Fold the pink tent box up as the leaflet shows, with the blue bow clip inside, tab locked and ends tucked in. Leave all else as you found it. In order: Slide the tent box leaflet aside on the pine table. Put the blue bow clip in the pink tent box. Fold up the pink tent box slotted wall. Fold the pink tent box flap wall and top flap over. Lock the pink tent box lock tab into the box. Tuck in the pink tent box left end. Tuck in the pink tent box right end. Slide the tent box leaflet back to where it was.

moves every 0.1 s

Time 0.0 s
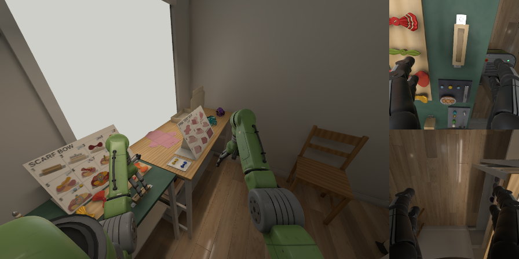C530 R542618368502600500410502543126t518426647i518574647m482574647r482426647e542583296 L417640359500600499591500459126t518574647i518426647m482426647r482574647e441605292 E524529

R501499498 L501499499
R501497498 L501497499
R500494497e500495501 L500493498e500495501
R500488497e500490500 L500488498e500490501
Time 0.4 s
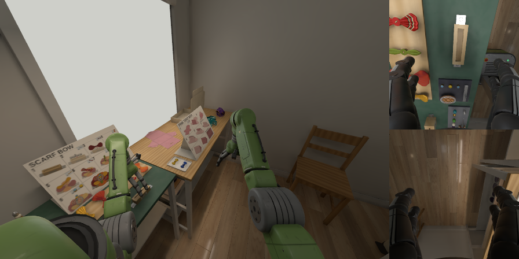C530 R542617368502600499410502543126t518426647i518574647m482574647r482426647e542583296 L417639359500600499591499459126t518574647i518426647m482426647r482574647e441605292 E524529

R501482497e500484501 L500483498e500485501
R501478497e500479501 L500478498e500480502
R500474497e500476501 L501474499e500477502
R500473498e500475501 L501473499e500476502
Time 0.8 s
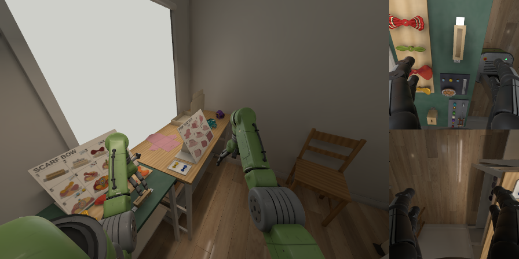C530 R542616368502600500410502543126t518426647i518574647m482574647r482426647e542583296 L417638360500600500591499459126t518574647i518426647m482426647r482574647e441605292 E524529

R500475498e500476501 L501474498e500477502
R501477497e500478500 L500477498e500478501
R501476497e500477500 L500476498e500478502
R501476497e500477501 L501476498e500478502
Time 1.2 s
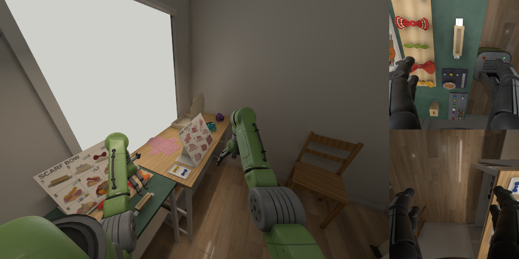C530 R542616368502600500410502543126t518426647i518574647m482574647r482426647e542583296 L417638359500600500591500459126t518574647i518426647m482426647r482574647e441605292 E524529

R500477497e500478501 L501476499e500478502
R500478497e500478501 L501477498e500479502
R501476498e500476501 L500475498e500478502
R501475498e500477501 L500476498e500478502
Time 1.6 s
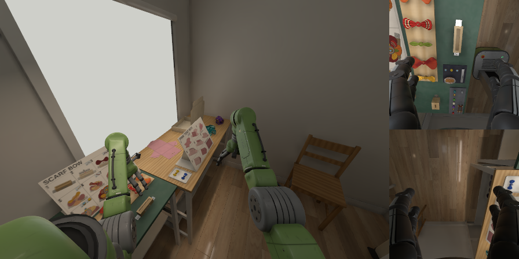C530 R542616368502600500410502543126t518426647i518574647m482574647r482426647e542583296 L417638359500600500591500459126t518574647i518426647m482426647r482574647e441605292 E524529

R501475497e500477501 L501475499e500478502
R500477497e500478500 L501477498e500478502
R500476497e500477501 L501476498e500478502
R501476497e500477501 L500476498e500478502
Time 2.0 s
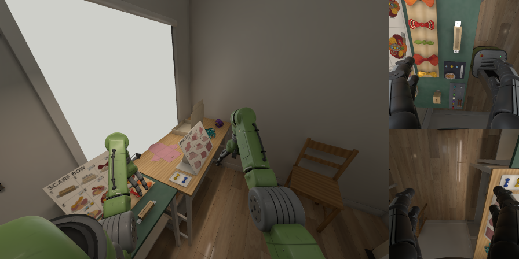C530 R542616368502600500410502543126t518426647i518574647m482574647r482426647e542583296 L417638359500600499591499459126t518574647i518426647m482426647r482574647e441605292 E524529

R501476497e500477501 L501475499e500478502
R501477497e500478501 L501477498e500478502
R500480497e500480501 L501480498e500480501
R500485497e501484500 L500484498e500484501
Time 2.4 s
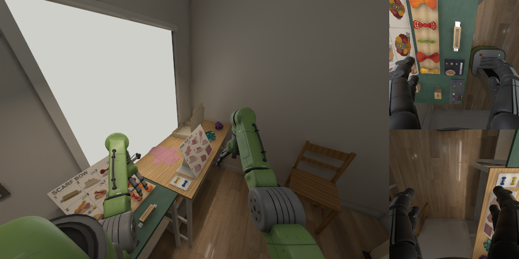C530 R542617368502600500410502543126t518426647i518574647m482574647r482426647e542583296 L417639359500600499591499459126t518574647i518426647m482426647r482574647e441605292 E524529

R501491497e500491501 L500490498e500490501
Le500496501
R501498498 L501498499
hold
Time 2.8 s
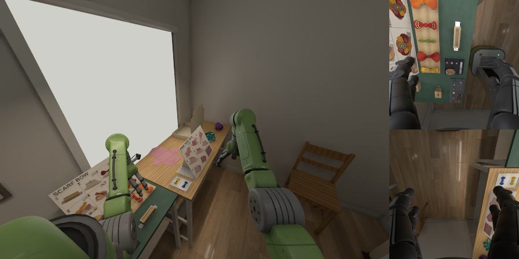C530 R542617368502600499410502543126t518426647i518574647m482574647r482426647e542583296 L417640359500600499591499459126t518574647i518426647m482426647r482574647e441604291 E524529

hold
hold
R536497505502485484500t500503500i500497500m500497500r500503500e502492499 L510502498500514500500t500497500i500503500m500504500r500497500
R572494514504470468500t500509500i500491500m500491500r500509500e504493497 L519506499500529500500t500491500i500509500m500509500r500491500
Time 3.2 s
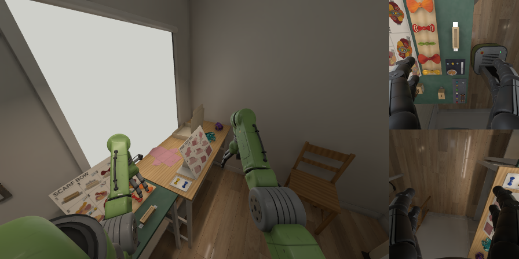C530 R552617370517598502406516529126t518428647i518572647m482572647r482429647e543582295 L420641359500600499585499447126t518572647i518428647m482429647r482572647e442605291 E524529

R584484520502464461500t500512500i500488500m500488500r500511500e504499499 L524508500500535499500t500488500i500512500m500512500r500488500e504506501
R581475523499464458500t500510500i500489500m500489500r500511500e504506500 L524508499500535499500t500490500i500511500m500511500r500489500e504501501
R573462526497464457500t500507500i500489500m500489500r500511500 L523508499500535499500t500493500i500511500m500511500r500489500
R563454527494465456500t500505500i500489500m500489500r500511500 L522508499500535500500t500495500i500511500m500511500r500489500
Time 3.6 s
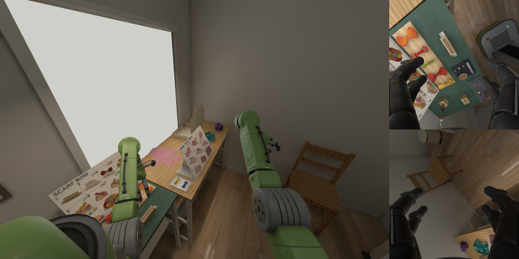C530 R586605381563574521428567481099t518441647i518557647m482557647r482443647e544582295 L429645360501600499546499411100t518559647i518443647m482443647r482557647e444608290 E524529

R551447529491467455500t500505500i500489500m500489500r500511500 L521508498500535499500t500495500i500511500m500511500r500489500
R541444531489469454500t500506500i500489500m500489500r500511500 L522508497500535499500t500494500i500511500m500511500r500489500
R528442531488470453500t500508500i500490500m500490500r500511500 L522508496500535499500t500493500i500511500m500511500r500489500
R517441531486472452500t500508500i500496500m500496500r500504500 L523508496500535499500t500492500i500511500m500511500r500489500
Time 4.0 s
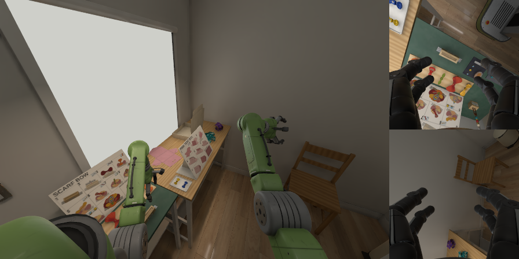C530 R602580395584531546498585447078t518449647i518544647m482544647r482456647e546585295 L438648359501600498496498400079t518551647i518456647m482457647r482544647e448612288 E524529

R504440531485474450500t500509500i500496500m500496500r500504500 L523507495500535499500t500491500i500512500m500512500r500488500
R492441530485475449500t500505500i500500499m500500499r500500499 L522508494500535499500t500491500i500512500m500512500r500488500
R480446529484477448500t500506500i500484498m500484498r500516498 L521508494500535499500t500491500i500512500m500512500r500488500
R471453528484479448500t500498500i500499500m500499500r500501500 L520507493500534499500t500491500i500505500m500505500r500495500
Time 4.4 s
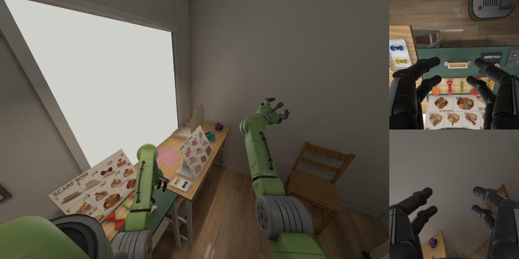C530 R597555410570488571567544441063t518457647i518536646m482536646r482464646e547588294 L447652358501600498446499416053t518540647i518470647m482471647r482530647e450616286 E524529

R460462525485480447500t500502499 L520507493500534499500t500488500i500505500m500505500r500495500
R452470521486481447500 L520506493501535499500t500488500
R446481518486482446500t500503500 L521507493501535499500t500496499i500509498m500509498r500491498
R442491515488482445500 L520507492500535499500t500486495i500524492m500524492r500476492
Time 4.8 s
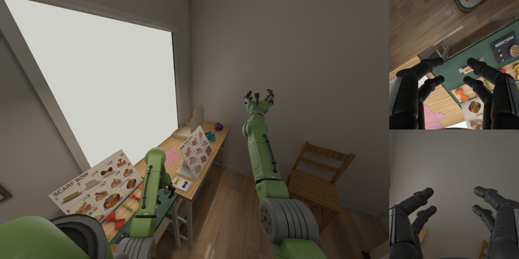C530 R574544420530468590586469460066t518459646i518541647m482541647r482459647e548588291 L455655355501600498412500453035t518529646i518477646m482477646r482523646e453619284 E524529

R440505510489481445500 L520508491500535500500t500496499i500504499m500504499r500496499
R439516504490481445500 L520508491500535500500t500499501i500493502m500493502r500507502
R440528497492481445500 L520507491500535499500
R443538490493480445500e507510499 L519506490500535499500t500502501m500492502e504502492
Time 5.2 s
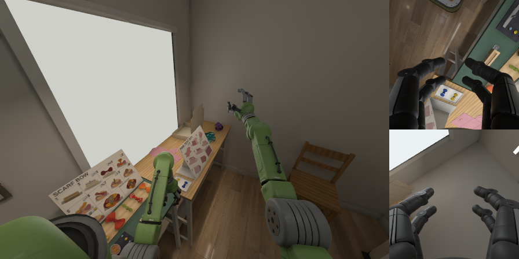C530 R547553423482477596542410486066t518459647i518541647m482541647r482459647e550583288 L464659352500600498400500504033t518525646i518476646m482476646r482524646e455622281 E524529

R449549483494478446500 L518506489501535499500e504500491
R456557477495477447500 L518506489501535499500e503500491
R464561469496474448500e505502501 L517505489501536499500e503503493
R472564463497472449500e506501499 L517505488500536500500e503503493
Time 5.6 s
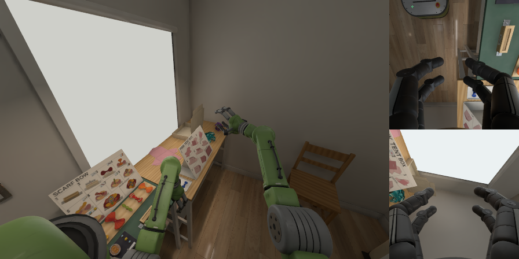C530 R529578413446513583470405495066t518459647i518541647m482541647r482459647e552588287 L471661348500600499416501554035t518525646i518475647m482474647r482525647e456622277 E524529

R484568457497470451500 L517506488500535500500e503502493
R495571453496468453500 L517506489500535499500
R507569447496466455500 L516506488500535499500
R516566442495463456500 L516505488501535500500e502506493
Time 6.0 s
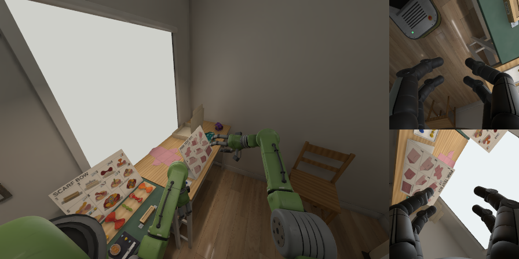C530 R527609392438557554423442473066t518459647i518541647m482541647r482459647e554591285 L478665344500600499453501588035t518525646i518475647m482474647r482525647e457625274 E524529

R528561437493461459500 L515505487501535500500e501502493
R540554432491459461500e503493502 L514505487501536499500e501500492
R551547431489458464500e505500499 L514506486500536499500e500503493
R558537433488457466500e504500499 L514506486500535500500e500505493
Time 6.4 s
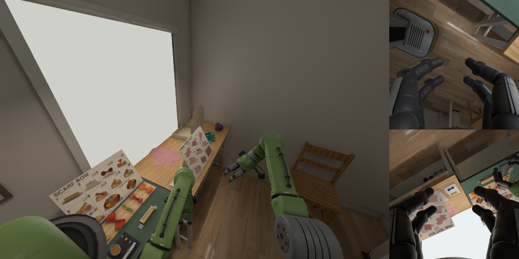C530 R546632364460591514430479432066t518459647i518541647m482541647r482459647e555592283 L485668339500600500505500600035t518525646i518475647m482474647r482525647e457626270 E524529

R566526436485456468500 L513506487501535500500e500505494
R566515443483458472500e502491501 L511504488501533500500e500502493
R543506464487473482500 L507502492500521500500
R517501486
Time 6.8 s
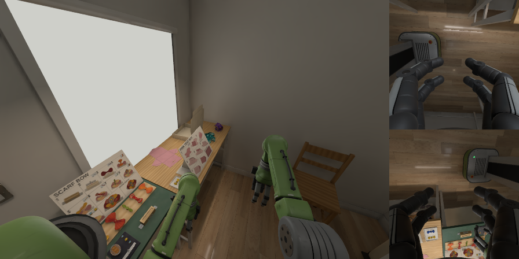C530 R567639345491598484462482409066t518459647i518541647m482541647r482459647e556592281 L489670335500600500541500591035t518525646i518475647m482474647r482525647e457628267 E524529

L500499499
R499499499499499499500
R499500498
hold
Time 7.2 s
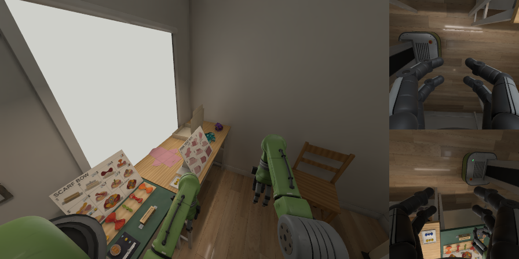C530 R568639344492598483463481409066t518459647i518541647m482541647r482459647e556591281 L489670334500600500541500591035t518525646i518475647m482474647r482525647e457628267 E524529

L500499498
L500499497
hold
L500499499
hold
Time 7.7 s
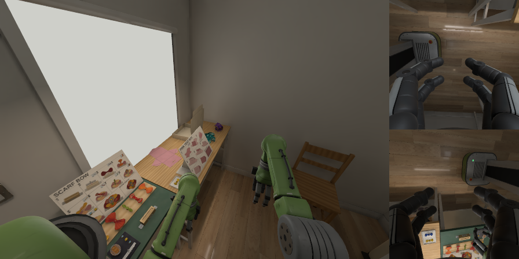C530 R568639344492598483463481409066t518459647i518541647m482541647r482459647e556591282 L489670334500600500541500591035t518525646i518475647m482474647r482525647e457628267 E524529

hold
B502500500
B507500500
B514500500
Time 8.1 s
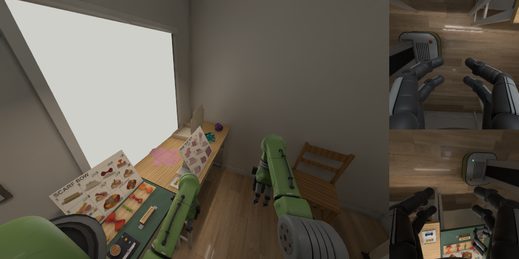C530 R568639345492598483463482409066t518459647i518541647m482541647r482459647e556591282 L489670335500600500541500591035t518525646i518475647m482474647r482525647e457628268 E524529

B521500500
B528499500
B535499500
B541499501
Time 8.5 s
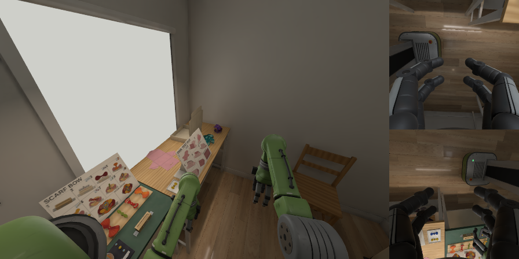C530 R568639345492598483463482409066t518459647i518541647m482541647r482459647e557591283 L489670335500600500541500591035t518525646i518475647m482474647r482525647e458628268 E524529

B545499501
B548499500
B551499500
B553499500
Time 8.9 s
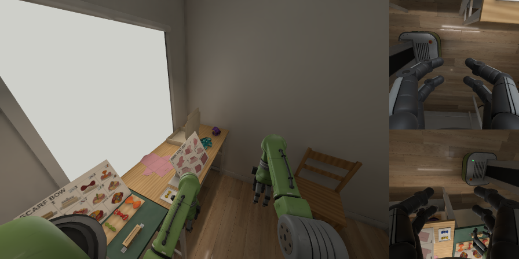C530 R568639345492598483463481409066t518459647i518541647m482541647r482459647e556591282 L489670335500600500541500591035t518525646i518475647m482474647r482525647e457628267 E524529

B554499501
B554500500
B552499500
B550499500
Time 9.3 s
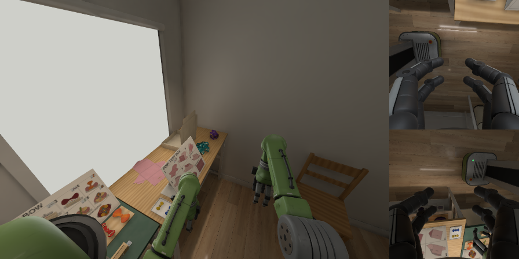C530 R567639344492598483463481409066t518459647i518541647m482541647r482459647e556591281 L489670334500600500541500591035t518525646i518475647m482474647r482525647e457628266 E524529

B546499501
B541500501
B536499500
B530499500
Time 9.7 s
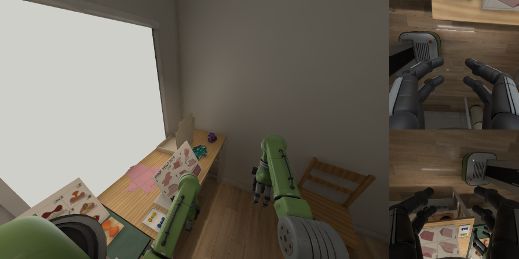C530 R567639344492598483463481409066t518459647i518541647m482541647r482459647e555591280 L488670334500600500541500591035t518525646i518475647m482474647r482525647e456628265 E524529

B523500500
B516500500
B509500500
B503499502
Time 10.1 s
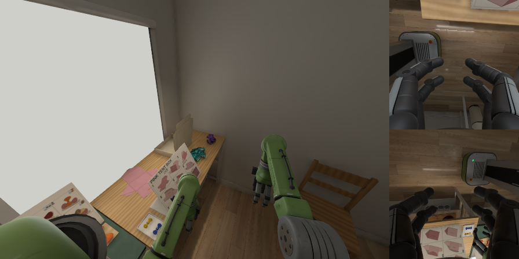C530 R567639344492598483463481409066t518459647i518541647m482541647r482459647e555591280 L488670333500600500541500591035t518525646i518475647m482474647r482525647e456628265 E524529

B502496506
B505492513
B509488521
B513484528
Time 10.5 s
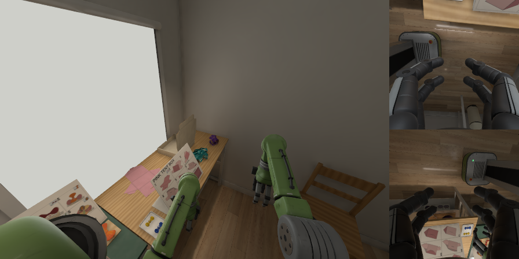C530 R568638345492598483463482409066t518459647i518541647m482541647r482459647e558591283 L489670335500600500541500591035t518525646i518475647m482474647r482525647e458628268 E524529

B516480535
B519476542
B522472548
B524469554
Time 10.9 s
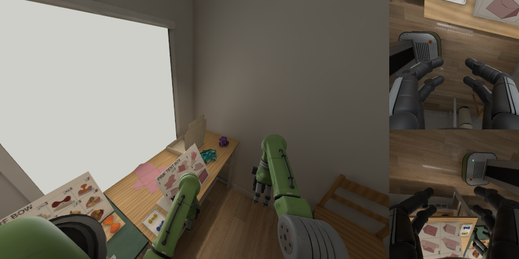C530 R568639344492598483463481409066t518459647i518541647m482541647r482459647e556591281 L489670334500600500541500591035t518525646i518475647m482474647r482525647e457628267 E524529

B527467559
L500499498 B530464565
B532461569
B534459573
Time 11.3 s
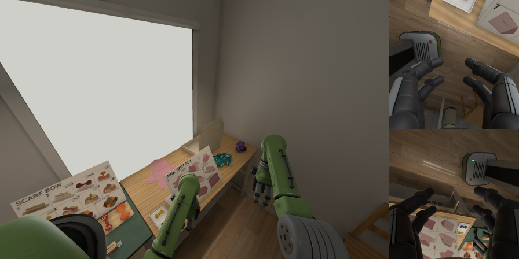C530 R568639345492598483463481409066t518459647i518541647m482541647r482459647e557591283 L489670335500600500541500591035t518525646i518475647m482474647r482525647e458628268 E524529

B536458577
B537456580
B538454582
B539454583
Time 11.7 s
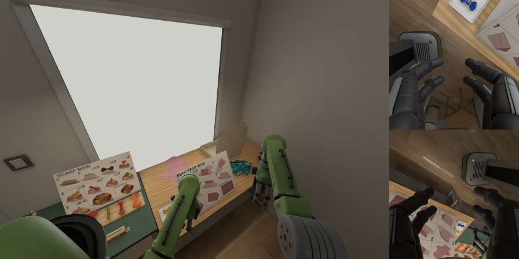C530 R568639345492598483463481409066t518459647i518541647m482541647r482459647e556591282 L489670335500600500541500591035t518525646i518475647m482474647r482525647e457628267 E524529

B540453585
B540453586
B540453586
B540453585
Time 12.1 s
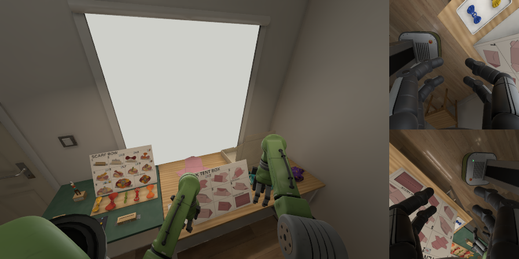C530 R568639345492598483463481409066t518459647i518541647m482541647r482459647e556591282 L489670335500600500541500591035t518525646i518475647m482474647r482525647e457628268 E524529

B539454583
B538455581
B537456579
B535458576
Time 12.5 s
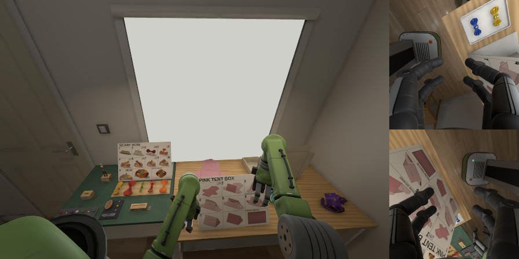C530 R567639345492598483463481409066t518459647i518541647m482541647r482459647e555591282 L488670334500600500541500591035t518525646i518475647m482474647r482525647e456628267 E524529

B533460572
B531462568
B529465563
B526468557
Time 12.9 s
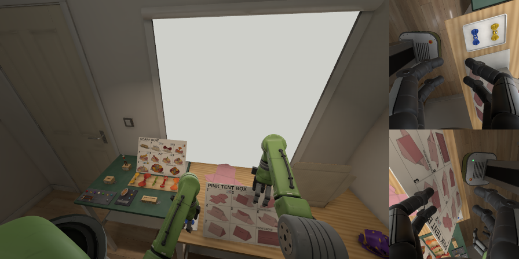C530 R567639344492598483463481409066t518459647i518541647m482541647r482459647e555591282 L488670334500600500541500591035t518525646i518475647m482474647r482525647e456628267 E524529

B523471551
B521474546
B518477540
B514481533
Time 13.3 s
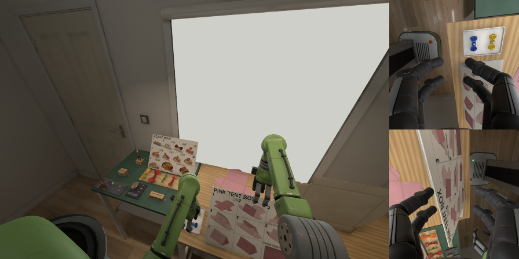C530 R567639344492598483463481409066t518459647i518541647m482541647r482459647e555591281 L488670334500600500541500591035t518525646i518475647m482474647r482525647e456628266 E524529

B511485525
B508489518
B505494511
hold
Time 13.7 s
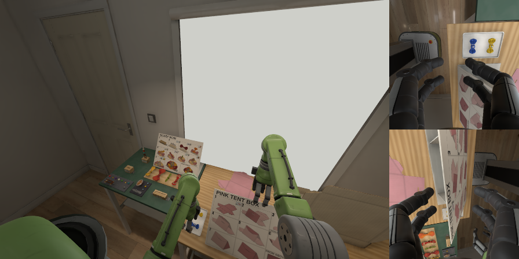C530 R567639344492598483463481409066t518459647i518541647m482541647r482459647e555591281 L488670334500600500541500591035t518525646i518475647m482474647r482525647e456628266 E524529

hold
hold
hold
hold
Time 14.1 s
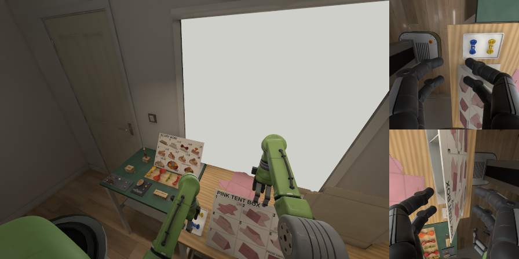C530 R568639344492598483463481409066t518459647i518541647m482541647r482459647e556591281 L489670334500600500541500591035t518525646i518475647m482474647r482525647e457628267 E524529

hold
E497502
E479515
E449536
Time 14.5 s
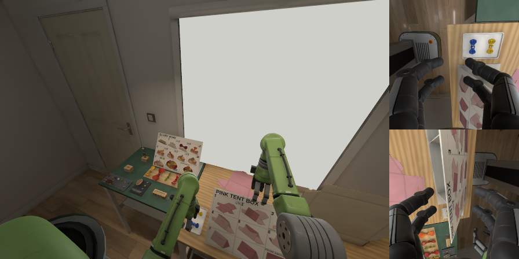C531 R565639346492598483465481408066t518459647i518541647m482541647r482459647e555590283 L486670334500600500539500592035t518525646i518475647m482474647r482525647e456628266 E523530

E417558
E398572
E398572
E420557
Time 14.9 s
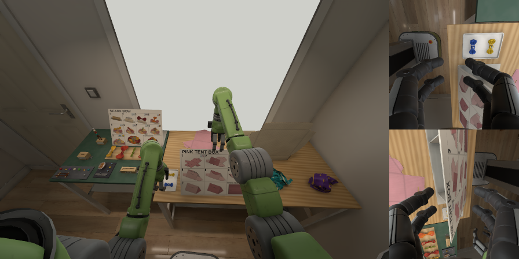C546 R516632367499598481501481402066t518459647i518541647m482541647r482459647e530584305 L447664327500600500502500600035t518525646i518475647m482474647r482525647e444622253 E502545

hold
hold
hold
hold
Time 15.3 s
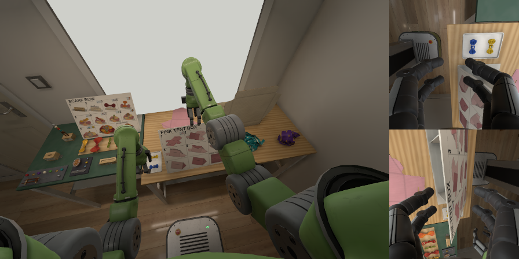C553 R493630371502598481517481403066t518459647i518541647m482541647r482459647e517582311 L431661320500600500486500599035t518525646i518475647m482474647r482525647e441620246 E492552

hold
hold
hold
R503513498
R505528497500499500500e503520498
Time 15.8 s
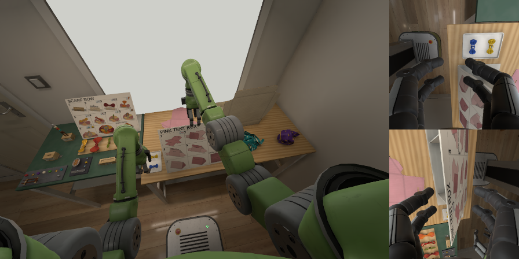C553 R493634371502598481517481403066t518459647i518541647m482541647r482459647e517584311 L431661320500600500486500599035t518525646i518475647m482474647r482525647e441619246 E492552

R505535496e503522497
R504533497e503521497 Le500500502
R504528497e502517497
R503519498501499500500
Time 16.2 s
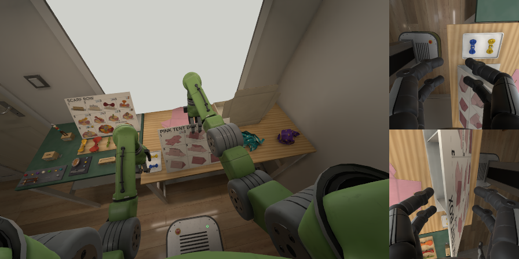C553 R495646370503598481518481404066t518459647i518541647m482541647r482459647e518591310 L431660320500600500486500599035t518525646i518475647m482474647r482525647e440619246 E492552

R502510498
hold
hold
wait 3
R500499498
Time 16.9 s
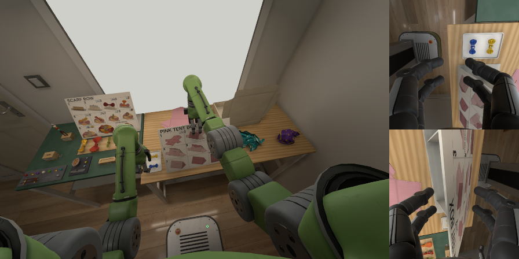C553 R495648370503598482519481404066t518459647i518541647m482541647r482459647e518593309 L431660320500600500486500599035t518525646i518475647m482474647r482525647e441619246 E492552

R500498497
hold
R501499498
hold
Rt500503500i500497500m500497500r500503500
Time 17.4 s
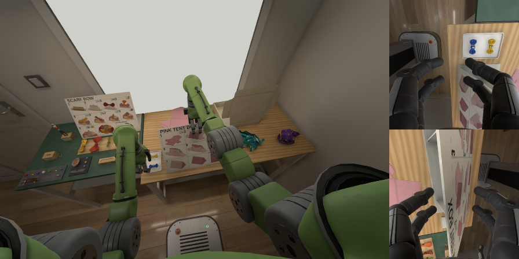C553 R495648369503598482519481404066t518459647i518541647m482541647r482459647e518593309 L431660320500600500486500599035t518525646i518475647m482474647r482525647e441619246 E492552

Rt500505500i500495500m500495500r500505500
Rt500505500
Rt500505500i500495500m500495500r500505500
Rt500505500i500495500m500495500r500505500
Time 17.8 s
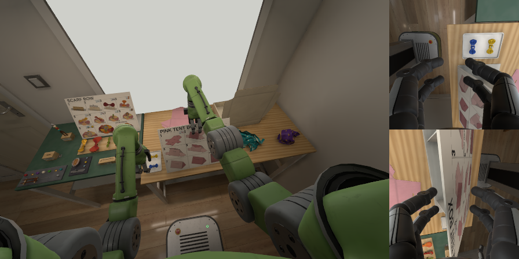C553 R495648369503598482519481404054t518465647i518536647m482536647r482464647e518593309 L431660320500600500486500599035t518525646i518475647m482474647r482525647e441619246 E492552

Rt500505500i500495500m500495500r500505500
Rt500506500i500495500m500495500r500505500
Rt500506500i500495500m500495500r500505500
Rt500506500i500494500m500494500r500506500
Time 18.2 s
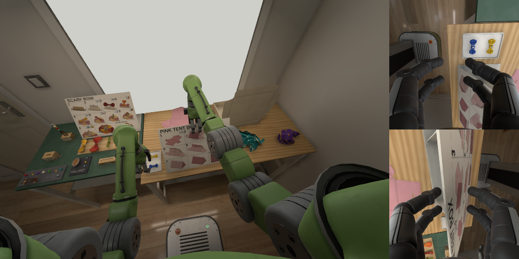C553 R495648369503598482519481404041t518473647i518530647m482530647r482470647e518593309 L431660320500600500486500599035t518525646i518475647m482474647r482525647e441619246 E492552

Rt500506500i500494500m500494500r500506500
Rt500506500i500494500m500494500r500506500
Rt500506500i500494500m500494500r500506500
Rt500506500i500494500m500494500r500506500
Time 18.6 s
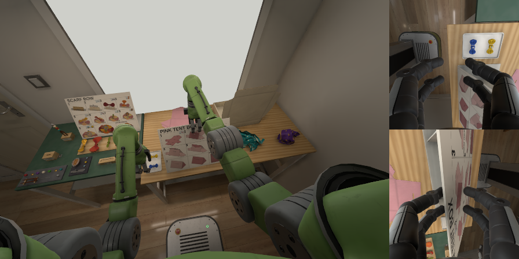C553 R495648369503598482519481404026t518480647i518523647m482523647r482477647e518593309 L431660320500600500486500599035t518525646i518475647m482474647r482525647e441619246 E492552

Rt500506500i500494500m500494500r500506500
Rt500506500i500494500m500494500r500506500
Rt500506500i500494500m500494500r500506500
Rt500506500i500494500m500494500r500506500
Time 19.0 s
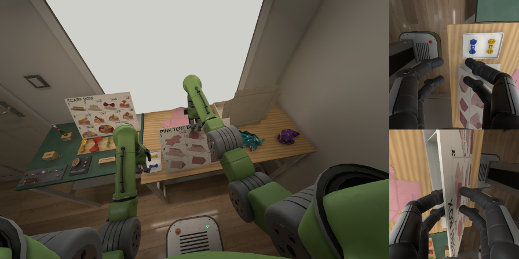C553 R495648369503598482519481404012t518488647i518516647m482516647r482484647e518593309 L431660320500600500486500599035t518525646i518475647m482474647r482525647e441619246 E492552

Rt500506500i500494500m500494500r500506500
Rt500501500i500494500m500494500r500506500
Ri500494500m500494500r500506500
Rt500499499i500494499m500494499r500506499
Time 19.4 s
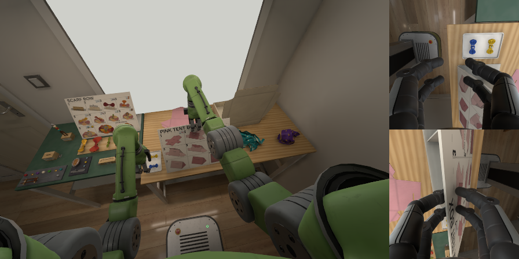C553 R495648369503598482519481404003t518489647i518509647m482509647r482490647e518593309 L431660320500600500486500599035t518525646i518475647m482474647r482525647e441619246 E492552

Rt500503499i500498499m500498499r500502499
Rt500508497i500492496m500492496r500509496
Rt500512495i500485493m500485493r500516492
Rt500514494i500481490m500481490r500521490
Rt500513494r500519490
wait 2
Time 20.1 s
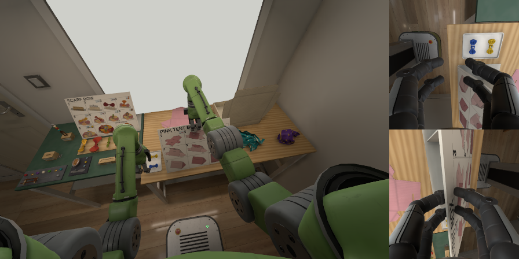C553 R495648369503598481519481404000t518492646i518506646m482506646r482492646e518593309 L431660320500600500486500599035t518525646i518475647m482474647r482525647e441619246 E492552

R501493499
R501487499
R501481500
R501480498500501500500
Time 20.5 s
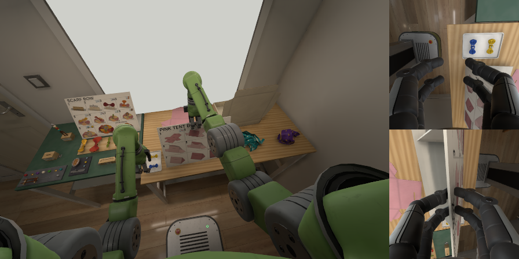C553 R495643370503598482519482403000t518493646i518506646m482506646r482493646e518590309 L431660320500600500486500599035t518525646i518475647m482474647r482525647e440619246 E492552

R505481493500507500500
R509486488500514500500
R511492485500517501500
R512496484499517500500
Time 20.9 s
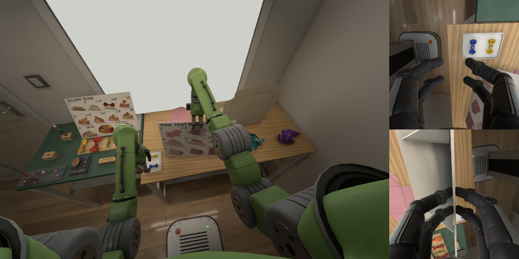C553 R498638365499598482499482402000t518493646i518507646m482507646r482493646e521587304 L431660320500600500486500599035t518525646i518475647m482474647r482525647e441619246 E492552

R512498484499517500500
R511499485499518500500
R511500486499518500500
R511499486499517500500
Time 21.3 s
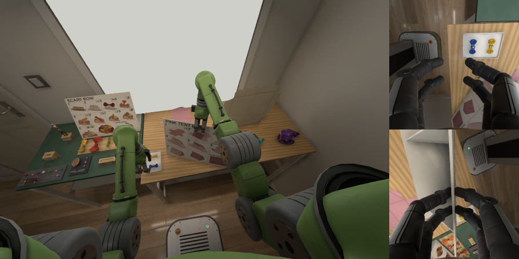C553 R503638359494598483474482405000t518493646i518507646m482507646r482493646e526587298 L431660320500600500486500599035t518525646i518475647m482474647r482525647e440619246 E492552

R512499486500517500500
R513499486500517500500
R514500486499517500500
R515501487499517500500t500512494r500517492
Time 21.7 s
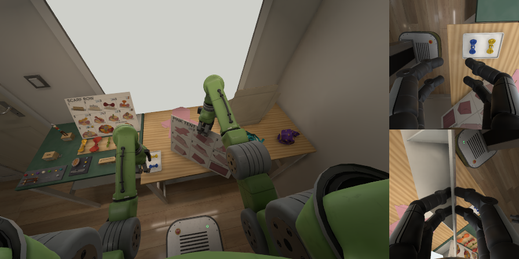C553 R508638353489598485451482415000t518493646i518507646m482507646r482493646e530587290 L431660320500600500486500599035t518525646i518475647m482474647r482525647e440619246 E492552

R516502489499517500500
R517502490499517500500
R517503491500518500500
R518503491500517500500
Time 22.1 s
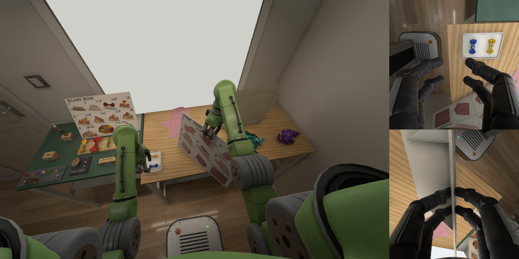C553 R515640349486598488430482431000t518493646i518507646m482507646r482493646e534595284 L431660320500600500486500599035t518525646i518475647m482474647r482525647e440619246 E492552

R520502491499517500500
R521501493499517500500
R523501494500517499500
R524501495500517499500
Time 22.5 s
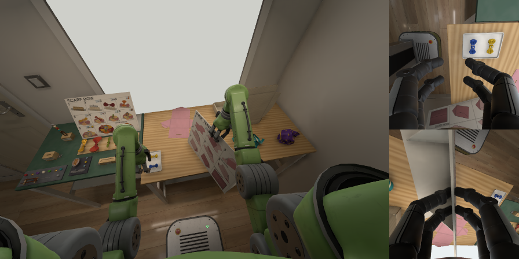C553 R524641347483598492415482451000t518493646i518507646m482507646r482493646e538600279 L431660320500600500486500599035t518525646i518475647m482474647r482525647e440619246 E492552

R525502497500517500500
R527503498499517500500
R529505498499517500500
R528506499500516500500
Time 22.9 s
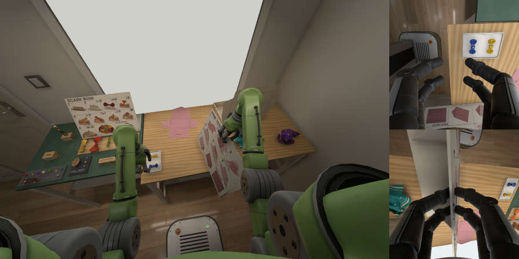C553 R536643347481598496405481474000t518493646i518506646m482506646r482493646e541603277 L431660320500600500486500599035t518525646i518475647m482474647r482525647e440619246 E492552

R518508499500510499500
R506509499500504499500
R500508499
R498509498
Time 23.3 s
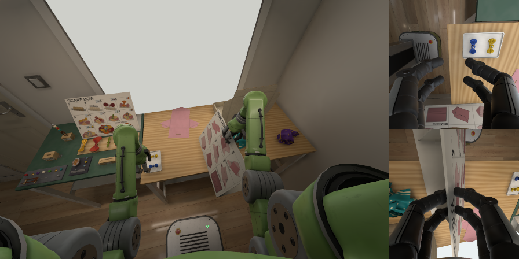C553 R539645347481598498404481480000t518492646i518505645m482506645r482493646e542605276 L431660321500600500486500599035t518525646i518475647m482474647r482525647e440619247 E492552

R497509498
hold
R496507498
Rt500514493i500484492m500484492
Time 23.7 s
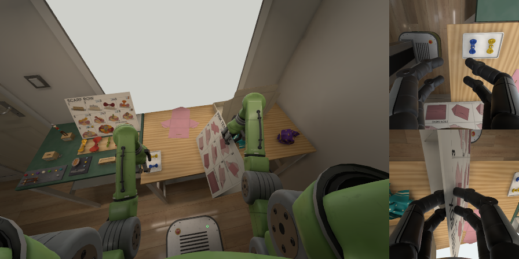C553 R539647347481598497404481480000t518492646i518505645m482506645r482492646e543606276 L431660321500600500486500599035t518525646i518475647m482474647r482525647e440619247 E492552

R501499499
R511500504
R523500510
R529499514
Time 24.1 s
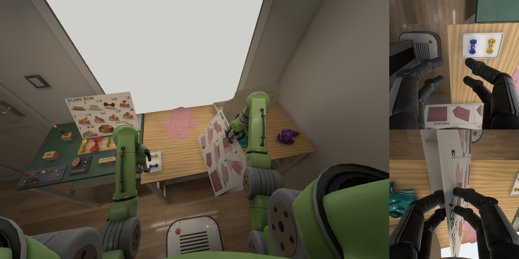C553 R545648350481598497404481480000t518492646i518505645m482506645r482492646e545606279 L431660321500600500486500599035t518525646i518475647m482474647r482525647e440619247 E492552

R529499514
R523499511501500499500
R516498507
R507498503
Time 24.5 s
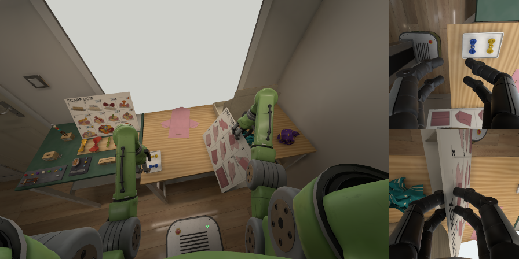C553 R554648354481598497404481480000t518492646i518505645m482506645r482492646e548605284 L431660320500600500486500599035t518525646i518475647m482474647r482525647e440619246 E492552

hold
hold
hold
R500499499
Rt500515492i500485493
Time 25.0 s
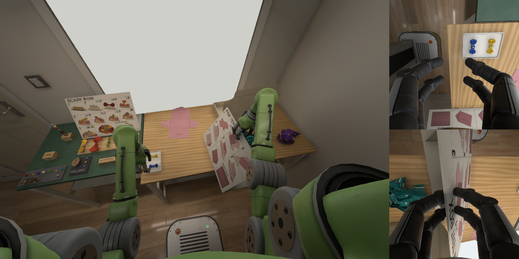C553 R554648354482598497404482480000t518492646i518505645m482506645r482492646e548605284 L431660320500600500486500599035t518525646i518475647m482474647r482525647e440619247 E492552

Rt500508497i500492497m500492497r500510496 L499505502
Rt500499500i500499500m500499500r500501500 L498515507
Ri500501500m500501500r500499500 L496522510500499500500
Rt500499500i500502500m500502500r500499500 L496524511
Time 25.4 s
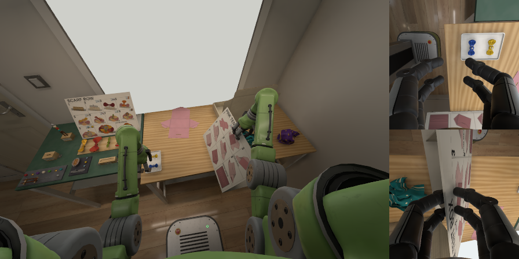C553 R554648354482598497404482480001t518489647i518506646m482507646r482490647e548605284 L430666323500600499485501599035t518525646i518475647m482474647r482525647e440622249 E492552

R498488499500499500500t500499499r500499499 L496524512501499500500
R497468499500498500500t500498499i500503500m500503500r500498499 L497524512
R487461500500494500500t500492499i500509500m500509500r500491499 L497524511501499500500
R469473500500488500500t500486500i500515501m500515501r500484499 L497524511
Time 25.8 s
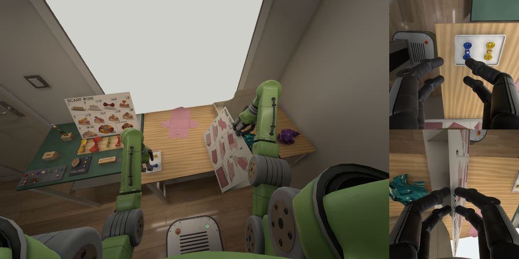C553 R552638355482598497405482476008t518486646i518510645m482510646r482486647e548597285 L429677329500600499484501599035t518525646i518475647m482474647r482525647e439626253 E492552

R459489501500483500500t500484500i500519501m500519501r500478498 L496524512502498500500
R461501502500481499500t500485500i500519501m500519501r500476498 L496525512
R469510504501481499500r500481498 L497525512
R476515506502481499500 L497524511501499500500
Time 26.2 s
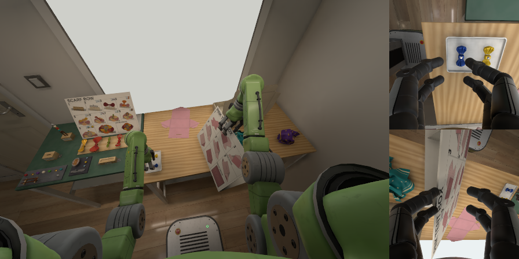C553 R537637356485599493414484452048t518467646i518531647m482531647r482459645e542596288 L428687334500600500482500598035t518525646i518475647m482474647r482525647e439629258 E492552

R482517506503481499500i500503500e491514507 L498520509e499502505
R487519505504481498500r500505501 L498515506
R487524504503482498500i500498500m500497500r500502502e493514503 L498510503
R488522507504482498500t500507499i500491498m500490498r500511501e493510504 Le500500502
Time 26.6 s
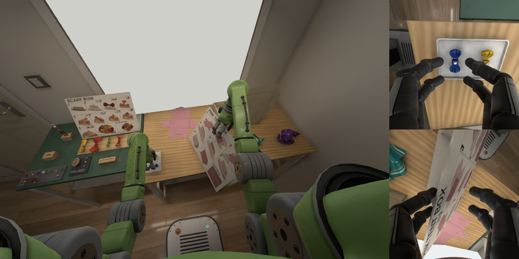C553 R530645360490599494430489429052t518466646i518533647m482534647r482457645e538602290 L427695337501600500482500598035t518525646i518475647m482474647r482525647e438630261 E492552

R489520508504481498500t500508499i500488498m500488498r500512501e494509504 L499500500e500498500
R489520508504481498500t500498500i500504500m500504500r500509501
R490519507505482498500t500495501r500505501
R491520506505482498500
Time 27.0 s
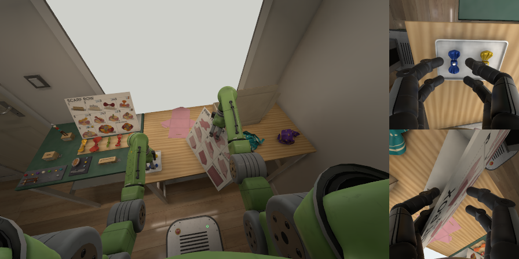C553 R526654364495600496452494412047t518467646i518531646m482531646r482466646e536607291 L427695338501600501481499598035t518525646i518475647m482474647r482525647e438630260 E492552

R490520506504482497500
R489521507504482497500
R490523505503483497500i500495500 L500500499
R493523502503485497500i500487501
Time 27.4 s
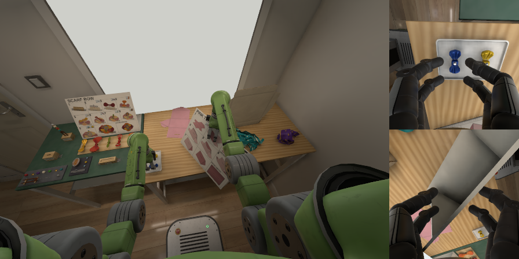C553 R522659369497600501474500404069t518466646i518551645m482534646r482463646e533612295 L427695338500600501481499598035t518525646i518475647m482474647r482525647e438630261 E492552

R497522500502489497500i500479501
R499521497i500472501r500506501
R500520496501494496500i500466501
Ri500461500r500507501
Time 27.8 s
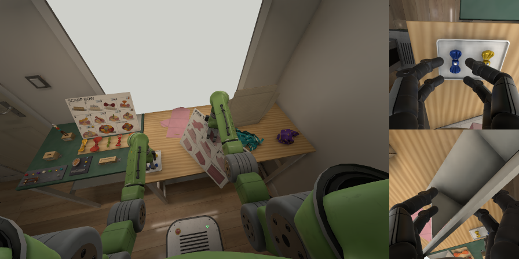C553 R520660370495600501479500402075t518466646i518557645m482534646r482462647e533613297 L427695338500600501481499598035t518525646i518475647m482474647r482525647e438630262 E492552

Ri500457499r500508500
Ri500453497r500509500
Ri500449496r500509500
R500519496i500446494r500509500 L499501503
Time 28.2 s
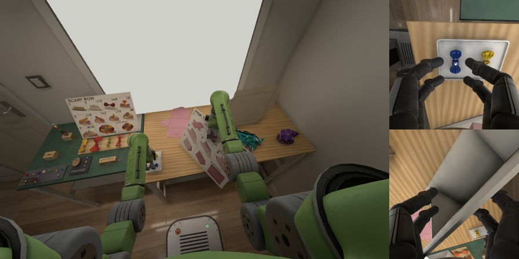C552 R521660370495600500478499402073t518466646i518555646m482534646r482463647e533612297 L427695339500600501481499598035t518525646i518475647m482474647r482525647e438630262 E492552

Ri500445493r500510500 L499502504
Ri500445492
Ri500445490r500510500
Ri500444489
Ri500444488r500510499
Ri500443487
Rr500510500
Rt500496500i500446489m500503500r500506501
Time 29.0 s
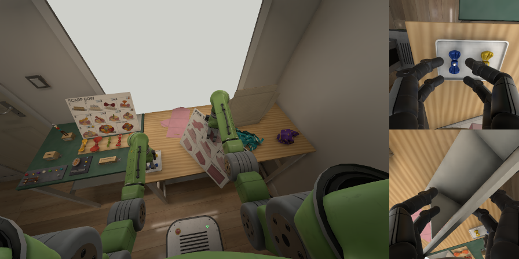C552 R521660370495600499477498403071t518466646i518554646m482534646r482466646e533612298 L427695339500600501481499598035t518525646i518475647m482474647r482525647e438630263 E492552

R500516497503496495500r500505501
R500512497502500495500m500503500
R501507498502502496500r500506500
R501503499502504497500r500505500 L500500501
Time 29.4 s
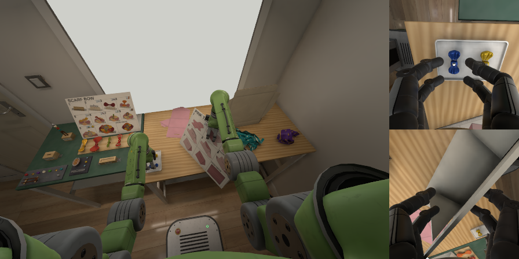C553 R521660369495600497471496404068t518462646i518546646m482537646r482465647e533611297 L427695339500600501481499598035t518525646i518475647m482474647r482525647e438630262 E492552

R502499500502505498500
R502496499501505498500r500504500
R503493498501506498500r500503500
R503491498501507499500i500477491
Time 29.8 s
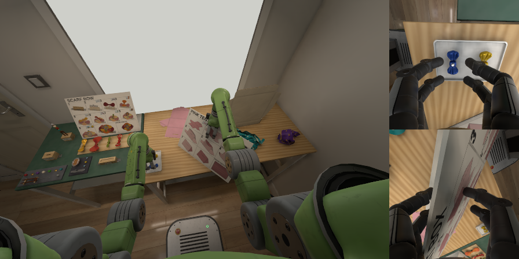C553 R521658368495600495461493408040t518462646i518519643m482537646r482465647e534608296 L427695338501600501481499598035t518525646i518475647m482474647r482525647e438630261 E492552

R503491497500508500500i500486494r500501500
R502491498499508500500i500495498
R502491499499509501500i500505502r500499500
R501491499499509501500i500523507r500497500
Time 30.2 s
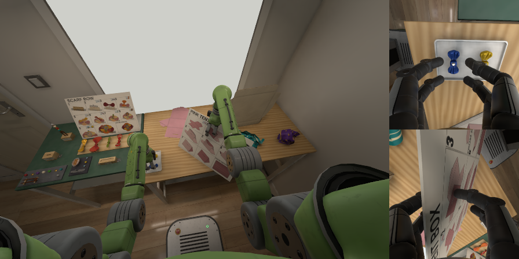C553 R522655368493600494449491414030t518462646i518508639m482537646r482466647e534605297 L427695338501600501481499598035t518525646i518475647m482474647r482525647e438630261 E492552

R501491498498509501500i500527507r500496500
R501492498497510501500i500523505
R501492499497510502500
R501492498498509502500i500506501
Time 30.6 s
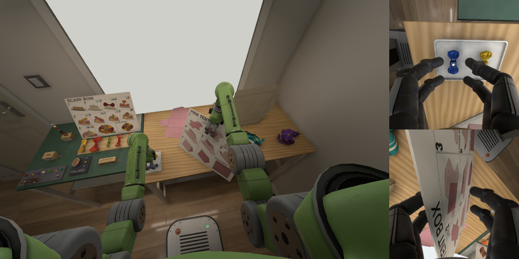C553 R522652367490599491438487423057t518462647i518535646m482537646r482463647e535601298 L427695338501600501481499598035t518525646i518475647m482474647r482525647e438630261 E492552

R501492499498509501500
R501494499497510501500
R501495499497510502500
R501496498498509502500
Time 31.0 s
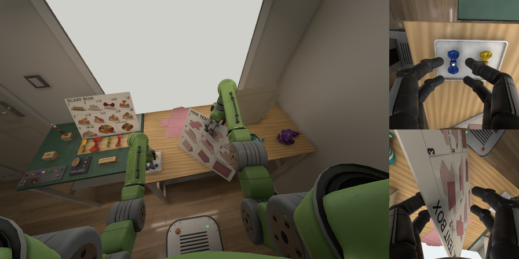C553 R522649367487599489428483433059t518462647i518537647m482537646r482463647e536598298 L427695338501600501481499598035t518525646i518475647m482474647r482525647e438630261 E492552

R500496498499506501500
R500498498
hold
R500500499500500500500
Rt500502500i500498500m500498500r500502500
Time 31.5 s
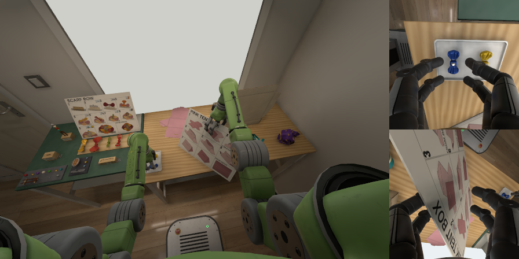C553 R522648367485598489424482437059t518462647i518538647m482537646r482463647e536597298 L427695338501600501481499598035t518525646i518475647m482474647r482525647e438630261 E492552

R502499504500494500500t500507500i500493500m500493500r500507500
R504499509500487500500t500512500i500488500m500488500r500512500
R504499511500486500500t500502500i500498500m500498500r500502500
R504499510500487500500t500505499i500491498m500492499r500508498
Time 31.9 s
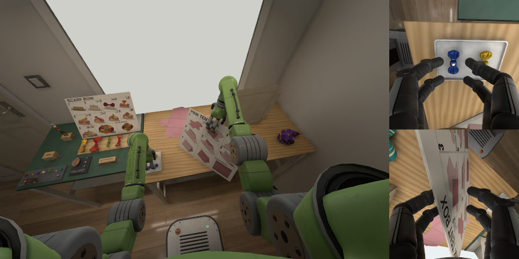C553 R523648370487598487434481427042t518471647i518529647m482529647r482471647e536596303 L427695338500600501481499598035t518525646i518475647m482474647r482525647e438630261 E492552

R503499506501492500500t500504500i500496500m500497500r500504500
R501499501501497500500i500495500m500495500
Rt500501500i500499500m500499500r500501500
Rt500506499i500490498m500490498r500510498
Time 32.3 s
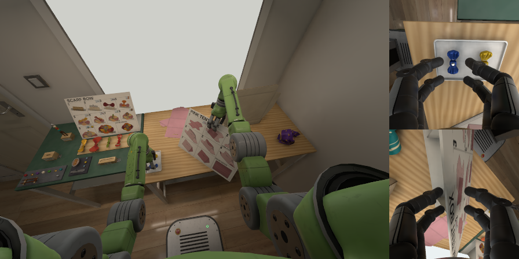C553 R524648372488598486439481423035t518474646i518525646m482526646r482474646e536595305 L427695338500600501481499598035t518525646i518475647m482474647r482525647e438630260 E492552

Rt500501500i500499500m500499500r500501500
Rt500505499i500493499m500493499r500507499
Rt500498501i500504501m500503501r500496501
Rm500503501r500497501
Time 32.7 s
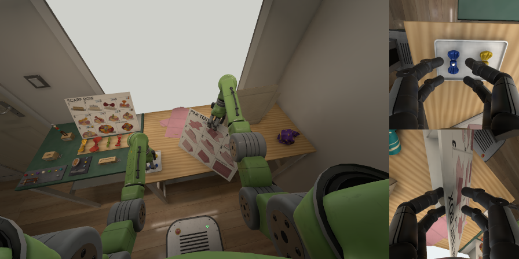C553 R524648372488598486439481423026t518478646i518520646m482520646r482480646e536595305 L427695338501600501481499598035t518525646i518475647m482474647r482525647e438630261 E492552

R500500499
Rt500499500
hold
hold
Rt500505500i500496500m500496500r500505500
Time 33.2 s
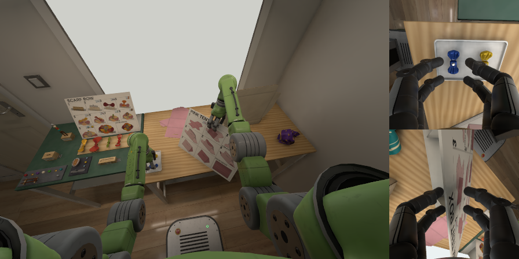C553 R524648372488598486439481423032t518476647i518524646m482524647r482476647e536595305 L427695338500600501481499598035t518525646i518475647m482474647r482525647e438630261 E492552

Ri500495500m500495500
Rt500505500m500495500r500505500
Rt500505500i500495500m500495500r500505500
Rt500505500i500495500m500495500r500505500
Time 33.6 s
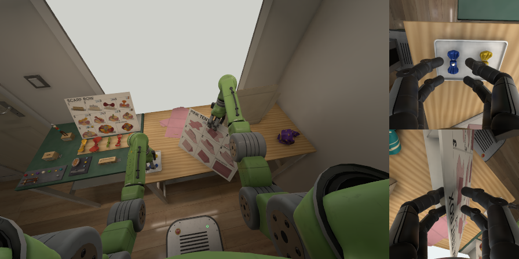C553 R524648372488598486439481423021t518482647i518519646m482519647r482482647e536595305 L427695338501600501481499598035t518525646i518475647m482474647r482525647e438630261 E492552

Rt500505500i500495500m500495500r500505500
Rt500505500i500495500m500495500r500505500
Rt500505500i500495500m500495500r500505500
Rt500505500i500495500m500495500r500505500
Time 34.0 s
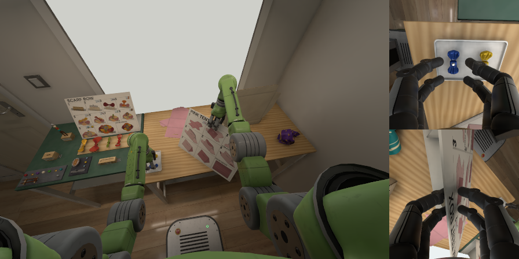C553 R524648372488598486439481423009t518488647i518513647m482513647r482487647e536595305 L427695338501600501481499598035t518525646i518475647m482474647r482525647e438630261 E492552

Rt500505500i500495500m500495500r500505500
Rt500505500i500495500m500495500r500505500
Rt500500499i500495500m500495500r500506500
Rt500503499i500498499m500497499r500503499
Rt500508496i500491495m500490495r500510495
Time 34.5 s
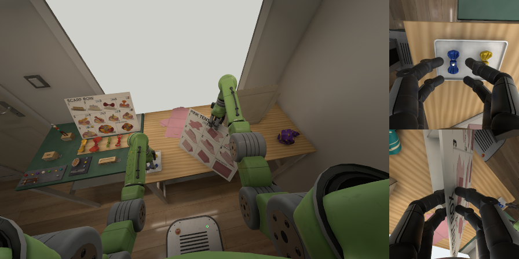C553 R524648372487598486439481423001t518491647i518509647m482509647r482492648e536595305 L427695338500600501481499598035t518525646i518475647m482474647r482525647e438630261 E492552

Rt500514494i500484492m500483491r500517491
Rt500515493i500481490m500480489r500520489
Rm500481490
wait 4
R500498498
R500497498
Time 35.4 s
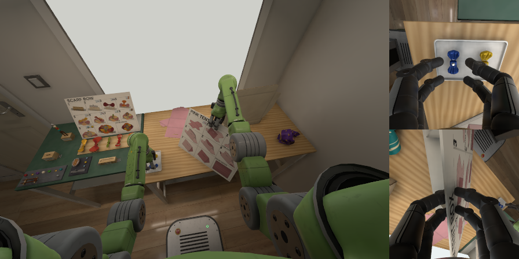C553 R524648372487598486439481423000t518493646i518507646m482507646r482493646e536595305 L427695338501600501481499598035t518525646i518475647m482474647r482525647e438630260 E492552

hold
hold
hold
R508498492500502500500
R516497485500504500500
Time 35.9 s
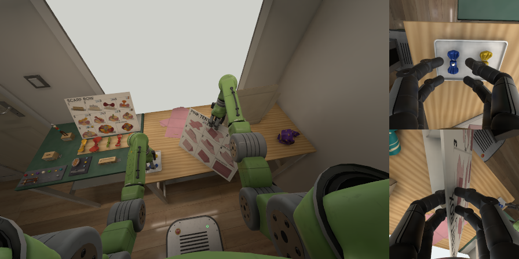C553 R525648371487598486438481423000t518493646i518507646m482507646r482493646e537595304 L427695338501600501481499598035t518525646i518475647m482474647r482525647e438630260 E492552

R524499480500508500500
R528498480500512500500
R527499483500516500500i500484492m500483492
R525500489500518500500
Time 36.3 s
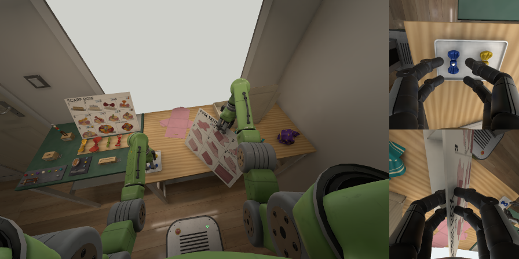C553 R535647364485598489426482435000t518493647i518506645m482506645r482492647e542597295 L427695338501600501481499598035t518525646i518475647m482474647r482525647e438630261 E492552

R522501492499518499500
R520500494499518499500
R518499496500519500500
R517498497500519500500
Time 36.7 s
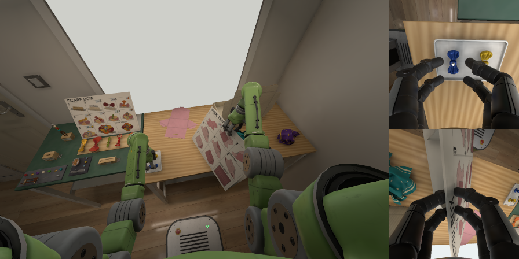C553 R544648361482598493411481458000t518493647i518506645m482506645r482493647e545597291 L427695338501600501481499598035t518525646i518475647m482474647r482525647e438630261 E492552

R517498497500517499500
R516498498500514499500
R514499500500510499500i500485493m500484492r500521488
R511500501500507499500
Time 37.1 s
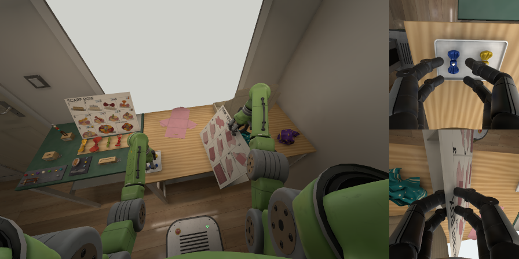C553 R551648361482598497404482477000t518492647i518506645m482506645r482493647e548597289 L427695338500600501481499598035t518525646i518475647m482474647r482525647e438630261 E492552

R506499500
R503499499
hold
hold
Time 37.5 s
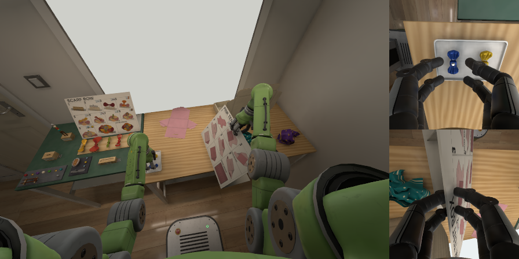C553 R553648361482598497404482479000t518493647i518506645m482507646r482493646e549597289 L427695338501600501481499598035t518525646i518475647m482474647r482525647e438630261 E492552

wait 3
R499499499
Rt500515492i500486494r500520489
hold
hold
R500500499t500508496i500493497m500491497r500510495 L500503499
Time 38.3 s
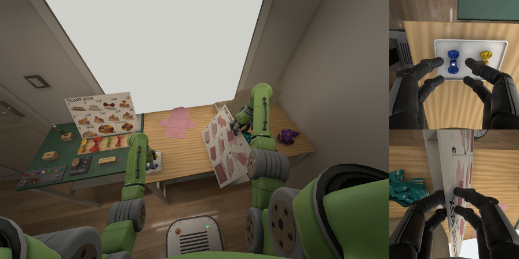C553 R552648362482598497404482479000t518493647i518506645m482507645r482493646e548597289 L427695338500600501481499598035t518525646i518475647m482474647r482525647e438630261 E492552

Rt500500501i500499500m500499500r500501500 L500508499500499501500
Rt500499500i500501500m500501500r500499500 L500510499
Rt500499500i500502500m500502500r500499500 L501510499
R500501499500500501500t500498499i500502500m500502500r500499499 L501512499
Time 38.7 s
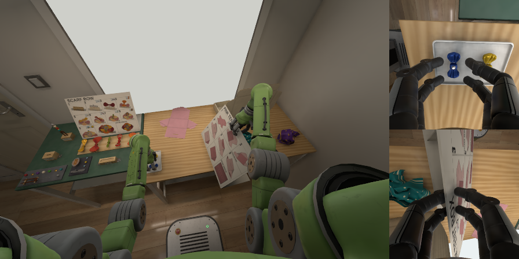C553 R553648362482598497404482479002t518490648i518508645m482509646r482491647e549597290 L427700338500600501481499598035t518525646i518475647m482474647r482525647e438631261 E492552

Rt500498499i500503500m500502500r500498499 L501513499
Rt500492499i500510500m500509500r500491499 L501511499
Rt500487500i500516501m500517500r500486500 L500508499
Rt500484500i500519501m500520501r500483501
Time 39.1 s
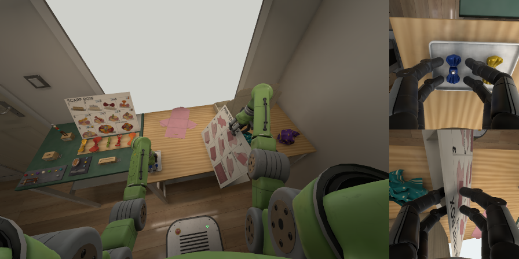C553 R553648362481598497404481479024t518480647i518520646m482521646r482481646e549597289 L427704338500600500481499598035t518525646i518475647m482474647r482525647e438632261 E492552

Rt500483500i500519501m500519501r500482501 L500501499
Rt500483499i500519500m500518500r500481500
Rt500487500i500513500m500512500r500486500
Rt500493500i500507500m500506500
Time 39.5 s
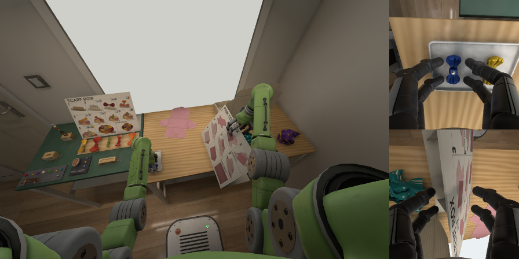C553 R553648362481598497404481479063t518460647i518540647m482540647r482461647e549597289 L427705338500600501481499598035t518525646i518475647m482474647r482525647e438632261 E492552

Rm500502500
L500499498
L500499497
L500499497
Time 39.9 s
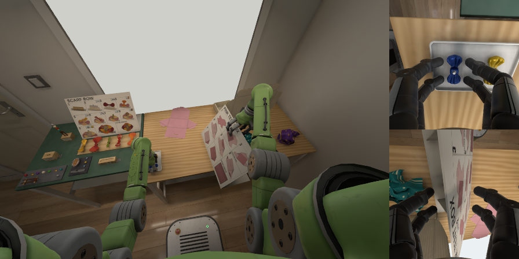C553 R553648362481598497404481479065t518459647i518541647m482541647r482460647e549597289 L427705337500600501481499598035t518525646i518475647m482474647r482525647e438632261 E492552

hold
hold
hold
R501489499 Lt500495500i500505500m500505500r500495500
R503479500
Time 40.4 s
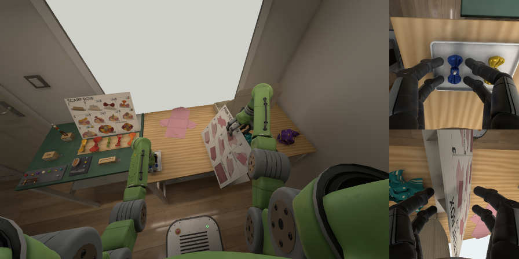C553 R553647362481598497404481479065t518459647i518541647m482541647r482460647e549597289 L427704337500600501481499598033t518524646i518475647m482475647r482525647e438632261 E492552

R504472500 Lt500495500i500505500m500505500r500495500
R504470500 Lt500495500i500505500m500506500r500495500
R503472499 Lt500495500i500505500m500505500r500495500
R502476499 Lt500501500i500501500m500502500r500495500
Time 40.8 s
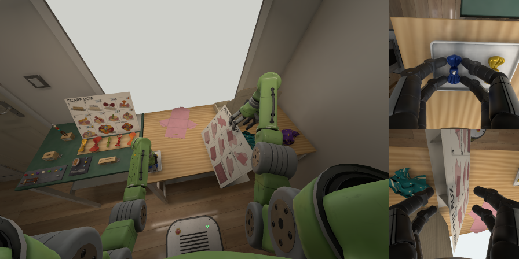C553 R554635362481598498404481479065t518459647i518541647m482541647r482460647e550589291 L427704337500600501481499598022t518519647i518480647m482481647r482519647e438632261 E492552

R498484499 Lt500497499i500505498m500505498r500495498
R491492500500499500500 Lt500493497i500510496m500510496r500491496
R478499501500494500500 Lt500490496i500514494m500515494r500487494
R465501502500489500500 Li500513495m500514495r500487495
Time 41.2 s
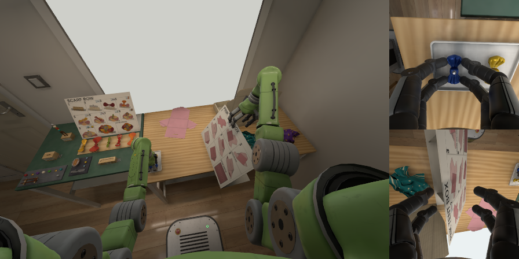C553 R550631363482598497405481476065t518459647i518541647m482541647r482460647e548586291 L427704337499600501481499598020t518518646i518482646m482482646r482518646e438632261 E492552

R456501501500485500500
R452501500500482500500
R453501499500481500500
R458501499500483500500
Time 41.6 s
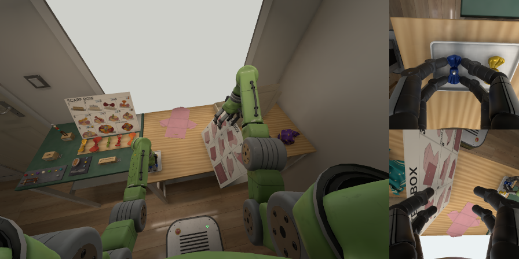C553 R531632364484598492413482453065t518459647i518541647m482541647r482460647e541586294 L427704337500600501481499598020t518518646i518482646m482482646r482518646e438632261 E492552

R474501499500489500500 L500499499
hold
hold
hold
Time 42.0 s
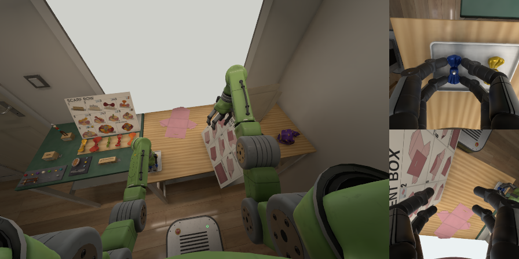C553 R525632364485598490418482445065t518459647i518541647m482541647r482460647e538586295 L428704337500600501481499598020t518518646i518482646m482482646r482518646e438632261 E492552

hold
R498511498502493499500t500503500i500497500m500497500r500503500 L499493499
R496522498504485498500t500508500i500492500m500492500r500508500 L499485499
R495527497504482498500t500512500i500488500m500488500r500512500e495529498 L500470499
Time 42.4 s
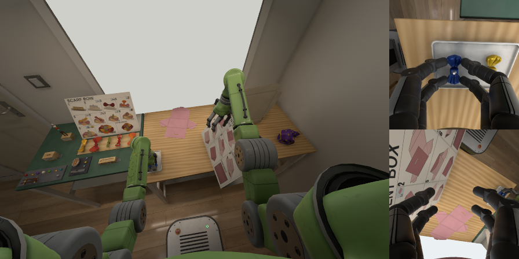C553 R524637364487599491424484436060t518462647i518538647m482538647r482462647e537590294 L427701337500600501481499598020t518518646i518482646m482482646r482518646e438631260 E492552

R495527498504483497500t500512500i500488500m500488500r500512500e495529498 L504458500500501500500
R495528497505483497500t500512500i500488500m500488500r500513500 L515457507500503500500
R495528497505482497500t500503499i500496499m500496499r500505499 L528465515499505500500
R495528497505482497500t500507498i500490497m500490497r500510497 L539476521499506499500
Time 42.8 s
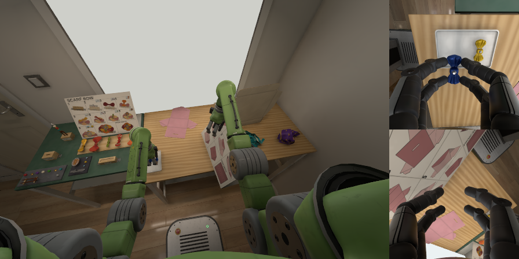C553 R522648363493600495443492418033t518476647i518525647m482525647r482476647e535601293 L434685341499600501484499599020t518518646i518482646m482482646r482518646e440626263 E492552

R495528498505483497500t500503500i500496500m500496500r500503500 L544484525499507499500
R495527498504483497500t500503500i500496500m500496500r500504500 L545487525499507499500
R496524498504483498500t500499501i500501501m500501501r500499501 L544488524500507500500
R496519498504486498500t500500501 L543488524501508500500
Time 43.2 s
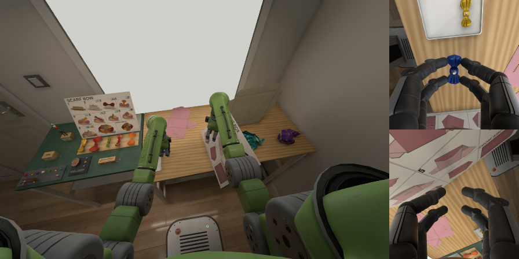C553 R520660363498600499466499406025t518479646i518520646m482520646r482480646e533611289 L452679351500600500495500600020t518518646i518482646m482482646r482518646e445621274 E492552

R497514498503490498500 L544487523501508499500
R499507498502495499500 L544487522500507499500
L542488522500507499500
L535490518501506499500
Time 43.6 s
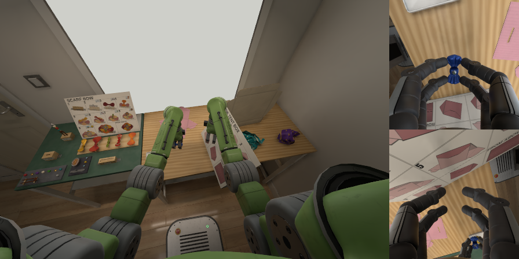C553 R520664363499600502475502403026t518479647i518521646m482521646r482479646e532615288 L471674361500600500506500600020t518518646i518482646m482482646r482518646e453614286 E492552

L526492513501504499500
L513496506
hold
hold
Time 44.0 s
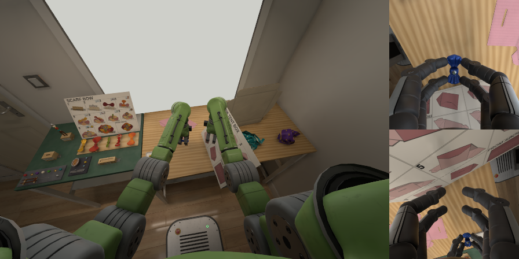C553 R519664363499600502475502403026t518479647i518521646m482521646r482479646e532615287 L478672364500600500509500600020t518518646i518482646m482482646r482518646e456611289 E492552

hold
hold
L500499499
B502500501
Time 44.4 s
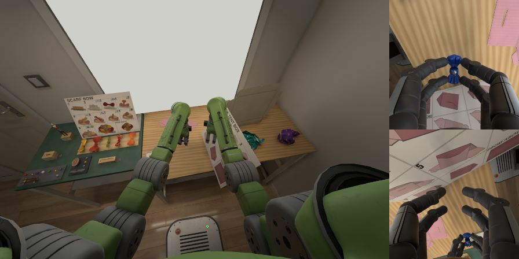C553 R520664363499600502475502403026t518479647i518521646m482521646r482479646e533615288 L478672365501600500509500600020t518518646i518482646m482482646r482518646e457611290 E492552

B507499502
B515497504
B524495506
B531493509
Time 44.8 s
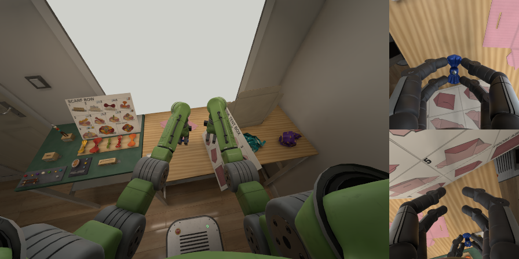C552 R520664364499600502475502403026t518479647i518521646m482521646r482479646e533615291 L478672366501600501509499600020t518518646i518482646m482482646r482518646e457611292 E492552

B537492510
R500501502 B543491512
B547491513
B550490514
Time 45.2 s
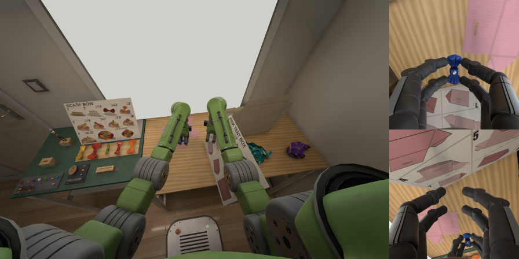C553 R519664363499600502475502403026t518479647i518521646m482521646r482479646e532615288 L478672365501600500509500600020t518518646i518482646m482482646r482518646e456611290 E492552

L499499497500501500500 B551490514
L499499498 B552490514
B551490514
B548490513
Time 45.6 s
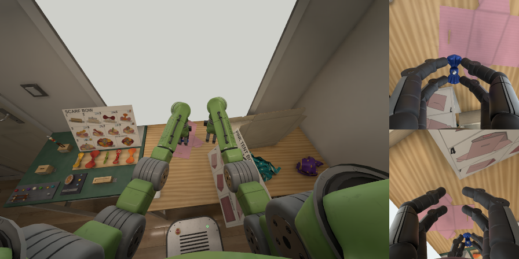C553 R519664363499600502475502403026t518479647i518521646m482521646r482479646e532615288 L478672365501600500510500599020t518518646i518482646m482482646r482518646e457611289 E492552

B544491512
B539492511
B533493509
B526495507
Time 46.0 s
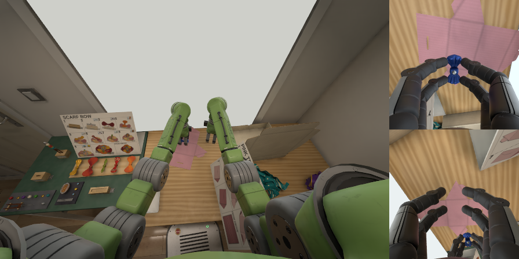C553 R519664362499600502475502403026t518479647i518521646m482521646r482479646e532615286 L478672364501600500510500599020t518518646i518482646m482482646r482518646e456611288 E492552

B518497505
B510498503
hold
hold
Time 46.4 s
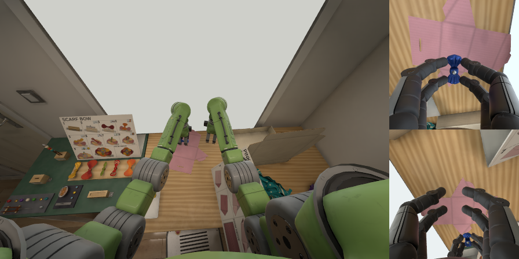C553 R520664362499600502475502403026t518479647i518521646m482521646r482479646e533615286 L478672364501600500510500599020t518518646i518482646m482482646r482518646e457611288 E492552

hold
hold
hold
hold
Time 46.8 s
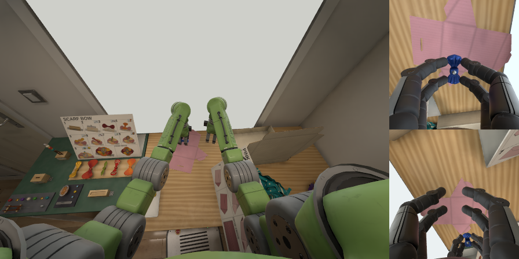C553 R519664363499600502475502403026t518479647i518521646m482521646r482479646e532615288 L478672365501600500510500599020t518518646i518482646m482482646r482518646e457611290 E492552

hold
hold
L500498497
hold
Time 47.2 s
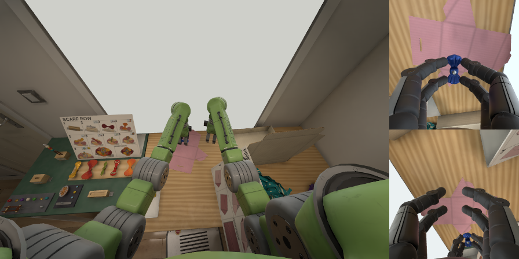C553 R520664363499600502475502403026t518479647i518521646m482521646r482479646e532615287 L478672364501600500510500599020t518518646i518482646m482482646r482518646e457611289 E492552

hold
R500504499e500504502 L499504499e500503502
R500511500e500511502 L499511500e500511502
R499518500e500518502 L499519499e500519502
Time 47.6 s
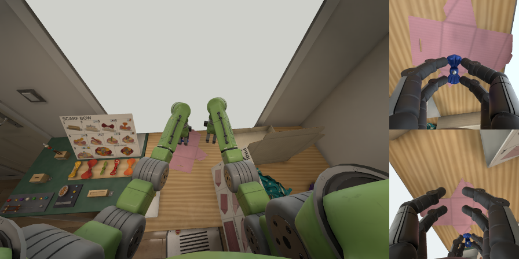C553 R520665363499600502475502403026t518479647i518521646m482521646r482479646e532615288 L478672365501600500510500599020t518518646i518482646m482482646r482518646e457611290 E492552

R499524499e500523501 L500524499e500522502
R499527498e500525501 L500528498e500524501
R500524498e500524501 L500524498i500512496e500523501
R500521499e500523502 L500522498e500522502
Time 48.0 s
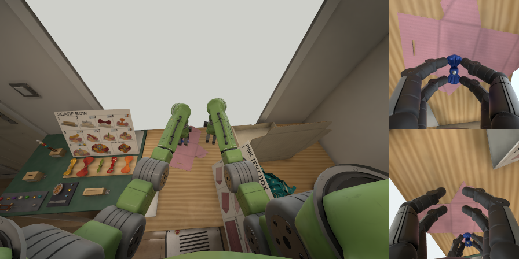C553 R519666363499600502475502403026t518479647i518521646m482521646r482479646e532616288 L478674364501600500510500599020t518518646i518482646m482482646r482518646e457611289 E492552

R500520499e500522502 L499520499e500522502
R499517499e500520502 L499517499e500521502
R499510499e500513502 L500509499e500513502
L500502499
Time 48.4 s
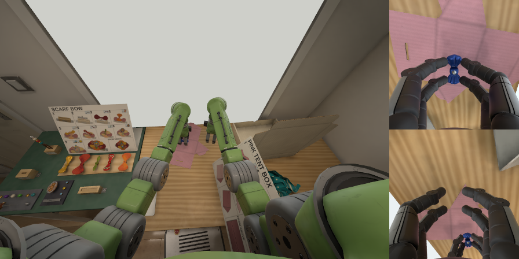C553 R519664363499600502475502403026t518479647i518521646m482521646r482479646e532615288 L478672364501600500510500599020t518518646i518482646m482482646r482518646e457611289 E492552

hold
R500499498
hold
hold
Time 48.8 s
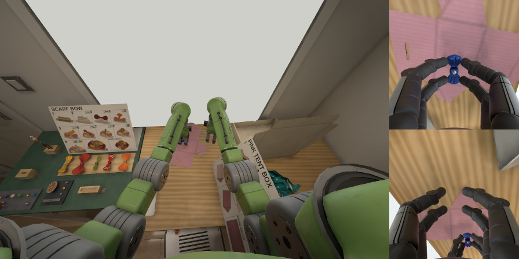C553 R519664363499600502475502403026t518479647i518521646m482521646r482479646e532615288 L478672365501600500510500599020t518518646i518482646m482482646r482518646e457611290 E492552

L500507500
L500517500500501500500
L500522500500502500500
L500520501501502500500
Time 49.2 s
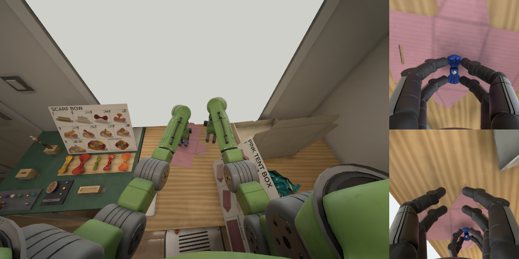C553 R519664363499600502475502403026t518479647i518521646m482521646r482479646e532615288 L478678365501600500512500599020t518518646i518482646m482482646r482518646e457613290 E492552

L499516500
L499512499
L499506499
L499502498
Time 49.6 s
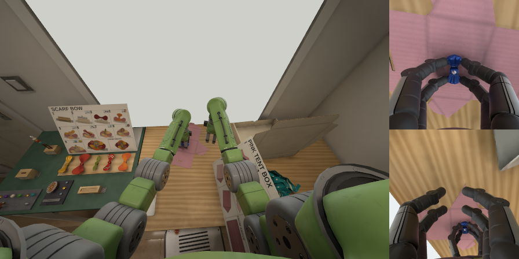C553 R519664363499600502475502403026t518479647i518521646m482521646r482479646e532615288 L478684365501600500512500599020t518518646i518482646m482482646r482518646e457614291 E492552

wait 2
Li500511497m500513495
L500500499t500496499i500505499m500506498r500494498
Lt500501500i500501500m500500501r500500501
Li500499500m500499500r500501500
Lt500502500i500498500m500499500r500502500
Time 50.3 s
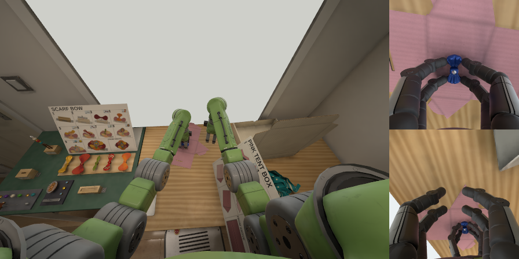C553 R519664363499600502475502403026t518479647i518521646m482521646r482479646e532615288 L478684365501600501512499599023t518519646i518480646m482480647r482520647e457615291 E492552

Lt500502500i500498500m500498500r500502500
Lt500503500i500497500m500497500r500503500
Lt500506500i500494500m500494500r500506500
Li500495500m500493500
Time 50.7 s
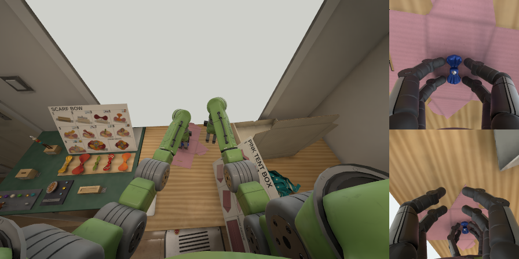C553 R519664363499600502475502403026t518479647i518521646m482521646r482479646e532615288 L478684365501600500512499599032t518524646i518476646m482477647r482524647e457615290 E492552

Lm500494500
Lm500495500
Lm500498500
Lm500501500
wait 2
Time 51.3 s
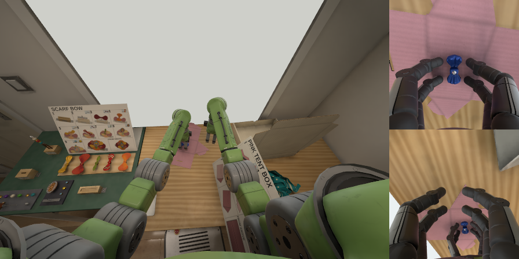C553 R519664363499600502475502403026t518479647i518521646m482521646r482479646e532615288 L478684365501600501512499599036t518526646i518474646m482473647r482526647e457615290 E492552

L500488499
L500471499
R497503503501500500500 L491468506503500500500
R492509509502500499500 L477481516506501499500
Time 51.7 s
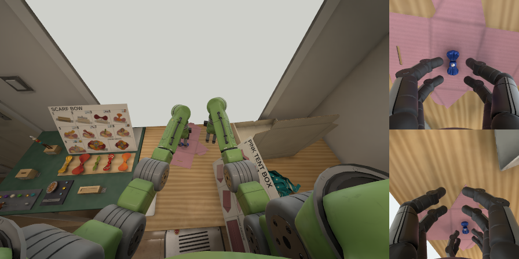C553 R519665364499600502475502403026t518479647i518521646m482521646r482479646e532615288 L477675366501600503513497599036t518526646i518474646m482473647r482526647e456613290 E492552

R489513513503500499500 L469494525507500498500
R487514515 L469501530508500498500
R488514515503500499500 L472506532508500498500
R489514515504499499500 L475509533508500498500
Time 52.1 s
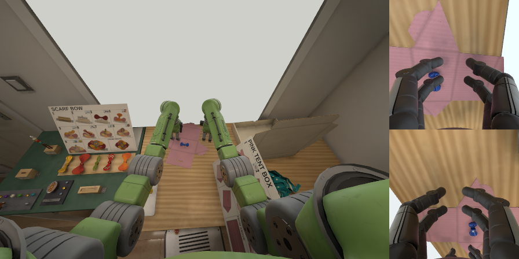C553 R515671370501600505475505403026t518479647i518521646m482521646r482479646e530617293 L465675379504599513513487598036t518526646i518474646m482473647r482526647e451612294 E492552

R490514514 L478509530508500498500
R490514514503500500500 L480508526507500499500
R491512512504500500500 L486506518505500500500
R493509509 L494502508503500500500
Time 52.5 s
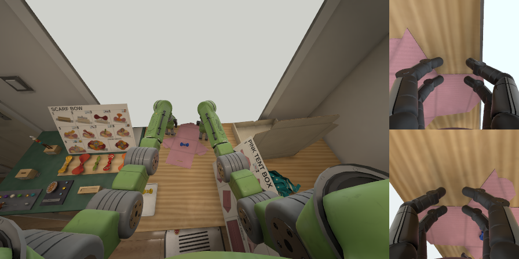C553 R511677377502600509475509403026t518479647i518521646m482521646r482479646e527617297 L457679391506598521512478597036t518526646i518474646m482473647r482526647e447609301 E492552

R496504505502500499500 L499499500
hold
hold
hold
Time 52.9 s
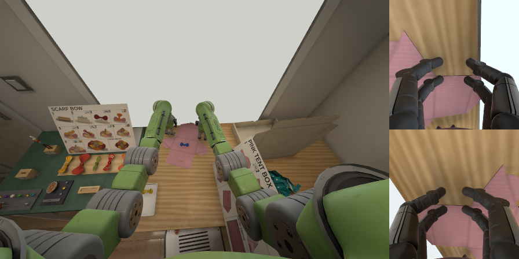C553 R510679378502599510476511404026t518479647i518521646m482521646r482479646e527617298 L457679392506597522512477597036t518526646i518474646m482473647r482526647e447610301 E492552

R500501499 L500500499
R500507499 L500506501
R500512499 L500511502
R499513498 L500511501
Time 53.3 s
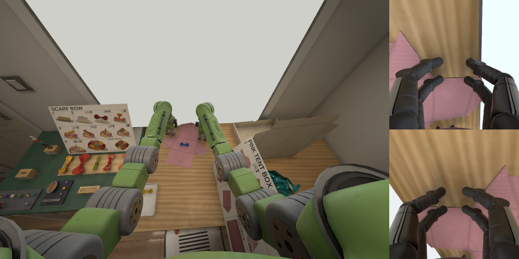C553 R510682378502599510476511404026t518479647i518521646m482521646r482479646e527618298 L457682392506597522512477597036t518526646i518474646m482473647r482526647e447609302 E492552

R499510498 L501509498
R498505496 L501505496
R497501495m500500501 L500502493
R497501494500500501500 L500502493i500498501
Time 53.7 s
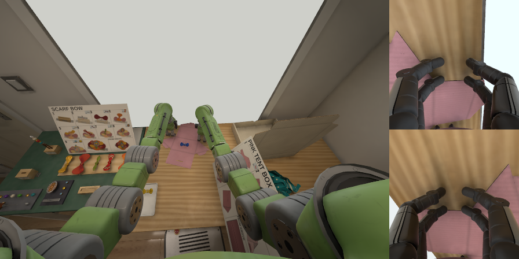C553 R509684378502599511476511404025t518479647i518521646m482520646r482479646e526619298 L457684392506597522512477597034t518526646i518476646m482475646r482526647e447610302 E492552

R498501495i500501501 L500502493i500497501
R499501496m500502501 Li500496501
Li500495502m500497501
Ri500503502m500504502 Li500494502
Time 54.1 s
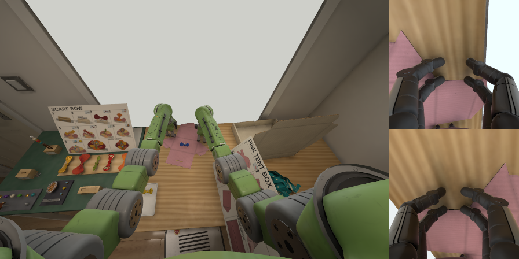C553 R508684377502599511475511404024t518479647i518519646m482519646r482479646e526619297 L457684391506597523512477596034t518526646i518476646m482475646r482526647e447611300 E492552

Lm500496501
Ri500504502 L500502496500499500500i500493502
R498501496500498499500m500505501 L499502492500498501500
R497501493500497498500i500505501 L498502487499498502500i500493501m500496500
R496501490500497498500m500505501 L496502483499498502500i500492501
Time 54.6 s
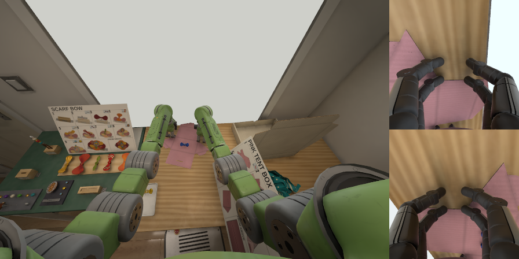C553 R507684376502599511478511403025t518479647i518520647m482520647r482479646e526620296 L456683389504597522511477597035t518526646i518475646m482474646r482526647e447613298 E492552

R496501488499496499500m500505501 L494502481498497501500m500496501
R495501486499495499500 L493502478498496500500
R494501486500494500500 L492502475498496501500
R492501484500493500500 L491503471497495501500i500497501
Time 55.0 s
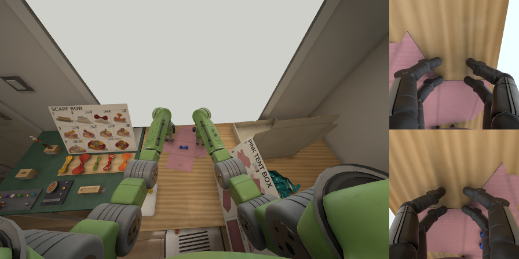C553 R505684371503599511484511402027t518479647i518522647m482521646r482479646e526621292 L453683381502598521506479598039t518526646i518471647m482473647r482526647e446618290 E492552

R492501481500492500500 L491503468496494501500
R491501480500492500500 L490502466496494500500i500498501
R491502480500492500500 L490502465496494500500i500498501
R490501480500492499500i500501500 L490502466496494501500i500499501m500498500
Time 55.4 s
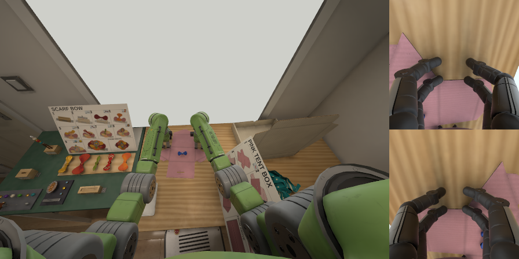C553 R501684364501599511496511401027t518479647i518523647m482522646r482479646e526624286 L449684368499599516498484599039t518526646i518471647m482472647r482526647e444623280 E492552

R490501480499492499500 L491502467496494501500m500499500
R491502482499493500500i500499500 L492502470497495500500i500499500
R492502484500493500500 L493502473497496500500i500499500
R493501486500494500500 L493502476497496500500i500499500
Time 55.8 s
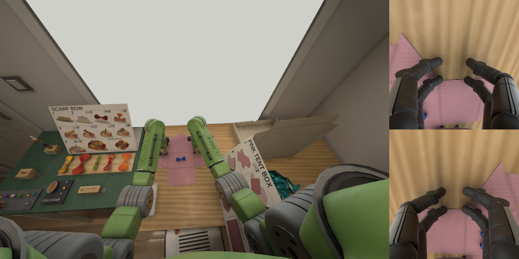C553 R498684358501599511506511401027t518479647i518522647m482521646r482479646e526626280 L446684356498599512491487599038t518526646i518472647m482473647r482526647e443626271 E492552

R495501487500495500500i500499500m500503502 L494501479497496500500i500499500m500499500
R495501489500496500500 L496501483498497500500m500499501
R496501491500497500500 L497501486i500499500
R498502494 L498501491499499500500i500501500m500499501
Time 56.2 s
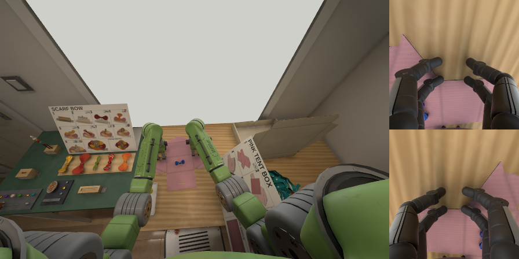C553 R495684354500599511512511401026t518479647i518521647m482520647r482479646e526627277 L444684349498599510487490599038t518526646i518472647m482474647r482526647e443627265 E492552

Rm500505502
hold
Rm500507502
R501500497t500498500i500502500m500509502r500498501 L501498499
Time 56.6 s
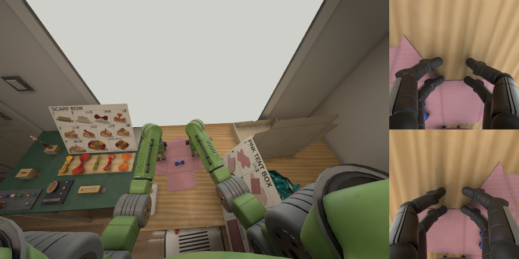C553 R495684353499599511513511401026t518479647i518521647m482519647r482479646e526627277 L443684348498600509486490599037t518526646i518473647m482475647r482526647e442627265 E492552

R505493488498499500500t500494500i500505500m500513501r500494501 L503481498
R510486476496499500500i500505500m500514501r500494500 L506464494500499500500
R514488467494499500500m500506500 L516467482501497500500m500500499
R517498463493499500500m500498499 L526481469501496500500m500501499
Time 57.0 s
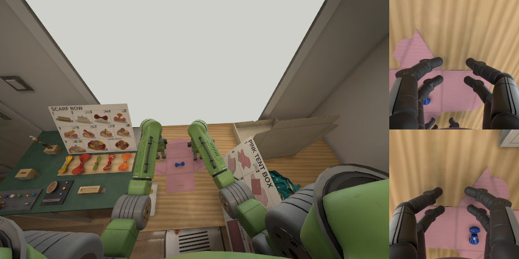C553 R499680344499600506514506401036t518474647i518526647m482532648r482474647e530626271 L447674344498599510484490598037t518526646i518473647m482473647r482526647e444624262 E492552

R513507472m500495499 L531493463500495500500
R507511486497500500500 L531498462500495500500
R502509496 L531501462500495500500
L532502462500494499500
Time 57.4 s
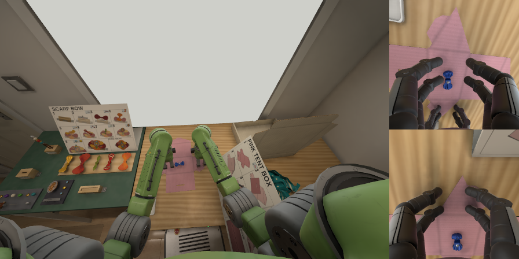C553 R502684338499600501514502401037t518473647i518526647m482528647r482473647e532628267 L459672330496599511477488597037t518526646i518473647m482473646r482526647e444625249 E492552

Rm500499500 L532501461500494499500
L532500460500494499500
Rm500498500 L532500460500495499500
L531500463500495499500
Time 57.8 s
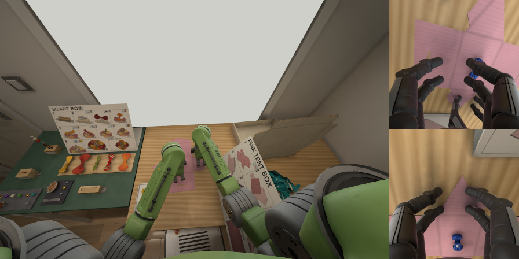C553 R502684337499600501514501401037t518473647i518526647m482527647r482473647e532628267 L472673313496599512469487594037t518526646i518473647m482473646r482526647e442624237 E492552

L526501470500496499500
L519501479499497500500
L511500488499498500500
hold
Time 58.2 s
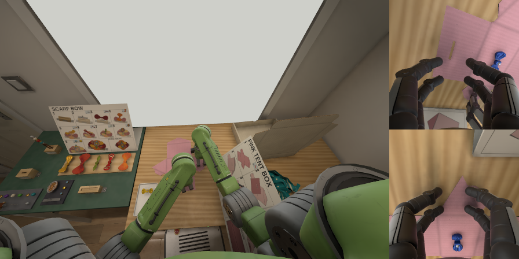C553 R502684337499600501514501401037t518473647i518526647m482526647r482473647e532628267 L480673304495599512464487593037t518526646i518473647m482473646r482526647e440623234 E492552

Rm500500499
hold
Rm500501500
L500500499
R500502499
R500506499
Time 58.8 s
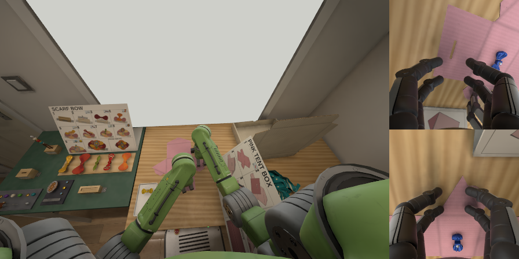C553 R502684338499600501514501401037t518473647i518527647m482527647r482473647e532628267 L481673304495599512464487593037t518526646i518473647m482473646r482526647e440623234 E492552

R500509498
R501508498m500499500
hold
R500507499i500501501m500500501r500501500
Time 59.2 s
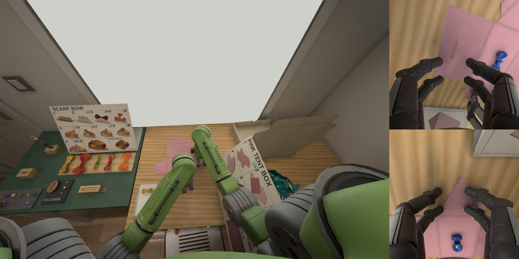C553 R502684338499600501514501401036t518473647i518526646m482526646r482472647e532628268 L481673304495599512464487593037t518526646i518473647m482473646r482526647e440623235 E492552

hold
Rm500500502
R500507499501500500500
Ri500501502r500502500
Rm500500502r500501500
Ri500502502 Lt500502501i500498500m500498501r500503501
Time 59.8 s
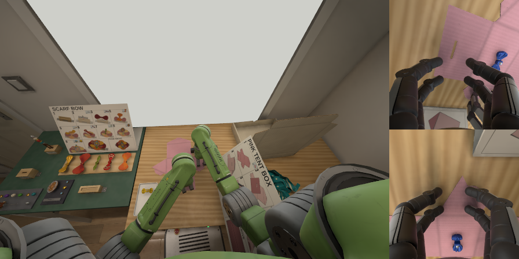C553 R502684338499600501514501401037t518473647i518526646m482526646r482473647e531628268 L480673304495599512464487593037t518526646i518473647m482473646r482526647e440623235 E492552

Rr500501500 Lt500514504i500487503m500486503r500514503
Lt500528504i500470503m500470503r500531503
Lt500541500i500460500m500460500r500540500
Lt500530498i500466497m500466497r500534497
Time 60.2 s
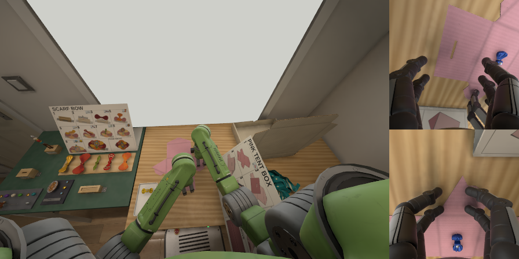C553 R502684338499600501514501401037t518473647i518526647m482527647r482473647e531628268 L480673304495599512464487593107t518562650i518439650m482439650r482561650e440623234 E492552

Lt500520495i500480496
Rm500500501 Lt500508497
Ri500502501 Lr500502499
Lt500501500
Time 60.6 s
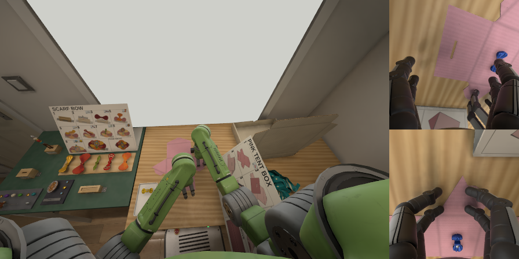C553 R502684338499600501514501401037t518473647i518526647m482527647r482473647e531628268 L480673304495599512464487593126t518575646i518426647m482426647r482574647e440623234 E492552

hold
R501507498r500501499 L505504499t500490500i500505500m500505500r500495500
L513513497t500487500i500511500m500511500r500489500
R501506499 L516516495t500489500i500512500m500511500r500489500
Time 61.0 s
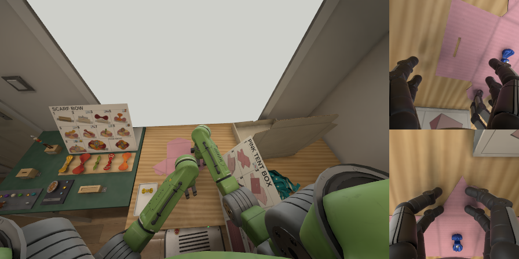C553 R502684338499600501514501401037t518473647i518526647m482526646r482473646e532628268 L484676303495599512464487593113t518564647i518434647m482434647r482565647e440623235 E492552

L515513496t500492499i500511499m500510499r500490499
L510508497t500494500i500511500m500510500r500490500
Lt500495500i500511500m500511500r500489500
Ri500502501r500501500 Lt500495500i500512500m500511500r500489500
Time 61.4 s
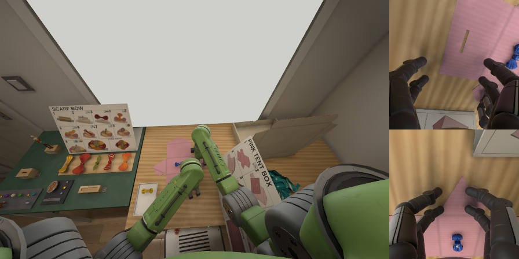C553 R502684338499600501514501401037t518473647i518526647m482527647r482473646e531628268 L487679302495599512464487593092t518556647i518448647m482447647r482553647e441624236 E492552

Lt500494500i500512497m500511499r500489499
Lt500493500i500512492m500511494r500489494
Lt500492500i500513486m500512489r500488489
Lt500491497i500508489m500512485r500488485
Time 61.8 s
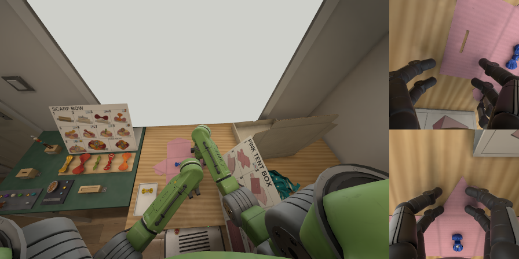C553 R502684338499600501514501401037t518473647i518526647m482527647r482473646e532628268 L487679302495599512464487593066t518547647i518465636m482463639r482537639e441624236 E492552

L501501501t500491494m500504493r500496493
Rr500502500 L501501502t500491490i500502496m500503494r500497494
Rr500502501 Lt500493491
hold
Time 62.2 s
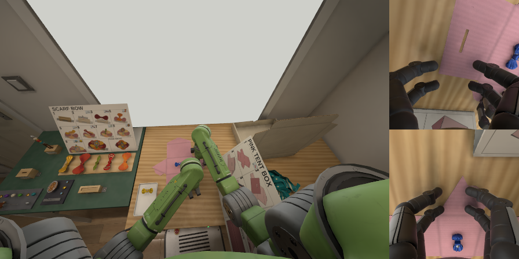C553 R502684338499600501514501401037t518473647i518527647m482527647r482474647e532628268 L487680302495599512464487593051t518535636i518469631m482468631r482532631e441624236 E492552

L500499500t500497496
L499502499t500497496
L497513495500503500500t500497500i500502500m500503500r500497500
L494524491500505500500t500496501i500507498m500508498r500492498
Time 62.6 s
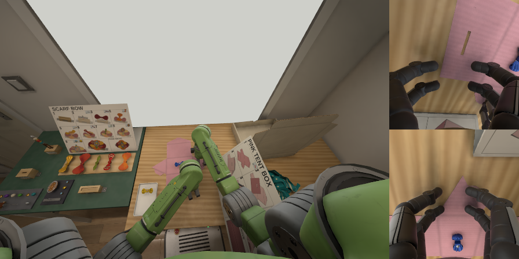C553 R502684338499600501514501401037t518473647i518527647m482527647r482474647e531628268 L486683301496599512467488594047t518532633i518470630m482470630r482530630e440625235 E492552

Rr500501499 L495522494500504500500t500499498i500499500m500499500r500501500
L498514500m500497501
L500507503
hold
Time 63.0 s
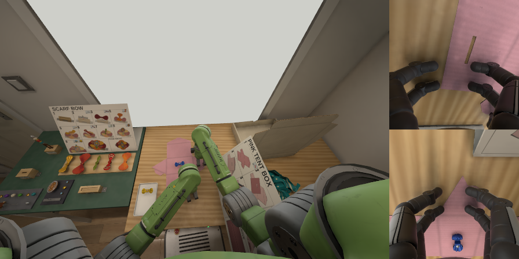C553 R502684338499600501514501401037t518473647i518526647m482527647r482474647e532628268 L485688301496599512469488594047t518531631i518469630m482469630r482532630e439627234 E492552

L500501500
hold
Li500499501
Lm500498501
hold
L499501503
Rr500501499 L499501506
L499501507
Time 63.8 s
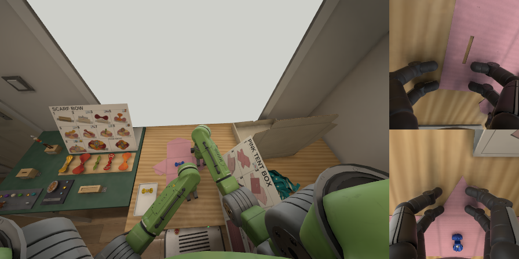C553 R502684338499600501514501401037t518473647i518526647m482527647r482473647e532628268 L485688302496599512469488594047t518531631i518468630m482468630r482532630e440627234 E492552

L499501506501500499500
L499499504506500497500
L500497502510499495500m500503501
Ri500503501 L499496500512499492500
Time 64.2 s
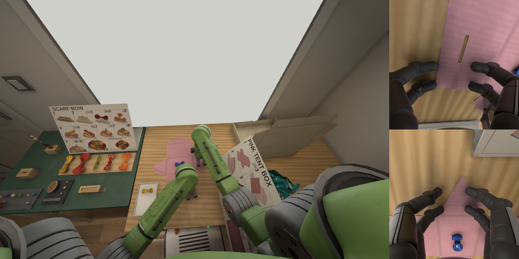C553 R502684338499600501514501401037t518473647i518526647m482527647r482473646e532628268 L485688303501598518468483593047t518531630i518468631m482464631r482532630e437628231 E492552

L499495500512499488500m500506500
Rr500502500 L499495500511498486500m500507499
L499495500510498487500m500508498
L499497501507499492500m500509498
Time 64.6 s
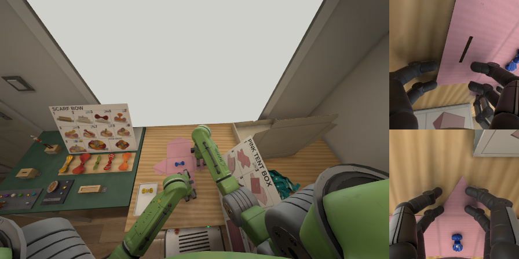C553 R502684338499600501514501401037t518473647i518526647m482526647r482473646e532628268 L485685303518593533463475589048t518531630i518468631m482464632r482532630e429628220 E492552

Rm500500501 Lm500509498
Lm500509498
R501507498
L501499502500500499500m500510497
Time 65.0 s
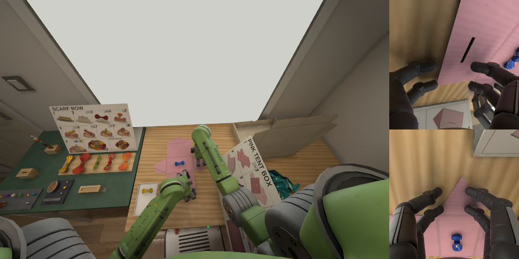C553 R502684338499600502514502401037t518473647i518526647m482526647r482473646e532628268 L485685303520591536462474589048t518531630i518468631m482465632r482532630e428628218 E492552

Re501502497 L501499504501505495500m500510497e503507494
L501499505502511491500m500510497
L502499506501515492500
Rm500501501r500504501 L503499507499517496500m500509497
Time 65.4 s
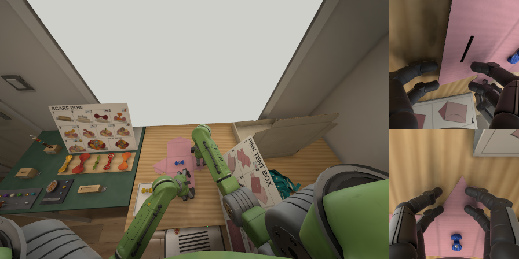C553 R502683338499600502514502401037t518473647i518526647m482526647r482472647e532627268 L486683304533588533473475593048t518532630i518468631m482468630r482532630e430629215 E492552

Ri500504501 L503500507499518498500m500508498
Rr500504500 L503500506500518499500m500508498
Rm500502501r500505499 L504500505500518500500
L505501505500518500500
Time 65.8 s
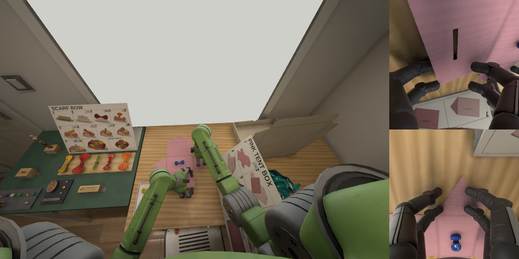C553 R502683338499600502514502401037t518473647i518526647m482525647r482472648e532627268 L487683305542588522498476597048t518532630i518468631m482469630r482532630e435630219 E492552

Rr500506498 L505500504499518500500
L505500504499518500500m500507499
Rm500503501 L506500504500518500500i500501500
Ri500504501r500507498 L506499503500517500500m500506499
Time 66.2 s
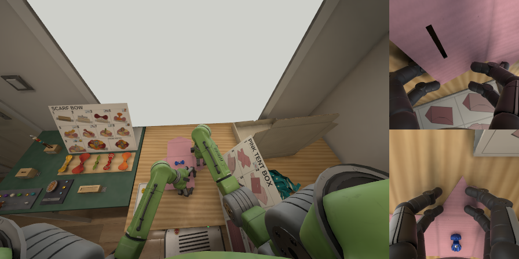C553 R502683338499600502514502401037t518473647i518526646m482526646r482472647e532627268 L490684305547588510524476594048t518532630i518468631m482469630r482532630e438632225 E492552

L504499502500511500500
R501507497500499500500r500507497
hold
Rr500507497 Lm500505499
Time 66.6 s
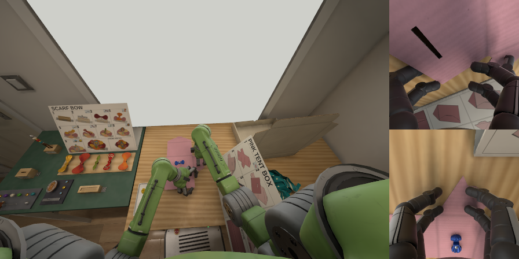C553 R502683338499600501514501401037t518473647i518527646m482526646r482472647e532627268 L490684305547588506532476592048t518532630i518468631m482470630r482532630e439632228 E492552

Rr500508498 L501500501500501501500
Rm500503502 L502499498501506502500i500501499m500504499
Rr500509498 L504498494502510504500
Rm500503502 L504498495503509509500
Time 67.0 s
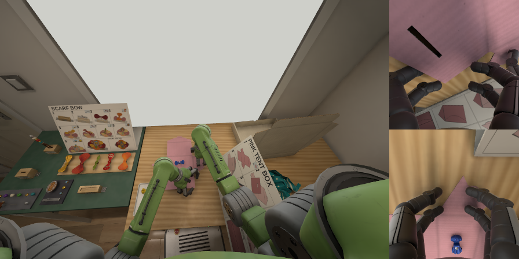C553 R502683338499600501514501401038t518473647i518527646m482526646r482472646e532627268 L491683303544590504542476588047t518532630i518469630m482473630r482532630e439632228 E492552

R501507497r500509498 L503498497505506513500m500498500
L503498499506502516500m500496501
L502499500506499518500m500496501
Ri500502502r500509498 L501499502505496517500m500497501
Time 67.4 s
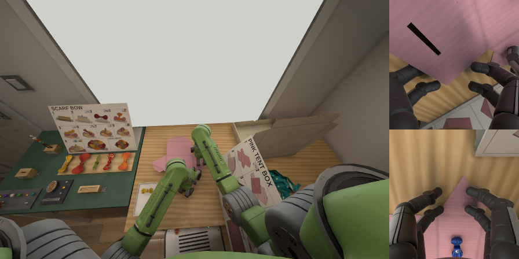C553 R502683338499600501514501401038t518473647i518528646m482527646r482473647e531626268 L491683304522597511549479585047t518532630i518469630m482470630r482532630e438631231 E492552

L499498503503492515500i500499500
L497495505498488511500m500499500
L494491508494486508500
L491486510491487503500e513493520
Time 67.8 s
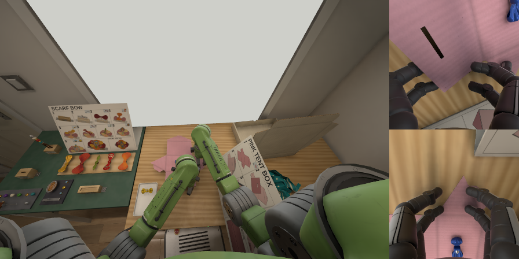C553 R502683338499600501514501401038t518473647i518527647m482527647r482473647e531626268 L489681306505599510535489593048t518532630i518467631m482468631r482532630e442629237 E492552

R501507496i500501501 L489483513490488499500i500501500e511493520
Rr500509498 L484482516492488500500
L481483518494486502500
L481485520497484504500i500502499
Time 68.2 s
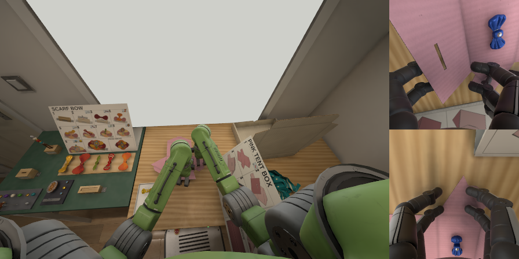C553 R502684338499600501514501401038t518473647i518527647m482527647r482473647e531627268 L482675313504600500516499599049t518532630i518467631m482468631r482532630e446626244 E492552

Rr500510498 L484487522500484505500
Ri500501501 L486489523500484503500i500503499
Rm500502501 L489490523500484501500
L491493524500489501500
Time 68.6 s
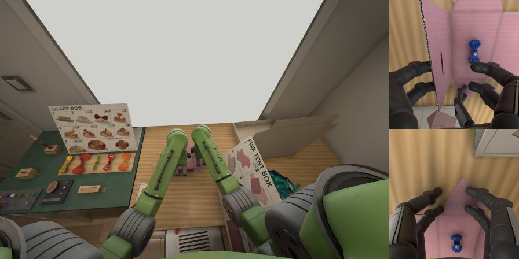C553 R502684338499600501514501401038t518473647i518527647m482527647r482473647e531627268 L476670323501600500493500600047t518531630i518468631m482468631r482532630e448623252 E492552

Rr500510497 L494496525501494501500
Ri500500501 L497499524i500502499
L498502523
L499505522
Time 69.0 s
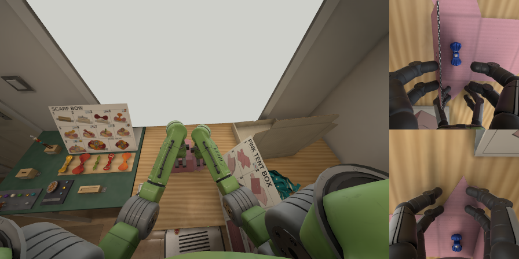C553 R502684338499600501514501401038t518473647i518527647m482527647r482473647e531627268 L475671334500600500489500599047t518532630i518469630m482468631r482532630e450621261 E492552

L499507521
L498510520i500501500
Ri500499500m500502500 L499511517
L500508510
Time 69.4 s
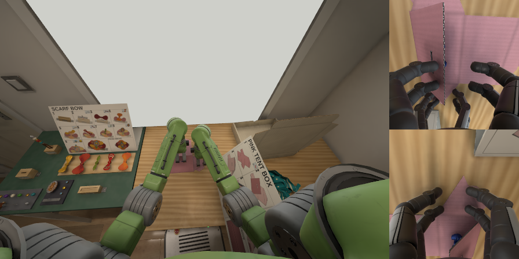C553 R502684338499600501514501401038t518473647i518527647m482527647r482473647e531627267 L475675342500600500490500599046t518532630i518469630m482468631r482532630e452621268 E492552

hold
R501506496r500510497
Rm500501501 Li500500501
Ri500498501
R501507497 Li500499501
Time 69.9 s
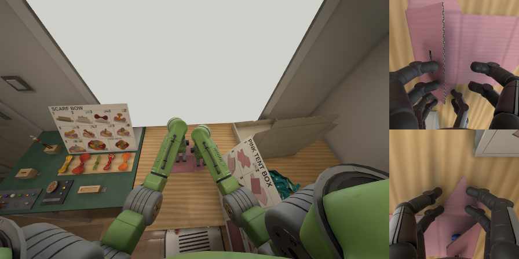C553 R502684338499600501514502401038t518473647i518527646m482527646r482473647e532627267 L475675342500600501490499599046t518532630i518469631m482468631r482532630e452622269 E492552

Rm500501501 L500500499
L500500498
Ri500497501
hold
Rm500500501
hold
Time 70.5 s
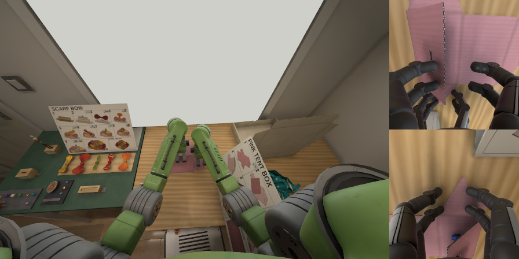C553 R502684338499600501514501401038t518473647i518527647m482527646r482473647e531627268 L475675342500600501490499599047t518532630i518468631m482468631r482532630e452622268 E492552

L498489495i500499500
R501506497 L495470485
Ri500496500 L490465490
L484476508
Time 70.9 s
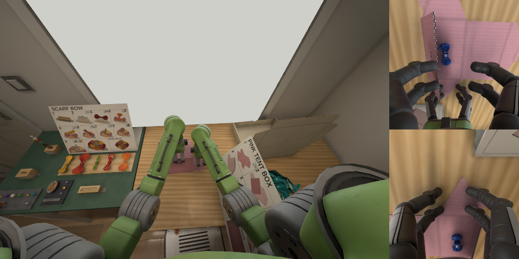C553 R502684338499600501514501401038t518473647i518527647m482527647r482474646e531627268 L472666339500600502490498599048t518532630i518468631m482468631r482532630e450619265 E492552

L480492528i500501499
Rm500500501r500504499 L480507539499499500500
Rm500501501r500494502 L480516543498497500500
R500507499r500492502 L481522543497493499500
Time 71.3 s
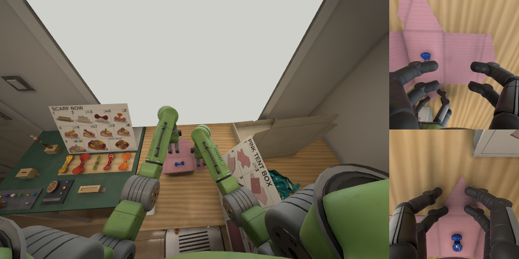C553 R502684338499600501514501401036t518473647i518526646m482526646r482480645e531627268 L464667353500600499488501599047t518532630i518468630m482468631r482532630e450616279 E492552

Ri500498501r500493502 L481524540496488499500
R501506498m500501501 L481525535495485499500
Ri500498500r500497501 L483521528496486499500
R501505498r500497501 L487516520497488499500
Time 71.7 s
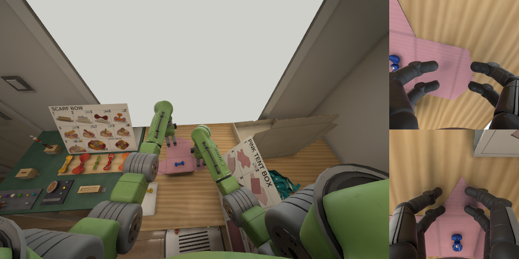C553 R502684338499600501514501401037t518473647i518526647m482526647r482476646e532627267 L457677368503599490470510595047t518532630i518469630m482468631r482532630e447609297 E492552

Ri500499500r500496501 L492510512499492500500
L497504505
Rm500502501 L499501500501499500500
Rr500495501
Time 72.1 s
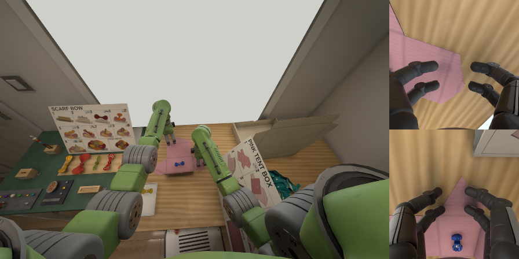C553 R502684337499600501514501401036t518473647i518526646m482526646r482475646e532627267 L454680371504599489463512592047t518532630i518469630m482468631r482532630e446607301 E492552

hold
R500506499i500500501 L501507499
Rr500495502 L502519498
Ri500500501 L502524497
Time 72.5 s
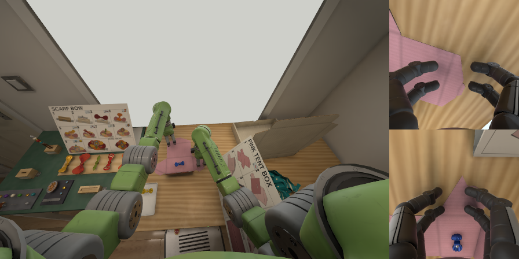C553 R502684338499600501515501401036t518473647i518526647m482526646r482474646e532627267 L455684371504599489463512592047t518532630i518469630m482468631r482532630e446608302 E492552

Ri500501501 L501518497
Rm500503501 L501510498
hold
Rr500494501 Lr500500501
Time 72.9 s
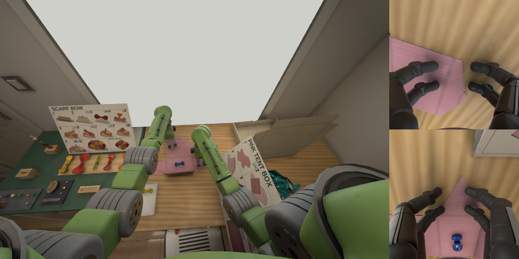C553 R502684338499600502515502401037t518473647i518526647m482526647r482475646e532627267 L455688370504599489463511592046t518531630i518469630m482468631r482532630e447609302 E492552

Ri500501500 Lt500501501
hold
hold
Rr500494502 L502502496
L504501495
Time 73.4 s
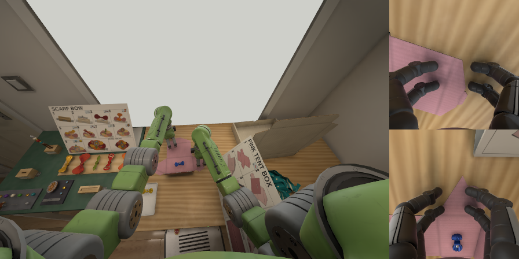C553 R502684338499600501515502401037t518473647i518526646m482526646r482474646e532627267 L455688370504599490463511592047t518532630i518469630m482468631r482531630e447610301 E492552

L504501494t500501501r500501502
Ri500501501r500493502 L503501495499501499500
L502499496497501495500
L501497497495500490500
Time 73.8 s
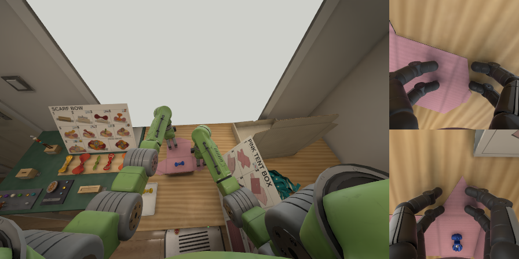C553 R502684338499600502515502401037t518473647i518526646m482526646r482474646e532627267 L456688369509599488464515592048t518532631i518469630m482468631r482533632e446610301 E492552

L499495498496500485500
L498495499498501483500r500498499
L497495499500502482500
Ri500501501r500492502 L498495499501501484500r500497498
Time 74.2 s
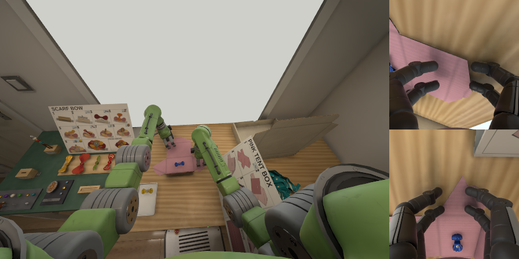C553 R502684338499600502515502401037t518473647i518526647m482526647r482474646e532627267 L456685368532594485470525592047t518532631i518469630m482468631r482534632e440608303 E492552

L499496499501500490500
R501506498 L500498499501500496500r500497499
Ri500502501 Lr500496499
Lt500499500r500498500
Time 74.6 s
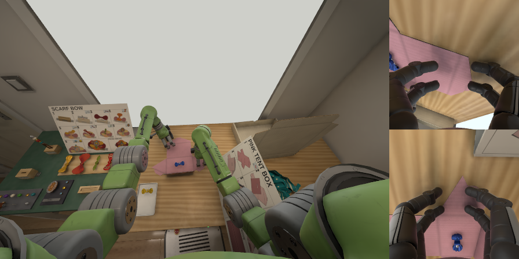C553 R502684338499600502515502401037t518473647i518526647m482526647r482474647e532627267 L456685368538592486472526592048t518532631i518469630m482468631r482530630e437608302 E492552

Rm500503502 Lt500499499r500501500
Rr500492502 L500500499r500501500
Rm500504501 L500500498500499499500
L501500497502494496500
Rr500503499 L503499496504489492500
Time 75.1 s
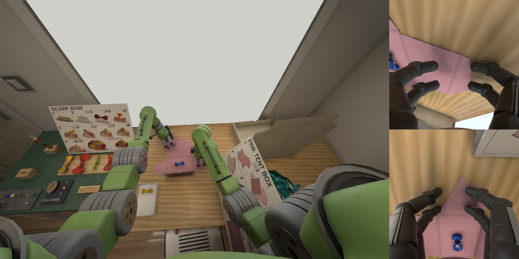C553 R502684338499600501515501401037t518473647i518527647m482527647r482468648e532627267 L457685368540591488469526592047t518531630i518469630m482468631r482531631e437610300 E492552

Rm500503501r500505499 L504498496504485493500
Rr500505498 L504499497503482497500
Rr500503499 L505499498502482499500
Rm500503501 L506500499501482500500
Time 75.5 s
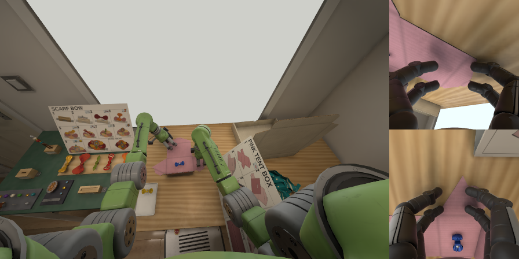C553 R502684338499600501514501401037t518473647i518526647m482527647r482473647e532627267 L458684367547588503449524583047t518531630i518469630m482468631r482531631e437617289 E492552

L506500500500482500500
L505500500500482499500
L505500500500483499500
L505500501500483500500
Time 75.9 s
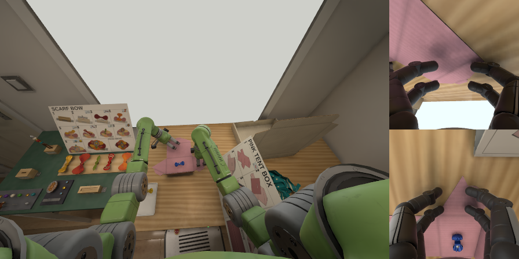C553 R502684338499600501514501401037t518473647i518526647m482527646r482473646e532627267 L460684368544588516429524566047t518531630i518469630m482468631r482531631e438621281 E492552

L505500501500482500500
Rm500502501 L505500501500483500500
L503499501500490500500
hold
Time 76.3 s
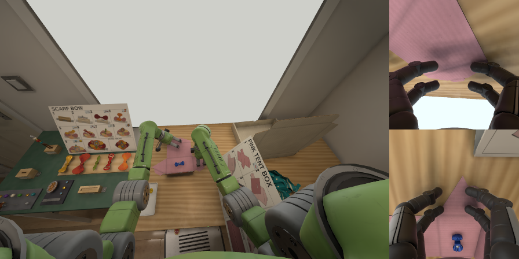C553 R502684338499600501514501401037t518473647i518526647m482527646r482473646e532627268 L461684369540588525416524549047t518531630i518469630m482468631r482531631e440623276 E492552

R501507498
hold
hold
R501506497 L498498501497506503500
Rm500502502 L496496502494512506500
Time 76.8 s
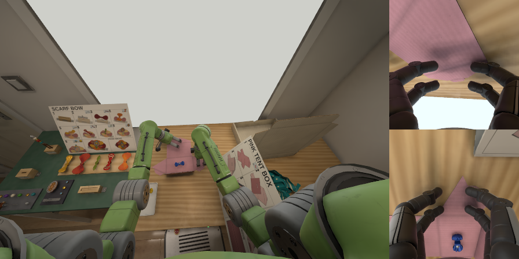C553 R502684338499600501514501401037t518473647i518526646m482526646r482473647e532627268 L461684369539589522418523551047t518531630i518469630m482468631r482531631e440623278 E492552

L495496502494516508500
L495500501495517509500
L495501501496517509500
L495501502496517509500
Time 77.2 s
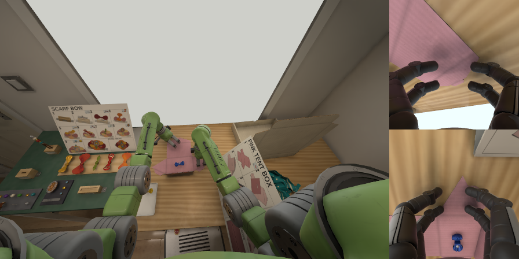C553 R502684338499600501515501401037t518473647i518526647m482527647r482473647e532627267 L459684369531595507430518569047t518531630i518469630m482468631r482531631e441617288 E492552

L495501502496517509500
L495501502496516510500
Ri500503500 L495501502496516510500
L495502503496517510500
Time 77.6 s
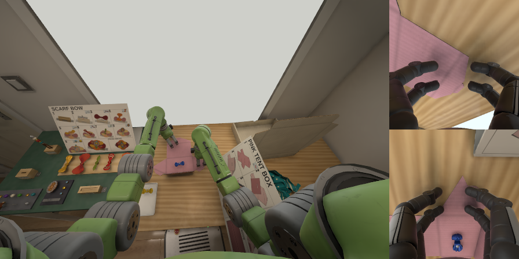C553 R502684338499600501515501401037t518473647i518526647m482526647r482473647e532627267 L456685370518598495446514583047t518531630i518469630m482468631r482531631e443611297 E492552

Rm500503501 L496504502497517510500
L498506500498515509500
Ri500502501 L499507498499509506500
L501507497
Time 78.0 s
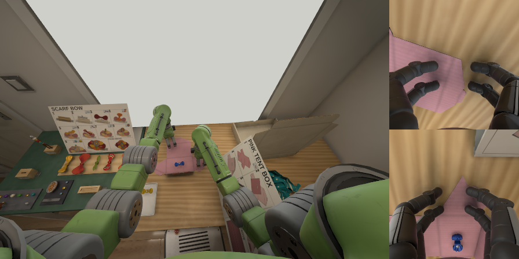C553 R502684337499600501515501401038t518473647i518527646m482527646r482473647e532627267 L455687370505599489463512592047t518531630i518469630m482468631r482531631e446608302 E492552

Ri500501501 L501505498
L500502498501500500500
Lr500501501
Lt500501501
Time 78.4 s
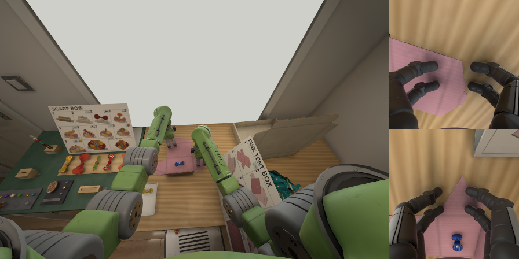C553 R502684338499600501514501401037t518473647i518527646m482526646r482473647e532627267 L455688370504599490463511592047t518531630i518469630m482468631r482531630e447609301 E492552

L501501499
Rm500503502
Ri500501502
L502501496
Rr500501500 L504501494r500501501
Ri500501501 L504502493r500501501
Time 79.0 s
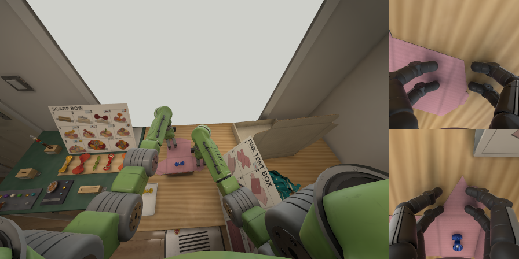C553 R502684338499600501514501401037t518473647i518527647m482526647r482473647e532627267 L456688369504599490463511592047t518532631i518469630m482468631r482532630e447610300 E492552

R501507498 L504501494499500499500
L502499495497500495500
L501497497495500490500
R501506498m500503501 L499496499496501485500
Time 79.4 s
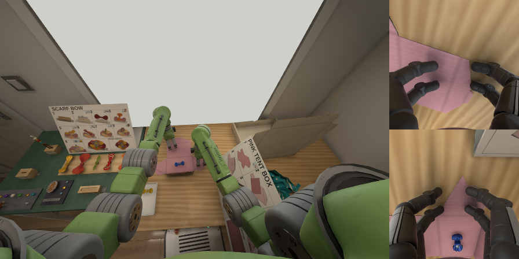C553 R502684338499600501514501401038t518473647i518527647m482527647r482473647e532627268 L456687368511599487464516592048t518532631i518469630m482468631r482535632e445609301 E492552

L499495499498501483500r500496500
L498494498500501482500r500495499
L499495498501501483500
L500496499501501490500r500494499
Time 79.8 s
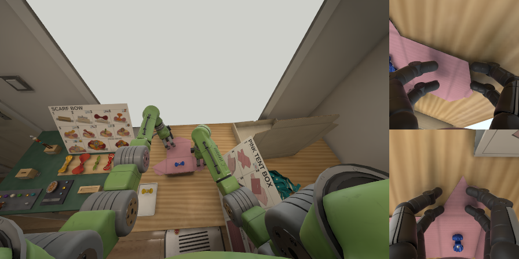C553 R502684338499600501514501401038t518473647i518528647m482527647r482474647e532627267 L456685367535593485471526592047t518532631i518469630m482468631r482535632e439608301 E492552

Ri500499500 L501498499r500493498
R501506497 L501499499500500499500r500493498
Lr500493498
Rm500502501 Lr500493498
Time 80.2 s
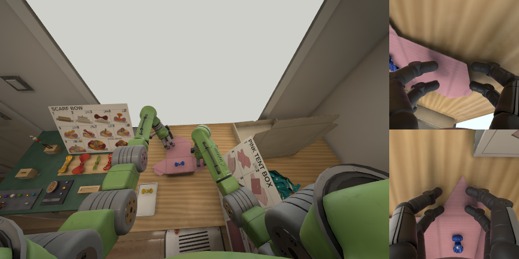C553 R502684337499600501514501401038t518473647i518527647m482527647r482474647e532627267 L456685367538591486472526592048t518532631i518469630m482468631r482534631e437608302 E492552

L502500498501499500500r500493498
L503500497502495496500r500492498e498511489
L504499496503489493500
L505500496504485494500
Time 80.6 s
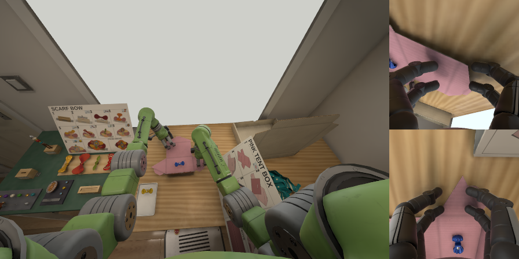C553 R502684337499600501515501401038t518473647i518527647m482527647r482474647e532627267 L457684367544589491465526590048t518532631i518469630m482468631r482533631e436611297 E492552

Ri500499501 L506500496504483497500
L507500497502482499500
L507501497500482500500r500493499
L507501498500482500500
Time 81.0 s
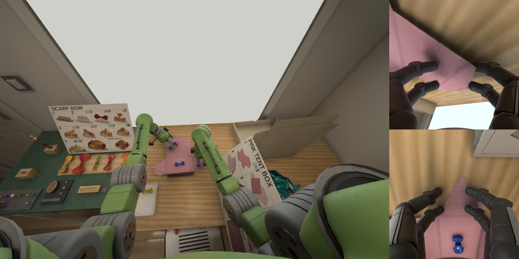C553 R502684337499600501515501401037t518473647i518527647m482527647r482474647e532627267 L459684367546588507444524579048t518532631i518469630m482468631r482532630e437618287 E492552

Ri500499500 L507501499500482500500
L507500500500482500500
L506500500500482500500r500493498
L506500500500482500500
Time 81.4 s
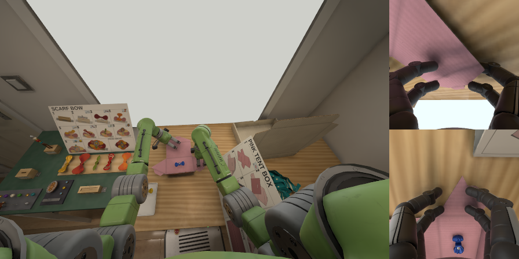C553 R502684337499600501515501401037t518473647i518527646m482527646r482474647e532627267 L461684368543588519425524562048t518532631i518469630m482468631r482531631e439622279 E492552

Rm500501501 L506500500500484500500
L504500500500490500500t500499499
Ri500498501
L502500499
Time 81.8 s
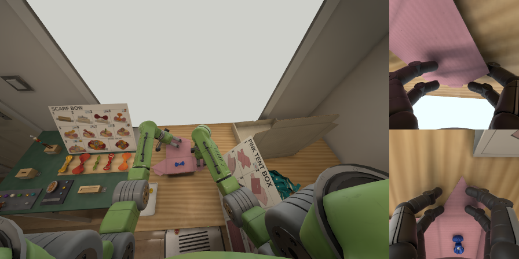C553 R502684337499600501515501401037t518473647i518527646m482527646r482474647e532627267 L461684369540588525416524549048t518532631i518469630m482468631r482531630e440623276 E492552

hold
L502500499500498501500
L501499502498494501500
L499499506495490502500t500499500r500495499
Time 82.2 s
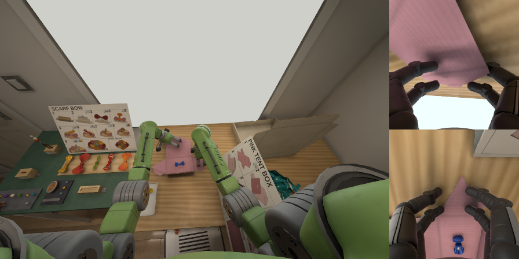C553 R502684337499600501515501401037t518473647i518527647m482527647r482474647e532627267 L461684369539589526415524546047t518532630i518469630m482468631r482530630e440623276 E492552

L500498506491491503500
L501498504487496503500r500500501
Ri500499500 L501498503483500504500r500504501
L500498502482502504500t500501500r500505501
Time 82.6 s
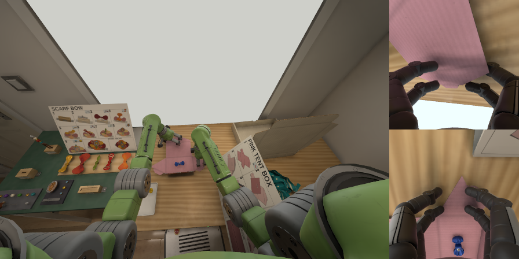C553 R502684338499600501514501401037t518473647i518526647m482526647r482474647e532627268 L461684371533594511410527535047t518531630i518469630m482468631r482528630e441616287 E492552

L501497499484505505500
L503497497486509505500
L506497498492513504500
L508498500498517503500
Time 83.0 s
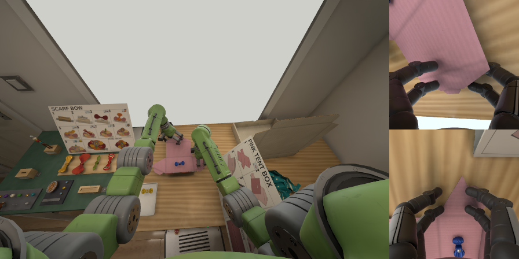C553 R502684337499600501514501401037t518473647i518527646m482527646r482474647e532627267 L462683370527596490413529540048t518532631i518469630m482468631r482531630e443606301 E492552

L509500500501519503500
L510500501502519502500t500499500
L510500500502519502500
L510500499502519502500
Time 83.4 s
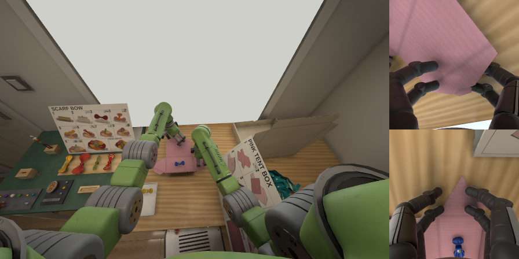C553 R502684337499600501514501401037t518473647i518527646m482527646r482474647e532627267 L466683370520597485427525564047t518532631i518469630m482468631r482532630e447603305 E492552

L508500498503518501500
L506500497503518500500
L504500495503519500500
L504500495503519500500
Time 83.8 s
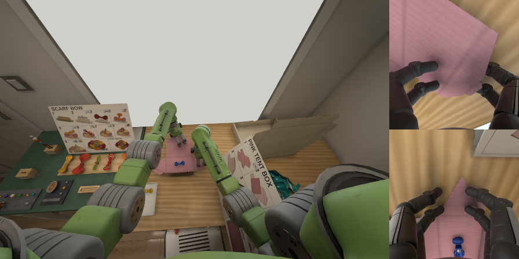C553 R502684337499600501514501401037t518473647i518526646m482527646r482474647e532627267 L469684369515598484447522582047t518532631i518469630m482468631r482532630e450604304 E492552

Ri500499501 L502500495504518499500
L501498495504518499500
Rm500501502 L499498494503518498500
L498496494502517498500
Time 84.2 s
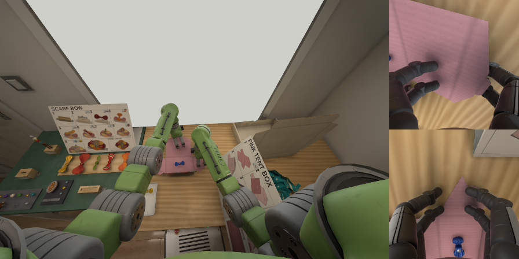C553 R502684337499600501514501401037t518473647i518526647m482527647r482474647e532627267 L469683367512598485472518594047t518532631i518469630m482468631r482532631e451608301 E492552

L499490494502515499500
L500482493503512500500
L502480491503508501500
Rm500500501 L504480489504504501500r500498500
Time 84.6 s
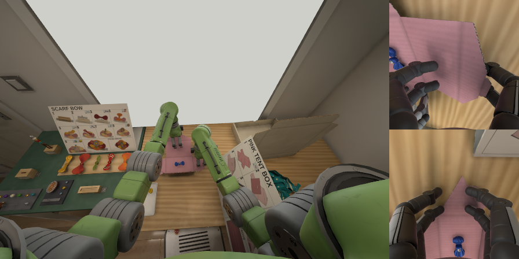C553 R502683337499600501515501401037t518473647i518527647m482527647r482474647e532627267 L469677364511599487489514598047t518532631i518469630m482468631r482533631e451610296 E492552

L503480487505501502500
Ri500499500 L502481484505500503500i500500501
L501482482505500504500r500498500
L500484480504500505500r500497500
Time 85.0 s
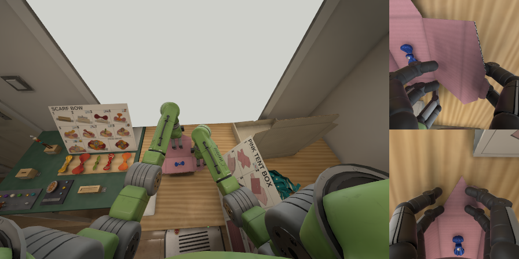C553 R502684338499600501515501401037t518473647i518526647m482526647r482474647e532627267 L470669358507600496490505599047t518531631i518468631m482468631r482533631e451613285 E492552

Rm500501501 L500486478503500505500
Rm500501500 L501488477503500505500
L503490477
L503492477
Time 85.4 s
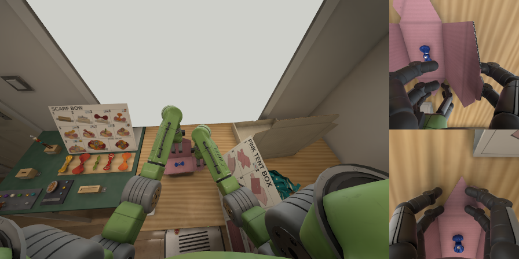C553 R502684338499600501514501401037t518473647i518526646m482526646r482474647e532627268 L470663349500600501489499599047t518531631i518468631m482468631r482531631e451615274 E492552

L503494477r500499499e498503482
L503496478e498504484
L502497487
L501499495
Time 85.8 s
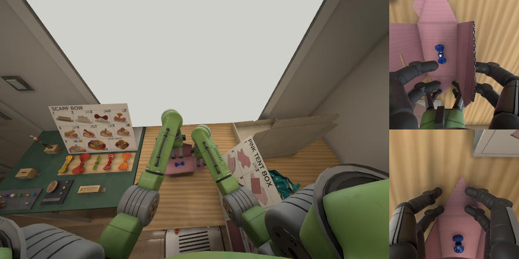C553 R502684338499600501514501401037t518473647i518526646m482526646r482474647e532627268 L471661341500600501489499599047t518531631i518468631m482468631r482531631e450616268 E492552

R500506499m500501501
hold
Ri500500501 Lt500501500r500501500
Lt500505505i500495505m500495505r500506505
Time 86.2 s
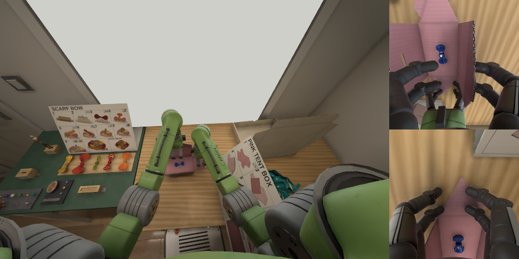C553 R502684338499600501515501401037t518473647i518527646m482527646r482474647e531627268 L471661341500600500490500599047t518532631i518468631m482468631r482531630e450616268 E492552

Lt500516513i500482513m500482514r500518514
Lt500530516i500467515m500468516r500532516
Lt500531511i500465510m500466510r500534510
Lt500522503
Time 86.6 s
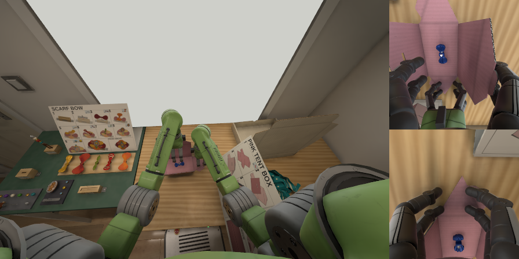C553 R502684338499600501515501401037t518473647i518527646m482527646r482474647e531627268 L471661341500600500490500599110t519561648i518436647m482436647r482564647e450616268 E492552

Rm500500502 Lt500513499i500490499m500490499r500510499
Lt500508498
Lt500505499i500499500r500501500
L500500501t500496500i500503500m500502500r500497500
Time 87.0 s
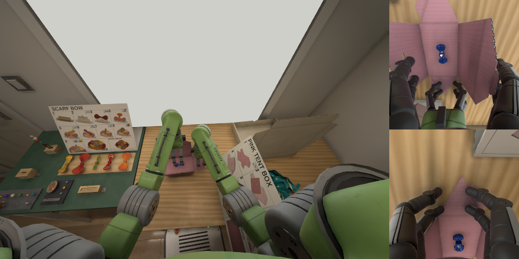C553 R502684338499600501515501401037t518473647i518527647m482527647r482474647e531627268 L471661341500600500490500599126t519576646i518426646m482426647r482574646e450616268 E492552

Rm500499501 L498500509t500497500i500509500m500508500r500491500
L496501517t500499500i500512500m500512500r500488500
L494502521i500511500m500511500r500489500
L494501522i500511500m500511500r500489500
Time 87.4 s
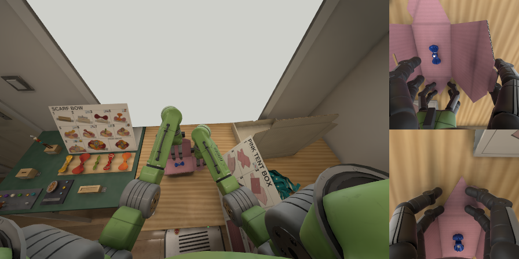C553 R502684338499600501515501401037t518473647i518526647m482527647r482474647e531627268 L470662347500600500490500599120t519574646i518438647m482438647r482562647e451615274 E492552

L495501521i500511500m500511500r500488500
R501506498 L495501520i500511500m500511500r500488500
L495502520i500511500m500511500r500488500
L495501520i500511500m500511500r500488500
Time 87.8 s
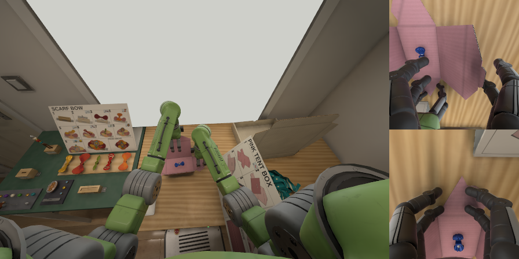C553 R502684338499600501515501401037t518473647i518526647m482527647r482474647e532627268 L468662356500600500490500599106t519574646i518451647m482451647r482548647e451613282 E492552

L495501520i500511500m500511500r500488500
L494500520i500512500m500512500r500488500
L494500521i500512500m500512500r500488500
Rm500499500 L494500521i500512500m500512500r500488500
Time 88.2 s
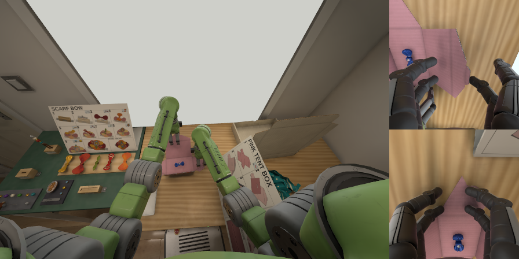C553 R502684338499600501515501401037t518473647i518526647m482527647r482474647e532627267 L465663365500600500490500599093t519574646i518465647m482465647r482534647e451610290 E492552

L496500517t500487502i500509498m500509498r500491498
L497500512t500464502i500529490m500529490r500471490
R500505498 Lt500487500i500503500m500503500r500498500
L499500501t500494498
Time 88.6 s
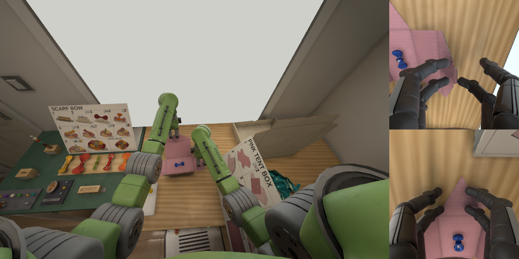C553 R502684337499600501514501401037t518473647i518526647m482527647r482474647e532627267 L464663370500600500490500599047t519549649i518486642m482486642r482513642e451608294 E492552

R501506498i500501500 Lt500498498
Lt500488499
Lt500485500
Lt500488500
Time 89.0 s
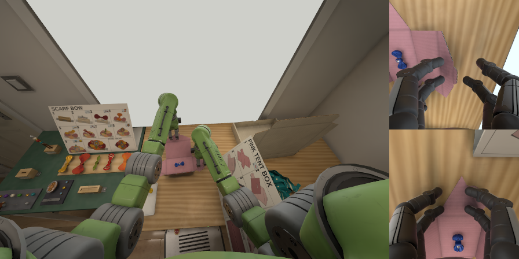C553 R502684338499600501515501401037t518473647i518526646m482526646r482474647e532627267 L464663370500600500490500599050t518542647i518475646m482475646r482524646e451608294 E492552

Rm500500501 Lt500488500
Lt500488500
Ri500501501 Lt500488497i500517495m500517495r500484495
Lt500476491i500535484m500535484r500465484
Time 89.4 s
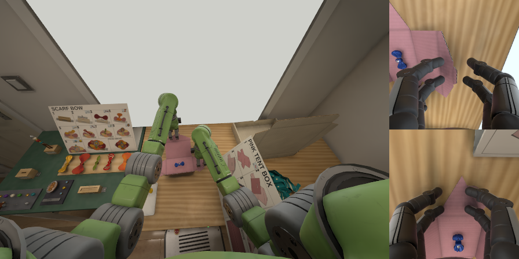C553 R502684337499600501515501401037t518473647i518526646m482526646r482474647e532627267 L464663370500600500490500599032t518526646i518478646m482478646r482521646e451608294 E492552

Lt500499500i500499500m500499500r500502500
L500502499500499500500i500484505m500484505r500516505
L499505498
Rm500500502 L498505498500498500500
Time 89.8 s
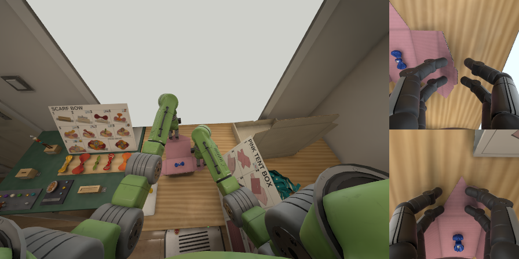C553 R502684338499600501515501401037t518473647i518526646m482527646r482474647e532627267 L464664370500600500489500599030t518524646i518479646m482478646r482522646e451608294 E492552

Ri500502502 L498504498
L499502498
hold
Ri500502501
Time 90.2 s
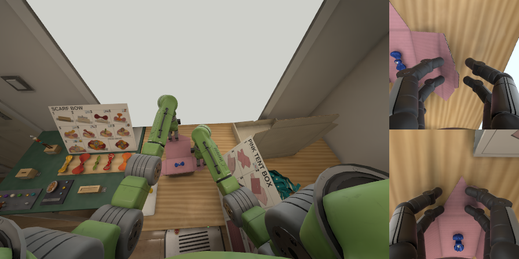C553 R502683338499600501515501401037t518473647i518526647m482527647r482474647e532627267 L463665369500600500487500599034t518525646i518475646m482475646r482525646e451609293 E492552

hold
Lt500498500i500502500m500502500r500498500
Lt500496500i500504500m500504500r500496500
Li500504500m500504500r500496500
Lt500496500i500504500m500504500r500496500
Rm500500501 Lt500496500i500504500m500504500r500496500
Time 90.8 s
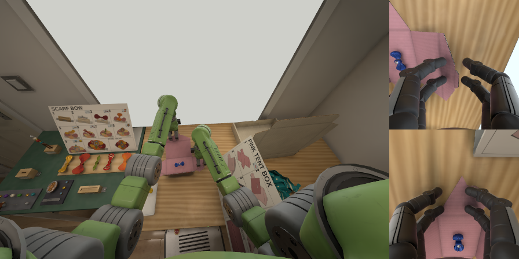C553 R502683338499600501515501401037t518473647i518526647m482527647r482474647e532627267 L463665369500600500487500599025t518520646i518480646m482480646r482521646e451609293 E492552

Ri500502500m500499500 Lt500496500i500504500m500504500r500496500
Lt500496500i500504500m500504500r500496500
Lt500496500i500504500m500504500r500496500
Rm500500501 Lt500496500i500504500m500504500r500496500
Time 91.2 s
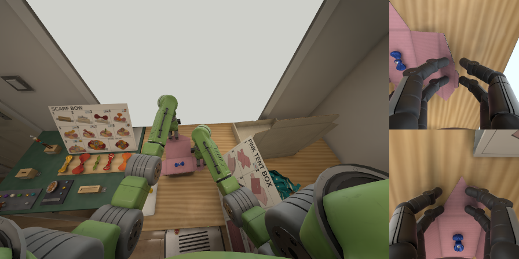C553 R502684338499600501515501401037t518473647i518526646m482527646r482474647e532627267 L463665369500600500487500599015t518515646i518484646m482484646r482516646e451609293 E492552

Lt500496500i500504500m500504500r500496500
Lt500496500i500505500m500504500r500496500
Lt500496500i500505500m500504500r500496500
Lt500496500i500499500m500505500r500501500
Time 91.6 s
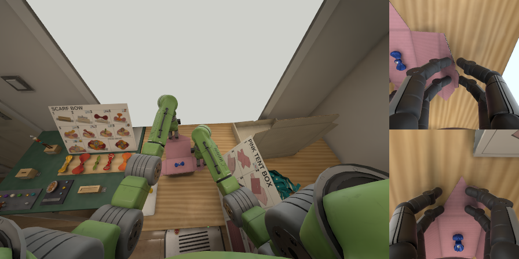C553 R502684338499600501515501401037t518473647i518526646m482527646r482474647e532627267 L463665369500600500487500599006t518510646i518488647m482489647r482514647e451609293 E492552

Ri500503501 Lt500496500m500505500r500500499
Lt500496501i500498500m500500499
Lt500496501m500499500r500499500
Lt500498498i500507498m500507497r500493498
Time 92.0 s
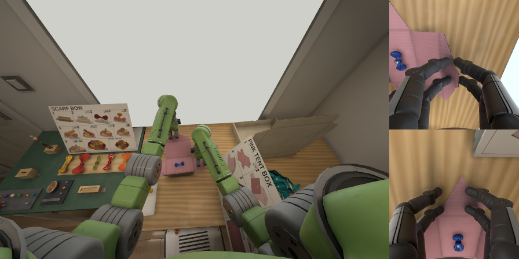C553 R502684338499600501515501401037t518473647i518526646m482527646r482474647e532627267 L463665369500600500487500599003t519506647i518486647m482489647r482515647e451609293 E492552

Lt500495496i500512496m500514495r500488496
Ri500503502 Li500510496m500512496
Li500508496m500511495r500489495
Lt500495498i500507497m500509496r500489495
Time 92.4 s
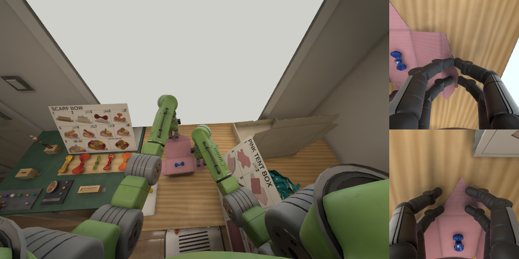C553 R502684338499600501515501401037t518473647i518526647m482527647r482474647e532627267 L463665369500600500487500599000t519505645i518493645m482493646r482512646e451609293 E492552

Lm500510496
Li500507497
Lm500510496r500489496
Ri500503501
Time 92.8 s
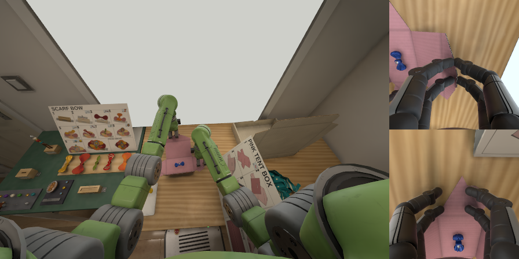C553 R502684338499600501515501401037t518473647i518526647m482527647r482474647e532627267 L463665369500600500487500599000t519505645i518493645m482494646r482511646e451609293 E492552

Lt500494497i500508496m500510495r500489495
Lm500510495r500489495
Rm500499501
Li500509496r500489495
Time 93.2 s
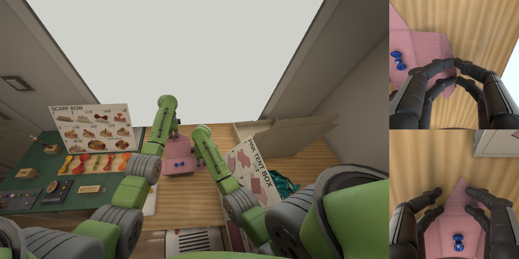C553 R502684338499600501515501401037t518473647i518526647m482527647r482474647e532627267 L463665369500600500487500599000t519505645i518493644m482495645r482510645e451609293 E492552

L500501500t500494497m500510496r500488495
L500506503t500493497
L499512506i500510495m500510495r500487494
L499516508t500493496i500511495m500511495r500486494
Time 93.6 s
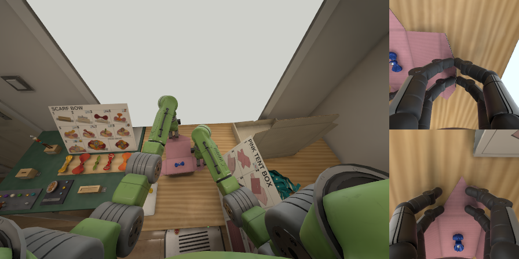C553 R502684338499600501515501401037t518473647i518526647m482527647r482474647e532627267 L463668371500600500487500599000t519505645i518493644m482496645r482510646e451609295 E492552

L499518509m500512494r500487494
Rm500499500 L499520509501500500500
L499520508i500510495
L499520507
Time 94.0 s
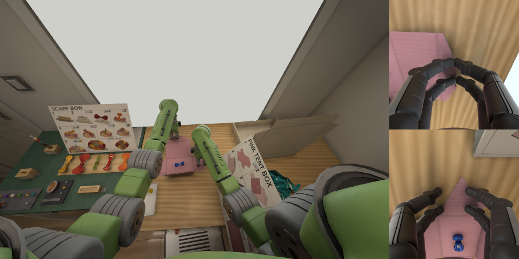C553 R502684338499600501515501401037t518473647i518526646m482527646r482474647e532627267 L462677375500600500487500599000t519505645i518493644m482496644r482510646e451609298 E492552

L500518505
L500517503
L500499499500500500500
hold
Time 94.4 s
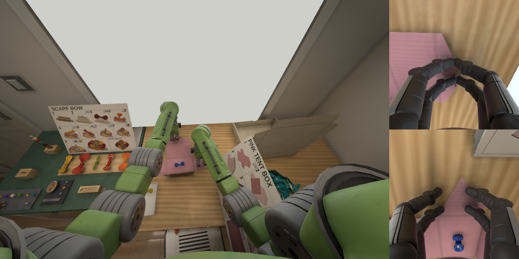C553 R502684337499600501515501401037t518473647i518526646m482527646r482474647e532627267 L462680376500600500487500599000t519505645i518493644m482497644r482510646e451609300 E492552

Rm500499501
hold
hold
L499507502
L498513504501500500500
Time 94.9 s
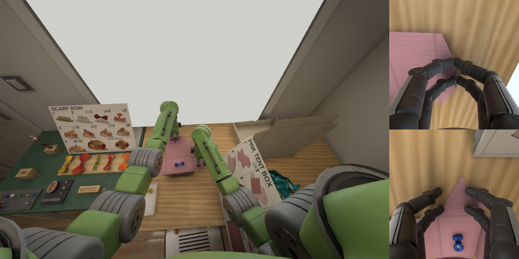C553 R502684338499600501515501401037t518473647i518526646m482526646r482474647e532627267 L462681376500600500487500599000t519505645i518493644m482497644r482511646e451609300 E492552

L498510503
Rm500500501
Ri500504502 Lt500493497
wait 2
L499500500
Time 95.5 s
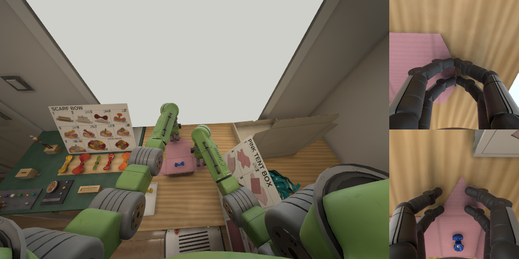C553 R502684338499600501514501401037t518473647i518526647m482526647r482474647e531627267 L462684377500600500487500599000t519505645i518493644m482497644r482510646e451609301 E492552

L500501500
Ri500505501
L500500500
hold
hold
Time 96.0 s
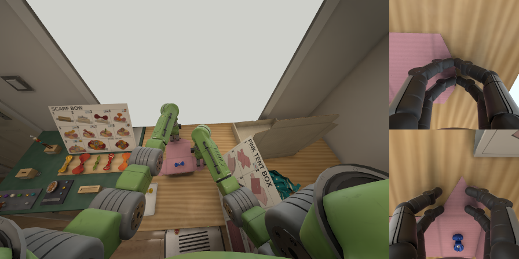C553 R502684338499600501515501401037t518473647i518526647m482526647r482474647e532627267 L462684377500600500487500599000t519505645i518493644m482497644r482510646e451610301 E492552

Rm500500501 Lt500499500i500496501m500497500r500499500
Lt500499500r500499500
Lt500499500i500496501r500499500
Li500495501m500497500
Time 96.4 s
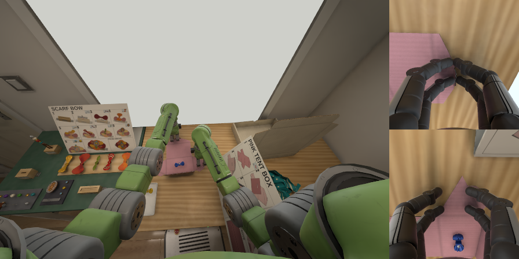C553 R502684338499600501515501401037t518473647i518527647m482527647r482474647e532627267 L462684377500600501487499599000t519505645i518490645m482494644r482511647e451610301 E492552

Lt500500499m500496500r500499499
Li500495501m500496501
L500500499i500495501m500495501
Li500495501m500495501r500499500
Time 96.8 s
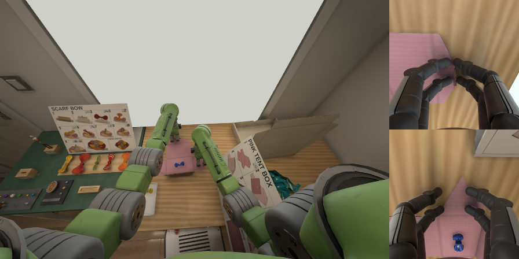C553 R502684338499600501515501401037t518473647i518527647m482527647r482474647e532627267 L462684377500600501487499599002t519505644i518486645m482489645r482512646e451610301 E492552

Li500494501m500495501
Ri500504501 Li500494502m500495501r500499500
Li500493502m500495501
hold
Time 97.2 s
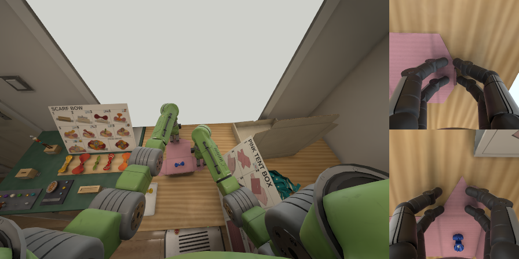C553 R502684338499600501515501401037t518473647i518527647m482527647r482474647e532627267 L462684377500600501487499599007t519505644i518482646m482483646r482513647e451610301 E492552

Rm500499500
hold
L501500496
L501500494
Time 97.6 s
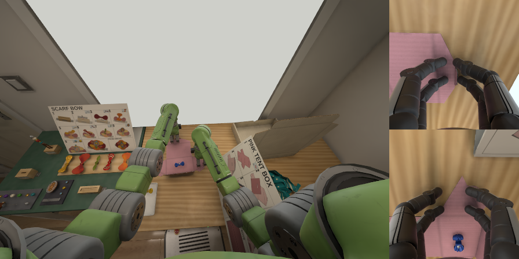C553 R502684337499600501515501401037t518473647i518527646m482527646r482474647e532627267 L462684376500600501487499599009t519505644i518479647m482482646r482514647e451610300 E492552

L501500493
Ri500504502 L501500493i500497499m500495500r500497499
Rm500499501 L501500492r500498499
L501500492i500496500m500495501
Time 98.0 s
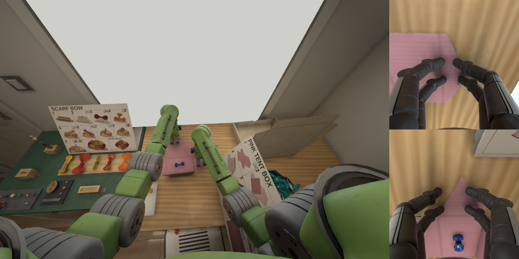C553 R502684337499600501515501401037t518473647i518527646m482527646r482474647e532627267 L462684374501600501487499599012t519505644i518476646m482478646r482516648e451612297 E492552

L500500500i500495501m500494501r500498500
Li500495501m500495501r500498500
Li500495500m500495500r500499500
Li500496500m500496500
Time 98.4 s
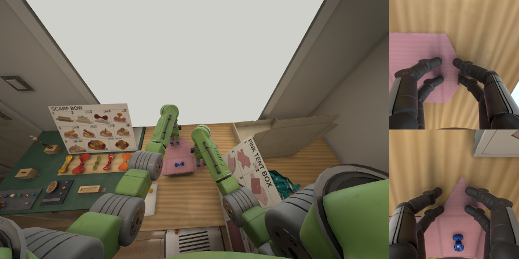C553 R502684338499600501515501401037t518473647i518526647m482527647r482474647e532627267 L462684374501600501487499599018t519505644i518471647m482473647r482516648e451612298 E492552

L500499499i500496500m500496500
Li500496500m500495500
Li500496500r500499500
L500500497r500499500
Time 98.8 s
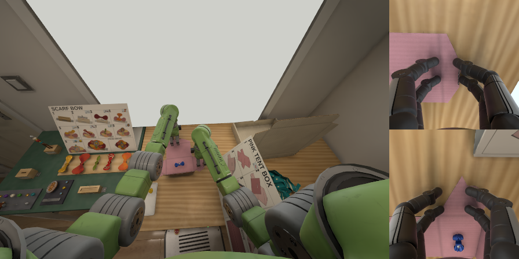C553 R502684338499600501515501401037t518473647i518526647m482527647r482474647e532627267 L462684374501600501487499599022t519505644i518466647m482468647r482517648e451612298 E492552

L501500495
L501500495r500499500
hold
Lr500498500
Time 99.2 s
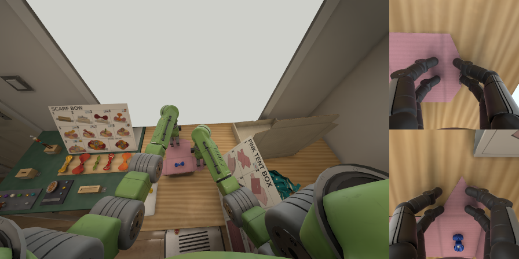C553 R502684338499600501515501401037t518473647i518526647m482527647r482474647e532627267 L463683373501600501487499599023t519505644i518466647m482467647r482519649e451613296 E492552

Lr500499500
hold
L500500497
L501500496r500499500
L501501495
L500501495r500498500
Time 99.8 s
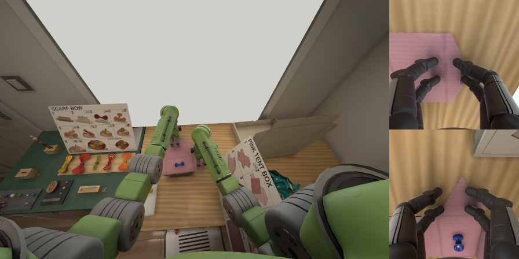C553 R502684338499600501515501401037t518473647i518526647m482527647r482474647e532627267 L463683372501600501487499599023t519505644i518466647m482467647r482522650e451614295 E492552

L500501495r500498500
hold
Lr500497499
Lr500497499
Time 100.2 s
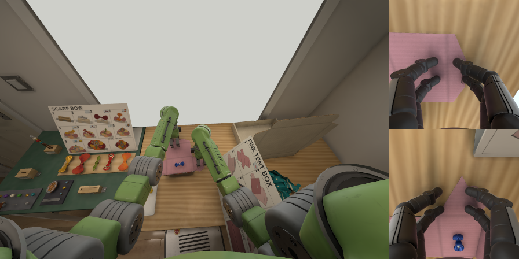C553 R502684338499600501515501401037t518473647i518526647m482527647r482474647e532627267 L463683371501600501487499599023t519505644i518466647m482467647r482524650e450614294 E492552

L500500499t500506501i500507500m500507500r500495496
L500494499t500520503i500509500m500508500r500501496
L501486499t500524502i500503500m500501500r500507496
L501483498t500524501i500494500m500492500r500514497
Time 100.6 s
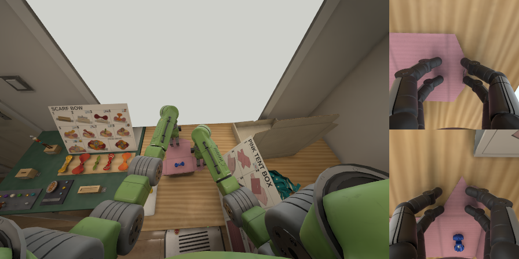C553 R502684338499600501515501401037t518473647i518527647m482527647r482474647e532627267 L463681371500600501487499599034t519522647i518472647m482473647r482526646e451614294 E492552

L502484496t500520500i500486500m500485500r500521498
L501486496t500518500i500483500m500483500r500518500
L501487495t500517500i500482500m500482500r500517501
L501490496500499500500t500514499i500485499m500485499r500512501
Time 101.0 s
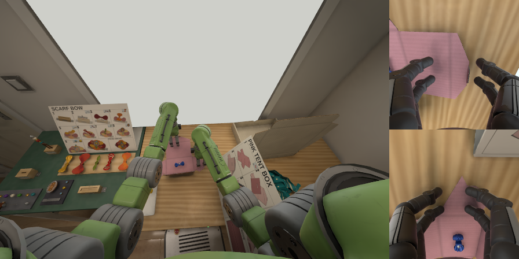C553 R502684338499600501515501401037t518473647i518526647m482527647r482474647e532627267 L463675369501600501487499599076t519547647i518454647m482454647r482548646e451613292 E492552

L500495497
L500496499
Ri500505501 L500497499t500501500i500498500m500498500
L500498499
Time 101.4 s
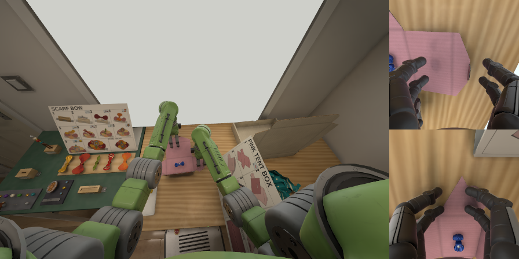C553 R502684338499600501515501401037t518473647i518526647m482527647r482474647e532627267 L463673368500600501486499599093t519555646i518445646m482445646r482555646e451613292 E492552

hold
hold
L500507500499500500500
L499514500498500500500
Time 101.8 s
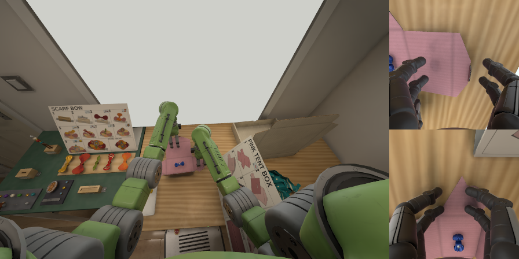C553 R502684338499600501515501401037t518473647i518526646m482527646r482474647e532627267 L463675368500600500486500599094t519555646i518445647m482445647r482555646e451613292 E492552

L499517500498501500500
L500517499498501500500
L501513489499500500500
L502506479
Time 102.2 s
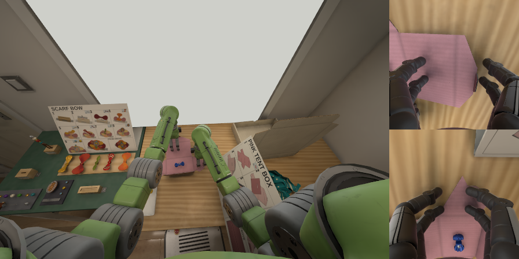C553 R502684337499600501515501401038t518473647i518527646m482527647r482474647e532627267 L463681365500600497487503599094t519555646i518445647m482445647r482555646e450614292 E492552

L503490475502500500500
L502475476504500500500
Ri500504502 L502470477
L502472478r500498501
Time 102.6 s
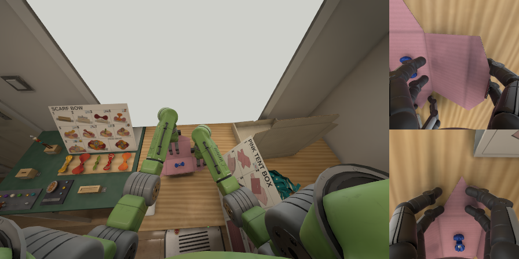C553 R502684338499600501515501401037t518473647i518526647m482527647r482474647e532627267 L464671356501600502487498599096t519557646i518445647m482445647r482556646e450618280 E492552

Rm500498501 L501475478t500497501
L499478476
R500506498 L498480473t500497501
L498482471
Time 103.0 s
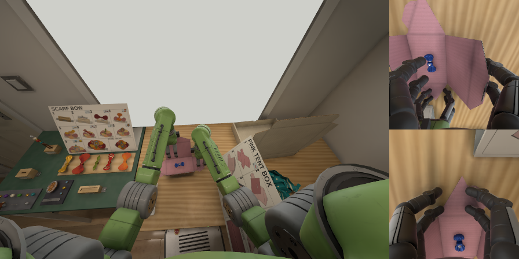C553 R502684338499600501515501401037t518473647i518527647m482527647r482474647e531627268 L463662345501600502487498599093t519554647i518445647m482445647r482555647e448616272 E492552

Ri500504501 L497486470t499499500
L496490472
L497495482
Rm500498500 L498499493
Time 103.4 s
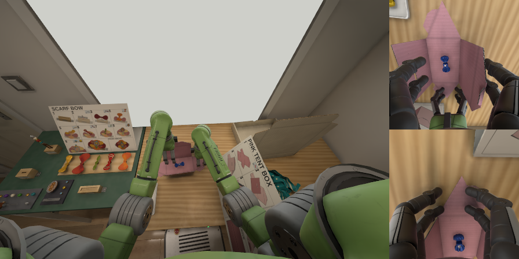C553 R502684338499600501515501401037t518473647i518526647m482527647r482474647e531627268 L462658337501600502487498599093t518554647i518445647m482445647r482555647e447616263 E492552

Rm500498500
Lt501500500
hold
Rm500497500
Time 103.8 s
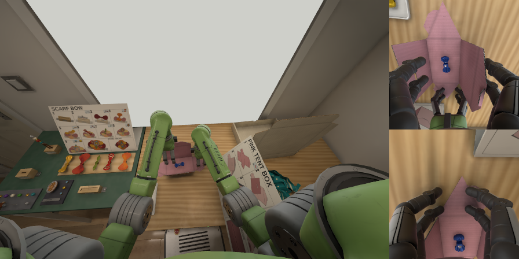C553 R502684338499600501515501401037t518473647i518527647m482527647r482474647e531627268 L462658336501600501487499599094t518555647i518445647m482445647r482555647e447615263 E492552

L498501494500500499500i500506500m500506500r500495500
L493503484500500497500i500511500m500511500r500490500
L489504477501500495500i500501500m500501500r500499500
L488504475501500494500t500484500i500519500m500519500r500480500
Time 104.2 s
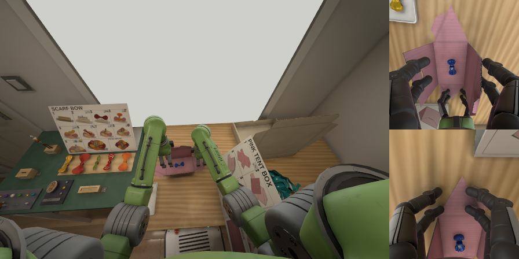C553 R502684338499600501515501401037t518473647i518527646m482527646r482474647e531627268 L458660330506600502487499599087t519554647i518451647m482451647r482551647e445617256 E492552

Rm500496500 L489505475500500493500t500468497i500539493m500539493r500460493
L489505475500500493500t500460492i500553484m500553484r500445484
L492503480500500495500t500476494i500534488m500534488r500464488
Lt500515503i500475506m500475506r500525505
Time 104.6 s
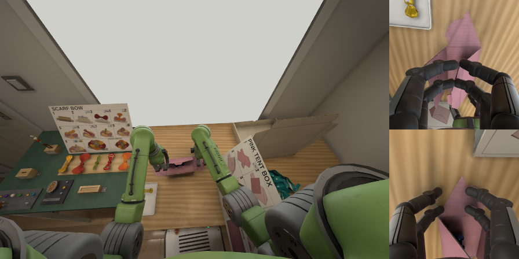C553 R502684338499600501515501401037t518473647i518526646m482527646r482474647e532627268 L455661321514599503487499599000t519515641i518499636m482494638r482507638e442619245 E492552

Lt500528506i500458511m500462510r500539509
Lm500466507r500539507
Rm500498501 Lr500522500
Lr500512499
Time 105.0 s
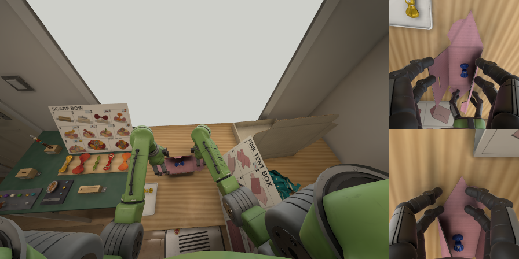C553 R502684338499600501515501401037t518473647i518527646m482526646r482473647e531627268 L455661321514599502487500599069t519543647i518458647m482458647r482548646e442619245 E492552

L500500499
Lr500502500
Lt500493500i500510500m500499500r500501501
Rm500498501 Lt500488500i500512500r500488501
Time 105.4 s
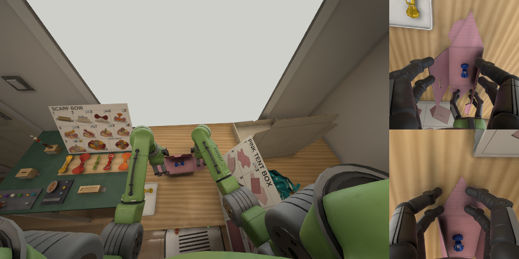C553 R502684338499600501515501401037t518473647i518527646m482526647r482474647e532627268 L455661321514599502487500599062t519539647i518461647m482457647r482553647e442619245 E492552

Lr500481500
Rm500499501 Lr500479500
Lr500482498
Lr500491498
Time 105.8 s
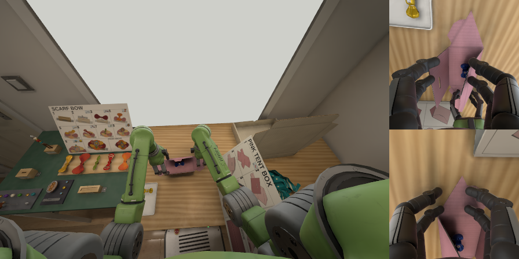C553 R502684338499600501515501401037t518473647i518527647m482526647r482474647e532627268 L455661321514599502487500599047t519531647i518468647m482457647r482531646e442619245 E492552

Lr500504499
Lr500517500
Lr500520501
Lr500521500
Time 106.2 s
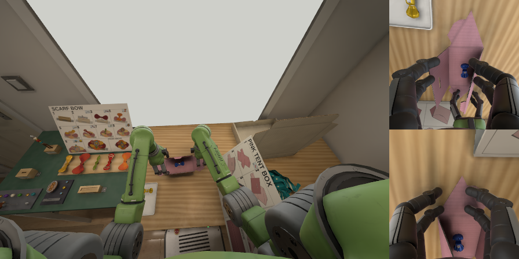C553 R502684338499600501515501401037t518473647i518527647m482526647r482474647e532627268 L455661321514599502487500599047t519531647i518468647m482457647r482547646e442619245 E492552

Rm500499500 Lr500519498
Lr500510499
Lr500495501
Lr500479502
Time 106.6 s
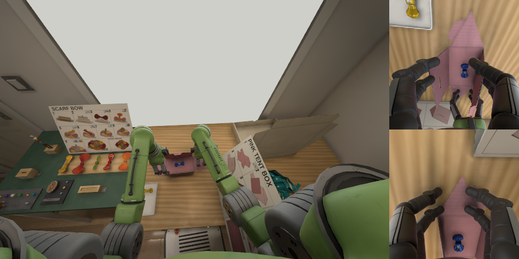C553 R502684338499600501515501401037t518473647i518527646m482526646r482474647e532627268 L455661321514599502487500599047t519531647i518468647m482457647r482557646e442619245 E492552

Rm500500501 L500500498500500499500
Ri500503502 L500499493501500496500r500479500
L500499489501501492500r500480498
L499506487501501490500r500486498
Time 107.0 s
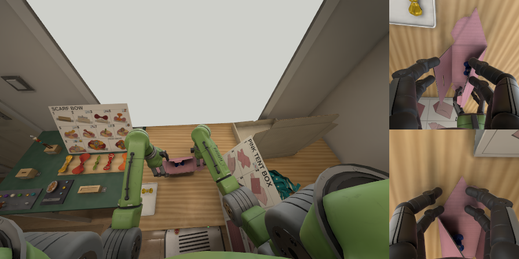C553 R502684338499600501515501401037t518473647i518527647m482526647r482474647e531627268 L455661318522598503487500599047t519531647i518468647m482457647r482532646e442619242 E492552

L498512488501500489500r500497499
L497515493501500490500r500513500
L496514499501500491500r500520501
L495513502501500492500r500521500
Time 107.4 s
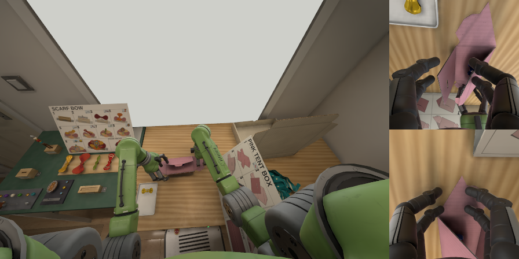C553 R502684338499600501515501401037t518473647i518526647m482526647r482474647e531627268 L454667316536593505487500599047t519531647i518468647m482457647r482545646e441622238 E492552

Ri500504501 L496512505501500492500r500521498
Rm500501500 L496509512501500493500r500515498
L497507520501500493500r500503500
L497507524501500493500r500496501
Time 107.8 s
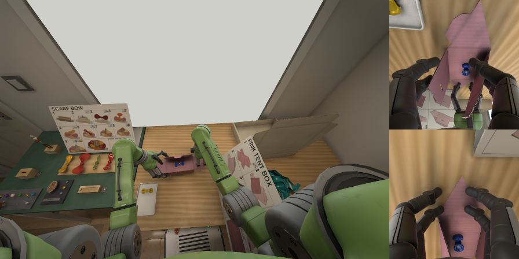C553 R502684338499600501515501401037t518473647i518527646m482526646r482474647e531627268 L452671322546589505488500599047t519531647i518468647m482456647r482560645e440624243 E492552

L497509524501499494500
R501506498 L498513520500499496500r500497501
L498516514499500499500m500500499r500501500
L498515507
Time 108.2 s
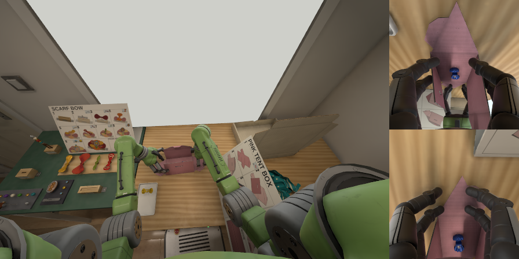C553 R502684338499600501515501401038t518473647i518527646m482527646r482474647e532627268 L452676329550586504488502599047t519531647i518468647m482455646r482558646e438626251 E492552

L500511502m500501499
L501510499r500501500
Ri500503502m500500501 L501509499m500503500r500501500
Lm500504501r500501500
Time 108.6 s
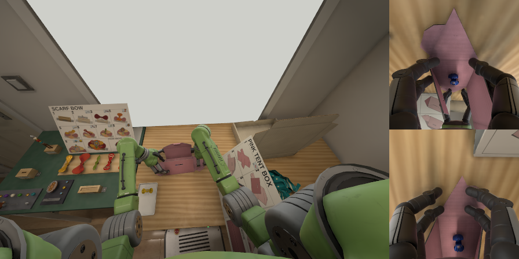C553 R502684338499600501515501401037t518473647i518527646m482526646r482474647e532627268 L452680330550586504488502599047t519531647i518468647m482455646r482560646e438627252 E492552

Ri500503502 Lm500505502r500501500
Rm500501501 Lr500501500
Lm500504502r500501500
Lm500502501
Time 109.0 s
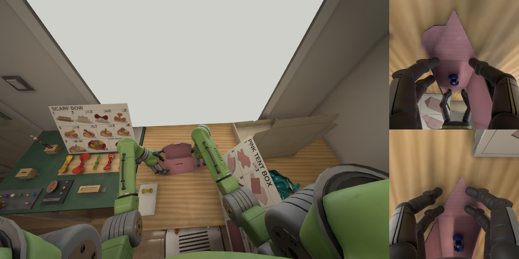C553 R502684338499600501515501401037t518473647i518527647m482526646r482474647e532627268 L452680330550586504488502599047t519531647i518468647m482458648r482561646e438628252 E492552

Lm500501500
L501501500m500498498
L501506500m500497497
L501510500m500496497
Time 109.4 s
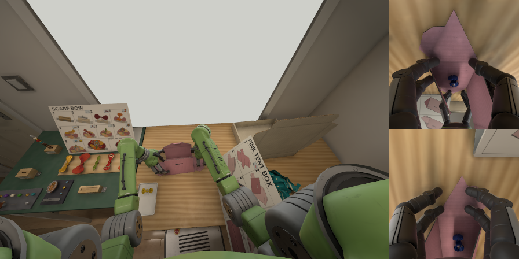C553 R502684338499600501515501401037t518473647i518527647m482526646r482474647e532627268 L452682330550586505488501599046t518530647i518468647m482454646r482561645e438628252 E492552

L501509499m500497497
Ri500503501m500502501 L501509498t500502500i500501500m500500499
Lt500503501i500502501m500504502
R500507499 Lt500504501i500502501m500508504r500501500
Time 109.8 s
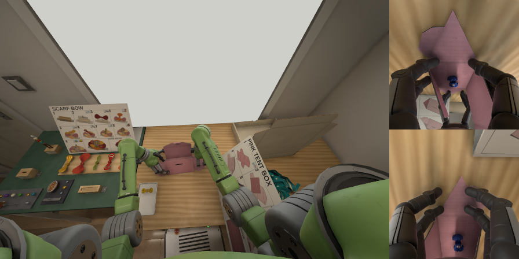C553 R502684338499600501514502401036t518473647i518526646m482525646r482473647e531627268 L451682331550587506487501599046t518530646i518468646m482452645r482561645e438628253 E492552

Lt501504501i500503502m500508504
Lt501505501m500508504r500502500
Rm500503502 Li500503502m500508503
Ri500504502m500504502
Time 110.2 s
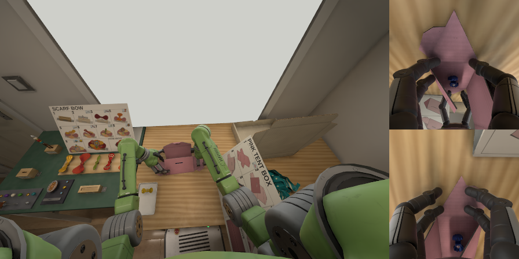C552 R502684339499600501514502401036t518473647i518526646m482525646r482473647e531627269 L451682331550587505487502599046t518531646i518470647m482458650r482563645e438628253 E492552

hold
Ri500505502
L501508499
Ri500505501m500505501 Lt500499500i500499499m500493496r500494501
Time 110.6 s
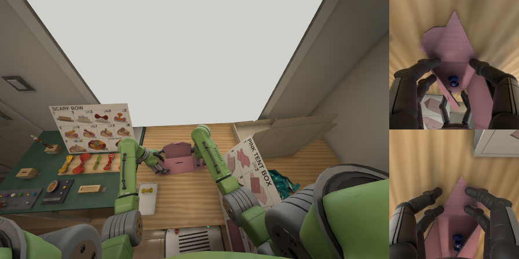C552 R502684339499600501515502401037t518473647i518526647m482525647r482473647e531627269 L451682330550587505488502599045t518532646i518470647m482460650r482563645e438628253 E492552

Li500497499m500492496r500479502
Rm500505501 Lt501497501i500496499m500492496
Lm500493495
Lt501500502m500498497
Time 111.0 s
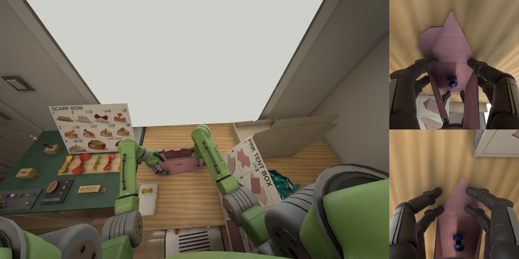C553 R502684338499600501515501401038t518473647i518527646m482527646r482474647e531627268 L451682330550587506487500599046t518528646i518467646m482448644r482547647e438628252 E492552

L501507497t501502501i500501501m500505498
Lt502505501i500503502m500510501
hold
Lt500503500m500507501r500495500
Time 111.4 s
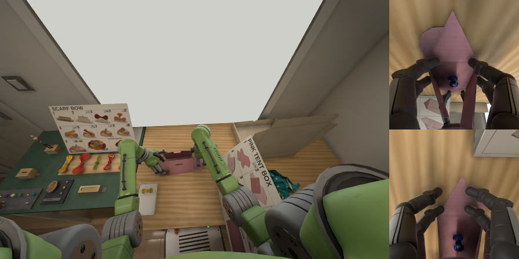C553 R502684338499600501515501401037t518473647i518527646m482526646r482474647e531627268 L451682330549587506488501599046t518530647i518469646m482453644r482547647e438628252 E492552

Lt500504500i500502501r500496500
Ri500504502 Lm500505500
Rm500505502
hold
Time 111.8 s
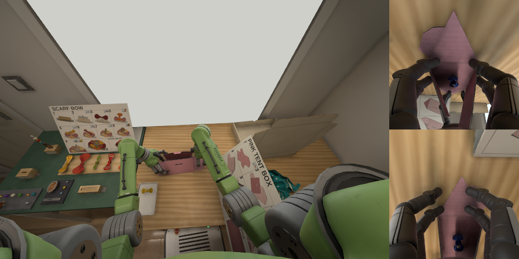C553 R502684338499600501515502401037t518473647i518527646m482526646r482474647e531627268 L451682330550587505488501599046t518531646i518469646m482454644r482547647e438628253 E492552

R500499500t500503499i500501501m500502501r500502500 Lt501503501m500504500
R502488495500502501500t500506500i500496501m500496501r500505500
R505472490501504502500t500503499i500495499m500495499r500504499
R505459492501503504500t500513496i500479493m500479493r500518494
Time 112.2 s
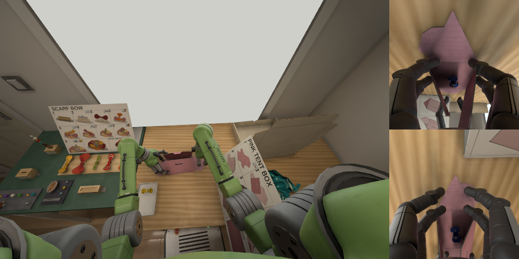C553 R503676335497600502511503401029t518478646i518523647m482523647r482478646e533625265 L451682330549587505488502599046t518530646i518469646m482454644r482546647e438628252 E492552

R502452500500501506500t500501500i500497499m500497499r500501500
R498450506499500507500t500504499i500493498m500493498r500506499
R495451507498500507500t500495502i500507503m500507503r500494503
R485456508498500505500
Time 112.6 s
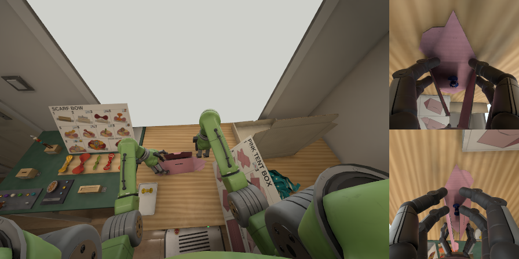C553 R501655337487599502510503401021t518481646i518518646m482518646r482482646e533616267 L451682330549587505488501599046t518531646i518469647m482454644r482546647e438628252 E492552

R472464508
R460478508500500498500
R453491507500500495500r500499500e475491521
R450499507501500494500
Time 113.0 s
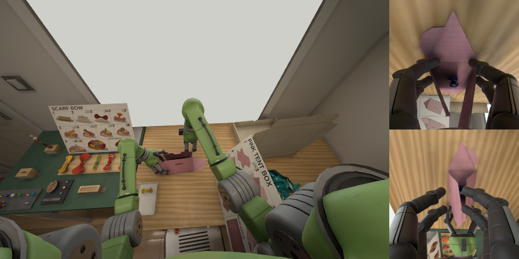C553 R484647340492600501511502401026t518479647i518521647m482521647r482479647e526608276 L451681330549587505488501599046t518531646i518469647m482454644r482546647e438628252 E492552

R449500507501500494500
R457500505501500495500
R468501503501500496500
R482502502
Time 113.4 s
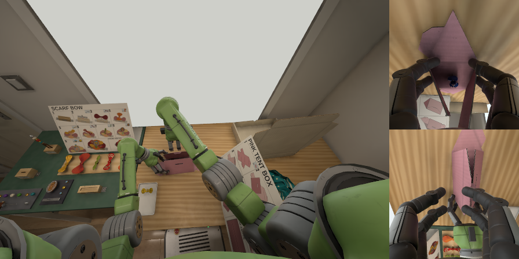C553 R468647342499600502511502401026t518479647i518521647m482521647r482479647e514604283 L452681330550587505488501599046t518531646i518469647m482454644r482546647e438628252 E492552

hold
hold
R501500500
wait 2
R500501501
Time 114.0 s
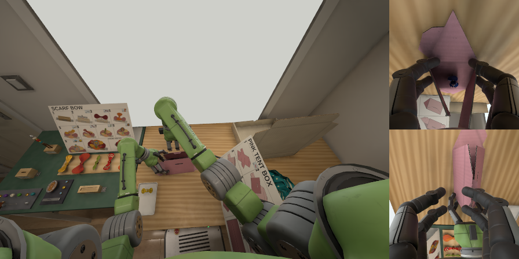C553 R467647343499600502511502401026t518479647i518521647m482521647r482479647e513604284 L451681330550587505488501599046t518531646i518469647m482454644r482546647e438628252 E492552

R501501502
R501501502
hold
hold
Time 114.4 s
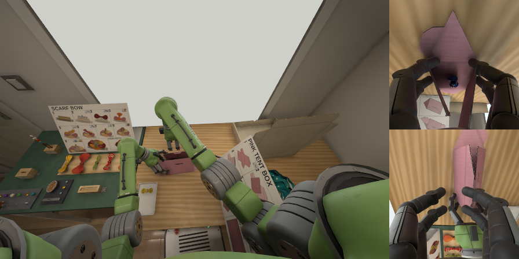C553 R468647343499600502511502401026t518479647i518521647m482521647r482479647e513604284 L451681330550587505488501599046t518531646i518469647m482454644r482546647e438628252 E492552

R500508500
R500515496
R502519479500499499500
R505518464
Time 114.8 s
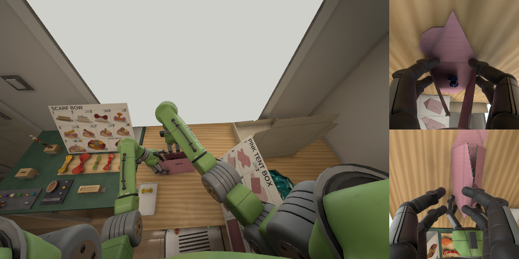C553 R468652339499600502511502401026t518479647i518521647m482521647r482479647e514608281 L451681330550587505488502599046t518530646i518469647m482454644r482545647e438628252 E492552

R505514468500500500500 Lt500501501i500501500
R503510482
R502508492 Lt501501501
R501509494 Li500499501
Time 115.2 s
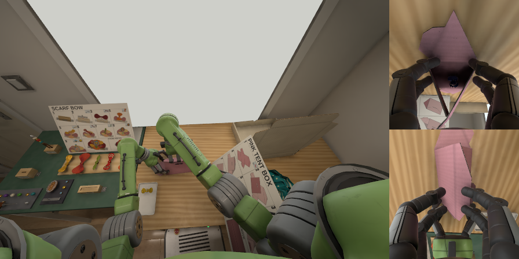C553 R469657330499600503511503401025t518479647i518520646m482520646r482479647e518612274 L451681330550587505487501599046t518531646i518469646m482454644r482543647e438628252 E492552

R501509495
R501510496 Lt502502501
R501510498i500502500m500502500
R500510501i500503501m500503501
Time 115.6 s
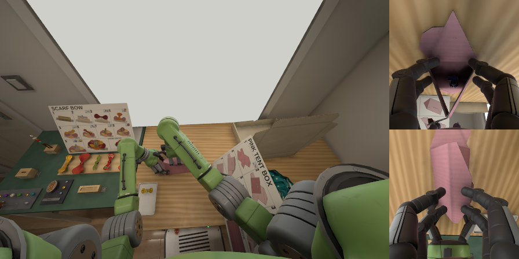C553 R469660329499600502511502401024t518479647i518519646m482520646r482479647e519613272 L451681330550587506488501599046t519530647i518469646m482454644r482543647e438628252 E492552

R500508506
R499507509
R499506511
R499504512
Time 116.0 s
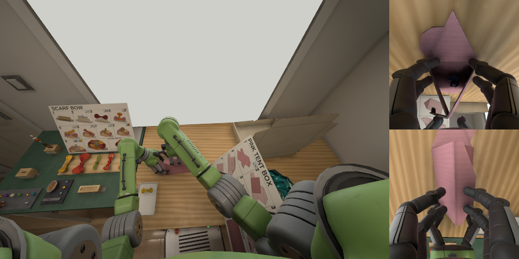C553 R469662331499600502511502401029t518479647i518524647m482524647r482479647e518614274 L451681330550587506488500599046t519530647i518469646m482454644r482543647e438628252 E492552

Rm500497499
Ri500497499m500496499
Ri500496499m500495499
R500501502 Lt500501500
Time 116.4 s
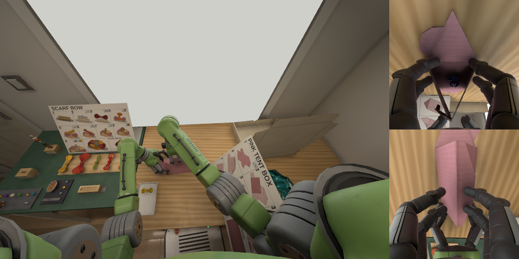C553 R469662333499600502511502401028t518479647i518523647m482524647r482479647e517614275 L451681330550587506488500599046t519530647i518469646m482454644r482543647e438628252 E492552

Ri500496499m500495499 Lt499502500
hold
hold
hold
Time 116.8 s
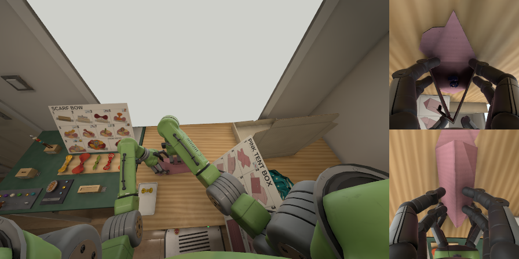C553 R469662333499600502511502401026t518479647i518521646m482521646r482479647e517614275 L451681330550587505487501599046t518531646i518469646m482454644r482543647e438628252 E492552

Ri500498500m500497500 Lt500501501
R501501502
R503502504
R505504507
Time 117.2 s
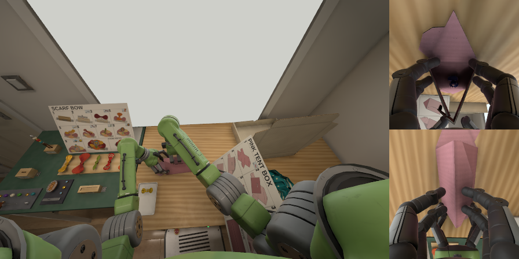C553 R469662333499600502511502401025t518479647i518520646m482521647r482479647e518614276 L451681330550587505487501599046t518531646i518469646m482454644r482543647e438628252 E492552

R505505506
R503506502i500499500
R502506498 Lt501501501m500503500
R502506497 Lt502501501m500504500
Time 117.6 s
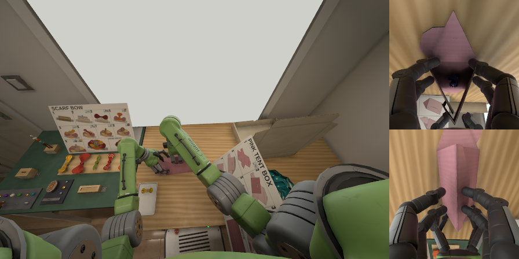C553 R470664334499600502511502401025t518479647i518520646m482520647r482479647e518615275 L451681330550587505487501599046t518530646i518469646m482456644r482543647e438628252 E492552

R501506497m500498500
R501507497i500500501 Lt503502500
R501508497
R501508497m500499500 Lt502503500
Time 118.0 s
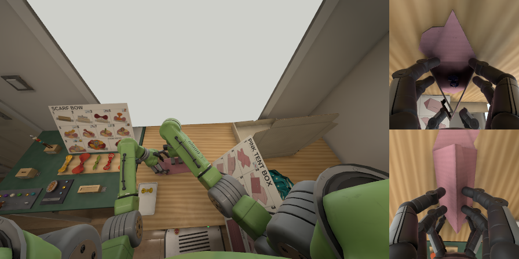C553 R470666332499600502511502401026t518479647i518521647m482520646r482479647e519616274 L451681330550587506488501599046t519531646i518469646m482457644r482543647e438628252 E492552

R501507497
R501508497
R501507498i500500499
Rm500500501
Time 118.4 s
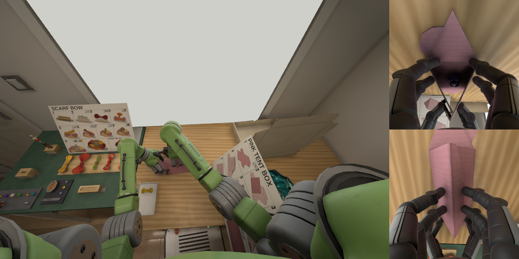C553 R471668331499600503511503401026t518479647i518520647m482520646r482479647e519617273 L451681330550587505488501599046t519531646i518469646m482457644r482543647e438628252 E492552

R501504500m500501500
R501505500
Rt500501500
hold
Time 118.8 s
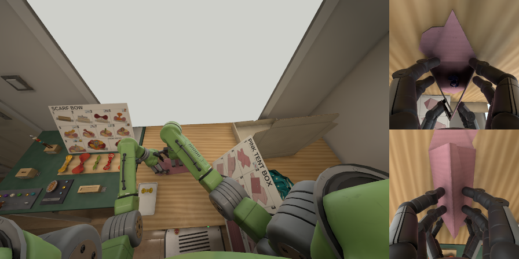C553 R471668331499600503511503401027t518478647i518521646m482521646r482478647e520617273 L451681330550587505488501599046t519531646i518469646m482457644r482543647e438628252 E492552

hold
R500504500r500501500
R500505501t500502500
hold
Ri500500501r500502500
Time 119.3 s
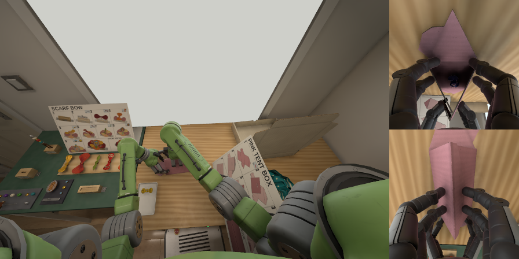C553 R470669331499600503511503401027t518479647i518521647m482521646r482479647e519617273 L451681330550587505488501599046t519531646i518469646m482457644r482543647e438628252 E492552

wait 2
R501504500
R500505501
Rm500499501
R500505500
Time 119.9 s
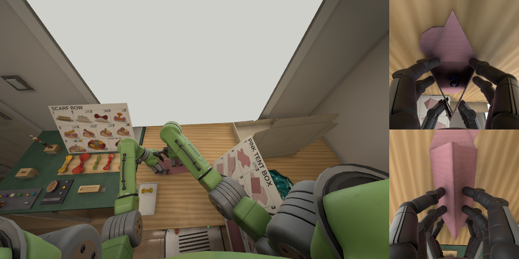C553 R470669331499600503511503401026t518479647i518522647m482521647r482479647e519618273 L451681330550587505488501599046t519531646i518469646m482457644r482543647e438628252 E492552

R501505500
R501506500
hold
Ri500499499m500498499
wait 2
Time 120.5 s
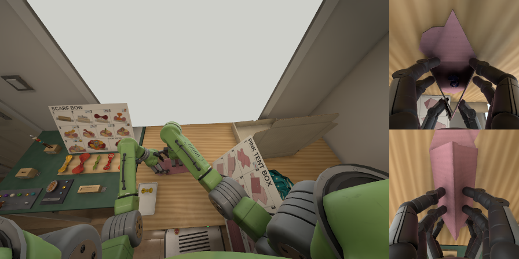C553 R470669331499600503511503401026t518479647i518522647m482522647r482479647e519618273 L451681330550587505488501599046t519531646i518469646m482457644r482543647e438628252 E492552

hold
Ri500498500
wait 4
Rt500501500 L487497497499499505500
Rm500497499 L475489496498499511500
R501504499 L473488497499499514500t498498501
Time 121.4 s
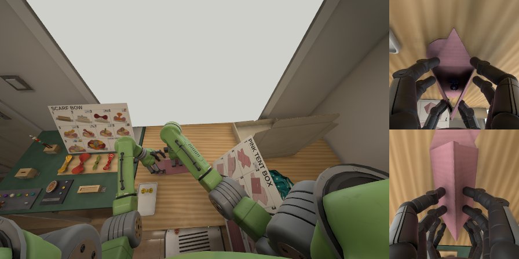C553 R471669331499600503512503401027t518479647i518522647m482522647r482479647e520618272 L445678329540591505487501599049t520533647i518468647m482459644r482543647e438627251 E492552

L477494496498500515500t498498500i500500499
Ri500497500 L502499499500500499500
hold
Rm500496500
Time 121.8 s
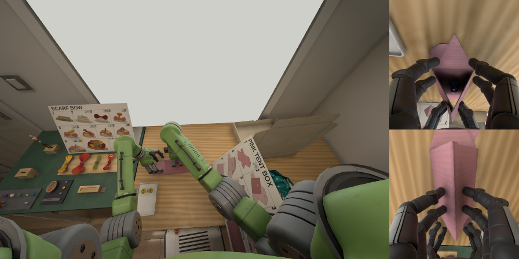C553 R471669331499600503511503401027t518479647i518522647m482522646r482479647e520618272 L444678328539592504487501599046t518531647i518469646m482460644r482543647e438626251 E492552

Ri500497499
hold
hold
Ri500497499m500496499 L495499499500500505500
L489497497499500511500
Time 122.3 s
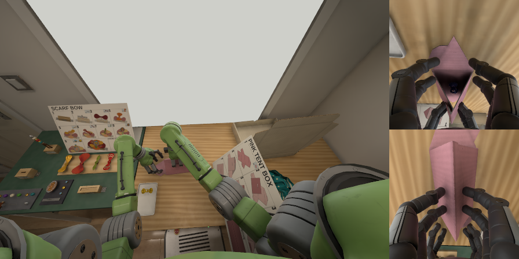C553 R471669331499600503511503401027t518479647i518521646m482521647r482479647e520618272 L442678328534594504487500599047t518531647i518468646m482460644r482543647e438626251 E492552

Rr500502499 L485495496499500514500
Rt500502499 L484496496499500515500
L482497496498500515500
L481499496498500516500
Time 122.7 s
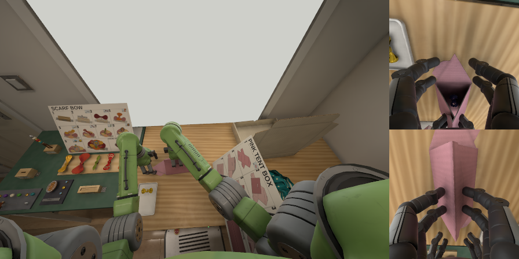C553 R471669331499600503512503401027t518478646i518521646m482521647r482478646e520618272 L434677327513599502487499599047t518531647i518468646m482460644r482543647e439626250 E492552

L484500497498500514500
L488501497498500511500
Rr500503500 L493500498499500507500
Ri500497500
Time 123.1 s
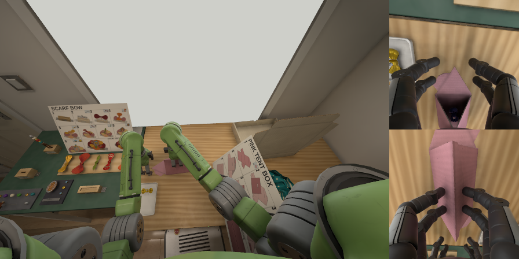C553 R471670331499600502512503401027t518479646i518521646m482521647r482478646e520618272 L429677326500600501487499599047t518531647i518468646m482460644r482543647e440626250 E492552

L500500499
L500500499
Rm500496499
Rt500503500 Lt500504501i500497501m500498501r500502500
Lt500516504i500485504m500488504r500511502
Lt500526503i500470503m500476504r500522501
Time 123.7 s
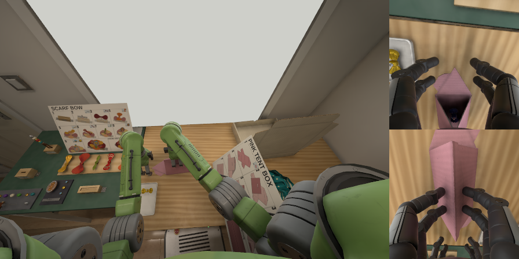C553 R471669331499600503511503401027t518479647i518521647m482521647r482479647e520618272 L429677326499600501487499599057t518537648i518464648m482456646r482546648e440627250 E492552

Rr500503500 Lt500535499i500464499m500472501r500526499
Lt500526497i500472496m500479498r500520497
Lt500516497m500489498
Lt500506498
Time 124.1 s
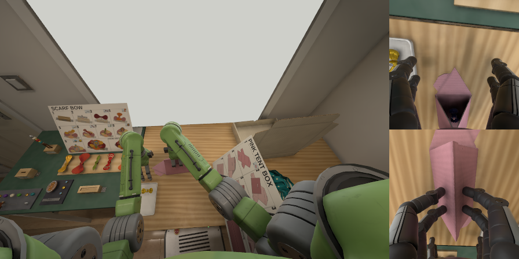C553 R471669331499600503512503401026t518479647i518521647m482521647r482479647e520618272 L429677326499600501487499599126t518572648i518428647m482427647r482572647e440627250 E492552

Lt500502499
Ri500496499r500503499 Lt500498500i500501500m500501500r500499500
Rm500495499 L501502500t500489500i500507500m500507500r500493500
L501504500t500487500i500513500m500512500r500488500
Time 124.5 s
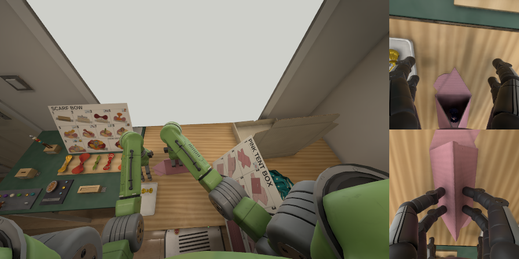C553 R471669331499600503512503401026t518479647i518521647m482521647r482479647e520618272 L429677326499600501487499599125t518570647i518429647m482429647r482571647e440627250 E492552

L500506500t500490500i500512500m500511500r500488500
Rr500504499 L500507500t500494500i500511500m500511500r500489500
Rt500503499 L501507499t500495500i500512500m500511500r500488500
L501506499t500496500i500512500m500511500r500488500
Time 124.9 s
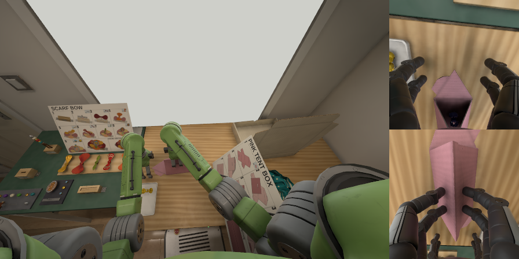C553 R471669331499600503511503401026t518479647i518521647m482521647r482479647e520618272 L429680326500600501487499599097t518558647i518444647m482444647r482555647e440628250 E492552

L501505500t500495500i500512500m500511500r500488500
L500506500t500493500i500512494m500511497r500488494
L500506500t500492499i500512489m500511492r500488489
L500506500t500491499i500512485m500512486r500488485
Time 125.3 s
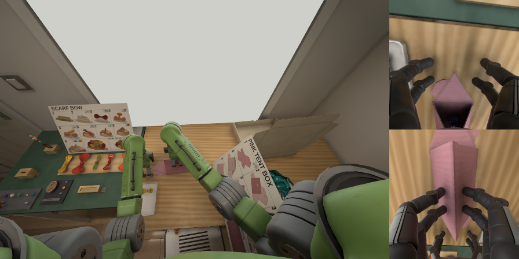C553 R471669331499600503511503401026t518479647i518521647m482521647r482479646e520618272 L429683326500600501487499599072t518550647i518461641m482458644r482539641e440629250 E492552

L500507499t500491495i500511489m500512486r500489489
L500508499t500491492i500511494m500511491r500489494
L500509499t500490489i500510499m500511497r500490499
L500510499t500487489i500505500m500511500r500495500
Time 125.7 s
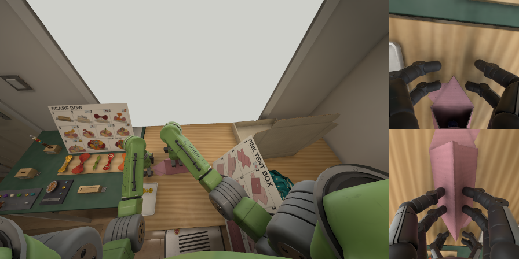C553 R471669331499600503511503401026t518479647i518521647m482521647r482479646e520618272 L429686327499600501487499599048t518538639i518475631m482473631r482525631e440630250 E492552

L500508498t500489492i500505500m500505500r500495500
Rr500504500 Lt500491496i500505500m500505500r500495500
L501501499t500492499
hold
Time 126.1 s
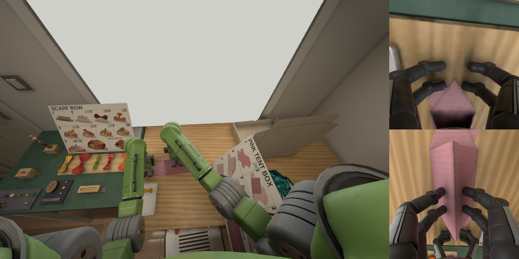C553 R471669331499600503511503401026t518479647i518521647m482521647r482479647e520618272 L429688326499600501487499599028t518525631i518481631m482480631r482519631e440630249 E492552

Rm500494499r500504499 Lt500495500r500499500
Lt500496500i500501500m500502500r500499500
Lt500496500i500505500m500505500r500495500
Lt500496500
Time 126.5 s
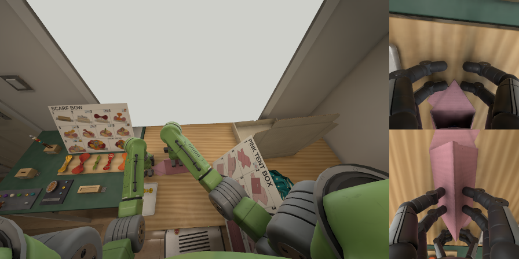C553 R471669331499600503511503401026t518479647i518521647m482521647r482479647e520618272 L429688326500600501487499599020t518519631i518483631m482483631r482517631e440630249 E492552

Lt500496500i500505500m500505500r500495500
Rt500504500 Lt500496500i500505500m500505500r500495500
Lt500496500i500505500m500505500r500499500
Lt500496500i500505500m500502500
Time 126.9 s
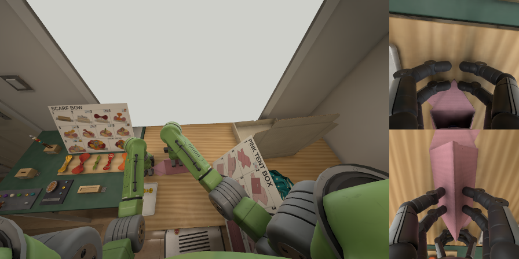C553 R471669331499600503511503401026t518479647i518521647m482521647r482479647e520618272 L429688326500600501487499599009t518514631i518489631m482488631r482514631e440630249 E492552

Lt500496500i500505500m500500499
Rt500503499 Lt500496500i500505500
Lt500496500i500504500
Lt500496500
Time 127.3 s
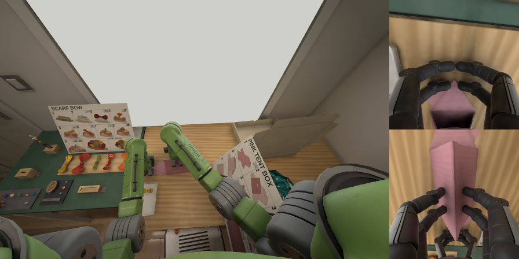C553 R471669331499600503512503401026t518479647i518521647m482521647r482479647e520618272 L429688326500600501487499599000t518509631i518494631m482487630r482514631e440630249 E492552

Rt500503499 Lt500496500
Lt500500499i500502499m500501500r500499499
Lt500499498i500505497m500504498r500495498
Rt500504499 Lt500498497i500506496m500505497r500494497
Li500505497m500504498r500495498
Ri500495499 Lm500505497r500494497
Li500505497
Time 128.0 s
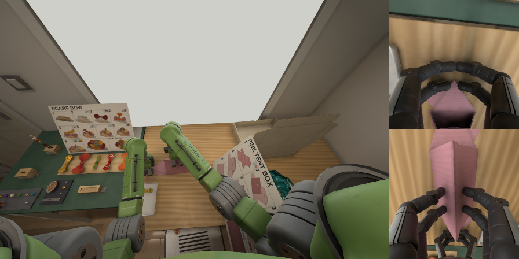C553 R471669331499600503512503401026t518479647i518521647m482521647r482479647e520618272 L429688326500600501487499599000t518508630i518496630m482488630r482514631e440630249 E492552

Rt500503498r500504498 L501498500
L501497500m500505498
L501496500
Rt500504499r500504499 L501495500
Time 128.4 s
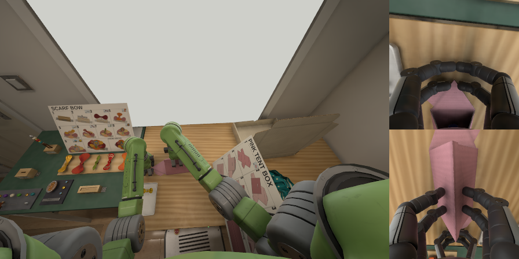C553 R471670331499600502512502401026t518479646i518521647m482521647r482479646e520618272 L429687326500600501487499599000t518508630i518496630m482488630r482513631e440630250 E492552

Rt500503499i500494498m500493498r500505499 L501495500
Rt500505499i500491497m500490497r500509498 L502494500
Rm500491498r500508498 L503492500
Ri500492498 L504490500
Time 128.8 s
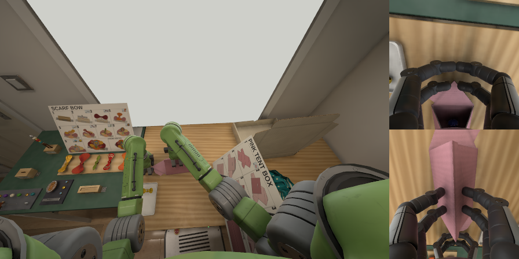C553 R471670331499600502511502401026t518479646i518520646m482520646r482479646e520618272 L429684326499600501487499599000t518508630i518496630m482488630r482513631e440629250 E492552

Rm500492498 L505489501
L506488501
L507487501
L509487501
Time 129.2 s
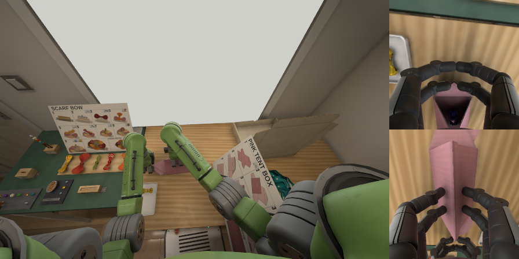C553 R471670331499600502511503401026t518479646i518520646m482520646r482479646e520618272 L431679327499600501487499599000t518508630i518496630m482488630r482513630e440627250 E492552

L511486501
L512487501
L513488501
L510492501
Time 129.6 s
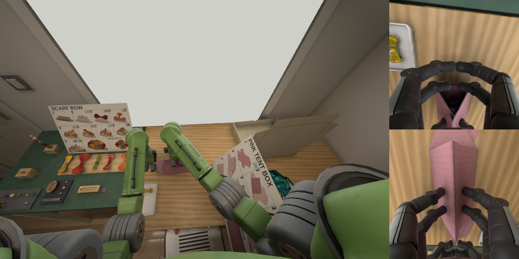C553 R471670331499600502511503401026t518479646i518520646m482520646r482479646e520618272 L435674327499600501487499599000t518508630i518496630m482488630r482513630e441625251 E492552

hold
hold
hold
L499502499t500500499i500501498m500502498r500498498
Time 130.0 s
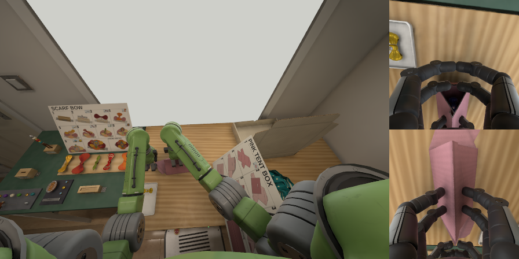C553 R471670331499600502511503401026t518479646i518520646m482520646r482479646e520618272 L436673327500600501487499599000t518508630i518496630m482488630r482513630e441625251 E492552

L498503499501500500500t500509501i500490501m500494500r500506500
L496505498505503500500t500518502i500478501m500486500r500514501
L495507497509507500500t500519501i500477501m500484501r500516501
Rr500508498 L494508495511508500500
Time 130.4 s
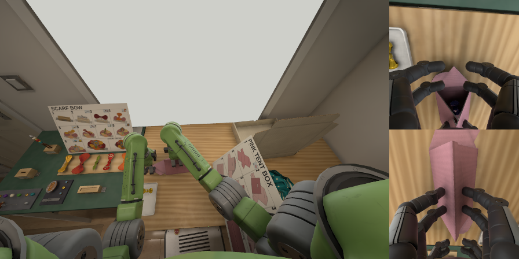C553 R471670331499600502511502401026t518479646i518520646m482520646r482479646e520618272 L434676327501600509493491599034t518527631i518476631m482475631r482526630e441627247 E492552

L493508496511508500500i500492500m500494500
L493508496511508501500r500502500
L494507496512508501500
R501504499 L495507497512508500500
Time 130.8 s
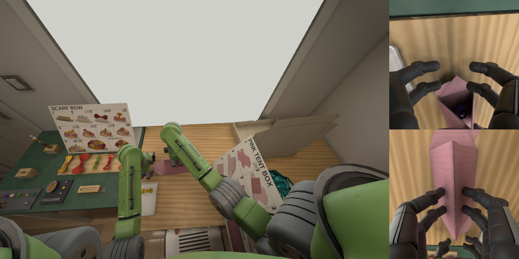C553 R471670331499600502511503401026t518479646i518520646m482520646r482479646e520618272 L431679326502597526505474596042t518530631i518471631m482471630r482529630e442632236 E492552

L495507497511507500500
L502508498
R501503499 L511508501
L516508502
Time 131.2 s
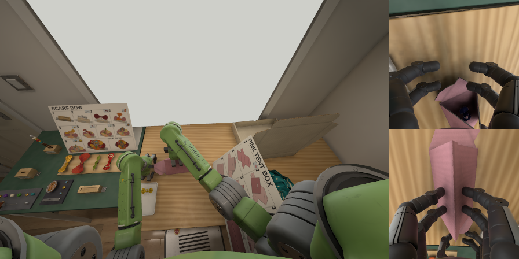C553 R471670331499600503511503401026t518479646i518520646m482520646r482479646e520618272 L433683326504595532510467594042t518530631i518471631m482471630r482529630e443634230 E492552

R501504499 L515507501498500500500
L511503501495498500500
L507499501491495501500
L505498500489494501500
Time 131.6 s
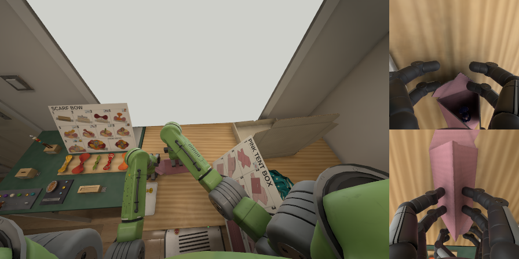C553 R471670331499600503511503401026t518479646i518520646m482520646r482479646e520618272 L437684326501597524506476597042t518530631i518471631m482471631r482529630e442634234 E492552

L505498499488494500500
L505498500487494500500
L504497501487494500500r500500501
L504497501487494500500
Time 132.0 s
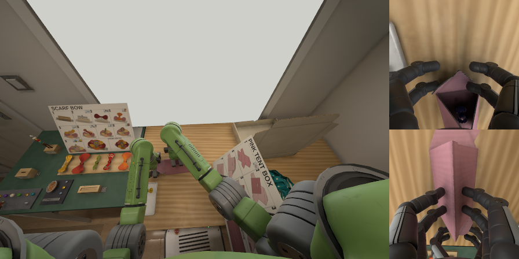C553 R471670331499600503511503401026t518479646i518520646m482520646r482479646e520618272 L439683326500600506497494600042t518530631i518471631m482470631r482528629e441631244 E492552

L504498501488494500500r500501502
L503499501492496500500m500502499r500502502
Lr500503503
Lm500503499
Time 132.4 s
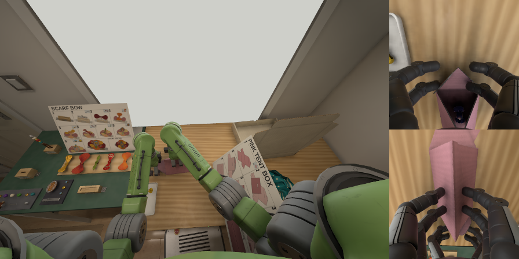C553 R471670331499600503511503401026t518479646i518520646m482520646r482479646e520618272 L439683326500600497493503600042t518530631i518471631m482469631r482528630e441628251 E492552

R501503499
Lm500503498r500504502
Lm500503498
R501504499 Lr500504502
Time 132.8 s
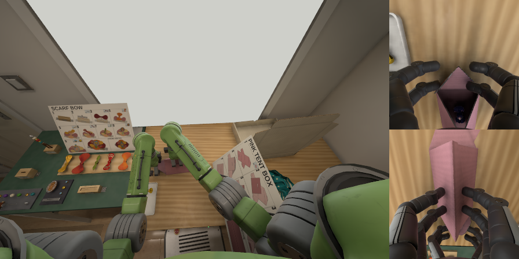C553 R471670331499600503511503401026t518479646i518520646m482520646r482479646e520618272 L439683326500600497493503600042t518530631i518471631m482470631r482528630e441628251 E492552

Lm500503498
R501503499 Lr500504502
Lm500503499
R501504499 Lm500503499
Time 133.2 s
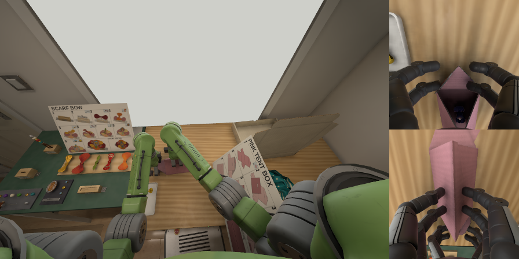C553 R471670331499600503511503401026t518479646i518520646m482520646r482479646e520618272 L439683326500600497493503600042t518530631i518471631m482470630r482529631e441628251 E492552

hold
Lt500497500i500502500m500502499r500500501
L501499500497499499500t500491500i500508500m500501500r500492500
L501499500494498499500t500488500i500512500m500499500r500488500
L501499500492497499500t500490500i500512500m500500499r500487500
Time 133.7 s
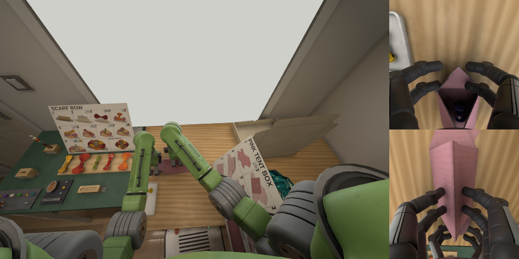C553 R471670331499600503511503401026t518479646i518520646m482520646r482479646e520618272 L439683326501600493492507599028t518521631i518478631m482470631r482523631e441627254 E492552

L501498500492497499500t500493500i500511500m500501500r500488500
L500498500492497499500t500495500i500505500m500501500r500495500
L500498500492497500500t500495500i500504500m500499500r500495500
Rt500506498i500493499 L500498500495498500500t500501496i500510494m500512495r500491494
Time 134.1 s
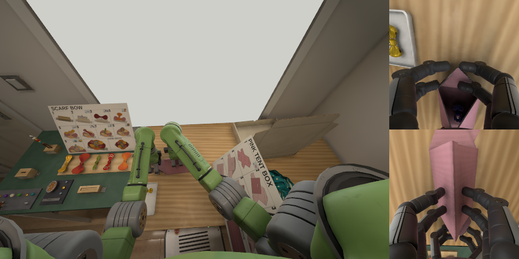C553 R471670331499600503511503401026t518479646i518520646m482520646r482479646e520618272 L439682326502598482488519597010t518513631i518487631m482468632r482513630e441623260 E492552

L501499500t500494492i500520486m500525488r500481487
L502497500502500500500t500488488i500526478m500534480r500475479
L503494500505500501500t500489493i500518486m500525486r500482487
L500500499499500500500t500485493i500520487m500524486r500482489
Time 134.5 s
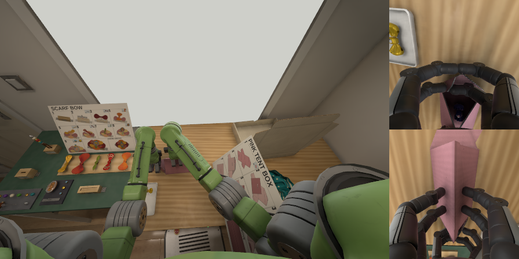C553 R471669331499600503511503401025t519479646i518520647m482520646r482478646e520618272 L440681325501599483488517598000t518510624i518499624m482481627r482501622e441623259 E492552

Rm500494498r500510497 L498502499t500487494m500524486r500481489
Li500520485
Lt500487492i500521483r500481485
Li500521482r500481484
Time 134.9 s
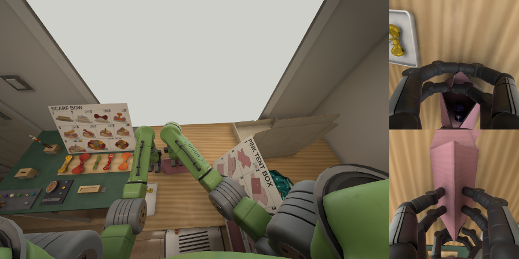C553 R471670331499600503511503401025t519479646i518520647m482520646r482478646e520618272 L440682325502598480488520597000t518509627i518499627m482482627r482500625e441622261 E492552

L501499500502499501500t500489493i500518485m500520488r500483487
L504495500509499501500t501492495i500514489m500515492r500488491
L506492500514498502500t501496498i500509494m500510496r500493496
L506492500515499502500t500499500i500503498m500504499r500498499
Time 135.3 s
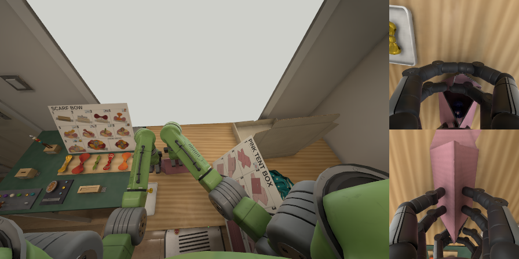C553 R471670331499600503511503401025t519479646i518520647m482520646r482478646e520618272 L441680326501600493487507599000t519510627i518499627m482481628r482500626e441625255 E492552

L505494501513499501500t500501503i500489503m500508503r500513505
Ri500493498m500494499 L500500500499500500500t500501503i500490503m500510503r500515505
Lm500512502r500515505
Lr500505502
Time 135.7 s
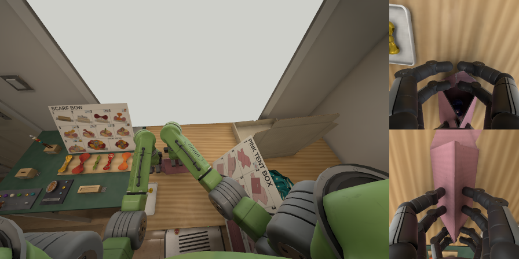C553 R471670331499600503511503401026t519479646i518521647m482520646r482478646e520618272 L441679326500600494487506599006t519512631i518490630m482488632r482515632e442625253 E492552

R501503499i500492498 Lm500507499r500498499
hold
L501500500m500506498r500497499
L502498501504500501500m500505497
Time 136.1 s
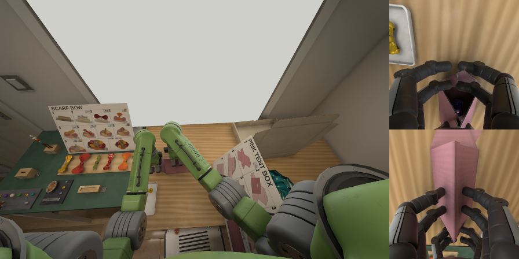C553 R471670331499600503511503401025t519479646i518521647m482520646r482478646e520618273 L441679326500600495487505599007t519512631i518489630m482489633r482512631e442625253 E492552

R501504498 L504496501509500501500
R501504498 L505495501511500501500t500499500m500505496
L505495501511499501500
L505495501512499502500t499498499m500503497
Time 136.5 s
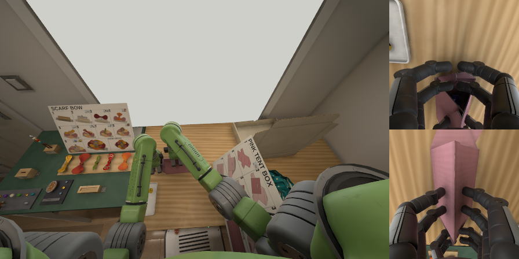C553 R470670331499600503511503401025t519479646i518521647m482520646r482478646e519618272 L443677327499599511486489598006t519512631i518489630m482492630r482512631e442628245 E492552

L506496500512500502500m500501498
L506497500512500502500m500500499
L505498500513500502500
L504498500510500501500m500499501
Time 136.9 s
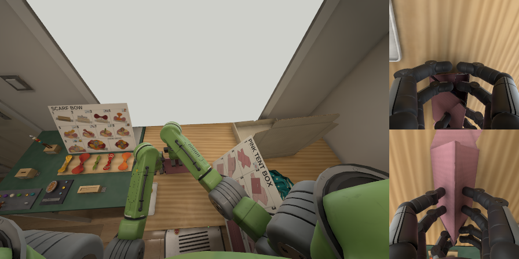C553 R471670331499600503511503401025t519479646i518521647m482520646r482478646e519618272 L445676328496596528487471595005t518511630i518489630m482492629r482512631e442631235 E492552

Lm500499501
L500500500m500499502
Lm500498502
Lm500498502
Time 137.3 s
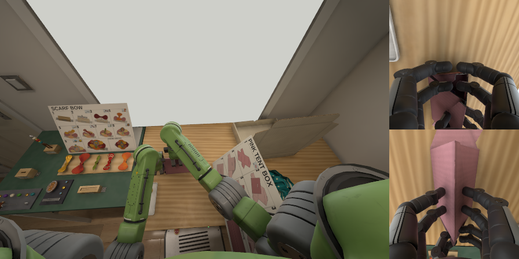C553 R470670331499600503511503401025t519479646i518521647m482520646r482478646e519618272 L445676328497595530487470594005t518510630i518489630m482491629r482512631e441631234 E492552

Lt501500500m500497502
Lt500501500m500494505r500493502
Lt499500500m500488502r500504505
Lt499500500m500486504r500517506
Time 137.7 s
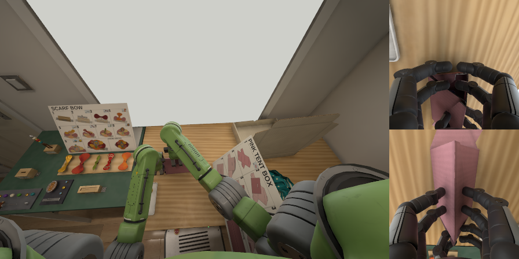C553 R470670331499600503511503401025t519479646i518521647m482520646r482478646e519618272 L445676328497595530487470594005t517511630i518489630m482483632r482511634e441631234 E492552

Lm500483506r500517507
Lm500483505r500518505
Lm500482504r500518504
Lm500481502r500516503
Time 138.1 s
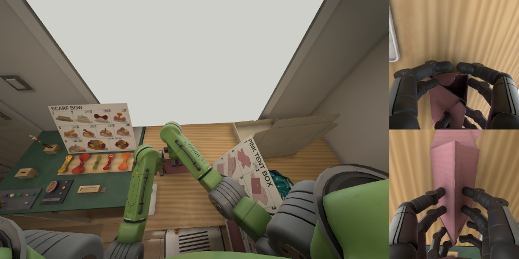C553 R470670331499600503511503401025t519479646i518521647m482520646r482478646e519618272 L445676328497595530487470594005t517511630i518489630m482462638r482535641e441631234 E492552

Lm500481501r500512503
Lm500485501r500509502
Lm500489501r500508502
Lm500492501r500507502
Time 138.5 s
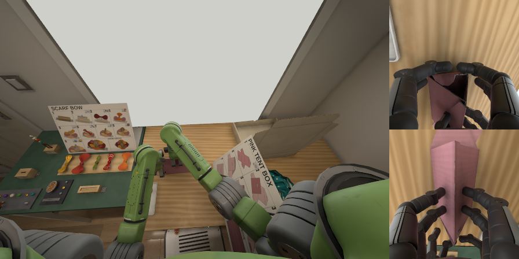C553 R470670331499600503511503401025t519479646i518521647m482520646r482478646e519618272 L445676328496595530487470594005t517511630i518489630m482444640r482547644e441631234 E492552

Lm500493501r500507502
Lm500493501r500507501
Lm500494501r500507501
L502499499496501498500m500495501r500507501
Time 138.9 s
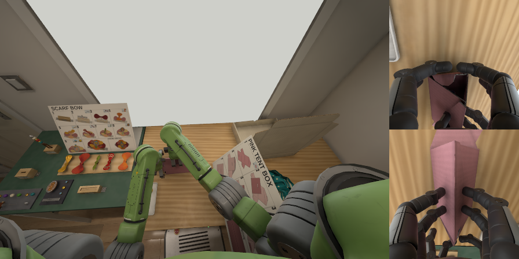C553 R470670331499600503511503401025t519479646i518521647m482520646r482478646e519618272 L445676328497596529487470595005t517511631i518489630m482436641r482556646e441631234 E492552

L503499499490502495500r500506501
L503498500487503494500m500499500r500506501
L502498500487503494500r500506500
L502498499487502494500
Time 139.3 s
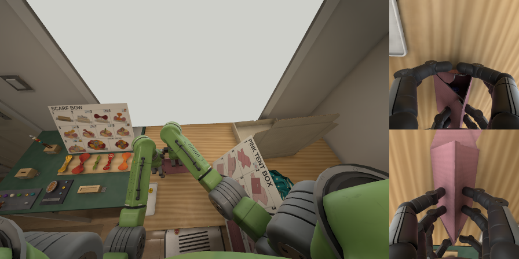C553 R470670331499600503511503401025t519479646i518521647m482520646r482478646e520618272 L446676327506599512489489599005t517510630i518489630m482434642r482564647e442628243 E492552

L503498499487502494500
L506495500492502490500
L509491501498501485500r500501500
L511490500501500483500
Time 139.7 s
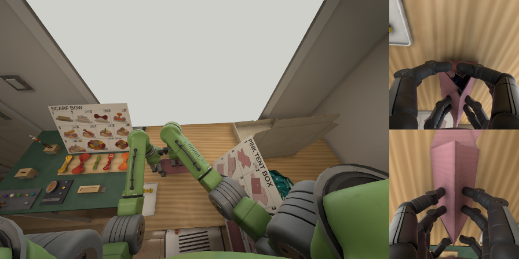C553 R471670331499600503511503401025t519479646i518521647m482520646r482478646e520618272 L449673327523597502490500600005t517511631i518489630m482434641r482565647e441624250 E492552

L511492500502500485500
L510494500501500490500
L510496500
L509498500
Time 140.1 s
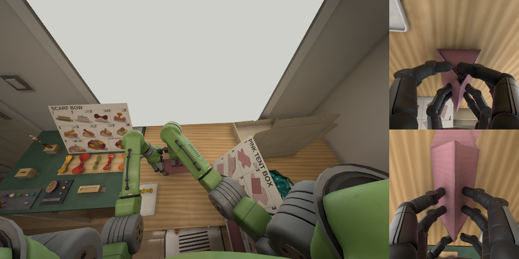C553 R471670331499600503511503401025t519479646i518521647m482520646r482478646e520618272 L454671327534594503490501600005t517511631i518489630m482434641r482566647e440624250 E492552

L508499500
L507499500
L506499500
R500503499 L506498500
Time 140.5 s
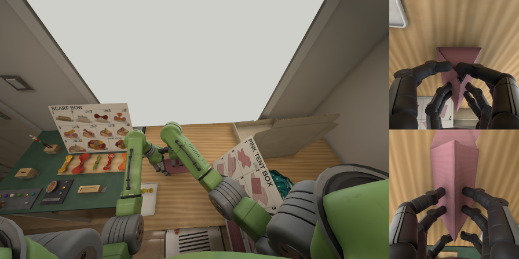C553 R471670331500600503511503401025t519479646i518521647m482520646r482479646e520618272 L455671327534594503490501600005t517510630i518489630m482434641r482566647e441624250 E492552

L507498501
hold
hold
R499503498
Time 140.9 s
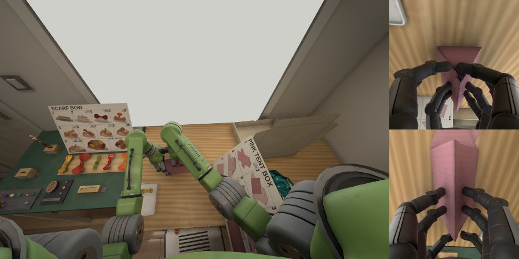C553 R471670331500600502511502401025t519479646i518521647m482520646r482479646e520618272 L456671327534594503490501599005t517510630i518489630m482434641r482566647e441624250 E492552

R499502498
hold
Lt500501501
L500496501
L495494502501501502500
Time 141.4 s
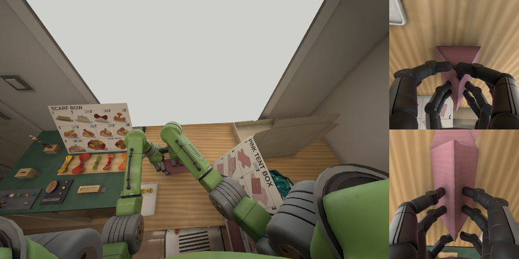C553 R471669331500600502511502401025t519479646i518521647m482520646r482479646e520618272 L455670328534594503490501600004t518510630i518489630m482434641r482566647e441623250 E492552

L488492504500500503500
L484491505500500503500
R499501503 L486489513500500503500
R499501509i501491497m501493498r501509498 L491489522500499504500m500500501
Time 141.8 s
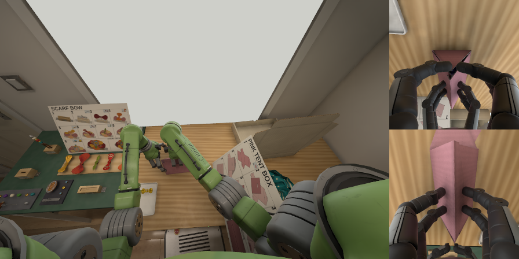C553 R471669332499600502511502401025t519479646i518521647m482521647r482479646e519618273 L450666333530595503490500600005t518511630i518489630m482434641r482566647e440621254 E492552

R498501517500499500500 L493488528499498505500m500500503
R498501524500498500500 L494488530499498505500m500503504
R498501529 L494488529500498504500m500502504
R499502529500499500500i501491497m501492498r501508498 L495488527500499504500m500500502
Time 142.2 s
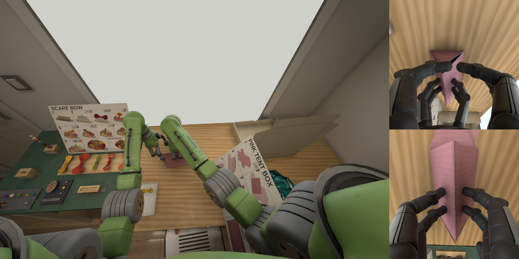C553 R470669342499600502513502401025t518480646i518521646m482521647r482479646e516616280 L447662345524597502487501599005t518511630i518489630m482435646r482566647e439617267 E492552

R499501527501498500500i501491497m501492498r501508498 L496489522501499504500m500499501
R499501524i501491497m501492498r501508498 L497492515501499503500
R499501519t500504499i501491497m501492498r501508498 L498496508
R499502514500499500500
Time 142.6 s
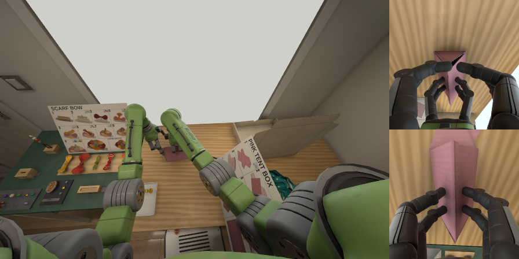C553 R469669351499600502515502401025t518479646i518521646m482521647r482480646e512613287 L446659351521598503487500599005t518511630i518489630m482434646r482566647e439614274 E492552

R500502508
hold
hold
L502509495500498497500
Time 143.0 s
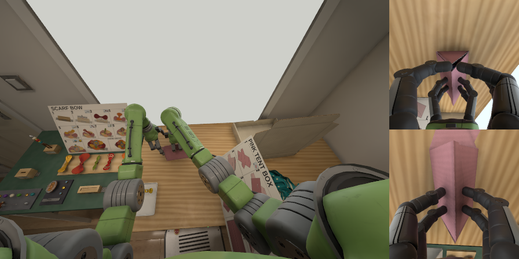C553 R468669353499600502516502401025t518479646i518521646m482521647r482480646e512612289 L446659351521598503486500599005t518511630i518489630m482434646r482566647e439614274 E492552

L503519491501496493500
L504524490502496492500
L506523492502497493500
L507519495501498495500
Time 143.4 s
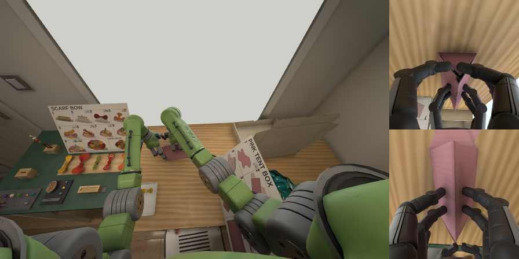C553 R469669353499600502516502401025t518479646i518521646m482521647r482480646e512613289 L448669347531595506481500598005t518511630i518489630m482434646r482566647e438620268 E492552

L508513498500499496500
L510506500
L511500501
L510497501
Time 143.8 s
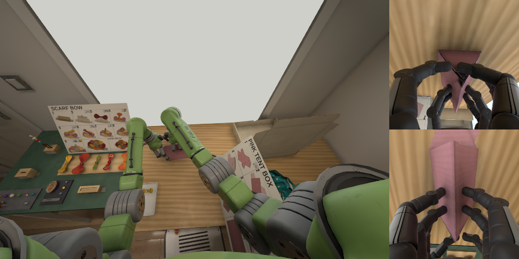C553 R469669353499600502516502401025t518479646i518521646m482521647r482480646e512612289 L452671348534594506481501598005t518511630i518489630m482434646r482566647e438621267 E492552

L509497500
L508498501
L507498501
L506498501
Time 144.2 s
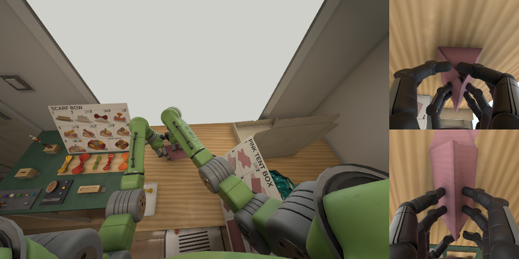C553 R469669353500600502516502401025t519479646i518520646m482521647r482480646e512613289 L454671348534594506480501598005t518511630i518489630m482434646r482566647e439621267 E492552

L506498500
L505498500
hold
hold
Ri501492498m501492498r501507498 L502498500
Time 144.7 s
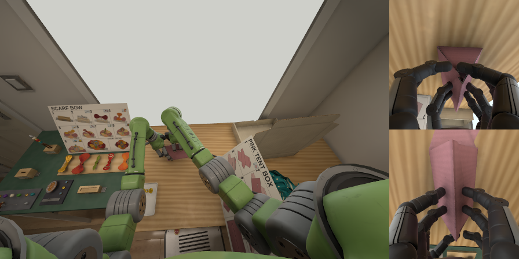C553 R469669353500600502516502401025t519479646i518520646m482521647r482480646e512613289 L454671348533594506480501598005t518511630i518489630m482434646r482566647e439621267 E492552

L500498500
L498497499
L496497499
L494499499
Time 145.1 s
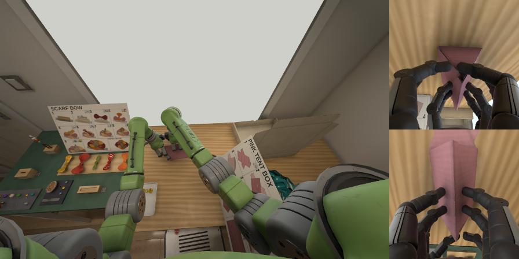C553 R469669353499600502516502401025t519479646i518520646m482521647r482479646e511613289 L453670348534594506480501598005t518511630i518489630m482434646r482566647e439621267 E492552

L493500499
L495500499
L498499499
hold
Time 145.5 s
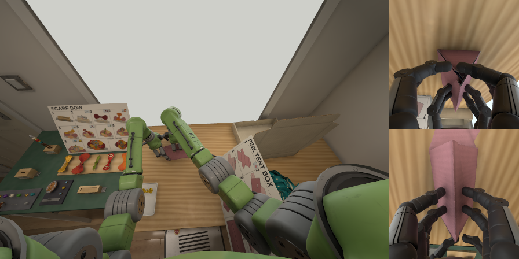C553 R469669353499600502516502401025t519479646i518520646m482521647r482479646e512613289 L451671348534594506481501598005t518511630i518489630m482434646r482566647e438621267 E492552

hold
L495495498499500506500t501515504i500489500m500504500r500497500
L490491498498500511500t501519500m500510500r500491500
L489490499498500513500t501512499m500514500r500488500
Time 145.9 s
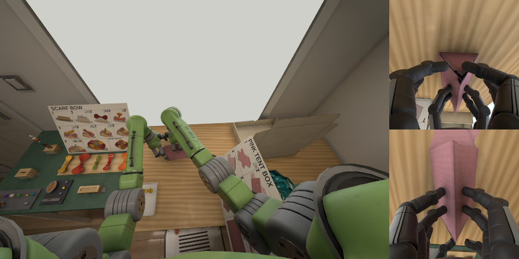C553 R469669353499600502516502401025t519479646i518520646m482521647r482479646e512612289 L449669347526596505481500598025t518523633i518482630m482438646r482562647e439620268 E492552

L490491501498500513500m500514501r500488500
L491493502497500514500m500514500r500488500
L493494503497500513500m500513495r500488498
L495495502498500511500t500508506m500512490r500488493
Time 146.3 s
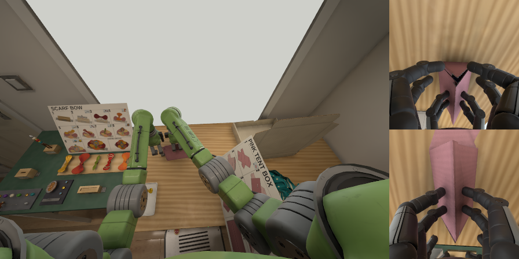C553 R469669353499600502516502401025t519479646i518520646m482521647r482479646e512613289 L444666348507600502480500598031t519526631i518478630m482456645r482547646e441617271 E492552

L496497501499500508500t500512508m500513485r500487487
Lm500511489r500488486
Lm500511494r500489491
Lm500510498r500490496
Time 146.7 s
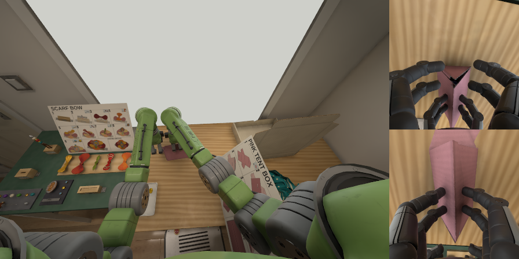C553 R469669353499600502516502401025t519479646i518520646m482521647r482479646e511613289 L443665349500600501481499598043t519538638i518478630m482471631r482530631e442617272 E492552

Lm500506499r500494499
Lm500504500r500495500
Lt500494497i500504499m500504499r500496499
Lt500484491i500514494m500514494r500486494
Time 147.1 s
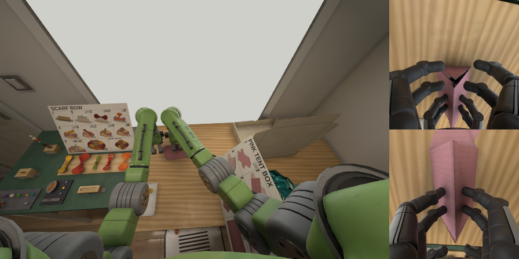C553 R469669353499600502516502401025t519479646i518520646m482521647r482479646e512613289 L443665349500600501481499598041t519537638i518479630m482478630r482523631e442617272 E492552

Lt500494493i500500501m500501500r500498500
Lt500494496i500496502m500497502
L500501500t500495499i500496503m500497503r500502503
L500507501t500493500r500498501
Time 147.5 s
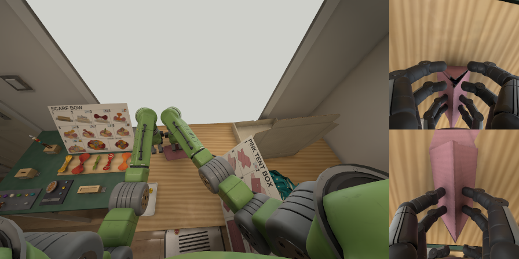C553 R469669353499600502516502401025t519479646i518520646m482521647r482479646e512613289 L443666349501600501481499598028t519525631i518481630m482481630r482520630e442617272 E492552

Ri501493499m501492498r501508498 L500512501500500501500t500493499
L500510501t500494498i500506497m500507497r500494497
L501506500t500492496i500512494m500512494r500489494
L500504499t499500500i500501500m500501500r500499500
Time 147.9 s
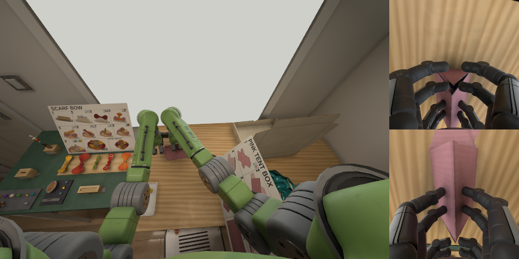C553 R469669353499600502516502401025t519479646i518520647m482521647r482479646e512612289 L443670349500600501480499598013t519516629i518487628m482488628r482513628e442619272 E492552

Ri501492498m501492498r501508498 L500504498t500501502i500496503m500495503r500504503
Ri501493498m501492498r501508498 Lm500492505
Ri501493498m501492498r501508498 Lm500496502
Ri501493498m501492498r501508498
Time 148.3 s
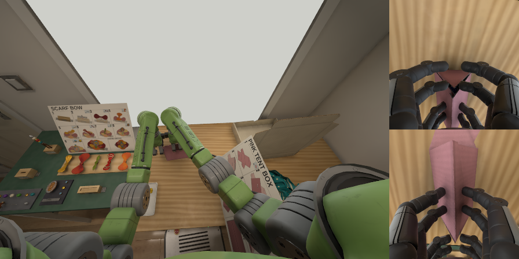C553 R469669353499600502516502401025t519479646i518520647m482520647r482479646e512612289 L443671349500600501481499598018t519517631i518483631m482482631r482517631e442619272 E492552

Ri501493498m501492498r501508498
Ri501493498m501492498r501508498 Lt500495500i500503500m500504500r500497500
Ri501493498m501492498r501508498 Lt500494500i500505500m500506500r500495500
Ri501493498m501492498r501508498 Lt500494500i500505500r500495500
Ri501493498m501492498r501508498 Lt500496500i500505500m500506500r500499500
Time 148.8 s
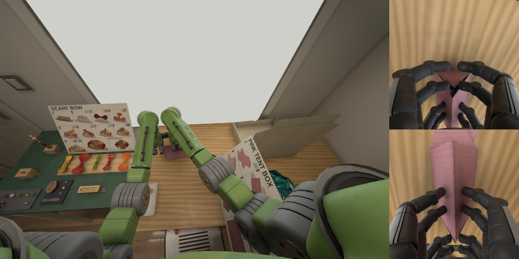C553 R469669353499600502516502401025t519479646i518520647m482520647r482479646e512612289 L443671349500600501481499598007t519511631i518488631m482486632r482514632e442619272 E492552

Ri501493498m501492498r501508498 Lt500497500i500505500m500501499r500500499
Lt500497500i500505500
Lt500497500i500505500
Lt500496500i500505500
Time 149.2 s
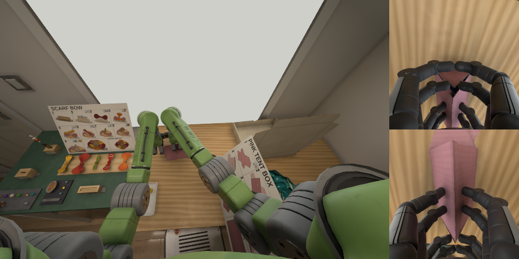C553 R469669353499600502516502401025t519479646i518520647m482520647r482479646e512612289 L443671349500600501481499598000t519507631i518493631m482486631r482515631e442619272 E492552

Lt500499500i500501500
Lt500500498i500503497m500504497r500496498
Lt500499497i500505496m500506497r500494497
Lm500506497
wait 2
L497500499
L494501498
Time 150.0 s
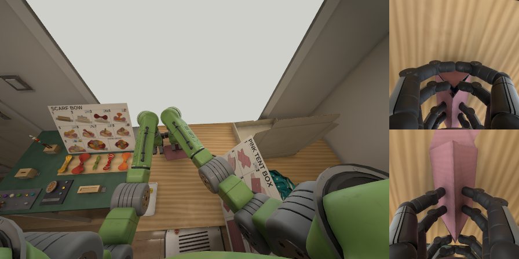C553 R468669353499600502516502401025t519479646i518520647m482520647r482479646e511612289 L442671349500600501481499598000t519508629i518495629m482487630r482514630e442619272 E492552

L490503497
L488504496
L487505496
L487506497
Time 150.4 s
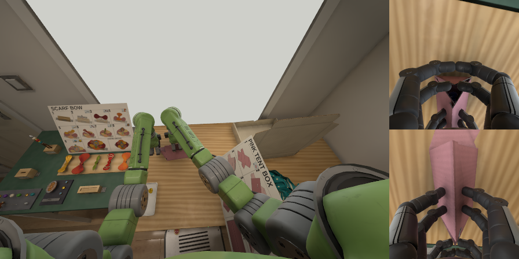C553 R469669353499600502516502401025t519479646i518520647m482520647r482479646e512612289 L437672348500600501480499598000t519508629i518495629m482488629r482514630e440620271 E492552

L488507497
L488507496
L490508497t500497499
L492507498m500501500r500499500
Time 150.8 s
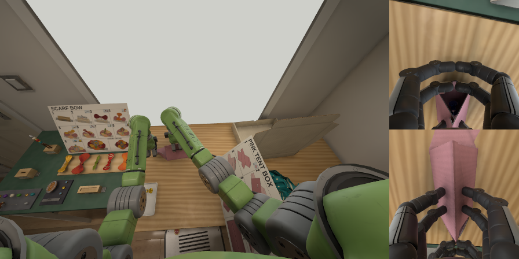C553 R469669353499600502516502401025t519479646i518520647m482520647r482479646e512612289 L432676347500600501481499598000t519507630i518495630m482492628r482509628e439622270 E492552

L496504499t500500501i500501501m500499503r500501503
L499501499t500497501m500502503r500498503
Lm500503502
Lm500504501r500496501
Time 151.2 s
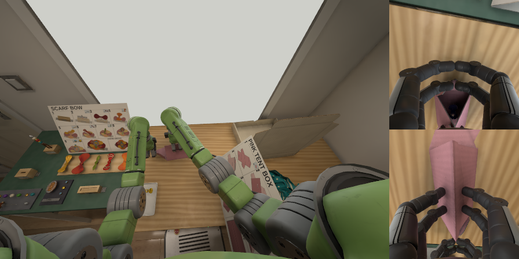C553 R469669353499600502516502401025t519479646i518520647m482520647r482479646e512612289 L431677347500600501481499598000t519507631i518494631m482493631r482508631e438622270 E492552

Lt500498498i500503498m500502499r500498499
L501499499t500498498i500505497m500503498r500497498
L505498497t500501498i500501498m500499498r500501498
L510497495t500507500i500493499m500492500r500507500
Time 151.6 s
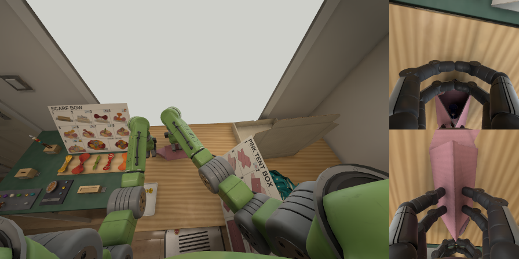C553 R469669353499600502516502401025t519479646i518520647m482520647r482479646e512612289 L432677347500600501481499598000t519507631i518494631m482494630r482508630e439622269 E492552

L512498494t500512501i500488499m500488500r500511500
L513498494t500510500i500489500
L514500494
L513502495m500497500
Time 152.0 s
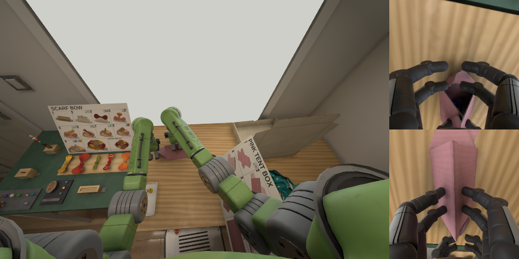C553 R469669353499600502516502401025t519479646i518520647m482520647r482479646e512612289 L437676344499600501481499598019t519518631i518483630m482483630r482518630e440623267 E492552

L506507496
L502514497i500499500
L500519498499501499500
L500520499t499500502
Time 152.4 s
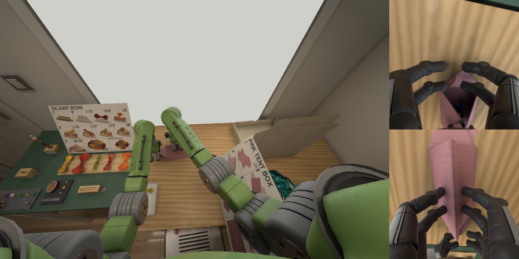C553 R469669354500600502516502401025t519479646i518520646m482521647r482480646e512613290 L437680344499600501480499598020t519518628i518482630m482482630r482518630e441624266 E492552

L500522499t499501503
L500521498
Ri501494499m501492498r501507498 L503514494t500502503
Ri501494499m501491498r501507498 L505506491
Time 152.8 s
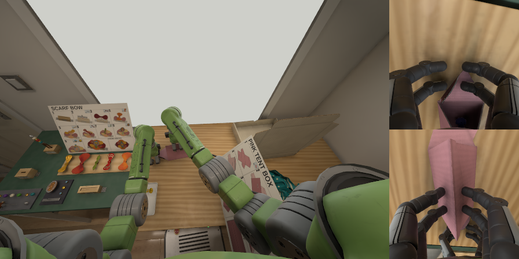C553 R469669354500600502516502401025t519479646i518520646m482521647r482480646e512612289 L435687342500600500480500598022t518520631i518481630m482481630r482518630e440627265 E492552

Rt499506498i501494498m501491497r501507498 L505501490t500500501
Ri501494498m501491497r501507498 L505500490
R498502497500501501500i501495498m501491497r501506498 L504500491t499497499
Ri501496499m501490497r501506498 L504500492t499496498
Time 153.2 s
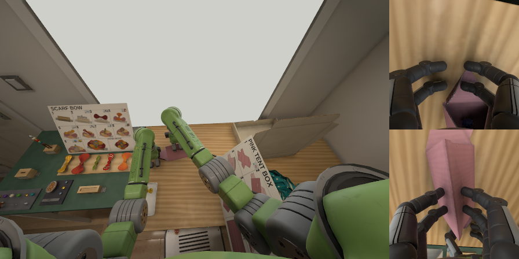C553 R469669353500600502516502401025t518478646i518519646m482522647r482481646e512613289 L436687338500600501481499598024t518521633i518481630m482481630r482518630e440628261 E492552

Ri501496499m501489497r501505499 L504500492
Ri501496499m501488497r501504499 L504500493t500496497
Ri501497499m501487497r501503499 L503500495t500496497
Ri501497499m501487496r501503499 Lt500496497
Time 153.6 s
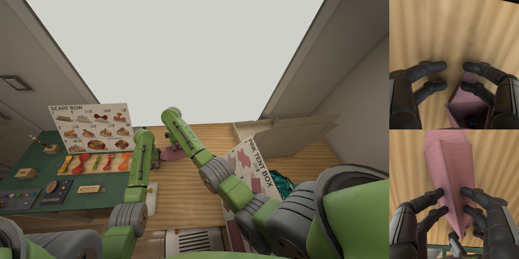C553 R469669353500600502517502401025t518477646i518518646m482523647r482482645e512613289 L436687336500600501481499598022t518519631i518481630m482481630r482518630e441628258 E492552

Ri501497499m501487496r501503499
Ri501497499m501488496r501503499 Lt501500500
Lt500502501
Lt500502501r500499500
Ri501497499m501488497r501503499 L500500500500500499500
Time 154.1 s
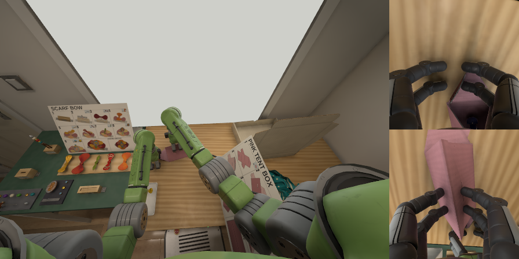C553 R469669353499600502516502401025t518477646i518518646m482523646r482482645e512613289 L437687336500600500481500598021t518518630i518481630m482481630r482519631e441628259 E492552

Ri501497499m501488497r501503499 L499500506501500496500
Rm501488497r501503499 L498500512502500492500r500499500
Rm501488497r501504499 L498498511502500487500
L499495506503500485500
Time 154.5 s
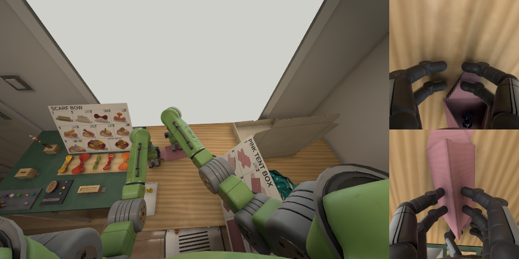C553 R469669353499600502516503401025t518478646i518519646m482522646r482481646e512613289 L436687340511599502481500598021t518518630i518481630m482481630r482518631e439627262 E492552

L501495497503500489500
L502498489502500494500
L503500485500500499500
L502500485499500502500
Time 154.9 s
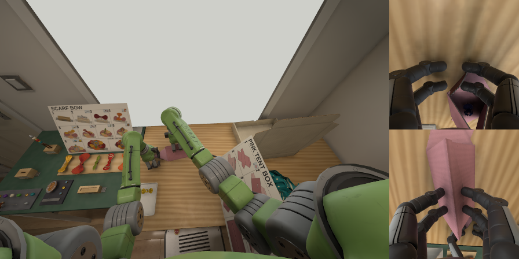C553 R469669353499600502516502401025t518478646i518519646m482522646r482481646e512613289 L437686337522597505481500598021t518518630i518481630m482481630r482519631e438628258 E492552

L502501487499500503500
L502501491499500504500
L502501495
L501500498500500501500
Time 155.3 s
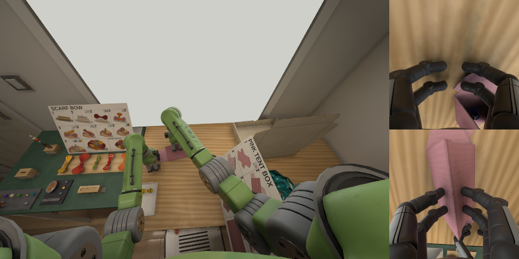C553 R469669353499600502516502401025t518478646i518519646m482522646r482481646e512613289 L437687333517598504481500598021t518518630i518481630m482481630r482519631e439628255 E492552

hold
hold
L500501499499500504500
L500501499498500508500
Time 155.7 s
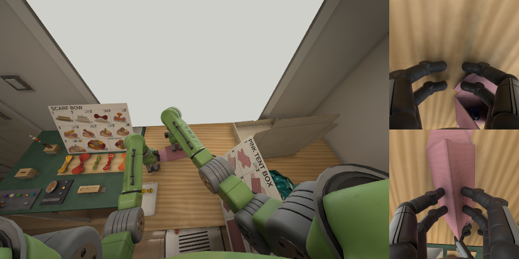C553 R469669353499600502516502401025t518478646i518519646m482522646r482481646e512613289 L437687333515599503481500598021t518518630i518481630m482481630r482519631e439628254 E492552

L501501499498500509500
L501501499499500509500
hold
L500498499500500502500
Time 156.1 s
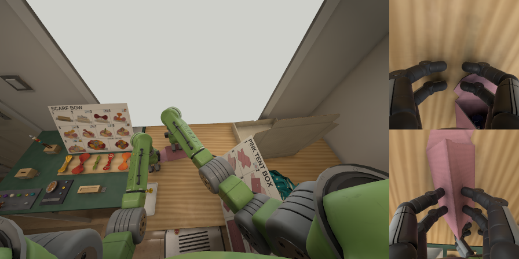C553 R468669353499600502516502401025t518478646i518519646m482522646r482481646e512613289 L437687333504600502481499598021t518518630i518481630m482481630r482518630e440628255 E492552

L499489501499500502500
L495481505499500504500e500496510
L487482515500498503500e497495519
L479490523500496501500e493493527
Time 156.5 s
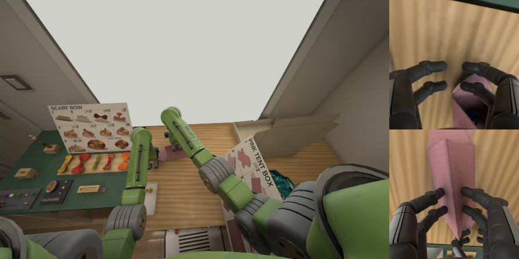C553 R469669353499600502516503401025t518478646i518519646m482522646r482481646e512612289 L434681336500600501480499598021t518518630i518481630m482481630r482518630e440626259 E492552

Re500499501 L479494524500496500500e492494527
L484496517500497500500
L492497509
L498499502
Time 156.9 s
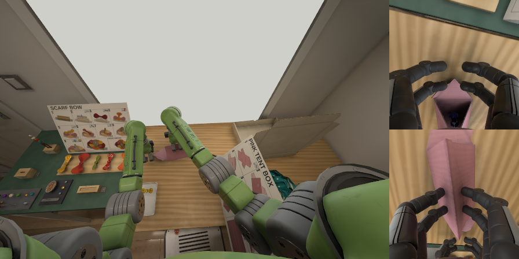C553 R469669353499600502516502401025t518478646i518519646m482522646r482481646e512612289 L427679343501600500476500597021t518518630i518481630m482481630r482518631e438624267 E492552

hold
hold
L501502500t500503500i500497500m500497500r500503500
L502505501t500509500i500492500m500491500r500509500
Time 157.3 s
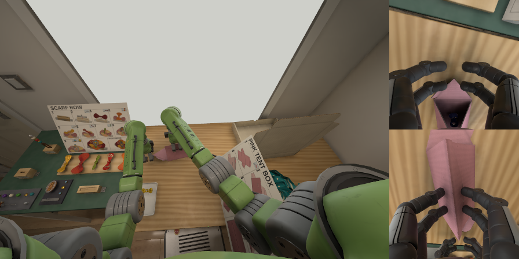C553 R469669353499600502516502401025t518478646i518519646m482522646r482481646e512612289 L427680344500600501476499597022t518519630i518481630m482481630r482519631e438624267 E492552

L502507501t500510501i500490500m500490500r500511500
L502508501r500508500
L500511501t500503500
L499513501
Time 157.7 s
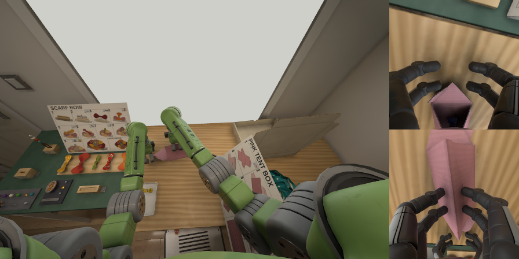C553 R469669353499600502516502401025t518478646i518519646m482522646r482481646e512612289 L428684344500600501476500597041t518529631i518471631m482471631r482529631e438625267 E492552

L498509504501500501500
L498503508502500501500
L499499511503500501500
L499498511503500501500
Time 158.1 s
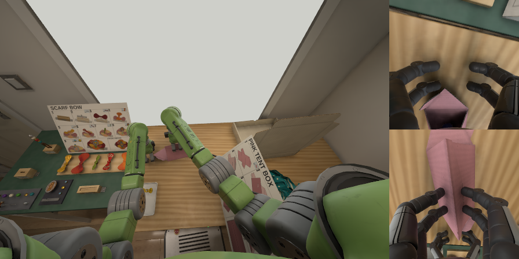C553 R469669353499600502516502401025t518478646i518519646m482522646r482481646e512612289 L427686348499600503476497597042t518529631i518471631m482471631r482529631e437626269 E492552

L503490508505500501500
L506481505508500502500
L509478503510500502500
L510479502510499502500
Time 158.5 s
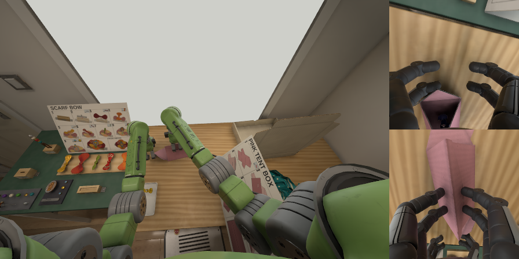C553 R469669353499600502516502401025t518478646i518519646m482522646r482481646e512612289 L429680351497599513476487596042t518529631i518471631m482471631r482529631e439626266 E492552

L511481501509500502500
L511484502508500502500
L507490501506500502500
L503497499504500501500
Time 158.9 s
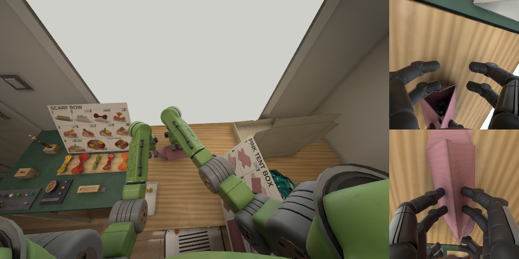C553 R469669353499600502516502401025t518478646i518519646m482522646r482481646e512612289 L432673352494597525476475594042t518529631i518471631m482471631r482529631e440628261 E492552

L498505495504500501500
L494510491505500501500
L494512488506500501500
L496513488505501502500
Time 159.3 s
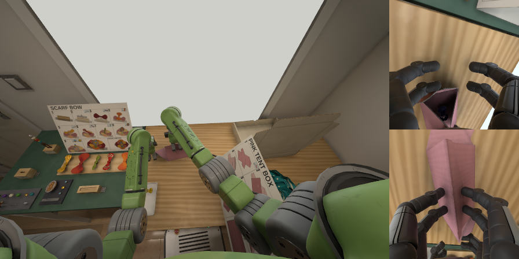C553 R469669353499600502516502401025t518478646i518519646m482522646r482481646e512612289 L431677349493595531476468592042t518529631i518471630m482471631r482529631e441631253 E492552

L503511490501506501500
L510509491498512500500
L514508492496516499500
L513507493495515499500
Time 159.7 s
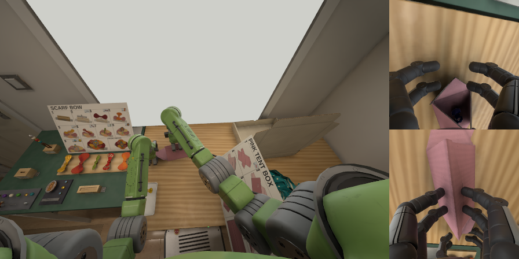C553 R469669353499600502516502401025t518478646i518519646m482522646r482481646e512612289 L434681345497595531491469595042t518529631i518471631m482471631r482529631e441632250 E492552

L509504496493507499500
L506502498492499499500
L505500500491495500500
L504500500490494500500
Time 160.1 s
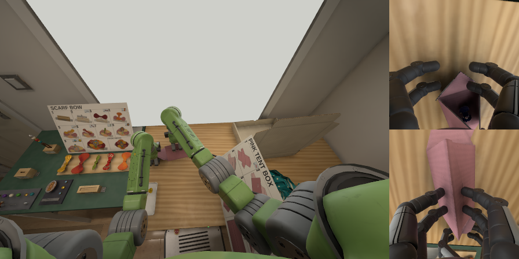C553 R469669353499600502516502401025t518478646i518519646m482522646r482481646e512612289 L437683344499598520493480598042t518529631i518471630m482471631r482529631e441631255 E492552

L503499500489494499500
Rt501506498i499495499m499489497r499504499 L503497501489494498500
Ri499495499m499489497r499504499 L503497501488494498500
Ri499496499m499489497r499505499 L503497501488494498500
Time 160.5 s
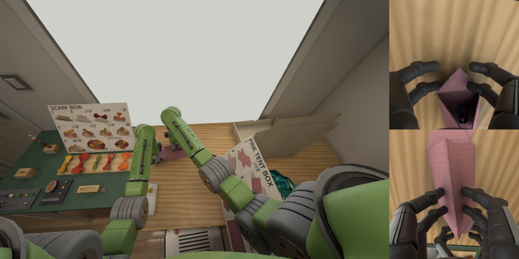C553 R469669353499600502516503401025t518478646i518519646m482521646r482481646e512612289 L438683344500600503484497599042t518529631i518471630m482471631r482529630e441626265 E492552

Ri499496499m499489497r499505499 L503497501493496499500
Ri499496500m499489497r499505499
Rm499489497r499504499 L501499499
Ri499496499m499489497r499505499
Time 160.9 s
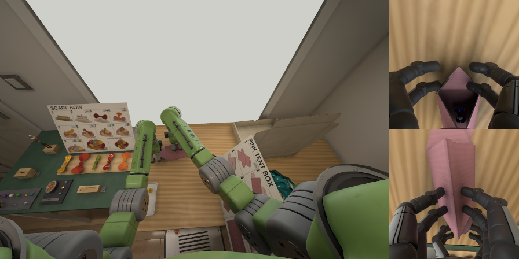C553 R469668353499600502516502401025t519478646i518519646m482521646r482481646e512612289 L438682344501600497481503598042t518529631i518471630m482471631r482529630e441624268 E492552

Ri499496499m499489497r499505499 L500500499499500500500t500494500i500503500m500503500r500497500
Ri499496499m499489497r499505499 L501499498495499499500t500489500i500508500m500508500r500492500
Ri499496499m499490497r499505499 L501498497492498499500t500487500i500512500m500509500r500488500
Ri499496499m499490497r499505499 L501498497491497498500i500512500m500498500r500488500
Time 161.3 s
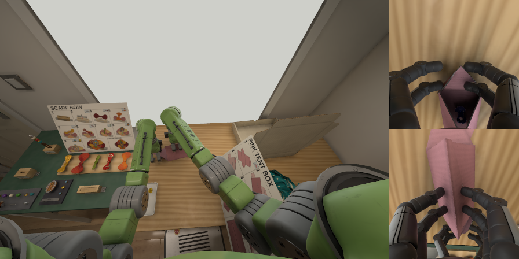C553 R469669353499600502516502401025t519478646i518519646m482521646r482481646e512612289 L438682343502600491480509597026t518520631i518478631m482476631r482522630e440622272 E492552

Ri499496499m499489497r499505499 L502498496490497498500t500506499m500499499
Ri499496499m499489497r499505499 L502498496490498498500t500498496i500511494m500515494r500490495
L502499496491498498500t500489492i500518487m500528486r500482488
L501499498494498499500t500490496i500511493m500520492r500489493
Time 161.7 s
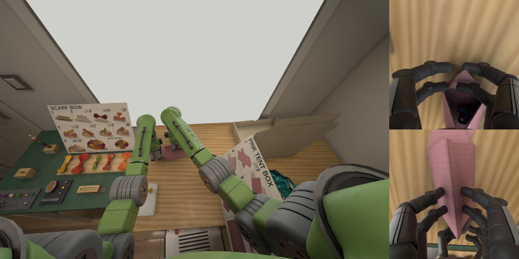C553 R469668353499600502516503401025t519478646i518519646m482521646r482480646e512612289 L439681341505597477477523594007t518515627i518492625m482487626r482508625e440617278 E492552

Ri499496499m499490497r499506498 Lt500494498i500507498m500511496r500493498
L500499499t500496499i500504501m500513495r500491496
Lt500494497i500506498m500515492r500488494
Lt500493496i500507496m500515491
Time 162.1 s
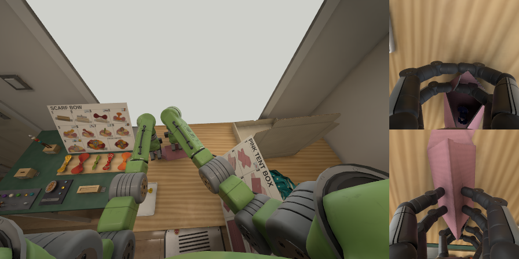C553 R468669353499600502516502401025t519478646i518519646m482521646r482480646e512612289 L439681341506597475476525594000t518511627i518498624m482490627r482508626e440616280 E492552

Lt500494496i500505497m500514492r500488493
L500500499500500500500t500496497i500503498m500512493r500490494
Lt500497499i500503499m500511494r500491495
L500500500503500501500t500498499i500499500m500508496r500494497
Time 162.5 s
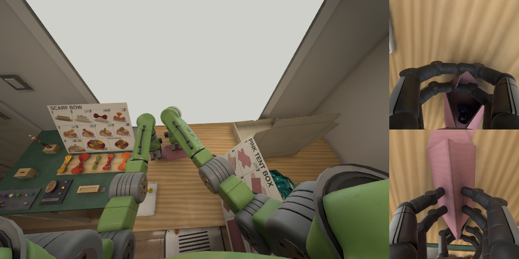C553 R468669353499600502516502401025t519478646i518519646m482521646r482480646e512612289 L439681341506597475477526594000t518511627i518498624m482490627r482508627e439616280 E492552

L501499500505499502500t500501501i500493504m500501500r500501501
L502498501507499502500t500503503i500488506m500496503r500506504
L502498501507500502500t500504503r500507504
L504496501509500502500t501503502m500496503r500507503
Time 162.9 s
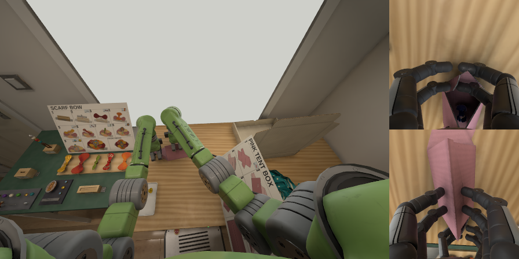C553 R469668353499600502516502401025t519478646i518519646m482521646r482480646e512612289 L440681342504599484476517596009t518513630i518488630m482487630r482512630e440619275 E492552

L504494502510500503500m500497502r500503501
L504494502510500503500
L505495502511500503500
L505495502511500503500m500501500
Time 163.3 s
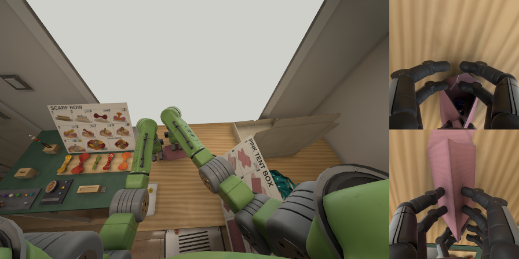C553 R469669353499600502516502401025t519478646i518519646m482521646r482480646e512612289 L441678344500600499475501597013t519515631i518486630m482483632r482515631e442623267 E492552

L506495502511500503500m500502499
L506495502510500502500
L506495501508500502500m500503498
L504496501505500501500m500504498
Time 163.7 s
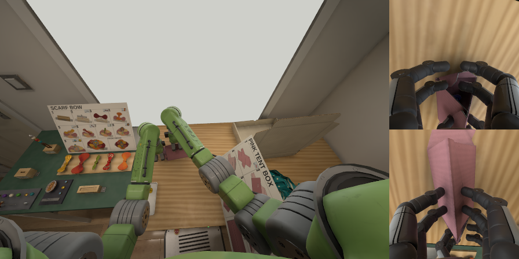C553 R469668353499600502516502401025t519478646i518519646m482520646r482480646e512612289 L443677345497599513476486596014t519516632i518486630m482483632r482515631e443626260 E492552

Lt499498499
Lm500504498
Lt499497498m500505498
L502498500
L499501499495500499500t500496497m500505498
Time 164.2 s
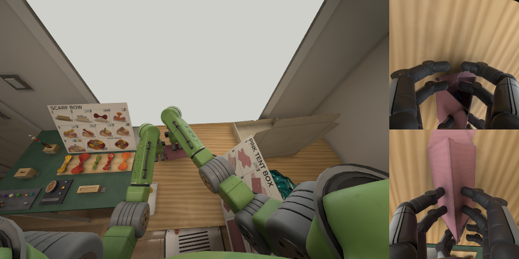C553 R469668353499600502515503401025t519478646i518519646m482520646r482480646e512612289 L443676345497599515476485596015t518517632i518486630m482483631r482515631e443626259 E492552

L496504498489500498500m500506498
L495504498486500497500
L495504498487500497500
L496503500492500498500
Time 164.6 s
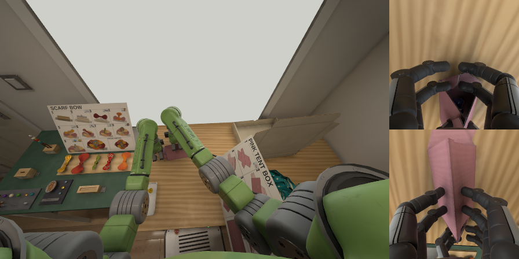C553 R469669353499600502516503401025t519478646i518519646m482520646r482480646e512612289 L441678344501600497476503597011t518513629i518486630m482488630r482515631e441622268 E492552

L498501502m500501500
Lt501500500
Lt501501500m500499500
Lt501501501
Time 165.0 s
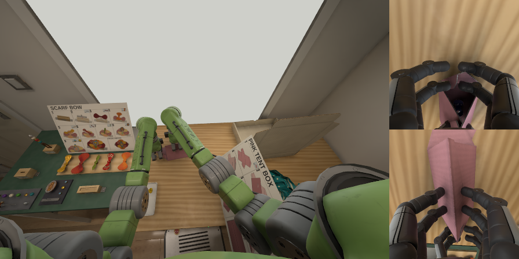C553 R469668353499600502515503401025t519478646i518519646m482520646r482480646e512612289 L440679344502600495475506597011t519513629i518486630m482487630r482515631e441621270 E492552

Lt500501501
Lt500501501
hold
hold
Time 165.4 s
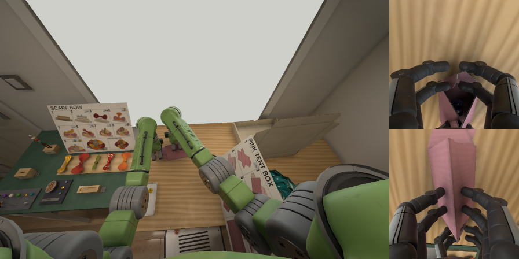C553 R469669353499600502515503401025t519478646i518519646m482520646r482480646e512612289 L440679344502600495475505597012t519514630i518486630m482486630r482515631e441621270 E492552

L501499501503500501500m500500501
L502498503506500502500m500499501
L503496503508500503500
L504495503509500503500
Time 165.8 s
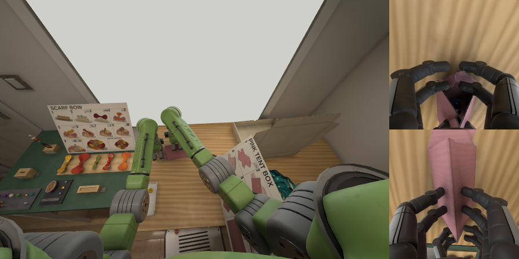C553 R469669353499600502515503401025t519478646i518519646m482520646r482480646e512612289 L441678345499600502475498597012t519514630i518486630m482485631r482515631e442623267 E492552

L504495502508500502500
L504496502506500501500
Lm500502499
hold
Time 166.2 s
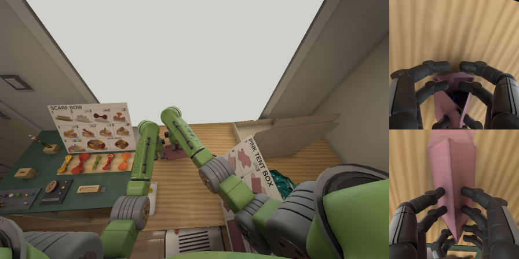C553 R469668353499600502515503401025t519478646i518519646m482520646r482480646e512612289 L442676347498599511476489596012t519514630i518486630m482484631r482515631e442625263 E492552

hold
L504498499505501501500m500503499
L507497499509503502500
L507497498509503502500m500503499
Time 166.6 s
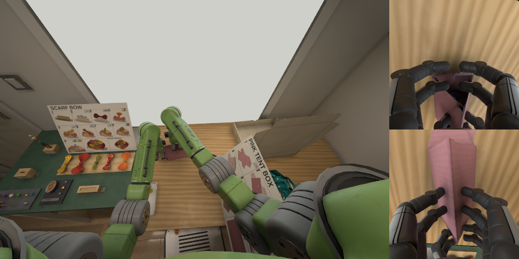C553 R469668353499600502515502401025t519478646i518519646m482520646r482480646e512612289 L444676347497598517478483596012t519514630i518486630m482485631r482515631e443626259 E492552

L506498499508501502500
L503499499506500502500
hold
L501499500500500500500
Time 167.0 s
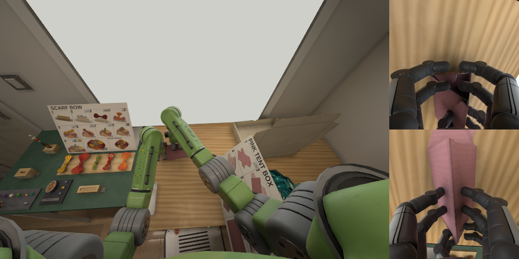C553 R469669353499600502515503401025t519478646i518519646m482520646r482480646e512612289 L445675347495597525480474594012t519514631i518486630m482486630r482515631e443628255 E492552

hold
Lt499500500
L500500499
Lm500499499r500499500
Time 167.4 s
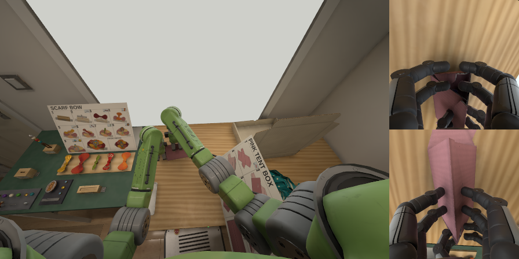C553 R469669353499600502515503401025t519478646i518519646m482520646r482480646e512612289 L445675347495597525479475595012t518514631i518486630m482486630r482515631e443628255 E492552

Lr500502501
Lm500498501
Lm500498501
Rt499506499i501495499m500492498 Lm500498501r500502501
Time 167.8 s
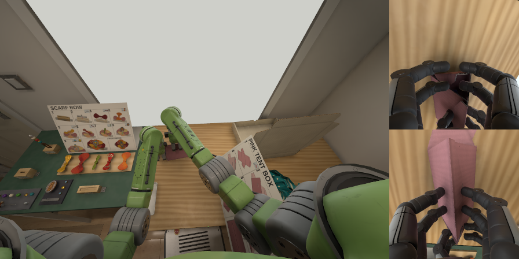C553 R469669353499600502515503401025t519478646i518519646m482520646r482480646e512612289 L445675347495597525479475595013t518515631i518486630m482485630r482516631e443628255 E492552

Lm500498501r500502501
Lm500498501r500502501
Lm500498501r500503501
Lm500498501
Lm500498501r500503501
Lm500498501
Lm500498501r500503501
Lm500497501
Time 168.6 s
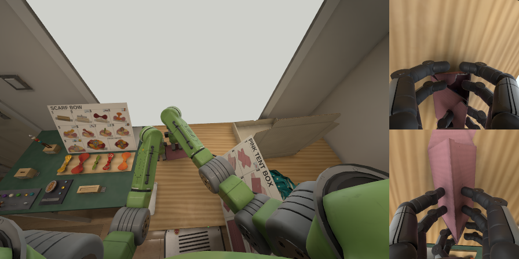C553 R469668353499600502515503401025t518478646i518519646m482520646r482480646e512612289 L445675347495597525479475595013t518515631i518486630m482480632r482522633e443628255 E492552

Lm500483504r500513504
Lm500483504
Lm500482503r500511504
Lm500483502r500508503
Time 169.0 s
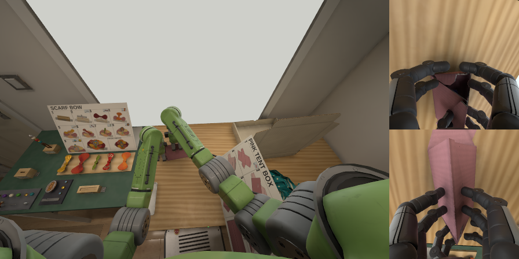C553 R469668353499600502515503401025t518478646i518519646m482520646r482480646e512612289 L445675347495597525479475595013t518515631i518486630m482464636r482534638e443628255 E492552

Lm500486502r500506503
Lm500490502r500506503
Lm500492502r500506503
Lm500493502r500506503
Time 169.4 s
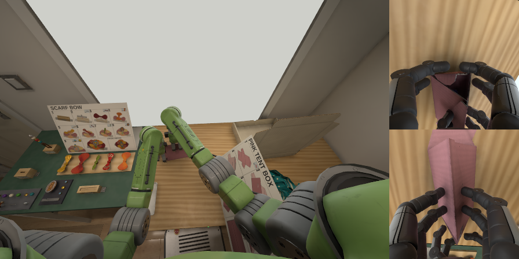C553 R469668353499600502515503401025t518478646i518519646m482520646r482480646e512612289 L445675347495597525479475595013t518514631i518486630m482449639r482541642e443628255 E492552

Lm500493501r500506502
L501499499499500499500m500493501r500506502
L502498499494500496500m500493501r500506502
L502498499488501492500m500494501r500506502
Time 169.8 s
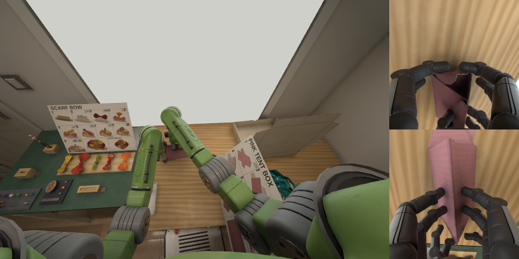C553 R469668353499600503515503401025t518478646i518519646m482520646r482480646e512612289 L445675347497598521479479595012t518514631i518486630m482440641r482549645e443627257 E492552

L503497499486501490500m500494501r500506501
Ri501495499 L503497499486501489500r500506501
L506494500492501486500r500507501
L510491501500500483500r500506501
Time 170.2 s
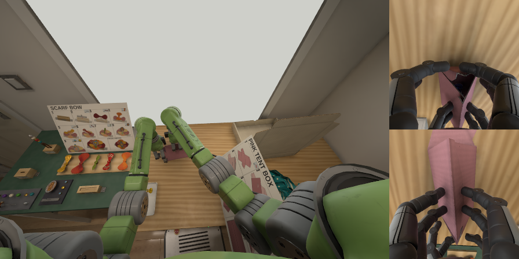C553 R469668353499600502515503401024t518479646i518519647m482520646r482480646e512612289 L447674346514599504479500598012t518514631i518486630m482434642r482557646e441621267 E492552

Rt500506498 L511491502503500484500r500506500
L510492502503500486500r500506500
L509494502502500491500
L509496501
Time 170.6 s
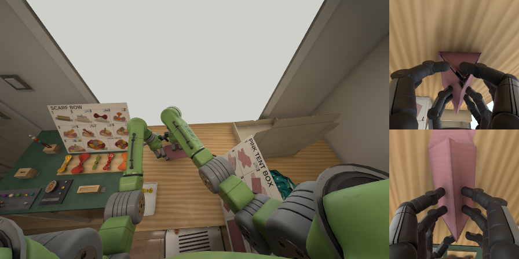C553 R469668353499600502515503401024t518479646i518519647m482520646r482480646e512612289 L452671347533594507478501598013t518514631i518486630m482434642r482565646e439621266 E492552

L509497500
L507498500
L506498500
L506498500
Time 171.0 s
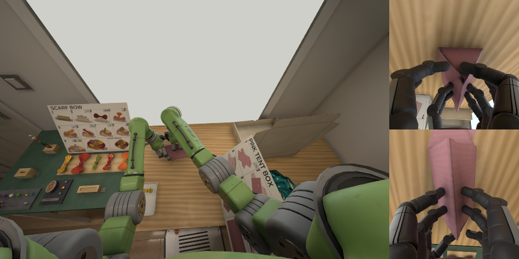C553 R469668353499600502515502401024t518479646i518519647m482520646r482480646e512612289 L454670347534594507478501598013t518515631i518486630m482434642r482565646e439621266 E492552

L506499500
hold
L505499500
Ri501495498
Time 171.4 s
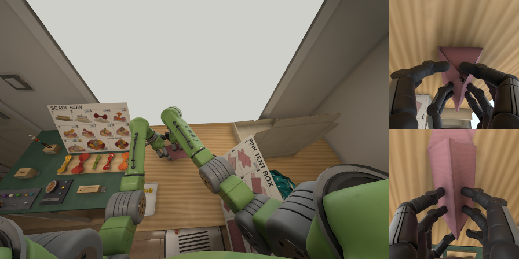C553 R469668353500600502516502401024t519479646i518519647m482521646r482480646e512612289 L455670347534594507478501598013t518515631i518486630m482434642r482565646e440621266 E492552

Ri501495498
Ri501495498
Ri501495499 L503498500
Ri501495499 L500498500
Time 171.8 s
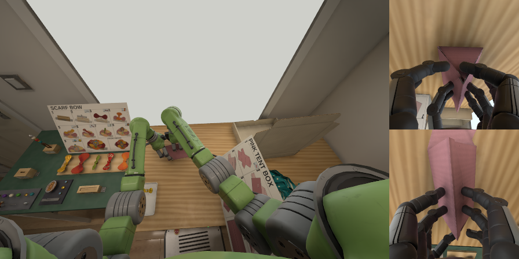C553 R469668353500600502516502401024t519479646i518519646m482521646r482480646e512612289 L455670347534594507478501598013t518515631i518486630m482434642r482565646e440621266 E492552

Ri501495499 L497498499
L494497498
L492496499
L488493504500500502500
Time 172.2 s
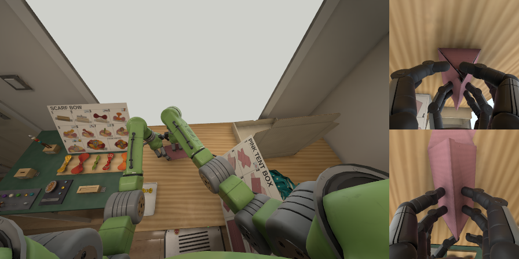C553 R469668353499600502516502401024t518479646i518519646m482521646r482480646e512612289 L452669347534594507478500598013t518514631i518486630m482434642r482565646e439620266 E492552

L487491508499500504500
L491493507
Lm500500502
Lm500502503
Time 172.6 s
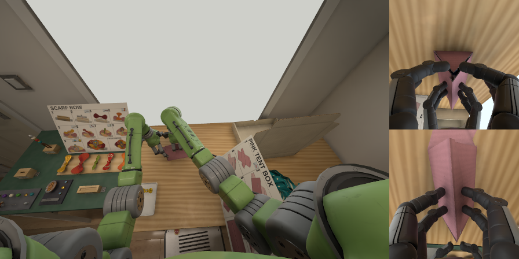C553 R469668353499600502516502401024t518479646i518519646m482521646r482480646e512612289 L449667350531595506478500598013t518514631i518486630m482434643r482565646e438618270 E492552

Lm500503504
Ri501495499r500505499 Lm500501503
Rt500498502i501503502m500500501r500497502 Lm500499502
Rt500481505i500522505m500518504r500483504 Lm500499501
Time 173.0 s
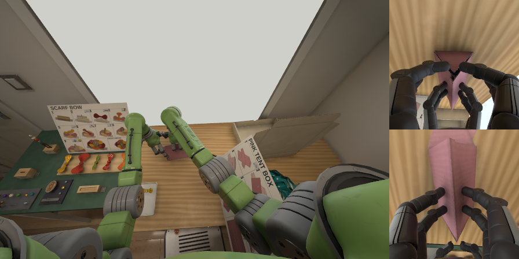C553 R469668353499600502516502401028t519477647i518521648m482522647r482478647e512612289 L449667350531595506478500598012t518514631i518486630m482434646r482565646e438618270 E492552

Rt500461505i500536504m500539504r500462505
Rt500457500i500548498m500547499r500455500
Rt500470496m500533496r500467497
Rt500484496i500520495m500519495r500479495
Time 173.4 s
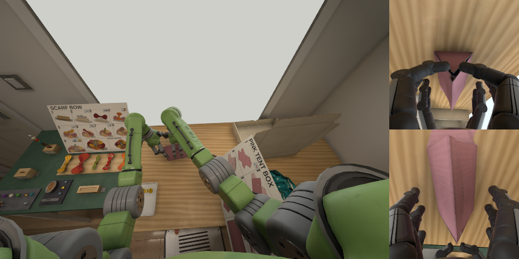C553 R469669353499600502515502401122t519431648i518569648m482568648r482433649e512612289 L449667349531595506478500598012t518514631i518486630m482434646r482565646e438618269 E492552

Rt500492497r500490497
Rt500496499i500503499
Rt500497499
R501497500t500505500i500497500m500497500r500502500 L501500498
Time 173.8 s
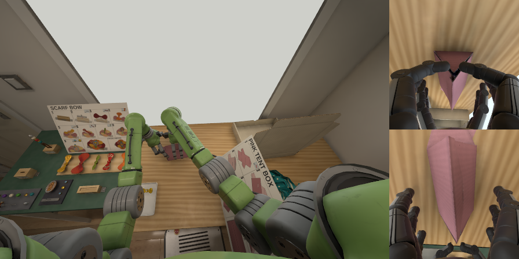C553 R469669353499600502515502401126t519425647i518574647m482573646r482426647e512612289 L449667350531595506478500598012t518514631i518486630m482434646r482565646e438618269 E492552

R500483500i500495500m500495500r500505500 L502505494501500499500
R503470500t500505500m500495500 L503510491501500498500
R520474503500497500500t500504500i500496500m500495500r500504500 L503511490501500498500
R540487507500495500500i500496500m500495500r500504500 L504508492
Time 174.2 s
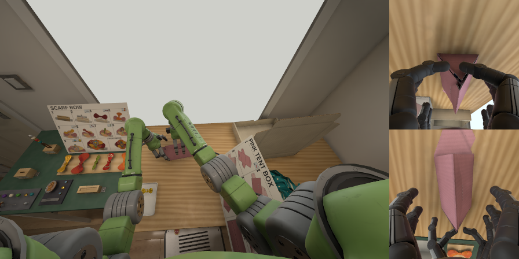C553 R474660354499600503518503402118t519433647i518567647m482566647r482433647e514609289 L450671346533594508478500598012t518514631i518486630m482434646r482565646e439621266 E492552

R551496510t500503500i500496500m500495500r500504500 L503504496500500499500
R554501511t500502500i500496500m500495500r500504500
R552507511t500503500i500496500m500495500r500504500
R545513509t500503500i500496500m500495500r500504500
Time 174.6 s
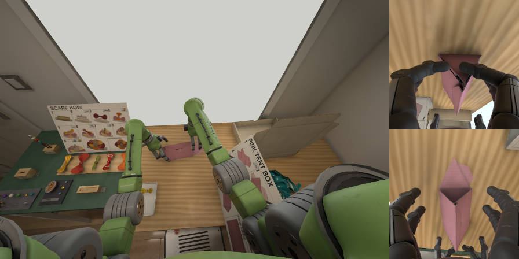C553 R496661359498600502520503402109t519437647i518562647m482560647r482438647e523612287 L450671346534594507478500598012t518514631i518486630m482434646r482565646e438621265 E492552

R528519505t500503500i500496500m500495500r500504500
R512522501t500503500i500496500m500495500r500504500
R503514499t500503500i500496500m500495500r500504500
Rt500503500i500496500m500495500r500504500
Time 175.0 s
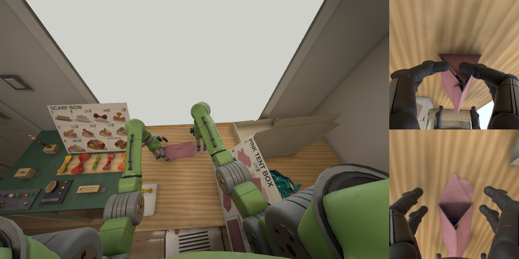C553 R501668360499600502520502402101t519441647i518557647m482554647r482443647e526616287 L450671346534594507478500598012t518514631i518486630m482434646r482565646e438621265 E492552

R500500499t500503500i500496500m500495500r500504500
Rt500504500i500496500m500495500r500504500
Rt500504500i500496500m500495500r500504500
Rt500504500i500496500m500495500r500504500
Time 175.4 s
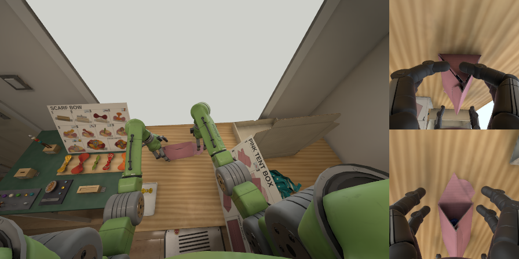C553 R501668360499600502520502402091t519445647i518553647m482548647r482447647e526616287 L450671346534594507478500598012t518514631i518486630m482434646r482565646e438621265 E492552

Rt500504500i500496500m500495500r500504500
Rt500504500i500496500m500495498r500504500
R500499498t500504500i500496500m500495496r500504500
R501498498t500504500i500496500m500495494r500504500
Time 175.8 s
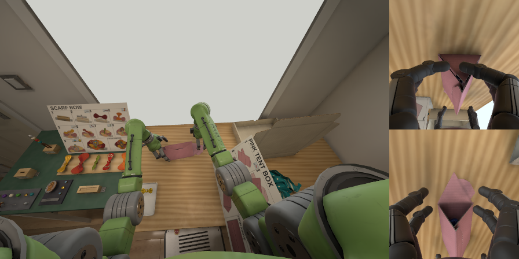C553 R501668360499600502520502402082t519450647i518548647m482541644r482452647e526616287 L450671346534594507478500598012t518514631i518486630m482434646r482565646e438621265 E492552

R501498498t500504500i500495500m500496494r500504500
Rt500504500i500495499m500496494r500504499
Rt500504500i500495497m500496493r500505497
Rt500503498i500495494m500496493r500505495
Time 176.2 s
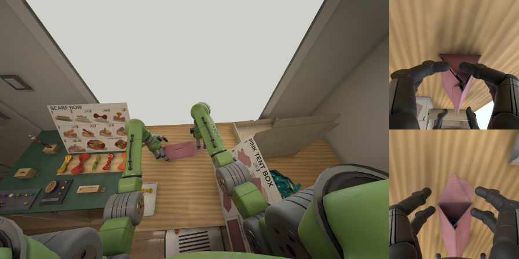C553 R501668359499600502520503402070t519455647i518542645m482535635r482458645e526616286 L450671346534594507478500598012t518514631i518486630m482434646r482565646e438621265 E492552

R500500499t500504496i500496493m500496494r500505493
Rt500505493i500496493m500496496r500504493
Rt500505493i500496493m500495498r500504493
Rt500505493i500496493r500504493
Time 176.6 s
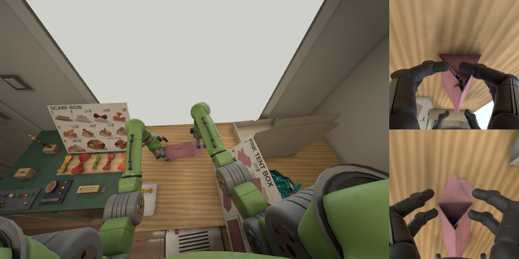C553 R501668359499600502520502402057t518462639i518535636m482530630r482464636e526616286 L450671346534594507478500598012t518514631i518486630m482434646r482565646e438621265 E492552

Rt500504494i500496494m500495500r500505493
Rt500504495i500495496m500495500r500505496
Rt500503495i500495498m500495500r500505498
Rt500504496i500496499m500495500r500504499
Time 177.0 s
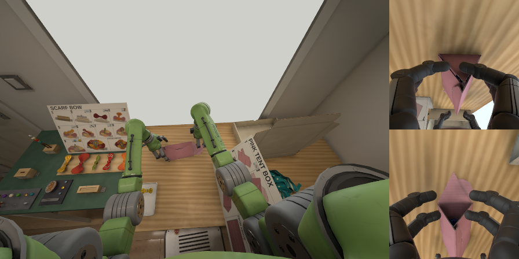C553 R501668359499600502520502402047t518467632i518530631m482524630r482470631e526616286 L450671346534594507478500598012t518514631i518486630m482434646r482565646e438621265 E492552

Rt500504498i500495500m500495500r500505500
Rt500504499i500495500m500495500r500505500
Rt500503500i500495500m500495500r500505500
Rt500506500i500495500m500495500r500505500
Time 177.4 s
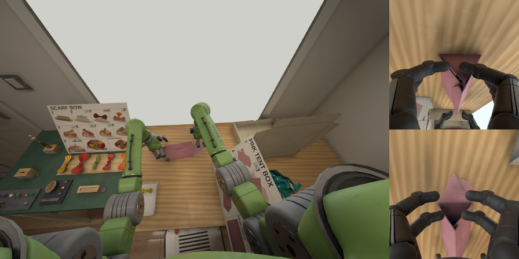C553 R501668359499600502520502402037t518472631i518524631m482518630r482476631e526616286 L450671346534594507478500598012t518514631i518486630m482434646r482565646e438621265 E492552

Ri500495500m500495500r500505500
Rt500505500i500495500m500495500r500505500
Rt500504500i500495500m500495500r500505500
Rt500505500i500495500m500495500r500505500
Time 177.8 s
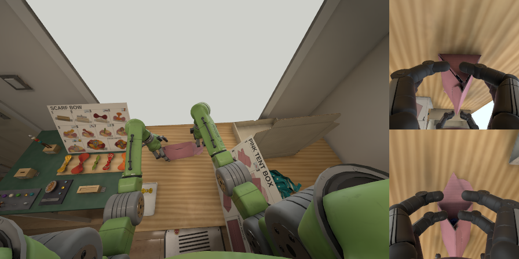C553 R501668359499600502520502402024t518478631i518518631m482512630r482482631e526616286 L450671346534594507478500598012t518514631i518486630m482434646r482565646e438621265 E492552

Rt500505500i500495500m500497500r500505500
Rt500505500i500495500r500505500
R499499499t500505500i500495500r500505500 L501499499
R494500497500499500500t500505500i500495500r500505500 L502498499
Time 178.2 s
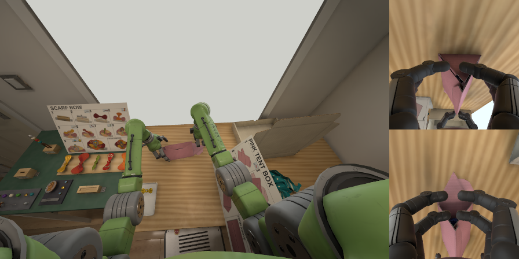C553 R501668359499600502520502402012t518485631i518512631m482510630r482488631e526616286 L450671346534594507478500598012t518514631i518486630m482434646r482565646e438621265 E492552

R490501496t500505500r500503500 L503497499
R490501496t500505500 L505497499
R492500497t500503498i500495497m500494497r500506497 L507497500
R495500498t500502500i500500501m500499500r500501500 L507497501
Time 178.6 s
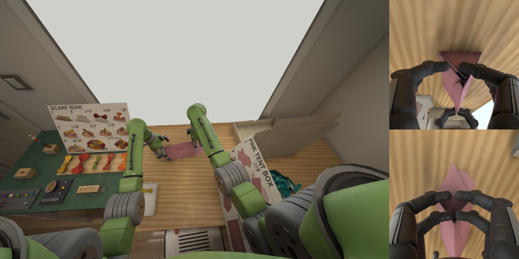C553 R497669358499600502521502402002t518490630i518508629m482508629r482492630e525616286 L453670346533594507478500598012t518514630i518486630m482434646r482565646e439621265 E492552

Ri500501500r500499500 L507497501
Ri500502501m500503501r500498501 L507498501
Rm500502501r500498501 L507499500
Rm500502501 L506499500
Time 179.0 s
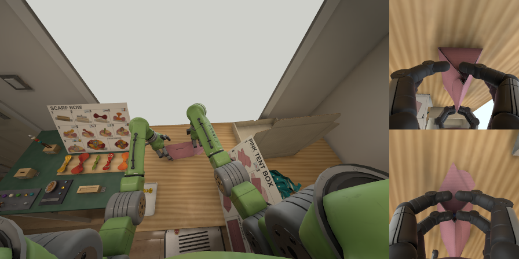C553 R497669358499600502520502402003t518490631i518510630m482510630r482490630e524616286 L455670347533594507478500598012t518514630i518486630m482434646r482565646e439621266 E492552

L505499500
Rr500499501
hold
hold
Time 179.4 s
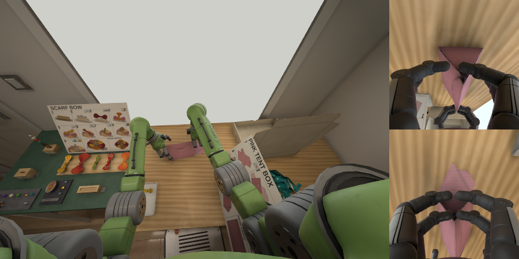C553 R497669358499600502520502402003t518490631i518510630m482511631r482490631e525616287 L455670347533594507478500598012t518514630i518486630m482434646r482565646e440621266 E492552

R503500500 L497500498
R507500501500500501500m500499500 L491501496
R507502501498500507500 L488504496
R504504501497500514500r500501500 L489506497
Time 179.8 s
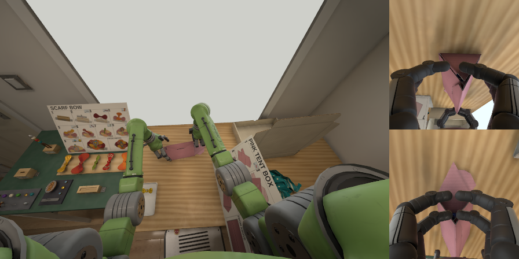C553 R499670359492600500520502402003t518490631i518510630m482510631r482489631e526616287 L452671346534594507478500598012t518514630i518486630m482434646r482565646e439621265 E492552

R503505500496500517500 L494508499
R502505500496500518500 L498508500
R502506500496500518500 L500506500
R502506500496500518500 L500502499
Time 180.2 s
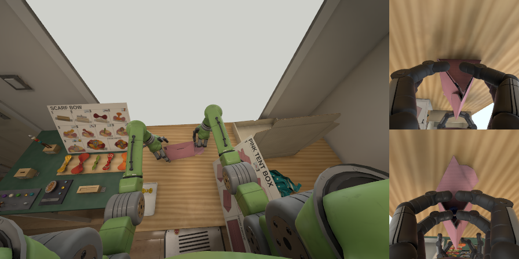C553 R499672359466594495520502402003t518490631i518510630m482510631r482490631e532618287 L450674346534594507478500598012t518514631i518486630m482434646r482565646e438622265 E492552

R501506500496500518500
R501505500497500518500
R501505499498500515500
R501503499498500511500
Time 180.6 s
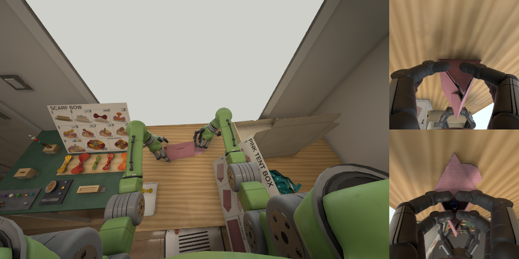C553 R498675359445583491520502402003t518490631i518510630m482510631r482490631e536619289 L450674346534594507478500598012t518514631i518486630m482434646r482565646e438622265 E492552

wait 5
L500499499
hold
hold
Rm500492502r500508502
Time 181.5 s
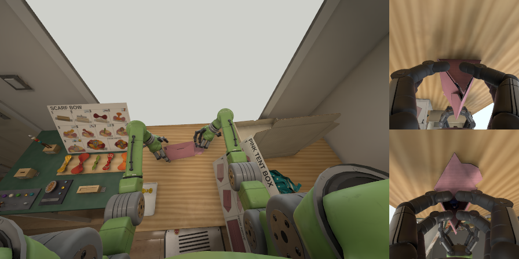C553 R498675359443582490520502402003t518490631i518510630m482510631r482490631e537619289 L450674346534594507478500598012t518514631i518486630m482434646r482565646e438622265 E492552

hold
Rm500491502r500509502
Rm500492501r500508501 L500499499
Rm500494502r500506502
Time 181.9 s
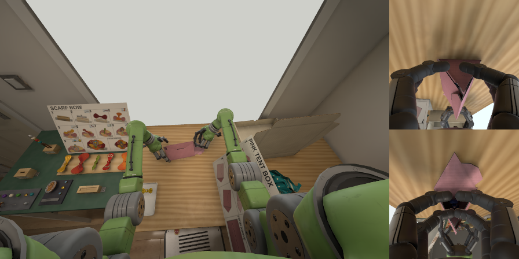C553 R498675359443582490520502402003t518490631i518510630m482506636r482494637e537619289 L450674346534594507478500598012t518514631i518486630m482434646r482565646e438622265 E492552

Rm500495502r500504502
Rm500497503r500502503
Rm500499503r500501503
Rm500500503r500500503
Rm500502504r500498504
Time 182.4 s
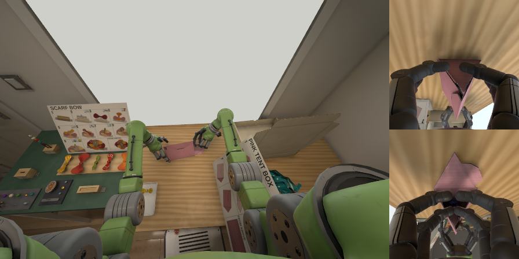C553 R498675359443582490520502402003t518490631i518510630m482508644r482492644e537619289 L450674346534594507478500598012t518514631i518486630m482434646r482565646e438622265 E492552

Rm500503503r500498503
Rm500502502r500498502
Rm500501501 L501499499
R499500498500501501500 L506498501
R497500498 L510498502
R496499498500501500500 L510498502
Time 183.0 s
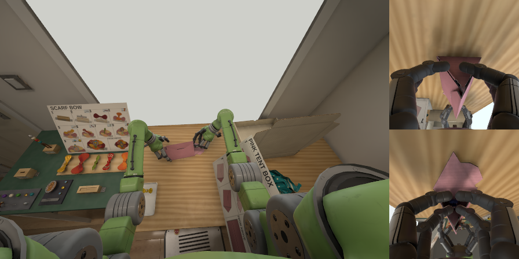C553 R498675359442581491519502402003t518491631i518510630m482510647r482490646e537620289 L453674347534594507478500598012t518514631i518486630m482434646r482565646e439622265 E492552

R496499498 L507498500
R497499498 L504498500
R497499498r500500501 L504498500
hold
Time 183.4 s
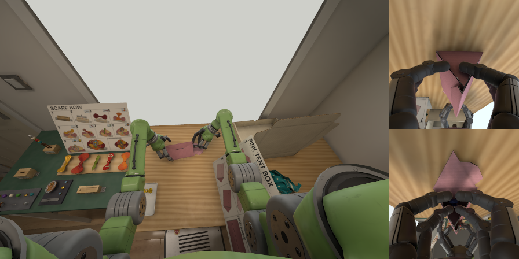C553 R497675359443581491518502402003t518491631i518510630m482509646r482490646e537620288 L455673347533594507478500598012t518514630i518486630m482434646r482565646e439622266 E492552

hold
Rm500501501r500499501
Rm500502502
Rm500509501r500491501
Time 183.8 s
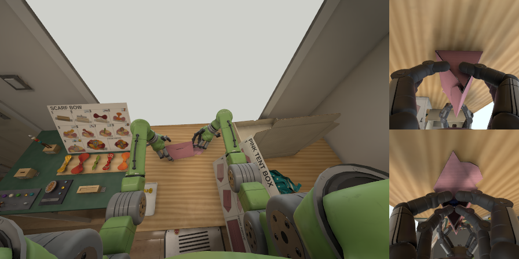C553 R497675359443581491518502402003t518491631i518510630m482509647r482491647e537620288 L455673347533594507478500598012t518514630i518486630m482434646r482565646e439622266 E492552

Rm500510499r500490499
Rr500491498
R499500499m500509498r500491498
Rm500509499r500490500
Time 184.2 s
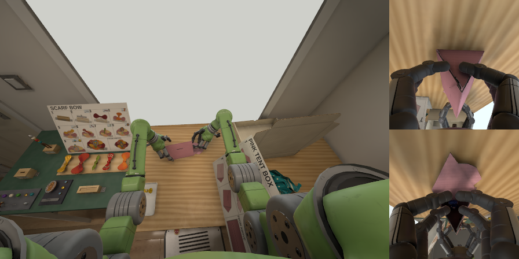C553 R496675359443581491518502402003t518491631i518510630m482516644r482484644e537620288 L455673347534594507478500598012t518514630i518486630m482434646r482565646e439622266 E492552

Rm500509501r500490503
hold
hold
hold
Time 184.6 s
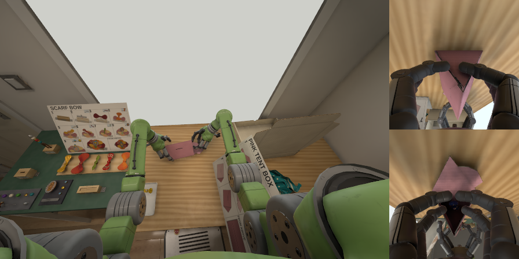C553 R497675359443581491518502402003t518490631i518510630m482521644r482478646e537620288 L455673347533594507478500598012t518514630i518486630m482434646r482565646e439622266 E492552

L501499499
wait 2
R499501499
R499503499 L501500499
R499503499 L501501499
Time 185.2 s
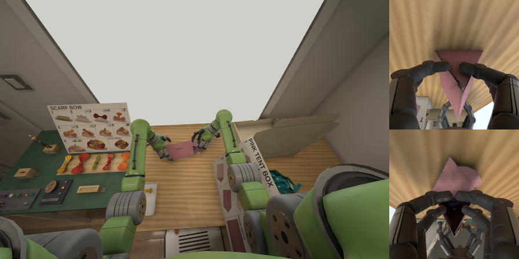C553 R496676359443581491518502402003t518490631i518510630m482521644r482477647e537620288 L455673347533594507478500598012t518514630i518486630m482434646r482565646e439622266 E492552

R499503499
R500502499
R501501499 L500500499
R503499500m500493502r500498501 L497500498
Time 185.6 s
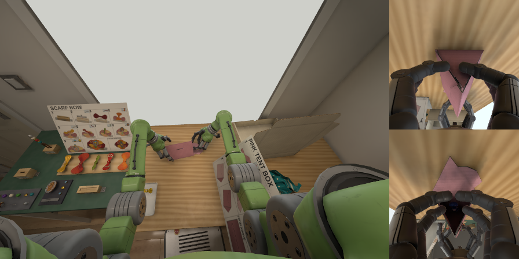C553 R497677359443581491518502402003t518490631i518510630m482523645r482476647e537621288 L455673347534594507478500598012t518514630i518486630m482434646r482565646e439622266 E492552

R505498500m500491502r500501501 L493499498
R508494501m500491501r500502500 L489495497
R500499499m500496500 L500499499
Rm500500499 L506502500
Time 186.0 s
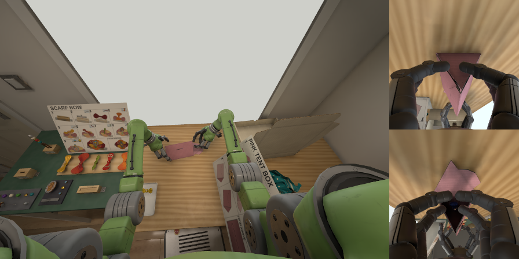C553 R498676359442581491518502402003t518491631i518510630m482514647r482477648e537620289 L453673347534594508478500598012t518514631i518486630m482434646r482565646e439622265 E492552

Rm500502500
hold
hold
R505496499 L493494497
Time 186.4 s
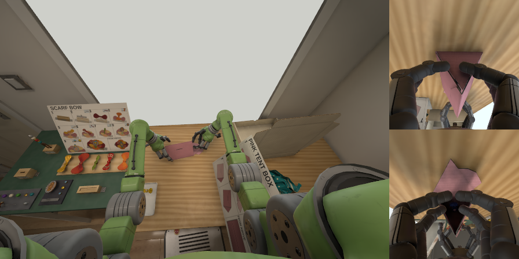C553 R498676359443581491518502402003t518491631i518510630m482516647r482477647e537620289 L453673347534594507478500598012t518514631i518486630m482434646r482565646e439622265 E492552

R509492500 L487490496
R507493500 L490493497
hold
L500499500
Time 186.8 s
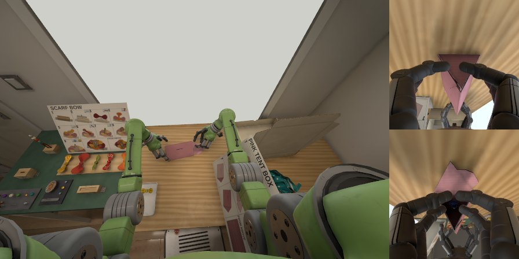C553 R500674360443581491518502402003t518491631i518510630m482516647r482477647e538620289 L450671346534594507478500598012t518514631i518486630m482434646r482565646e438621265 E492552

hold
hold
hold
R502499499502499493500t500476504i500509500m500522492r500485491 L498487502500500502500t500519502i500496500m500506500r500494500
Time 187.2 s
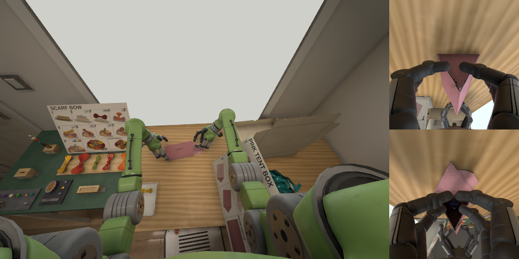C553 R500675359443582491518502402004t518490631i518510630m482517646r482477647e538620289 L450671346533594507478500598013t518515631i518486630m482434646r482565646e438621265 E492552

R505499500503499485500t500481499m500517485r500490484 L498475506500499504500t500513500m500512500r500488500
R507499501504499482500t500487498m500512485r500493485 L503471506499499507500t500508499m500513500r500488500
R508499502504499482500m500499491r500503491 L511474505498499509500m500513500r500488500
R510499502504499482500m500492497r500509497 L520480505498499510500m500513499r500488499
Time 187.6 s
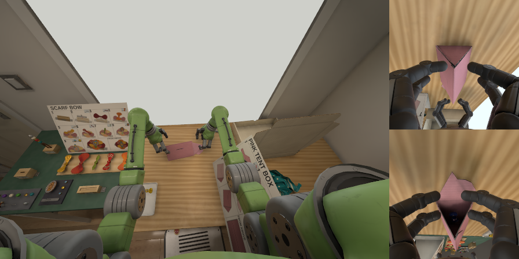C553 R504675361466594495521502402030t518472631i518518630m482529631r482471631e535619288 L453659350523597507477499597028t518527630i518482630m482450646r482551646e440616269 E492552

R512500503504499482500t500502499m500489499r500510499 L527489505497500510500t500502503m500513494r500488495
R515501503505500482500t500505500m500495500r500505500 L530496506497500509500t500511508m500513488r500487489
R516501503505500482500t500507500m500495500r500505500 L531501506498500509500m500513486r500487486
R514501502503500485500m500497500r500504500 L531503506498500508500m500511490r500489489
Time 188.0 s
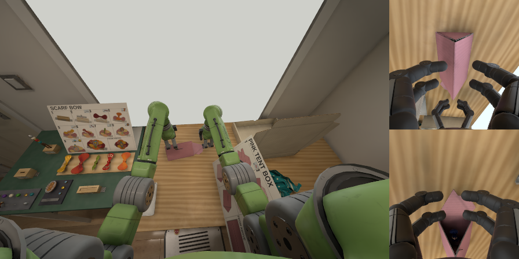C553 R511675362492600501521502402025t518478631i518519630m482521631r482479631e531619287 L465659352509600502477500597039t518537638i518482630m482468633r482533634e447612275 E492552

R511500501502500489500t500504500 L530503505499500508500m500510495r500489494
R506500500t500500499i500498499m500498499r500502499 L524502505499500507500m500509498r500490498
R502500499501500498500t500504497i500492496m500492496r500508496 L517501503499500505500m500504500r500492500
Rt500500499i500499500m500498500r500502500 L508500501t500489493i500508496m500507497r500493497
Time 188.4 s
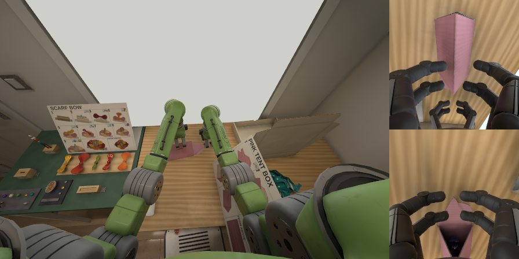C553 R513676363499600502521502402017t518481629i518515628m482515628r482485629e530619287 L474660354500600500477500597039t518537638i518482630m482477630r482522631e453609279 E492552

Rt500504499i500495498m500494498r500506498 L502499499t500495493i500500501m500502500r500499500
Rt500500502i500504502m500504502r500496502 Lt501491494i500499501m500504501r500497501
Ri500504502 Lt501491498
Lt500491499m500503501
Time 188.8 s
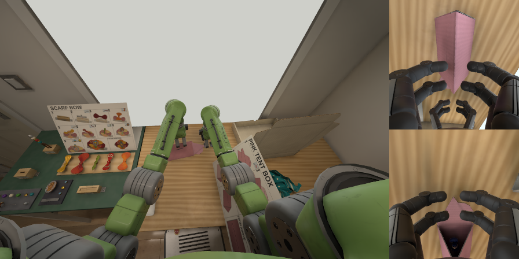C553 R513676363499600502521502402019t518482630i518517630m482517630r482483630e530619287 L474660354500600501477499597025t519524631i518483631m482481631r482519631e454609280 E492552

Lt500493499i500499500r500499500
L500501499t500496498i500504498m500505497r500495497
R500501499 L500504498t500491495i500514492m500515492r500485492
R500503499 L500508497t500499500i500501500m500501500r500499500
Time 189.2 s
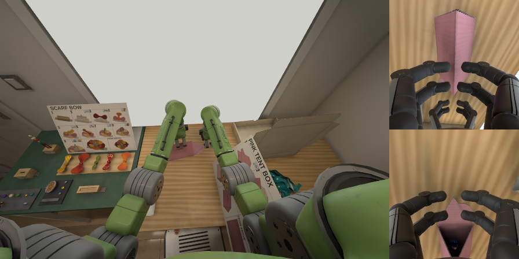C553 R513676363499600502521502402021t518482630i518518631m482518630r482482630e530619287 L474661354500600501477499597009t519516628i518490626m482490627r482510627e453610279 E492552

R500503499 L500511498t500500502i500495503m500495503r500505503
R500503499 L500511499
R500503499 L500510499
R500503499500499500500 L500509498i500498500
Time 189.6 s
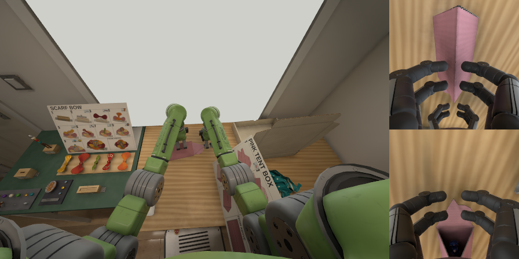C553 R513678363499600502522502402021t518482630i518518631m482518630r482482630e530620287 L474666354500600501477499597019t519518631i518483631m482483631r482517631e453612279 E492552

R500503499 L500508498
R500503499 L500508498
hold
L500501499
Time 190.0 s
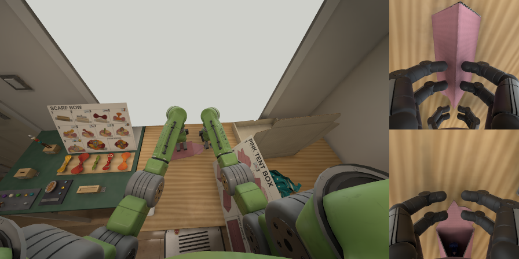C553 R513679363499600502522502403021t518482630i518518631m482518630r482482630e530620287 L474669353500600501477499597019t519518631i518482630m482482631r482518631e453614279 E492552

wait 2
L499500499
L499503499
L499507499
L500507499
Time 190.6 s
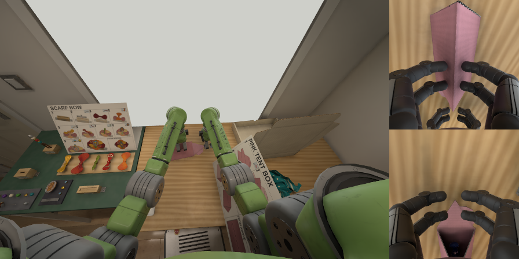C553 R513679363499600502522502403021t518482630i518518631m482518630r482482630e530620287 L474670354500600501477499597020t519518631i518482630m482481631r482518631e453614279 E492552

L500506499
R499500499
hold
hold
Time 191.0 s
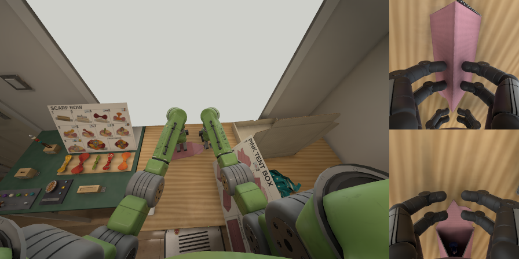C553 R513679363499600502522502403021t518482630i518518631m482518630r482482630e530620288 L474671354500600501477499597021t519518630i518481630m482481631r482518631e453615279 E492552

Lm500502499
R500500500 Li500502500r500500499
R501503500 Lm500503499
R501507500 Li500503501
R501510500 Li500502501m500502500r500499500
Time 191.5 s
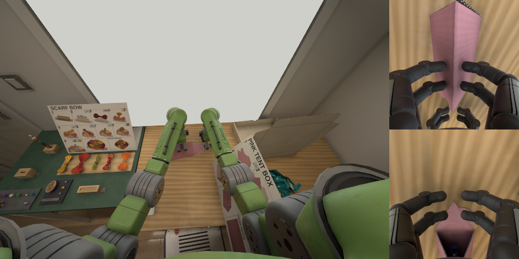C553 R514681363499600502522502403021t518482630i518518631m482518630r482482630e530621288 L474671354500600501477499597021t519518630i518481630m482481630r482518630e453615279 E492552

R501511500 Lt500498499i500504499m500504498r500496499
R500509499 Lt500497498i500505497m500506497r500495498
R499507499 Lm500506498
R500506499 Lt500497499i500506498
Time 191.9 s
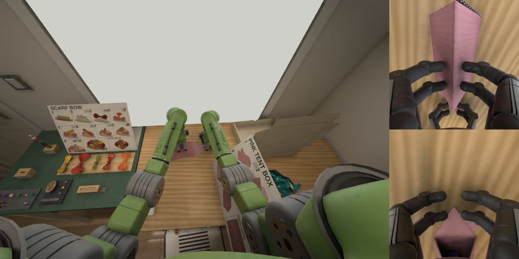C553 R514685363499600502522502403021t518482630i518518631m482518630r482482630e530622288 L474671354500600501477499597022t519518630i518481630m482480630r482518630e453615279 E492552

R500506500
hold
R500501499
hold
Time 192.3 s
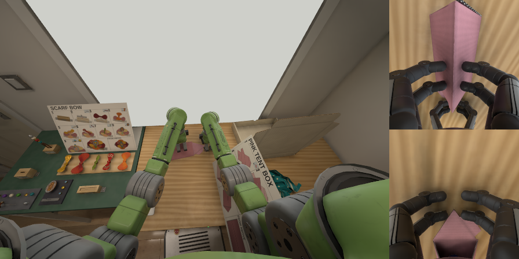C553 R514687363499600502522502403021t518482630i518518631m482518630r482482630e530623288 L474671354500600501477499597022t519518630i518481630m482481630r482518630e453615279 E492552

hold
R499500499
R499501499
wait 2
Rt500504500i500497500m500498500r500502500
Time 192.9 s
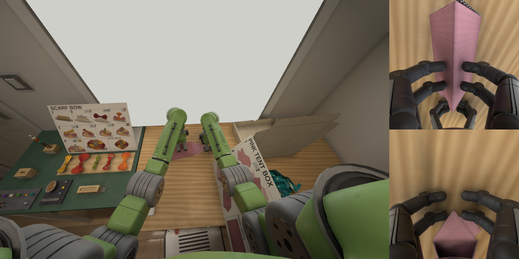C553 R514687363499600502522502403021t518482630i518518631m482518630r482482630e530623287 L474671354500600501477499597022t519518630i518481630m482481630r482518630e453615279 E492552

Rt500506500i500495500m500495500r500505500 L500504498
hold
Rt500504500i500495500m500495500r500505500 L500503498
Ri500495500m500495500r500505500
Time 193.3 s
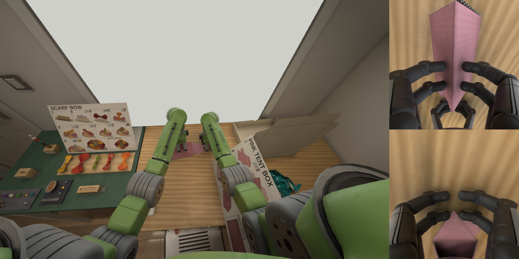C553 R514687363499600502522502403010t518488630i518514630m482514630r482486630e530623287 L474671354500600501477499597021t519518630i518481630m482481630r482518630e453615279 E492552

Rt500502500i500495500m500495500r500505500
Rt500503500i500495500m500495500r500499500
Rt500503500i500495500m500500499r500499500
Rt500504500i500495500m500501499
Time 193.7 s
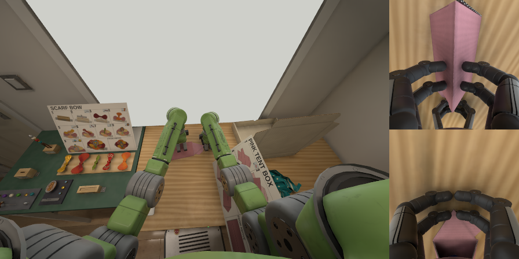C553 R514687363499600502522502403001t518491631i518508631m482510631r482487631e530623287 L474671354500600501477499597021t519518630i518481630m482481630r482518630e453615279 E492552

Rt500504500m500502500
Rt500502500i500499500m500499500
Rt500501498i500497497m500496498r500504498
Rt500502497i500494496m500493497r500507497
hold
Rt500502499i500495498m500495498r500506498
R500499499t500503499i500495498
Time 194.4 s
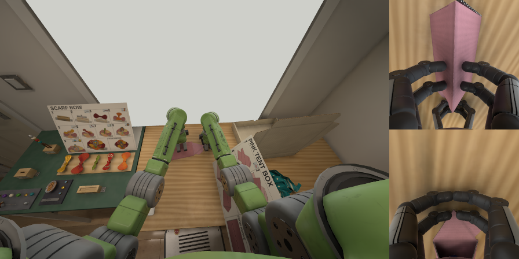C553 R514687363499600502522502403000t518493630i518505630m482510631r482488631e530623287 L474671354500600501477499597021t519518630i518481630m482481630r482518630e453615279 E492552

R500498499m500494497r500506497
R500497499
R500496499
R500496499
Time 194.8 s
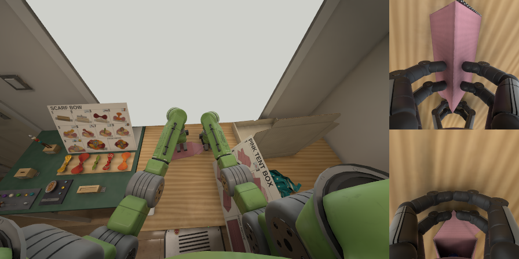C553 R514686363499600502522502403000t518493630i518505630m482510631r482488631e531623287 L474671354500600501477499597021t519518630i518481630m482481630r482518630e453615279 E492552

R500496499
R500494499
R498491499
R497488499 L499504498
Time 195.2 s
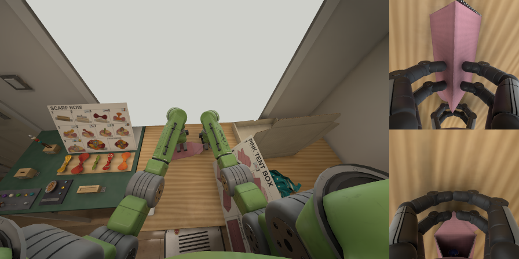C553 R513683363499600502522502403000t518493630i518505630m482510631r482488631e530622287 L474671354500600501477499597021t519518630i518481630m482481630r482518630e453615279 E492552

R496487499
R495487498
R493487498
R492487498
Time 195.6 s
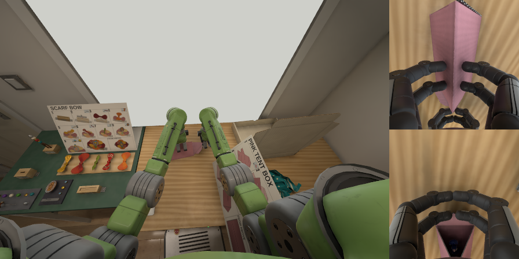C553 R511678362499600502522502403000t518493630i518505630m482509630r482489630e530620287 L474671354500600501477499597021t519518630i518481630m482481630r482518630e453615279 E492552

R491486498
R489487498
R489488497
R491490498m500496498r500504498
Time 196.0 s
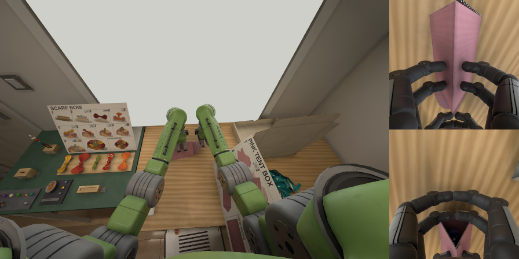C553 R507672362499600502522502403000t518493630i518505630m482508630r482490630e528618287 L474671354500600501477499597021t519518630i518481630m482481630r482518630e453615279 E492552

R495495499
hold
hold
hold
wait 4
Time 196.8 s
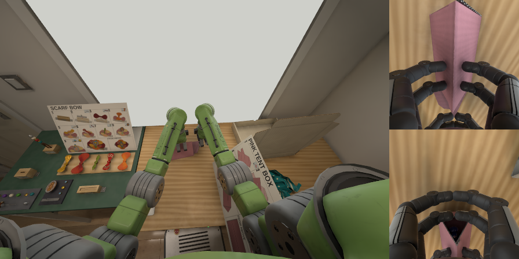C553 R506672362499600502522502403000t518493630i518505630m482508630r482491630e528617288 L474671354500600501477499597021t519518630i518481630m482481630r482518630e453615279 E492552

R501501501t500501499i500498498m500499499r500501499
R503503501501500500500t500491502i500508500m500507500r500493500
R505506500505497502500t500482501i500520501m500517501r500483501
R506508499508494503500t500480500i500523501m500519501r500481501 L500503498
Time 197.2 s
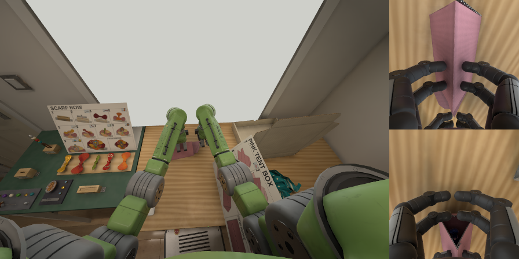C553 R508673362498600505524505403012t518484632i518512630m482515630r482484630e529619286 L474671354500600501477499597022t519518630i518481630m482481630r482518630e453615279 E492552

R507508498510492504500m500515501
R507507498511492504500
R507508498511492504500m500503500 L500504498
R507508498511492504500
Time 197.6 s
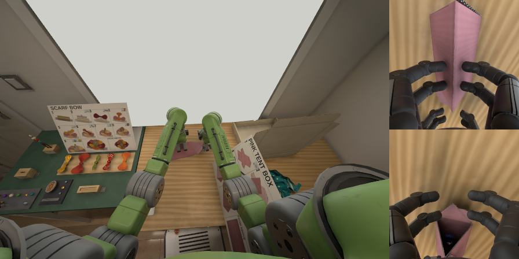C553 R510677362491598519534521409042t518471631i518529631m482529631r482471630e533626277 L474671354500600501477499597021t519518630i518481630m482481630r482518630e453615279 E492552

R507508499511492504500
R506508499510493504500
R498507497506495502500
R490507496502499500500
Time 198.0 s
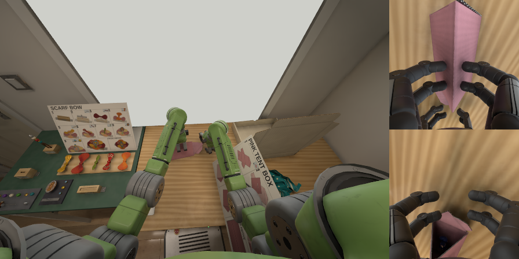C553 R512680362484594530542534416042t518471631i518529631m482529631r482471630e535631269 L474671354500600501477499597021t519518630i518481630m482481630r482518630e453615279 E492552

R485508496
R485507497498501499500 Li500506497m500505498
R490503497495503498500
R494499498491504496500
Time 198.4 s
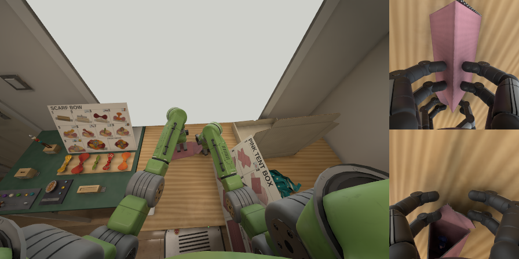C553 R506683361486595528541531414042t518471631i518529631m482529631r482471630e534630270 L474671354500600501477499597021t519518630i518481630m482481630r482518630e453615279 E492552

R496498498490505495500
R495497499489506495500
R495498499488506496500
R496497500488506496500m500498499r500500501
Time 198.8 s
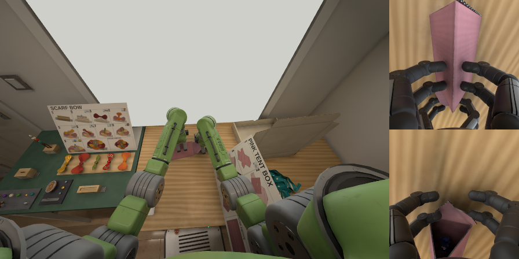C553 R505682360494599513535514407042t518471631i518529631m482531631r482472629e530625279 L474671354500600501477499597021t519518630i518481630m482481630r482518630e453615279 E492552

R496497499488506496500
R496497500489506496500r500499502
R497498500493504497500m500497499r500498502
Rr500497503
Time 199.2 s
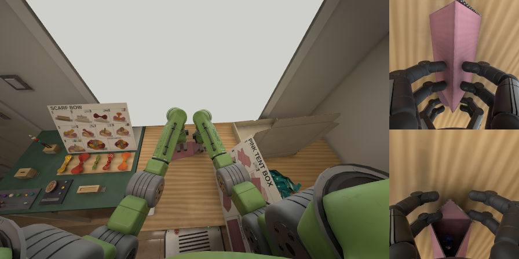C553 R504681360500600499528499404042t518471631i518529631m482531631r482473629e527620288 L474671354500600501477499597022t519518630i518481630m482481630r482518630e453615279 E492552

R499500499499501500500
Rm500496498r500496503
hold
hold
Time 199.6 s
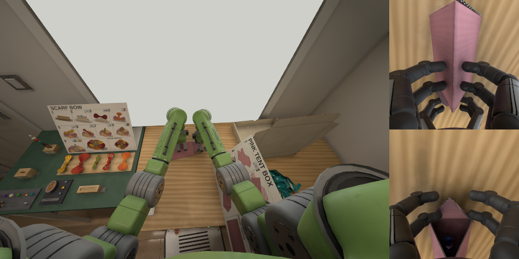C553 R504681360499600499528499404042t518471631i518529631m482530631r482472631e527620288 L474671354500600501477499597021t519518630i518481630m482481630r482518630e453615279 E492552

Rr500496502
hold
hold
R499500499497501499500t500503500i500497500m500498499r500501501
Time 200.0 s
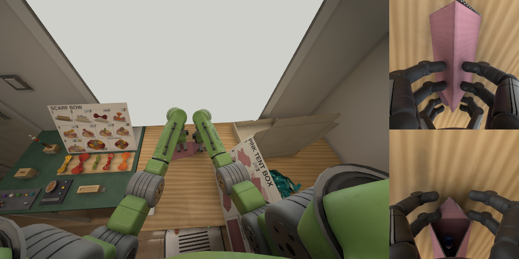C553 R504681360499600499528499404042t518471631i518529631m482529631r482471631e527620288 L474671354500600501477499597021t519518630i518481630m482481630r482518630e453615279 E492552

R499499498494502498500t500508500i500492500m500499500r500508500
R499499498493503498500t500512500i500488500m500499500r500513500
R500499498493503498500t500510500i500488500m500499500r500513500
R500499498492503498500t500507500i500494500m500500499r500505500
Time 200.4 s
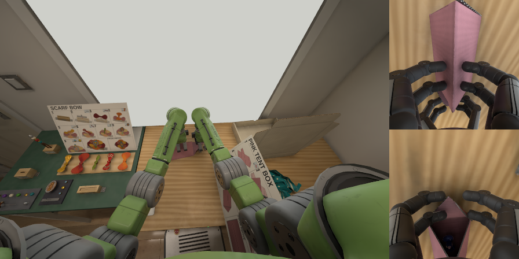C553 R504681359502599490524489404021t518482631i518519631m482530631r482482631e525616293 L474671354500600501477499597022t519518630i518481630m482481630r482518630e453615279 E492552

R500498498493503498500t500494500i500499499m500498499r500501499
Rt500494499i500498498m500494498r500502498
R499498499t500497498i500495496m500490497r500506497
R497497500502500501500t500502498i500494497m500489497r500506497
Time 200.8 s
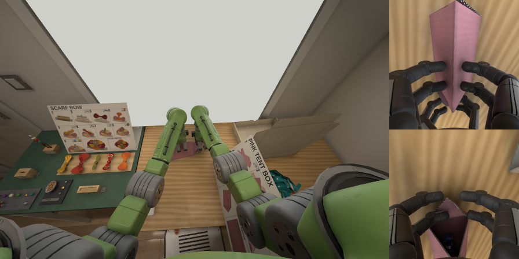C553 R504680358503599483522483404021t518478630i518515629m482528630r482485629e524614296 L474671354500600501477499597021t519518630i518481630m482481630r482518630e453615279 E492552

R500500499500500500500t500505498i500493497m500488496r500507497
Rt500505499i500494499r500506499
R501500500m500492498
Rt500503500i500496500m500493499r500504500
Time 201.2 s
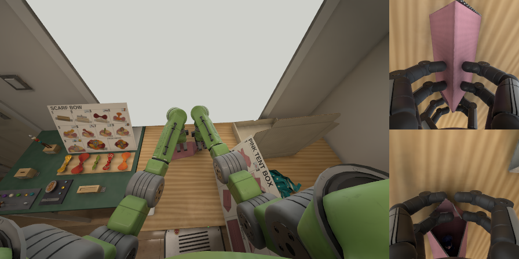C553 R504680358503599483522483404008t518483628i518507627m482520629r482493627e524614296 L474671354500600501477499597021t519518630i518481630m482481630r482518630e453615279 E492552

Rt500504500i500496500m500493499r500504500
Rt500504499i500496499m500492498r500504499
Rt500504499i500497500m500493498r500503500
Rt500502500i500499501m500495499r500501501
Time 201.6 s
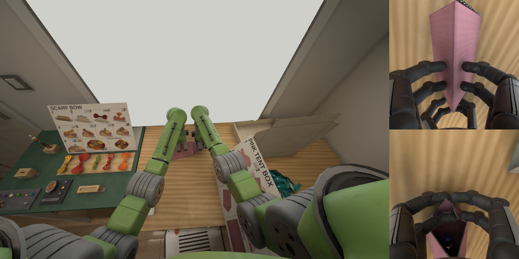C553 R504680358503598483522483404000t518487628i518503626m482517629r482497626e524614296 L474671354500600501476499597021t519518630i518481630m482481630r482518630e453615279 E492552

R496496502506500501500t500500501i500501502m500497500r500499502
R492493504513500503500i500502502m500498500r500498502
R493493502512500503500t500499501i500503502m500498500r500497502
Rt500498501i500511502m500496500r500489502
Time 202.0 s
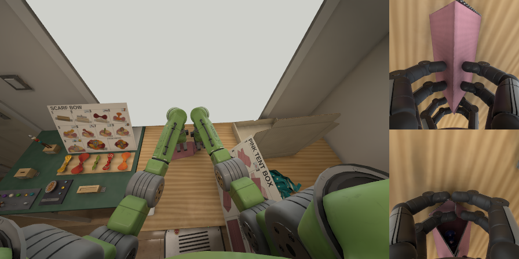C553 R502678359500600495522495403002t518487629i518505629m482518630r482495629e525617290 L474671354500600501476499597021t519518630i518481630m482481630r482518630e453615279 E492552

Rt500498501i500510502m500495500r500490502
R500500500499500500500
Rm500495500
Rm500495499
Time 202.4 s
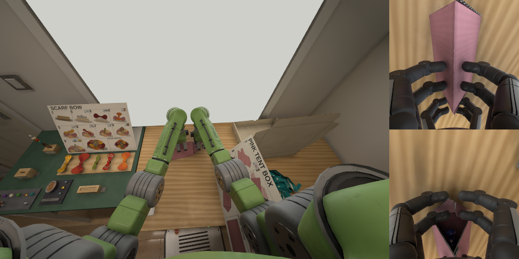C553 R502678359500600495523495403013t518485630i518514631m482517632r482486631e525617290 L474671354500600501476499597021t519518630i518481630m482481630r482518630e453615279 E492552

hold
Rm500495498
Rm500495498 Lr500494498
R500500499501501500500t500501500m500494498
R500500498m500494497
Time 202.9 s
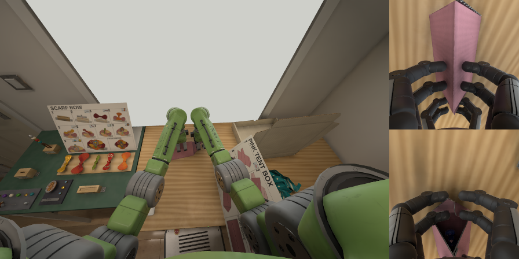C553 R502678359500600496522496403013t518485631i518514631m482515632r482485631e525617290 L474671354500600501476499597021t519518630i518481630m482481630r482518630e453615279 E492552

hold
hold
hold
R497498500505500501500
R496496499510500502500
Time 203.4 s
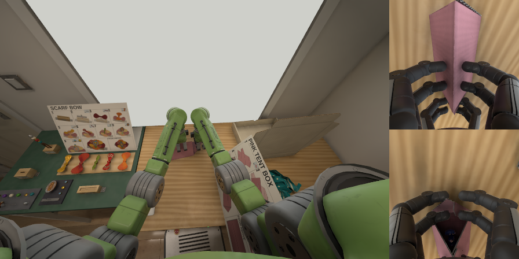C553 R501678359499600498522499402013t518486631i518514631m482514630r482485631e526618288 L474671354500600501476499597021t519518630i518481630m482481630r482518630e453615279 E492552

R495494498512500503500
R494494498512500503500m500497499
R494495498511500502500m500498499
R494497497510501502500
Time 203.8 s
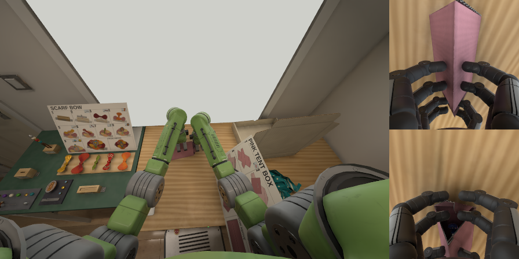C553 R499676359496599516522516404013t518486631i518515631m482512630r482485631e528623278 L474671354500600501476499597021t519518630i518481630m482481630r482518630e453615279 E492552

R494497497511500503500m500499500
R495497497511500503500m500500501
R497498497507500501500
R499499498503500500500m500501501
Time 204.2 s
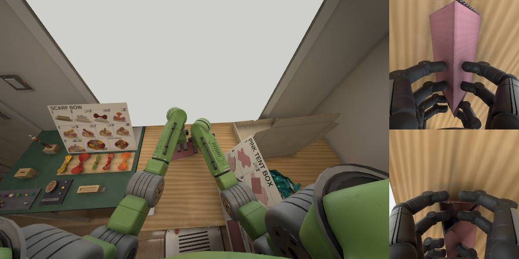C553 R497675358493595529521530407013t518485631i518515631m482512630r482485631e530626271 L474671354500600501476499597021t519518630i518481630m482481630r482518630e453615279 E492552

hold
Rm500502501
Rt500500499
Rm500502501
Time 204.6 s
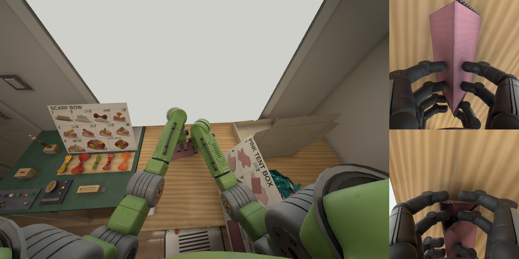C553 R497674358493595530521530407013t518485631i518515631m482513630r482485631e530627270 L474671354500600501476499597021t519518630i518481630m482481630r482518630e453615279 E492552

Rm500502501
Rm500502501
R500500499m500502501
hold
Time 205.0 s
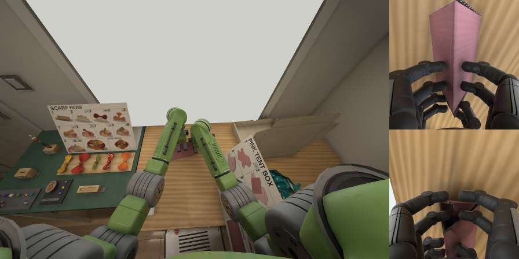C553 R497675358493595529521530407013t518485630i518515631m482515630r482485631e530627270 L474671354500600501476499597021t519518630i518481630m482481630r482518630e453615279 E492552

Rt500501500
Rm500501501
hold
Rt500499500m500509499r500503504
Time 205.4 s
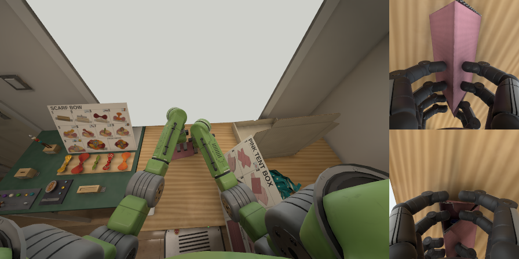C553 R497675358493595529521530407013t518485631i518515631m482515630r482485631e530627270 L474671354500600501476499597021t519518630i518481630m482481630r482518630e453615279 E492552

Rm500511501r500487506
Rm500517505r500483506
Rt500501500m500517505r500482505
Rm500517503r500485504
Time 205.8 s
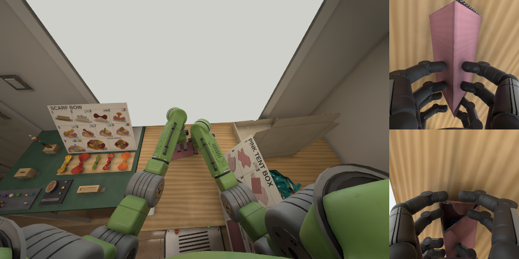C553 R497675358493595529521530407014t518485631i518515631m482532634r482471638e530627270 L474671354500600501476499597021t519518630i518481630m482481630r482518630e453615279 E492552

Rm500517502r500489503
Rm500512502r500491503
Rm500509503r500493503
Rm500507503r500493503
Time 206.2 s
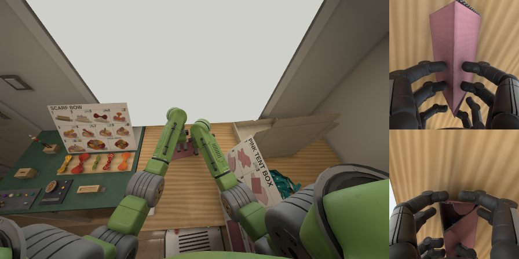C553 R497675358493595530521530407013t519485631i518515631m482548637r482458642e530627270 L474671354500600501476499597021t519518630i518481630m482481630r482518630e453615279 E492552

Rm500506502r500493502
Rm500507502r500493502
Rm500507502r500493502
Rm500507502r500493502
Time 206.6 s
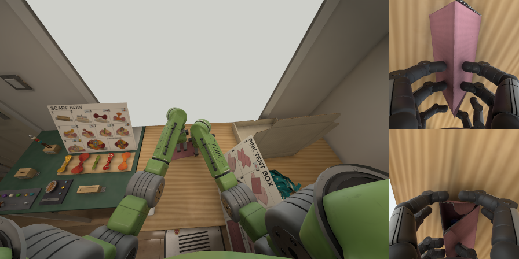C553 R497675358493595530521530407013t519486631i518515631m482557640r482449645e530627270 L474671354500600501476499597021t519518630i518481630m482481630r482518630e453615279 E492552

R499500499497500501500m500507501r500493501
R499499498492499501500m500506501r500493501
R499498498488498501500r500493500
R499498498486498501500r500493500
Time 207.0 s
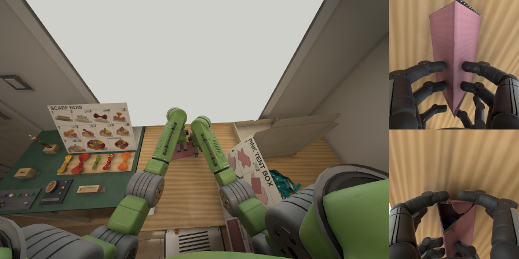C553 R497675357491598520522521405013t518485631i518515631m482565642r482440647e529624275 L474671354500600501477499597021t519518630i518481630m482481630r482518630e453615279 E492552

R498498498486499502500m500501500r500494500
R498498498487499502500
R497496498489498505500
R493492497492499512500
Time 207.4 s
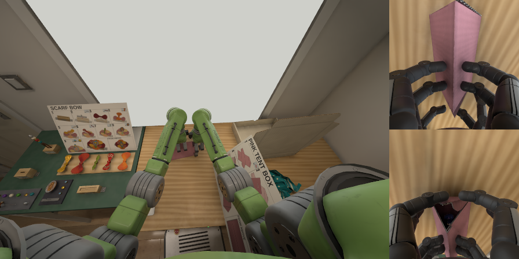C553 R496674356486599501523504403013t518486631i518515631m482566642r482434647e528619284 L474671354500600501477499597021t519518630i518481630m482481630r482518630e453615279 E492552

R490491497494500515500
R490492497496500515500
R490493497497500512500
R491495497
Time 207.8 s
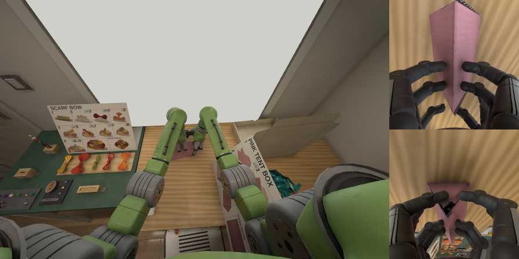C553 R491671355467594494523502403013t519485631i518515631m482566642r482434647e530618285 L474671354500600501477499597021t519518630i518481630m482481630r482518630e453615279 E492552

R492497498t500500499
R493498498
R495498498
R496499498
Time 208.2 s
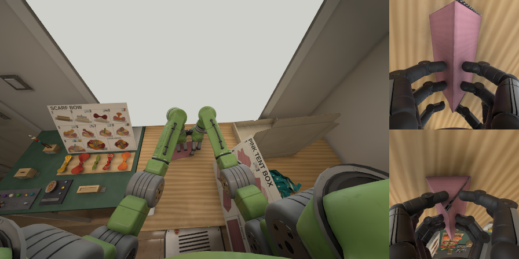C553 R488670354465594494523502403013t519485630i518515631m482566642r482434647e529617285 L474671354500600501477499597021t519518630i518481630m482481630r482518630e453615279 E492552

R497499498
hold
hold
R498500499
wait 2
R500499499 Lt500498500i500505498m500503500r500495499
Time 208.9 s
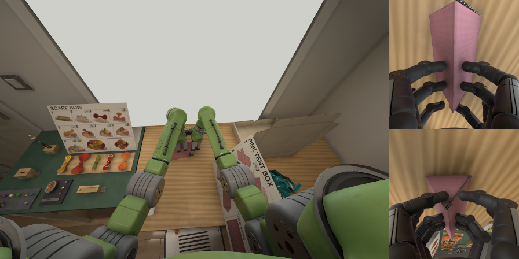C553 R488670354465594494522502403013t519485630i518515631m482566642r482434647e529617285 L474671354500600501477499597021t519518630i518481630m482481630r482518630e453615279 E492552

R503499499 Lt500499500i500502500m500501500r500498500
R506500500 Lt500501500i500499500m500499500r500501500
R508500501m500500501 Lt500502500
R508499502m500500503 Lt500503500i500497500m500497500r500503500
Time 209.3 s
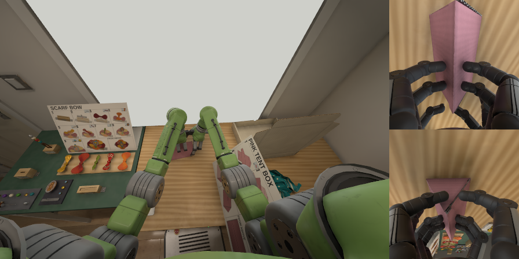C553 R490670355465594494523502403013t519485630i518515631m482566642r482434647e530617285 L474671354500600501477499597024t519520630i518480630m482480630r482520630e453615279 E492552

R507498502m500498504 Lt500503500i500497500m500497500r500503500
Rm500498503 Lt500505500i500495500m500495500r500505500
Rm500499502 Lr500505500
hold
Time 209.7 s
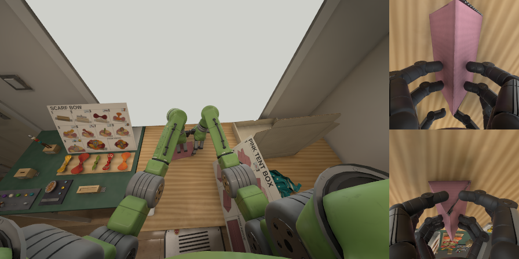C553 R492670355465594494523502403013t519485630i518515631m482565646r482434647e530617285 L474672353500600501477499597034t519525630i518475630m482475630r482525630e453615278 E492552

Li500499501r500502501
R500499499 L499498499
R500495499e500496501 L500495499e500495501
R500488499e500489501 L500488499e500488501
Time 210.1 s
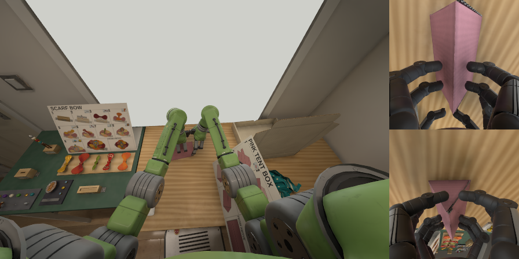C553 R492669355465594494523502403013t519485630i518515631m482566646r482434647e530618285 L474672353500600501477499597035t519525630i518475631m482475630r482526631e453615278 E492552

R500480499e500482501 L500480499e500482501
R500474498e500478502 L500474499e500478501
R500474498e500477502 L500474499e500477501
R500476499e500476502 L500475499e500477501
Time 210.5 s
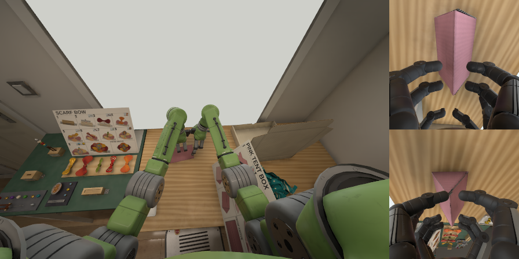C553 R492668355465594494523502403013t519485630i518515631m482565646r482434647e531618285 L474670354500600501477499597035t519525630i518475631m482475630r482526631e453616279 E492552

R500478499e500477502 L499478499e500477501
R500477500e500477502 L500477499e500477501
R499477499e500478501 L500478499e500478501
R500481499e500480501 L500481499e500480501
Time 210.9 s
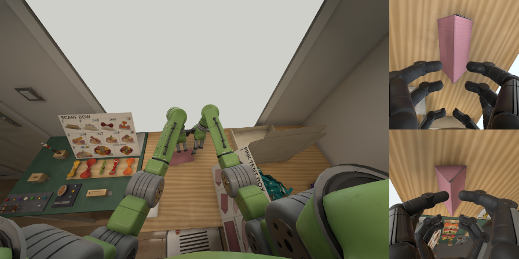C553 R492668355465594494523502403013t519485630i518515631m482565646r482434647e530618285 L474670354500600501477499597035t519525630i518475631m482475630r482526631e453616278 E492552

R500489498e500485501 L499489498e500485501
hold
hold
hold
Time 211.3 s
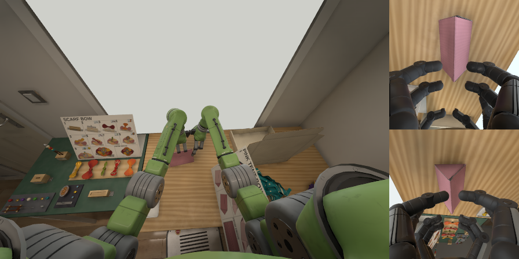C553 R492670355466594494523502403013t519485630i518515631m482565646r482434647e531617285 L474672353500600501477499597035t519525630i518475631m482475630r482526631e453615278 E492552

hold
L500499499
R503493499501503498500 L490496495
R509482500503510494500 L470490488
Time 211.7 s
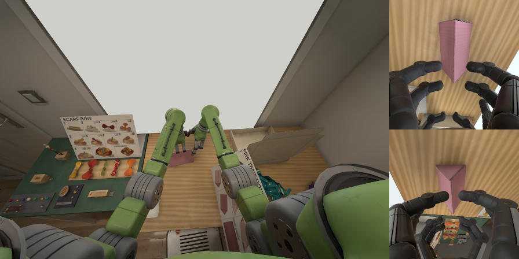C553 R493668355467594496519503402013t519485630i518515631m482565646r482434647e530617284 L470671352500600501477499597035t519525630i518475631m482475630r482526631e452615277 E492552

R512473500504514492500 L455486483
R512471499504516491500 L450486481
R513471500503516491500 L450488481
R514471502503516490500 L450489481
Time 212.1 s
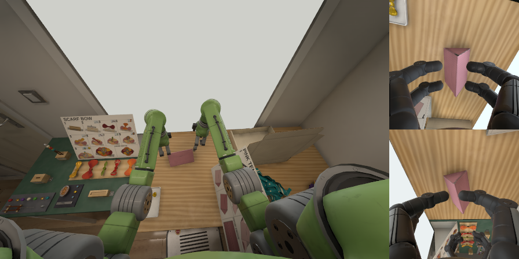C553 R499655356480598508496507400013t519485630i518515631m482565646r482434647e531613280 L450665346501600501477499597035t519525630i518475631m482475630r482526631e445616270 E492552

R515471502504516490500 L450489481
R515471501504516491500 L450489481
R514474500503514492500 L450489481
R511480500502510493500 L450489482
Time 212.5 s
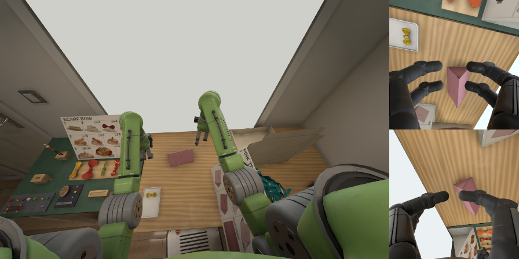C553 R506644357495599516476514404013t519485630i518515631m482565646r482434647e530608279 L429661338501600501477499597035t519525630i518475631m482475630r482526631e439616263 E492552

R507488500501506495500 L455490484
R503495499500503498500 L464491488
L478494492
L491497496
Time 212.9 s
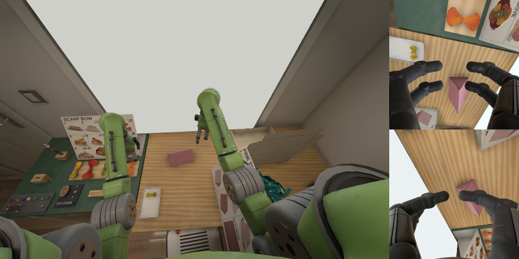C553 R507642357499599516472515405013t519485630i518515631m482565646r482434647e530606279 L416658334501600501477499597035t519525630i518475631m482475630r482526631e435615261 E492552

hold
hold
hold
hold
hold
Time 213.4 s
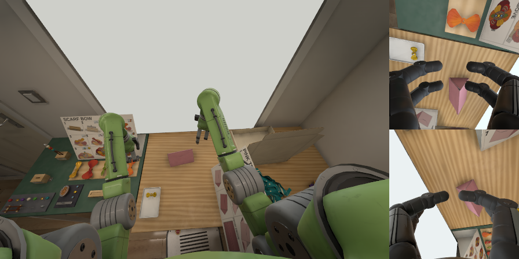C553 R507642357499599516473515405013t519485630i518515631m482565646r482434647e530606279 L415658334500600501477499597035t519525630i518475631m482475630r482526631e435615261 E492552

R500499499
hold
R501499499
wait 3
B494501498
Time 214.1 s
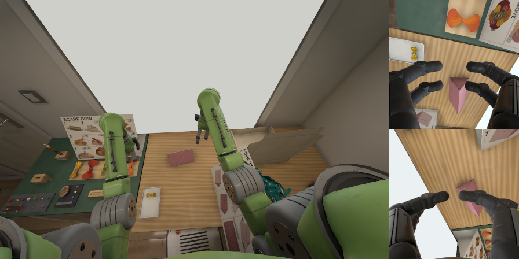C553 R507642357499599516473515405013t519485630i518515631m482565646r482434647e530606279 L415658334500600501477499597035t519525630i518475631m482475630r482526631e435615261 E492552

B483504495
B470507492
B459509489
B449511486
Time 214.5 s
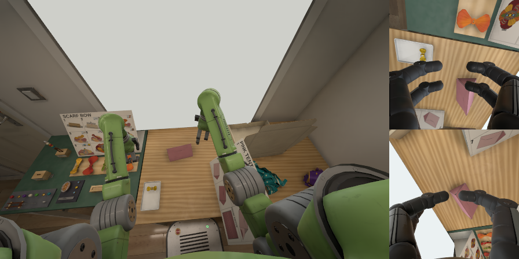C553 R507642355499599516473515405013t519485630i518515631m482565646r482434647e530606278 L415658332500600500477500597035t519525630i518475631m482475630r482526631e435614260 E492552

B442513484
B437514483
B436515482
B437515482
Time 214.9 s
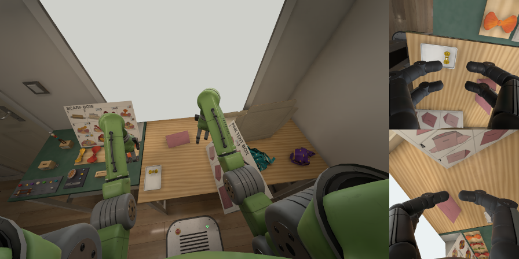C553 R507642357499599516473515405013t519485630i518515631m482565646r482434647e529606283 L415658334500600501477499597035t519525630i518475631m482475630r482526631e435615265 E492552

B441514483
B447512485
B455510488
B465507490
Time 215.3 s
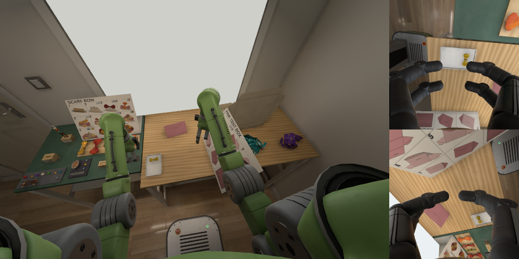C552 R507642358499599516473515405013t519485630i518515631m482565646r482434647e530606283 L415658335500600501477499597035t519525630i518475631m482475630r482526631e435615265 E492552

B476505493
B489502497
hold
hold
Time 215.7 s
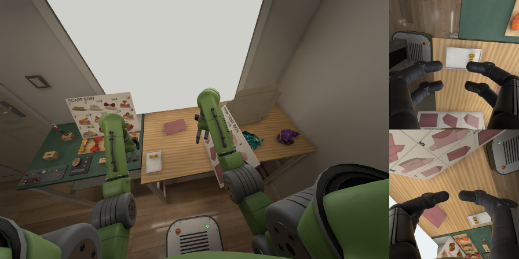C553 R507642358499599516473515405013t519485630i518515631m482565646r482434647e530606280 L415658335500600501477499597035t519525630i518475631m482475630r482526631e435615263 E492552

hold
hold
hold
hold
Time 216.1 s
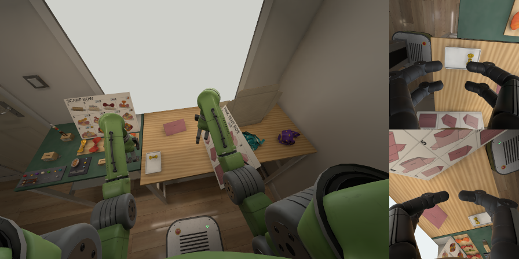C553 R507642357499599516473515405013t519485630i518515631m482565646r482434647e530606278 L415658334500600501477499597035t519525630i518475631m482475630r482526631e435615261 E492552

hold
hold
hold
hold
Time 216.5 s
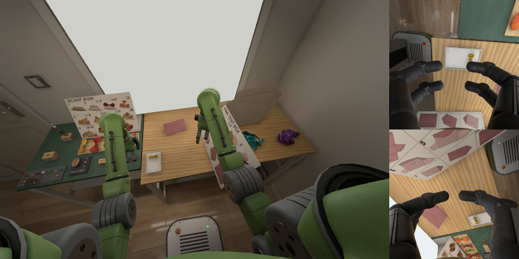C553 R507642357499599516473515405013t519485630i518515631m482565646r482434647e530606279 L415658334500600501477499597035t519525630i518475631m482475630r482526631e435615261 E492552

Rt500499501i500501501
Rt500491509i500511509m500502500r500498500
Rt500467518i500532517m500505501r500495500
Rt500452515i500549515m500505501r500493500
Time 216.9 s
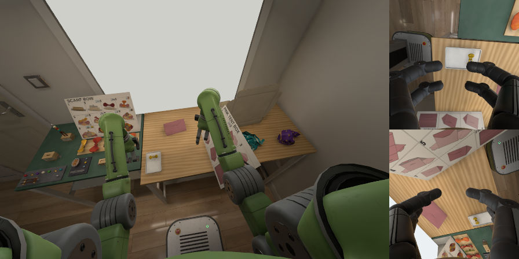C553 R507642357499599516473515405055t519464645i518535645m482570646r482431646e530606279 L415658334500600501477499597035t519525630i518475631m482475630r482526631e435615261 E492552

Rt500456506i500546506m500506500r500494500
Rt500474499
Ri500513498m500502500
Rt500496499i500505499
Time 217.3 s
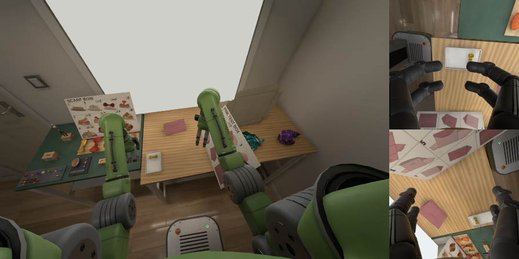C553 R507642357499599516473515405126t519428647i518573647m482574646r482426646e530606279 L415658334500600501477499597035t519525630i518475631m482475630r482526631e435615261 E492552

Rt500497499
hold
R504497499499502501500t500507500i500495500m500495500r500505500
R512494501498509502500t500513500i500490500m500490500r500511500e503496505
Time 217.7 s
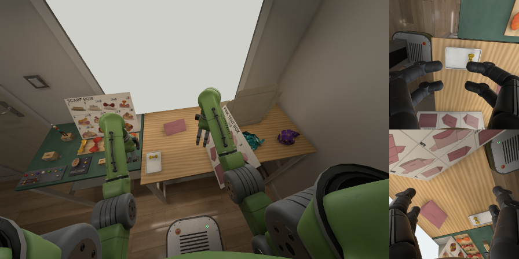C553 R508641357498599515470514406124t519431647i518571647m482571647r482429647e530606279 L415658334500600501477499597035t519525630i518475631m482475630r482526631e435615261 E492552

R519491502496514503500t500512500i500489500m500488500r500512500e505495509
R523489503496516503500t500508500i500490500m500489500r500511500e506495511
R524489503496516503500t500505500i500490500m500489500r500511500e507493511
R523489503495517504500t500504500i500490500m500489500r500512500e508490510 Le500500501
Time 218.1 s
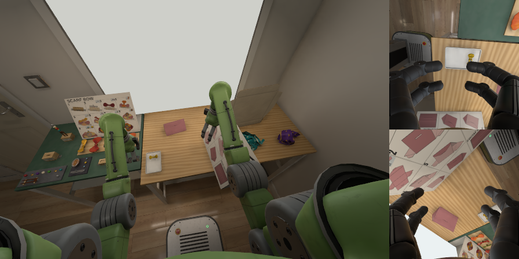C553 R517638358496599510448506415099t519442647i518557647m482556647r482444647e533604282 L415658334500600501477499597035t519525630i518475631m482475630r482526631e435615261 E492552

R523489502495517504500t500505500i500490500m500489500r500511500
R524489502496516503500t500506500i500490500m500489500r500511500
R524488502496516503500t500507500i500489500m500490500r500505500e509488508 Le500501501
R523488502495516503500t500508500i500496500m500496500r500505500
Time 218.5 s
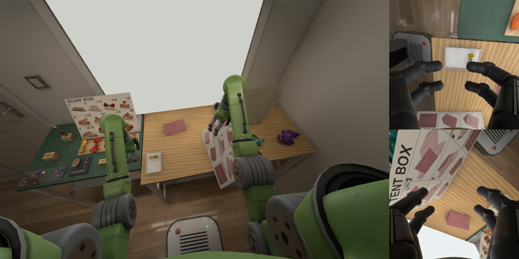C553 R527634359493600504429498430079t519450647i518545647m482543647r482455647e537599285 L415659334500600501477499597035t519525630i518475631m482475630r482526631e435616261 E492552

R523489502495516503500t500509500i500496500m500497500r500504500
R523489502496516503500t500499500i500497500m500497500r500503500
R524490502496516503500t500509499i500479497m500479497r500520497e511489509
R525491502495516503500t500501500i500498500m500499500r500501500
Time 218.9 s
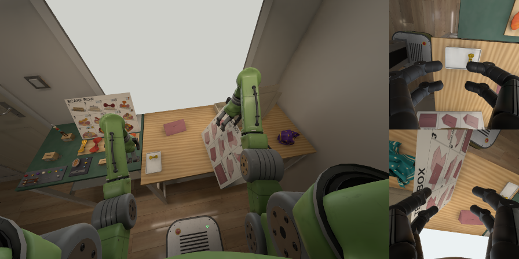C553 R537629360488599500414489449060t519458646i518534646m482532646r482467646e541593288 L415659334500600501477499597035t519525630i518475631m482475630r482526631e435616261 E492552

R526496503495516503500t500504500i500503500
R528505504496516503500
R528512504497515503500
R525513504497512503500
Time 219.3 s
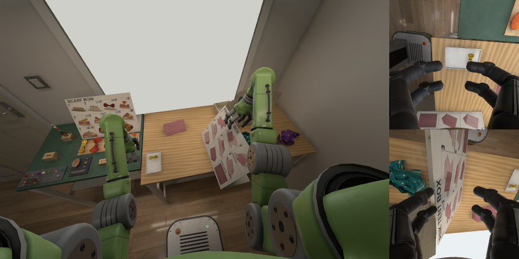C553 R548632362482598497406482471066t519459647i518541647m482540647r482459647e547590291 L415659334500600501477499597035t519525630i518475631m482475630r482526631e435616261 E492552

R518511503498508502500
R509505501500504500500
hold
hold
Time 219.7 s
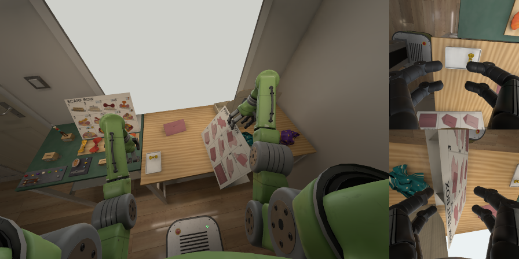C553 R552635363481598496405481476066t519459647i518541647m482541647r482459647e549592292 L415659334500600501477499597035t519525630i518475631m482475630r482526631e434616261 E492552

R499499498500500500500
hold
hold
R500510498e500511501
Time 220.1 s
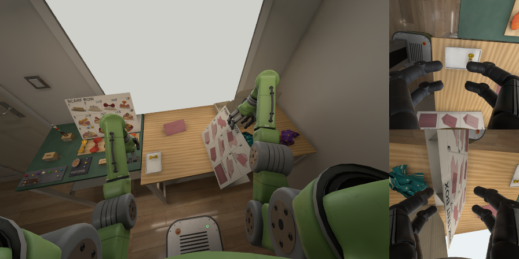C553 R552635363481598496405481476066t519459647i518541647m482541647r482459647e549591293 L415659334500600501477499597035t519525630i518475631m482475630r482526631e435615261 E492552

R500521497
R499527497
R499525498
R499522498e499511499
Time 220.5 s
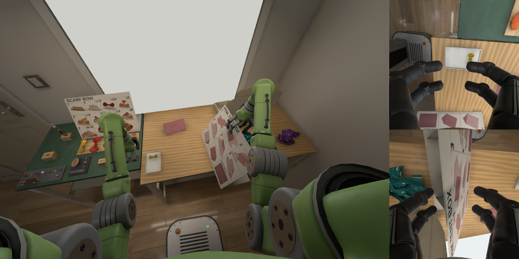C553 R552645362481598496405481476066t519459647i518541647m482541647r482459647e549598292 L415657334500600501477499597035t519525630i518475631m482475630r482526631e435615261 E492552

R500515499
R500507499
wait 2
R500499499
Rt500503500i500497500m500497500r500503500
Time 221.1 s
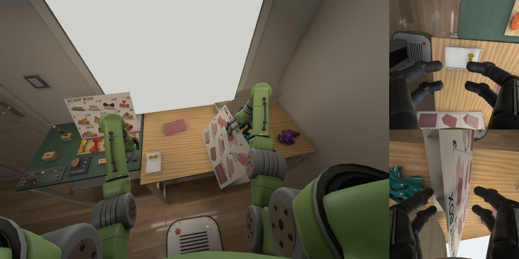C553 R552648363481598496405481476066t519459647i518541647m482541647r482459647e549600291 L415658334500600501477499597035t519525630i518475631m482475630r482526631e435615261 E492552

Rt500505500i500495500m500495500r500505500
Rt500505500
Rt500505500i500495500m500495500r500505500
Rt500505500i500495500m500495500r500505500
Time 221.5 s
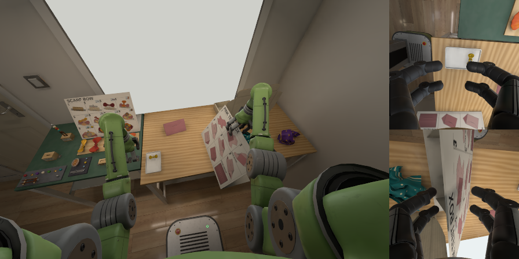C553 R552648363481598496405481476056t519464647i518536647m482536647r482464647e549600291 L415658334500600501477499597035t519525630i518475631m482475630r482526631e435615261 E492552

Rt500505500i500495500m500495500r500505500
Rt500505500i500495500m500495500r500505500
Rt500505500i500495500m500495500r500505500
Rt500505500i500495500m500494500r500505500
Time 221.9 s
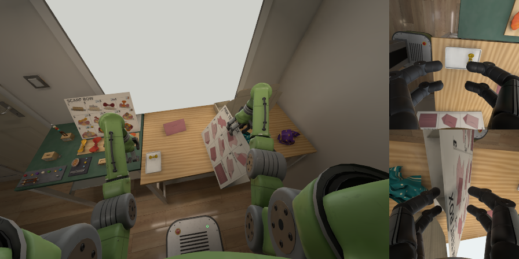C553 R552648363481598496405481476044t519471647i518530647m482530647r482470647e549600291 L415658334500600501477499597035t519525630i518475631m482475630r482526631e435615261 E492552

Rt500505500i500495500m500494500r500506500
Rt500505500i500495500m500494500r500505500
Rt500505500i500495500m500494500r500505500
Rt500505500i500495500m500494500r500506500
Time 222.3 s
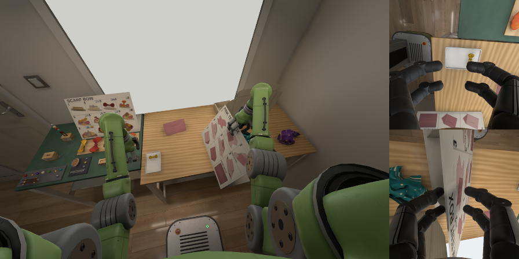C553 R552648363481598496405481476031t519477647i518524647m482523647r482476647e549600291 L415658334500600501477499597035t519525630i518475631m482475630r482526631e435615261 E492552

Rt500505500i500495500m500494500r500506500
Rt500505500i500495500m500494500r500506500
Rt500505500i500495500m500494500r500506500
Rt500505500i500495500m500494500r500506500
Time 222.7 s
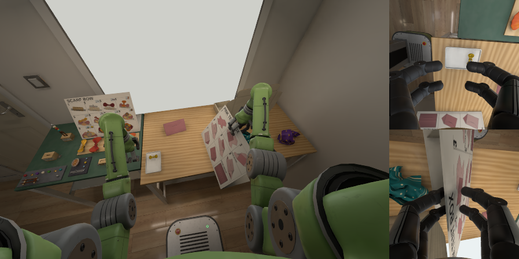C553 R552648363481598496405481476019t519483647i518519647m482516647r482483647e549600291 L415658334500600501477499597035t519525630i518475631m482475630r482526631e435615261 E492552

Rt500505500i500495500m500494500r500506500
Rt500505500i500495500m500494500r500506500
Rt500505500i500494500m500494500r500506500
Rt500505500i500494500m500494500r500506500
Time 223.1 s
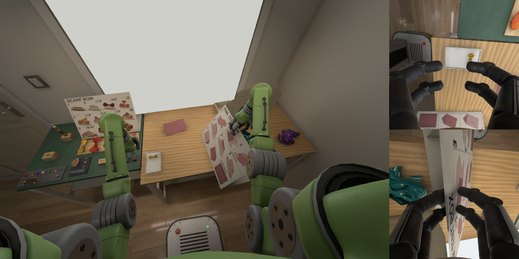C553 R552648363481598496405481476007t519490647i518513647m482509647r482490647e549600291 L415658334500600501477499597035t519525630i518475631m482475630r482526631e435615261 E492552

Rt500505500i500494500m500495500r500506500
Rt500500499i500494500m500499499r500501499
Rt500503498i500496498m500494497r500506497
Rt500509496i500490495m500486493r500513494
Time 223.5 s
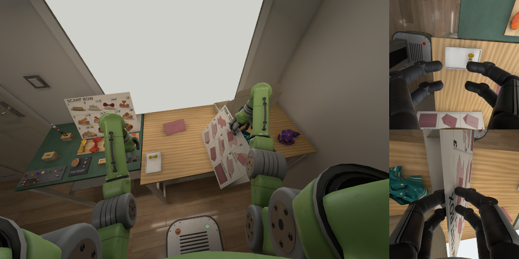C553 R552648363481598496405481476001t519491647i518508647m482508647r482491647e549600291 L415658334500600501477499597035t519525630i518475631m482475630r482526631e435615261 E492552

Rt500514494i500484491m500480490r500520490
Rt500515493i500482490m500478489r500522489
hold
hold
Ri500483491
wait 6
R486497495500496499500
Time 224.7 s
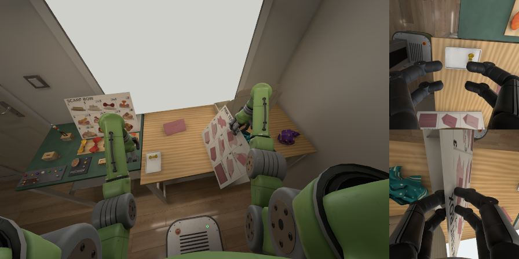C553 R551648362481598496405481476000t519493646i518507646m482506647r482493647e549601291 L415658334500600501477499597035t519525630i518475631m482475630r482526631e435615261 E492552

R472497493500492499500
R464498493500489500500
R464499495500487500500
R465499497500485500500
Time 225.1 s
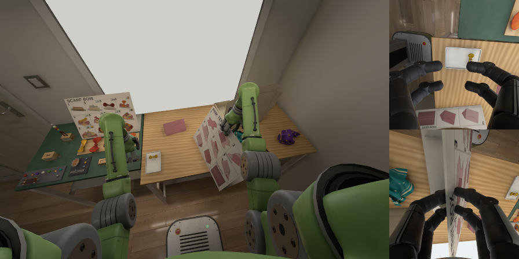C553 R537647361483598494410482460000t519493646i518507646m482506647r482492647e544600290 L415658334500600501477499597035t519525630i518475631m482475630r482526631e435615261 E492552

R467499498499484500500
R469500499499484500500
R471500499500485500500
R473501499500485500500
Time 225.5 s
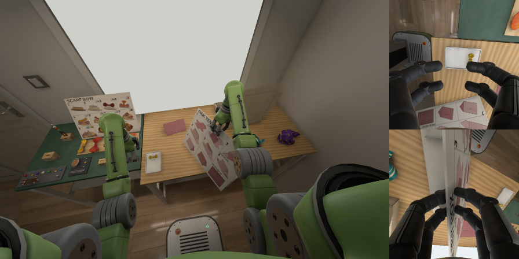C553 R525647361485598489422482440000t519493646i518507646m482506647r482492647e538599292 L415658334500600501477499597035t519525630i518475631m482475630r482526631e435615261 E492552

R474500498500484501500
R476500499500484501500
R479500499500485500500
R487500499500491500500
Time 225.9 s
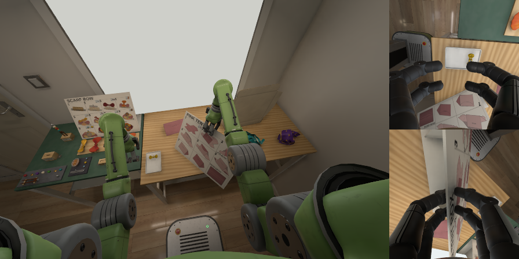C553 R515647361487598486437481425000t519493646i518507646m482506647r482492647e534598296 L415658334500600501477499597035t519525630i518475631m482475630r482526631e435615261 E492552

hold
hold
hold
R490500498501494500500
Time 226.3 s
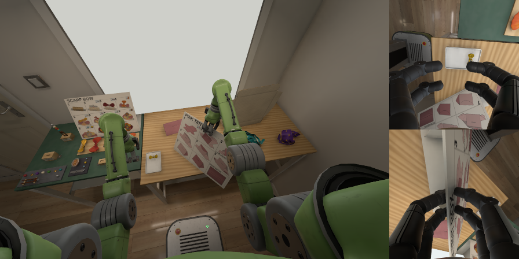C553 R514647361487598486438481424000t519493646i518507646m482506647r482492647e533598296 L415658334500600501477499597035t519525630i518475631m482475630r482526631e435615261 E492552

R480499498501487499500
R476500498500484499500
R477500500500484500500
R479500501500484500500
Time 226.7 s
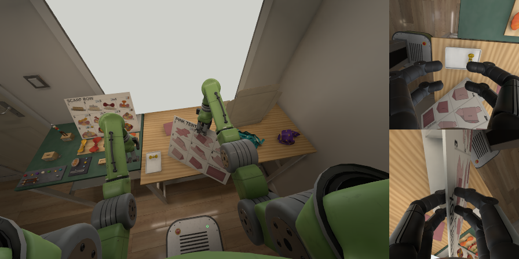C553 R505647362491598483458481411000t519493646i518507646m482506647r482492647e529598299 L415658334500600501477499597035t519525630i518475631m482475630r482526631e435615261 E492552

R482499502500485500500
R484499502501485500500e489495509
R485499502501484500500m500480490r500522488e489493508
R486498502501484500500
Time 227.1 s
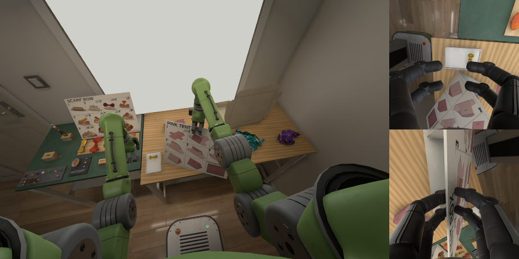C553 R498648363495598481479481404000t519493646i518507646m482506647r482492647e523596302 L415658334500600501477499597035t519525630i518475631m482475630r482526631e435615261 E492552

R486497503501485500500
R486498504501485500500
R486499504500484500500
R485499504500484500500
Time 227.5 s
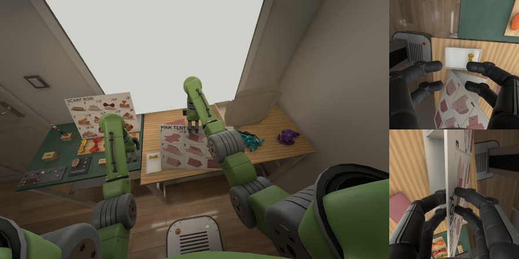C553 R492648365500598480502480402000t519493646i518507646m482506647r482492647e519595306 L415658334500600501477499597035t519525630i518475631m482475630r482526631e435615261 E492552

R485499504501485500500
R489499503501487500500
R492499501501491501500e493497504
R496499500501495501500e497497502
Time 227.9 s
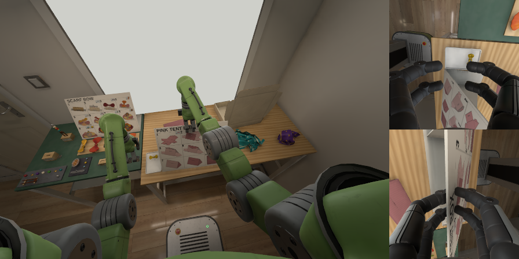C553 R487648367502598481518481403000t519493646i518507646m482506647r482492647e515594308 L415659334500600501477499597035t519525630i518475631m482475630r482526631e435616261 E492552

Re498499501
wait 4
R502500498
hold
hold
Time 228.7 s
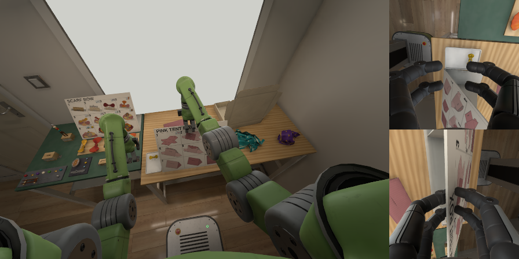C553 R487648367502598481518481404000t519493646i518507646m482506647r482492647e515594308 L415659334500600501477499597035t519525630i518475631m482475630r482526631e435615261 E492552

hold
R507499498501498500500
R512499498501496500500m500481491r500523488
R514500498500495500500
R513499498500496500500
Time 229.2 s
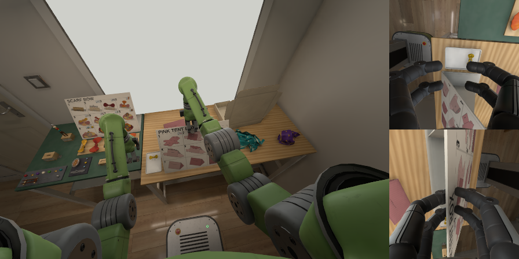C553 R491649367503598481522481404000t519493646i518507646m482506647r482492647e516595307 L415659334500600501477499597035t519525630i518475631m482475630r482526631e435615261 E492552

R508499497
R503499498501498499500
hold
hold
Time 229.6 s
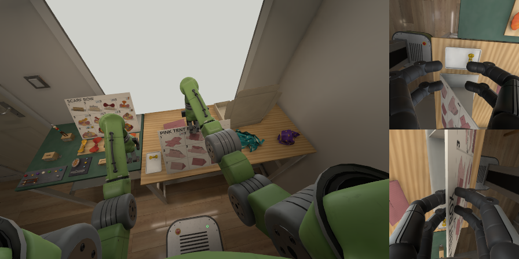C553 R492649367504598482525481405000t519493646i518507646m482506647r482492647e517595307 L415659334500600501477499597035t519525630i518475631m482475630r482526631e435615261 E492552

R501499498500500500500
R501499498
Rt500507497i500491496m500490496r500512494
Rt500501500i500499500m500499500r500501500
Rt500499500i500501500m500501500r500499500
Rt500499500i500502500m500502500r500499500
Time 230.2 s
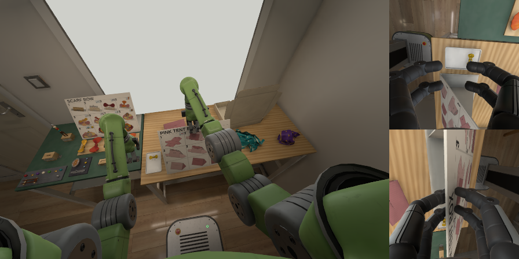C553 R492649367504598482525481405002t519491647i518509646m482507647r482489648e517595307 L415659334500600501477499597035t519525630i518475631m482475630r482526631e435615261 E492552

Rt500499499i500502499m500502499r500499499
Rt500498499i500503500m500503500r500498499
Rt500491499i500509500m500510500r500492499
Rt500484499i500514501m500515500r500486499
Rt500481500i500517501m500518500r500482499
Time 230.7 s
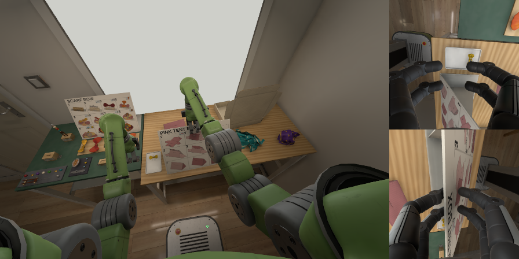C553 R492649367504598482525481405019t519482646i518517646m482516647r482482647e517595307 L415659334500600501477499597035t519525630i518475631m482475630r482526631e435615261 E492552

Rt500483500i500519500m500518500r500483500
Rt500485500i500519500m500518500r500484500
Rt500489500m500514500r500488500
Rm500509500
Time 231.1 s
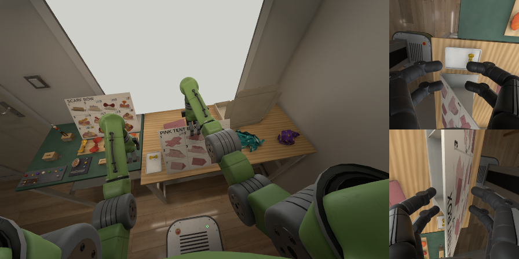C553 R492649367504598482525481405061t519461646i518538647m482537647r482463647e517595307 L415659334500600501477499597035t519525630i518475631m482475630r482526631e435615261 E492552

hold
hold
hold
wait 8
R501485499
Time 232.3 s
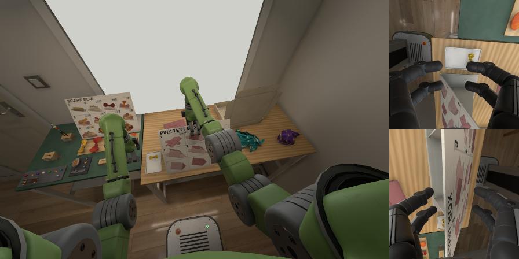C553 R492648366504598482525481405066t519459646i518541647m482541647r482459646e517595307 L415659334500600501477499597035t519525630i518475631m482475630r482526631e435615261 E492552

R501471499
R501462498505500502500
R501463497509500502500
R501467497513500503500
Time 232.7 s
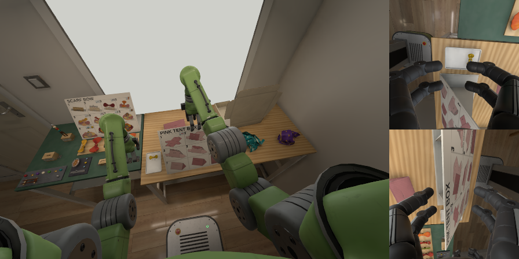C553 R492633367502600491525491404066t519459646i518541647m482541647r482459646e518589303 L415659334500600501477499597035t519525630i518475631m482475630r482526631e435615261 E492552

R502473496515500503500
R511478488515500504500
R520480481515500504500
R525481477516500503500
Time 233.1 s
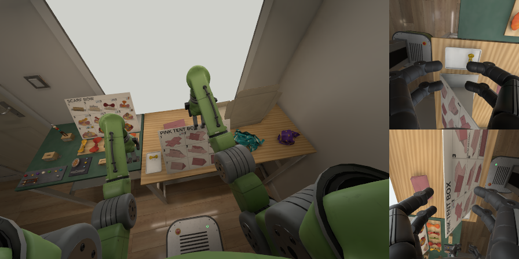C553 R497623362496599516525516404066t519459646i518541647m482541647r482459646e523595291 L415659334500600501477500597035t519525630i518475631m482475630r482526631e435615261 E492552

R526483477515500503500
R522486481512500502500e513523475 Le500499501
R516490487508500501500
R508496494504500501500
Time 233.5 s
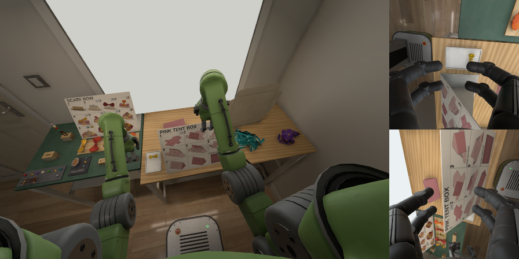C553 R505616356493594532524533409066t519459646i518541647m482541647r482459646e528603279 L415657334500600501477499597035t519525630i518475631m482475630r482526631e435614262 E492552

hold
hold
hold
R501499498
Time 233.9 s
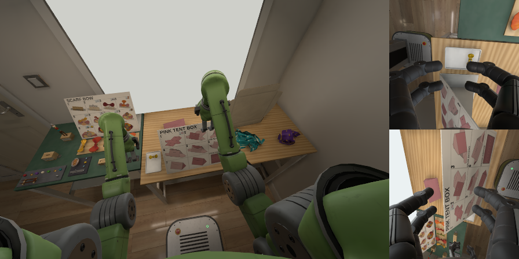C553 R505617355493594532524533409066t519459646i518541647m482541647r482459646e529604278 L415657334500600501477499597035t519525630i518475631m482475630r482526631e435614261 E492552

hold
hold
hold
hold
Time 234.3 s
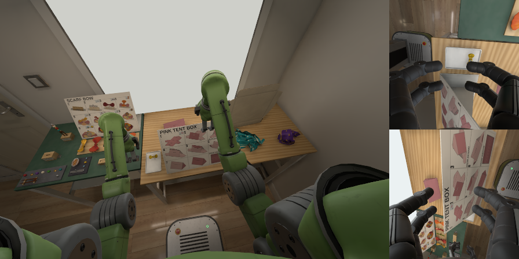C553 R505617356493594532524533409066t519459646i518541647m482541647r482459646e529604278 L415657334500600501477499597035t519525630i518475631m482475630r482526631e435614261 E492552

hold
hold
hold
hold
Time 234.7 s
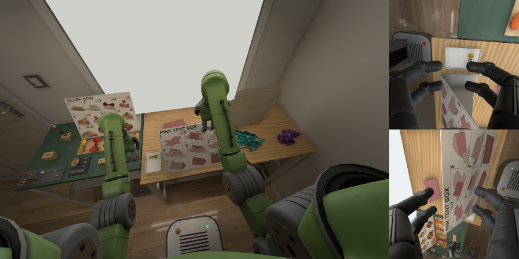C553 R505617356493594532524533409066t519459646i518541647m482541647r482459646e529604278 L415657334500600501477499597035t519525630i518475631m482475630r482526631e435614261 E492552

hold
hold
hold
hold
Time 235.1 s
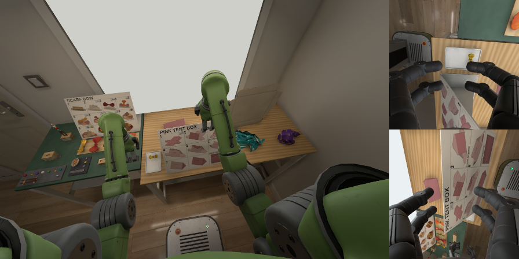C553 R505617356493594532524533409066t519459646i518541647m482541647r482459646e529604278 L415657334500600501477499597035t519525630i518475631m482475630r482526631e435614261 E492552

done
